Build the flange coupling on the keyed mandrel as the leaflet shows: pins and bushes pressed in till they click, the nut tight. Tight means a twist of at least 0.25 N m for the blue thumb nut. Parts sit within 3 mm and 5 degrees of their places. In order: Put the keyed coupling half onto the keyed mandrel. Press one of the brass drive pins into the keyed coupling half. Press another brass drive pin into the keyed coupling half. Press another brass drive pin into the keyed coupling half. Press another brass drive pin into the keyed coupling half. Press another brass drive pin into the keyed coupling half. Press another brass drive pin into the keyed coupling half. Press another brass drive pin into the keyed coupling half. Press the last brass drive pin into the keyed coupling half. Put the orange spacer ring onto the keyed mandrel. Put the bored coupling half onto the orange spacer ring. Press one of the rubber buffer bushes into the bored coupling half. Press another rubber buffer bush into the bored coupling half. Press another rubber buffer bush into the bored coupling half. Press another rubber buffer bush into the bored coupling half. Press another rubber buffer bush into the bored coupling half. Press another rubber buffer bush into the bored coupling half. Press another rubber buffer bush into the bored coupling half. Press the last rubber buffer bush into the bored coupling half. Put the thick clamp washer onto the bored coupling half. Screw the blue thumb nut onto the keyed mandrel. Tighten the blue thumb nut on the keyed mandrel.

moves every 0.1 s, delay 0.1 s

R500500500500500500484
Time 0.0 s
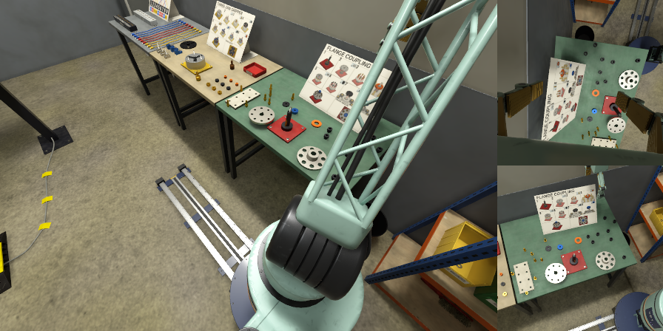C553 R638589457500600500427500432176e581467361

R495500501500501500500
R488500502500502500500
R474500504500505500500
R461500506500509500500
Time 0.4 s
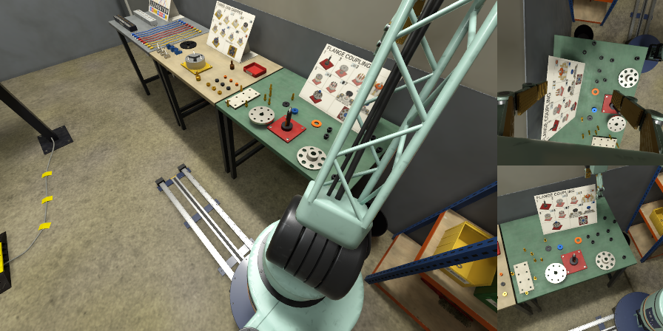C553 R635589458500600500425500434160e580466361

R450501508500512500500
R445503509500514500500
R444504509500516500500
R444503509500517501500
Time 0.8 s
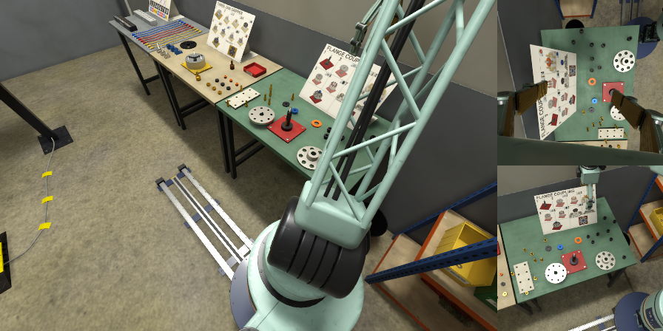C554 R614590461501600500414501449160e570463360

R445505509500518501500
R446506509500518502500
R445507509500519502500
R445507509500519502500
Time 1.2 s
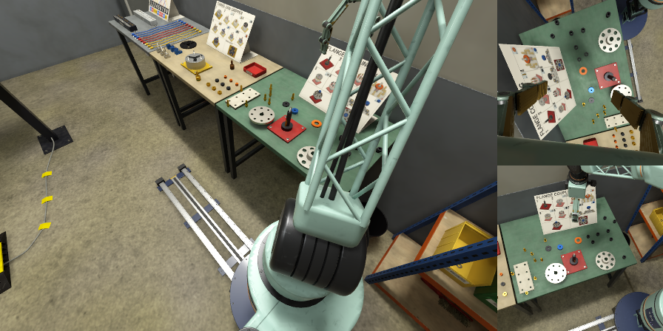C554 R591592465501600500403501474160e559461361

R445509509500519502500
R445509510500519502500
R445510509500519502500
R445512509501518501500
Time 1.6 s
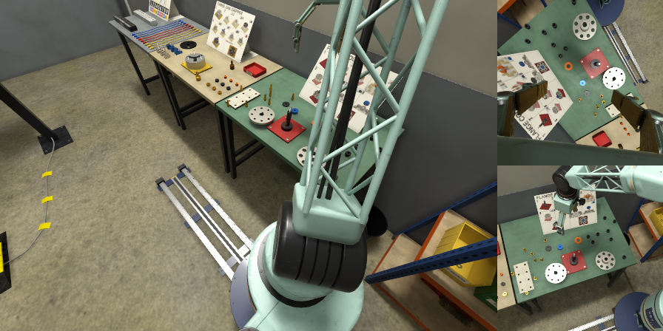C553 R568596469501600500400501503160e549460364

R446513508501517501500
R446512509501516502500
R447513509500515502500
R447514509500514502500
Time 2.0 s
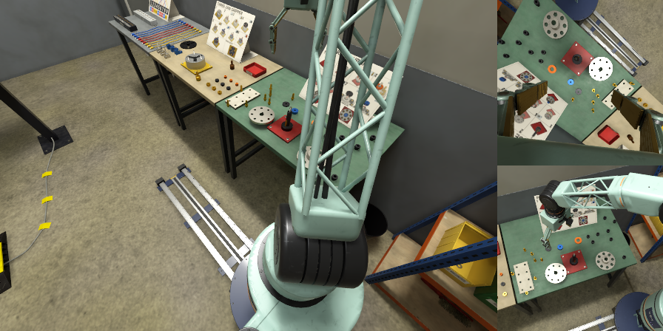C554 R545601472502600500404502528160e538462367

R452514508501512502500
R461512507501509502500
R472509505501506502500
R481506504
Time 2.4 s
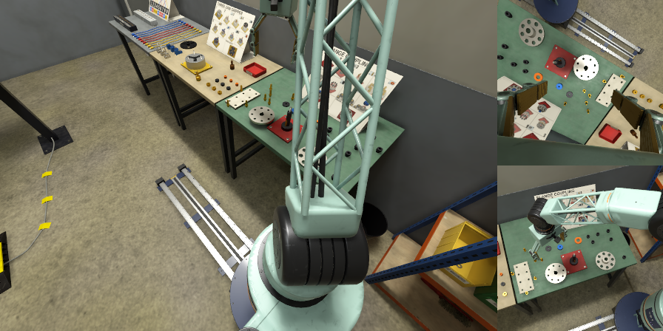C553 R526607475501600500410501544160e529465371

R490503501500501502500
hold
hold
hold
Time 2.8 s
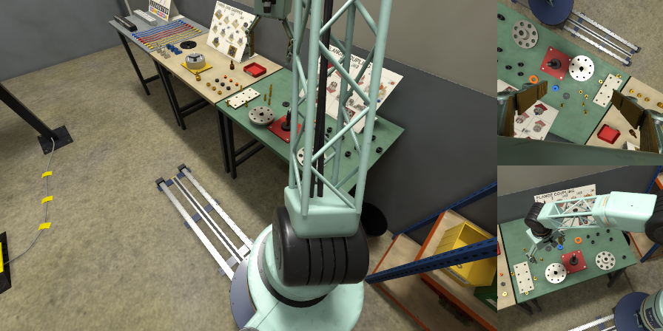C554 R522608475500600500411500546160e527466373

hold
R500502501
R500507500e500507500
R500514500e500514499
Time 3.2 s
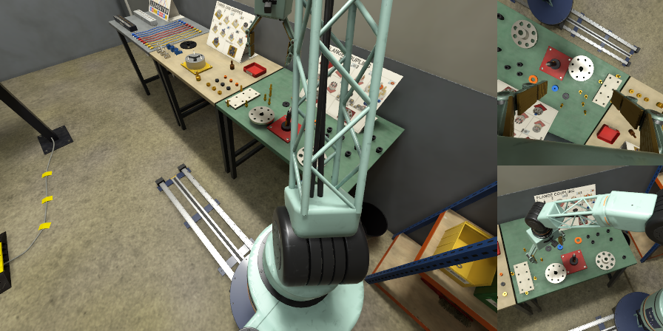C553 R522608475500600500411500546160e527465373

R500521500e499520499
R500526501e499522501
R500526500e499522501
R500523500e499521500
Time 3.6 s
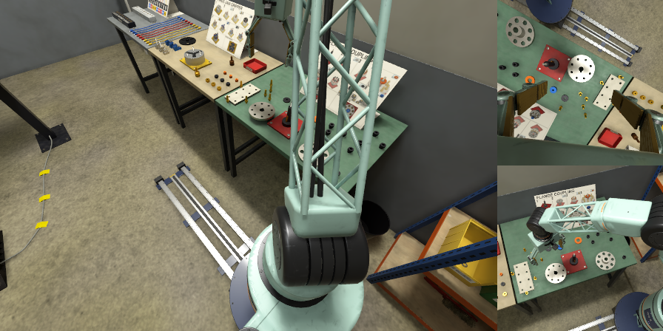C553 R522610475500600500411500546160e527465373

R500519500e499520499
R500520500e499520499
R500521500e499520499
R500521500e499520499
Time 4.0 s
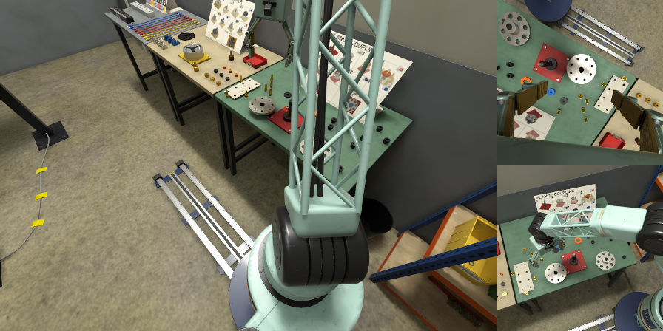C553 R522610475500600500411500546160e527465373

R500520500e499520499
R500520500e499520499
R500519500e500520499
R500520500e500520499
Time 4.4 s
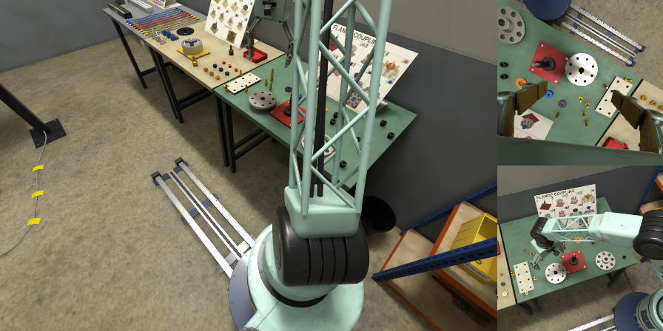C553 R522610475500600500411500546160e527465373

R500518500e500520499
R500514500e500518497
R500507500e500511497
hold
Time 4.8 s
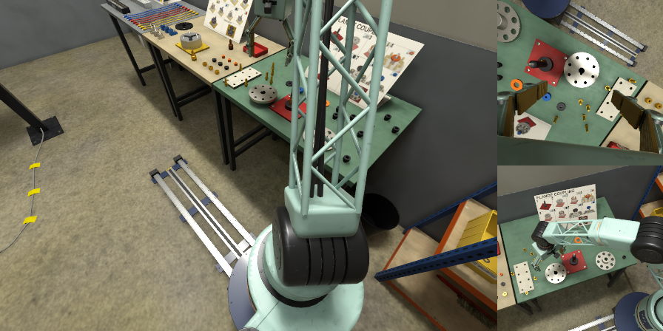C554 R522608475500600500411500546160e527466373

hold
R500501500
hold
hold
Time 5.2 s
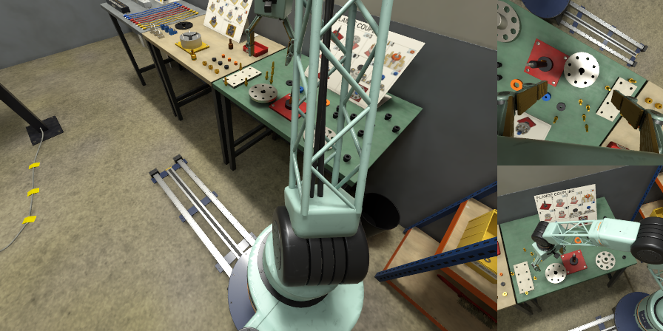C553 R522608475500600500411500546160e527465372

R498503497
R496508493
R494521488
R492535485501500499500
R492546485
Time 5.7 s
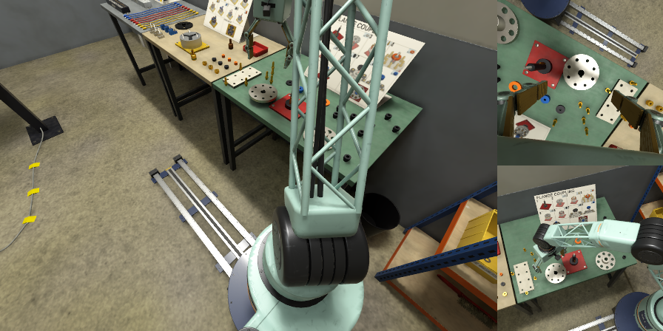C553 R521611473500600500411500546160e527465373

R493548487
R496544492500500500500
R497537495
R499526497
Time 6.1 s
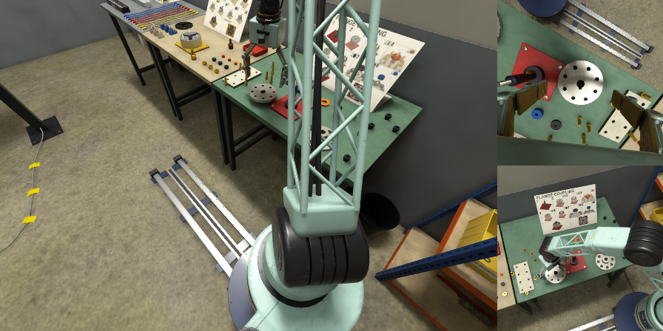C553 R518631467501600500411501546160e524470378

R500516498
R500508500
hold
hold
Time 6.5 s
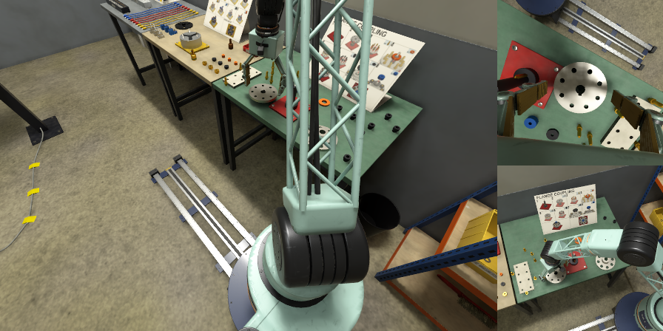C553 R518639467501600500411500546160e524473382

hold
R499506500
R499513500
R500515500
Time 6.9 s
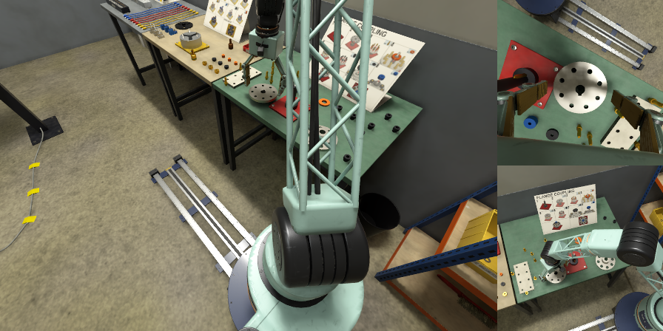C553 R518640467500600500411500546160e524473382

R500512500
R500506499
hold
R500499500
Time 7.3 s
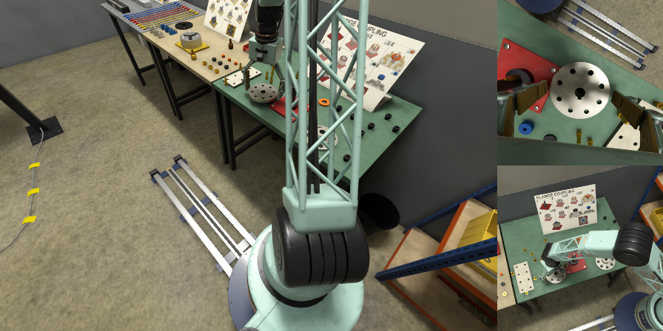C554 R517645466501600500411500546160e523475385

R500500501500500500468
hold
hold
hold
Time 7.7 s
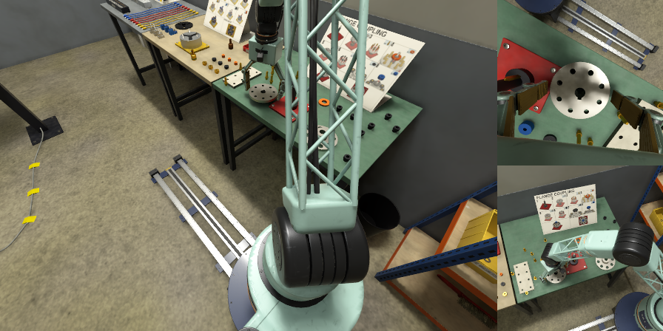C553 R517645467501600500411500546154e523475385

hold
hold
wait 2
R500493500
R500485500
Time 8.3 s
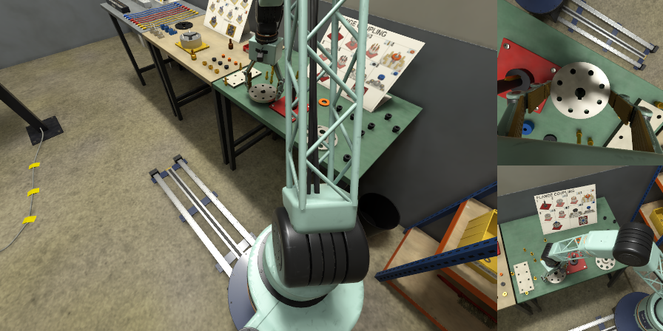C553 R518645467501600500411501546139e523475385

R501471499500497500500
R503460499500493500500
R507450496500483500500
R511450494500475500500
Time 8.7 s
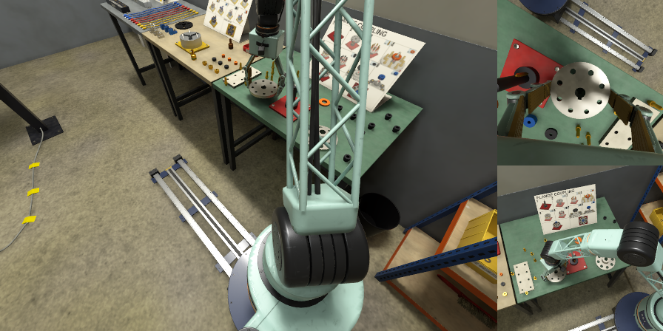C554 R518636466501600500409501541139e524471380

R513457492500471500500
R513468493500470500500
R513474493500470500500
R513477492500470500500
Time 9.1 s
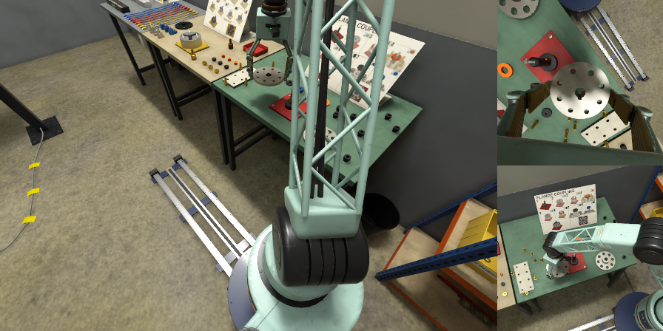C554 R523621464500600500400500501139e527464370

R513479492500471499500
R513481493499471499500
R513482493499471499500
R513483492499470500500
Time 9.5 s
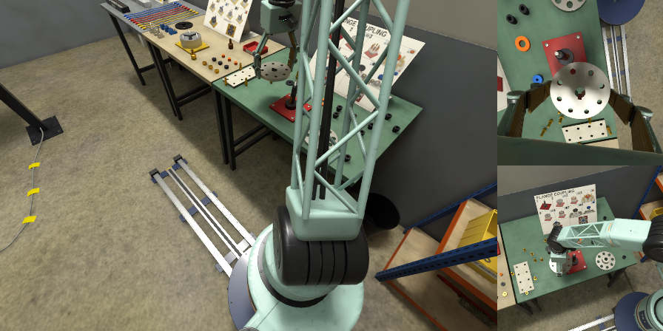C554 R528614460500600501410501457139e530460364

R512485492500470500500
R513486493500470500500
R513486493500471499500
R513487493500471499500
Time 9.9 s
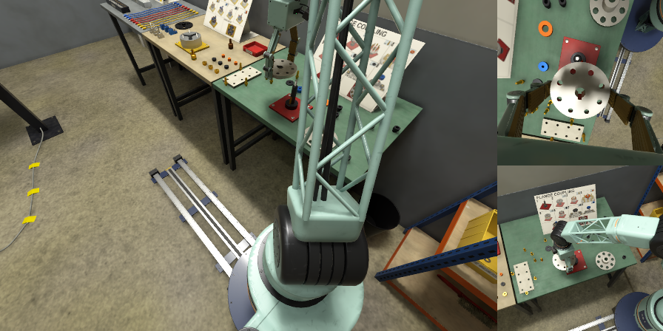C554 R534609457500600500438500422139e533457360

R512488492500471499500
R513489492499470500500
R513489492499470500500
R513490493500470500500
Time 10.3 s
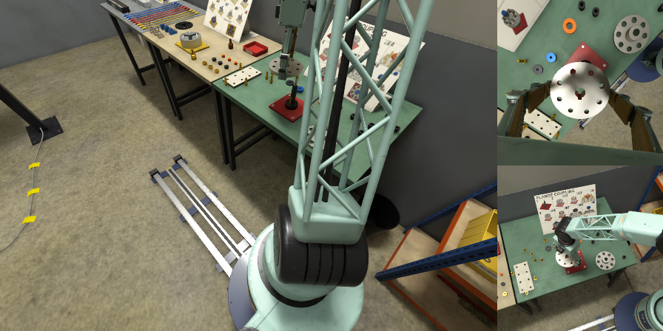C554 R539606454500600500478500402139e535455356

R512491492500471499500
R513492492500471499500
R513494492499471499500
R513495493499472499500
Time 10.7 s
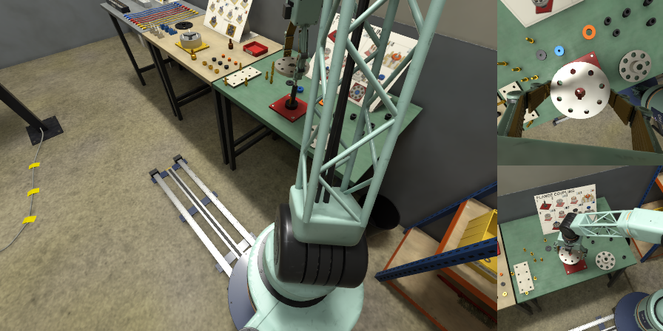C554 R545604451500600501523500403139e537454353

R510497494500475499500
R509498495500480500500
R506500496500486500500
R504500497500492500500
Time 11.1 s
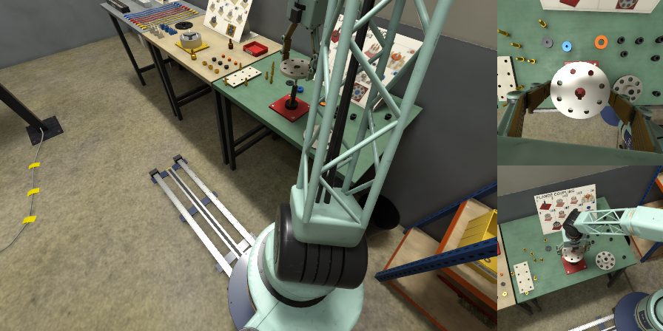C554 R549605449500600500555500416139e539453352

R501499498500497499500
hold
hold
R500494500
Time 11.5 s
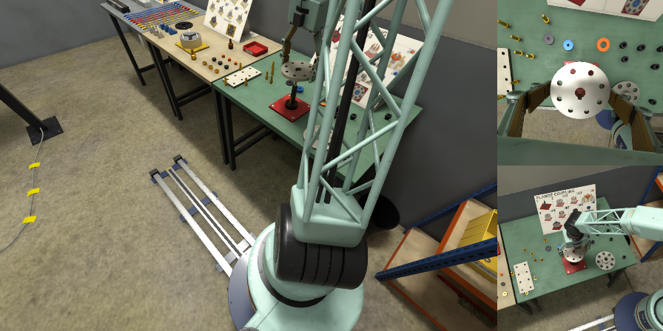C554 R550607448501600500563500422139e540453352

hold
R500495500500499500500
R500498500
R500504500
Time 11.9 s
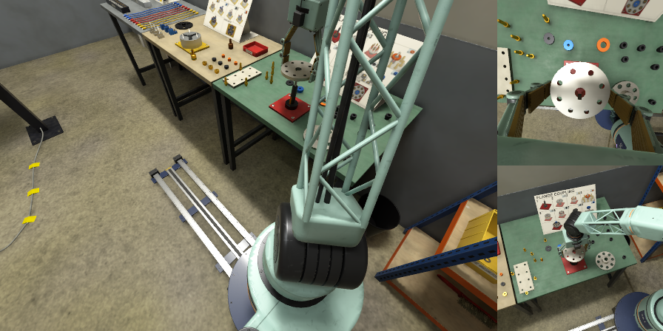C554 R550607448501600500563500423139e540453352

R500510499
R500513499
R500511500
R500508499
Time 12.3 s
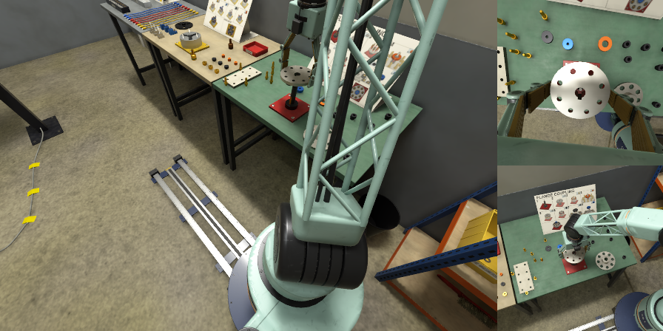C554 R550613448501600500564500423139e540455355

R500507499
R500511500
R500515500
R500517500
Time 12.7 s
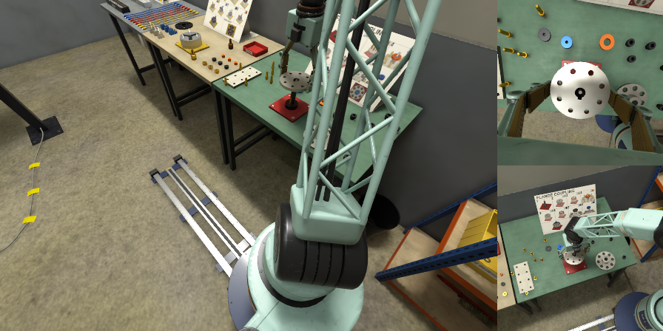C554 R550619448501600500564500423139e540457359

R500514500
R500509500
R500506500
R500507500
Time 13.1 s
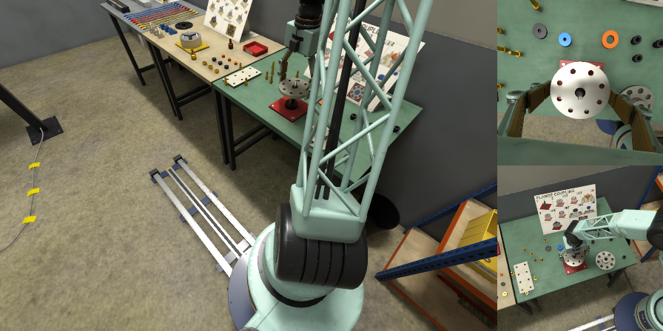C554 R550627448501600500564499423139e541460363

R500511500
R500514500
R500514500
R500511500
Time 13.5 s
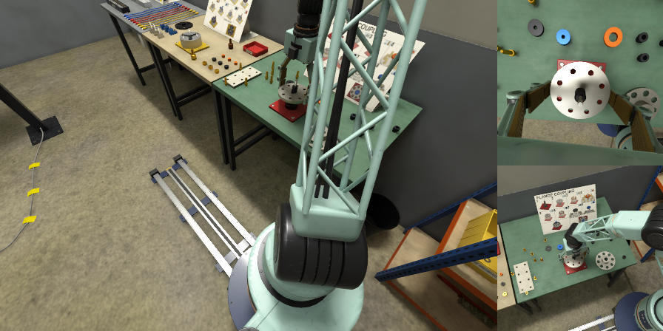C554 R550634448501600500564499423139e541462367

R500504500
R500498500
R499497500500500500500
hold
hold
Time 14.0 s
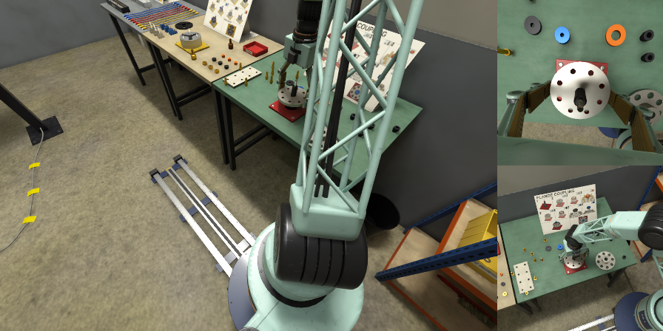C554 R550637448500600501564500423139e542464370

R500501500500500500513
R501500500
hold
hold
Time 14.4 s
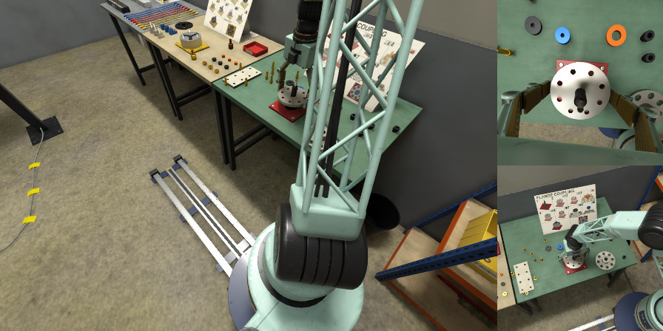C554 R551637449500600501564500423152e542464370

hold
hold
hold
R500485500
R499470500
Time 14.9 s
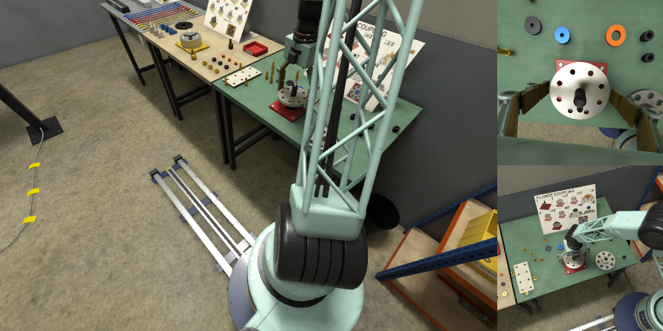C554 R551637448500600500564500423152e542464370

R498460503500502500500
R496462510499506500500
R492462522499513500500
R487465533499519500500
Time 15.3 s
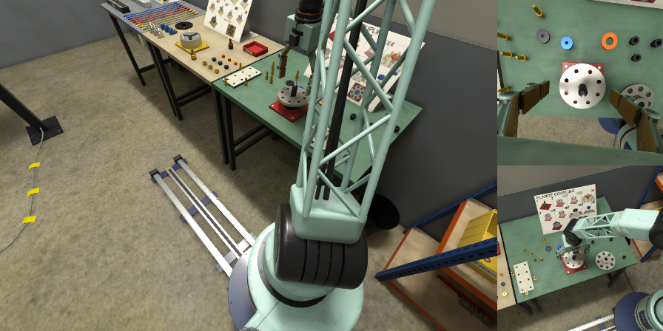C553 R549620451500600501559500419152e540459362

R483475544499524500500
R481485549499528501500
R480495552500529501500
R481503551501529500460
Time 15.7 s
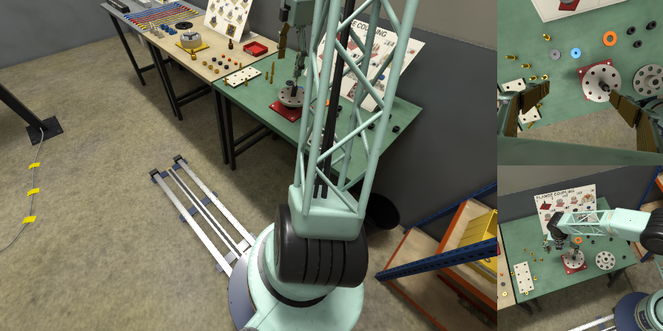C554 R542610469500600499526499403152e537462368

R480512551502529500460
R481520550502528500460
R484528545502525500460
R486535539502521501460
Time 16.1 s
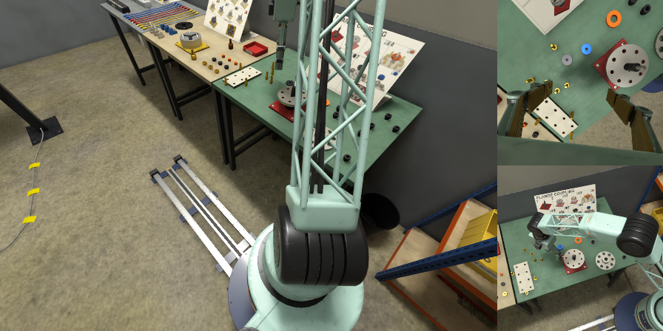C553 R534615490501600498485498401132e533475384

R490537527503515501460
R494536517503509500460
R497526507503504500460
R499517503502501500460
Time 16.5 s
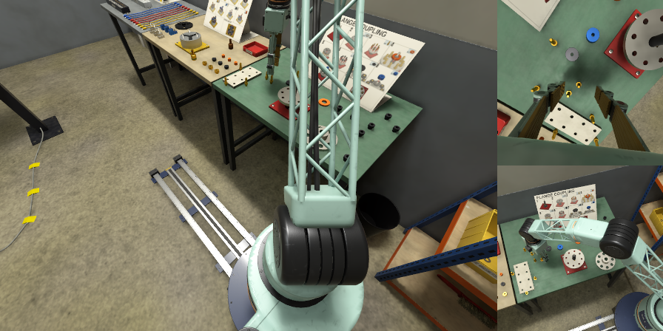C553 R530629500501600498466499406074e531487397

R501507500502500501460
R500504500501500501473
R500501500
R500500501501500500500
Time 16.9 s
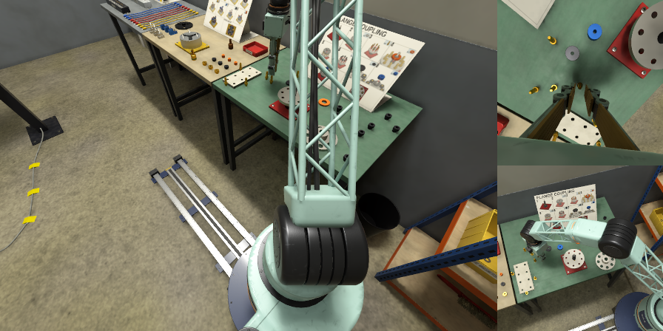C553 R530632500500600500465500406026e531489398

R500500500
hold
R500501500
R500505500
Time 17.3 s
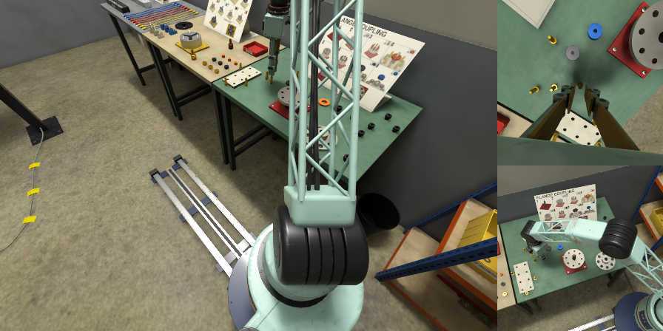C553 R530633500500600500465500406026e531488398

R500511501
R500519501
R500522500
R500518500
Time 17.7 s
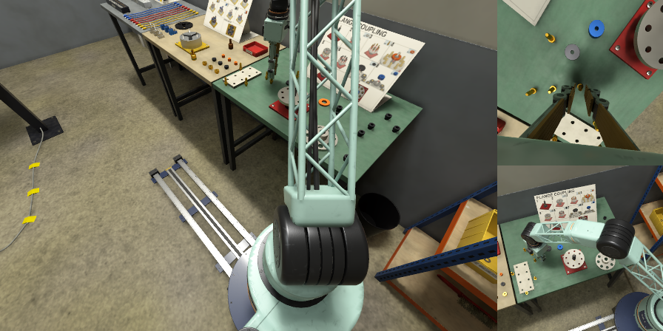C553 R530638500500600500465500406026e531490400

R500510500
R500505500
hold
hold
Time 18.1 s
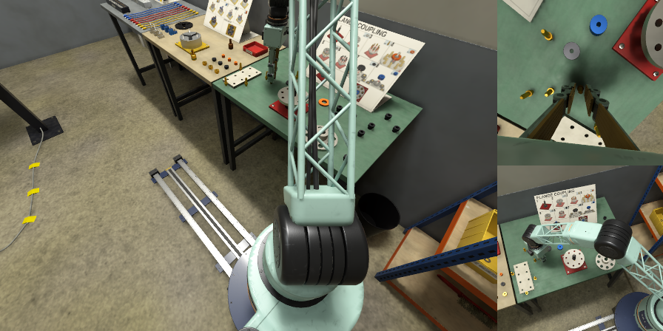C553 R530642500500600500465500406026e531492402

R500499500500500500474
hold
hold
hold
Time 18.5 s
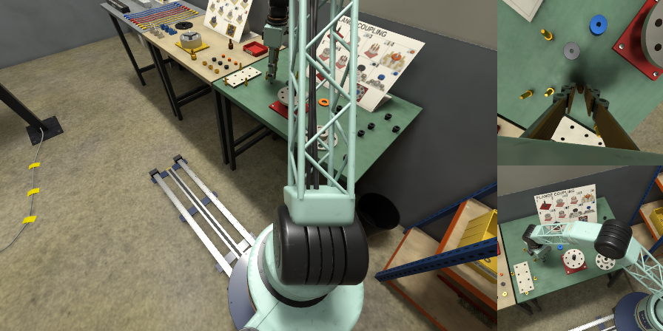C553 R530642500500600500465500406023e531492402

hold
hold
hold
hold
R500494500
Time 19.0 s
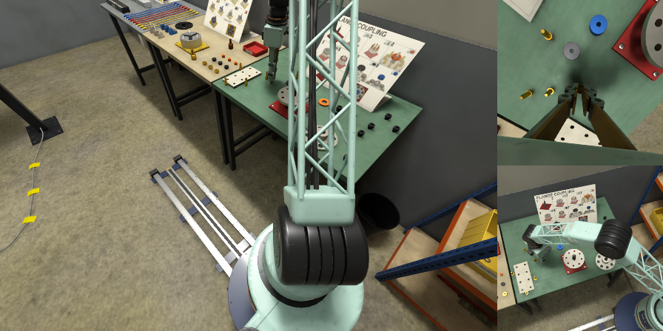C553 R530642500500600500465500406010e531492402

R500486498
R503479492
R506476484
R511474472
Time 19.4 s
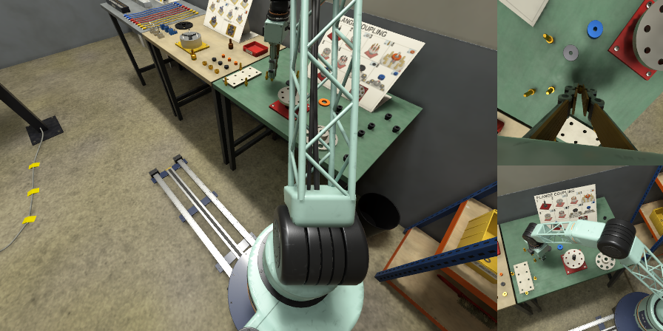C554 R531636498500600501465501406010e531489399

R515473462
R517475456
R518478454
R518482454
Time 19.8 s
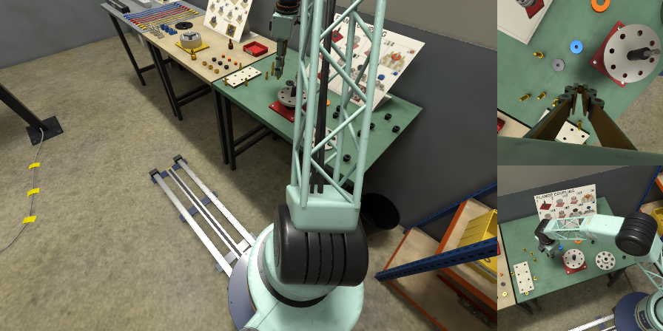C553 R537626482500600503465502406010e534476385

R518485455
R515491461
R512497468
R508503480
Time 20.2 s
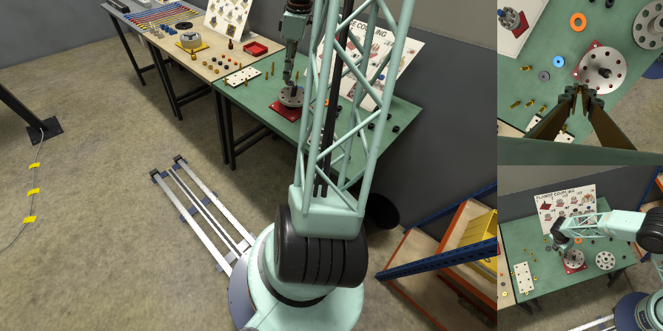C553 R544621465500600502465502406010e538464371

R504505489
R501504496
R500502499
hold
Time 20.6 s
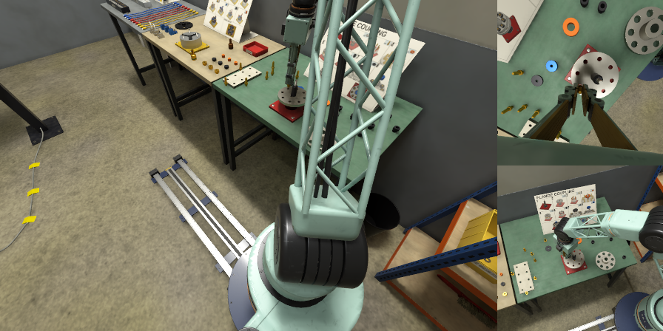C554 R546622460500600500465500406010e539463369

hold
R500503501
R500506501
R500508501
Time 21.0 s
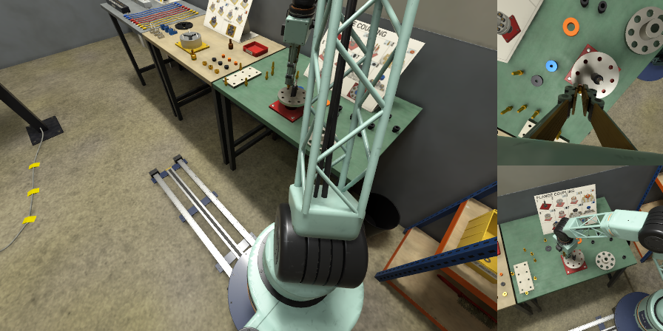C553 R546623461500600500465500406010e539463369

R500508500
R500508500
R500509500
R500510501
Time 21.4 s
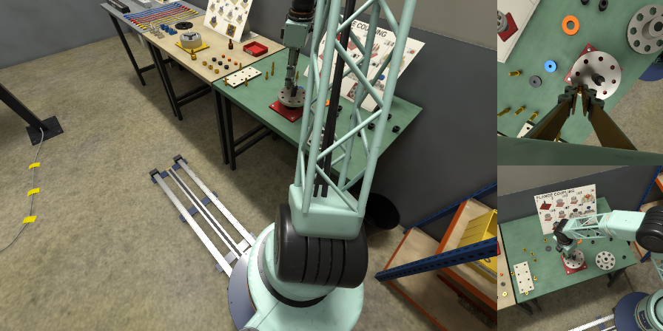C553 R546626461500600500465500406010e539465371

R500511501
R500510501
hold
hold
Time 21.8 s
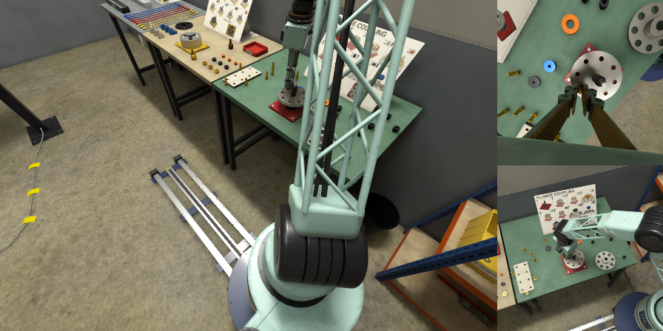C553 R546627461500600500465500406010e539465372

R500503501
R500499501
R500498501
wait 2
R500499500501500500510
R500500500501500500507
hold
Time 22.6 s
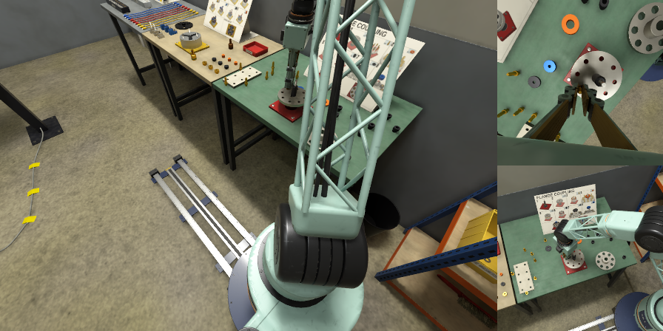C553 R546627461500600500465500406010e539465372

hold
hold
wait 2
R500485500
R499472502499500500508
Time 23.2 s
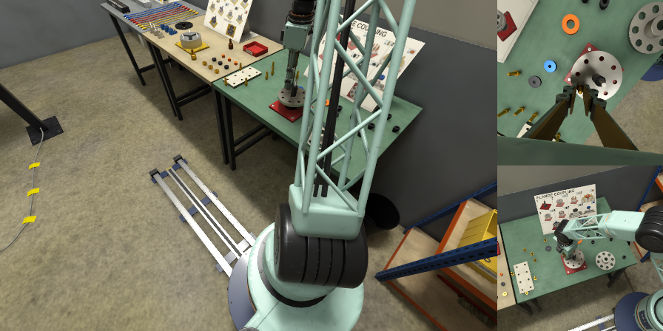C553 R546627461500600501465501406018e539465372

R495470512
R489483526
R484495538
R481501545500500500500
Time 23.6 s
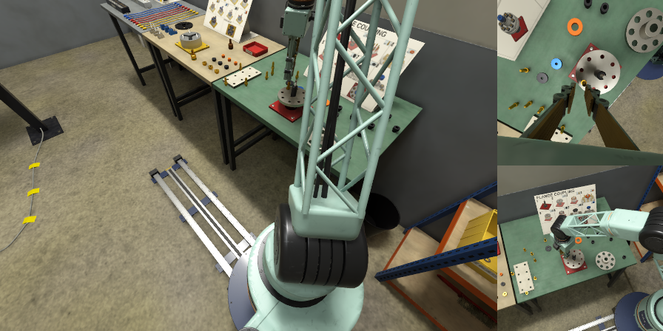C553 R544617466500600500465500406026e538464370

R480507548
R478509548
R479512548
R480514548
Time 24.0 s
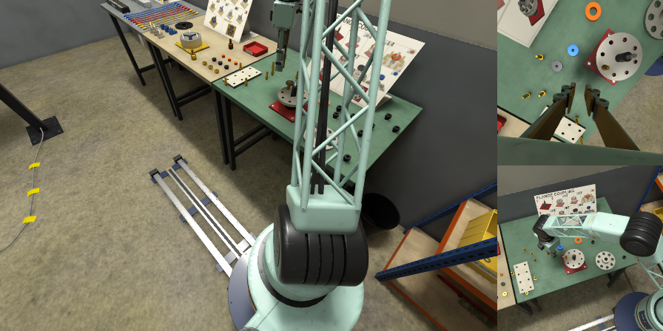C553 R535618485501600499465499406026e533474384

R481518545
R483521542
R486523534
R489521525
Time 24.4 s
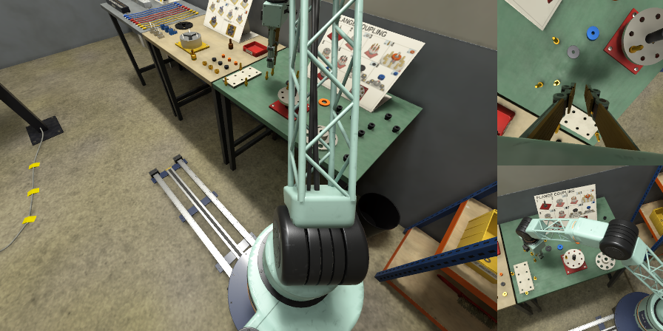C553 R527625503501600498465498406026e529489398

R494517514
R498513506
hold
hold
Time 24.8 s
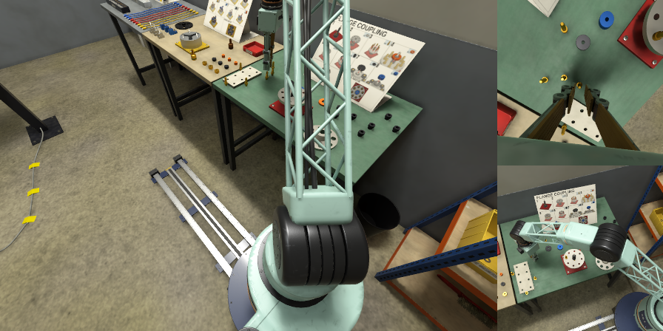C554 R524632510501600499465499406026e527496405

R500500500
hold
hold
hold
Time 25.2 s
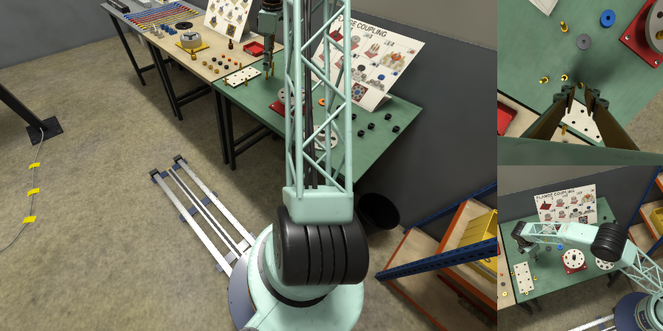C553 R524632510500600500465500406026e528495404

R500506501
R500512501
R500519501
R500521500
R500518500
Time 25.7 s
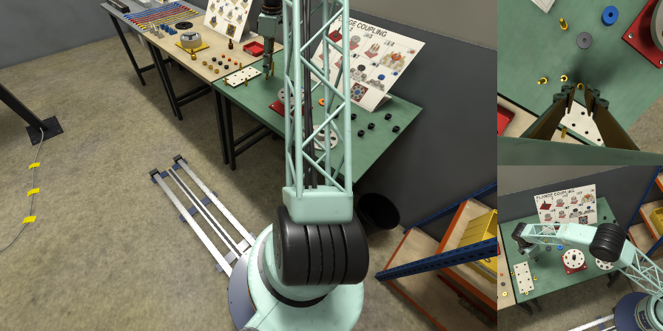C553 R524637510500600500465500406026e528498406

R500511500
R500504500
hold
hold
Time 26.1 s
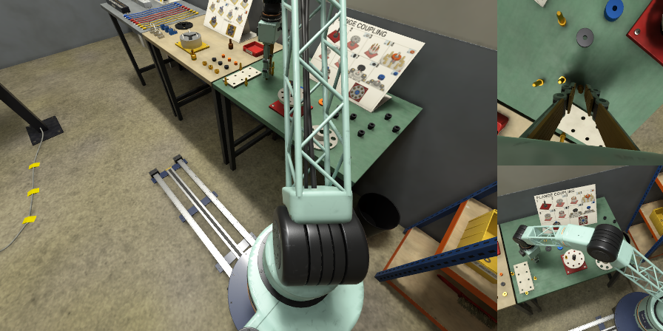C553 R524642510500600500465500406026e527500407

R500500499500500500474
hold
hold
hold
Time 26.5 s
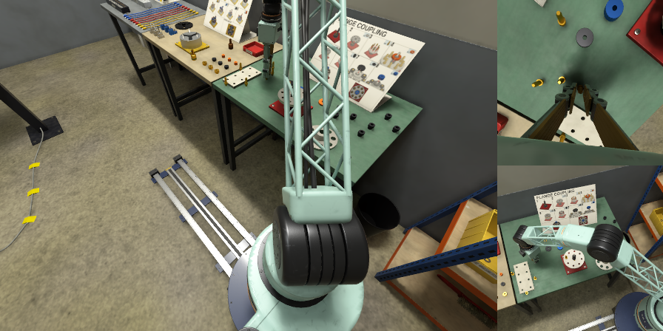C553 R524642510500600500465500406013e527500407

hold
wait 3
R500493500
R501486499
R503479491
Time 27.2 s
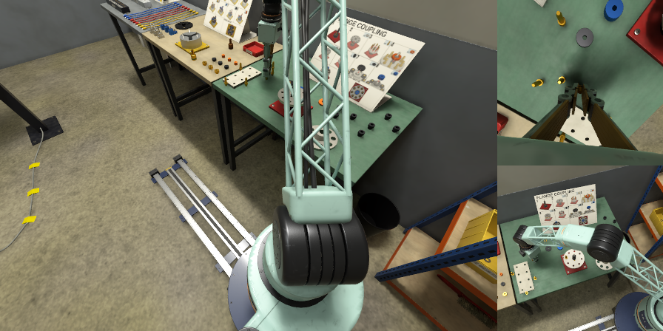C554 R524642510500600500465500406010e527499407

R505477481
R508474466
R510473456
R512475450
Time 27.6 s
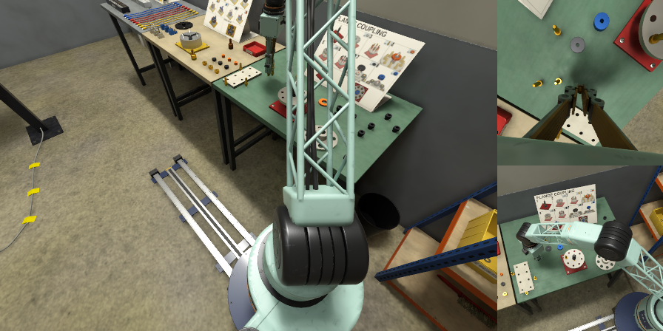C554 R526633502500600501465501406010e529489399

R512477449
R513481448
R513483447
R513487447
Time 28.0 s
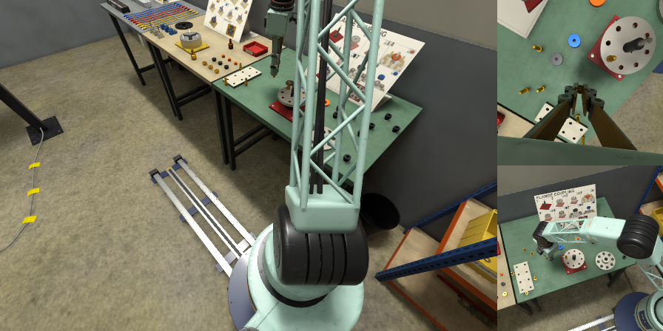C553 R532623481500600503465503406010e532472381

R512490448
R511497455
R509503465
R506509478
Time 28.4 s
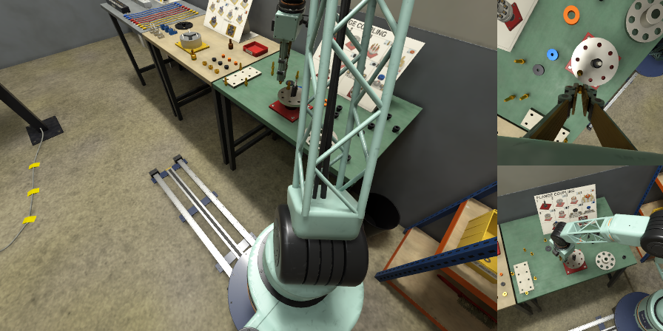C553 R537619460500600503465503406010e534461366

R503510490
R501507498
hold
R499499500
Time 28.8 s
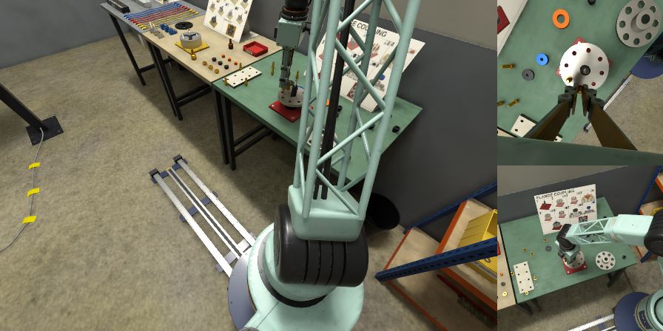C554 R539623454500600500465500406010e535460365

hold
R500501500
R500503500
R500506500
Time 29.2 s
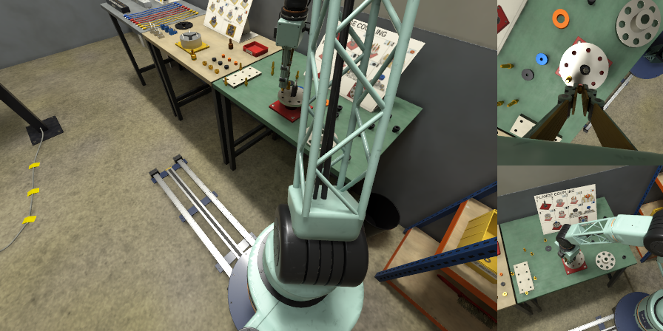C553 R538622454500600500465500406010e535460365

R500508500
R500508500
R500508500
R500509501
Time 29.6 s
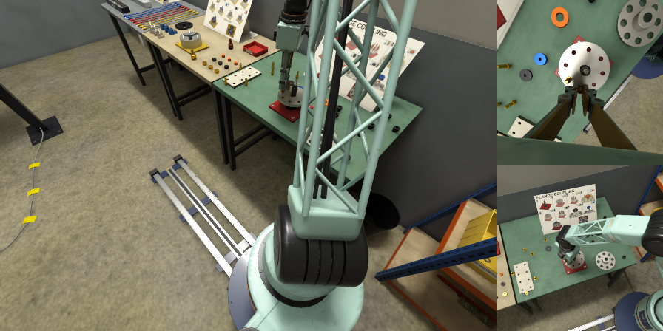C553 R538625454500600500465500406010e535461367

R500510501
R500511501
R500510500
hold
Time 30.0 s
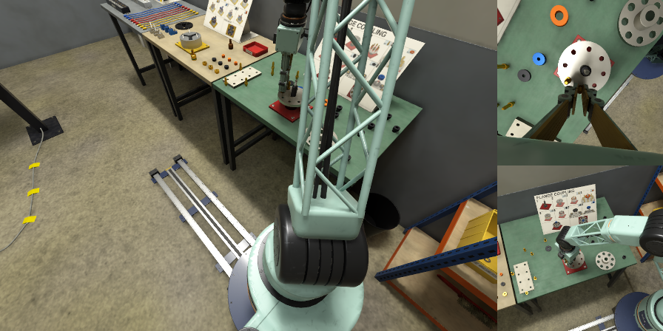C553 R538627454500600500465500406011e535462368

hold
R500503501
R500499500
hold
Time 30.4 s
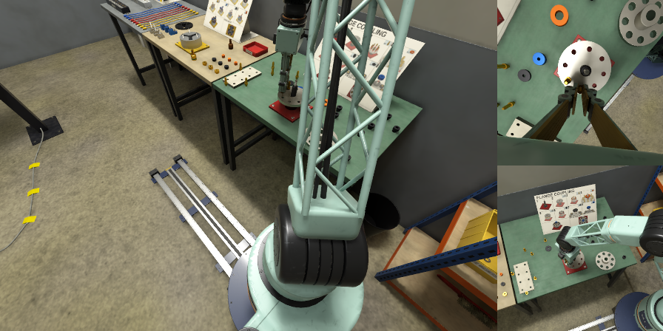C553 R538627454500600500465500406010e535462368

hold
R500500500500500500510
R500500500500500500507
hold
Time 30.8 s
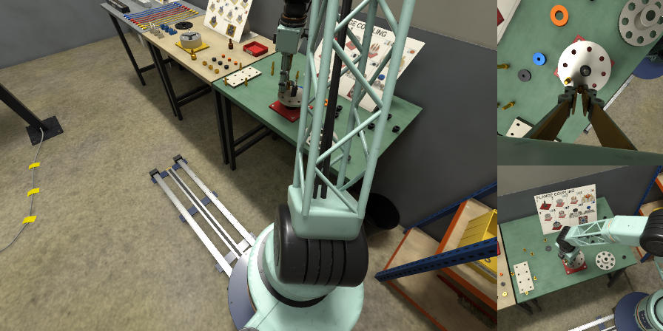C553 R538627454500600500465500406010e535462368

hold
hold
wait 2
R500486500
R498472502500500500508
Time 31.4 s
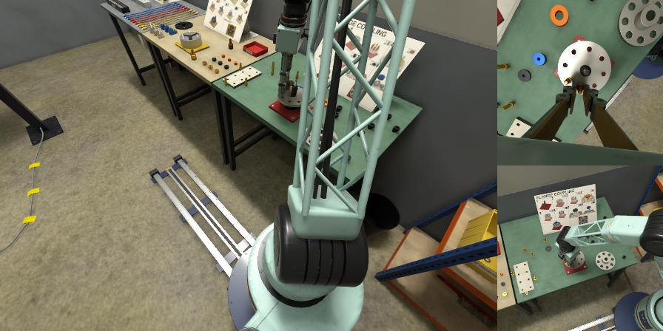C553 R538627454500600500465500406018e535462368

R489472510500503500500
R479485521500505500500
R469498531499507500500
R464503535500509500500
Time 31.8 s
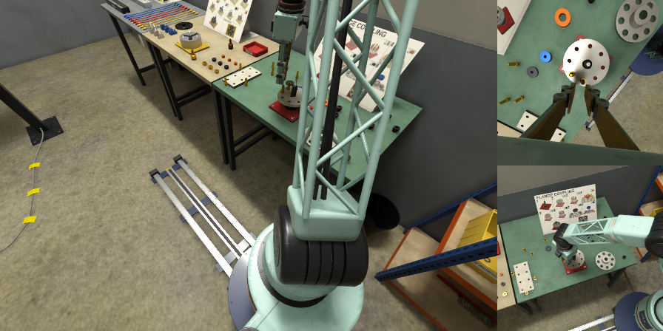C554 R534618458500600501462501408026e533460365

R462509538500509500500
R462511537500509500500
R462513538501509501500
R462515537502509501500
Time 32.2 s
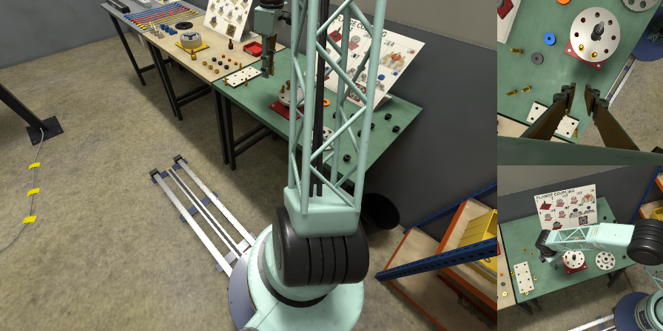C553 R519620473501600499450499413026e525469377

R463516536502509501500
R465518534502508501500
R471518529502507501500
R477517522502505501500
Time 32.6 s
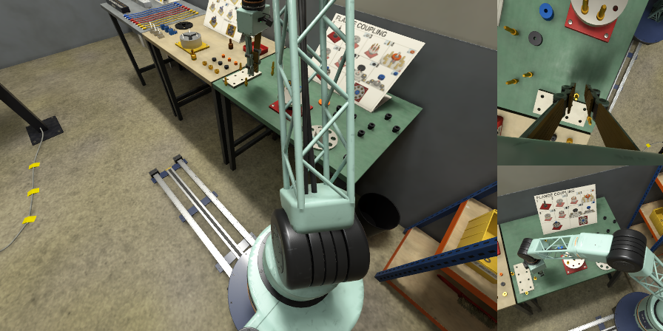C554 R503626488501600498440499420026e516480389

R486515514502503501500
R493512507
R498506503
hold
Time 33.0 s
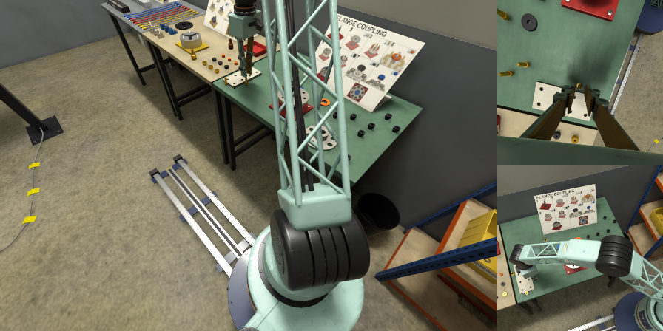C554 R497632494501600499436500424026e512487395

R501500500
hold
hold
hold
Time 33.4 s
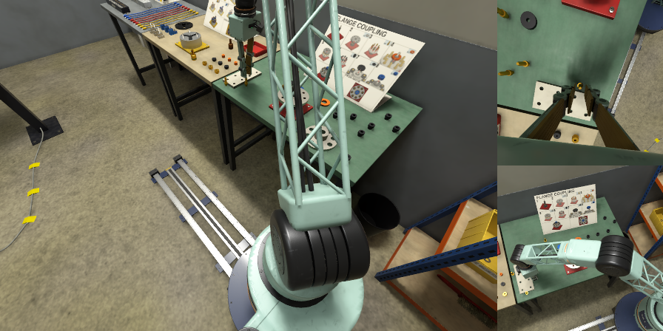C553 R497633494501600500436500423026e512487395

R499505500
R499511501
R499519501
R500521500
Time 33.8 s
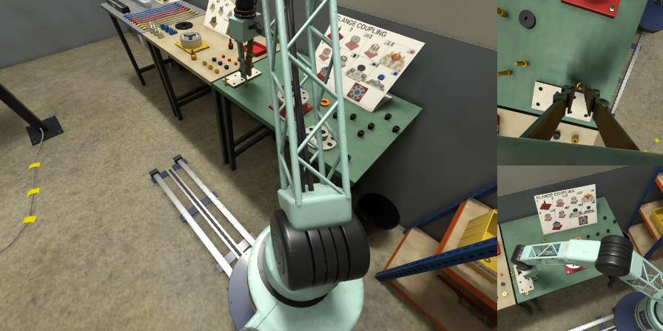C553 R496635494501600500436500424026e512488396

R500518500
R500511500
R500505500
hold
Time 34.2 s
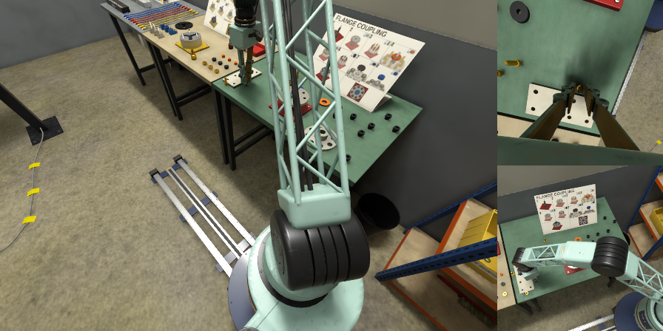C554 R496642495501600500436500423026e512491399

hold
R500500500500500500474
R500500500
hold
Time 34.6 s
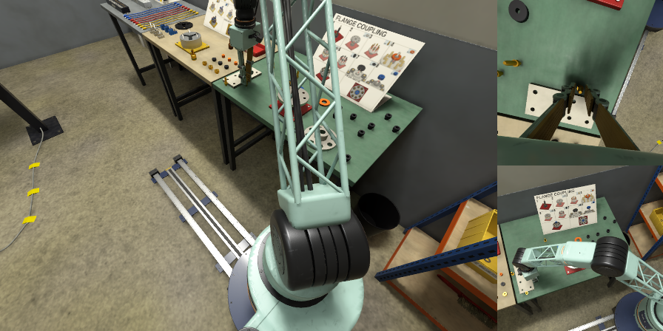C553 R496642495501600500436500424026e512491399

hold
hold
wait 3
R500493500
R501486499
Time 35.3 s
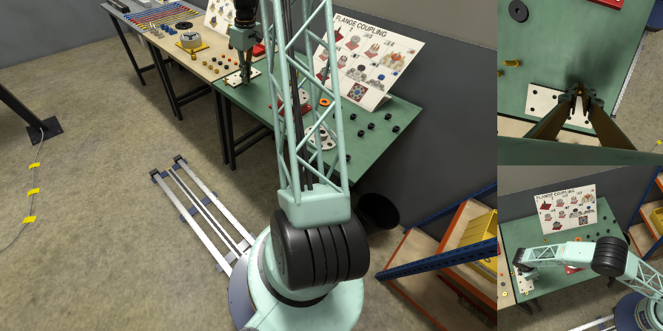C553 R496643495501600500436500423010e512491399

R506479493
R512477485500499500500
R521475474500498501500
R527473467500497501500
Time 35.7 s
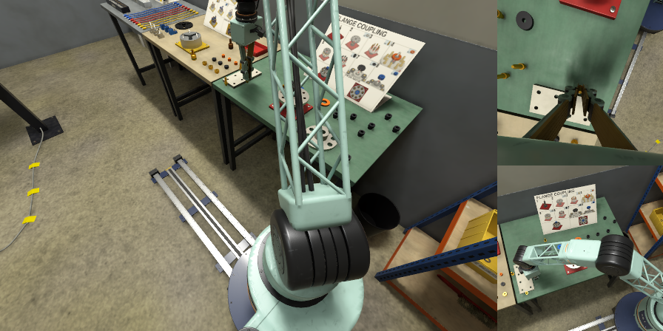C554 R499635491501600500436501423010e514485394

R531475462499496500500
R532477461498496499500
R532480461497496499500
R532481460497496499500
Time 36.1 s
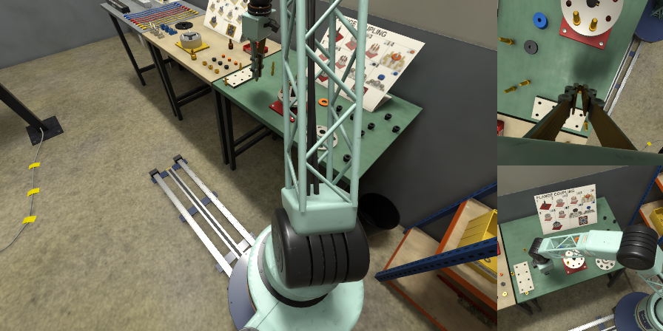C553 R511625477499600503440502420010e521471379

R533484459497496499500
R534487458498496499500
R534491459498496499500
R533496460498496499500
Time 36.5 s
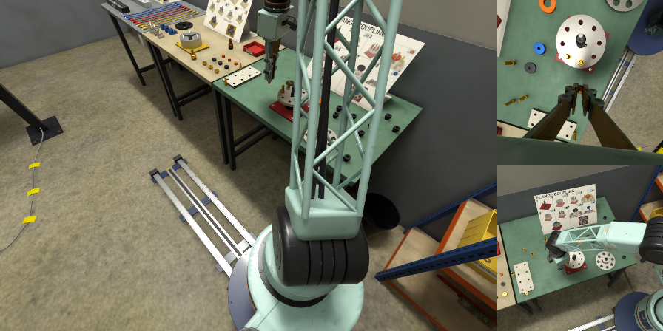C554 R525618460499600502445501416010e529460365

R527505467497497499500
R520512475497498499500
R512515486
R505512494499499498500
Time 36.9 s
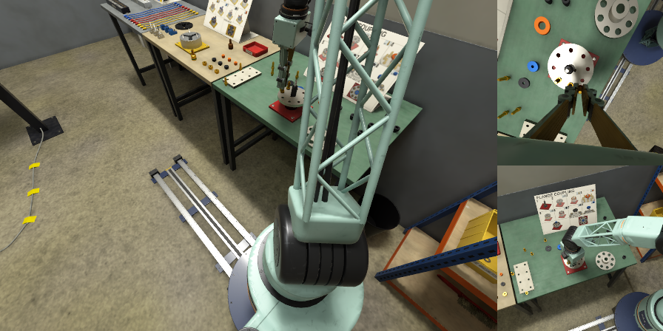C554 R536619446499600501449500414010e535456357

R501507499
hold
hold
hold
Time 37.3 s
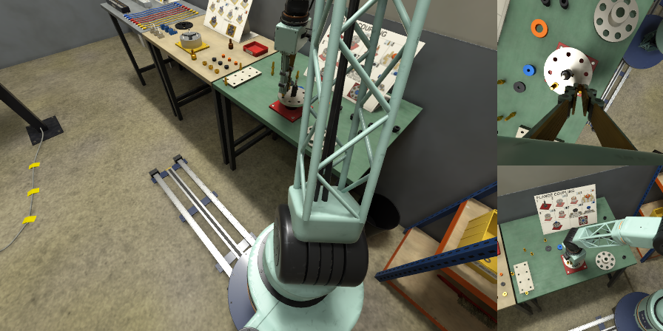C553 R538623444501600500449501414010e535456359

R500503500
R500506501
R500508501
R500507500
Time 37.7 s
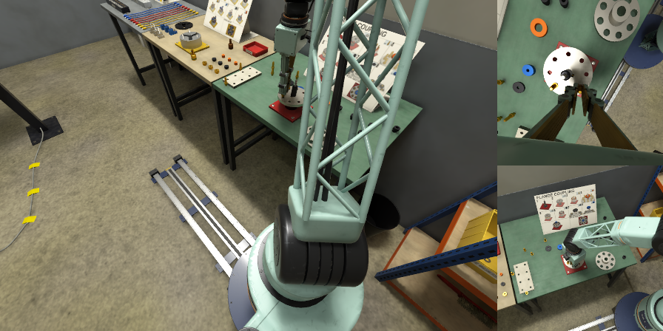C553 R538624444501600500450500414010e535457359

R500507500
R500508500
R500510500
R500511500
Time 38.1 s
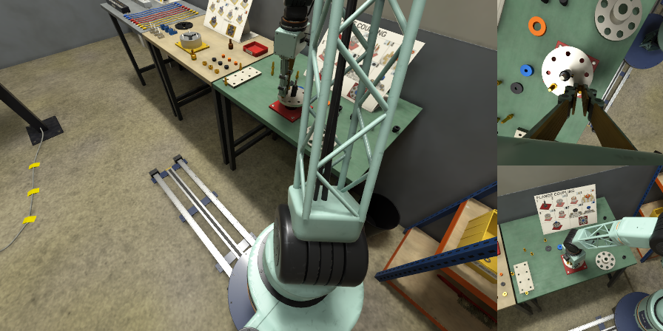C553 R538626444501600500450500414010e535458361

hold
hold
R500502500
R500499500
R500498500
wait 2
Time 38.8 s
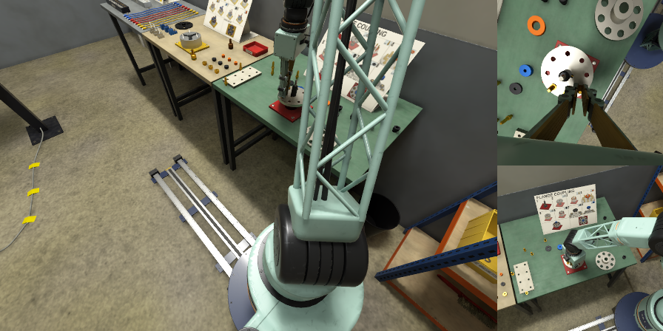C554 R538627444501600500449501414010e535458362

R500499500500500500510
R500500500500500500507
hold
hold
hold
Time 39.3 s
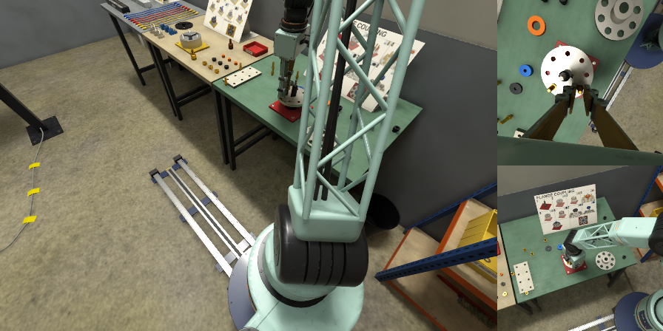C553 R538627444500600500449501414018e535458362

hold
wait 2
R500485500
R501471503500500500508
R506469514
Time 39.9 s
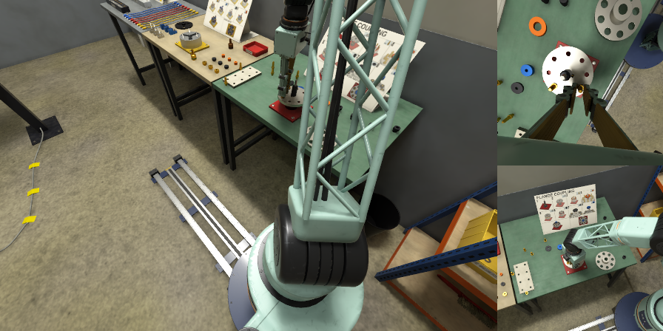C554 R538624444501600500450501414018e535458360

R512482530
R518492543
R521496550
R523501554
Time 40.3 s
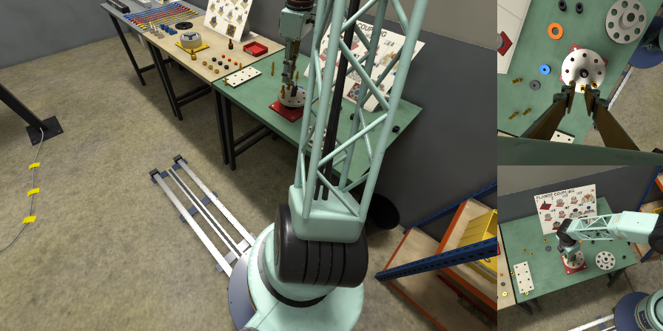C553 R542616455500600500450500414026e537458362

R523504554
R523505554
R523507554
R523511553
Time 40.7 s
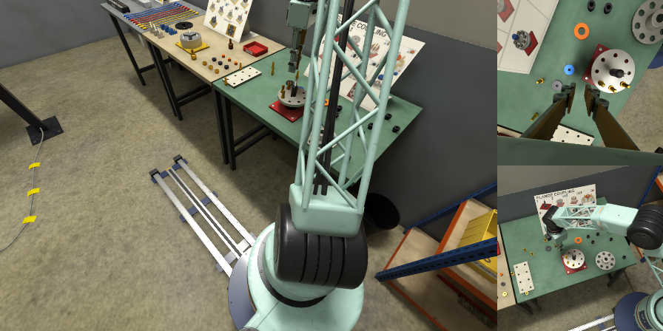C553 R553616480500600498450498414026e542470378

R522514553
R522517551
R521521548
R517525540
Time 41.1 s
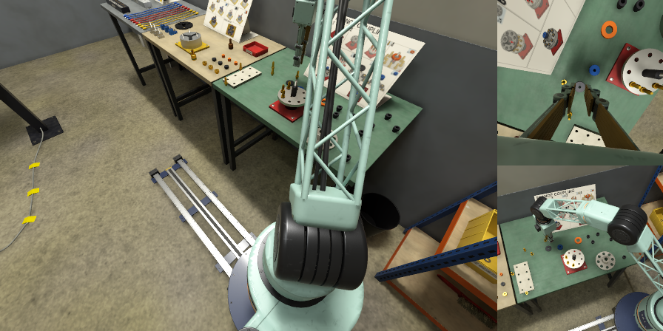C553 R562622501500600498450498414026e547485395

R512526529
R506521517
R503516508
hold
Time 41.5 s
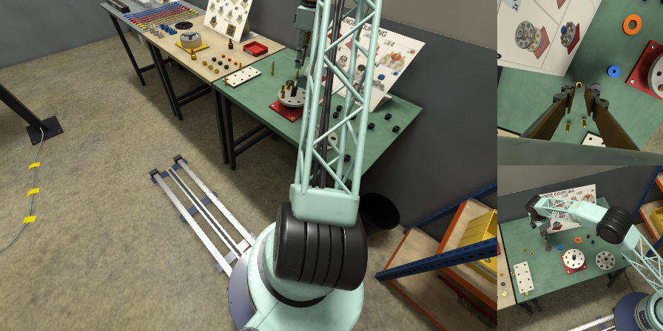C554 R566631511500600498449498414026e550499405

hold
R500500500501500500500
hold
R500502500
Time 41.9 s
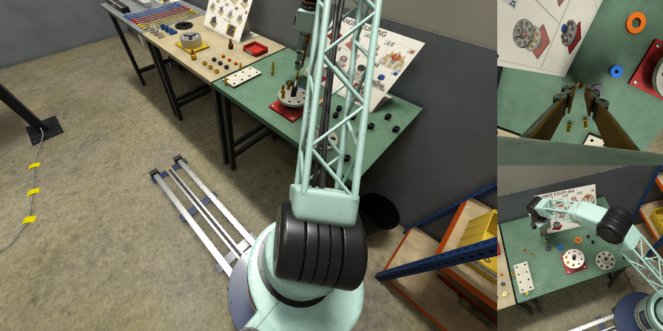C553 R566632512500600500449500414026e550499405

R500506500
R500511501
R500518501
R499522500
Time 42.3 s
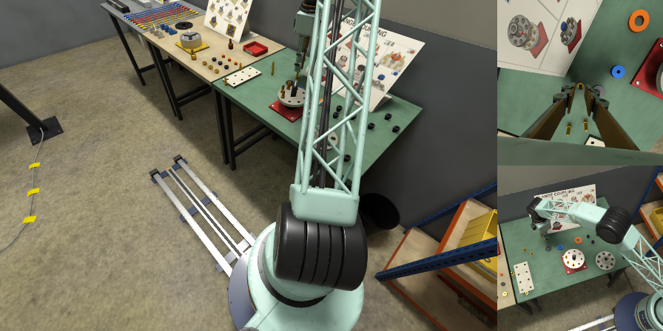C554 R566635512500600500449500414026e550500406

R499519500
R500512500
R500504499
hold
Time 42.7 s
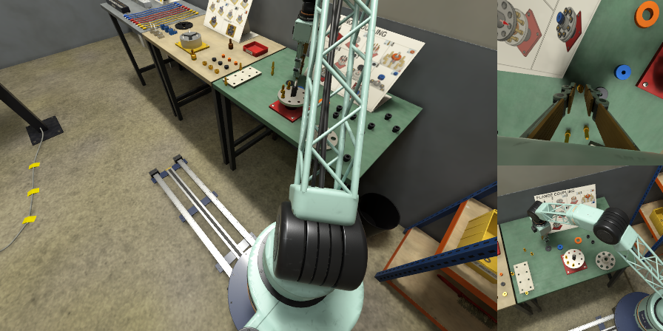C553 R566642512500600500449500414026e551503409

hold
R500499500500500500474
hold
hold
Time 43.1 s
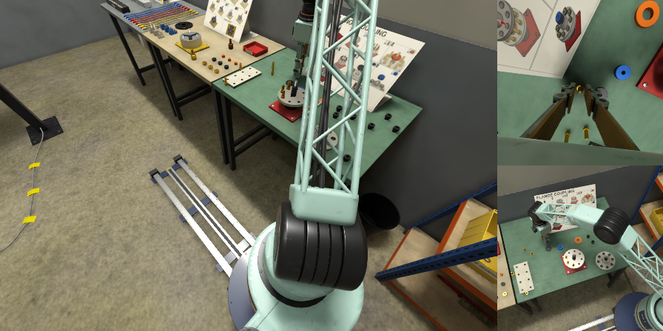C553 R566642512500600500449500414026e551503408

hold
hold
hold
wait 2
R500494500
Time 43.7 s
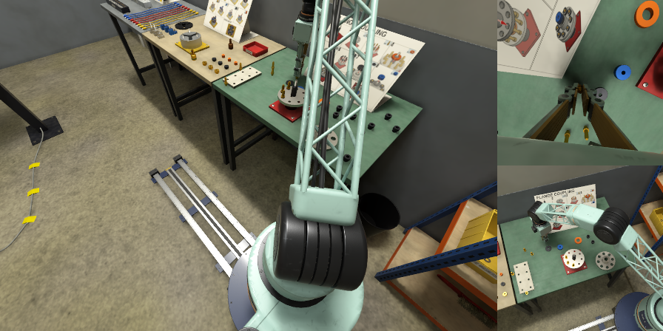C553 R566642512500600500449500414010e551503408

R500487499
R499480492
R497478483
R494477470
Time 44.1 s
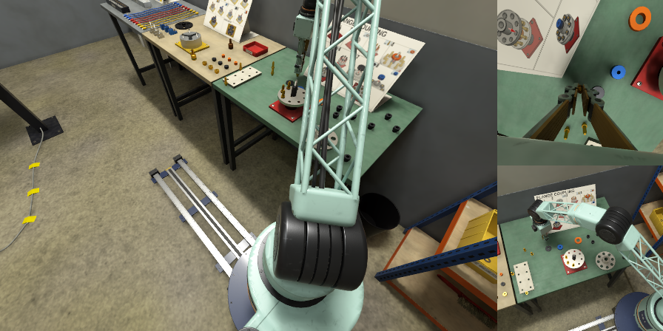C554 R565637510500600500449500414010e550500406

R491477460
R490478454
R490480452
R490483452
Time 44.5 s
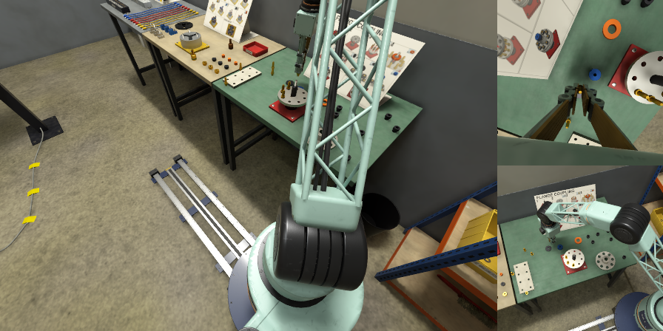C553 R562628493501600502449502414010e548484393

R490485452
R490487452
R491490453
R492495459
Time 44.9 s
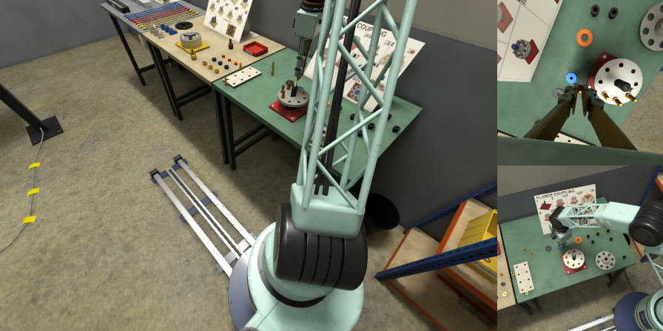C553 R558622473501600502450502414010e545470377

R494499468
R496503480
R498506490
hold
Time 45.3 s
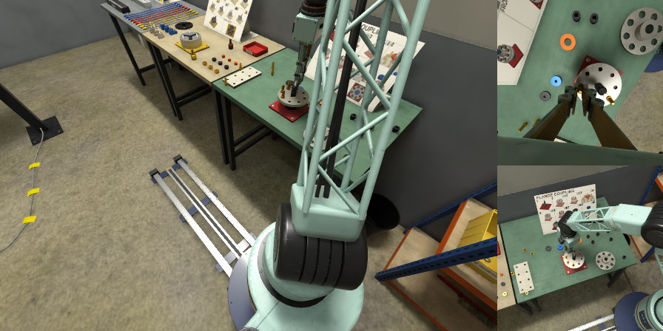C553 R556622461500600501450501414010e544463368

hold
hold
hold
R500503500
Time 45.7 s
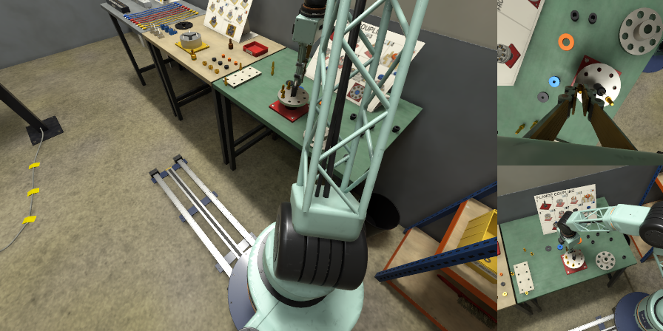C553 R556622460500600500449500414010e544464369

R500506500
R500508500
R500508500
R500508500
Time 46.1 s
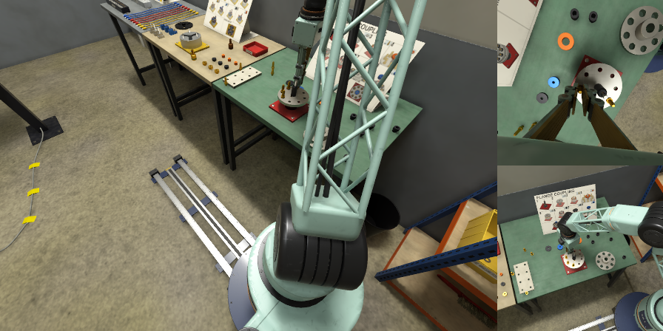C553 R556625460500600500449500414010e544464370

R500509501
R500510501
R500511500
R500510500
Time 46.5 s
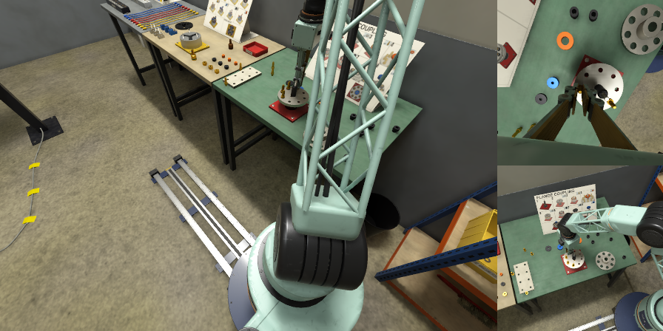C553 R556627461500600500449500414010e544465372

hold
hold
R500503500
R500499500
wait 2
R500500500500500500510
R500500500500500500507
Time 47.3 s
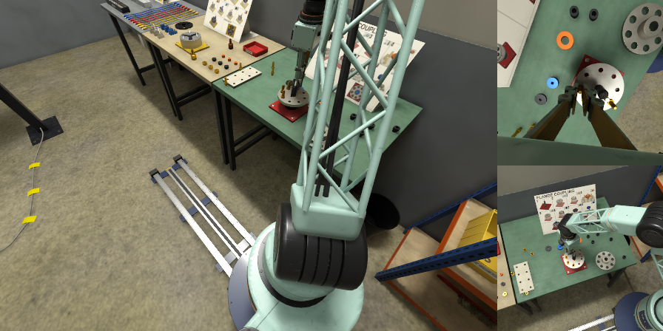C553 R556627460500600500449500414010e544465372

hold
hold
hold
hold
R500486500
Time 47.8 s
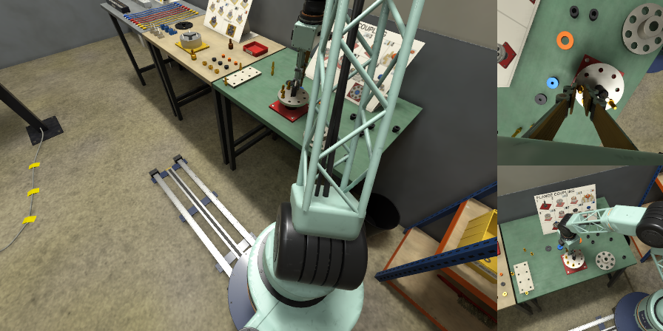C553 R556627460500600500449500414018e544465372

R499472503500500500508
R494472515
R488485531
R483498545
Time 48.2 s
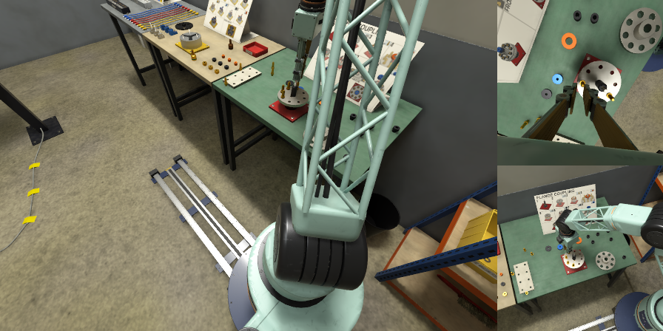C553 R554618464500600501449501414021e543463369

R481503551
R480509555
R480511555
R479513555
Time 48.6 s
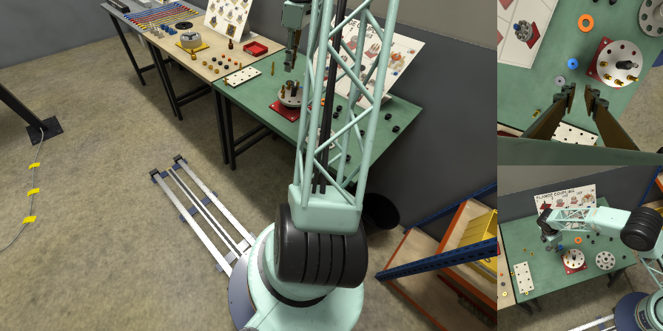C553 R546619485501600498449499414026e540474383

R479515554
R480517553
R481518551
R484519544
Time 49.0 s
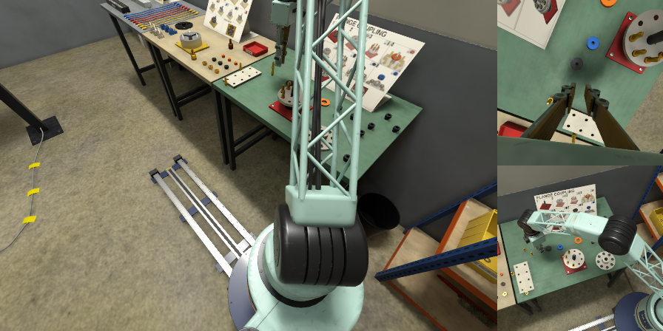C553 R538625507501600497449498414026e535490399

R487518535
R491516523
R495513512
R498507505
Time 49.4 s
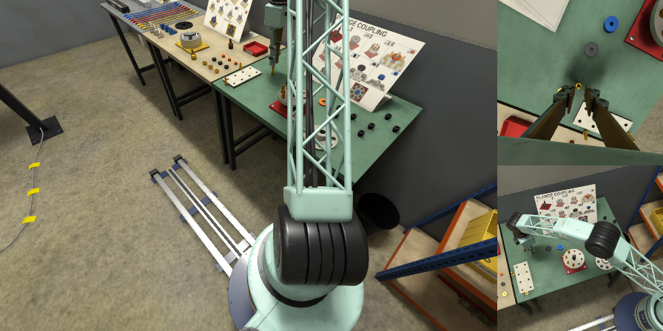C554 R533631520501600498449498414026e532504411

hold
hold
hold
R500506500
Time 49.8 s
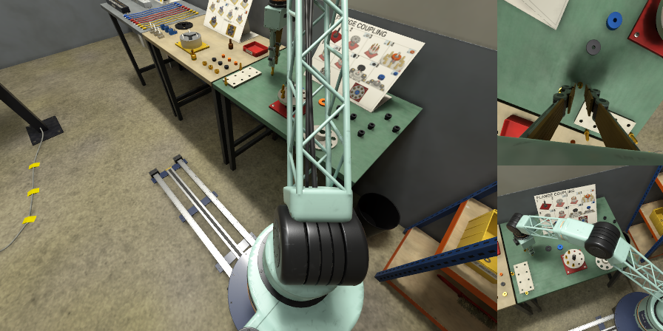C553 R533632521500600500450500414026e532505411

R500512500
R500519500
R500521500
R500518500
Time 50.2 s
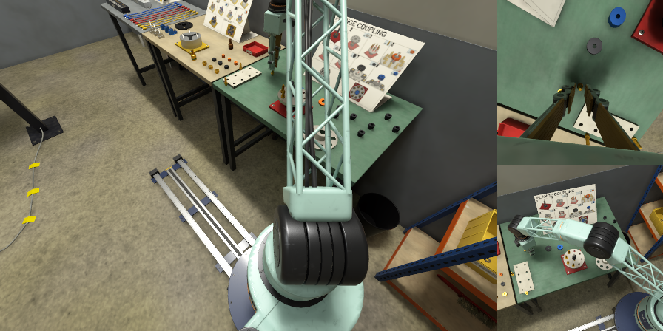C553 R533638521500600500450500414026e532506412

R500511500
R500505500
hold
hold
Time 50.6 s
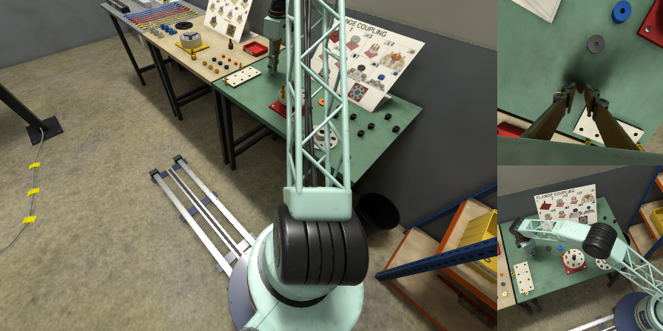C553 R533642521500600500449500414026e532508414

R500499500501500500474
hold
hold
hold
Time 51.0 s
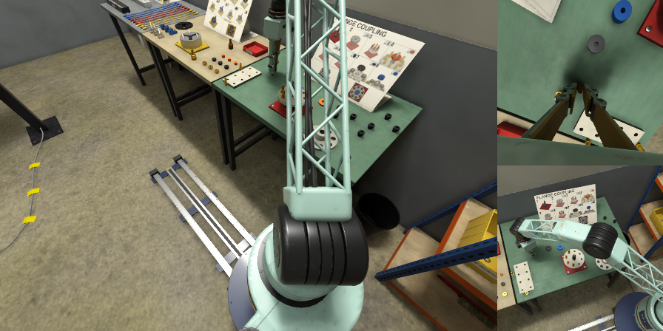C553 R533642521500600501450501414012e532508413

hold
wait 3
R500494500
R501486499
R502476494
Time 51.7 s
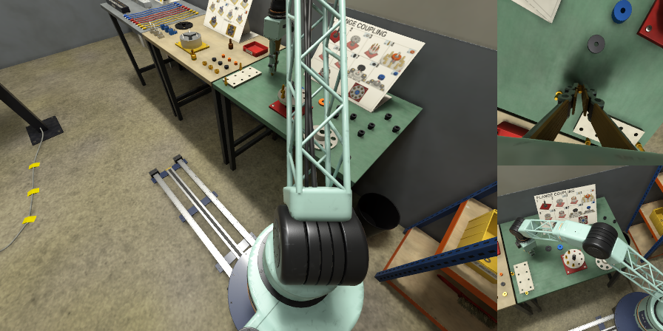C554 R533642521500600501449501414010e532507413

R505470488
R510465476
R515465465
R519467457
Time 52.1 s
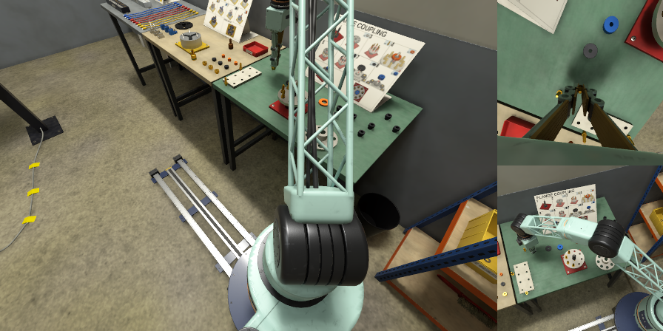C554 R535630515500600502450502414010e533498406

R520471454
R521475452497500500500
R521478450
R522482449
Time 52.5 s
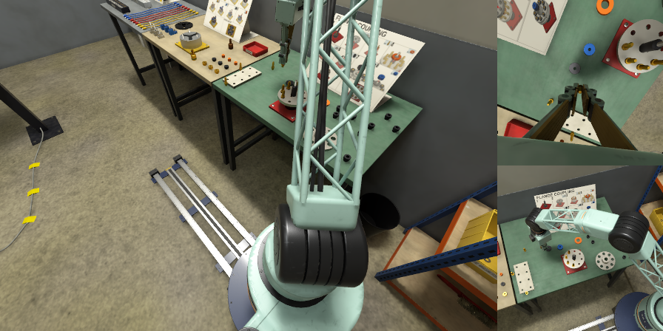C553 R543618497500600503449503414010e538479389

R523485449
R523489448
R523494448
R522502448
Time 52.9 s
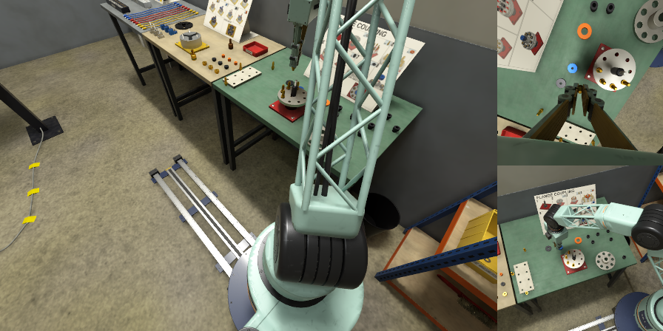C553 R553611476500600503450502414010e542466373

R521511452
R516521463
R511526476
R505524488
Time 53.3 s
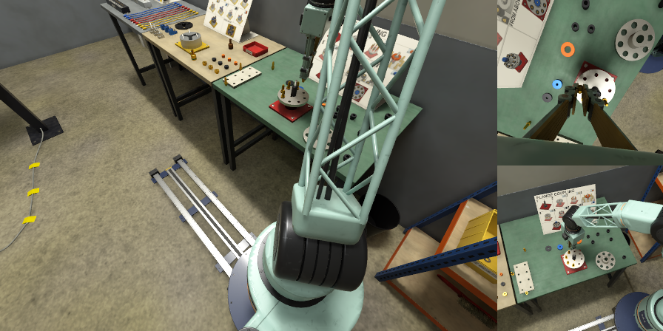C553 R561615456499600503449502414010e546459362

R502516495
R500507499
R500502500
hold
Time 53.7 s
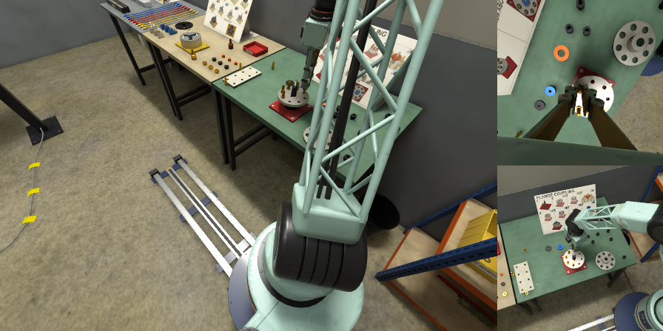C554 R563623453500600500450500414010e547461364

hold
R500503501
R500506501
R500508501
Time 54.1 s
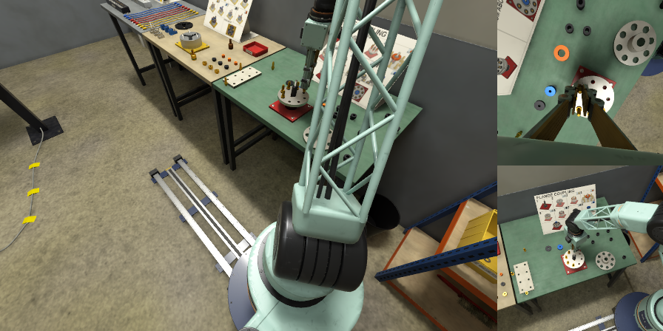C553 R563623453500600500450500414010e547461365

R500507500
R500508500
R500509500
R500510500
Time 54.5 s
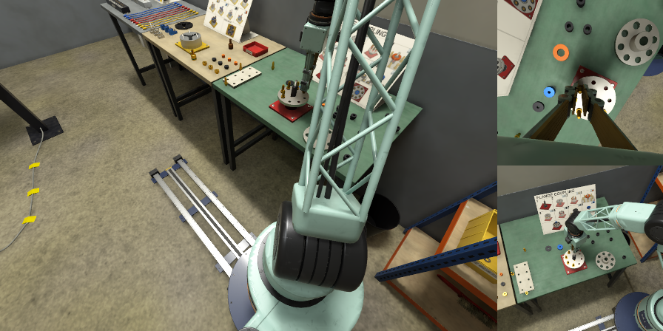C553 R563626453500600500450500414010e547462367

R500511500
R500510500
R500507500
hold
hold
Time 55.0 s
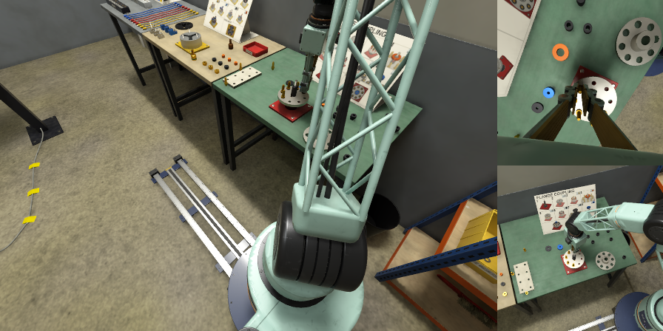C553 R562627453500600500450500414010e548463367

R500503500
R500499500
hold
hold
R500500500500500500510
R500500500500500500507
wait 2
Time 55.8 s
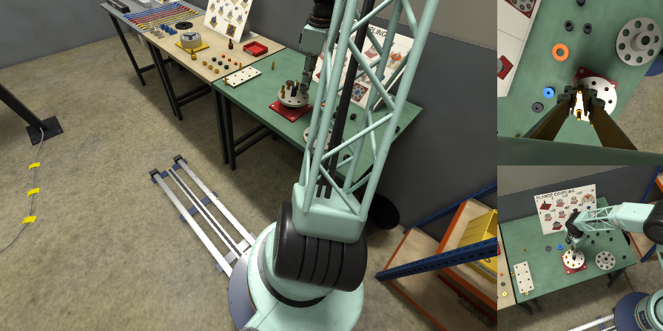C553 R562627453500600500450500414018e547463367

hold
hold
R500486500
R499472503500500500508
R495471515
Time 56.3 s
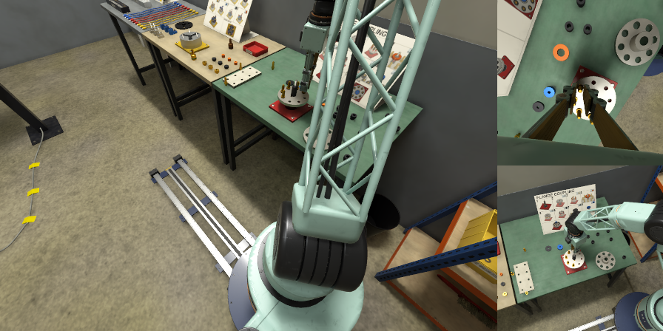C554 R562624453500600500450500414018e547462366

R490483532
R485494545
R483498552
R482503555
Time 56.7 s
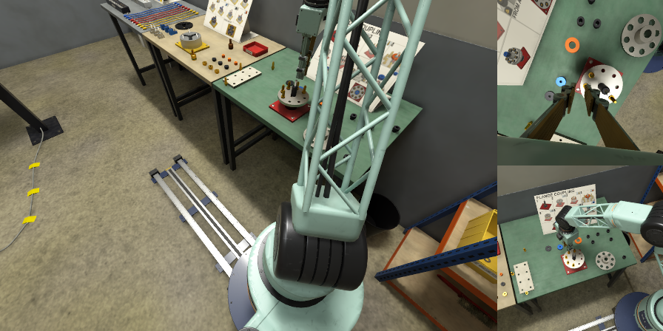C553 R558616467500600500450500414026e545463369

R481505556
R481506556
R482507556
R482508555
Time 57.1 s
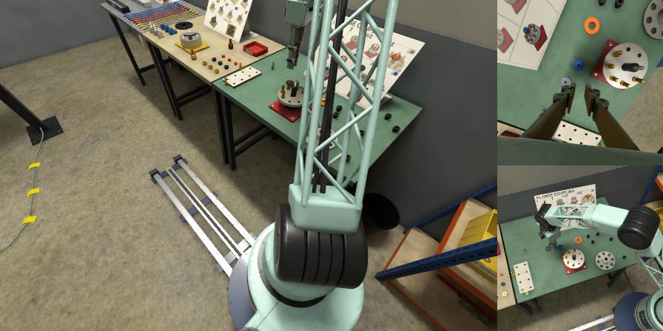C553 R550618490500600498450499414026e541476385

R482510555
R481512555
R482514555
R483515554
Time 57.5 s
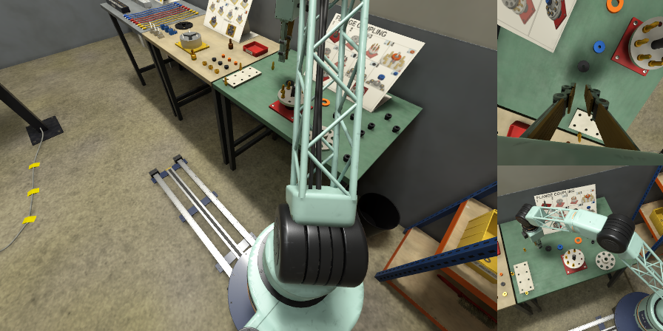C554 R542621512500600498450499414026e538492401

R483518552
R486520544
R489521535
R493518522
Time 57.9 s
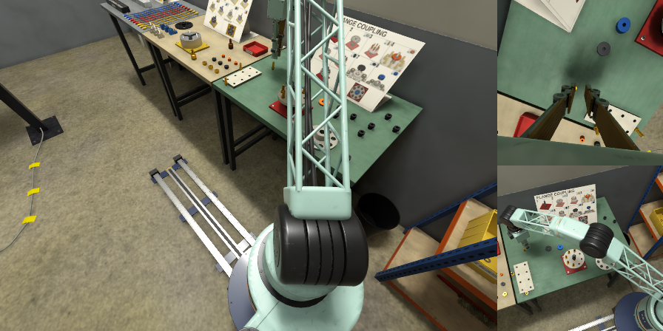C554 R536628531500600498450498414026e534514417

R496514511
R499507504
hold
hold
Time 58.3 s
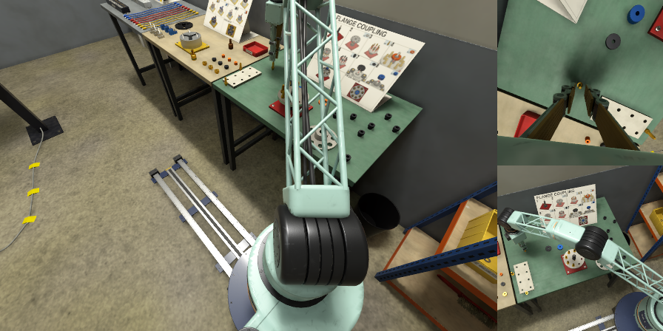C553 R534632536500600499450500414026e533522421

hold
R500506500
R499512500
R499519500
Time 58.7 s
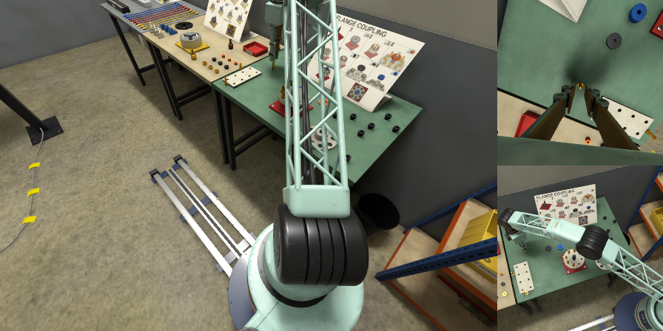C553 R534634536500600500450500414026e533521421

R500521500
R500518500
R500512501
R500505500
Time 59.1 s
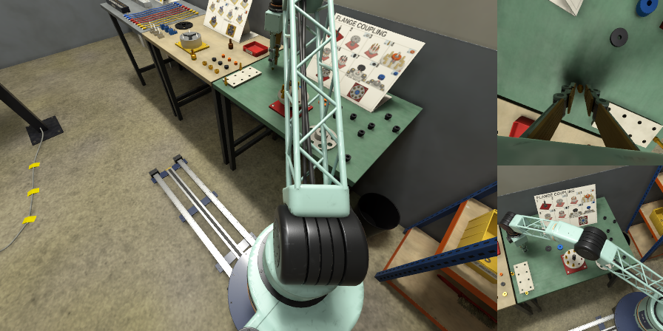C554 R534642536500600500450500414026e533524422

hold
hold
R500499500500500500474
hold
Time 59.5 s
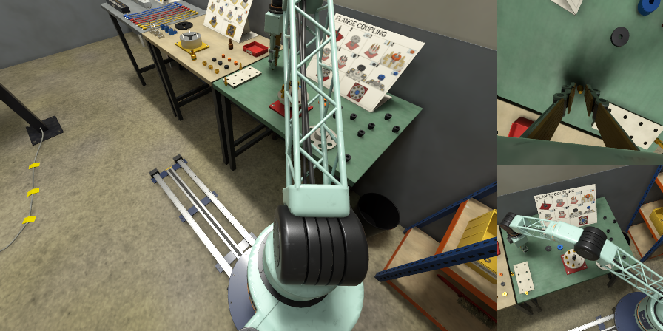C553 R534642536500600500450500414026e533524423

hold
hold
hold
hold
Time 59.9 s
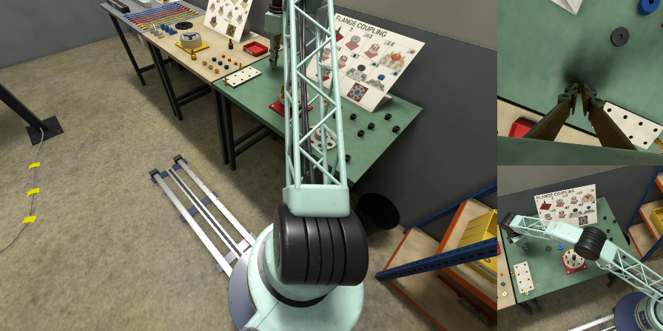C553 R534642536500600500450500414011e533524423

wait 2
R500493500
R500486499
R503479491
R506477480
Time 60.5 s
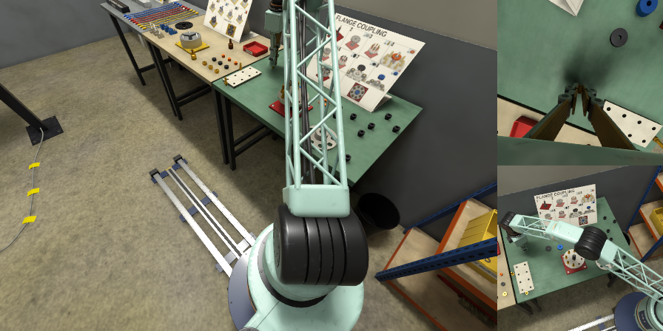C553 R534640536500600500450500414010e533523422

R510473467
R512470458
R514472452
R514473451
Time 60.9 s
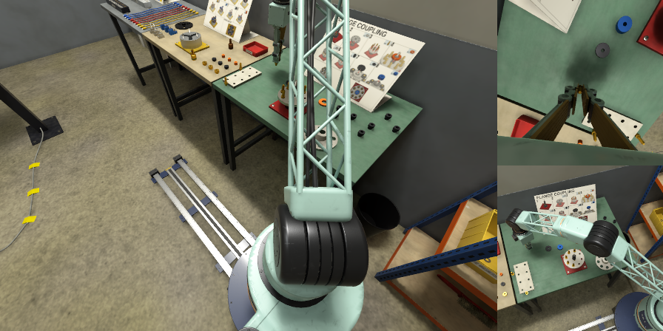C553 R538629524500600502450502414010e535505411

R515475450
R515477450
R515479449
R515480449
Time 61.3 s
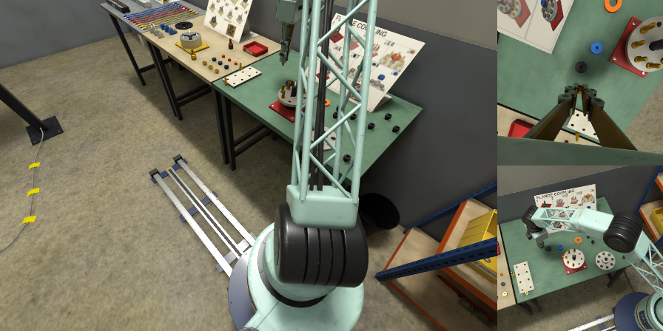C553 R544619503500600503450502414010e538484394

R515481448
R515483448
R516486448
R517489447
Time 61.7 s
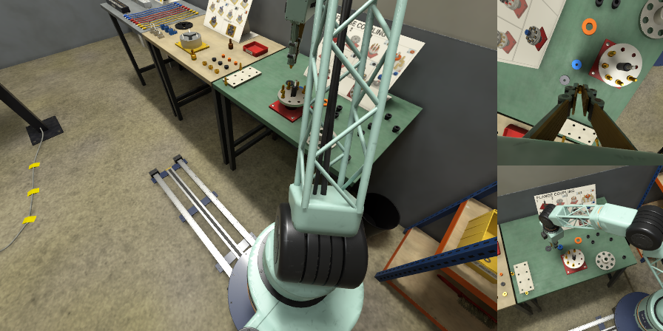C553 R550611481500600503450502414010e541469376

R516494446
R516499447
R516508449
R514518454
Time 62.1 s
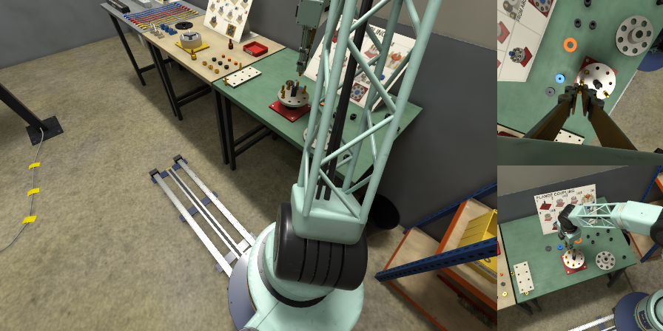C553 R557609459500600502450502414010e544458360

R510527466
R506529480
R503524492
R501516498
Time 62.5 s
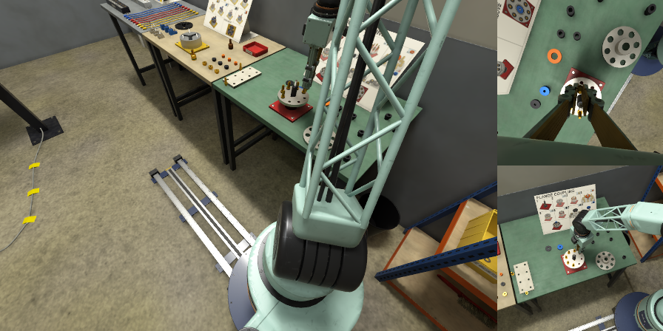C553 R562618444500600501450501414010e546455356

R500507500
hold
hold
hold
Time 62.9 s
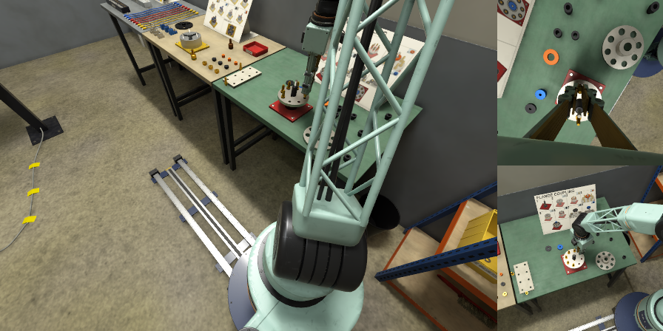C553 R562623443500600500450500414010e547457359

R500503500
R500506500
R500508500
R500507500
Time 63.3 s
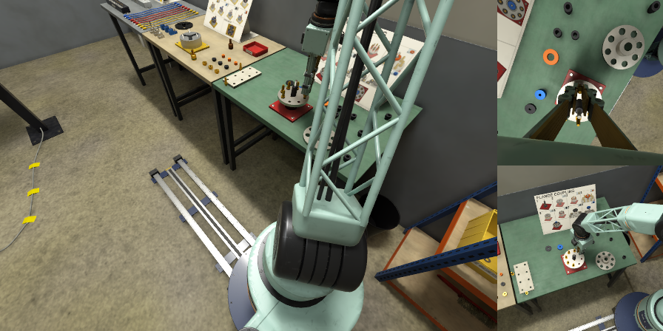C554 R562624443500600500450500414010e547458359

R500508500
R500509500
R500510500
R500511500
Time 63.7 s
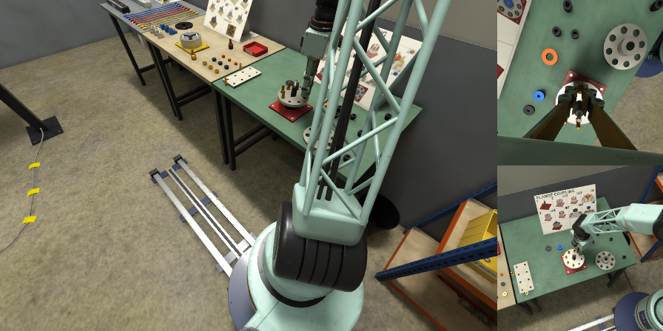C553 R562626443500600500450500414010e547458361

R499510500
hold
hold
R500503500
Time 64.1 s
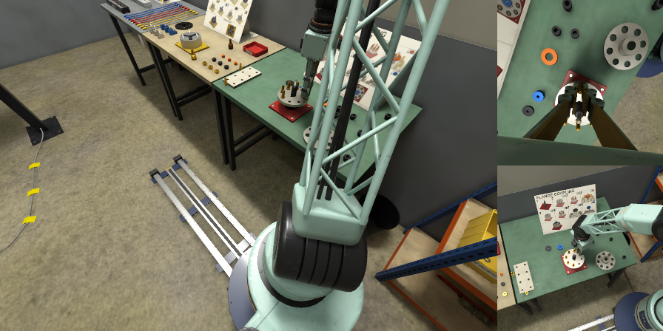C553 R562627443500600500450500414010e547459362

R500500500
R499499500
hold
hold
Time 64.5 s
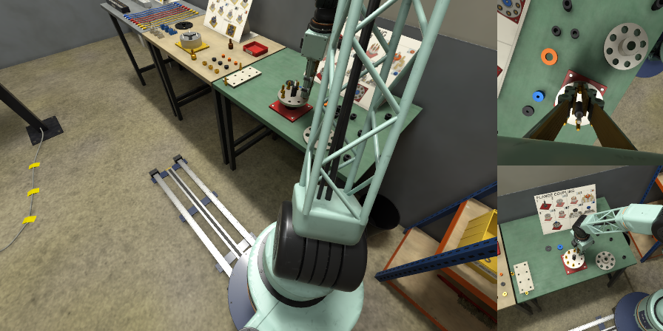C553 R562627443500600500450500414010e547459361

R500500500500500501510
R500501500500500501507
hold
hold
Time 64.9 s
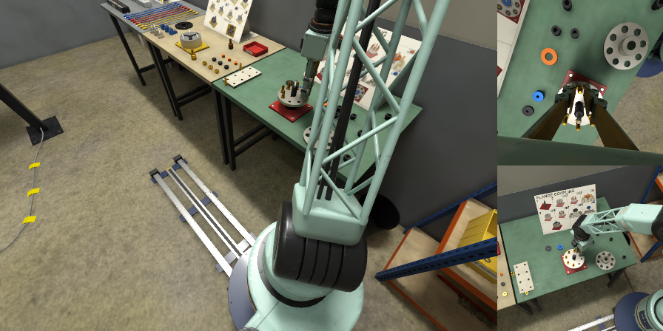C553 R562628443500600500450500414020e547459361

hold
hold
hold
R500485500
R499470500500500500508
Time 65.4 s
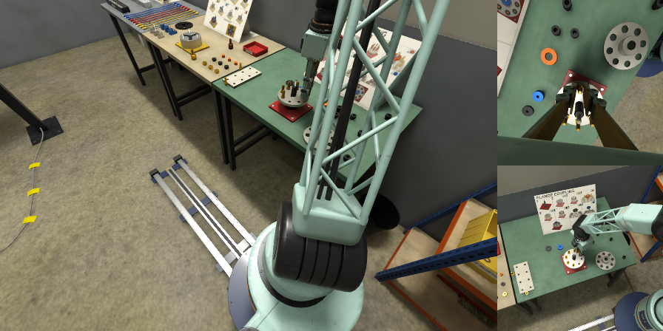C554 R562627443500600500450500414018e547459361

R495460502
R489463507
R476468514
R464473521
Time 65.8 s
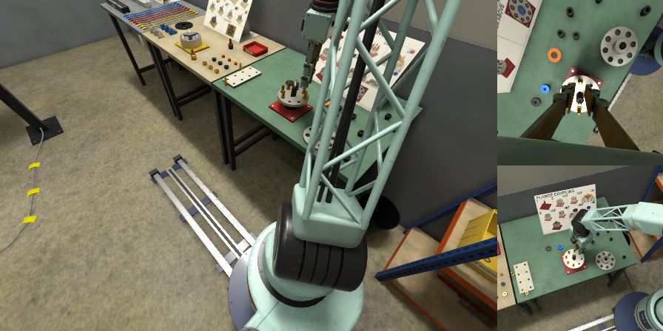C553 R559612445500600501449501414026e545454353

R456483526
R453491527
R452498527
R451501527
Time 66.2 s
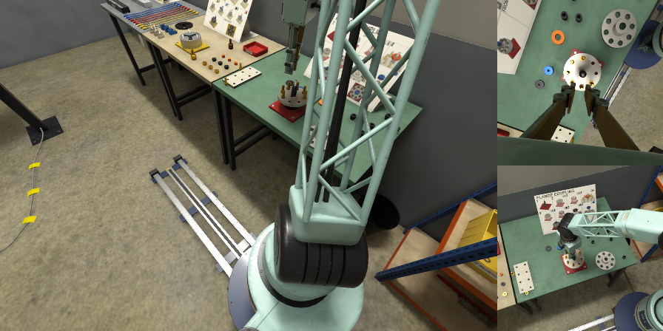C553 R541605455501600500449500414026e537455356

R451504528
R451507528
R452509528
R453511527
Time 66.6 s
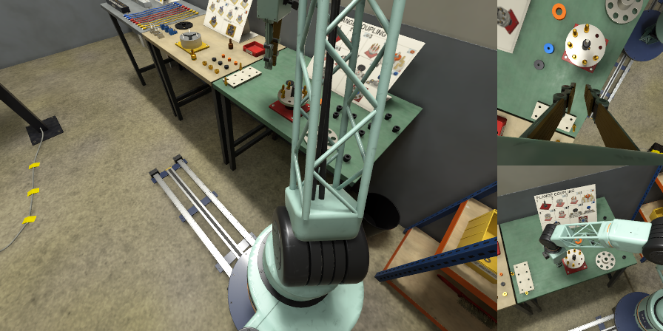C554 R523606465501600499449500414026e527460365

R453513528
R453515527
R453516526
R454518526
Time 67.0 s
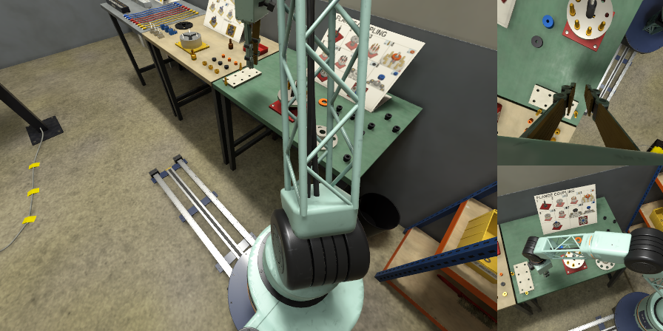C553 R501611477501600499449499414026e518468375

R455520527
R455522526
R457525524
R460528523
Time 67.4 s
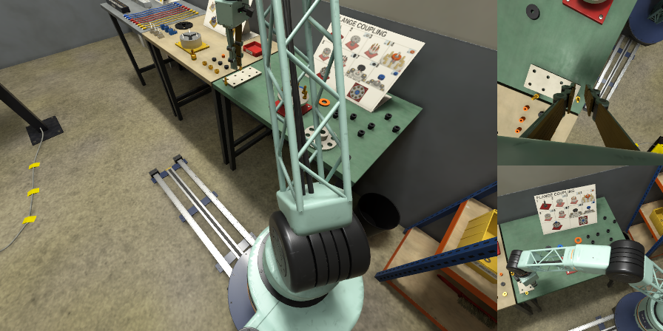C553 R483619488501600498449499414026e507479386

R468528519
R476526514
R487520507
R493514504
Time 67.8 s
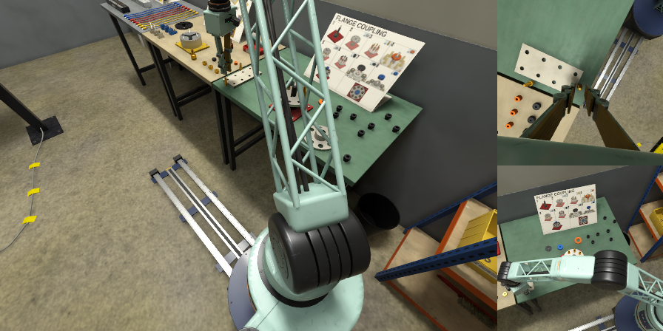C553 R471630495501600499450499414026e499490395

R498507501
hold
hold
hold
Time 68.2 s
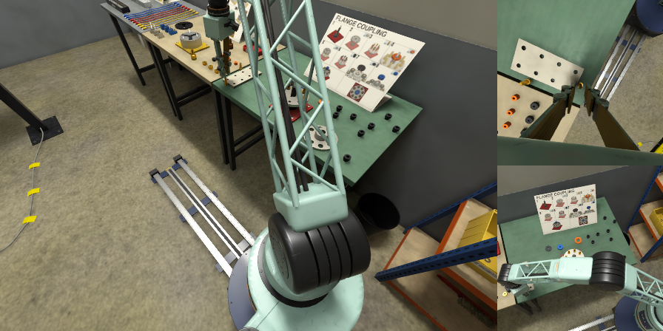C553 R470633495500600500450500414026e498491396

R500505500
R500512500
R500519500
R500522500
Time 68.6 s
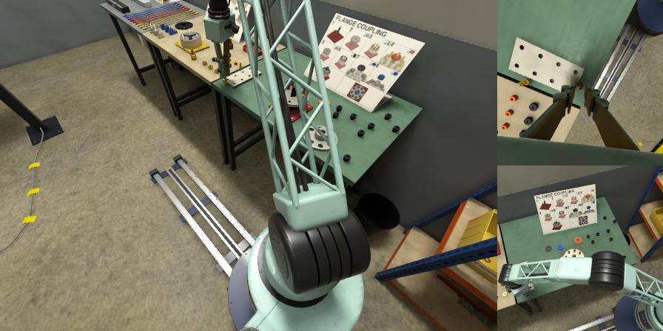C553 R470636495500600500450500414026e498492396

R500518500
R500511500
R500504501
hold
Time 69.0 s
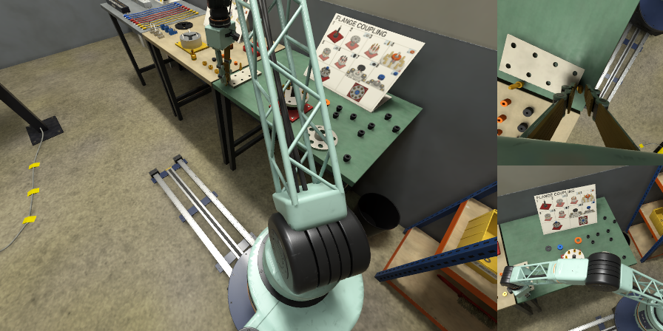C553 R470642495500600500450500414026e497495399

R500500500
R500499499500500500474
hold
hold
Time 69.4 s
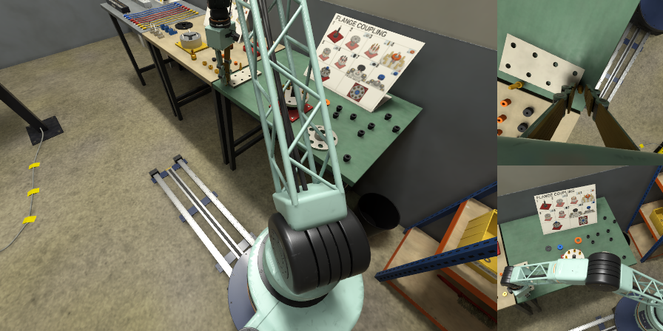C553 R470642495500600500450500414026e497495399

hold
hold
hold
hold
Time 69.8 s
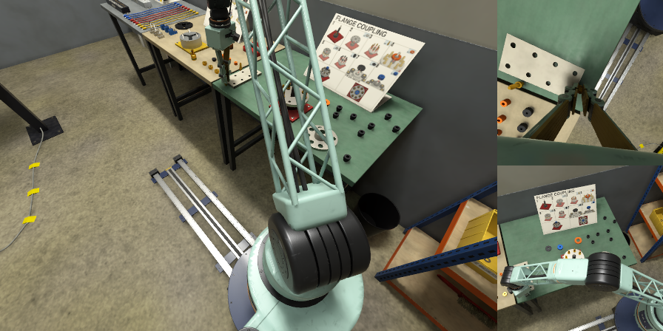C553 R470642495500600500450500414010e497495399

hold
R500493500
R501486499
R507479494
R515478488
R526476480
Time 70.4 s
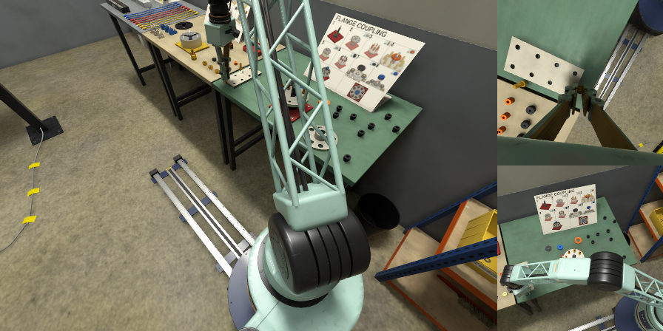C554 R471638494500600500450500414010e498492396

R534474474
R539474470
R539476468
R540478468
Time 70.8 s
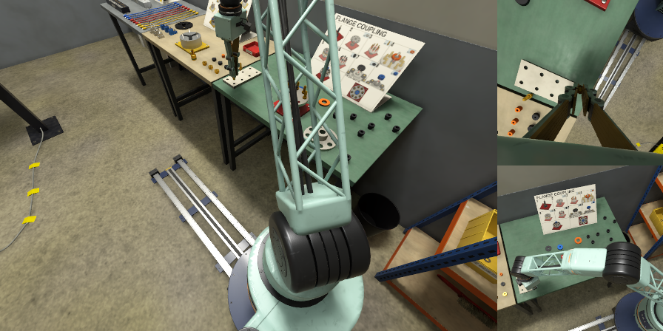C553 R484627484499600502450501414010e507479386

R540479468
R541481468
R541482468
R542484468
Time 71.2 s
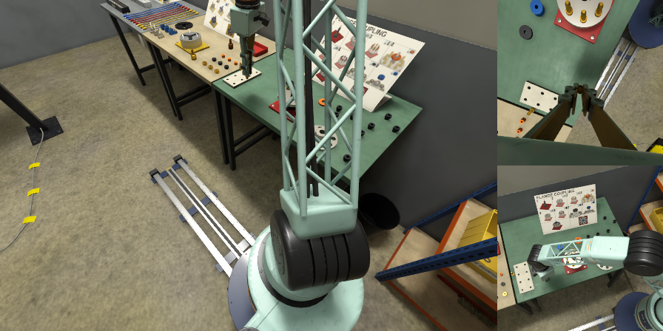C553 R500618471499600502450501414010e517467373

R542485467
R543488467
R543489466
R543493466
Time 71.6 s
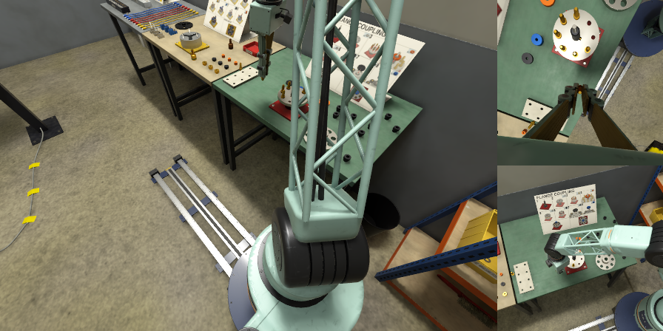C553 R518612457498600502450501414010e526458361

R543498466
R542506468
R538514471
R529522478
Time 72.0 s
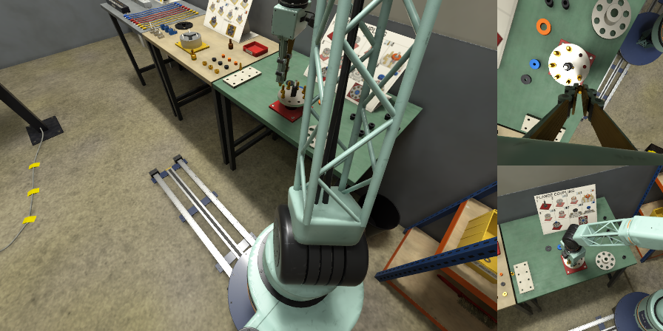C553 R536611444498600501450500414010e534452351

R518526486
R508523494
R503515498
R501506500
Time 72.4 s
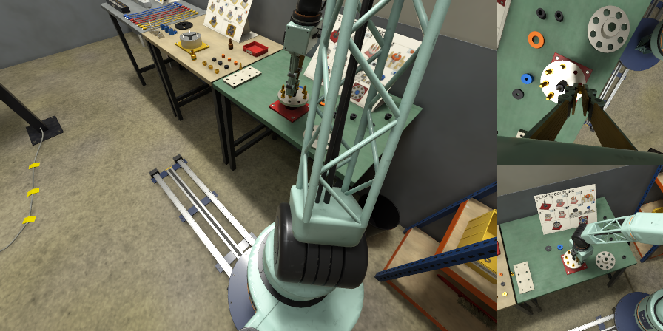C554 R544621437499600500449499414010e538453353

hold
R500500500
hold
R500501500
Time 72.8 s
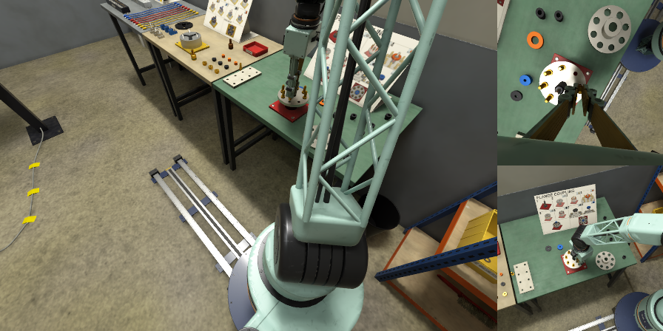C553 R545622437500600500450500414010e538454354

R500503500
R500506500
R500508500
R500508500
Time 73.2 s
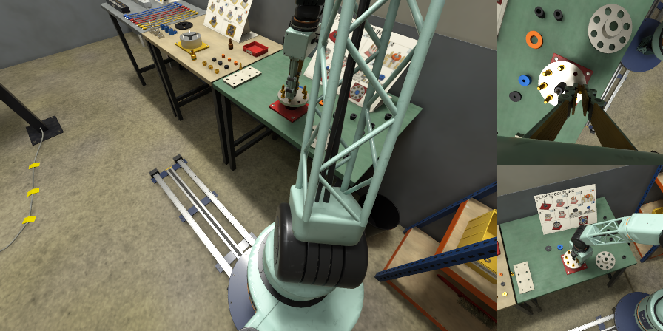C553 R545624437500600500450500414010e538454355

R500507500
R500509500
R500510500
R500511500
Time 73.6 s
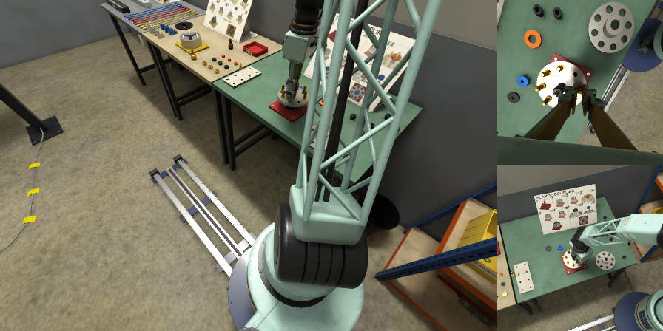C553 R545627437500600500450500414010e538455357

R500509500
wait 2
R500503500
R500500500
R500499500
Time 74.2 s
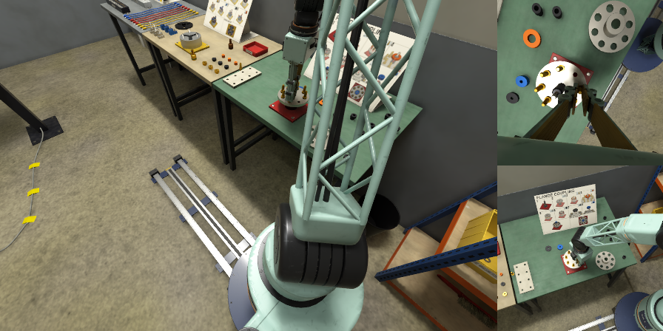C553 R545627437500600500450500414010e538456357

hold
hold
R500500500501500500510
R500501500500500500507
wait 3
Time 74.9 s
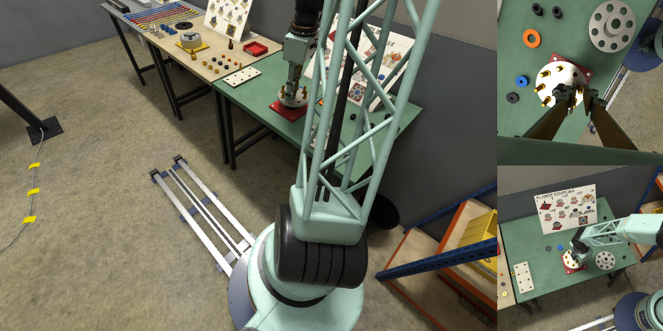C554 R545628437500600500450500414018e538456357

hold
hold
hold
R500485500
R499470501500500500508
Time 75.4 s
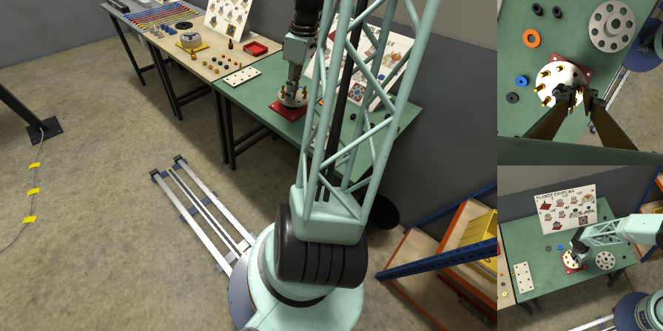C554 R545627437500600500450500414018e538456357

R497460505
R493464513500500500500
R485470526
R477477538
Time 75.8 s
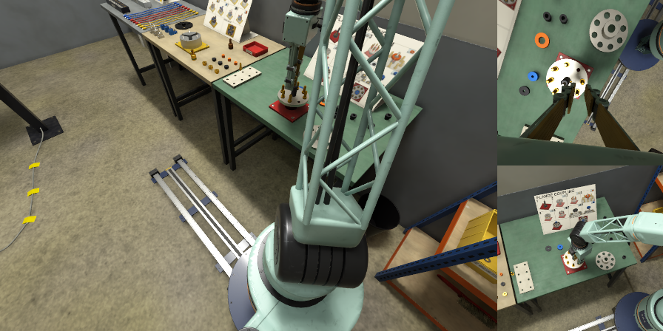C553 R543612440500600501450501414026e537452350

R473488546
R472495548
R472501549
R472505549
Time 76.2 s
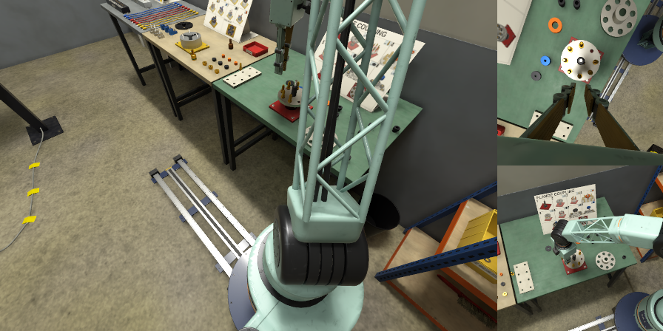C553 R532606459500600499449500414026e532456358

R472508548
R471510549
R471512549
R472513548
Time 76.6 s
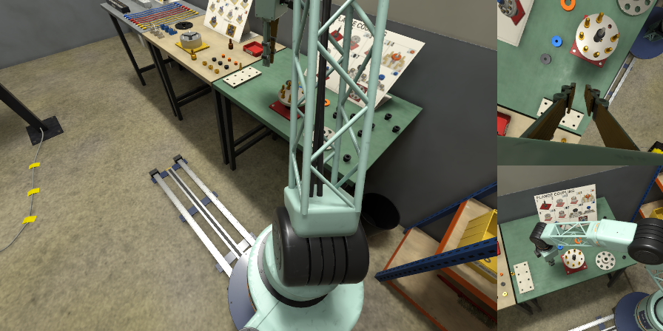C553 R520609478501600498450499414026e527467374

R473515547
R472516547
R472517548
R473518547
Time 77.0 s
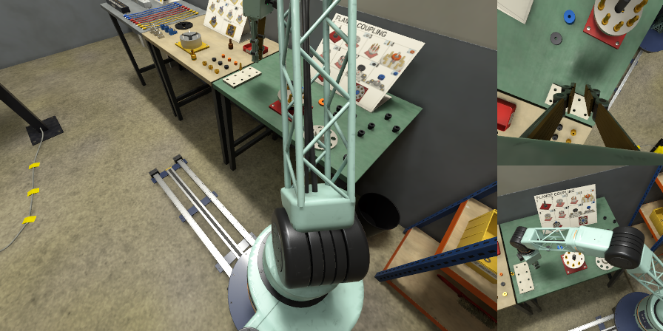C554 R508615498501600498449499414026e520481390

R473519547
R472521546
R474522546
R475523544
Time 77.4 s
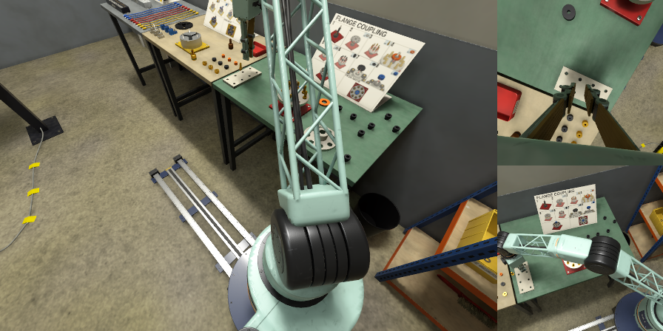C553 R497622517501600498450498414026e514498405

R478522537
R482520529
R489516519
R494512511
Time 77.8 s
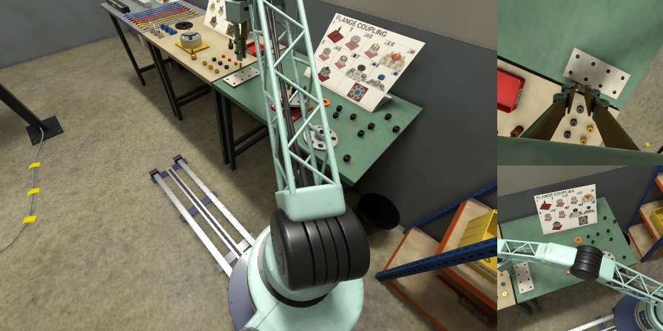C553 R489630530501600498450499414026e508518417

R498506505
R499502502
hold
hold
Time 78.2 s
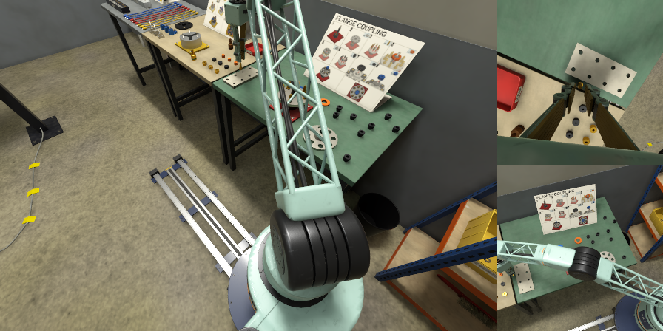C553 R488632532500600500450500414026e507522419

R500506500
R500512500
R500520501
R500522501
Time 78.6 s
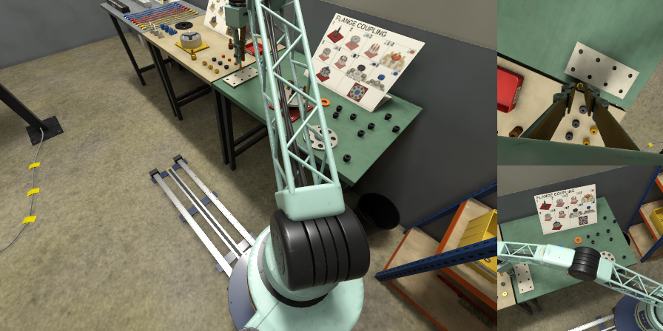C554 R488636532500600500450500414026e507522419

R500518500
R500511500
hold
R500502500
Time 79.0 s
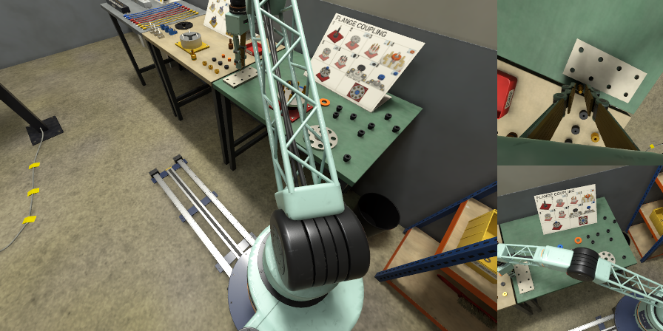C553 R488642533500600500450500414026e507525421

hold
R500500500500500500474
R500500500
hold
hold
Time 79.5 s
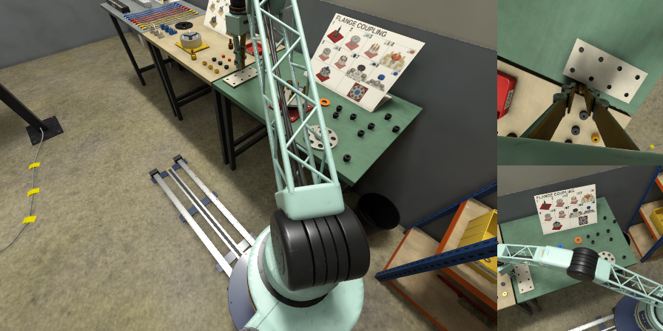C554 R488642533500600500450500414025e507525421

hold
hold
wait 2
R500493500
R501486498
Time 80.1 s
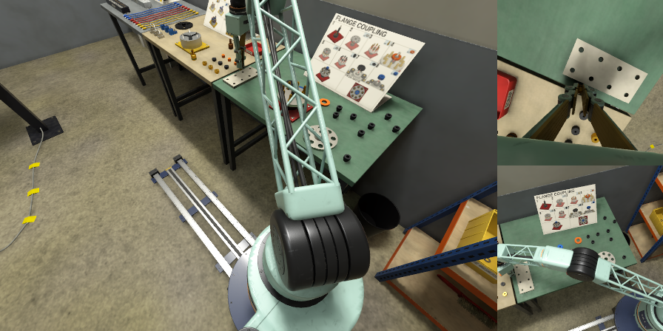C553 R488642533500600500450500414010e507525421

R506478491
R512475483
R519471472
R525468464
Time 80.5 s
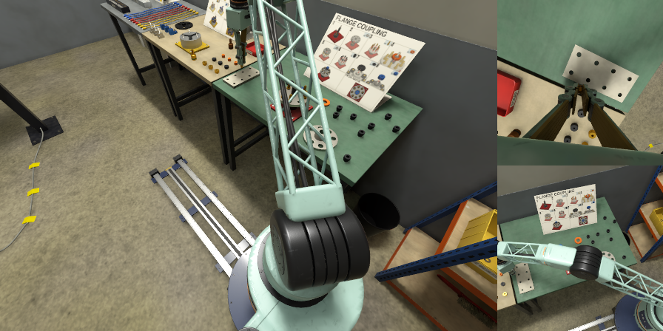C554 R490635529500600501450501414010e509517417

R528468458
R529469457
R529471457
R530472457
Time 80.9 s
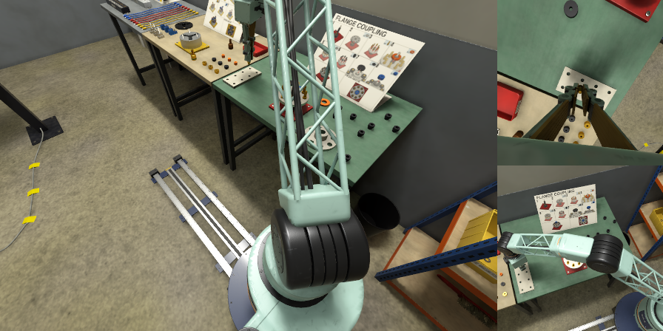C553 R501622513499600503450502414010e516494402

R530474457
R530476456
R531477456
R531479455
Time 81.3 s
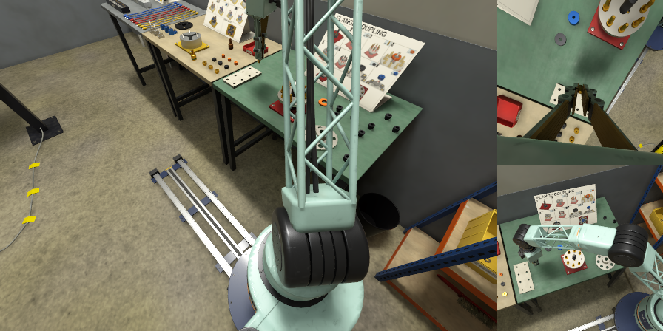C553 R514611495499600503449502414010e523477386

R532480454
R532482454
R532485454
R533488453
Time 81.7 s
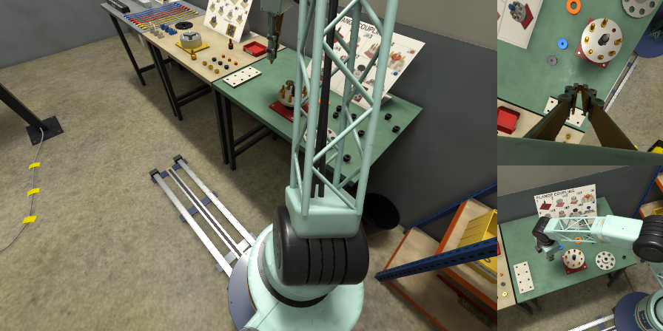C553 R527603476499600502449502414010e530463369

R533492453
R533496452
R533505453
R532514455
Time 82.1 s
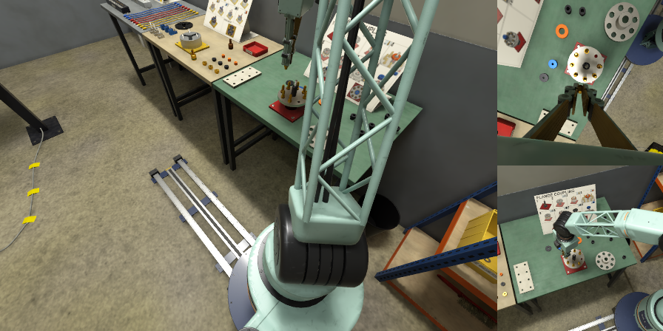C553 R541600456499600502450501414010e536454353

R528527462
R522537469
R514541480
R508537489
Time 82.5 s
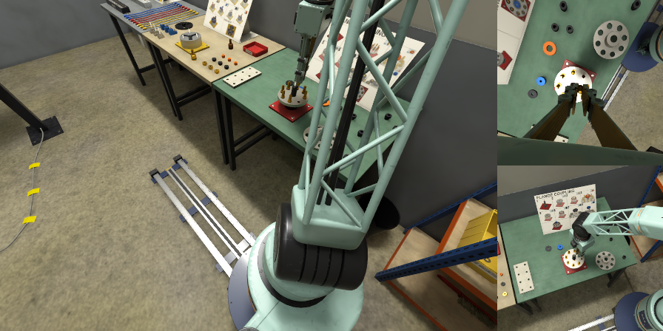C553 R553610439499600501449500414010e541451348

R503528496
R501517499
R500507500
hold
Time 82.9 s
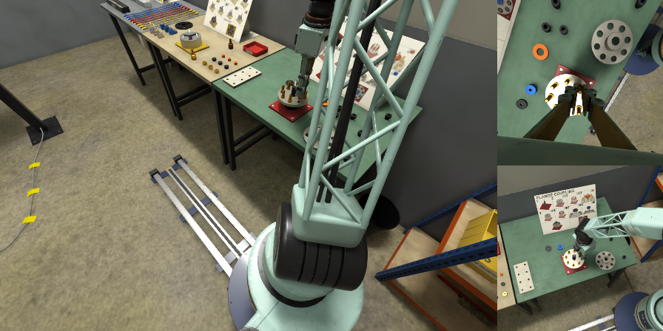C554 R555622436499600500449499414010e543454354

hold
hold
R500503500
R500506500
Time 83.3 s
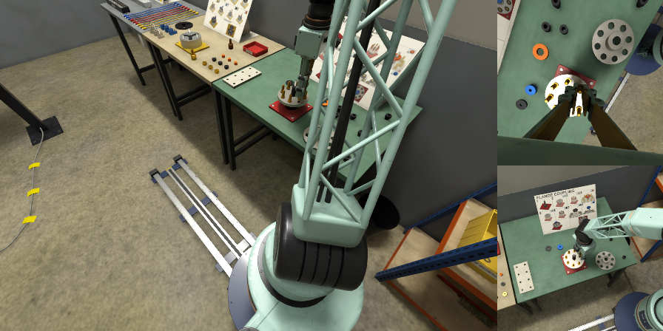C553 R555623436500600500450500414010e543454354

R500508500
R500507500
R500507500
R500509500
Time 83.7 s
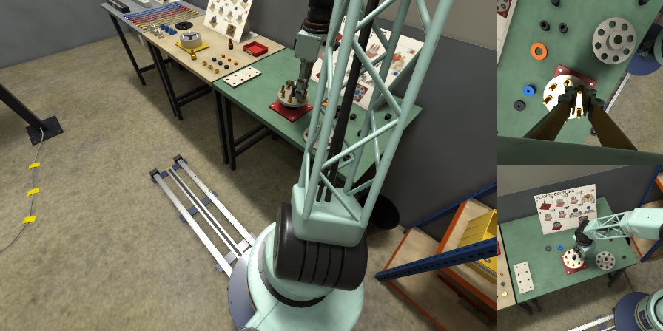C553 R555625436500600500450500414010e543455356

R500510500
R500511500
R500509500
hold
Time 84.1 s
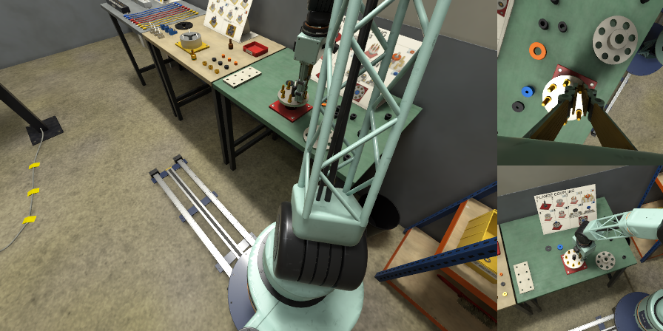C553 R555627437500600500450500414010e543456357

hold
R500503500
R500499500
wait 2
R500500500500500500510
R500500500500500500507
hold
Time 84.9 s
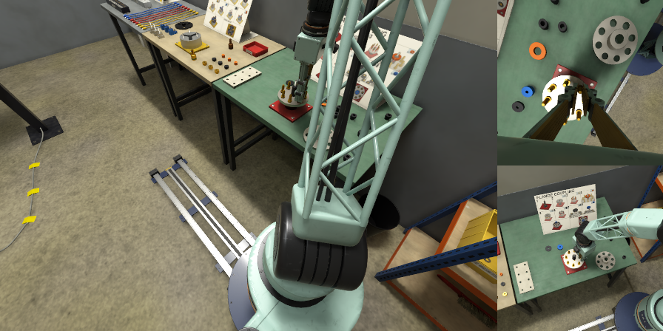C553 R555627436500600500450500414017e543456357

hold
hold
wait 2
R500486500
R502472501500500500540
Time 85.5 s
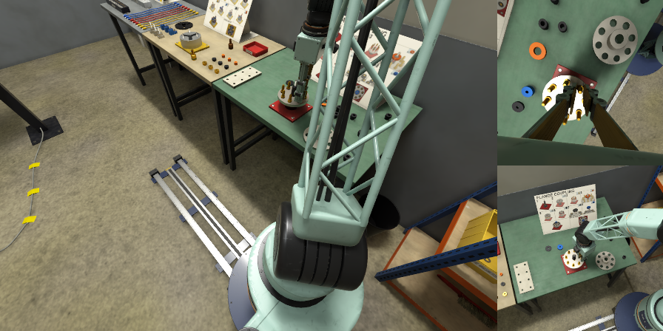C553 R555627436500600500450500414018e543456357

R511469505500502500540
R522479513500504500540
R533491520500507500540
R540497523500508500533
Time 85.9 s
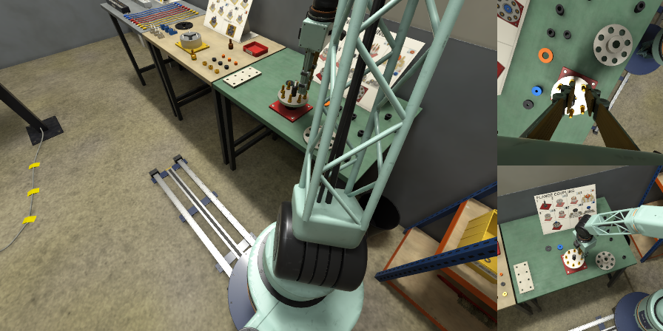C554 R559617439500600501447500415035e544453352

R544506525499509500500
R544511525500509499500
R541519524501508499500
R538525522501507498500
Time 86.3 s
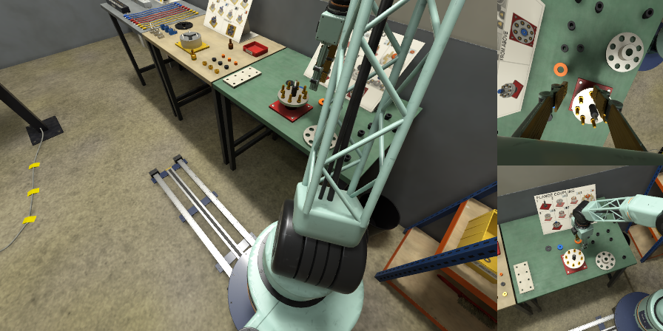C554 R576618449499600499437499422068e554459360

R533532519501507498500
R526536515501505498500
R517535509502503498500
R509531506502502498500
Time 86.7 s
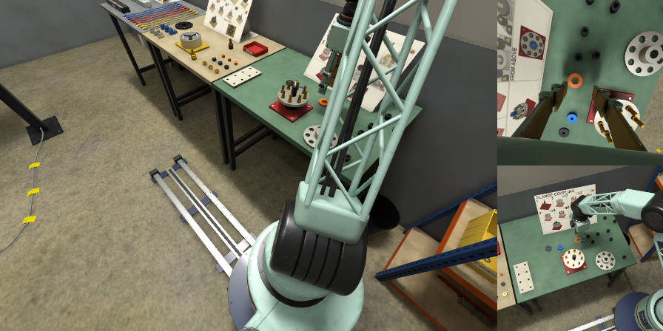C553 R590630457499600499430498428068e563469372

R503521502
R501514501
hold
hold
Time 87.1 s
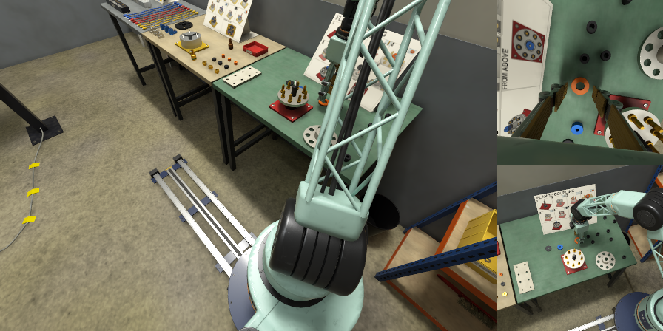C554 R592639458500600500429500430068e565474377

hold
R500508499
R501516499
R501518500
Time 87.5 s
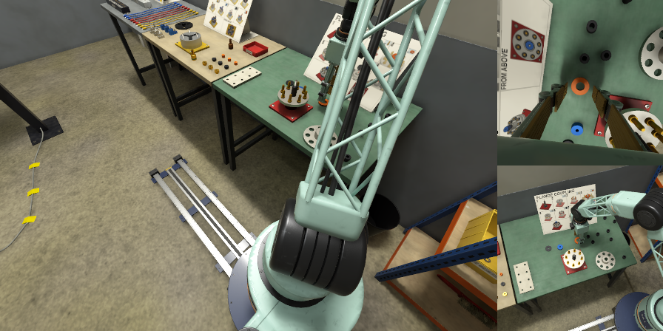C553 R592640458500600500429501430068e565474378

R500513500
R500507500
hold
hold
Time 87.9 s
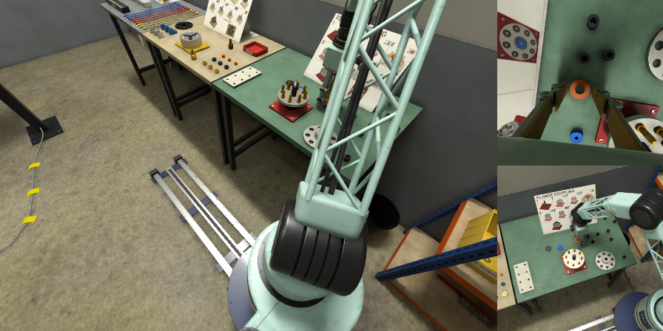C554 R592647458500600500429500430068e566476381

R499499500500500500474
hold
hold
hold
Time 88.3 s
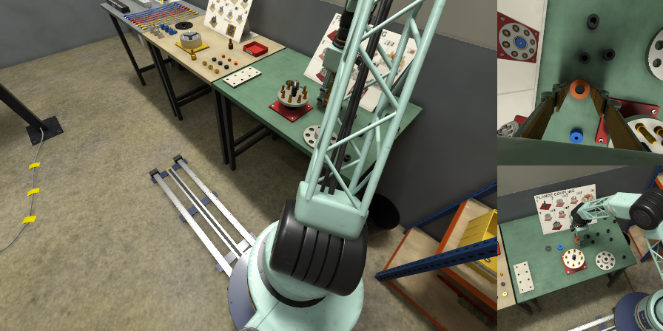C553 R592646458500600500429500430056e566476381

hold
hold
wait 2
R501494500
R500486500
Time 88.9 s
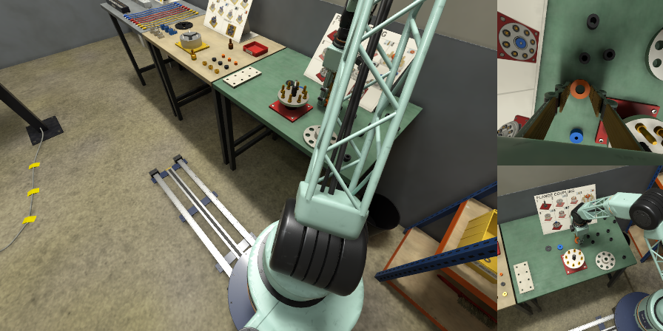C553 R592646458500600500429500430052e566476381

R499475500
R496468500
R489459497
R482453496
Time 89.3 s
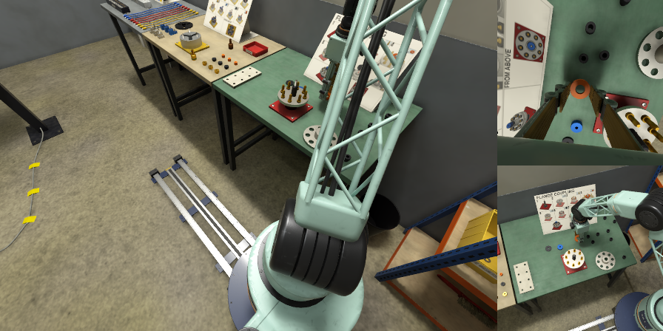C554 R591635458500600501429501430052e564472376

R473452493499501500500
R466457492
R459464491499501501500
R455469490
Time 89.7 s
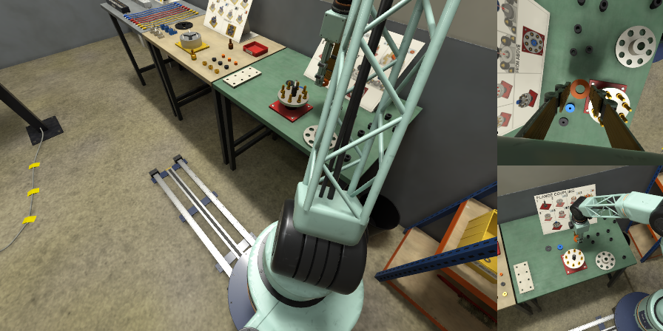C553 R579616455501600502428502430052e555462364

R452476489498501502500
R450482489498501502500
R455492490
R463498492499501502500
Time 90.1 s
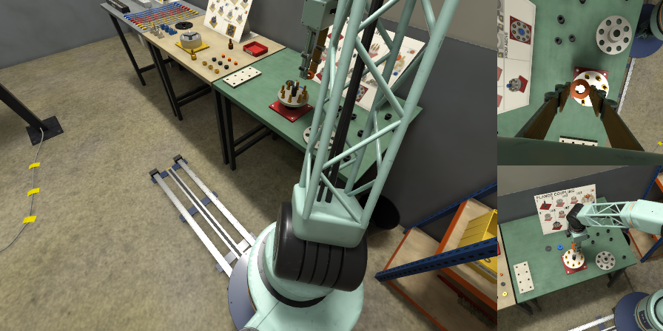C554 R559606450501600501427502432052e545455355

R476505495
R487508497
R496506499
hold
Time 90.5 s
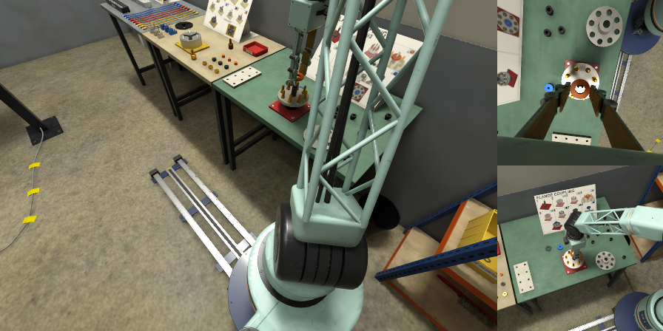C553 R550608448500600500427500432052e540454353

R500500500500500500500
hold
hold
R500507500
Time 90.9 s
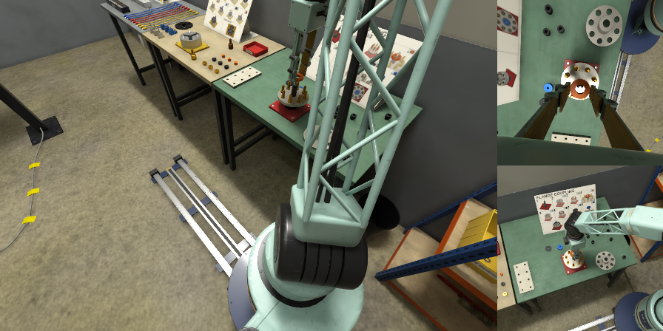C553 R550608448500600500427500432052e540454353

R499514501
R500518501
R500516500
R500514499
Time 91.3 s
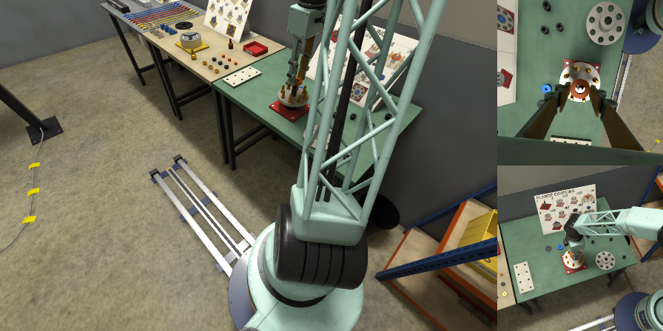C554 R550614449500600500427500432052e540455356

R500514500
R500516500
R500520500
R500521500
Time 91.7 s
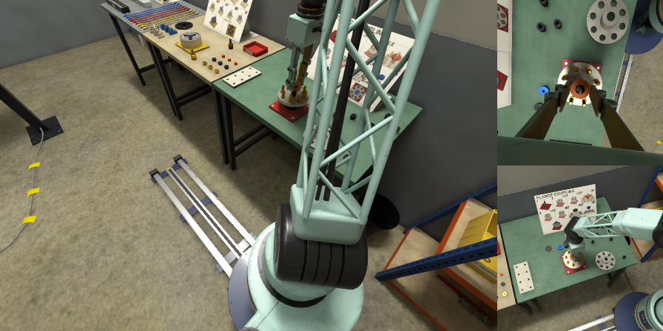C553 R550619448500600500427500432052e541457360

R500520500
R500515500
R500511500
R500505500
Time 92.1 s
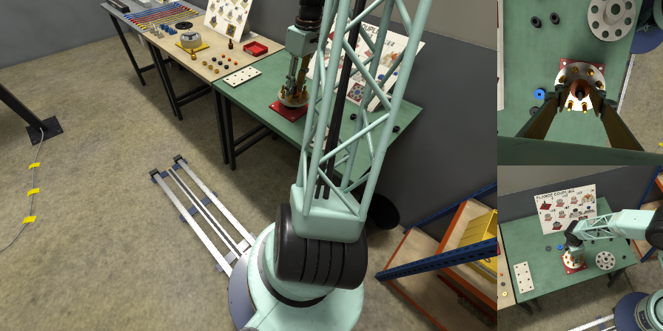C554 R550628448500600500427500432052e541460365

hold
hold
R500501500500500500510
R500501500500500500504
hold
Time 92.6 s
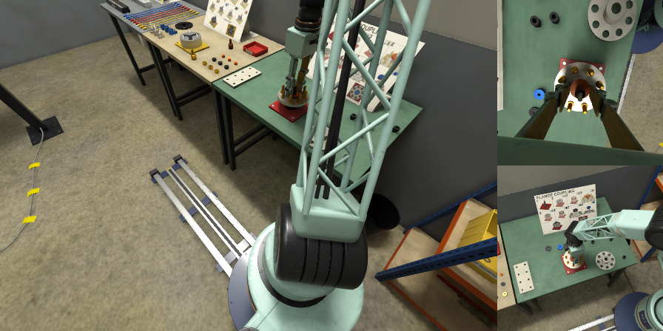C553 R550628449500600500427500432052e541461365

R500500500
hold
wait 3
R500490500
R500481500
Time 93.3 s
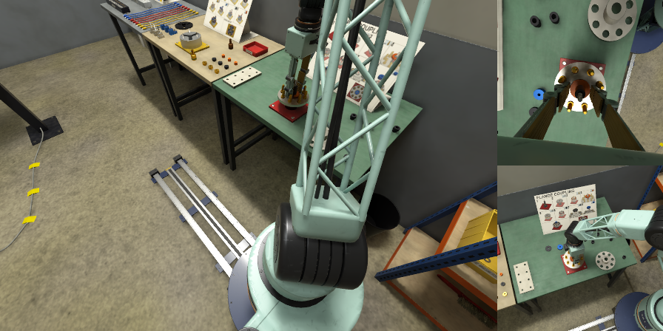C553 R550629448500600500427500432056e541461365

R500475500
R501477498500500500512
R506481487500501500500
R512485474
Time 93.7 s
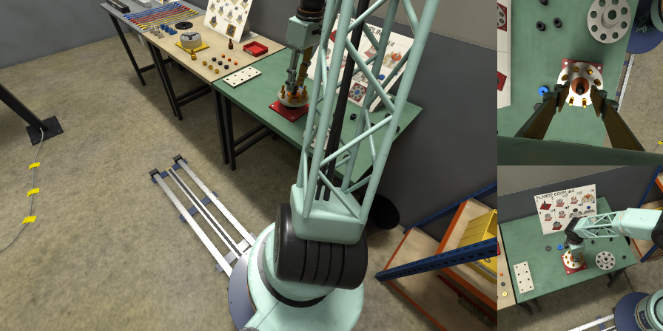C554 R550620448500600501427500432056e541457359

R519493462500502500500
R522498454499503500500
R524503451
R524508451499502500500
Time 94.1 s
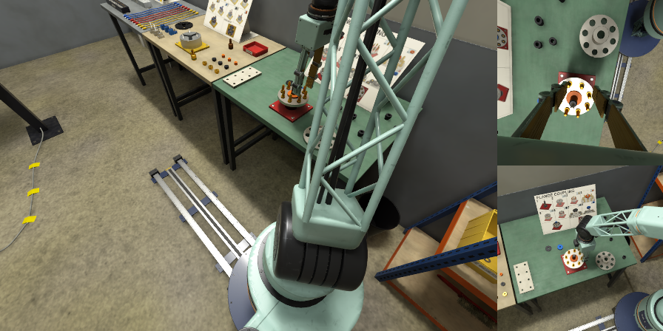C553 R557616434500600502425501434068e543451347

R524512451499503500500
R523515452498503499500
R522519455498502499500
R520524459498502499500
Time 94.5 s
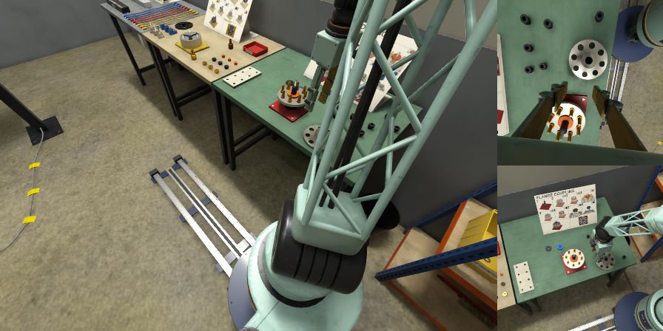C553 R567620414499600502422501437068e548447337

R516526467
R511526478
R506521489
R502514496
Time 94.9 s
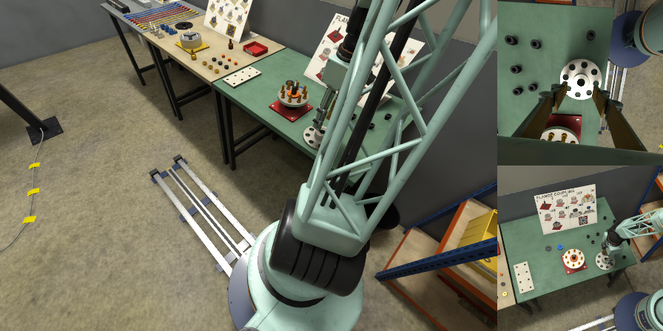C553 R574631400499600502421500438068e553448337

R500506498499501499500
hold
hold
hold
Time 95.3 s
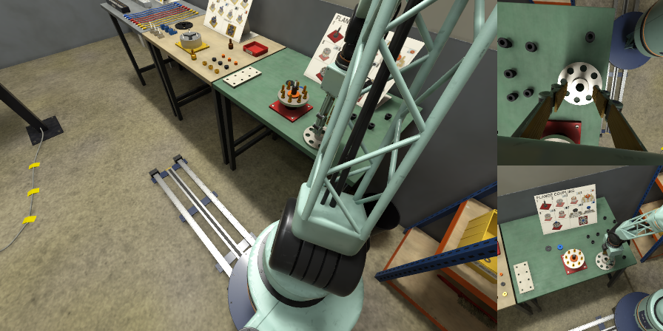C553 R575634398500600501421500439068e554449340

R500504500
R500509500
R500514501
R500516500
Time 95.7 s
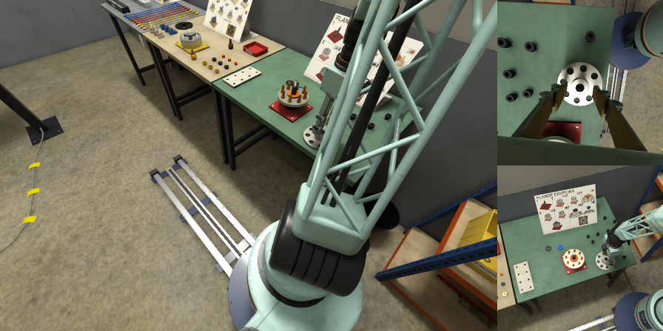C553 R575636398500600500421500439068e555450342

R500513500
R500508500
R500503500
hold
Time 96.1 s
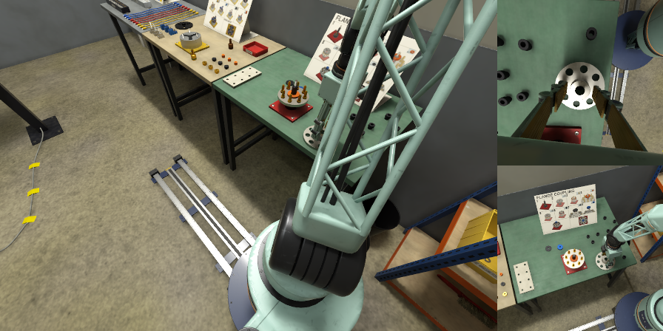C553 R575641399500600500421500439068e557452347

hold
R500500500500500500471
hold
hold
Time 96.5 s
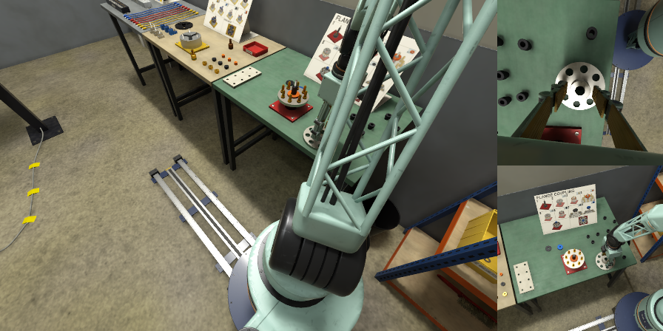C553 R575642399500600500421500439068e557452347

hold
hold
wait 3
R500493500
R500485500
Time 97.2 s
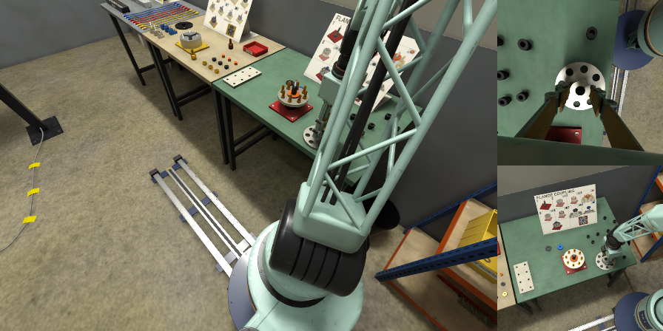C553 R575642399500600500421500439051e557452347

R500473501
R499464504
R495450511501501499500
R491444518501502499500
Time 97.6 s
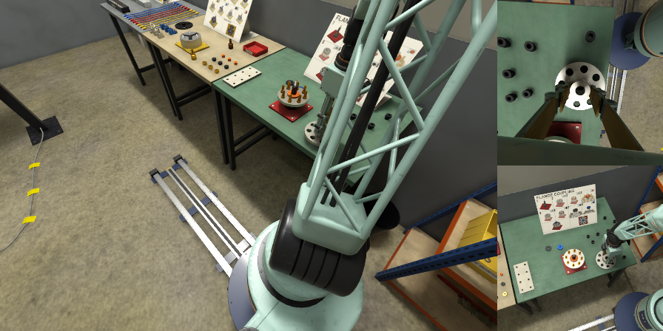C554 R575634399499600500421499439051e554449340

R487446527501504500500
R485455535501504500500
R481462540501505501500
R479467544502506500500
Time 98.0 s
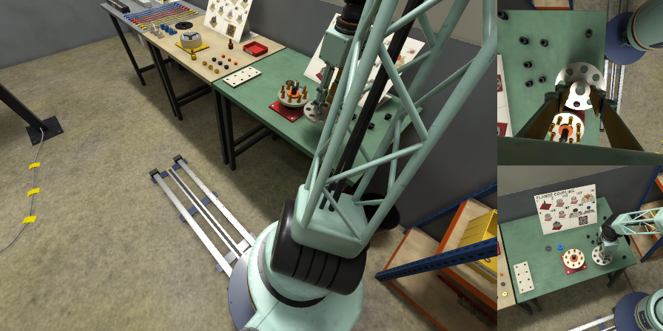C554 R570613409500600498418499443051e547444330

R478474547503506500500
R476478549502506501500
R476483550502506501500
R477489549502506501500
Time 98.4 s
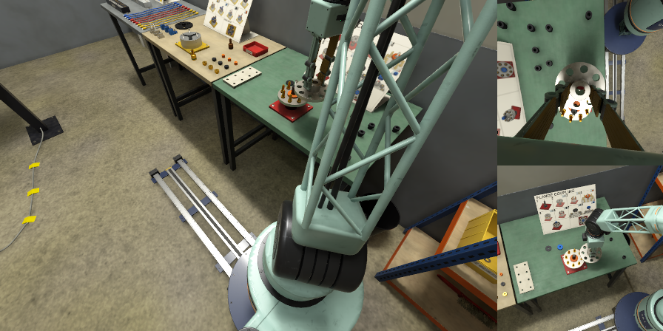C553 R560603428501600498413500451051e543446337

R479495543503505501500
R484500535503505501500
R489503522
R495503511
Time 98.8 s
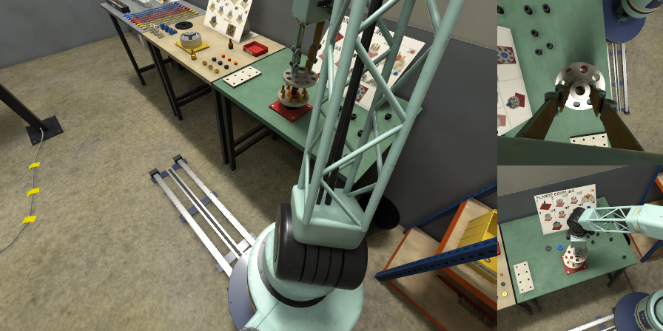C554 R552601445500600498409500458051e540451349

R498501503502500500500
hold
hold
R500495500
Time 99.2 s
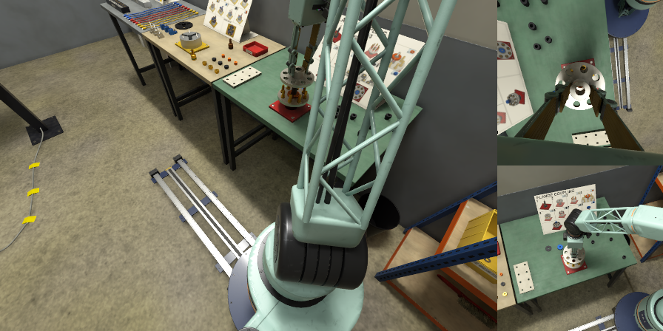C554 R550604449500600501409500459051e540452351

R500497500
R500503500
R500508500500501500500
R500512500
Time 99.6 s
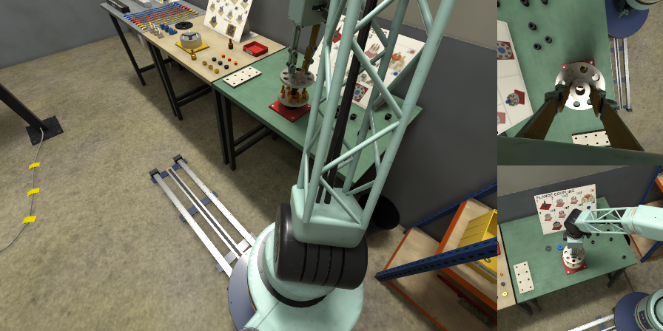C554 R550605449500600501409500459051e540453352

R500511500
R500509500
R500507500
R500507499
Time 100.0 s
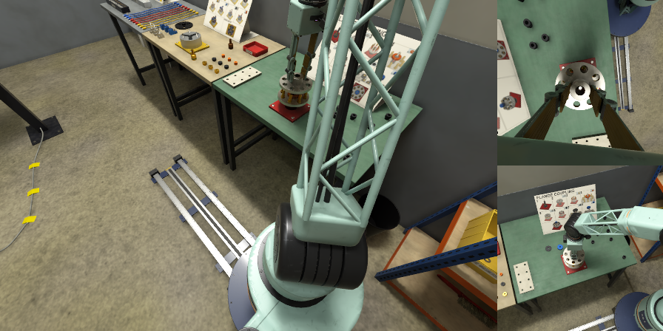C554 R550611449500600501408500460051e540455355

R500509499
R500512500
R500512500
R500510500
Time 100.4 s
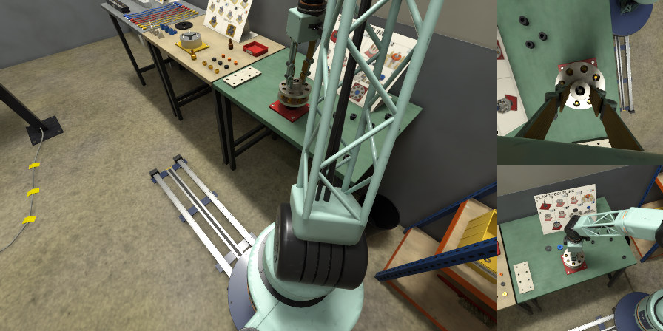C554 R550617449500600500408500460051e541457358

R499507500
hold
hold
R500497500
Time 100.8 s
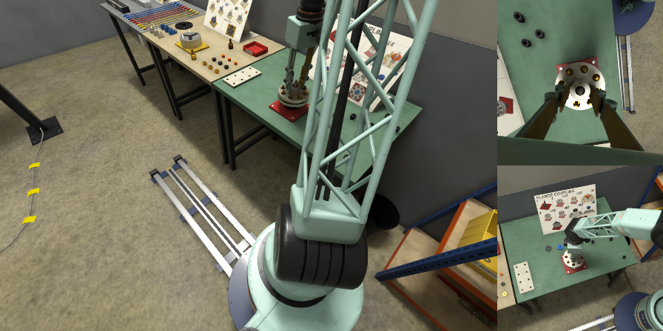C554 R550622449500600501408500460051e541458361

hold
R500502500500500500510
R500501500500500500507
R500500500
hold
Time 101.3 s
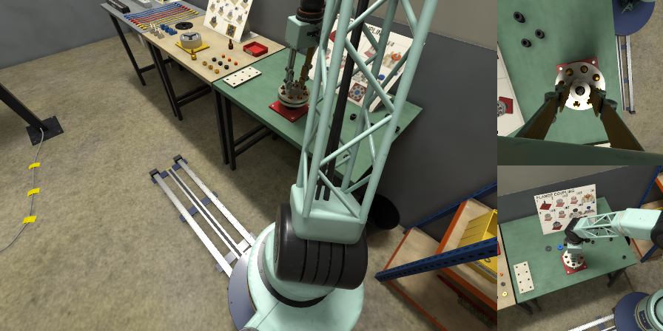C553 R550622449500600500408500460055e541458361

hold
hold
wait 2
R500488500
R501476500500500500482
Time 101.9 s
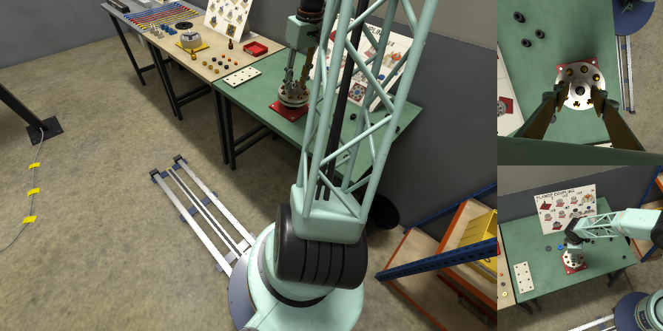C553 R550622449500600500408500460058e541458361

R506468497
R514470495
R529479489
R541491484
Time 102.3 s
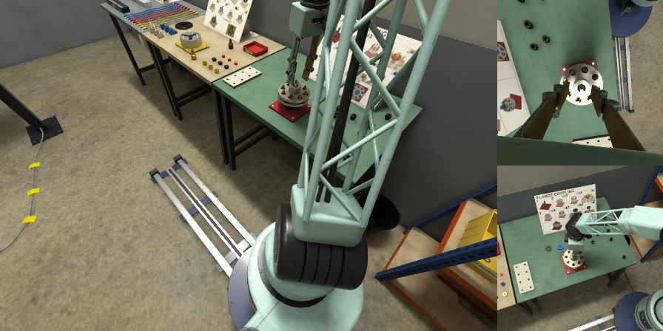C554 R553610448500600501408501460058e541454354

R547506482
R547513482
R546519482
R544524482
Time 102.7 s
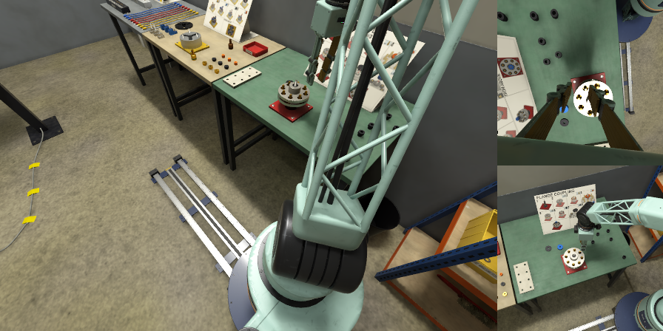C553 R571610441498600501408499460040e550453350

R542527483
R540531485
R536534486
R532535488
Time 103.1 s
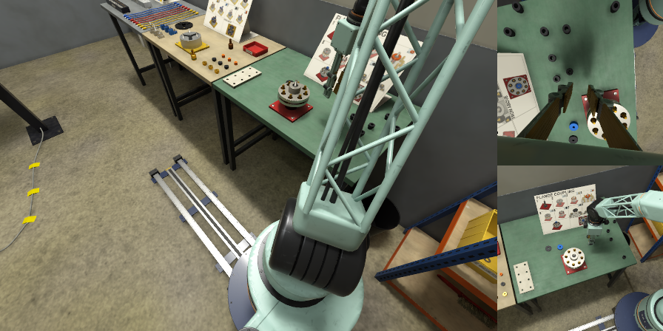C553 R589621434498600501408499460040e560456353

R524534490
R516529493
R508521497
R503513499
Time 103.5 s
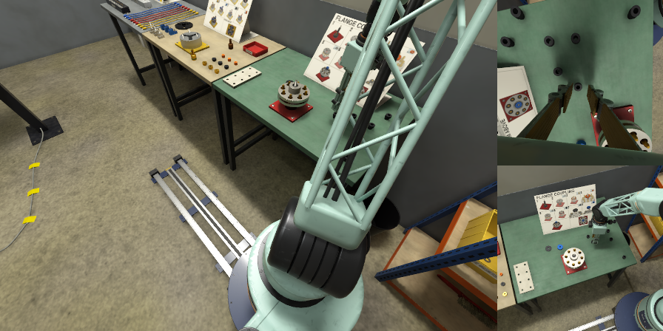C554 R599635430498600500408499460040e569461359

R500507499
hold
hold
hold
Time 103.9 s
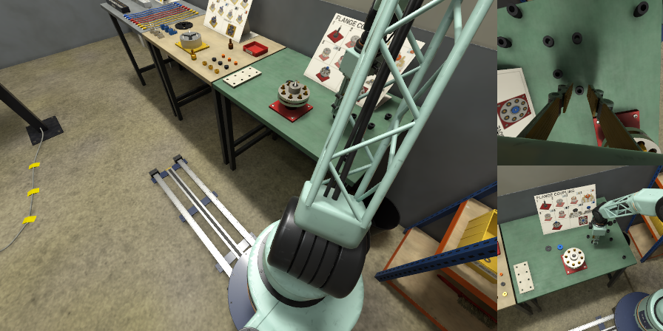C553 R600639430500600500408500460040e570463361

R500506501
R500511501
R500513501
R500510500
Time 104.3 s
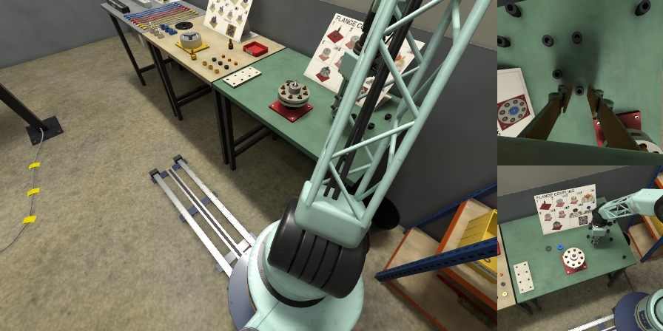C554 R600641430500600500408500460040e570464362

R500506500
hold
hold
R500500500500500500480
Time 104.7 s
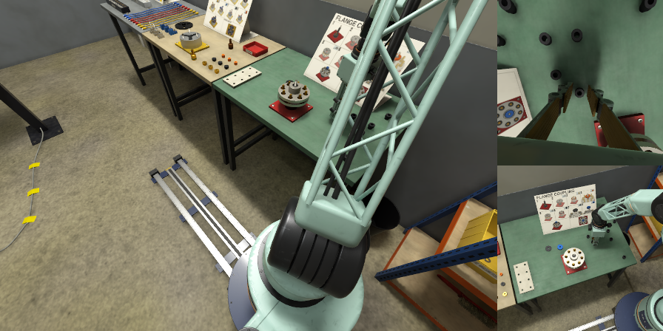C553 R600644430500600500408500460040e571465364

hold
hold
hold
hold
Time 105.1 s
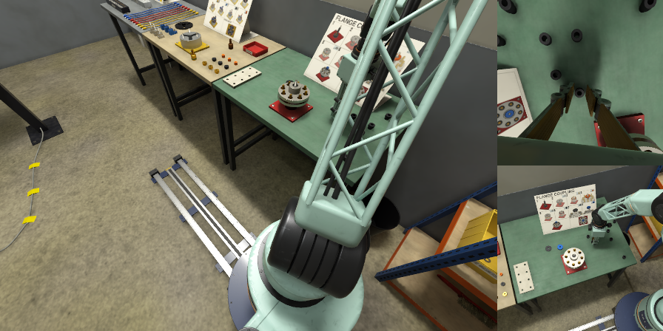C553 R600644430500600500408500460026e571465364

hold
hold
hold
R500493500
R499486500500499500500
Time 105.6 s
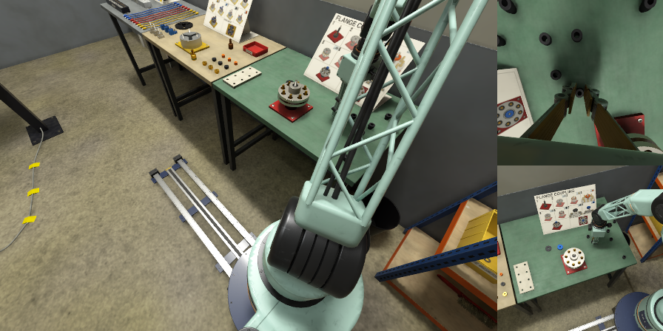C553 R600644430500600500408500460022e571465364

R494478502500496500500
R487475505500492500500
R476470509499486500500
R468467511499481500500
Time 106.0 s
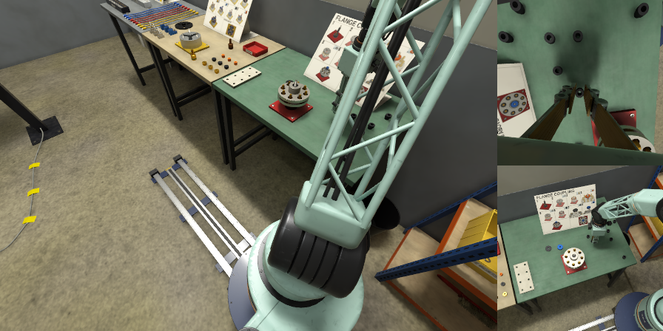C554 R597636431500600501411500454022e567461359

R461467514500478500500
R459468514500477501500
R459472515499476501500
R460476515499476501500
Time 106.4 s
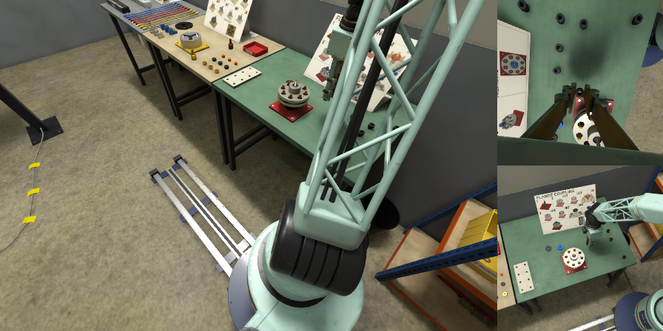C553 R582622436501600501429501430022e556456354

R463482513500479501500
R470489511500482502500
R480498507500488502500
R489504504500494502500
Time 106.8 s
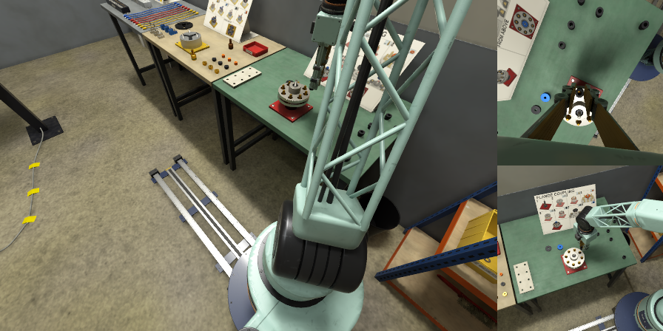C553 R567614441502600500453501411022e547454352

hold
R500502501
R501500500500500501500
hold
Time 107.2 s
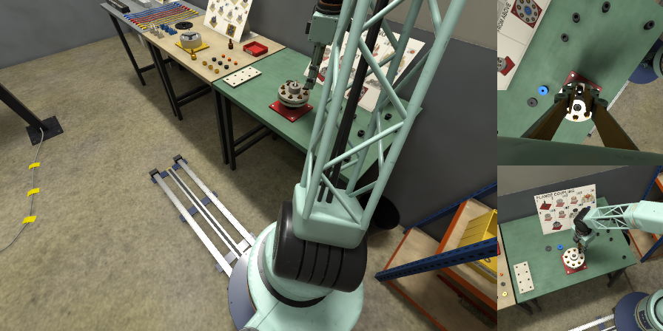C553 R564615442500600500458500409022e547454353

R500501500
R499503500
R499507500
R500509500
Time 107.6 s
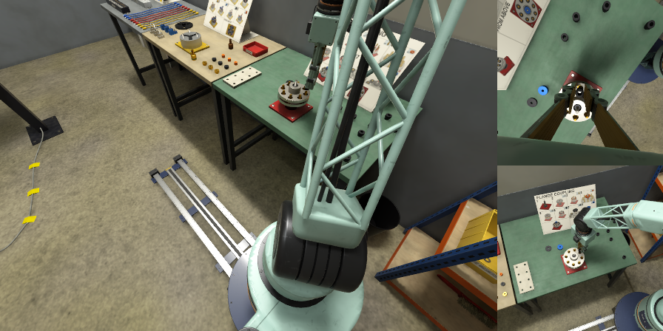C553 R564615442500600500458500409022e547454354

R500510500500500500490
R500510500500500500490
R500511500500500500490
R500513500
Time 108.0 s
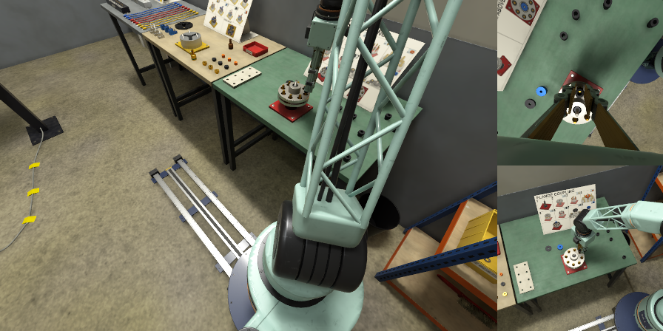C553 R564618442500600500458500409022e547456356

R500511500
R500511500
R500512500
R500509500501500500500
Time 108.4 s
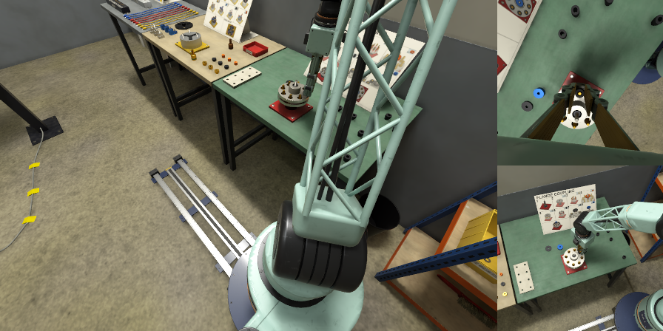C553 R564623442500600500458500409023e548457359

hold
hold
R499502501
R499498501
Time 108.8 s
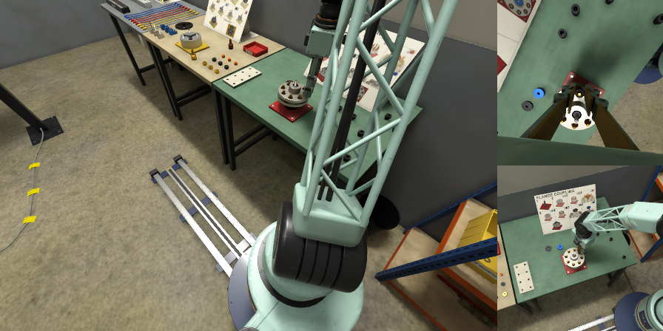C553 R564624442499600501459500409024e548457359

R500498501
hold
hold
R500499500500500500510
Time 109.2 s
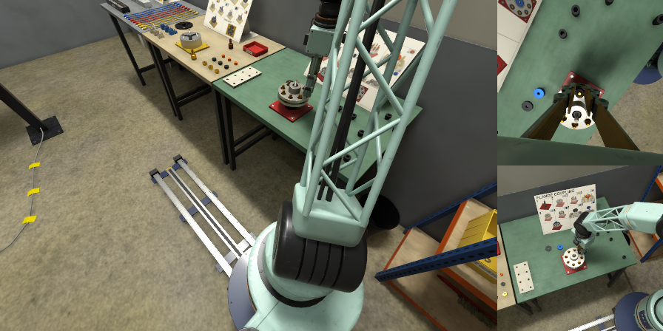C553 R564623442500600500459500409024e548457358

R500500500500500500505
hold
hold
hold
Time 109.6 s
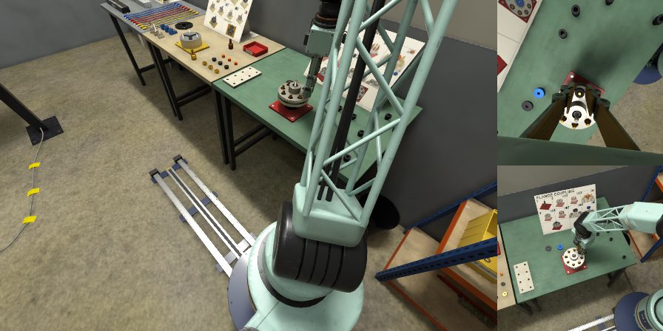C553 R564624442500600500459500409029e548457358

hold
R500491500
R502484500500500500511
R513484500
R527493501
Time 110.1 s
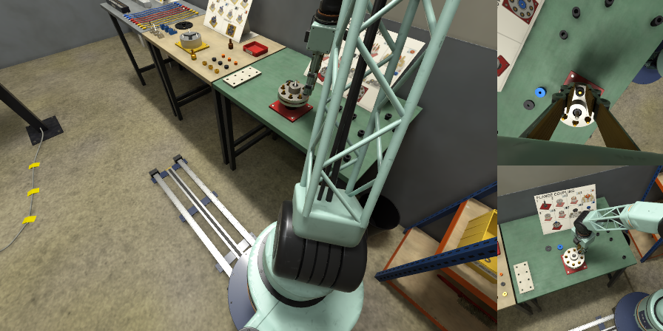C553 R565620442500600501459501409029e548456356

R541504501
R548513500
R551520501
R550522500
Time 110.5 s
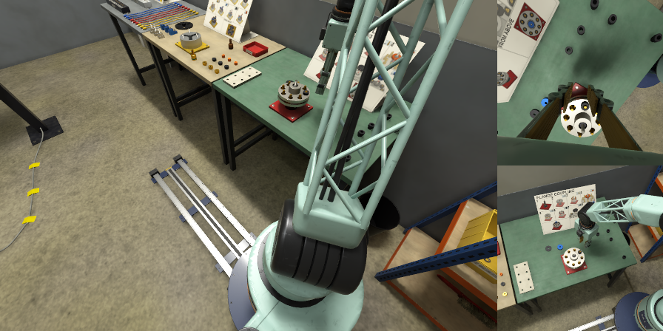C553 R580620443499600500459500409040e555458358

R549524500
R546526501
R537525501
R528523501
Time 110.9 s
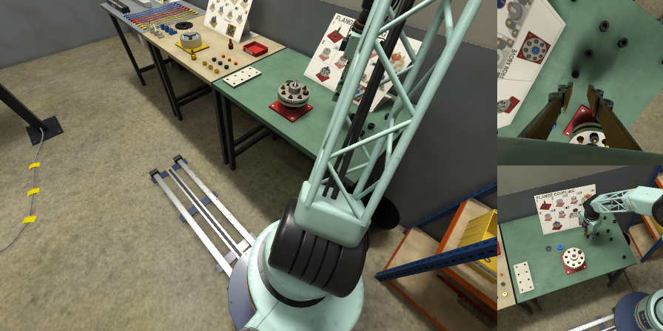C553 R600630443498600500459499409040e568465364

R517517500
R509512500
R503506500
hold
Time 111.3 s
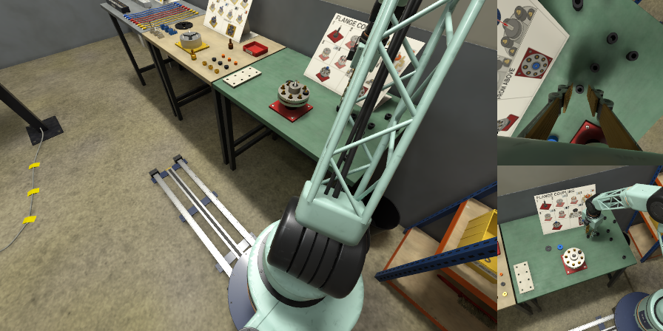C553 R608638443499600500459499409040e574469368

hold
hold
R500506500
R499511500
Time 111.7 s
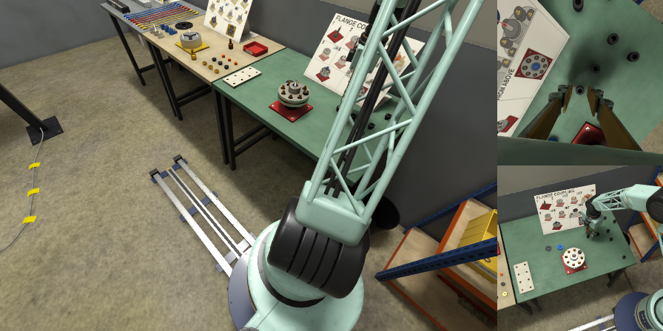C553 R608638443500600500459500409040e574469368

R500513500
R500510499
R500506500
hold
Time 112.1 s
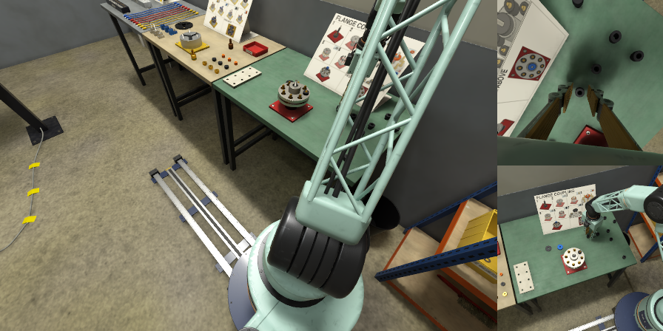C553 R608643443500600500459500409040e575471371

R500500500
R500500500500500500480
hold
R500500500
hold
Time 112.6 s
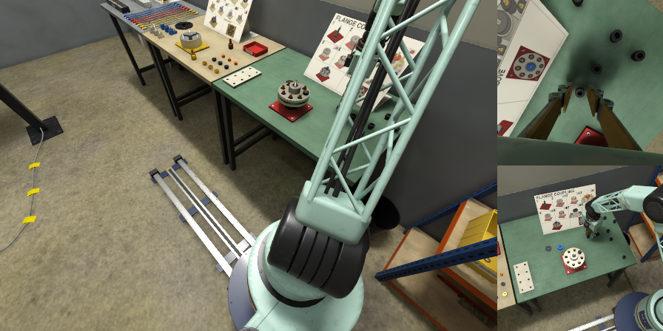C553 R608644443500600500459500409040e575471371

hold
hold
hold
hold
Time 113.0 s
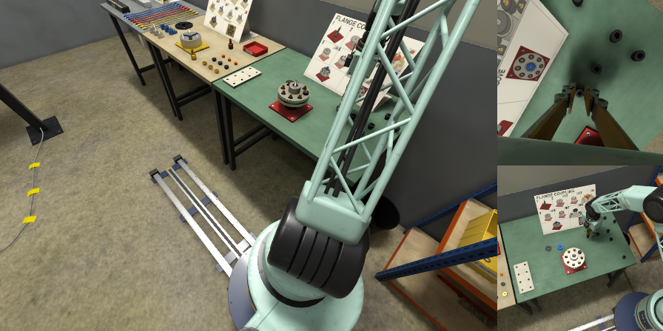C553 R608644443500600500459500409022e575471371

R500493500
R499486500500499500500
R492478502500496500500
R482474505500491500500
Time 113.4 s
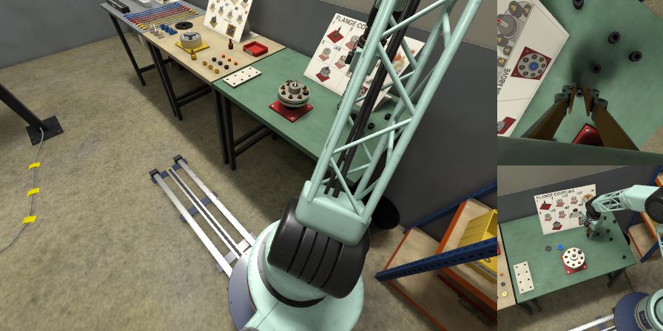C553 R608640443500600500460500409022e574470370

R469468508500484500500
R460466510499479500500
R455468512499477500500
R452471512499476500500
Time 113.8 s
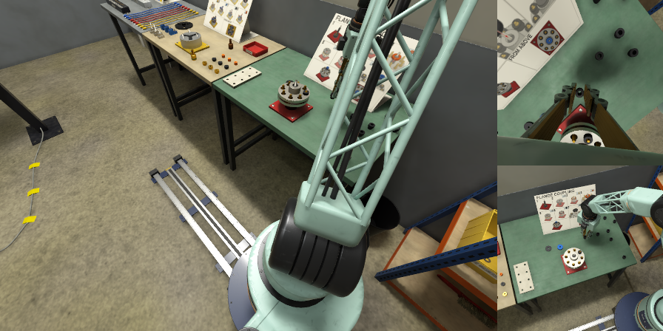C553 R594626447501600500483501401022e565464364

R451473512499474501500
R451476513500474501500
R456482512500477502500
R463488510500481502500
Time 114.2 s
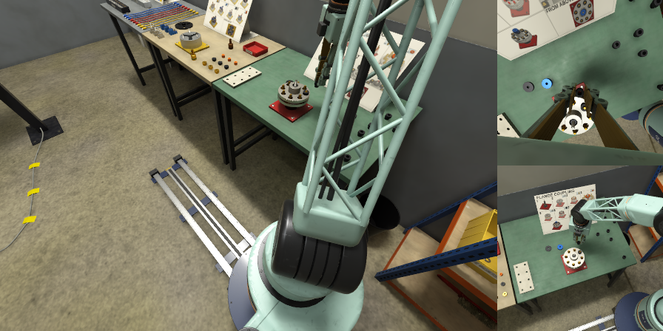C553 R574615452502600501519500402022e553459361

R476498507499487502500
R486503503500493502500
R495505501
hold
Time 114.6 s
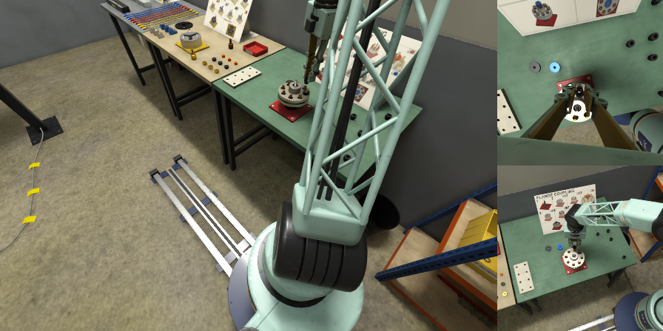C554 R565614454501600500535500406022e547459361

R500500500500500501500
hold
hold
R500503500
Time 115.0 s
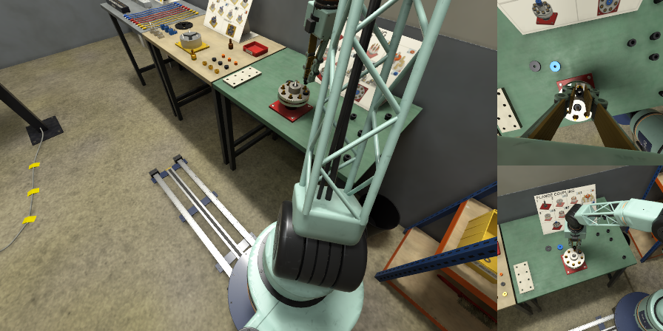C553 R565614454500600500536500407022e547459361

R500507500
R500509500
R500510500500500500490
R500510500500500500490
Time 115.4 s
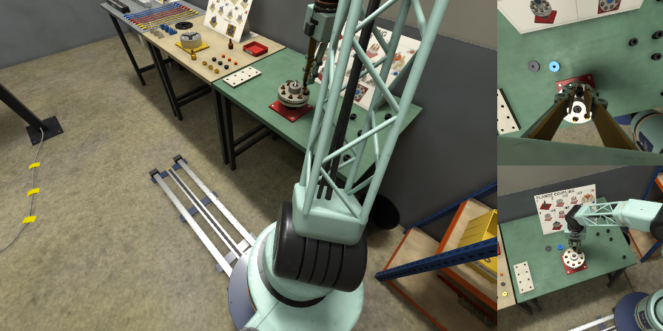C553 R565617454500600500536500407022e548460362

R500511501500500500490
R500511501
R500510500
R500512500
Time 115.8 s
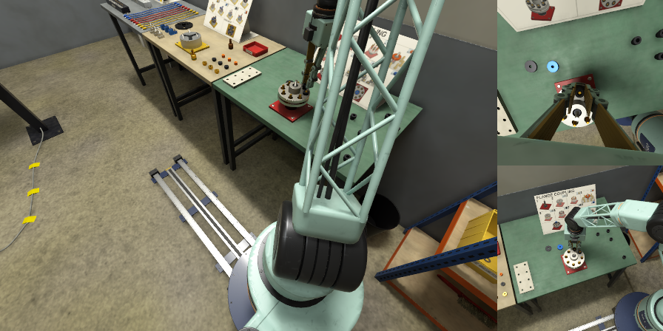C553 R565622454500600499536500407023e548461365

R500512500501500500500
R500509500
hold
hold
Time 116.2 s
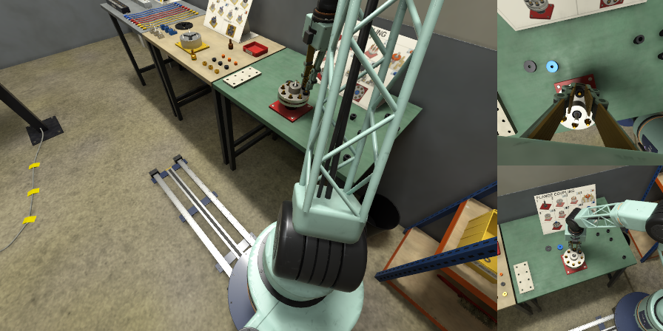C553 R565624454499600500535501407024e549462366

R500503500
R500498500
R500497500
hold
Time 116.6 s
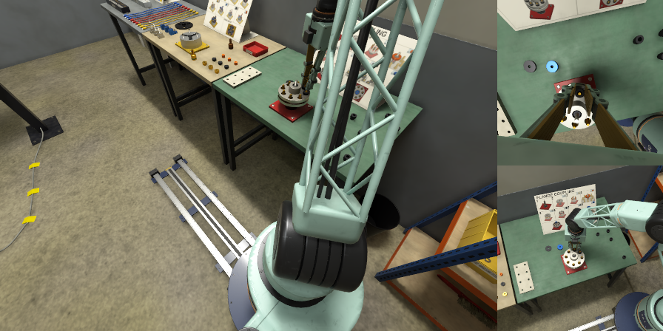C553 R565623454500600500535500407024e548462366

hold
R500499501500500500510
R500500500500500500505
hold
hold
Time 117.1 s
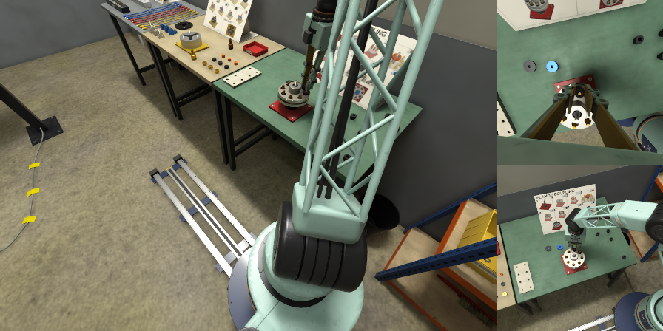C553 R565623454500600500536500407024e548462366

hold
hold
hold
hold
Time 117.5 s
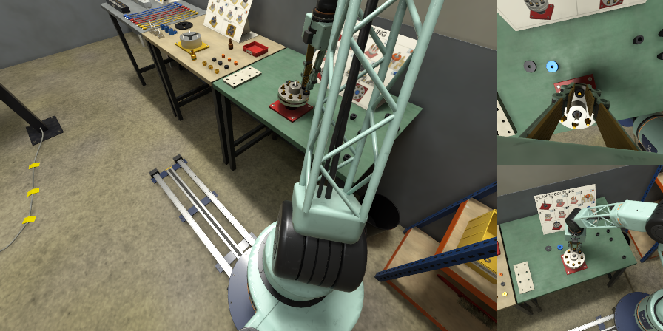C553 R565623454500600500535500407029e548462366

hold
R500491500
R501483499500501500511
R510483495500507500500
R521491490500514500500
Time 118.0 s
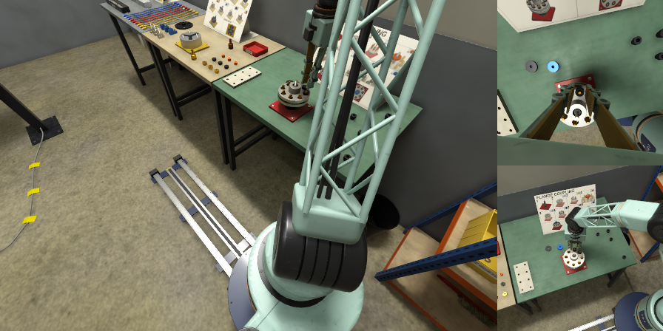C553 R565620454500600500535500406029e548460364

R533500485500520500500
R539505481499524500500
R543510479499527500500
R543512479499527500500
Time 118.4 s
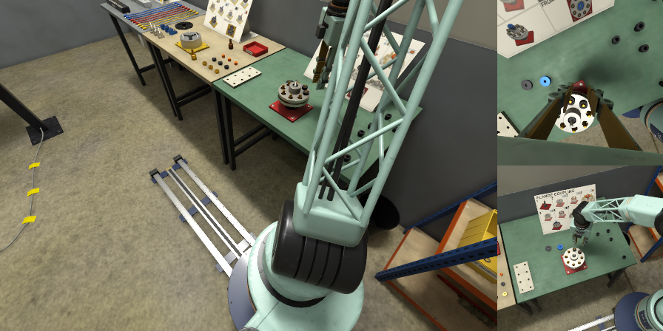C553 R577618448500600501509501400040e554459360

R543514479500527499500
R543516480500527499500
R542516479499527499500
R543517480499527498500
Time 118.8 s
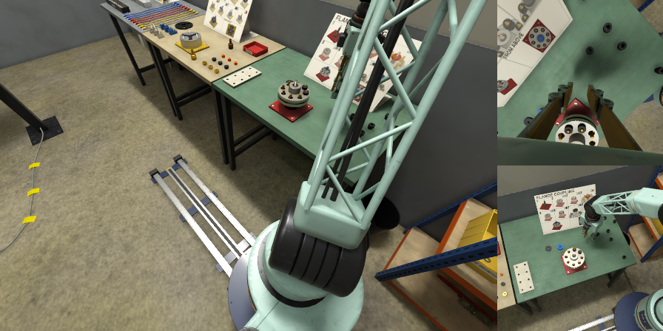C553 R595624440498600501469500405040e564460358

R541519480499526498500
R538520481499524498500
R532520485499520498500
R525518488500515498500
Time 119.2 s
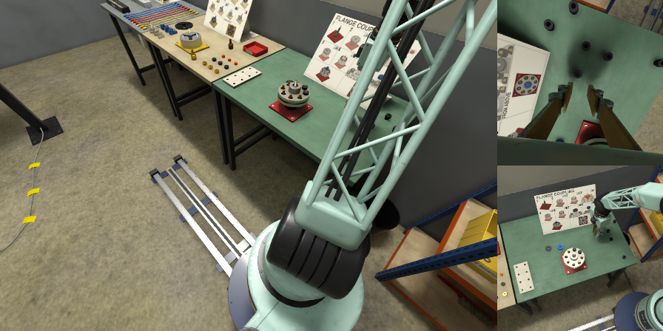C553 R612632431499600500436499423040e575463358

R515513493500509498500
R507509496500505499500
R502505499
hold
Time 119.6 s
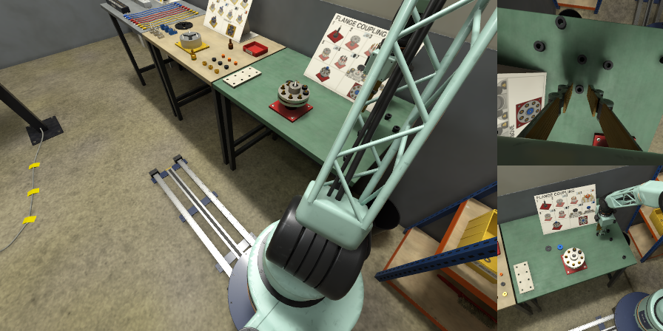C554 R620638428499600501424499435040e581465359

hold
hold
R500506500
R500512500
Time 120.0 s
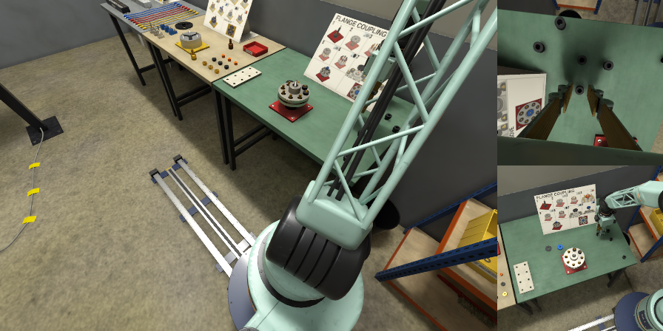C553 R620638428499600501424500435040e580466360

R500514500
R500510500
R500505500500500499500
R500502500
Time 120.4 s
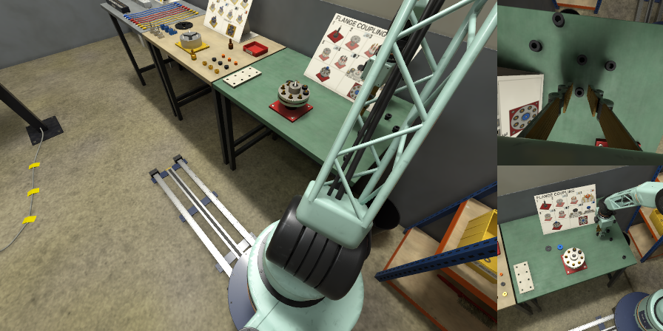C553 R620643428500600500424500435040e582468362

hold
R500500500500500500480
hold
hold
hold
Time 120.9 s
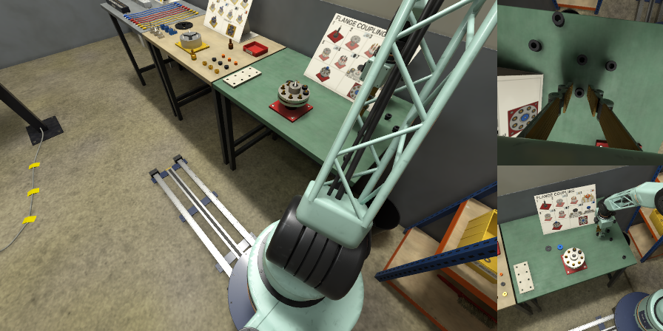C553 R620644428500600500424500435040e582468363

hold
hold
hold
hold
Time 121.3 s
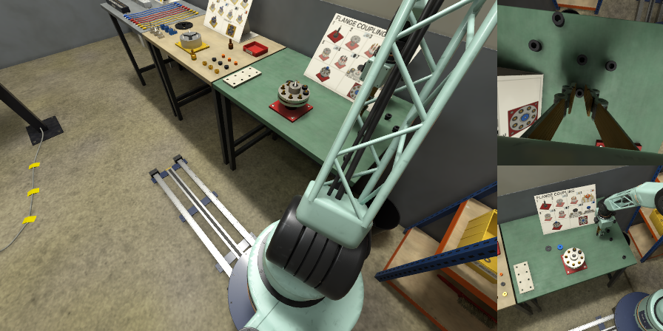C553 R620643428500600500424500435022e582468363

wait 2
R500493500
R499486500
R492480501500501500500
R482479503500503500500
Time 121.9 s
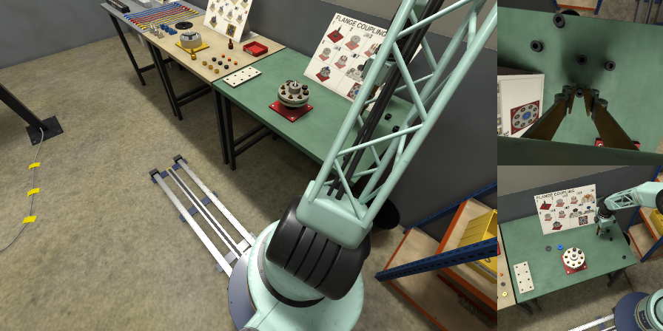C553 R620641428500600500424500435022e581467361

R468476503500505500500
R458474504500507500500
R453475505499507500500
R452477505499507501500
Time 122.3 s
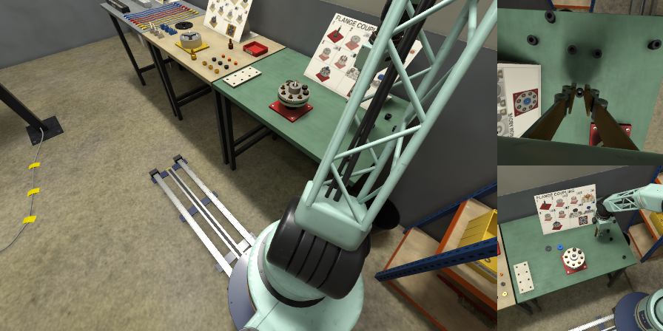C553 R608631429501600501420501440022e571460356

R451479505499508502500
R450479506500508502500
R450481506500508502500
R450482505500508502500
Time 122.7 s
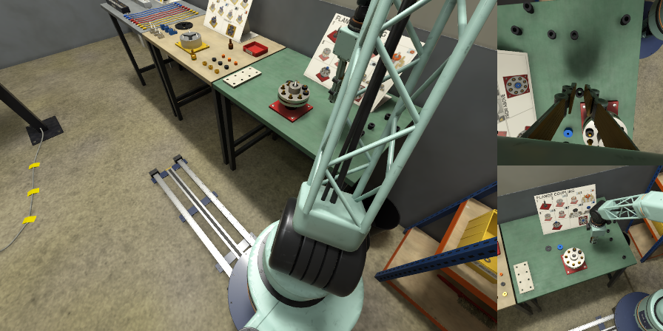C553 R587622431502600501414502449022e558454351

R450484505499508502500
R451487505499508502500
R457491505500507502500
R465496504500505502500
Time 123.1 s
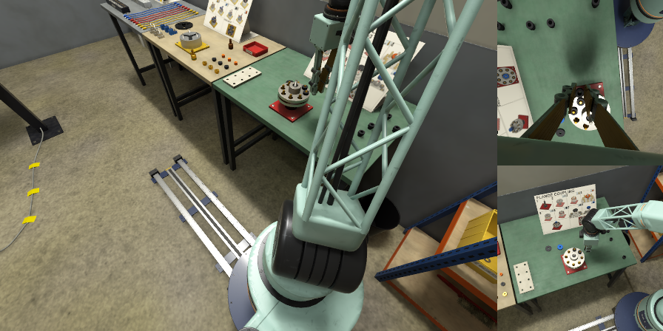C553 R569615433502600500409502459022e547451347

R477501502500503503500
R488505501500502503500
R496504500
hold
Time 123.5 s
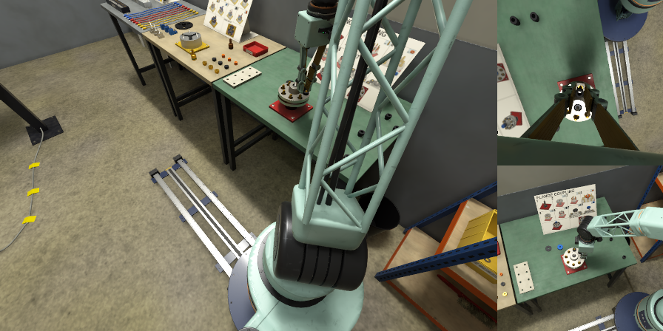C553 R556614434501600500406501465022e542451347

hold
hold
R500503501
R500506501
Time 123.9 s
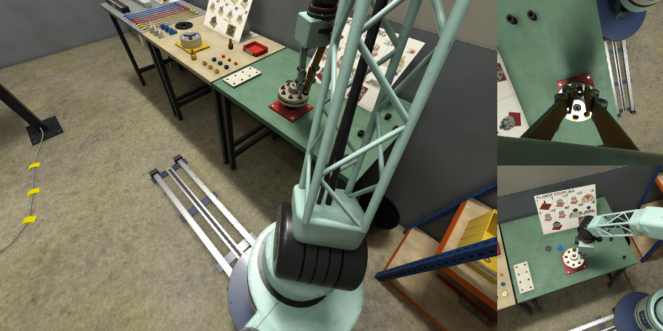C553 R556615434500600500406500466022e542451347

R500509500
R500510500500500500490
R500511500500500500490
R500511500500500500490
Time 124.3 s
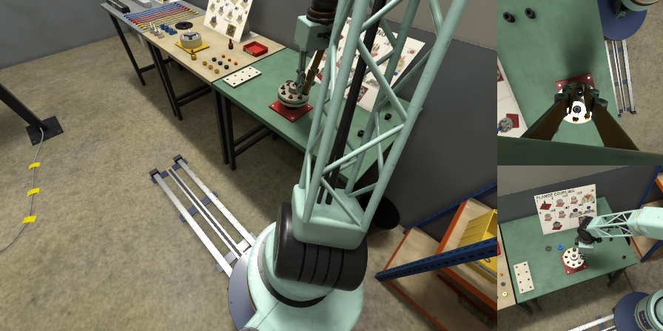C553 R556618434500600500406500466022e543452349

R500513500
R500512500
R500511499
R500511500
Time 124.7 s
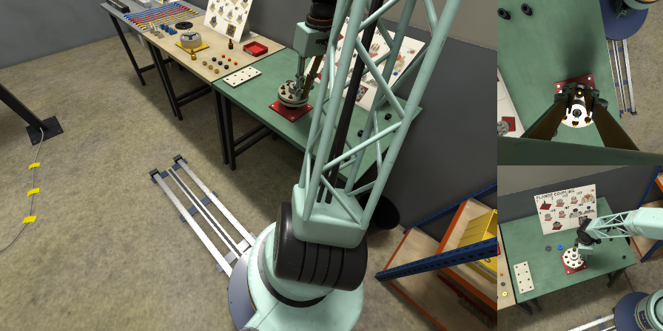C553 R556622434500600500406500466023e543454353

R500509500
hold
hold
R500503501
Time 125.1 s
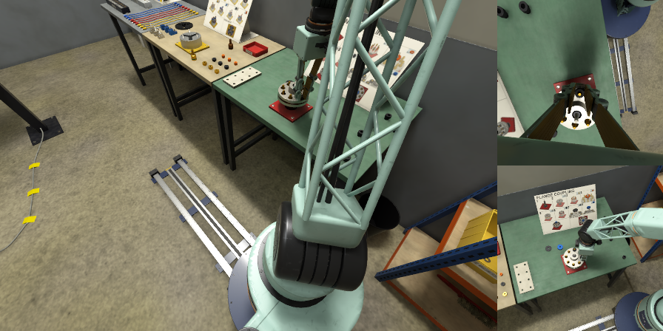C553 R556624434500600501406500466024e544454353

R500498501
R500498500
hold
R500498500
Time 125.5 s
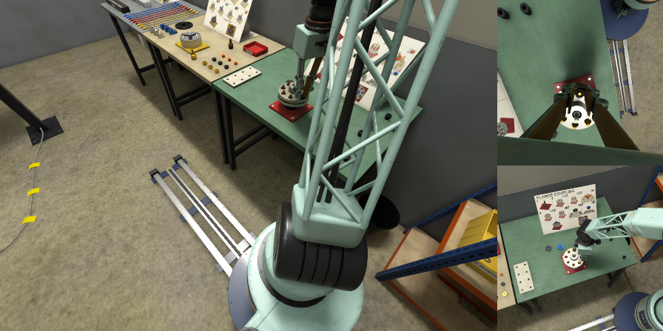C554 R556623434500600500406500466024e543454353

hold
R500499500500500500510
R500500500500500500505
hold
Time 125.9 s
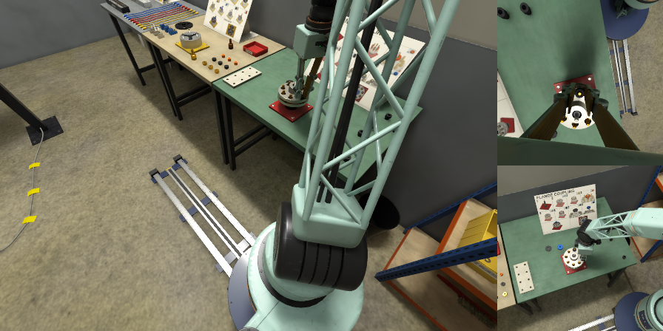C553 R556623434500600500406500466025e543454353

hold
hold
hold
hold
R500492500
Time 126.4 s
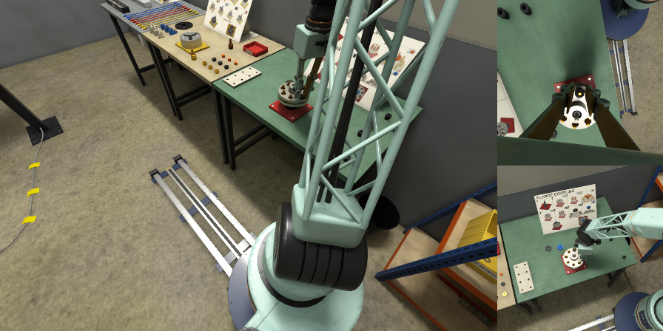C553 R556623434500600500406500466029e543454353

R502484499500501500511
R512483493500505500500
R525490487500509500500
R537499480500513500500
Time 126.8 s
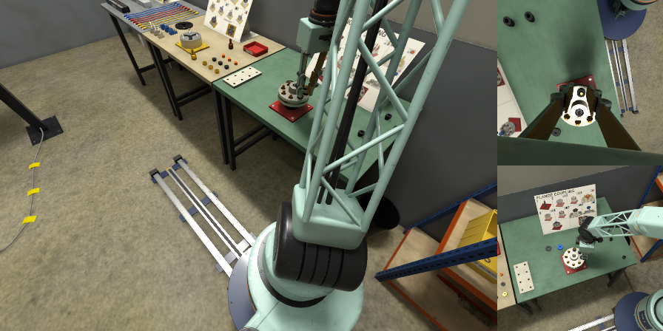C554 R559618432500600500405500470040e544452349

R544506476500516500500
R548510474500517500500
R548512474499517499500
R547513474499518498500
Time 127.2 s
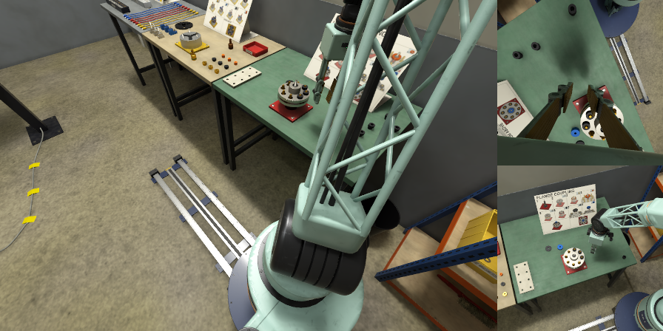C553 R577621422498600501400498492040e552451345

R546515475499518498500
R546516474499517498500
R546517475499516498500
R545518475499516498500
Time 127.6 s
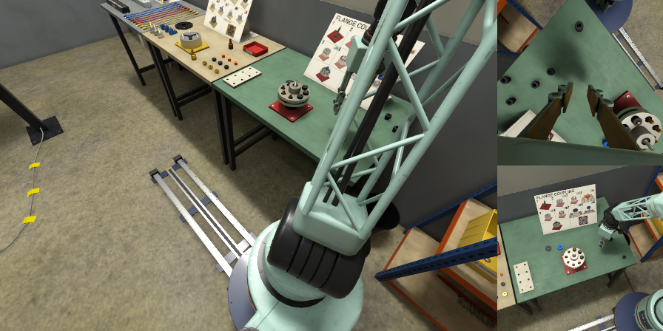C554 R597627412498600501402498518040e563452343

R543519476499516498500
R537520480499513498500
R529518485499510498500
R518515490499507497500
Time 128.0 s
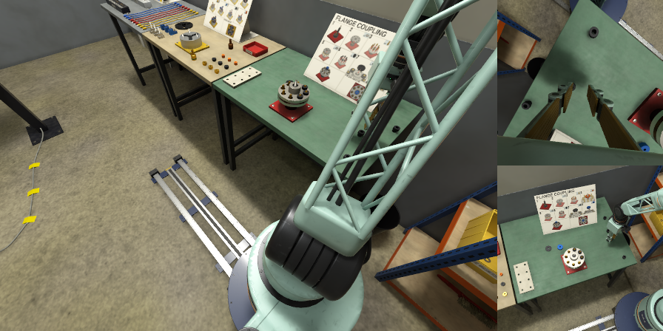C553 R614635403498600501407497538040e575455343

R509510495
R503506499499501498500
hold
hold
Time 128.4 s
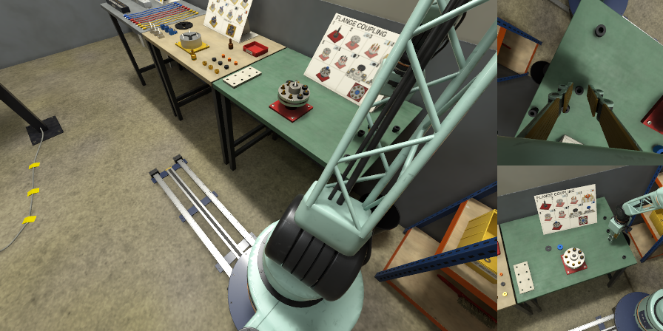C553 R617638401499600501409499542040e579457345

hold
R500506500
R500511500
R500513500
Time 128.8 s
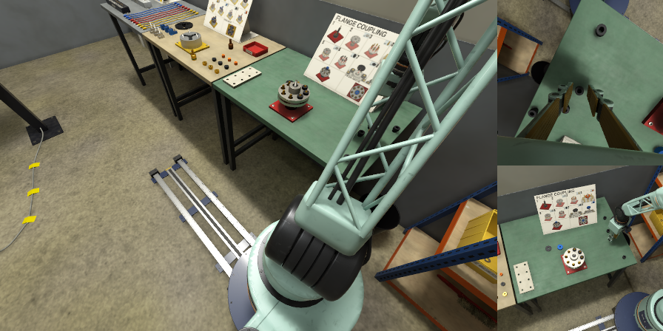C553 R618640401500600500409500542040e579458346

R499510499
R499506500
hold
R500500500
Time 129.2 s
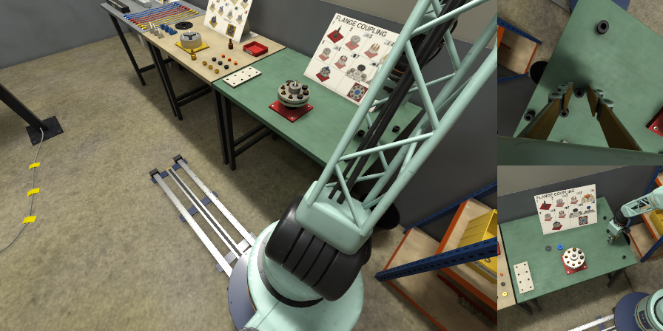C554 R617644401500600500409500542040e581460349

R500500500500500500480
hold
hold
hold
hold
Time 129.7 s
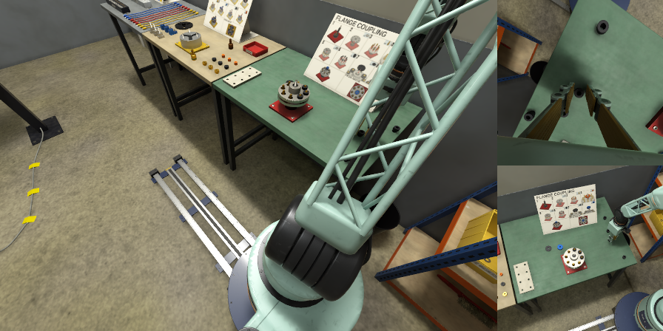C553 R617644401500600500409500542026e581460349

hold
hold
hold
R500493500
R499486500
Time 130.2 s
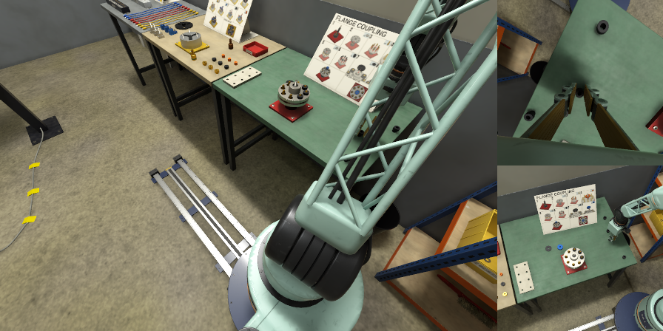C553 R617643401500600500409500542022e581460349

R494477502
R487473506
R474469512
R463470518
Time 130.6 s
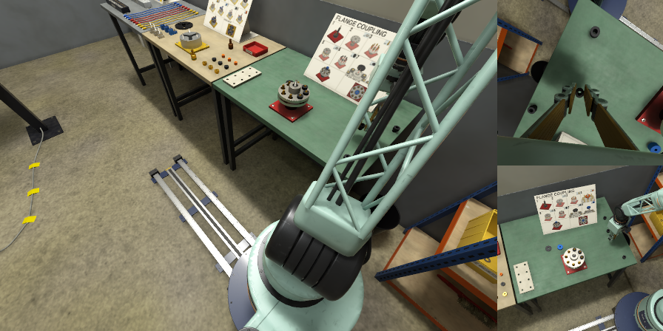C553 R613633403500600500409500542022e576455344

R455474522
R452477523
R451481522
R450483523
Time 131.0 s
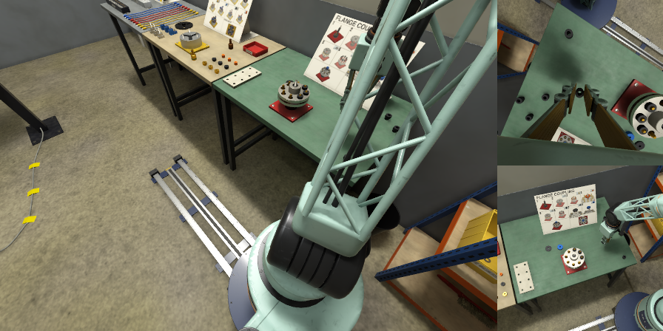C554 R595623411502600500409502542022e562450340

R450485524
R449487524
R449488524
R448490524
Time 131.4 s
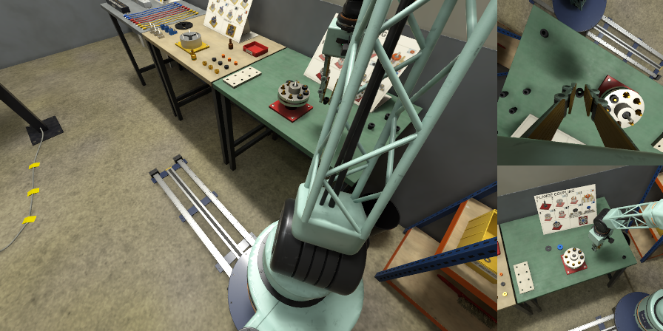C553 R576617420502600500409502542022e551448340

R448492524
R450494523
R456498521
R464501517
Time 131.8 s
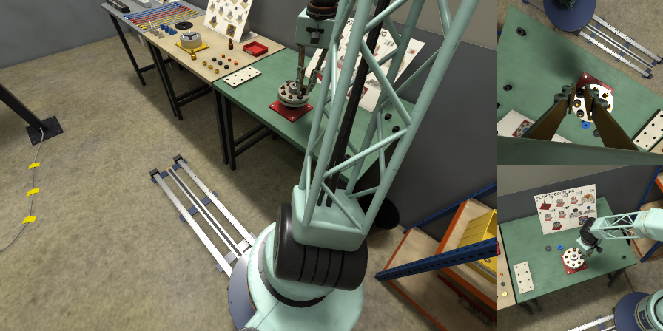C553 R553613430502600500409502542022e541449343

R476505511
R486506506501501502500
R494505503
R498502501
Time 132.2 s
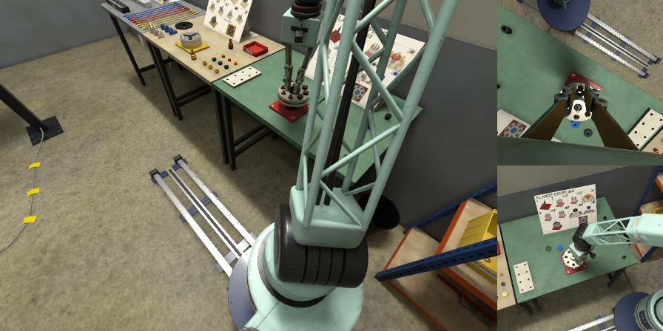C554 R544614434502600500410502543022e537450347

hold
hold
R500503500
R501506500500500501500
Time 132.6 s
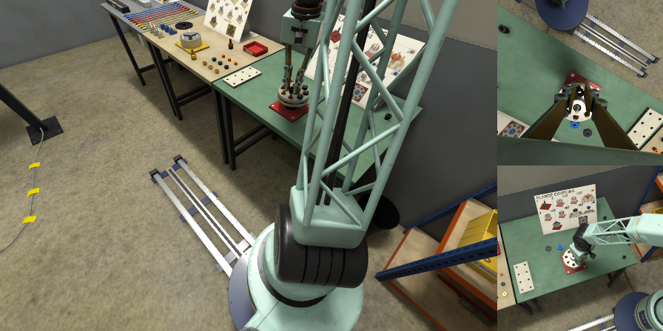C553 R544615434500600500410500543022e537451347

R501509500
R500510500500500500490
R499510500
R500511500
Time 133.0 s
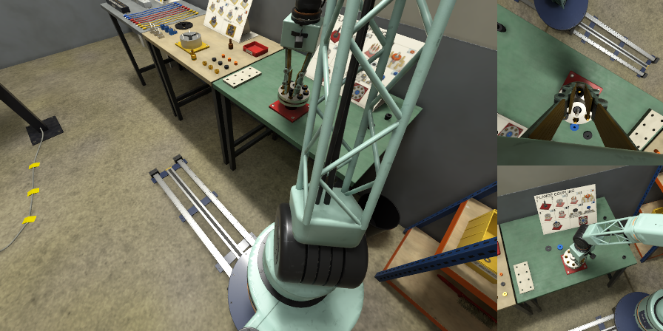C553 R544618435500600500410500543022e537452349

R500513500
R500511500
R500510500
R500511500
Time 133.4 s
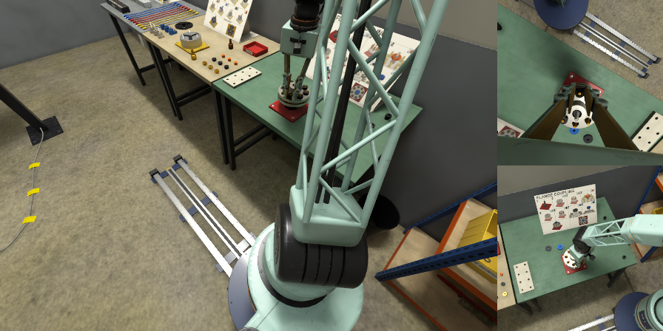C553 R544623434500600500410500543023e538453353

R500510500
hold
hold
R500503501
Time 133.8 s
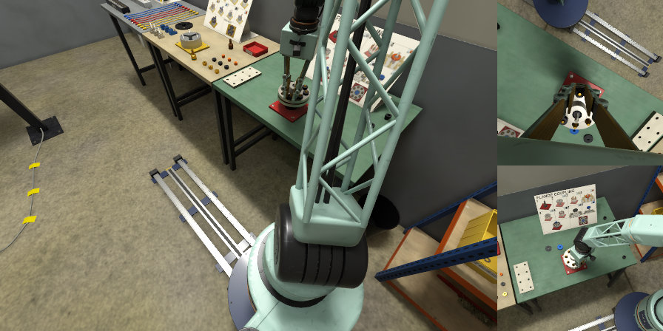C553 R544623435500600501410500543024e538453353

R500498501
R500498500
R500498500
hold
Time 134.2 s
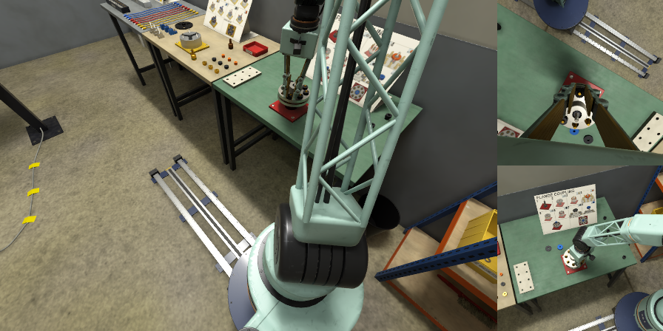C554 R544623434500600500410500543024e538453353

hold
R500499500500500500510
R500500500500500500505
hold
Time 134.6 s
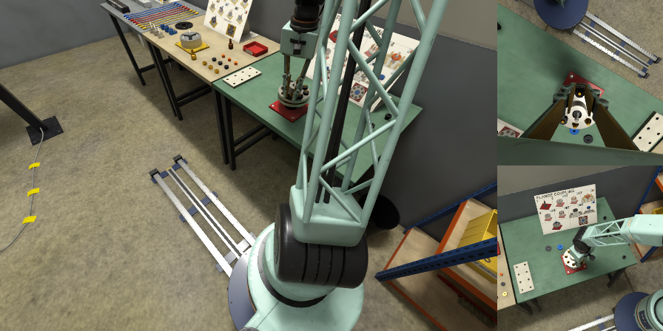C553 R544623434500600500410500543031e538453353

hold
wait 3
R500492500
R501484498500500500510
R508482488
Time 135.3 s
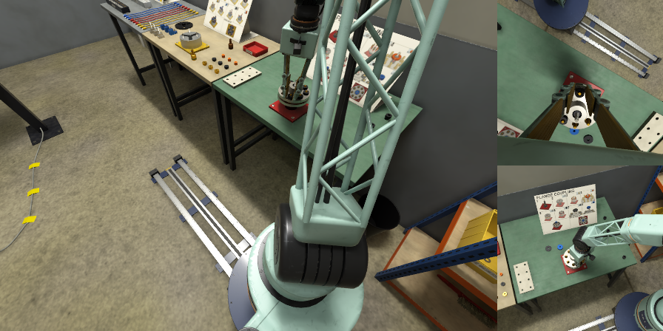C554 R544623434500600500410500543029e538453352

R517489476500501500500
R526496465500503500500
R531501458500504500500
R532505455499504500500
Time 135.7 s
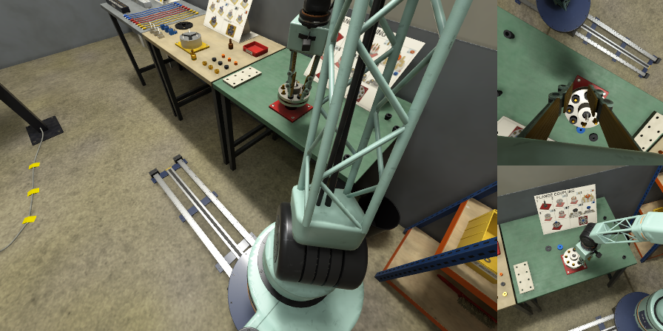C554 R549617428500600501410500544039e540449343

R533507455499503499500
R533509455499503499500
R532510454498503499500
R532511455498503499500
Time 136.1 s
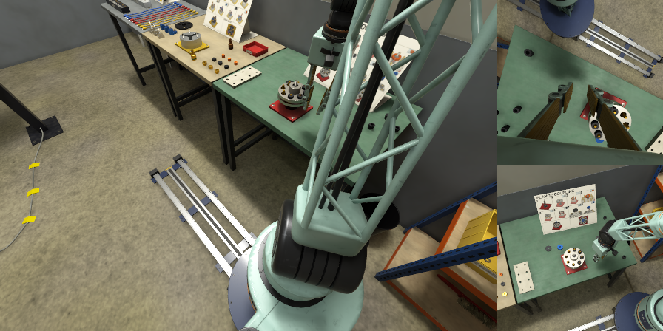C553 R564620407499600502413498549039e546445332

R532512456498504498500
R532514455498504498500
R531516456498503498500
R531518457498503498500
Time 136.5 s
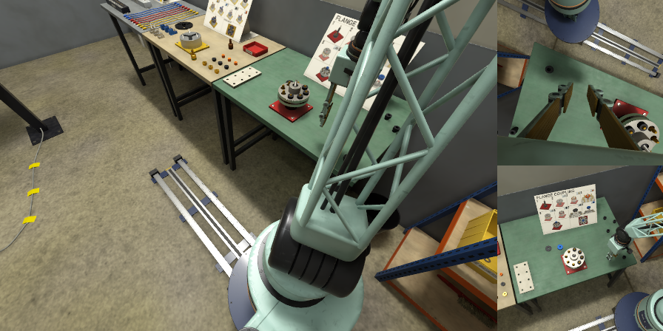C554 R578625389498600502416497554039e553443325

R530520460498503498500
R525521466497503498500
R519521474
R511518484
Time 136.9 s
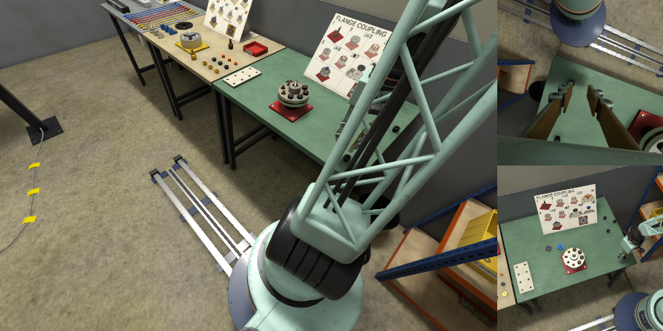C553 R590633372498600502418497557039e561444324

R505513492
hold
R500502500499500498500
hold
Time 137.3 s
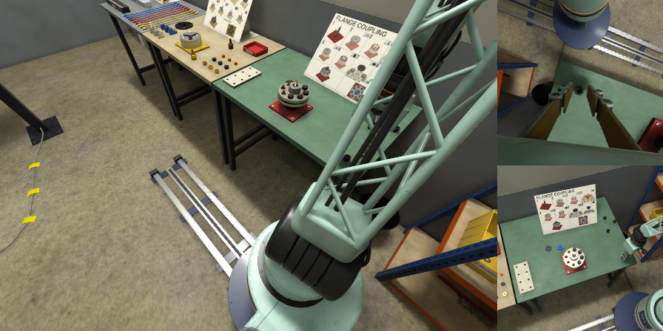C554 R593638368499600500418499558039e566446327

hold
hold
hold
R501506500
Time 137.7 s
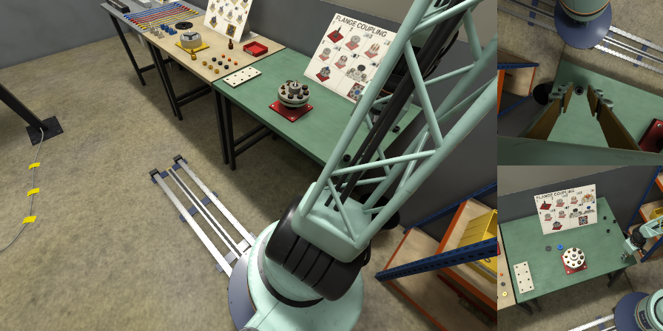C553 R593638368500600500418500557039e566446328

R501511500
R501513500
R500510499
R500506500
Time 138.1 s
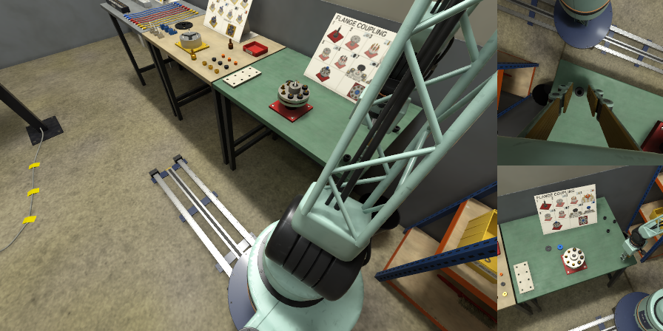C553 R593642368500600500418500558039e568448331

hold
hold
R500500500500500500481
hold
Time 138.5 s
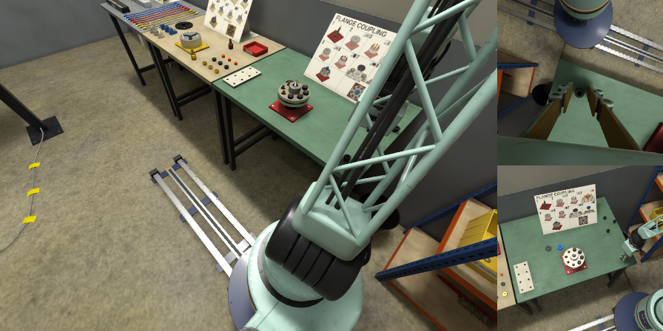C553 R593644368500600500418500558039e569449333

hold
hold
hold
hold
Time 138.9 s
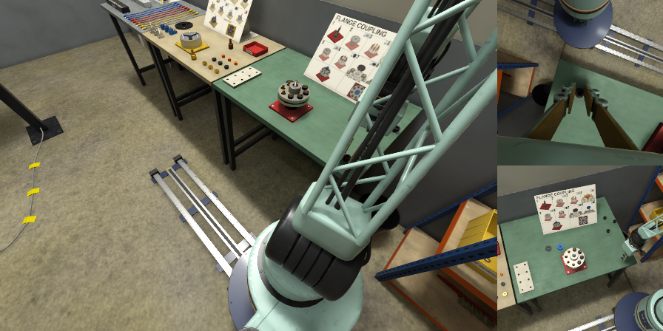C553 R593644368500600500418500558023e569449333

hold
hold
R500493500
R499486501500501500500
R493481508500502500500
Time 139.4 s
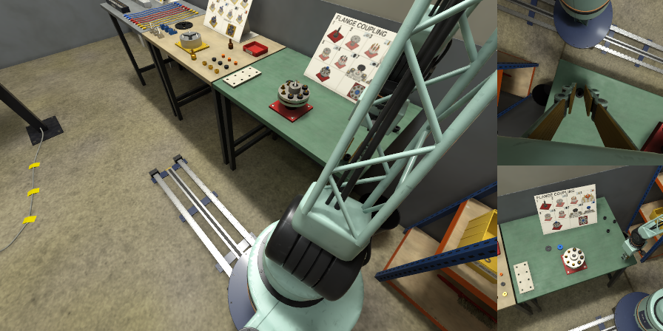C554 R593642368500600500418500558022e568448332

R487480519500504500500
R478478530500507500500
R472477537500509501500
R469478543500509501500
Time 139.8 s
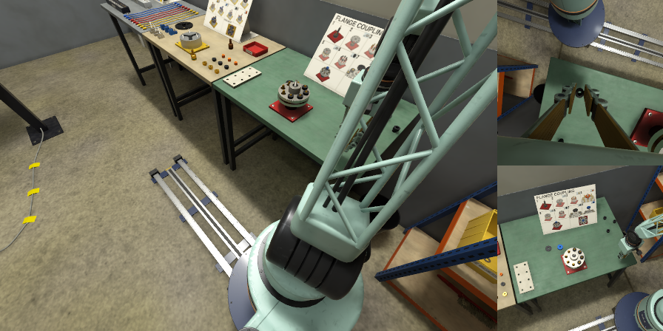C553 R586633377501600500423501564022e560445327

R468480544500509501500
R467481544501510502500
R467483544502510502500
R467483544502510503500
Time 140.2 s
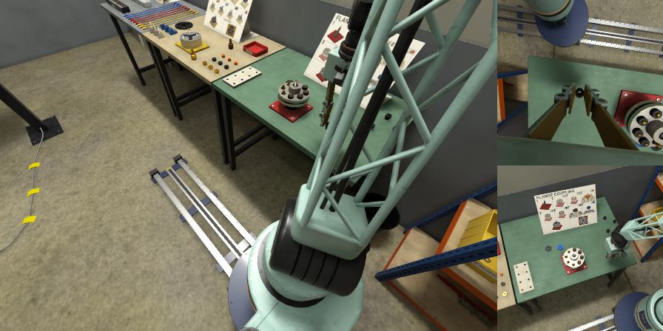C554 R573624395502600499433502574022e550444329

R466484544502510503500
R467485545501510502500
R466486545501510502500
R466488546502510502500
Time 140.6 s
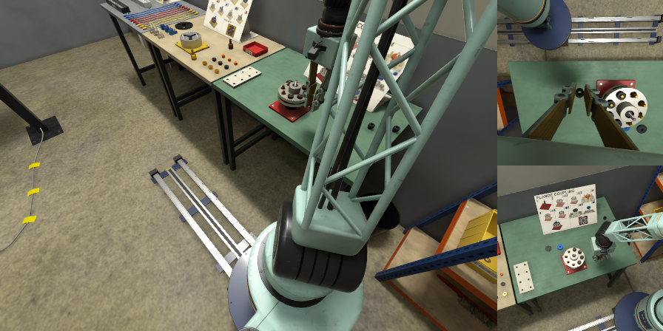C553 R559617413502600499445502583022e543445334

R466488545502510502500
R466490546502510502500
R468494545501510502500
R471499539502509502500
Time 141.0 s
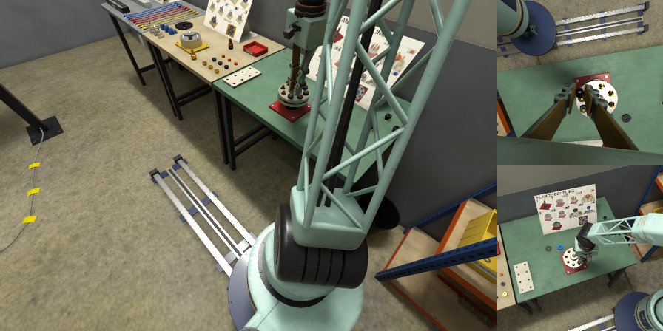C553 R545612432502600499458502591022e537449343

R476504532502507502500
R485507520502504502500
R493509511502502502500
R498506503
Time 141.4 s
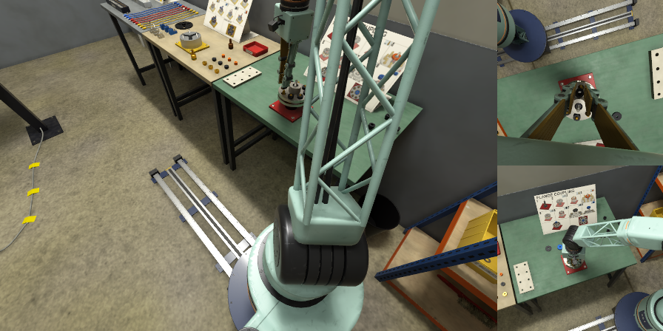C554 R536614443501600499466502594022e533453352

hold
R500501500
hold
hold
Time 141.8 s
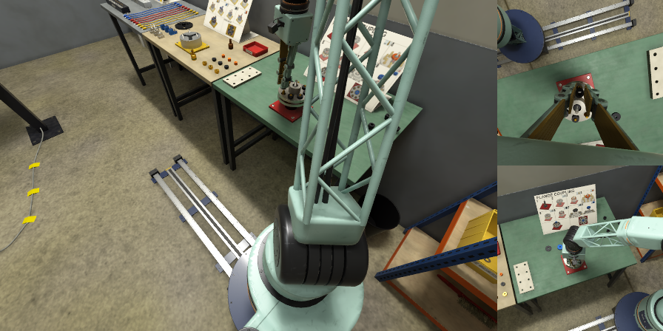C553 R536615443500600500466500594022e534453353

R500503500
R500506500
R500509500
R500510500500500500490
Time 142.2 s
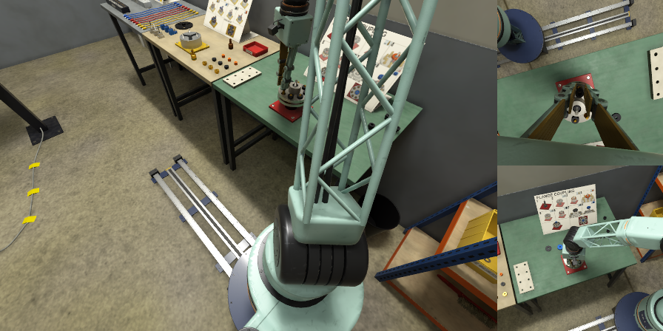C554 R536616443500600500466500594022e534454354

R500511500
R500511500
R500513500
R500511500
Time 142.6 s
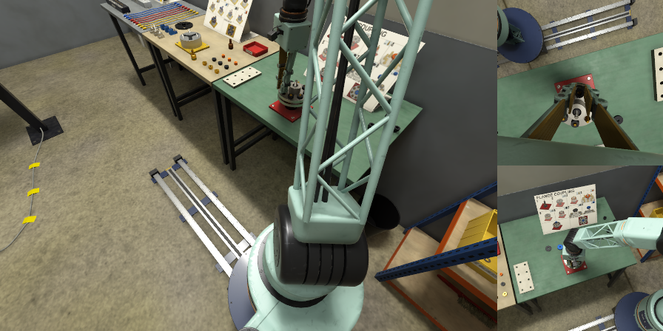C554 R536621443500600500466500594022e534455356

R500511500
R500512500
R500509500
hold
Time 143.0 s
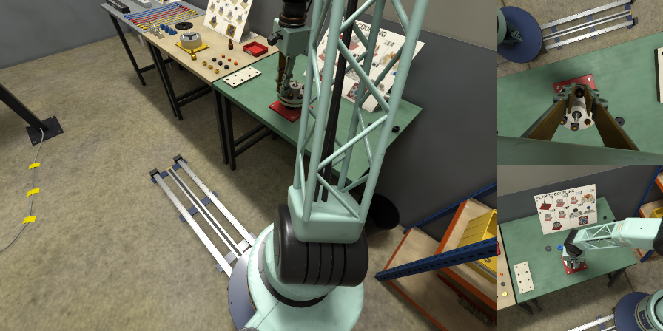C553 R536624444500600501466499594023e534456359

hold
R500503500
R500498500
R500497500
hold
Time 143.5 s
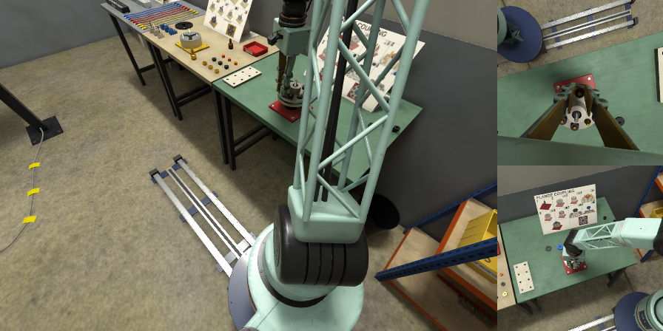C553 R536623443500600500466500594024e534456358

hold
R500499500500500500510
R500500500500500500505
hold
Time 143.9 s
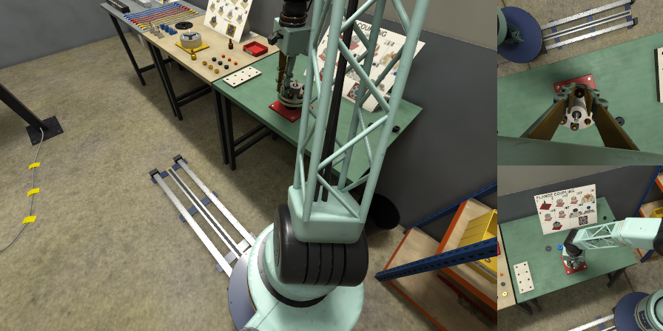C553 R536623443500600500466500594026e534456358

hold
hold
hold
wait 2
R500491500
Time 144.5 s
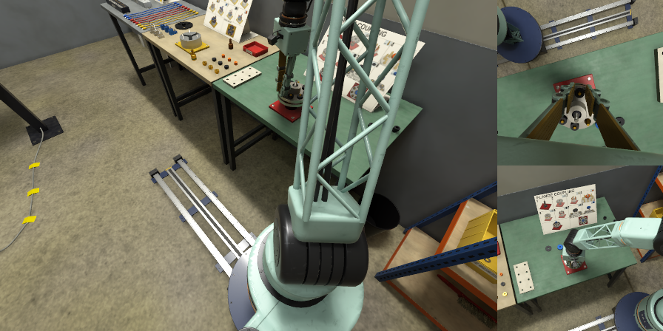C553 R536623443500600500466500594029e534456358

R501482500500500500511
R506471498500499500500
R514468497500498500500
R529471492499495500500
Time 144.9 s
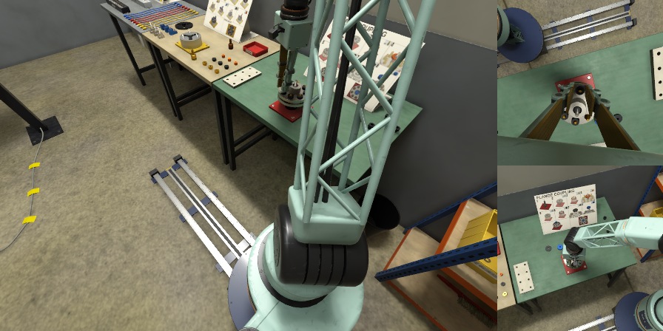C554 R537617443500600501466499594036e534454354

R543479488499492500500
R553491485499491500500
R555499484499491500500
R556507485499490499500
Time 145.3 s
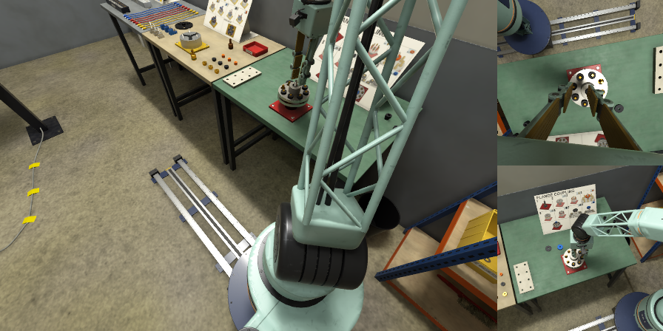C553 R553607439499600501457499590040e541450346

R556510485499490498500
R555513485500491498500
R554515485500491498500
R554517484499490498500
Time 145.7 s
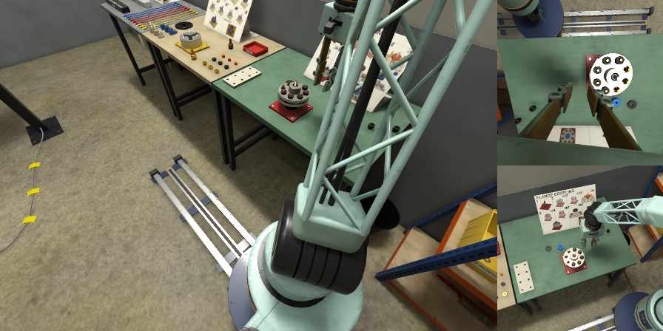C554 R576611433498600501444498583040e552451345

R553519485499490497500
R553521485500491497500
R552521485500491498500
R553522485500491498500
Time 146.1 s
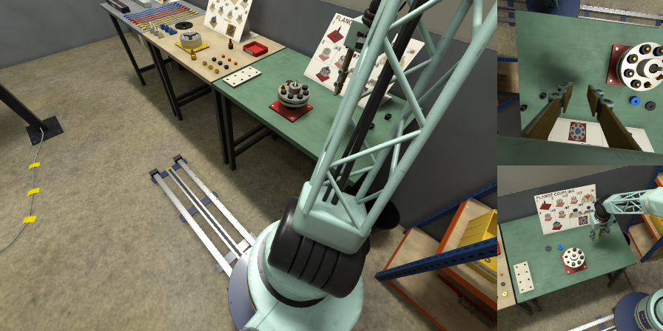C554 R598618427498600500433498575040e564454347

R552524486499491498500
R550525485499492497500
R548527487500492497500
R541525489500493497500
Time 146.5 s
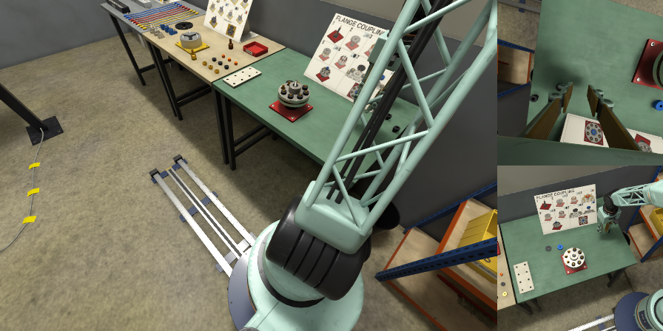C554 R619628421498600500424498565040e577459350

R533522491500494498500
R521517494500496498500
R512513496
R504507499
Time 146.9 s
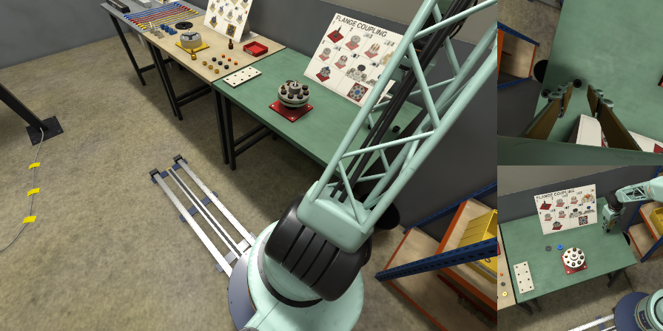C553 R633637417498600500419498558040e588465353

R501503500
hold
hold
R500506500
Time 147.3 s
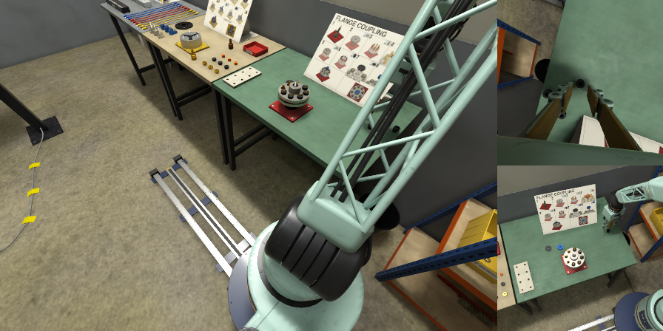C553 R635638417499600500419499558040e589465354

R500511500
R500514500
R500510500
R500506500
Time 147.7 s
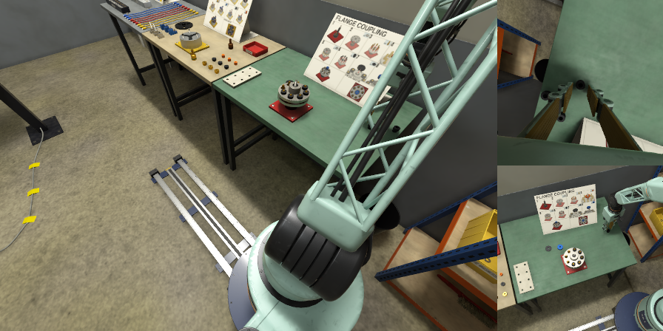C554 R635642417500600500419500558040e590467356

hold
hold
R500500500500500500480
hold
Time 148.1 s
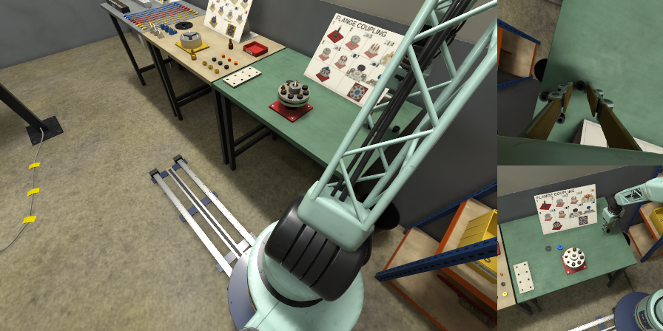C553 R635644417500600500419500558040e590468356

hold
hold
hold
hold
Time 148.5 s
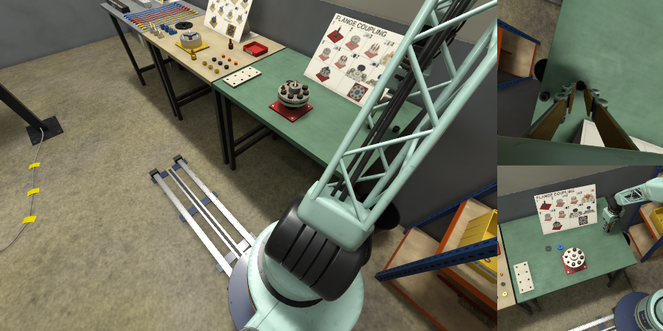C553 R635644417500600500419500558022e590468356

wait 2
R500493500
R499485501
R494477503500499500500
R487474508
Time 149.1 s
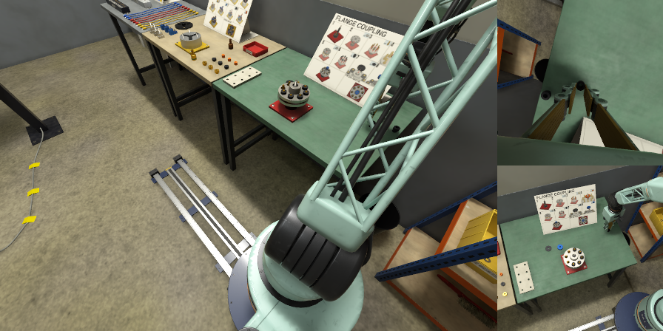C553 R634640417500600500419500558022e589466355

R475472515500498500500
R465472522500497500500
R458475525499497500500
R456479526499497500500
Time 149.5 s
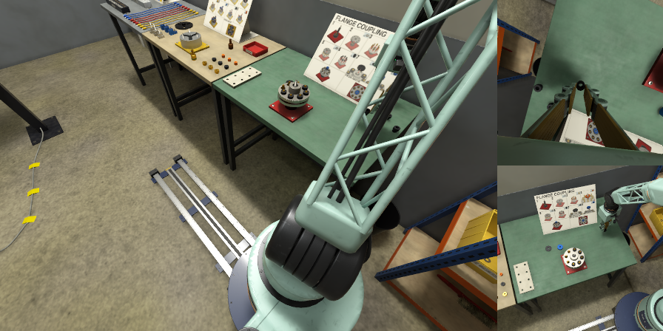C553 R623628424501600501417500555022e580461352

R455482528500497501500
R454484528500497502500
R454486528500496502500
R454487528500496502500
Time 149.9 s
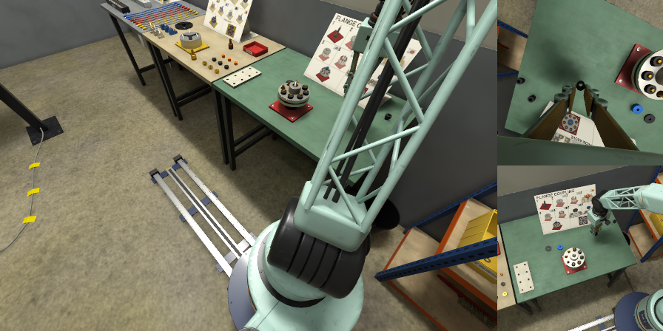C553 R604620435501600499414502552022e567458354

R454488529501497502500
R454490529501497502500
R453491529501496502500
R453492529501496502500
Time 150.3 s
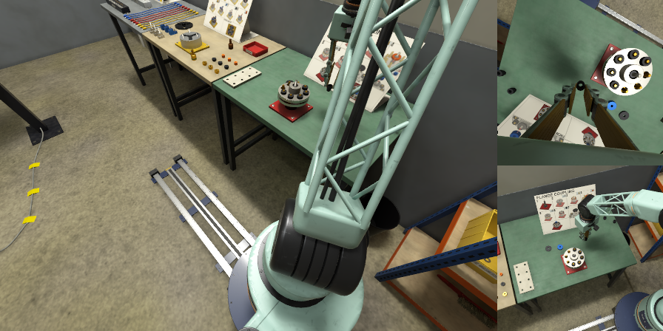C553 R584615447501600500412502547022e557458357

R453495528501497502500
R454497528501497501500
R460500524501497501500
R468502520501497502500
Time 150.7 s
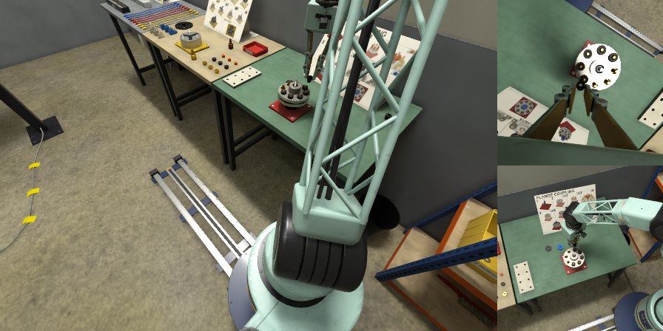C553 R565613458502600500410502543022e548460363

R480504513
R489506507
R496505502
R499502501
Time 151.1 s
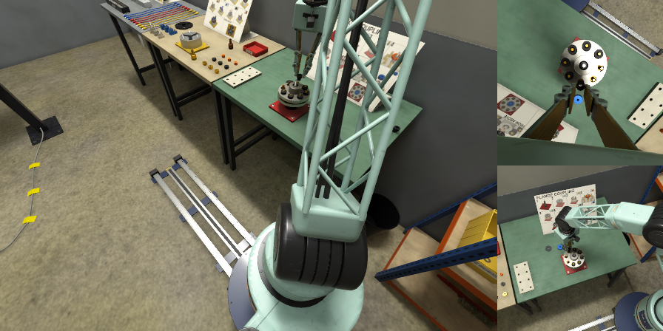C553 R557615463501600500409501541022e544462367

hold
hold
R500504500
R501507500
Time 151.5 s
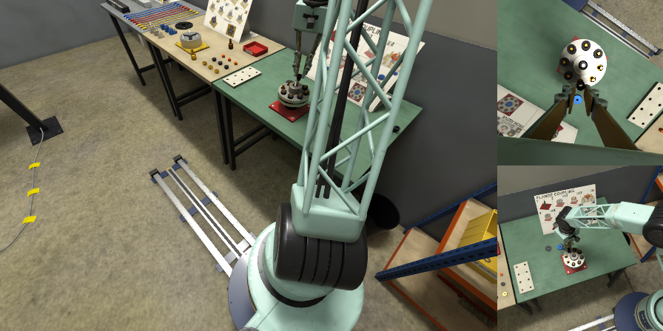C553 R557615463500600500409500541022e544462367

R501509500
R500509500500500500490
R499510500
R500511500
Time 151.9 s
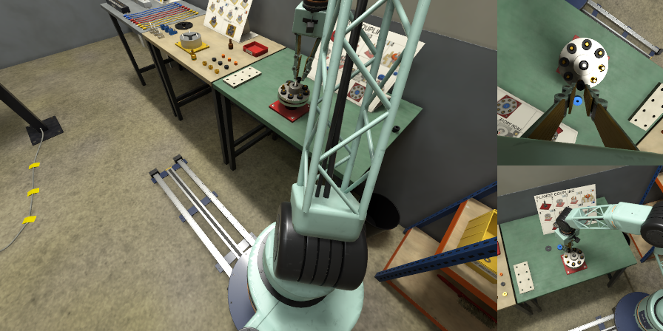C553 R557618463500600500409500541022e544463369

R500514500
R500512500
R500511500
R500511500
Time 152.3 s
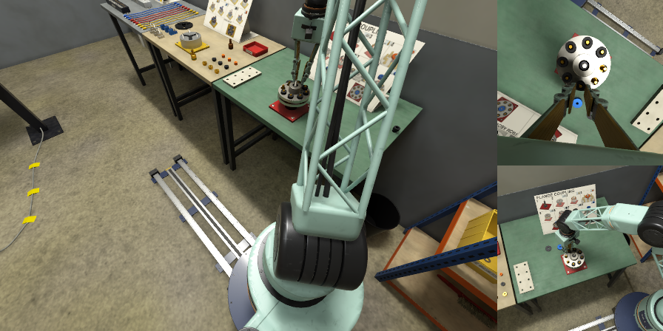C553 R557623463500600500409500541023e545465371

R500510500
hold
hold
R499503501
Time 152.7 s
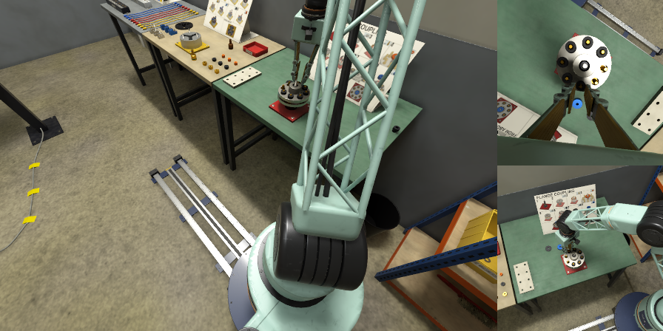C553 R557624463500600500409500541024e545465372

R499498501
hold
R500498501
hold
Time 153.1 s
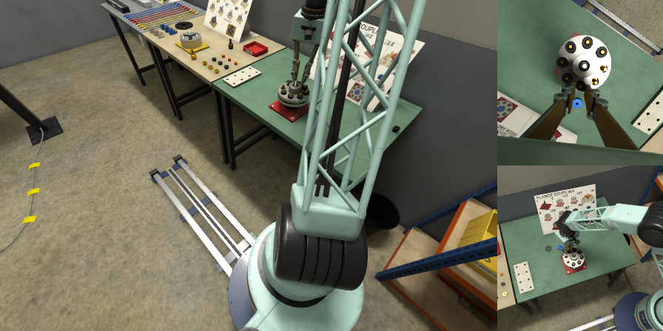C553 R557623463500600501409500541024e544465371

hold
R500499500500500500510
R500500500500500500505
hold
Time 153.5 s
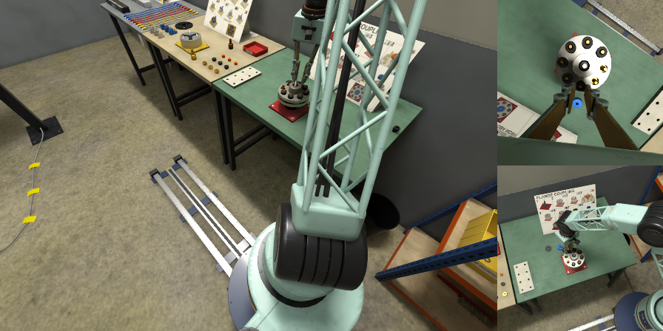C553 R557623463500600500409500541028e545465371

hold
hold
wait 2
R500492500
R502483499500500500511
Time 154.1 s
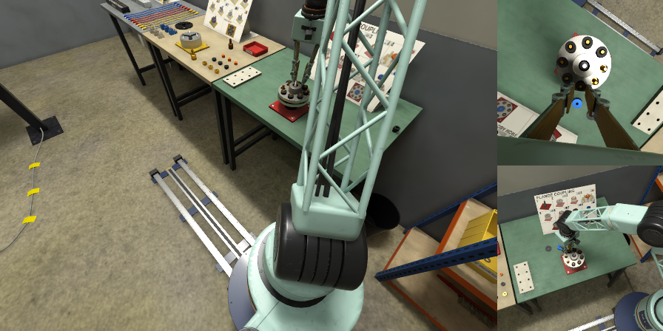C553 R557623463500600500409500541029e545465371

R514480496
R528485492
R543490488
R551493484
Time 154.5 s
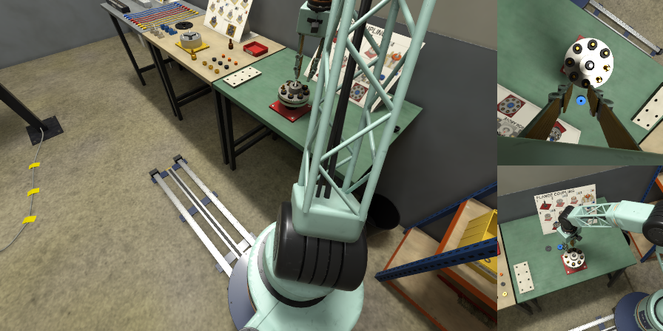C554 R563617461500600501409500541040e547462367

R555496483
R555498483499500499500
R556500483
R556502483
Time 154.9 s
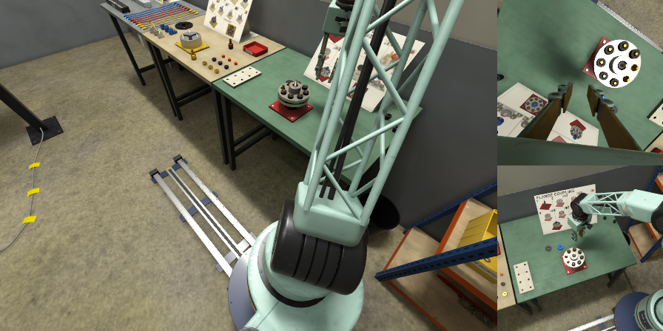C553 R585615455499600501409498541040e558461362

R555503483
R555504483
R555506483
R555508483
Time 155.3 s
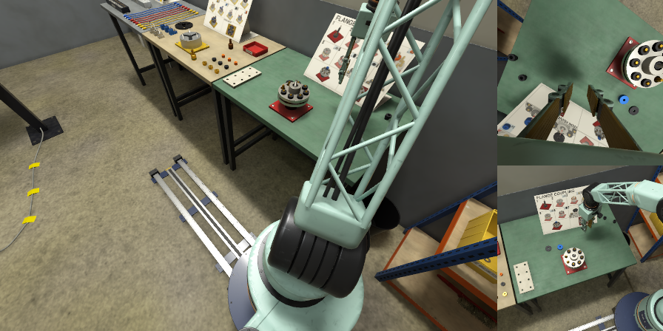C553 R608616448498600501409498541040e570462360

R554510484
R554511484
R553514484
R553517484
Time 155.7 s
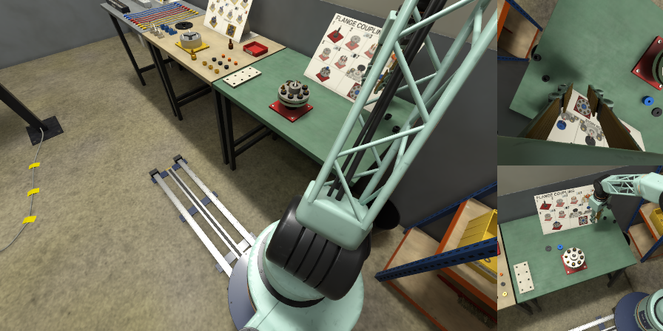C553 R631619441498600500409498541040e582466359

R551522485
R546527486
R535530489
R524529493
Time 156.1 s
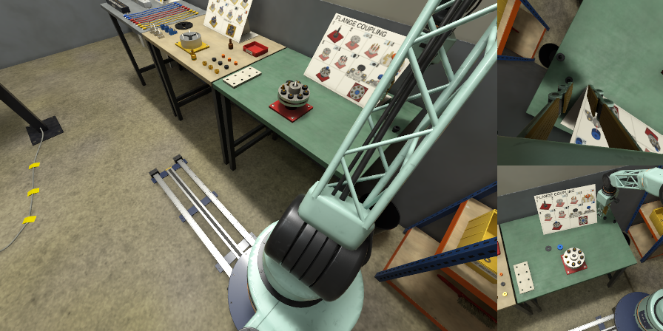C553 R652628435498600500409498541040e596472360

R513524497
R505516499
R500507500
hold
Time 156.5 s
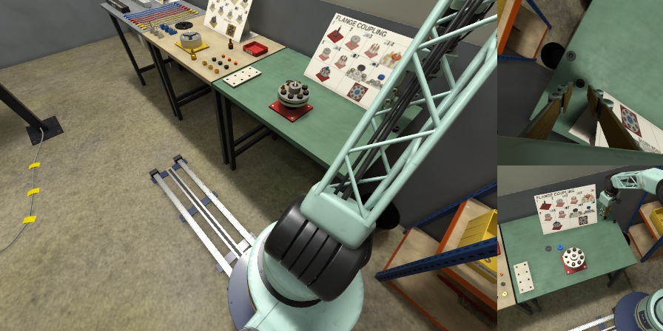C553 R659638433499600500409499541040e602478362

hold
R500500500
R500501500
R500506500
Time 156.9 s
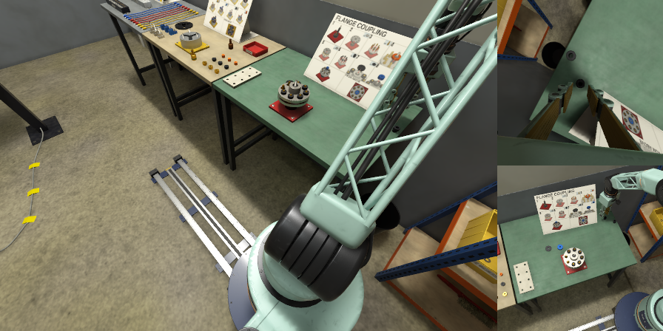C553 R659638433500600500409500541040e602478363

R500511500
R500514500
R500511500
hold
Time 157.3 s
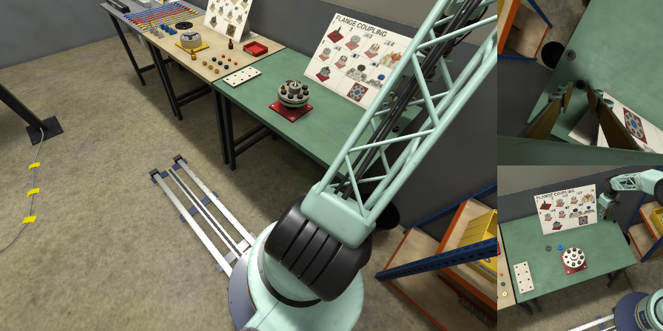C554 R659642433500600500409500541040e603479364

hold
R500500499500500500480
hold
hold
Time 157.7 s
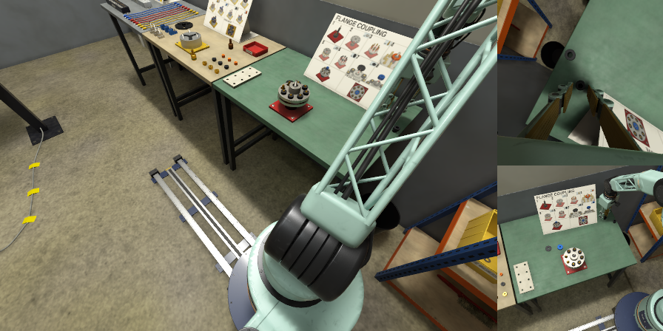C553 R659644433500600500409500541040e603480365

hold
hold
hold
hold
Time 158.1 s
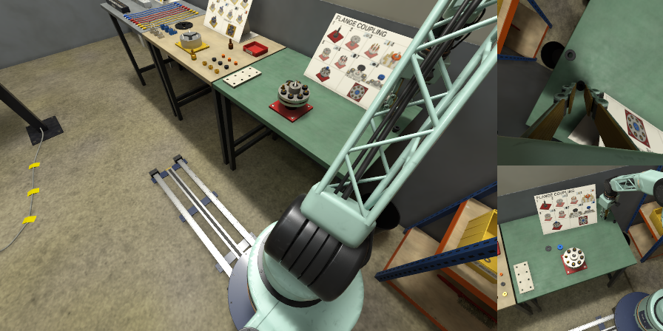C553 R659644432500600500409500541023e603480365

hold
R500493500
R499485501
R495475502500499500500
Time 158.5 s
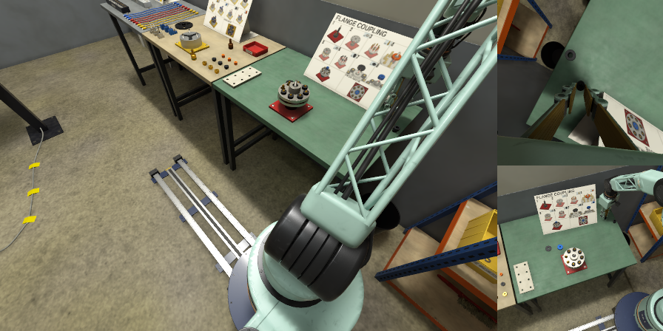C554 R659642432500600500409500541022e603480364

R488470504500498500500
R474466507500495500500
R462466510500492500500
R453470513499491500500
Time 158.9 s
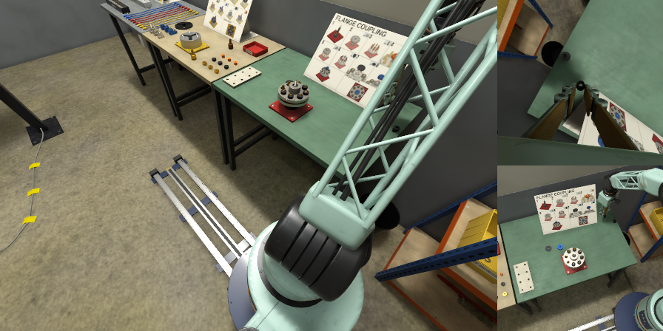C553 R651629435500600501407500536022e596473360

R449475514499490501500
R447480515499489501500
R446482515499489501500
R446485516500489502500
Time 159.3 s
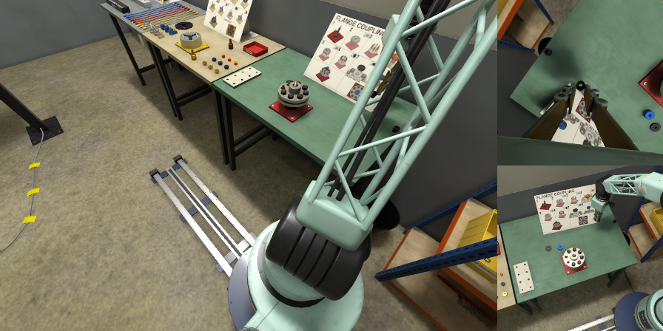C553 R630619440502600500402502522022e582465358

R445487516500489502500
R445489515500489502500
R444490516499489502500
R445492516500489502500
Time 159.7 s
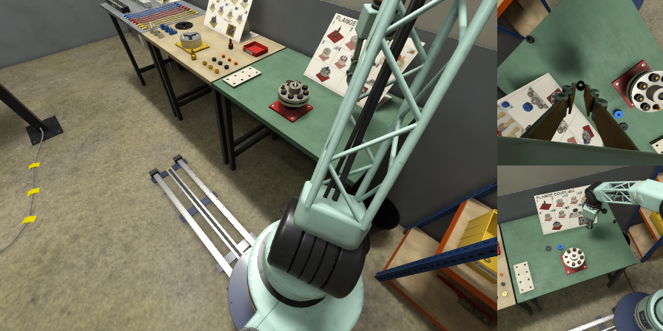C553 R607613446502600500400502506022e569461358

R444493516500489502500
R443494516500489502500
R443496517500489502500
R443497516500489502500
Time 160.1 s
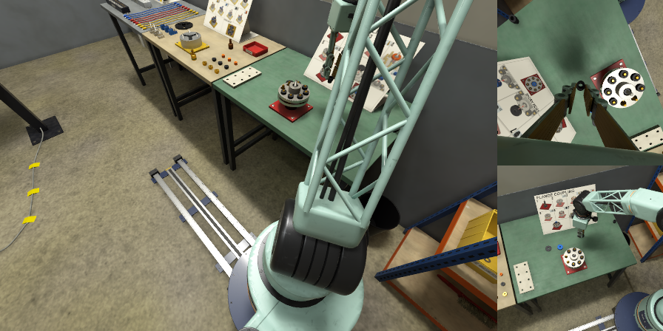C554 R583610453502600500400502490022e557459359

R444499516500489502500
R444501516500489502500
R445504516500489502500
R452507513500491502500
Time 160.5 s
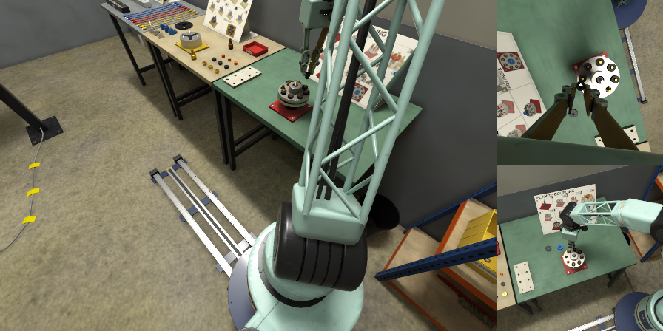C554 R559610459502600500403501475022e545459362

R462511511501493502500
R476512507501495502500
R488510504
R496507502500499502500
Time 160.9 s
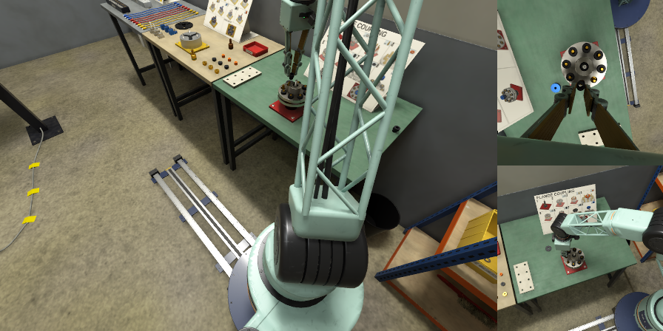C553 R545614463502600500406501466022e538461366

hold
hold
R500500500501500501500
hold
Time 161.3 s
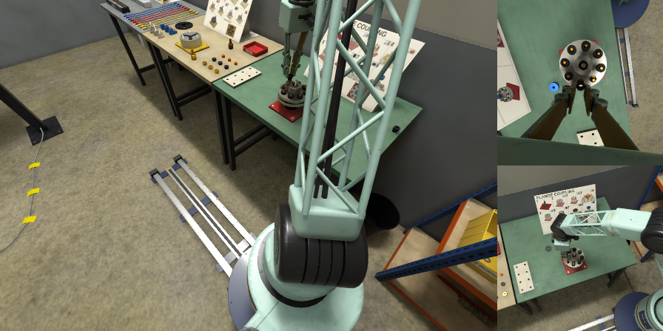C553 R545615463500600500406500465022e538462367

hold
R500504500
R500507500
R500509500
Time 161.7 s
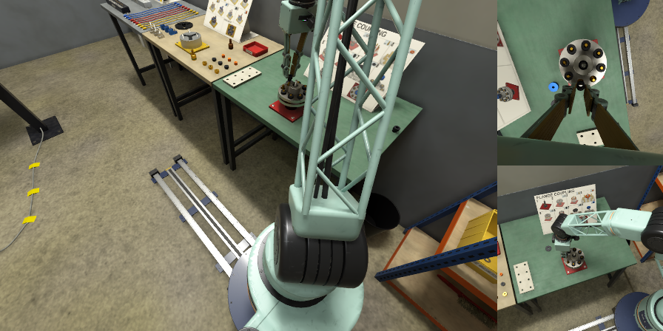C553 R545615463500600500406500465022e538462367

R500509500500500500490
R500510500
R500511500
R500511500
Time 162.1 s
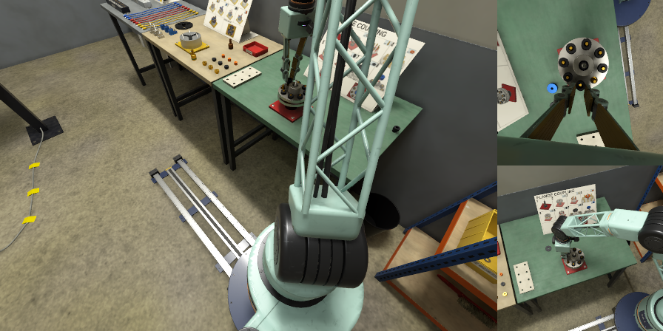C553 R545620463500600500406500465023e538463369

R500510500
R500512500
R500512500
hold
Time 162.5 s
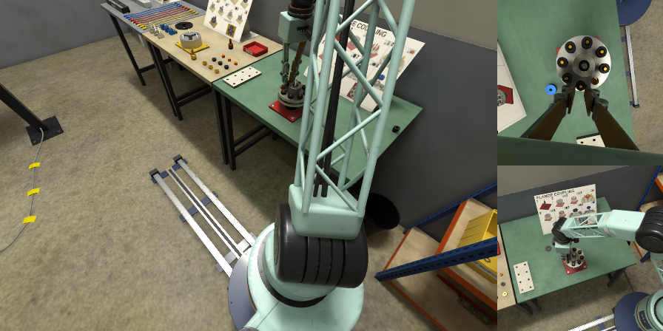C553 R545623463500600500406500465024e539465372

hold
hold
R499503500
R499499500
R499498500
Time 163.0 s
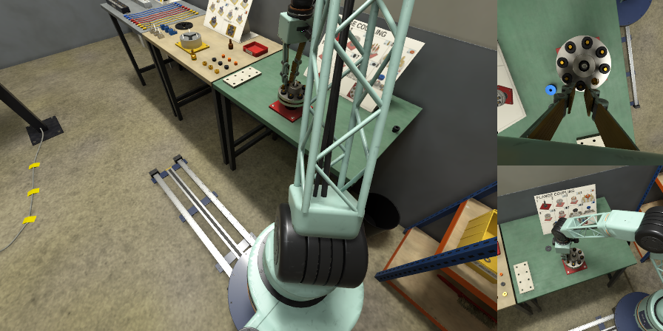C553 R545624463500600500406500465024e538465372

R500498501
hold
hold
R500499500500500500510
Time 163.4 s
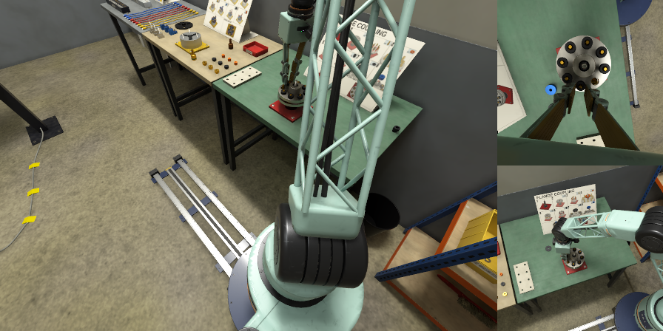C554 R545623463500600500406500465024e539465371

R500500500500500500505
hold
hold
hold
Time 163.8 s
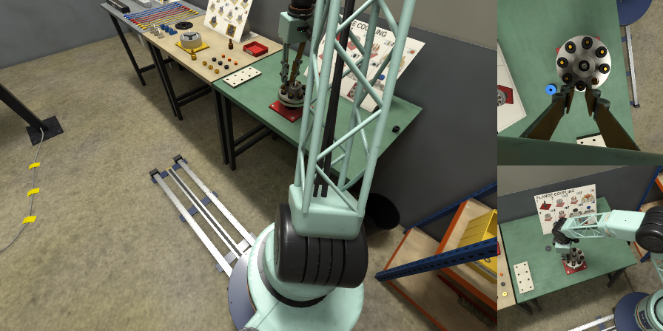C553 R545623463500600500406500465029e539465371

hold
R500492500
R501482499500500500511
R505472497
R512469494
R527471488
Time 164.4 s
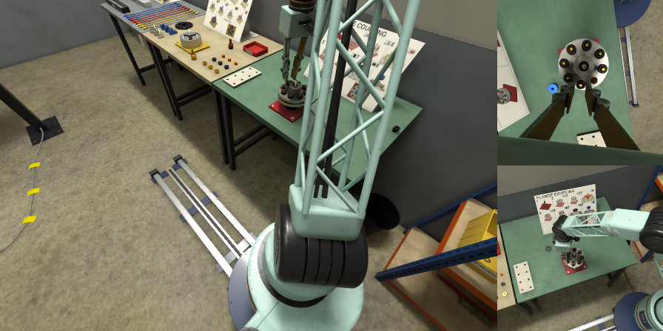C554 R546617462500600500406500465030e539462367

R540477482
R549486478
R551494477
R552500476
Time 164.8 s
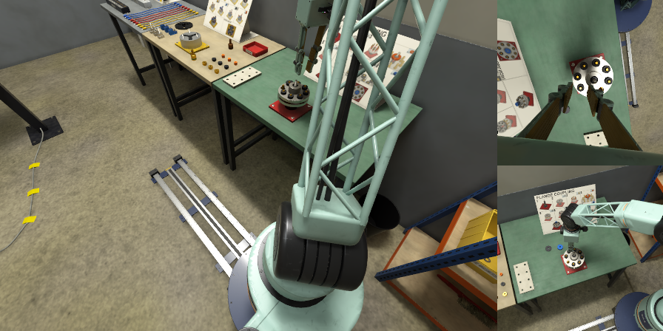C553 R560607456499600501406500465040e545457358

R552504476
R551506476
R551509477
R551510477
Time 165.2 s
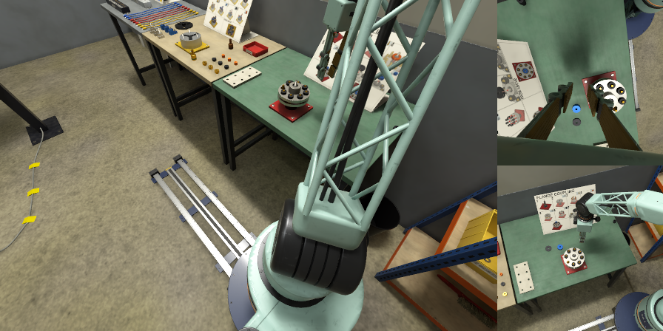C553 R582608446498600501406499465040e555455353

R551512477
R550513476
R550515477
R550516477
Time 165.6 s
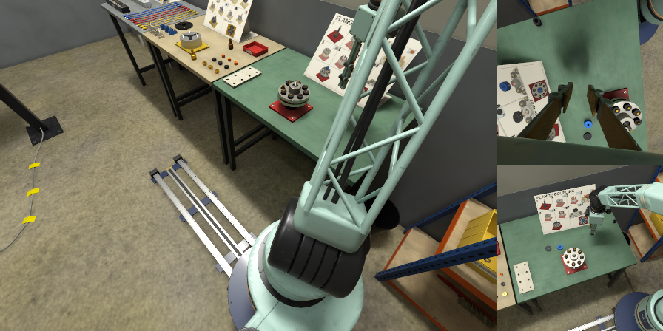C553 R603612437498600501406499465040e566456351

R549517478
R549518478
R549518478
R549520478
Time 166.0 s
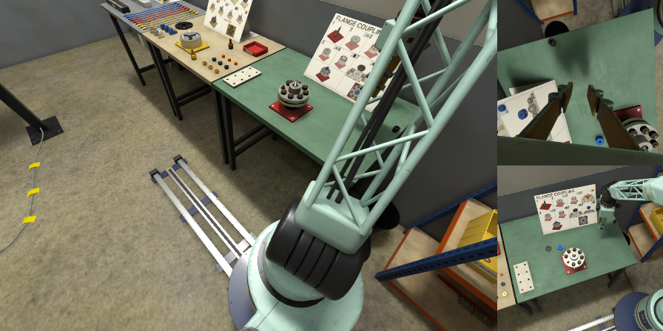C553 R624619428498600501406498465040e577459350

R548522478
R547524479
R544525480
R537524483
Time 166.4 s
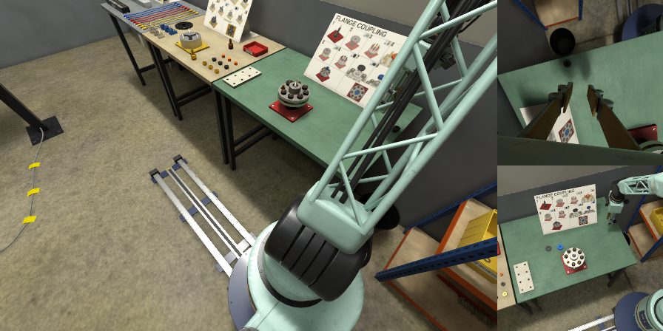C553 R644628419498600501406498465040e591464350

R529523486
R518518492
R509513496
R503506499
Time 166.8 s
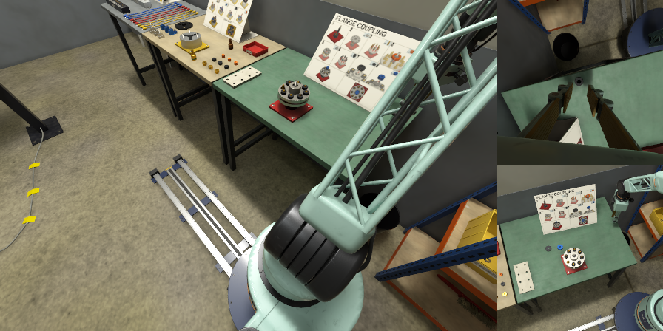C553 R656637413498600501406498465040e600469351

hold
R500501500
hold
hold
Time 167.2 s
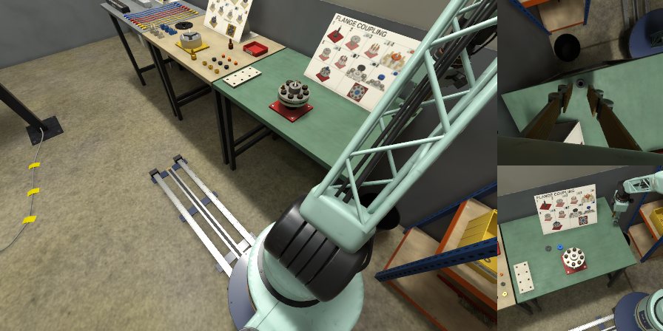C553 R657638413500600500406500465040e601470351

hold
R500506500
R500511500
R500513500
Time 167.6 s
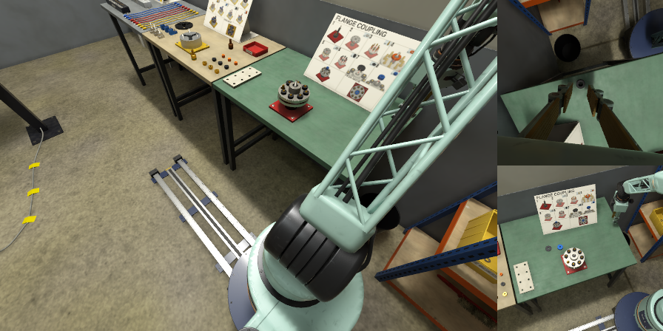C553 R657640413500600500406500465040e601470352

R500510500
R500506500
hold
hold
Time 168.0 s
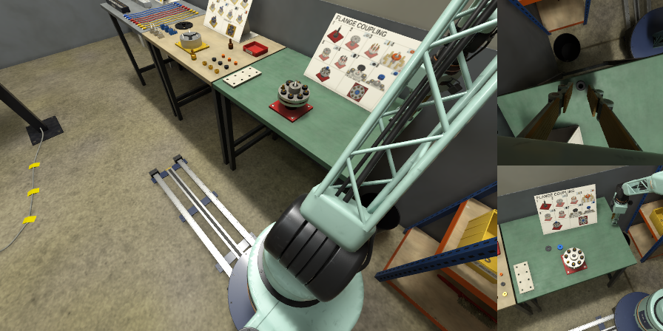C554 R657644413500600500406500465040e603472354

R500500500500500500480
hold
hold
hold
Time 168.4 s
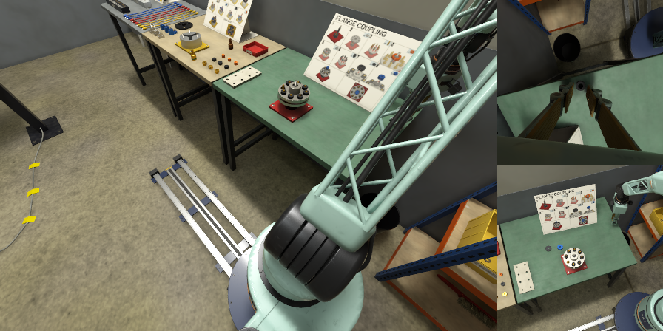C553 R657644412500600500406500465028e603472354

hold
hold
hold
hold
R500493500
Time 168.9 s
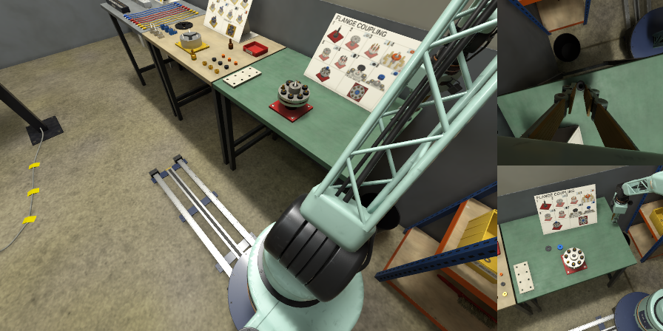C553 R657644413500600500406500465022e603472354

R498486501
R490480504500498500500
R481480508500496500500
R468477511500494500500
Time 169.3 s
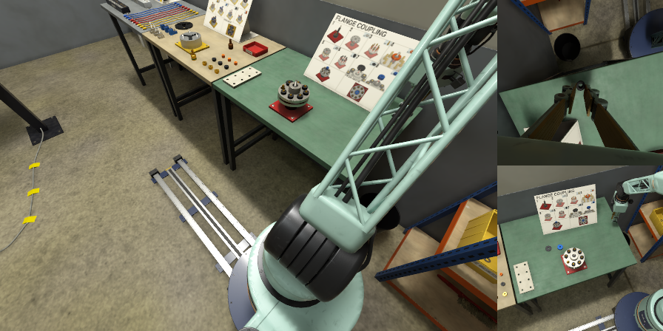C553 R656639413500600500407500464022e600470352

R459474514499493500500
R454475517499492500500
R453477518500491501500
R453478517500491501500
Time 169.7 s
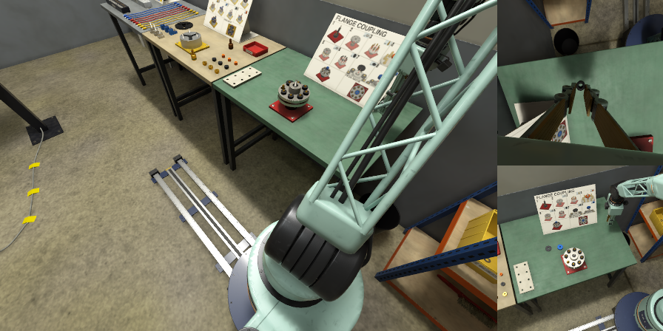C554 R638627419501600500411501454022e587463350

R453478517500491501500
R452479518500491502500
R452480517500491502500
R451481518500491502500
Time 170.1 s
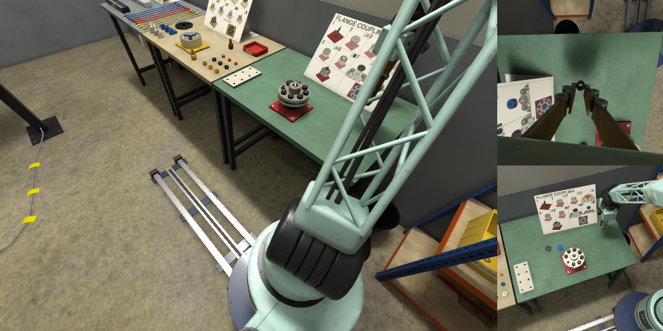C553 R618618427502600500418502443022e574457349

R450482518500491502500
R451483518500491502500
R451484517500491502500
R450485518500491502500
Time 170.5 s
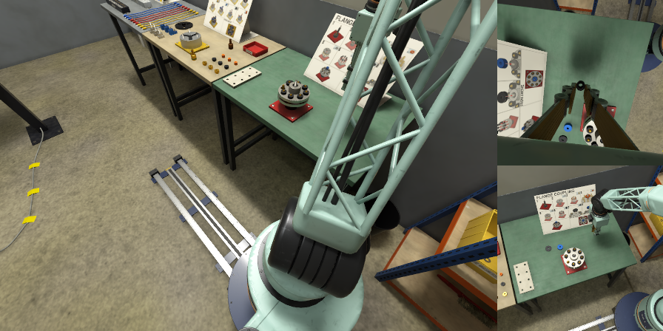C553 R597610434502600500426502432022e562453347

R450486519500491502500
R449487519500491502500
R449489519500491503500
R449491519500490503500
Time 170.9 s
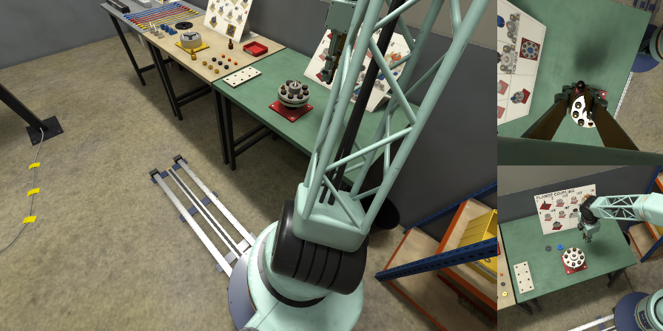C553 R576605441502600500436501423022e551452348

R449493519500490502500
R448497520500490502500
R448501519500491502500
R451509519500491502500
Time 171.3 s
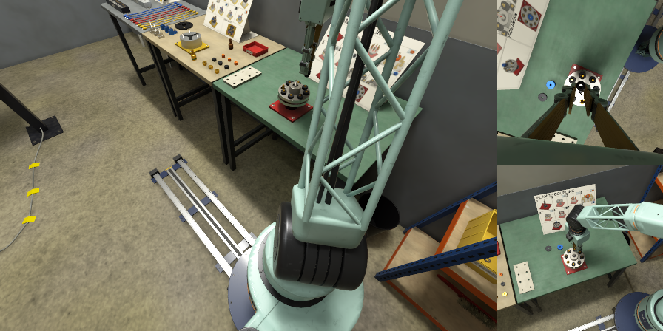C553 R554602449502600499447500415022e542452351

R455516517501492502500
R466524513501494502500
R479527508501496502500
R490522504
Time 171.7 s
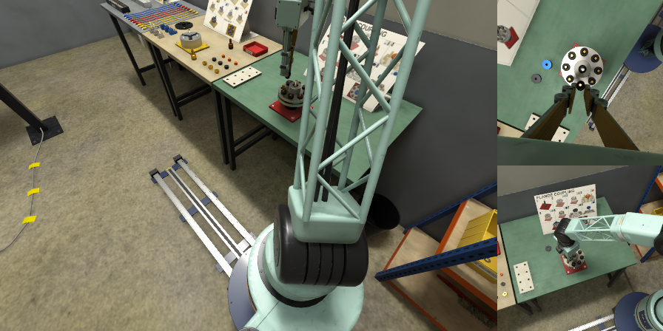C553 R538609455502600499456500410022e534456358

R497516501501499502500
hold
hold
R500500500
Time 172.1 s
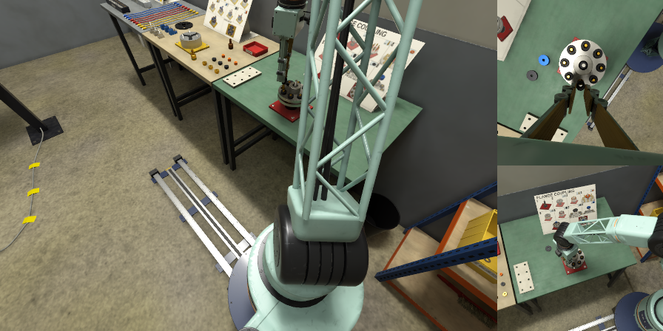C554 R536615455501600500458500409022e533458362

hold
hold
hold
R500503501
R500506501
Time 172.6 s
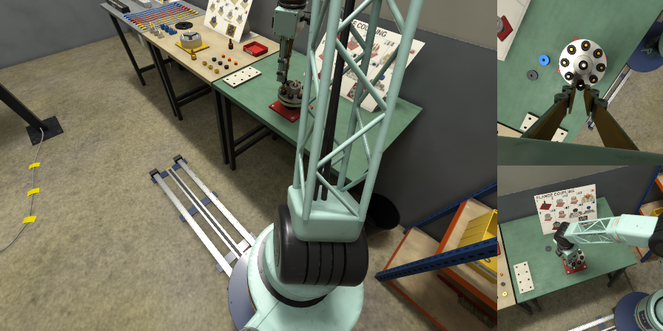C553 R536615455500600500458500409022e534458362

R500509500
R500510499500500500490
R500511500500500500490
R500511500500500500490
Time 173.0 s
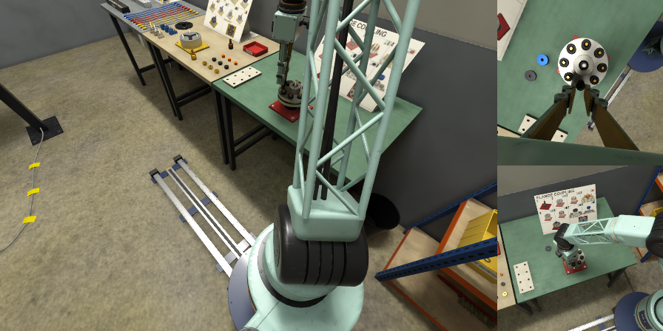C553 R536619455500600500458500409022e534459363

R500511500
R500510500
R500511500
R500511500
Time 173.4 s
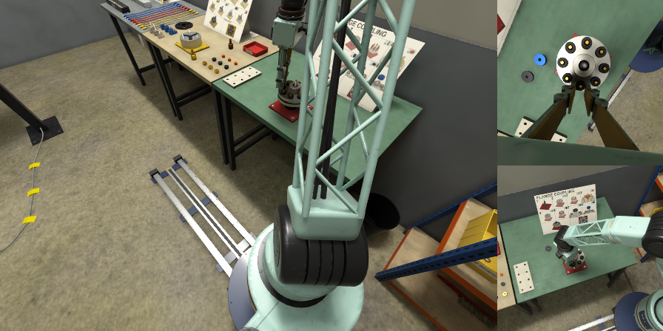C553 R536623455500600500458500409023e534461366

R500511500
hold
R500510501500500501500
hold
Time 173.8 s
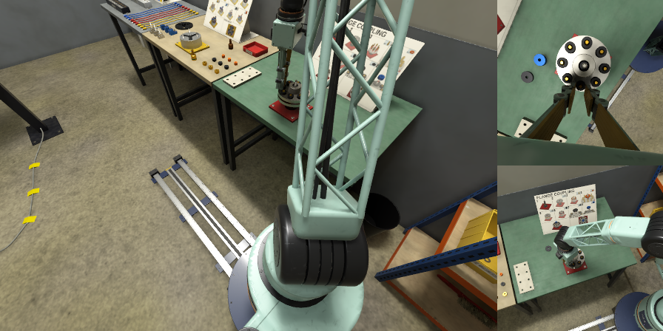C553 R536623455501600500457500410024e534461367

R500508501
R500503500
R500499500
R500497500
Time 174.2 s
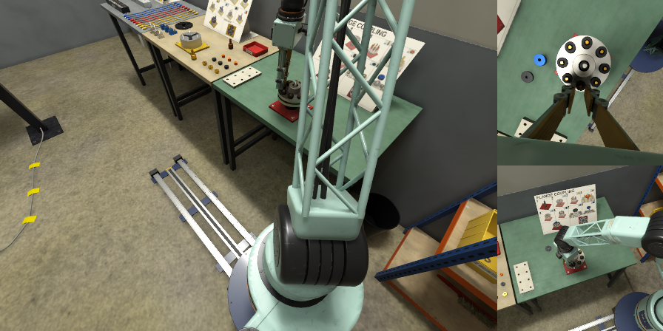C553 R536623455500600500457500410024e534461366

R499498501
hold
hold
R500499500500500500510
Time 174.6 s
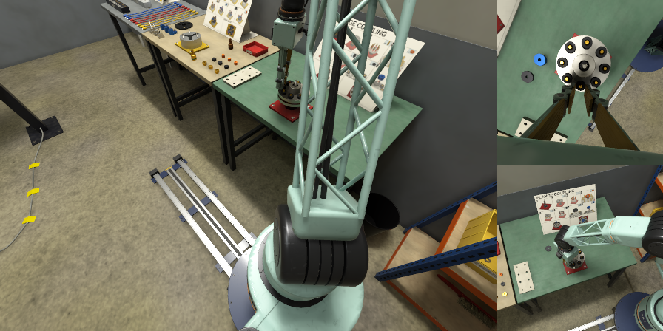C553 R536623455500600500457500410024e534461366

R500500500500500500505
hold
hold
hold
hold
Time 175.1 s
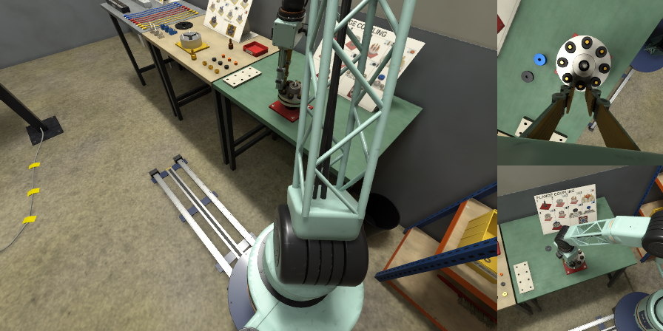C553 R536623455500600500457500410029e534461366

hold
R500492500
R501483502500500500529
R505480511
R510486523
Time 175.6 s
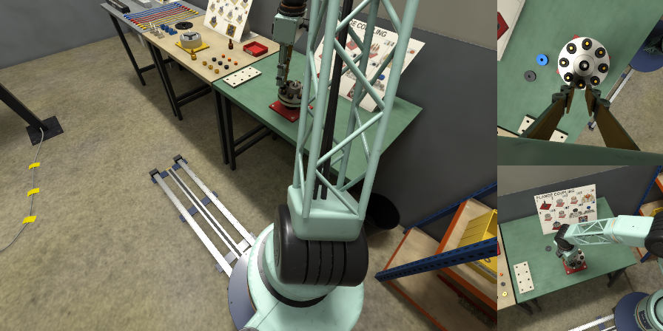C553 R536618456500600501457501410031e534460364

R516495537
R520501545
R521509549
R520514549
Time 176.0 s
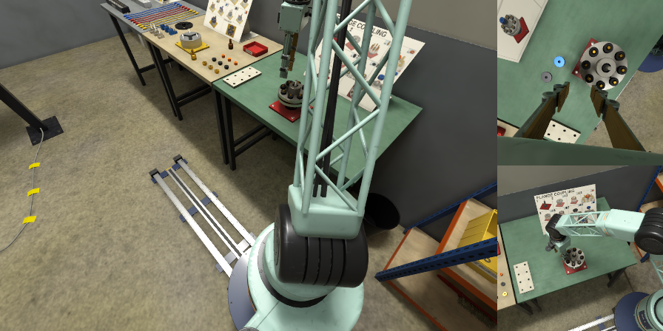C554 R543616471500600499457499409058e537465372

R520519547
R520523545
R518529542
R515533536
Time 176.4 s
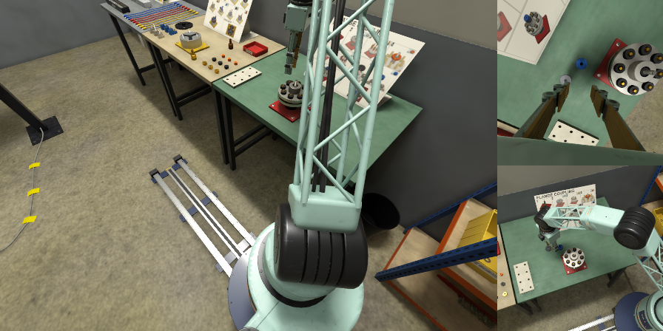C553 R551624491499600498458498410058e542479388

R511535526
R507531516
R503524508
R501515503
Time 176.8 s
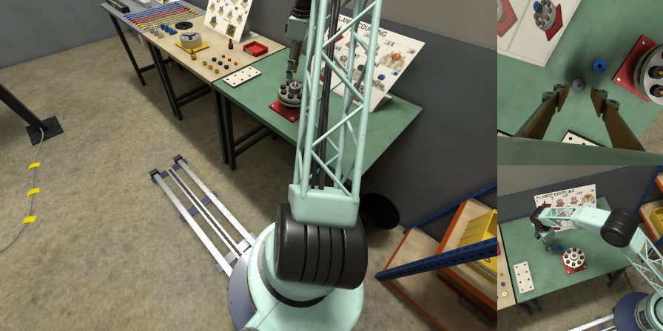C554 R555637500499600498457498410058e545491400

R500507500
hold
hold
hold
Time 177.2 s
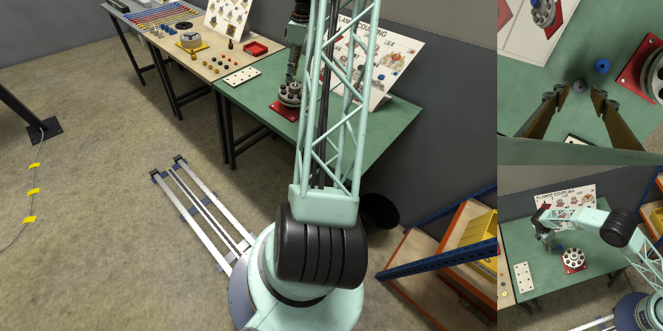C553 R555639501500600500457500410058e545493401

R499505500
R499509500
R500514500
R500515500
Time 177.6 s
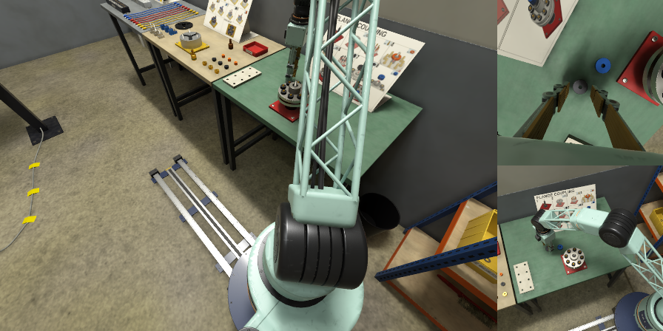C554 R555642500500600500457500410058e545493402

R500513500
R500508500
R500503500
hold
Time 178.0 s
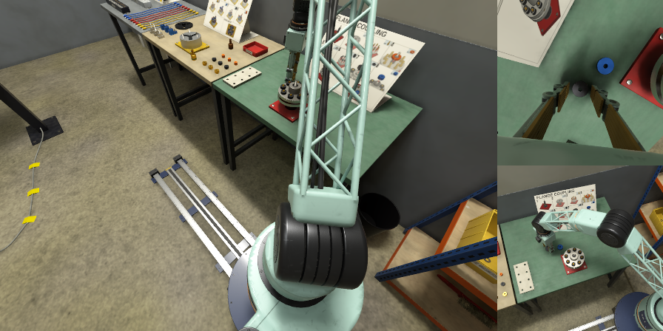C553 R555647501500600500457500410058e545495403

hold
R500500500500500500473
hold
hold
hold
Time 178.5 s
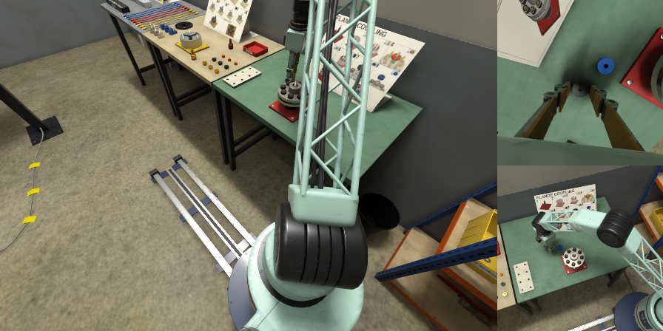C553 R555647501500600500457500410054e545495404

hold
hold
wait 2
R500493500
R500485500
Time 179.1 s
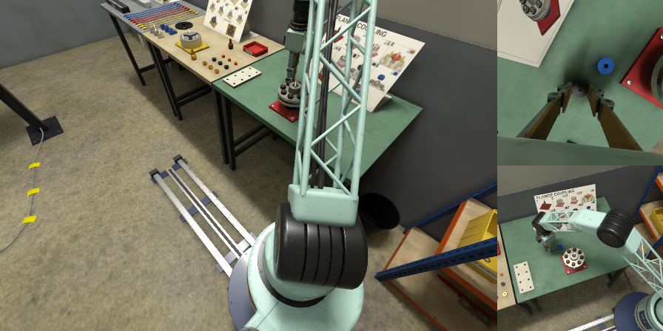C553 R555647501500600500457500410042e545495404

R500476498
R500470496
R499461489
R498455481
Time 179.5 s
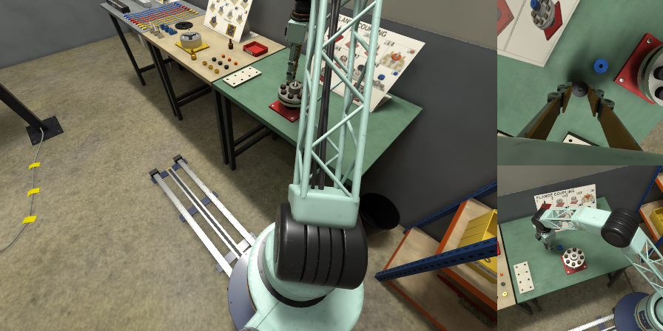C554 R555638500500600501457501410042e545491400

R497455472
R496460465
R495466459
R495470455
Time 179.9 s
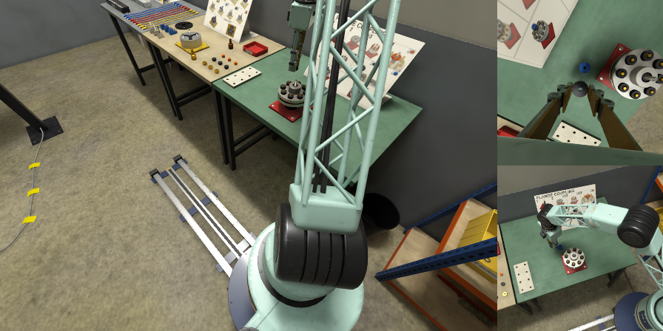C554 R554618487500600502457502410042e543476386

R495476453
R495480451
R495485449
R495489450
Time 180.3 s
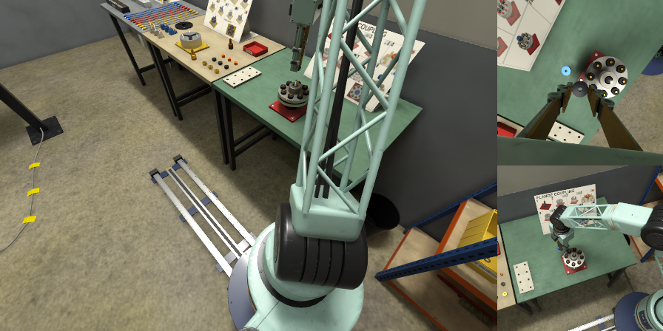C554 R552609467500600503457502410042e541463368

R496496457
R497501466
R498506478
R498507488
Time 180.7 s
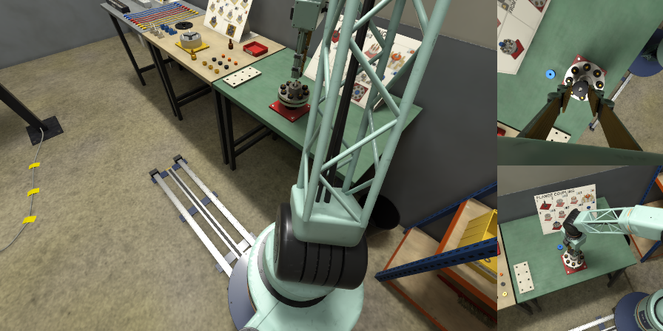C554 R550607450500600502457502410042e540454354

R499506496
R500502499
hold
hold
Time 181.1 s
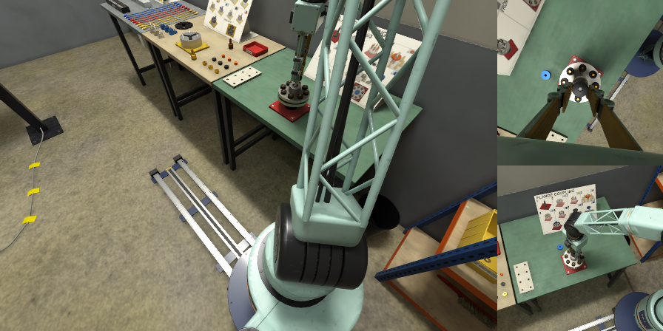C553 R550609449500600500457500410042e540454354

R500503500
R500505500
R500506500
R500504500
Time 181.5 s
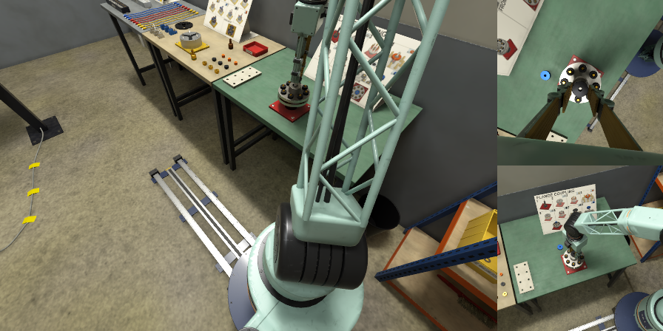C554 R550610449500600500457500410042e540454355

hold
R500501500
hold
hold
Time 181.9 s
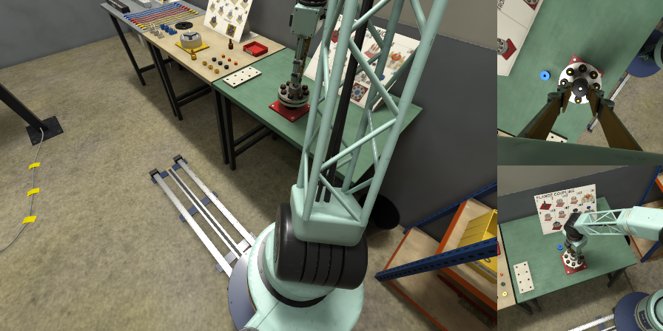C553 R550611449500600500457500410042e540455356

R500506500
R500512500
R500515500
R500511500
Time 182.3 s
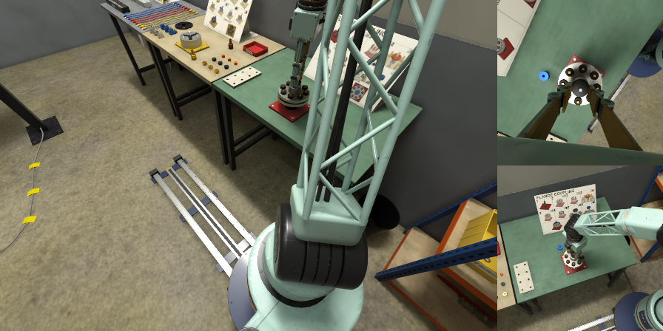C554 R550615449500600500457500410042e540456357

R500506500
hold
hold
R500501500500500500511
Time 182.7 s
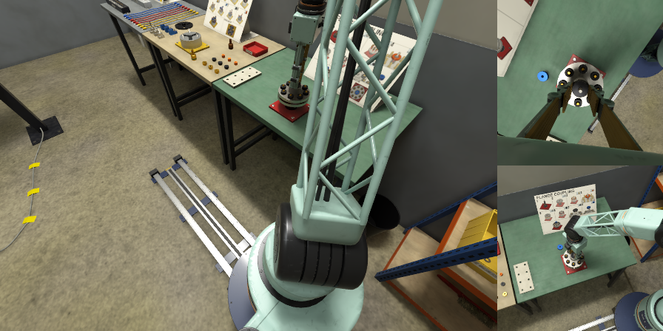C553 R550617449500600500457500410042e541456358

hold
hold
hold
hold
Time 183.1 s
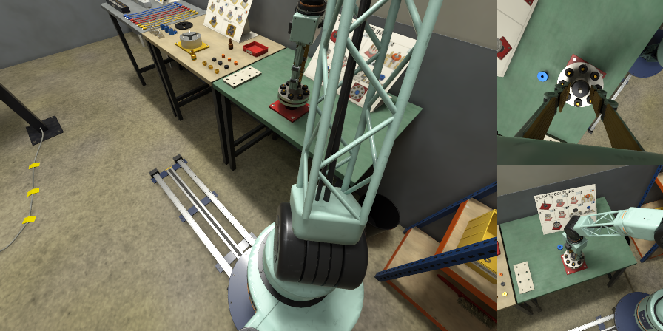C553 R550617449500600500457500410054e541457359

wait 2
R500489500
R501478502500499500500
R504472509500497500500
R508477519500494500500
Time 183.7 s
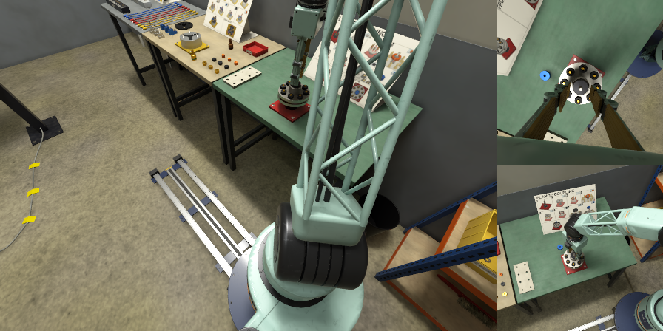C553 R551611449500600501458501409054e540455356

R514489532499491500500
R519502541499488500500
R521517545500487500500
R520525541501488500500
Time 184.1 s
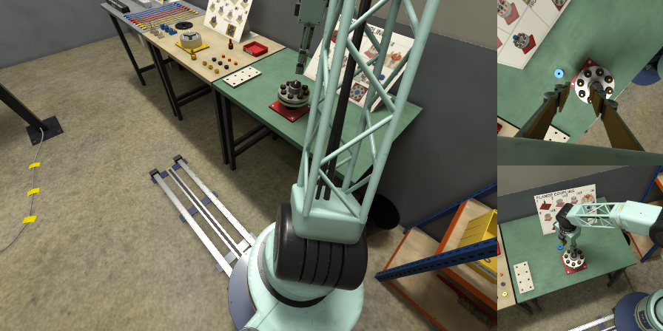C554 R556608463500600499472499404054e543459362

R517533537501489499500
R515539532501490499500
R512543525502492499500
R510544518503495500500
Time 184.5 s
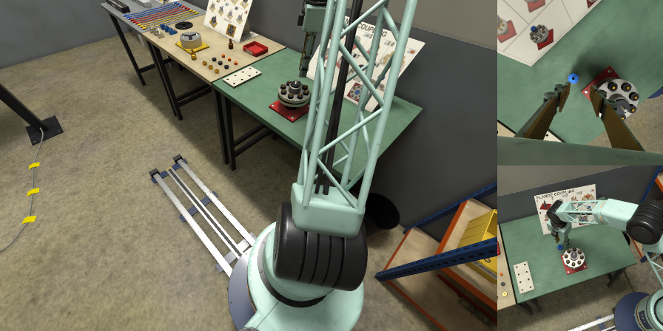C554 R563621478500600498487498401054e548472379

R506540512503497500500
R503533506
R501523502502499499500
R501515501
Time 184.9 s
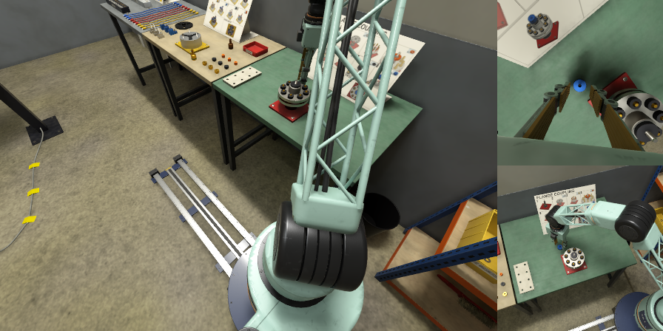C553 R565637482499600499491499400054e550481389

R500507500
hold
hold
hold
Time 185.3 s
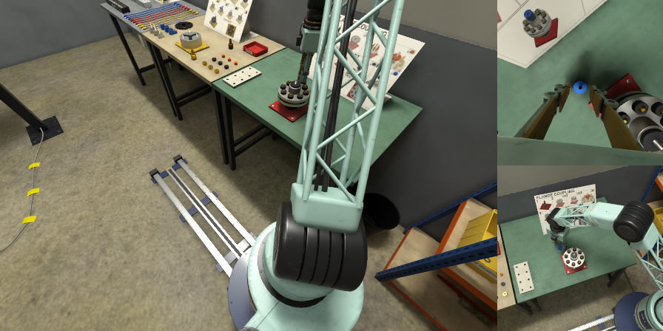C553 R565639482500600500491500400054e550482391

R500504500
R500508500
R500513500
R501514500
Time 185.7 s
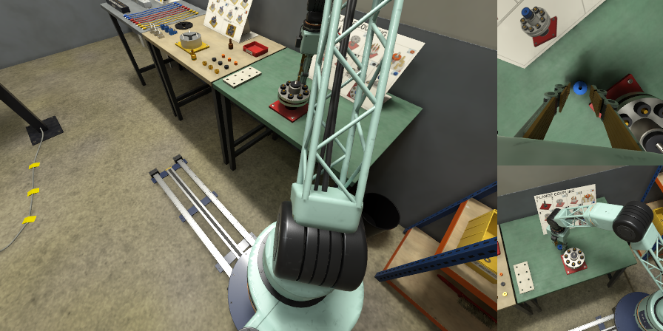C553 R565641482500600500491500400054e550483391

R501512501
R500508500
hold
hold
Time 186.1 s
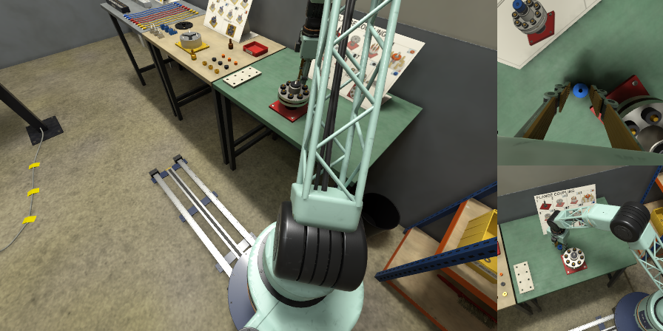C553 R565646482500600500491500400054e551485393

R500500500
R500501500500500500474
hold
R500500500
hold
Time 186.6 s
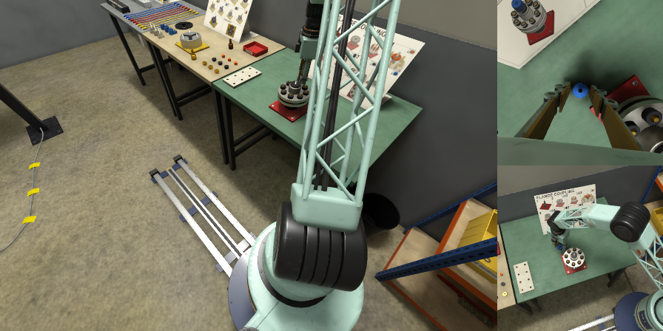C553 R565646482500600500491500400048e551485393

hold
hold
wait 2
R500493500
R500485500
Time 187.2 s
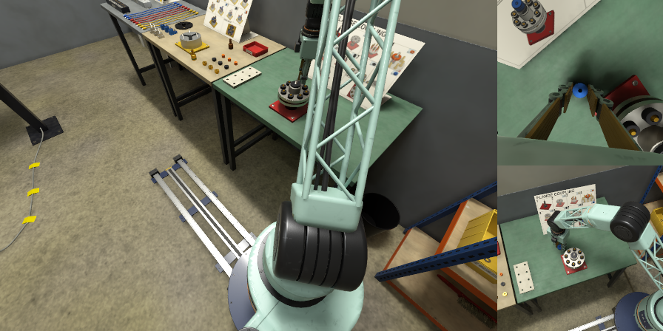C553 R565646482500600500491500400038e551485393

R500476499500499500500
R499471498500498500500
R497462493500494500500
R494455487499489500500
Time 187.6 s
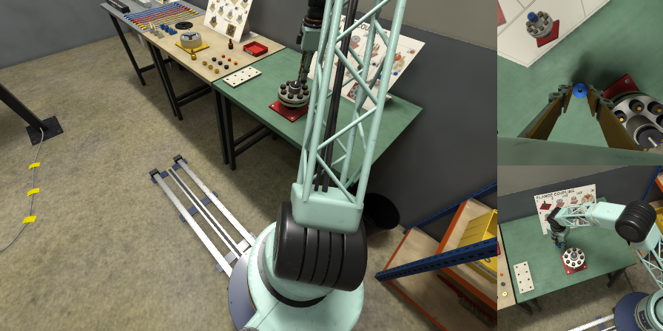C553 R565635481500600501493501400038e550480389

R491453480499483500500
R488457475499478500500
R487464471499475500500
R486469469498473500500
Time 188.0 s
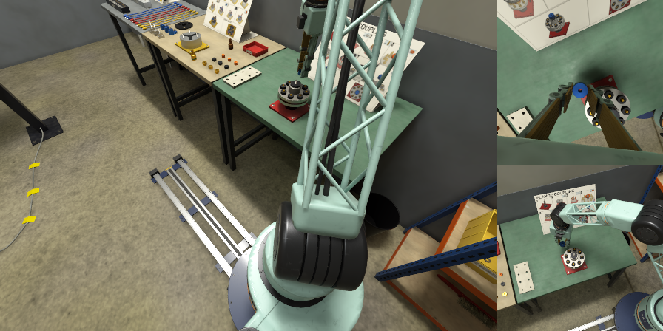C553 R561617473501600502520502402038e547469376

R486477469497472500500
R485482469497473501500
R486488469498473501500
R487491470498474501500
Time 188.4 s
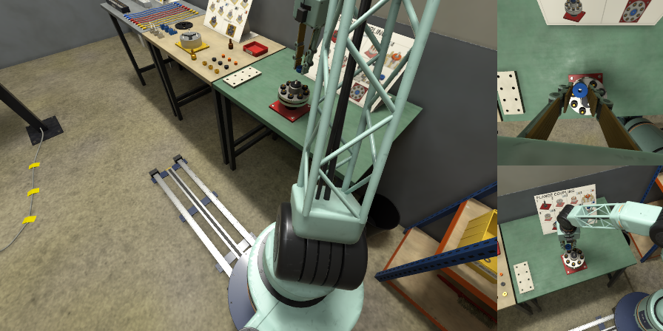C554 R555607460501600501557501418038e543459362

R488497475498478500500
R491502480498483500500
R494505487498489500500
R497507493499493501500
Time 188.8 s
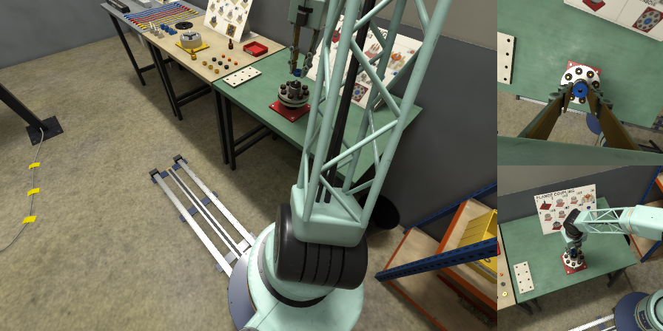C553 R551607450501600501578500438038e540454354

hold
R500502499
hold
hold
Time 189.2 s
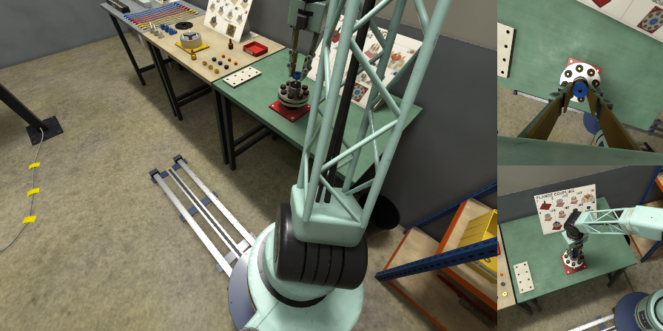C553 R550608448500600500581500441038e540454354

R499502500500492500500
R499505500500485500500
R500506500500482500500
R500505500500483500500
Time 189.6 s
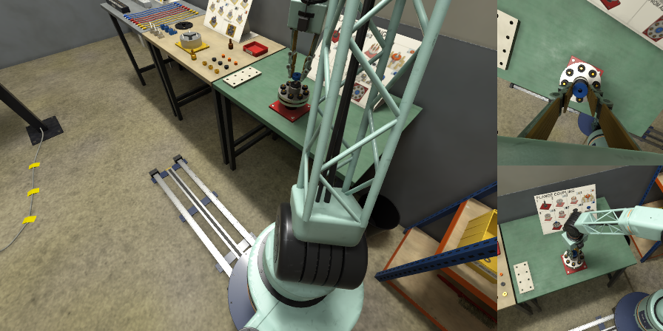C553 R550610448500600500588500453038e540454354

R500503500500489500500
hold
hold
R500499501501500500500
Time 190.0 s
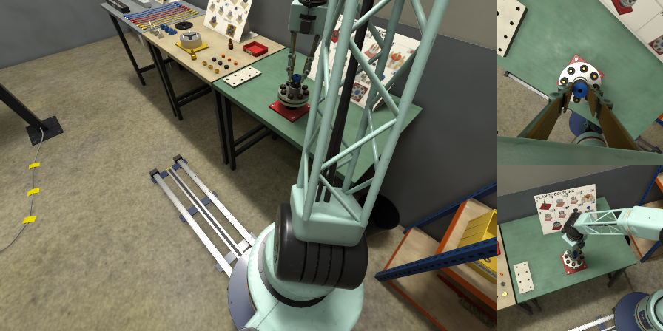C554 R550611448500600499594500465038e540455355

hold
hold
R499504500
R499508500
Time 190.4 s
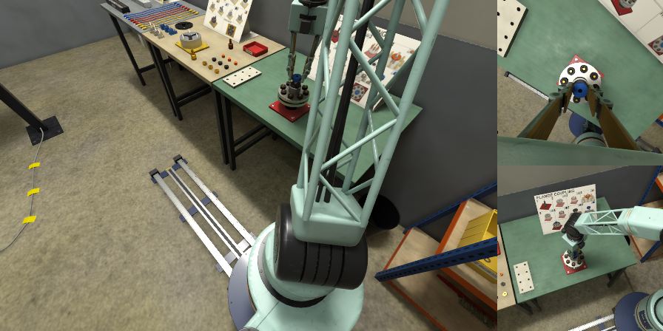C553 R550611448500600500594500465038e540454355

R500508500
hold
hold
R499502501500517500500
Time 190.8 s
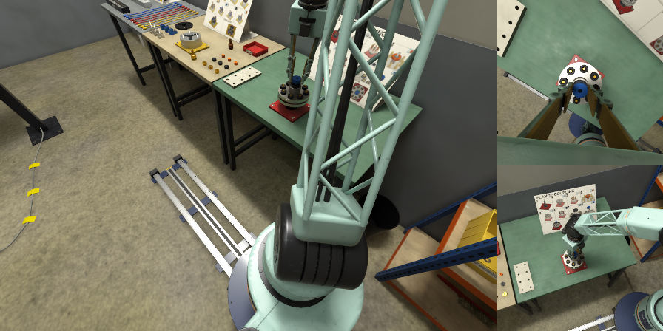C553 R550613448500600500594500465038e540455356

R499502501500534500500
R500502501500542500500
R500502501500542500500
R500502501500542500500
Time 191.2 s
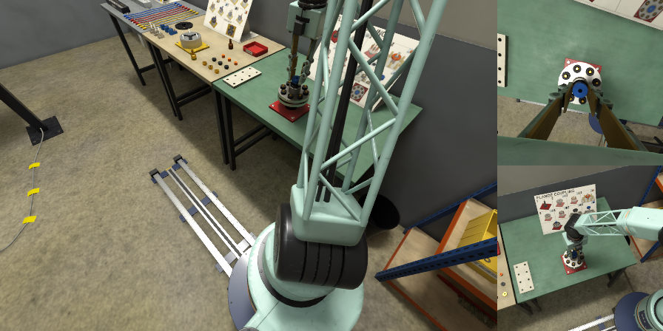C553 R550613448500600500568500427038e540455356

R500502501500542500500
R500502501500542500500
R500502500500542500500
R500502500501543500500
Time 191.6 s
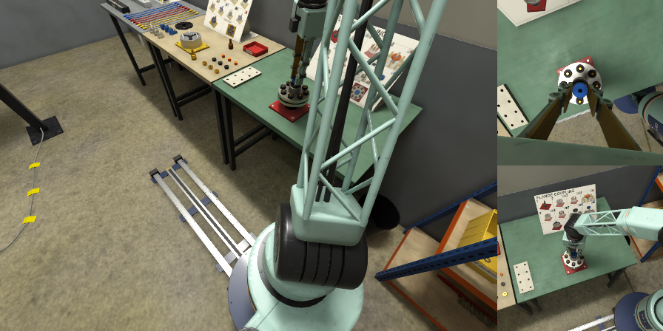C553 R550613448500600500514500401038e540455356

R500502500500543500500
R500502500500542500500
R500502500500542500500
R500502500500542500500
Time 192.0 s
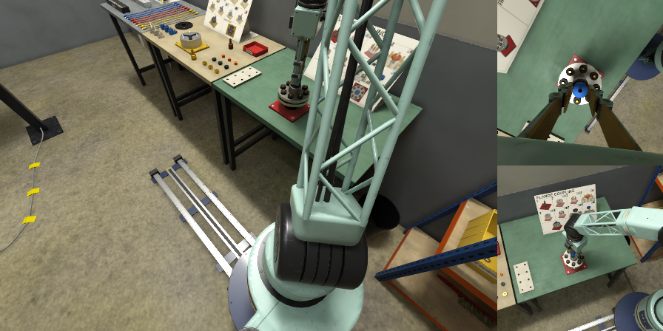C553 R550613448500600500454500411038e540455356

R500502500501542500500
R500502500501543500500
R500502500500543500500
R500502500500542500500
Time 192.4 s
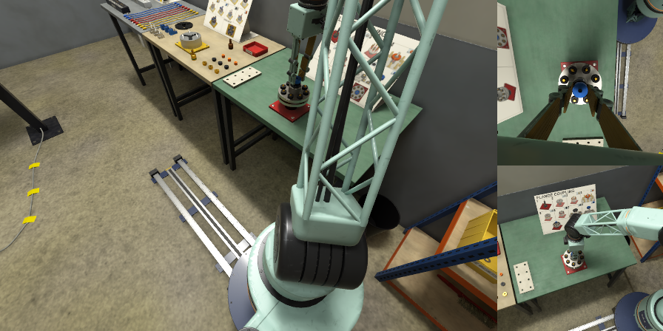C553 R550613449500600500411500454038e540455356

R500502500500542500500
R500502500500542500500
R500502500500542500500
R499502499500542500500
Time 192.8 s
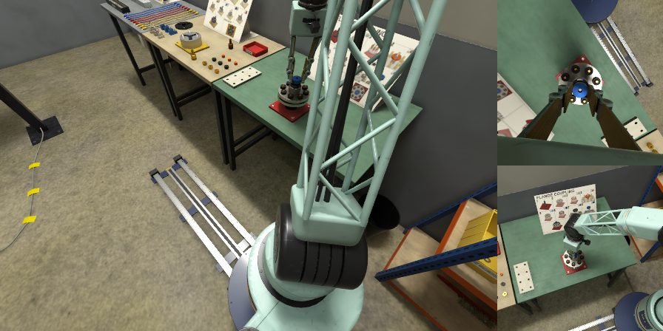C553 R550613449500600500401500513038e540455356

R499502499500543500500
R499502499500543500500
R499502499500542500500
R499502500500542500500
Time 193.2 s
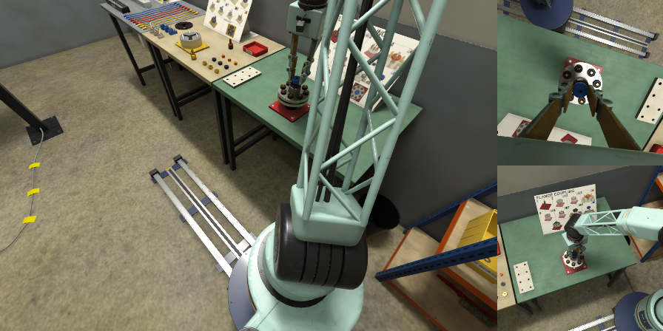C553 R550613448500600500422500562038e540455356

R499502500500542501500
R499502500500542501500
R499502500500542501500
R499502500500543500500
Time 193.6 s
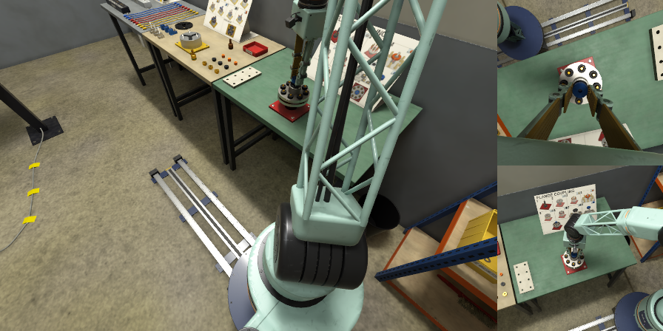C553 R550613448500600500479500598038e540455356

R499502500500543500500
R499502500500542500500
R499502500501542501500
R499502500501542501500
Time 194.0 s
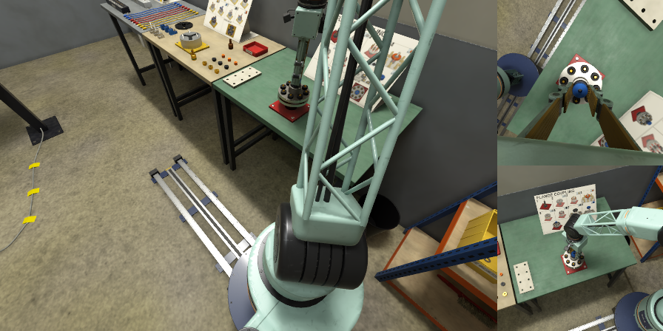C553 R550613448501600500539500592038e540455356

R499502500501542500500
R499502500500542500500
R499502500500542500500
R499502500500542500500
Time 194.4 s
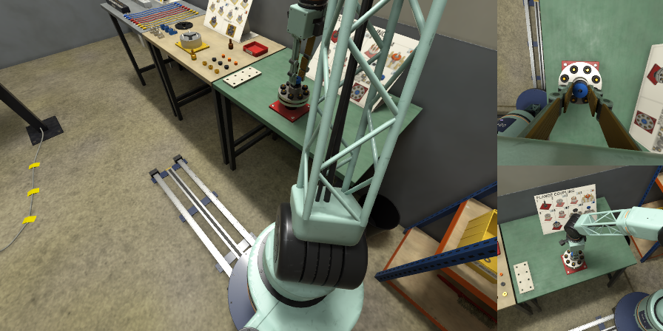C553 R550613448500600500585500553038e540455356

R499502500500540500500
R500502500501526500500
hold
hold
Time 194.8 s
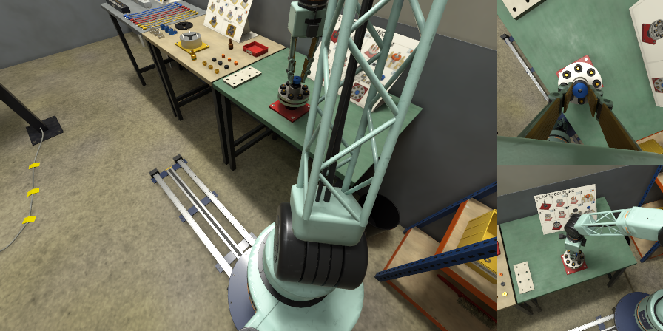C553 R550613448500600500599500510038e540455356

hold
R500501500500500500510
R500500500500500500508
hold
hold
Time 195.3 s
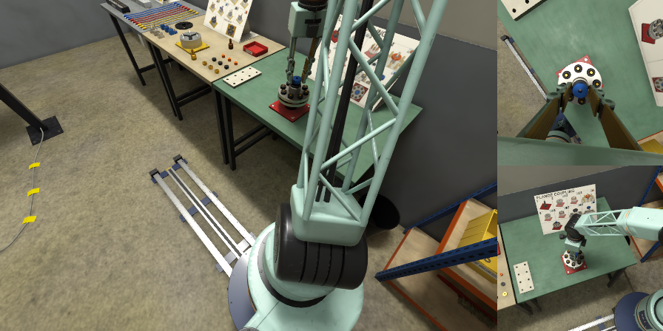C554 R550613448500600500599500510049e540455356

hold
hold
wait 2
R500500500500483500500
R500500500500466500500
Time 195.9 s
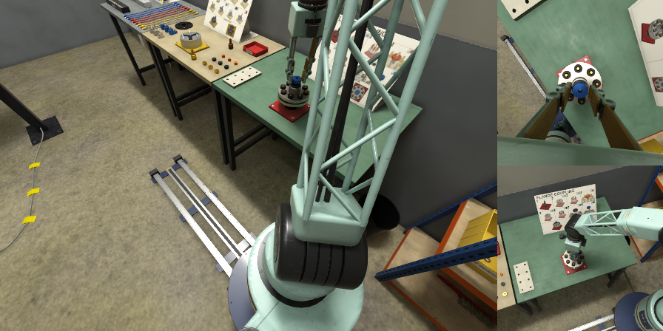C553 R550613448500600500599500510047e540455356

R500500500500458500500
R500500500499458500500
R500500500499458500500
R499500501500458500500
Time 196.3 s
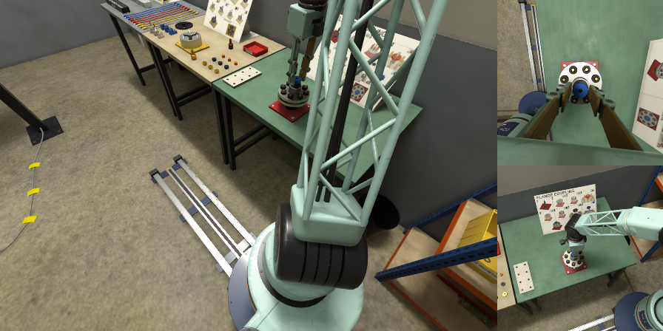C553 R550613448500600500579500561047e540455356

R500500500500458500500
R500500500500459500500
R500501500500459500500
R500500499500458500500
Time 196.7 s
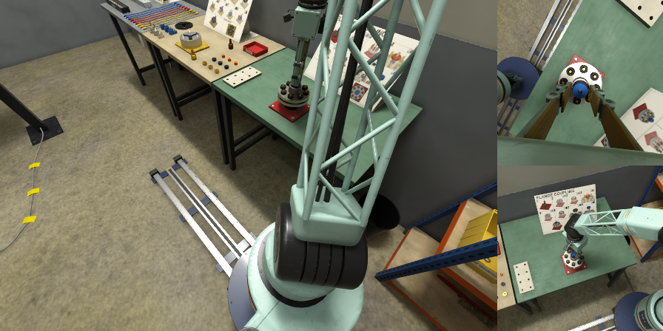C554 R550613448500600500529500596047e540455356

R500500500500458500500
R500500500500458500500
R500500500500459500500
R500500500500459500500
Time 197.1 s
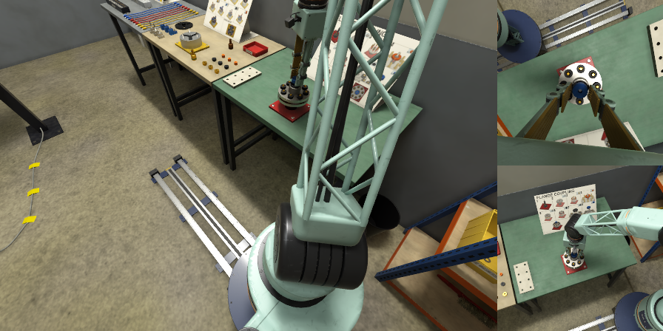C553 R550613448500600500468500595047e540455356

R500500500500458500500
R500500500500458500500
R500500500500459500500
R500500500500459500500
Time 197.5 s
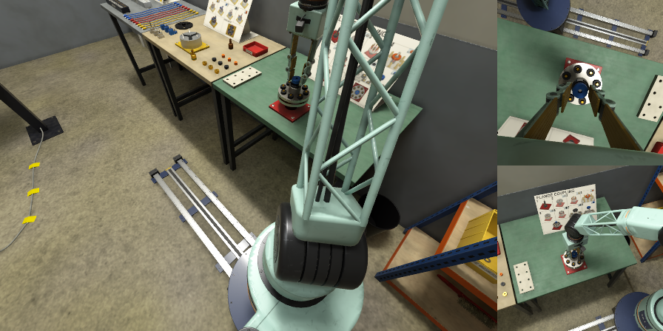C553 R550613448500600500419500559047e540455356

R500500500500458500500
R500500500500458499500
R500500500500458499500
R500500500500459500500
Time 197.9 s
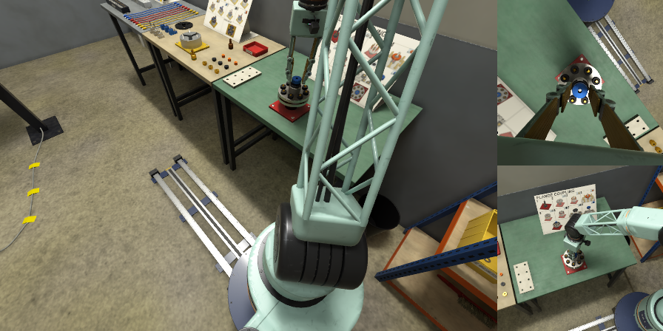C553 R550613448500600500400500502047e540455356

R500500500500459500500
R500500500500458500500
R500500500500458500500
R500500500500458500500
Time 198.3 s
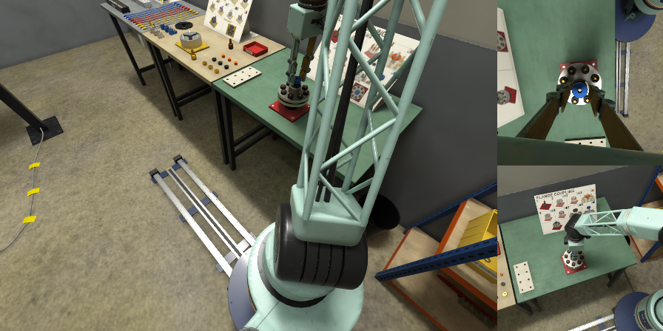C553 R550613448500600500417500444047e540455356

R500500500500459500500
R500500500500459500500
R500500500500458500500
R500500500500458500500
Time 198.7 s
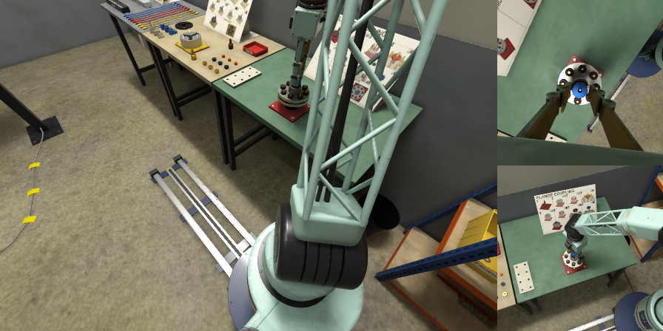C553 R550613448500600500465500406047e540455356

R500500500500458500500
R500500500500459500500
R500500500500459500500
R500500500500458499500
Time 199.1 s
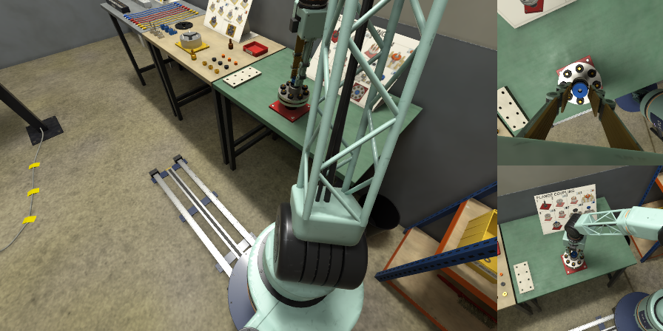C553 R550613448500600500526500403047e540455356

R500500500500458500500
R500500500500459500500
R501500500500459500500
R499500500500461500500
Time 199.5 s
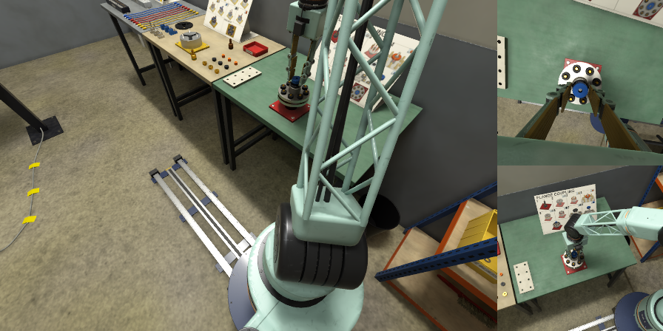C553 R550613448500600500577500436047e540455356

R500500500500475500500
R500500500500491500500
hold
hold
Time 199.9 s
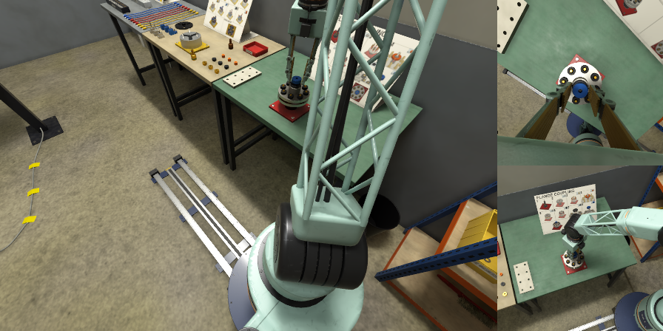C553 R550613448500600500595500469047e540455356

R500500500500501500481
hold
R500500500500500500500
hold
hold
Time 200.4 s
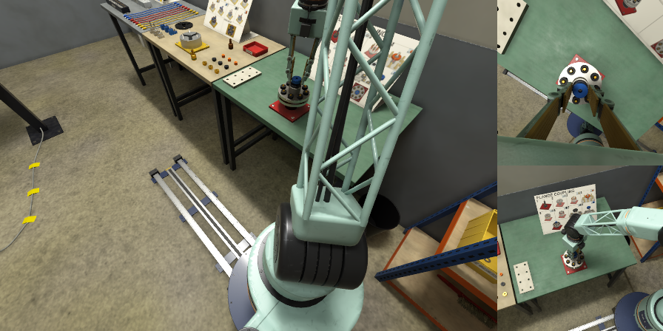C553 R550613448500600500595500469039e540455356

hold
hold
hold
R500500500500517500500
R500500500500534500500
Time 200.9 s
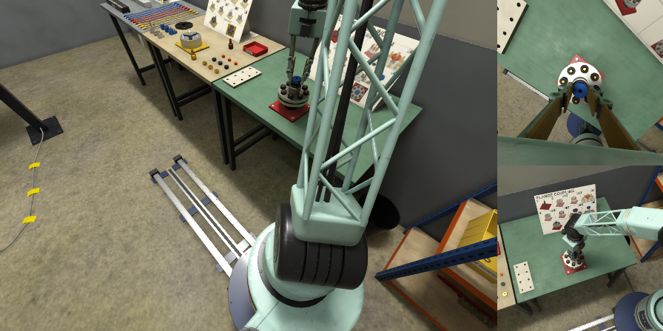C553 R550613448500600500594500467038e540455356

R500500500500542500500
R500500500500542500500
R500500500500542500500
R500500500500542500500
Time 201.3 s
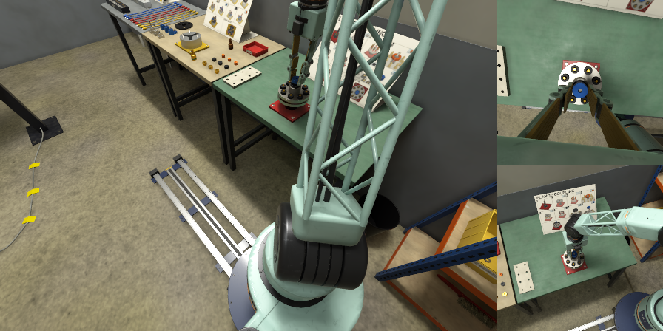C553 R550613448500600500564500423038e540455356

R500500500500541500500
R500500500500541500500
R500500500500542500500
R500500500500542500500
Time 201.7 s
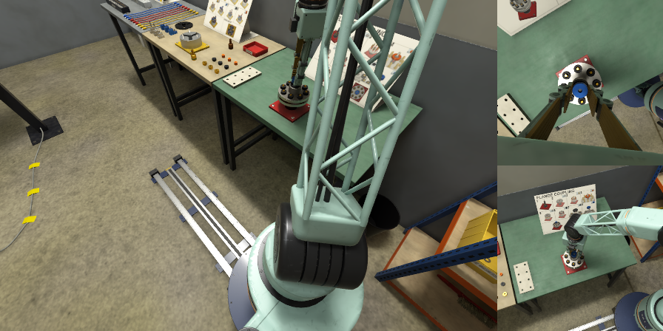C553 R550613448500600500501500400038e540455356

R500500500500542500500
R500500500500542500500
R500500500500542500500
R500500499500541500500
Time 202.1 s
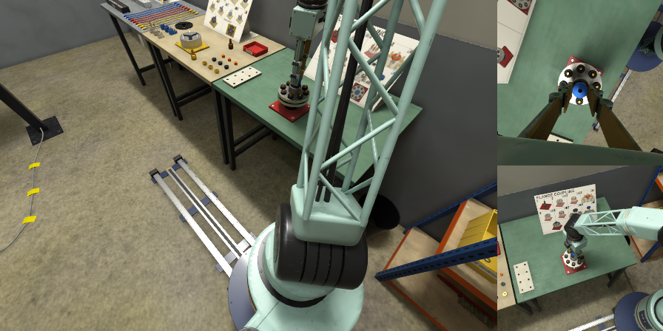C553 R550613448500600500443500418038e540455356

R500500499500542500500
R500500499500542500500
R500500499500542500500
R500500499500542500500
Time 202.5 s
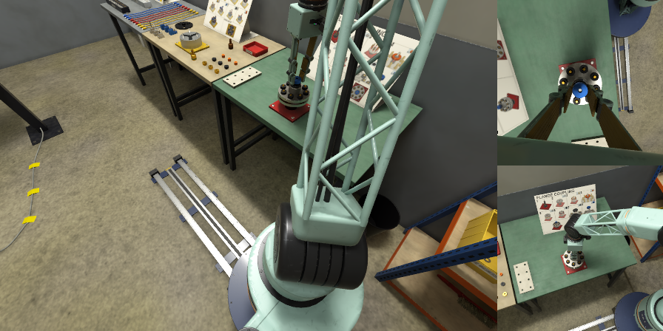C554 R550613448500600500406500467038e540455356

R500500499500541500500
R500500499500541500500
R500500499500542500500
R500500499500542500500
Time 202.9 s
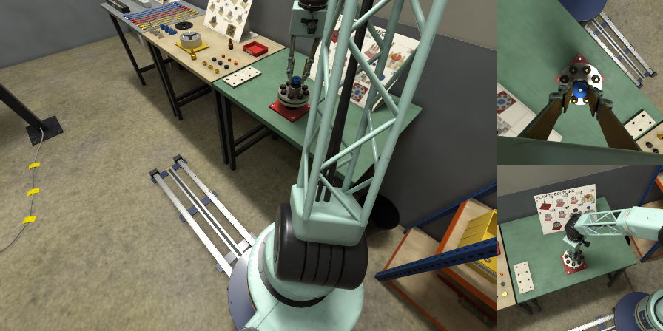C554 R550613448500600500404500527038e540455356

R499500499500542500500
R499500499500542500500
R499500499500542500500
R500500500500541501500
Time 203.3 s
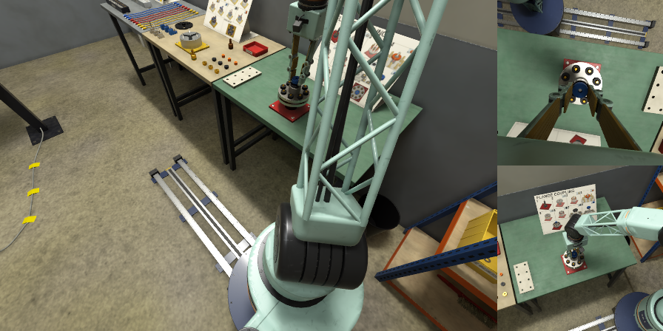C554 R550613448501600501437500578038e540455356

R500500500500541501500
R499500500500542501500
R499500500500542500500
R499500500500542500500
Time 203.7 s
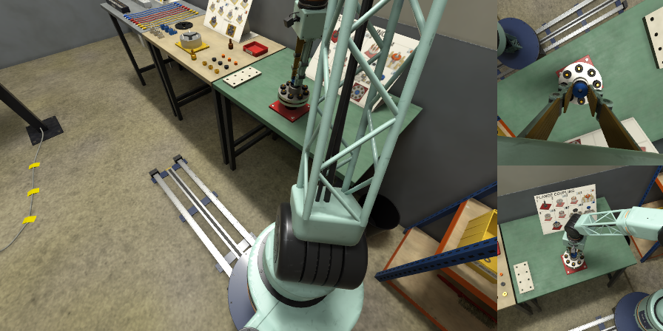C553 R550613448500600500494500600038e540455356

R499500500500542500500
R499500500500542501500
R499500500500541501500
R499500500500541500500
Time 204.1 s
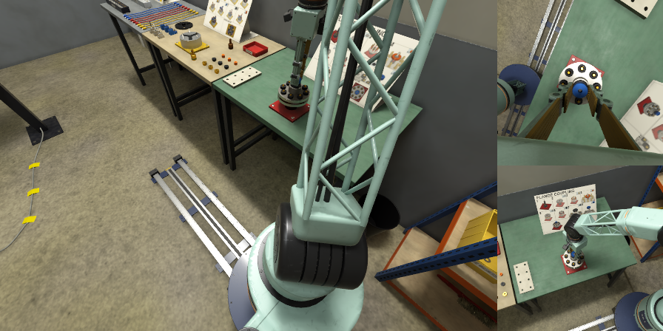C553 R550613448500600500553500585038e540455356

R499500500500542500500
R499500500500542500500
R500500500501542500500
R500500500501539500500
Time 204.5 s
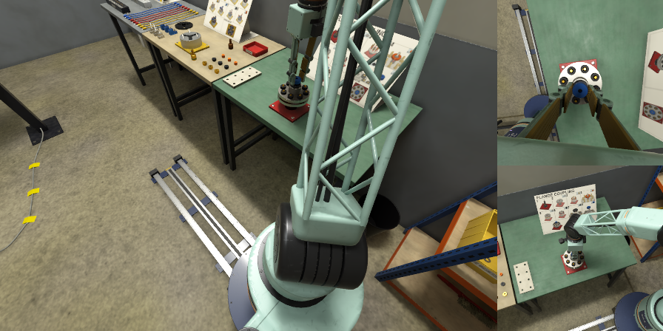C553 R550613448500600499592500539038e540455357

R500500500501524500500
R499500500500509500500
hold
hold
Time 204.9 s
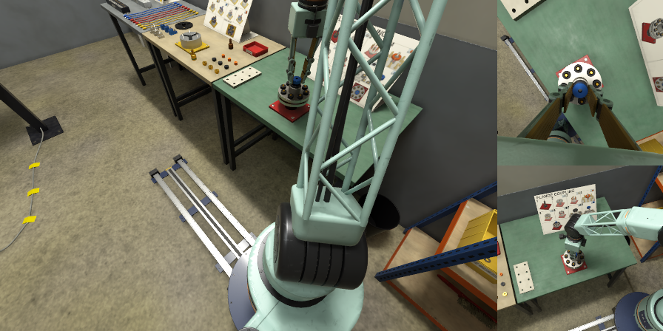C553 R550613448500600500600500510038e540455356

R500500500500500500510
R500500500500500500508
hold
hold
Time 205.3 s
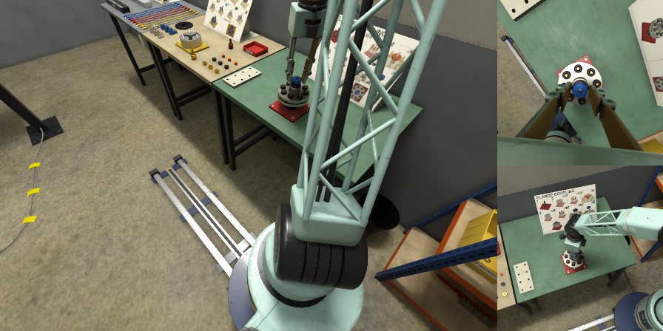C553 R550613448500600500600500510048e540455356

hold
hold
R500500500500483500500
R500500500500465500500
R500500500500458500500
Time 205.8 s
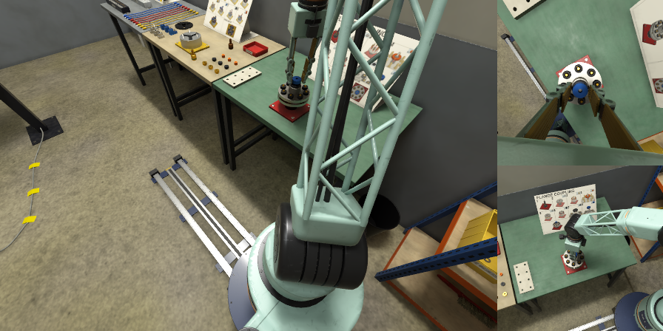C553 R550613448500600500598500518046e540455356

R500500500500458500500
R500500500500458500500
R500500500500458500500
R500500500500458500500
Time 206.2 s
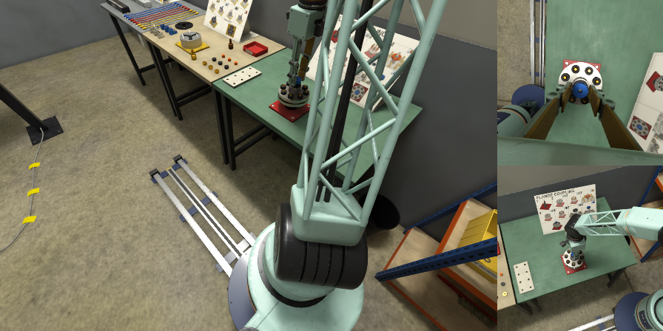C553 R550613448500600500569500572046e540455356

R500500500500458500500
R500500500500459500500
R500500500500459500500
R500500500500458500500
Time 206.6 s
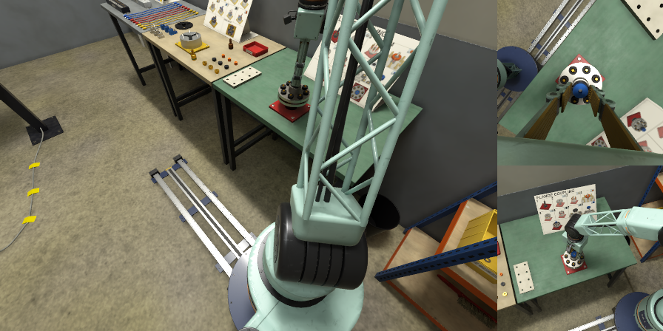C553 R550613448500600500515500599046e540455356

R500500500500458500500
R500500500500458500500
R500500500500459500500
R500500500500459499500
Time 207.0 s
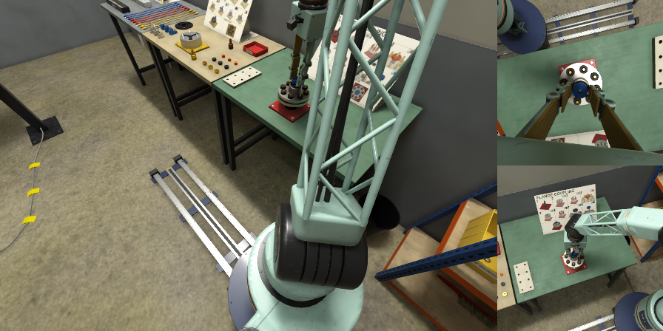C553 R550613448500600500454500589046e541455356

R500500500500458499500
R500500500500458500500
R500500501500459500500
R500500500500459500500
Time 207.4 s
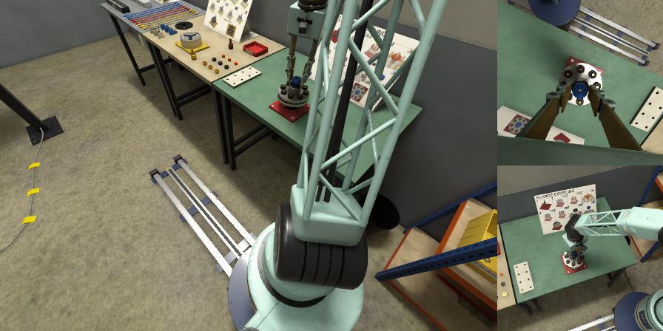C553 R550613448500600500411500546046e540455356

R500500500500458500500
R500500500500458500500
R500500500500458500500
R500500500500458499500
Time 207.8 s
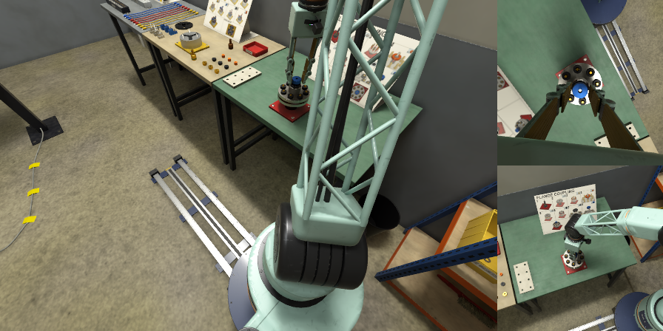C553 R550613448500600500400500494046e540455356

R500500500500459499500
R499500500500459500500
R500500500500458500500
R501500500500458500500
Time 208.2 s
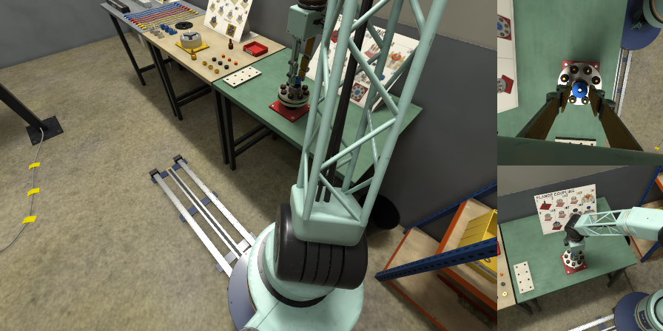C553 R550613448500600500427500432046e540455356

R500500500500458500500
R500500500500459500500
R500500500500459500500
R500500500500458500500
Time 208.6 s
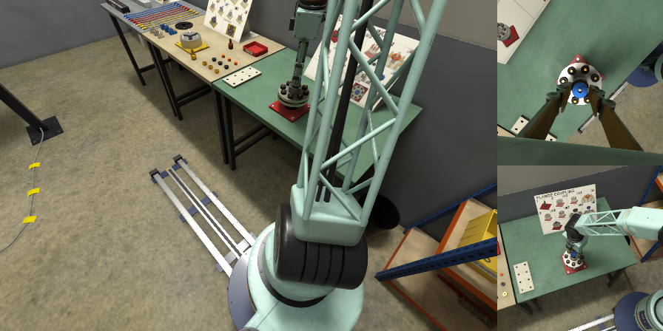C553 R550613448500600500480500402046e540455356

R500500500500458500500
R500500500500458500500
R500500500500458500500
R500500500500459500500
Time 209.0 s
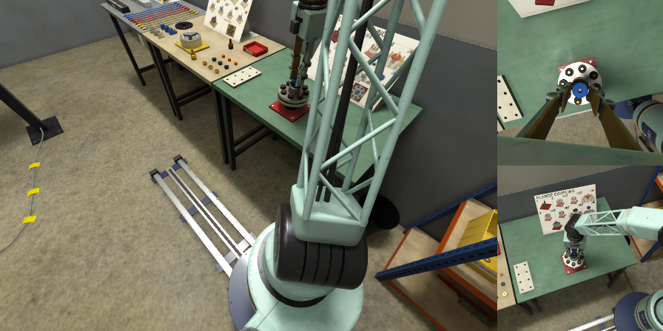C553 R550613448500600500541500409046e540455356

R500500500500459500500
R500500500500458500500
R500500500500461500500
R500500500500476500500
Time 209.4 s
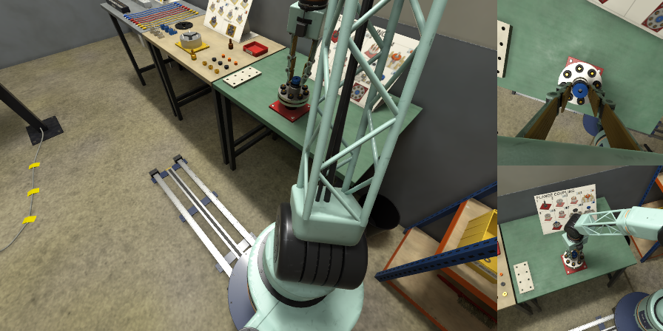C553 R550613448500600500586500449046e541455356

R500500500500491500500
hold
hold
R500500500500501500481
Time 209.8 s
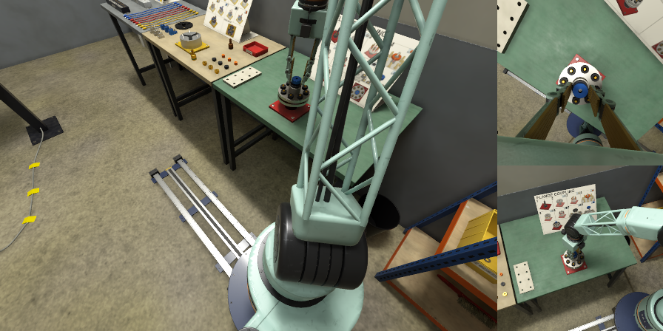C553 R550613448500600500595500469046e540455356

hold
hold
hold
hold
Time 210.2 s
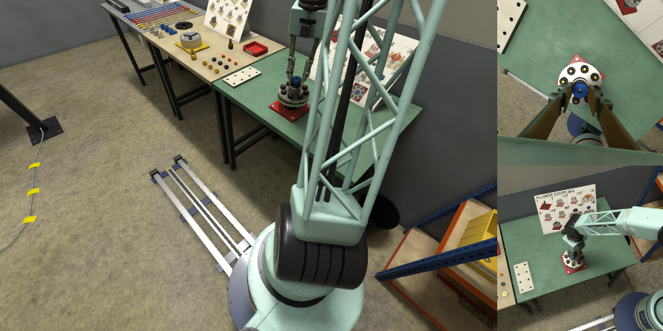C553 R550613448500600500595500469039e540455356

hold
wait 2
R500500500500517500500
R500500500500534500500
R500500500500542500500
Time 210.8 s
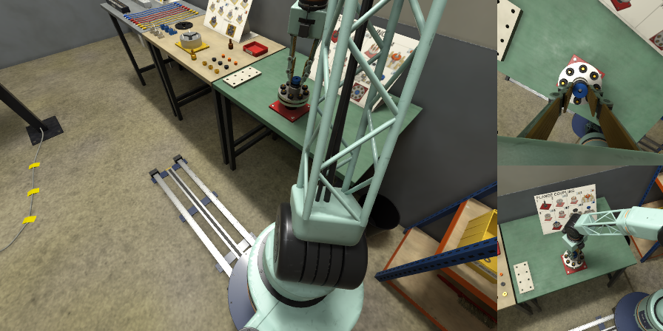C553 R550613448500600500588500453039e541455356

R500500500500542500500
R500500500500542500500
R500500500500541500500
R500500500500541500500
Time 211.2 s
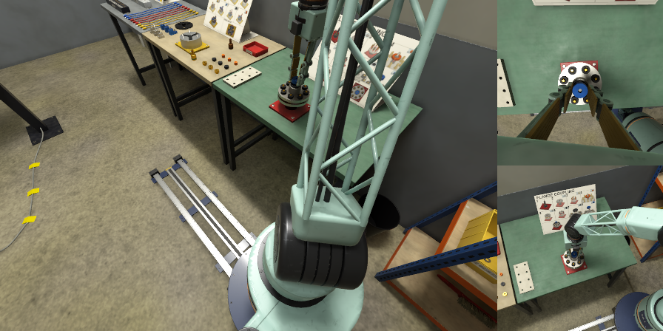C553 R550613448500600500552500414039e541455356

R500500500500542500500
R500500500500542500500
R500500500500542500500
R500500500500542500500
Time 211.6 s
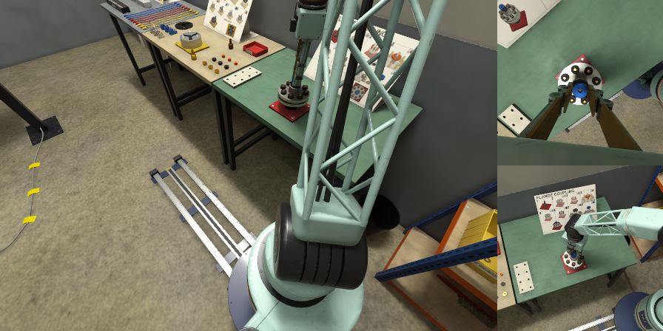C553 R550613448500600500485500401039e540455356

R500500500500542500500
R500500500500541500500
R500500500500541500500
R500500500500542500500
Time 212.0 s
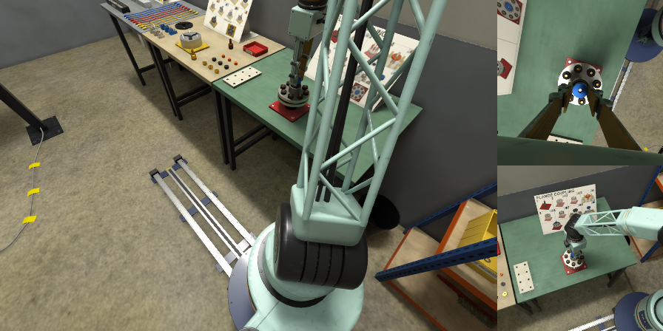C553 R550613448500600500431500428039e540455356

R500500500500542500500
R500500500500542500500
R500500499500542500500
R500500499500542500500
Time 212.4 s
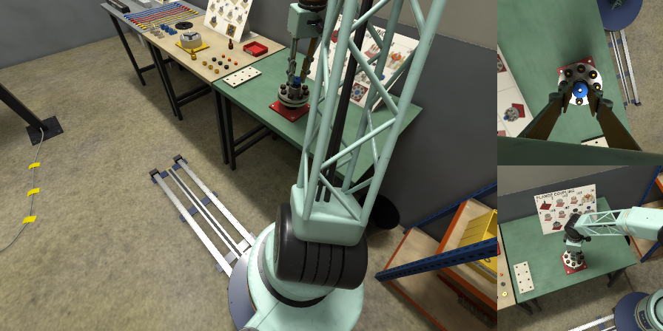C553 R550613448500600500402500481039e540455356

R500500499500542500500
R500500500500541500500
R500500500500541500500
R500500500500542500500
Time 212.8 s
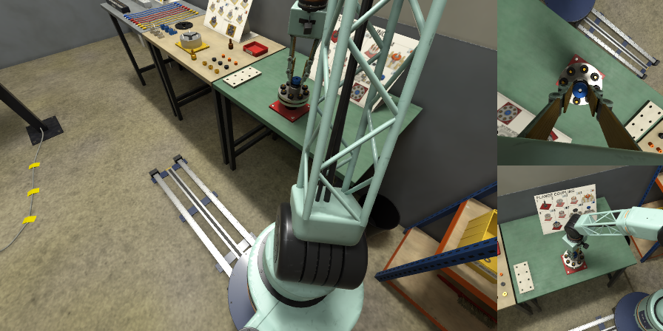C553 R550613448500600500409500541039e540455356

R500500499500542500500
R500500499500542500500
R500500500500542500500
R499500500500541500500
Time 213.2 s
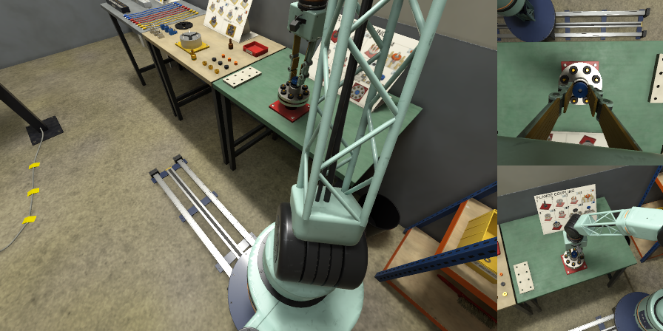C553 R550614448500600500450500587039e540455356

R499500500500541500500
R500500500500542500500
R500500500500542501500
R500500500500542501500
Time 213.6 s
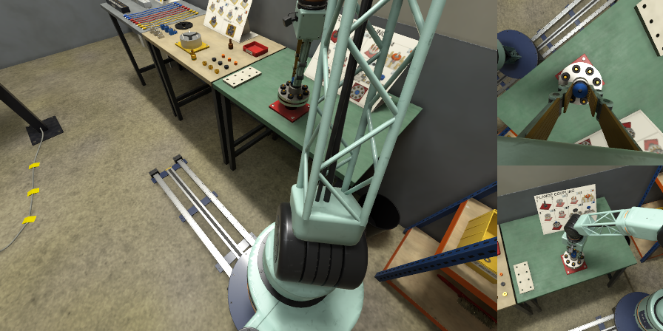C553 R550614448501600500509500600039e540455357

R499500500500542500500
R499500500500542500500
R499500500500541500500
R500500500501541500500
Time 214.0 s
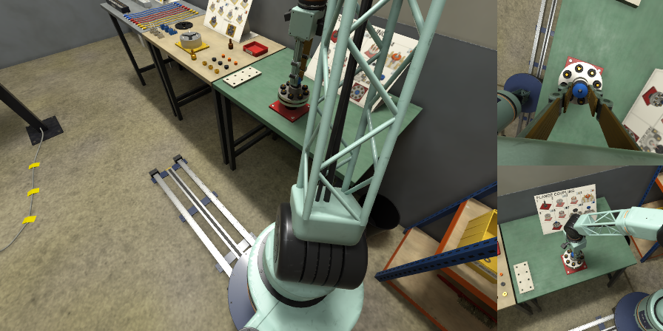C554 R550614448500600500565500576039e540456357

R500500500501542500500
R500500500501542500500
R499500500500539500500
R499500500500525500500
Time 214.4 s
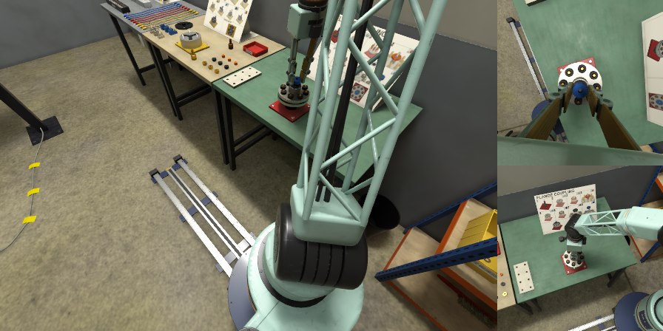C553 R550614448500600500597500525039e541455356

hold
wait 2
R500500500500499500510
R500500500500500500508
hold
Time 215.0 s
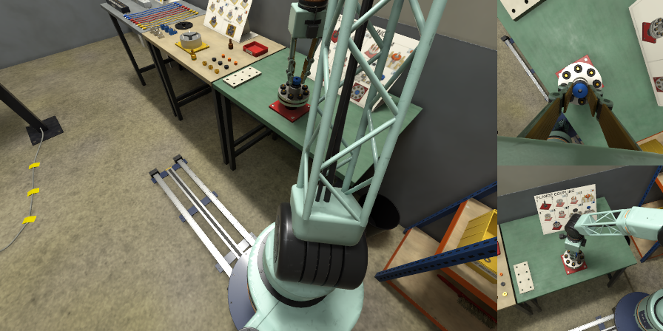C553 R550614448500600500600500510039e540455356

hold
hold
hold
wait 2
R500500500500482500500
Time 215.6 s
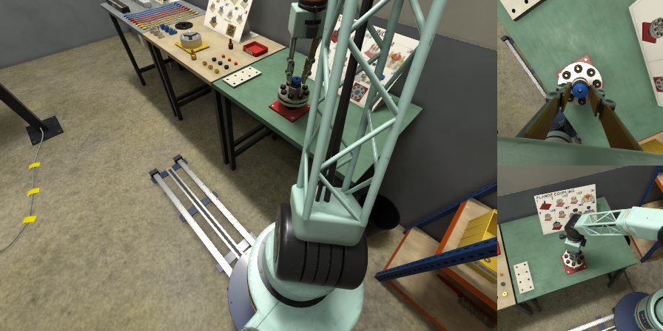C553 R550614448500600500600500510047e540455356

R500500500500465500500
R500500500500458500500
R500500500500458500500
R500500500500458500500
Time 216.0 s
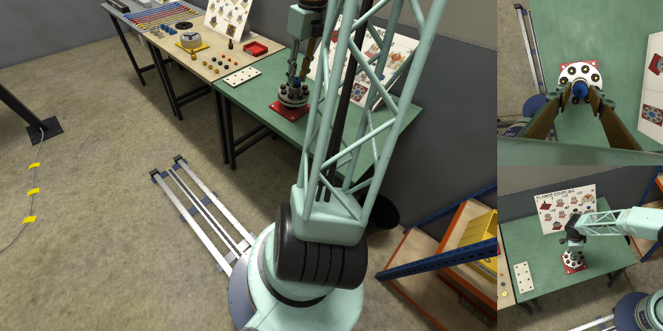C553 R550614448500600500584500554047e540455356

R500500500500458500500
R500500500500459500500
R500500500500459500500
R500500500500458500500
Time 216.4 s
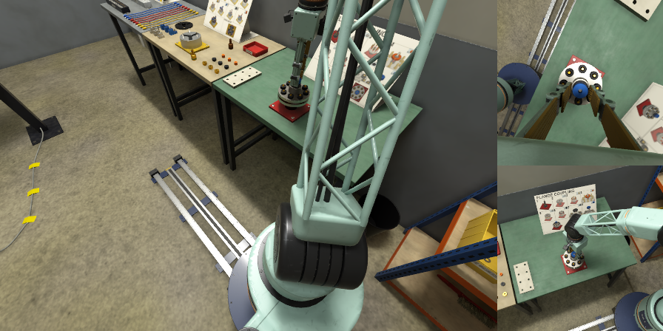C553 R550614448500600500537500593047e541455356

R500500500500458500500
R500500500500458500500
R500500500500459500500
R500500500500459500500
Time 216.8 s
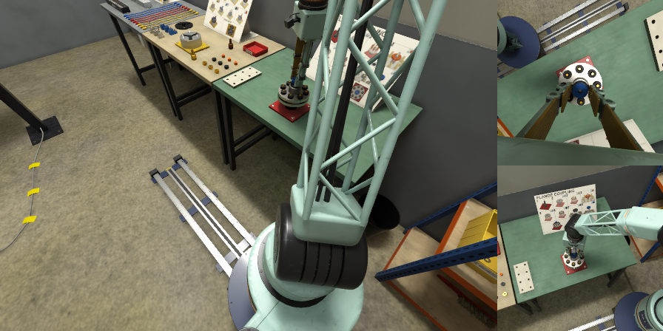C553 R550614448500600500476500597047e541455356

R500500500500458500500
R500500500500458500500
R500500500500458500500
R500500500500458500500
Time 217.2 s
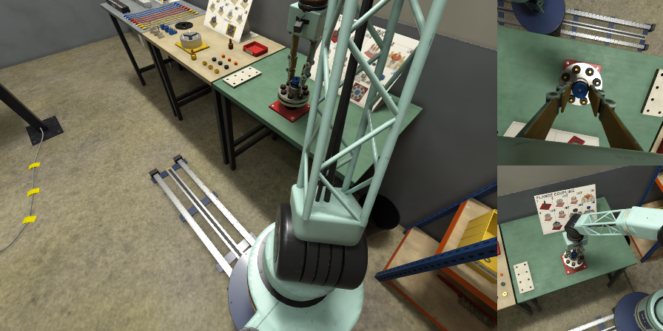C553 R550614448500600500424500565047e541455356

R500500500500459500500
R500500500500459499500
R500500500500458499500
R500500500500458500500
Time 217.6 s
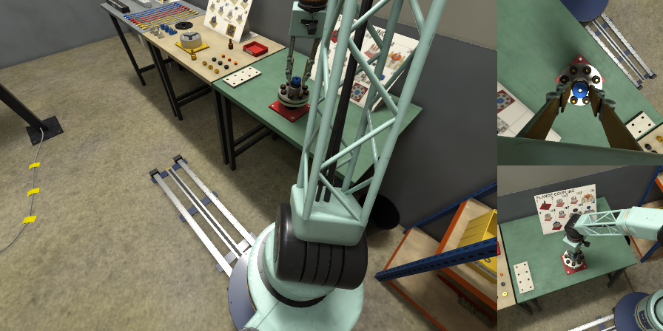C553 R550614448500600500400500510047e540455357

R500500500500459500500
R500500500500459500500
R499500500500458500500
R500500500500458500500
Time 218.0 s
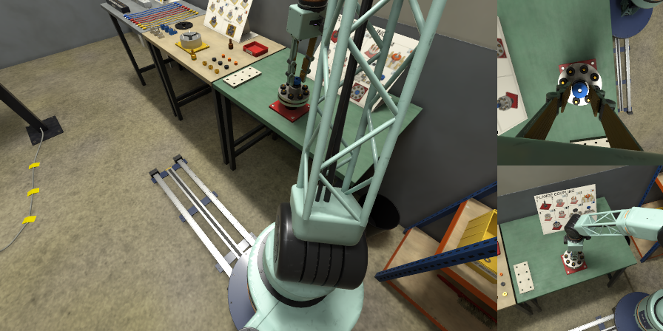C553 R550614448500600500413500450047e540455356

R500500500500458500500
R500500500500459500500
R500500500500459500500
R500500500500458500500
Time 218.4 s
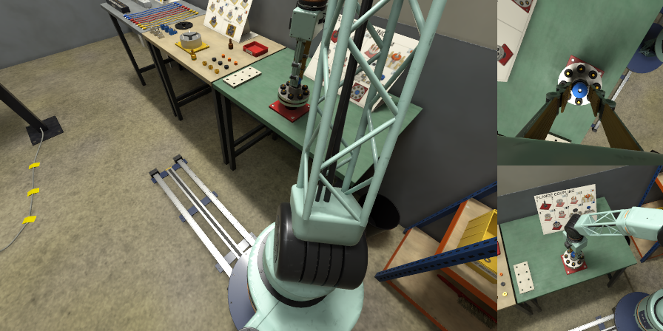C553 R550614448500600500458500409047e540455356

R500500500500458500500
R500500500500458500500
R500500500500459500500
R500500500500459500500
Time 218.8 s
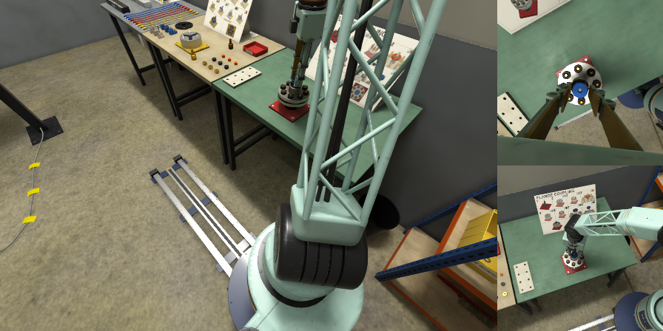C553 R550614448500600500519500402047e540455356

R500500500500458500500
R500500500500458500500
R500500500500459500500
R500500500500459500500
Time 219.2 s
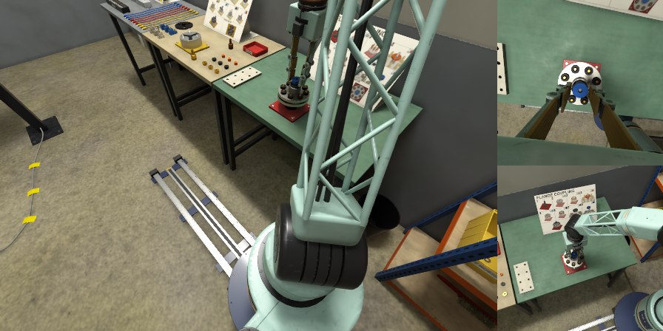C553 R550614448500600500572500430047e540455356

R500500500500461500500
R500500500500475500500
hold
hold
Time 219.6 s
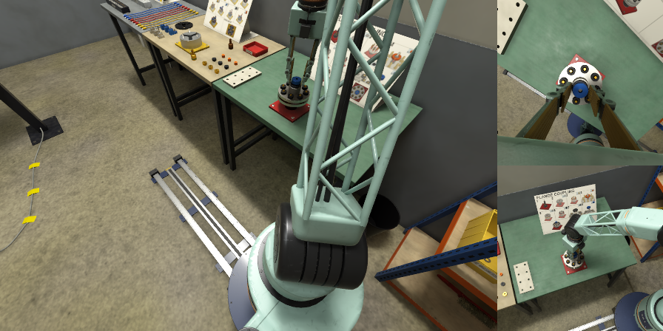C553 R550614448500600500595500469047e540455356

hold
R500500500500500500481
hold
hold
hold
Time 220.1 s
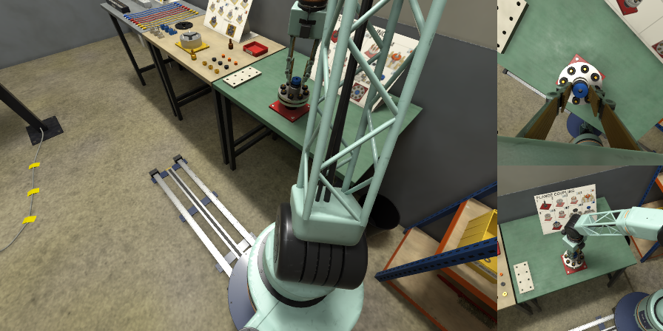C553 R550614448500600500595500469043e540455356

hold
hold
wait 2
R500500500500517500500
R500500500500535500500
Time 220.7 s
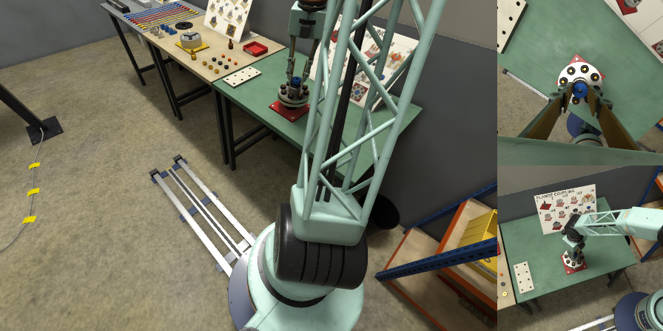C553 R550614448500600500595500469038e540455357

R500500500500542500500
R500500500500542500500
R500500500500541500500
R500500500500541500500
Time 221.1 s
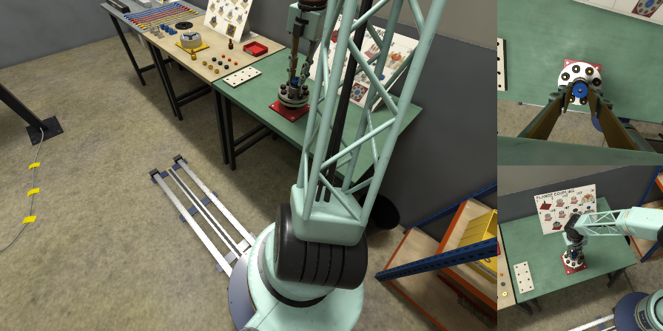C553 R550614448500600500564500423038e540455357

R500500500500542500500
R500500500500542500500
R500500500500542500500
R500500500500542500500
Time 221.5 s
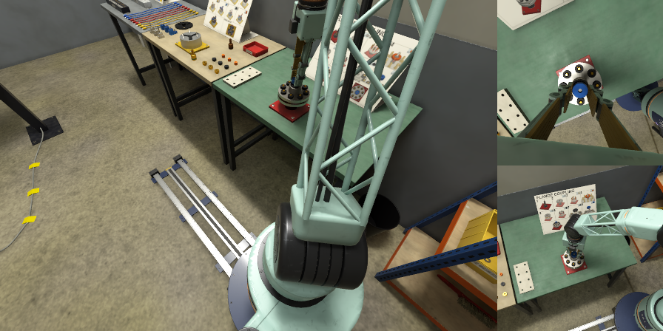C553 R550614448500600500508500400038e540456357

R500500500500542500500
R500500500500542500500
R500500499500541500500
R500500499500541500500
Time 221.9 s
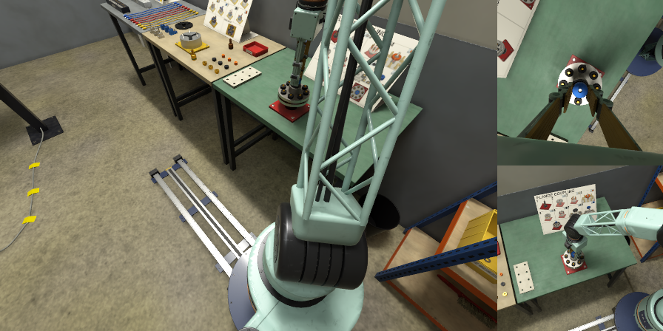C553 R550614448500600500449500414038e540456357

R500500499500542500500
R500500499500542500500
R500500499500542500500
R500500499500542500500
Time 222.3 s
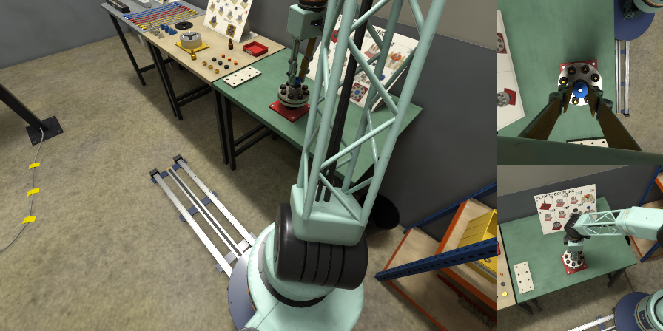C554 R550614448500600500409500459038e541456357

R500500499500542500500
R500500499500542500500
R500500499500541500500
R499500499500541500500
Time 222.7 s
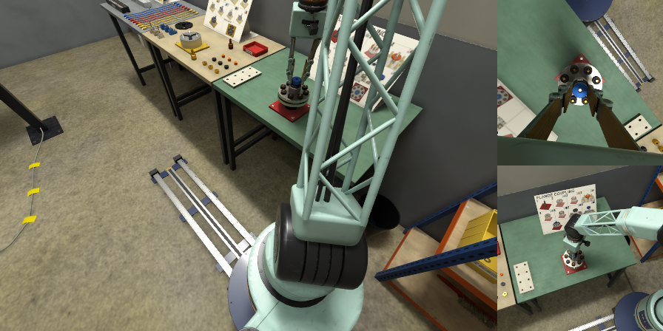C554 R550614448500600500402500520038e541456357

R499500499500542500500
R499500499500542500500
R499500499499542500500
R499500499499542501500
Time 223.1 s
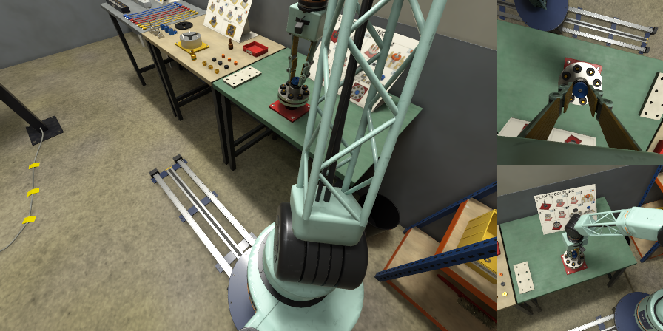C554 R550614448500600501431500573038e540455356

R499500499500542501500
R499500499500541500500
R499500500500541500500
R499500500500542501500
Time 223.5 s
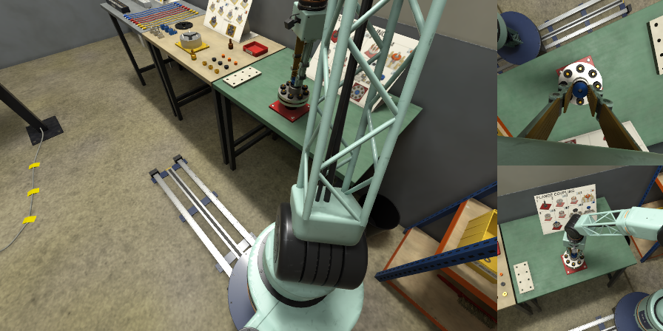C553 R551614448501600500486500599038e540455357

R499500500500542501500
R499500500500542501500
R499500500500541500500
R499500500500542500500
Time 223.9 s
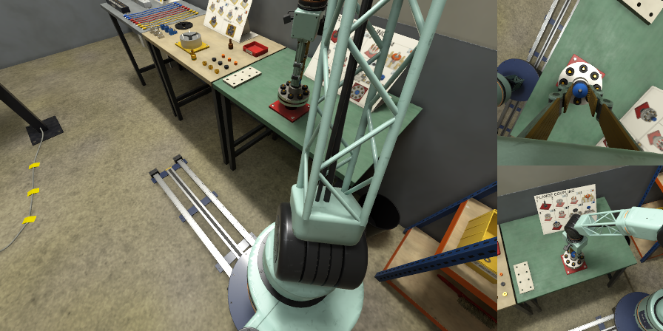C553 R551614448500600500546500589038e540456357

R499500500500542500500
R499500500501542500500
R499500500501541500500
R499500500501539500500
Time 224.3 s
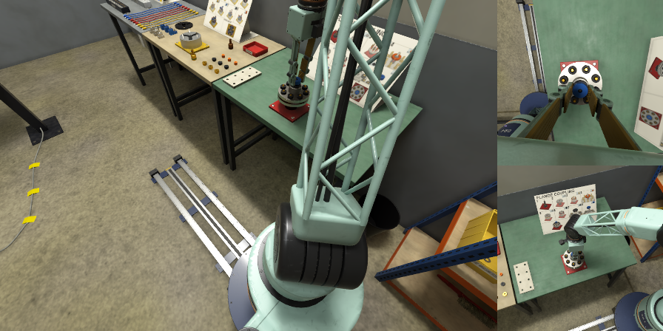C554 R550614448500600500589500546038e540456357

R500500500500525500500
hold
hold
hold
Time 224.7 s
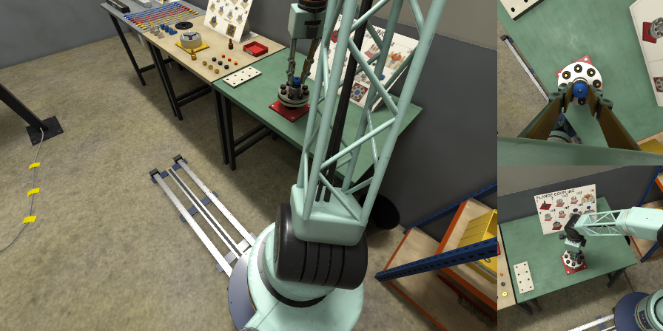C553 R551614448500600500599500510038e540456357

R499500500500500500510
R499500500500500500508
hold
hold
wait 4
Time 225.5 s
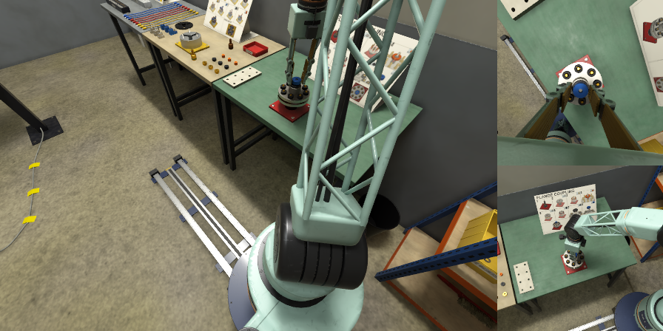C553 R550614448500600500599500510047e540456357

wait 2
R501500500500483500500
R501500500500466500500
R500500500500458500500
R499500500500458500500
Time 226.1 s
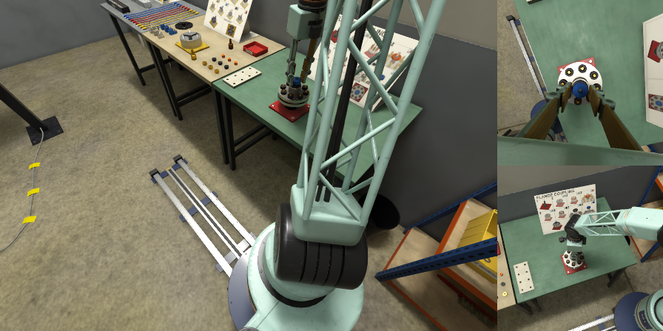C553 R550614448500600500591500541047e540456357

R500500500500458500500
R500499500500458500500
R500499500500458500500
R500500500500458500500
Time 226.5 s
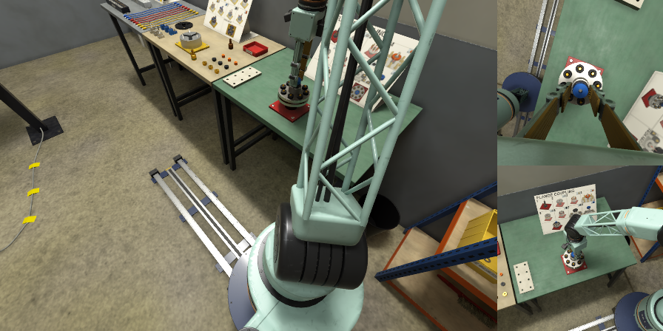C553 R550614448500600500551500586047e540455356

R500501501500458500500
R500500500500459500500
R500500500500459500500
R500500500500458500500
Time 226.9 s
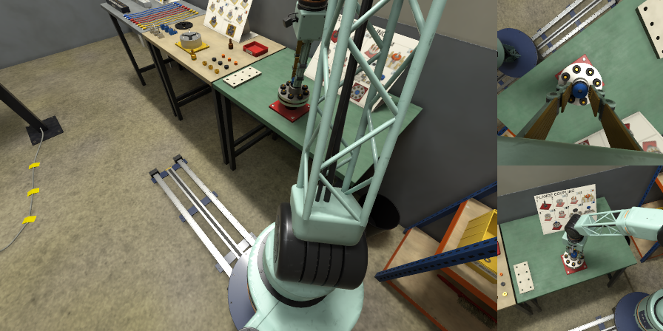C554 R550614448500600500492500600047e540455356

R500500500500458500500
R500500500500459500500
R500500500500459500500
R500500500500458500500
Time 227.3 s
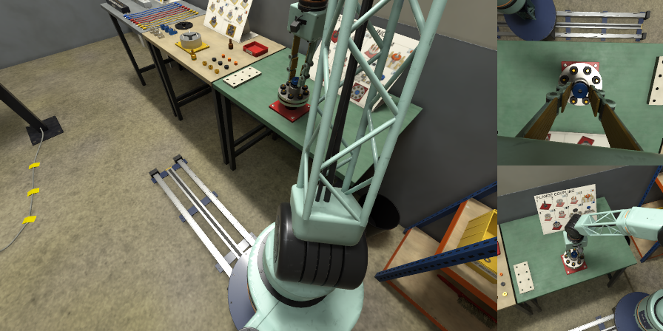C553 R550614448500600500436500576047e540455356

R500500500500458499500
R500500500500459499500
R500500500500459500500
R500500500500458500500
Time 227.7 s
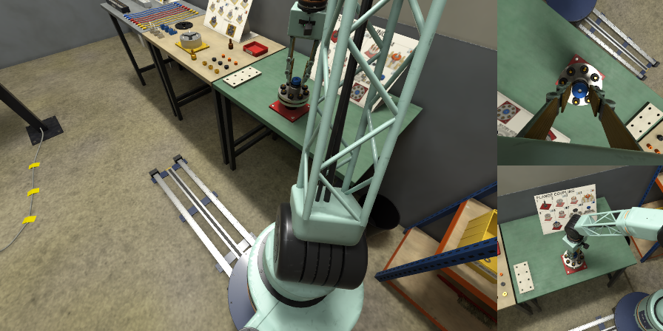C554 R550614448500600500403500525047e540455356

R500500500500458500500
R500500500500458500500
R501500500500458500500
R500500500500459500500
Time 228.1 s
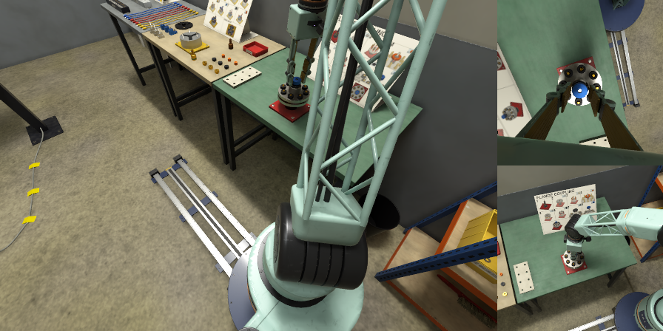C553 R550614448500600500407500464047e540455356

R500500500500459500500
R500500500500458499500
R500500500500458499500
R499500500500461500500
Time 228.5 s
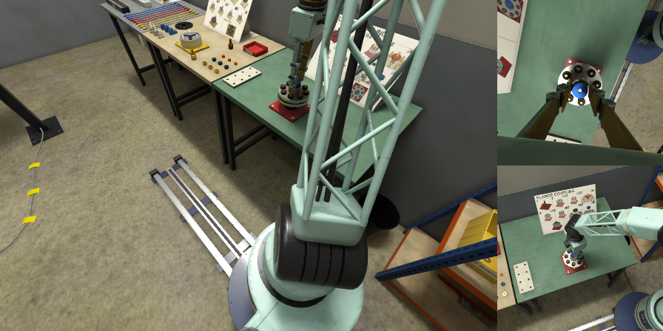C553 R550614448500600500445500417047e540455356

R500500500500476500500
R500500500500491500500
hold
hold
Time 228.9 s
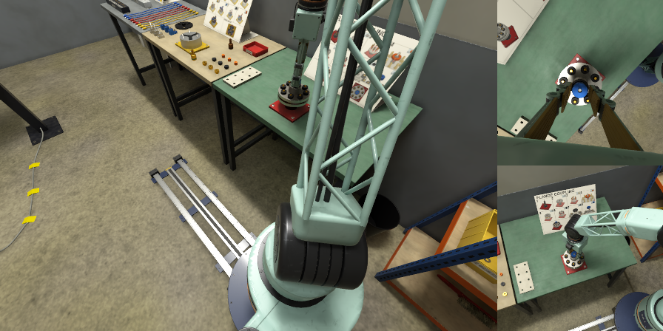C553 R550614448500600500472500404047e540455356

R500500500500501500481
hold
hold
hold
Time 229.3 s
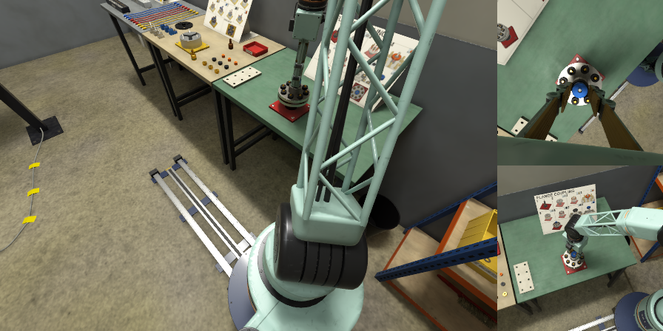C553 R550614448500600500471500404043e540455357

hold
hold
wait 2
R500500500500517500500
R500500500500534500500
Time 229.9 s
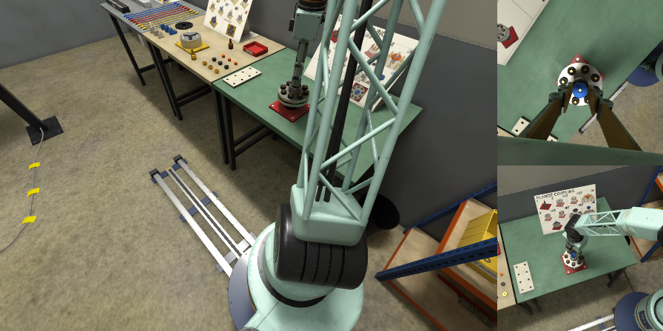C553 R550614448500600500471500404039e540455356

R500500500500541500500
R500500500500541500500
R500500500500542500500
R500500499500542500500
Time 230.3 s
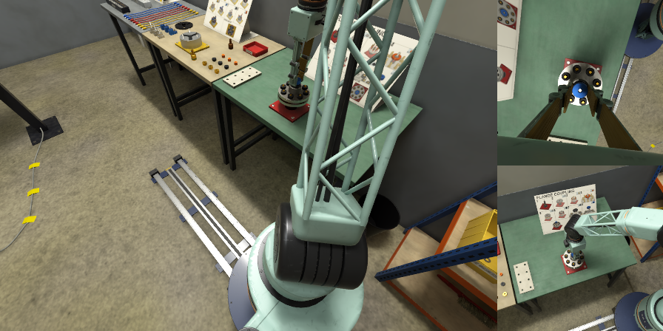C553 R550614448500600500426500433039e540455357

R500500499500541500500
R500500499500541500500
R500500499500542500500
R500500499500542500500
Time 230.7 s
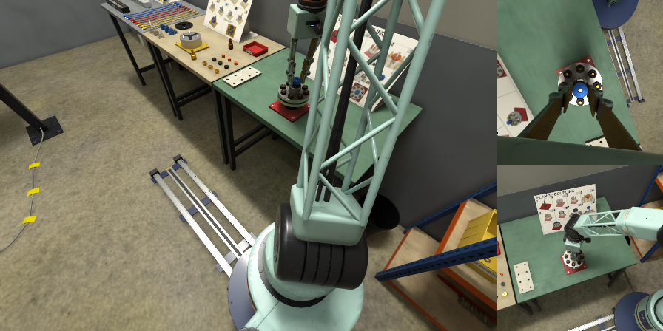C554 R550614448500600500401500488039e540456357

R500500499500541500500
R500500499500541500500
R500500499500542500500
R500500499500542500500
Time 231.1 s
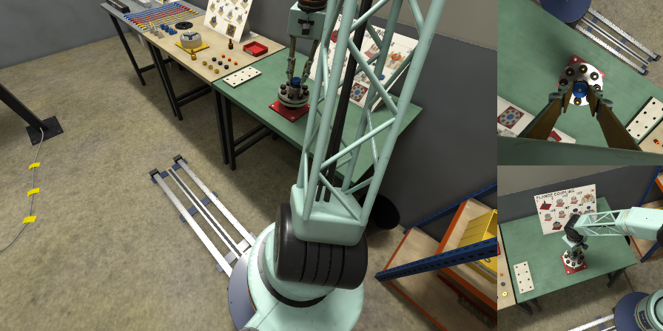C554 R550614448501600500408500540039e540456357

R499500499500541500500
R499500499500542500500
R499500499500542501500
R500500499500542501500
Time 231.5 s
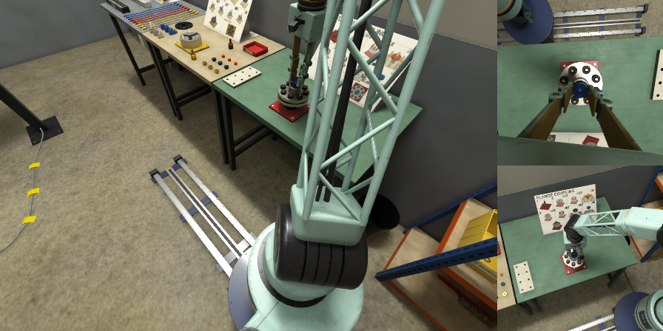C553 R550614448501600500454500589039e540456357

R500500500500542501500
R500500500500543500500
R500500500500543499500
R500500499501540500500
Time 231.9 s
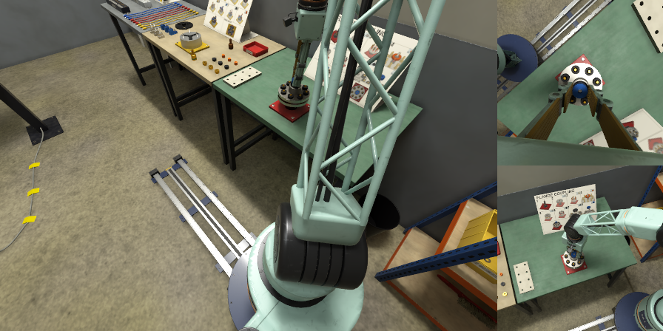C554 R550614448500600499514501599039e541456357

R500500500500526500500
hold
hold
hold
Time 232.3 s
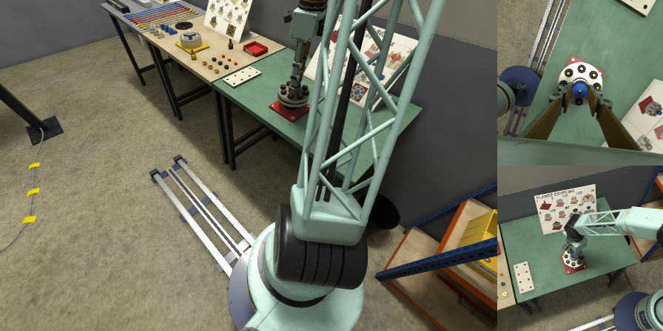C554 R550614448500600500548500588038e541456357

R500500500500502500510
hold
hold
hold
hold
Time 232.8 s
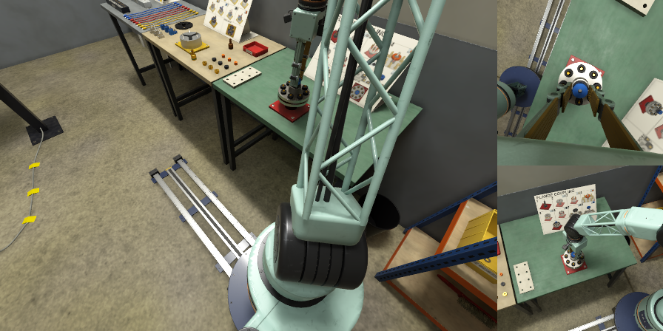C553 R550614448500600500549500587048e540456357

hold
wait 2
R500493500
R500483500
R500467500
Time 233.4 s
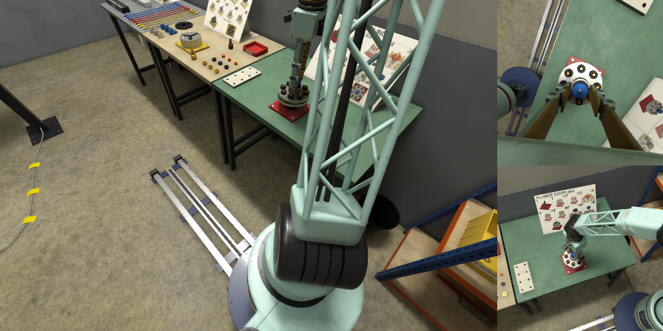C554 R550613448500600500550500587048e540455356

R500457500
R500455500
R500462500
R500474500
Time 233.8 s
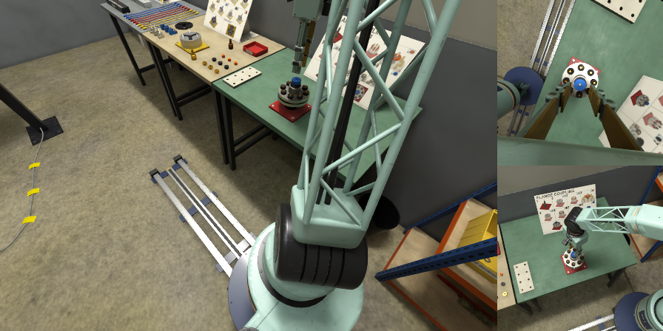C553 R551597448500600501550499587048e540451348

R500484500
R500493501
hold
hold
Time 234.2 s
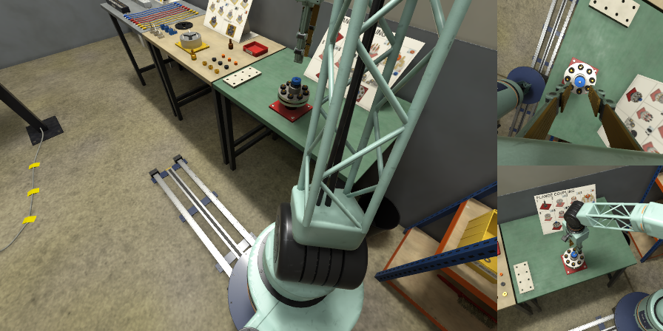C553 R551589448500600500550500587048e539449345

hold
hold
hold
hold
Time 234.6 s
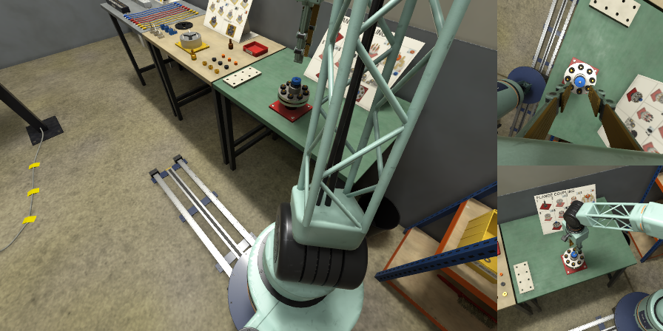C553 R550589448500600500550500587048e539449345

hold
hold
hold
hold
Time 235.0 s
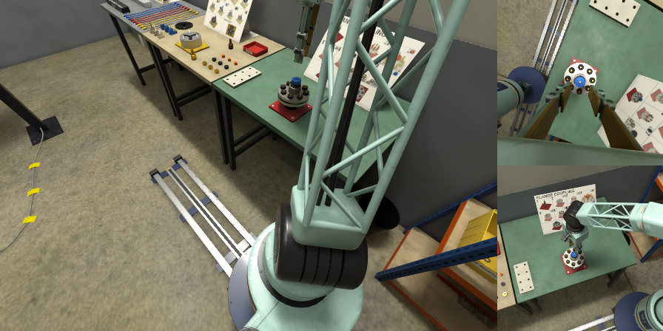C553 R550589448500600500550500587048e539449345

done
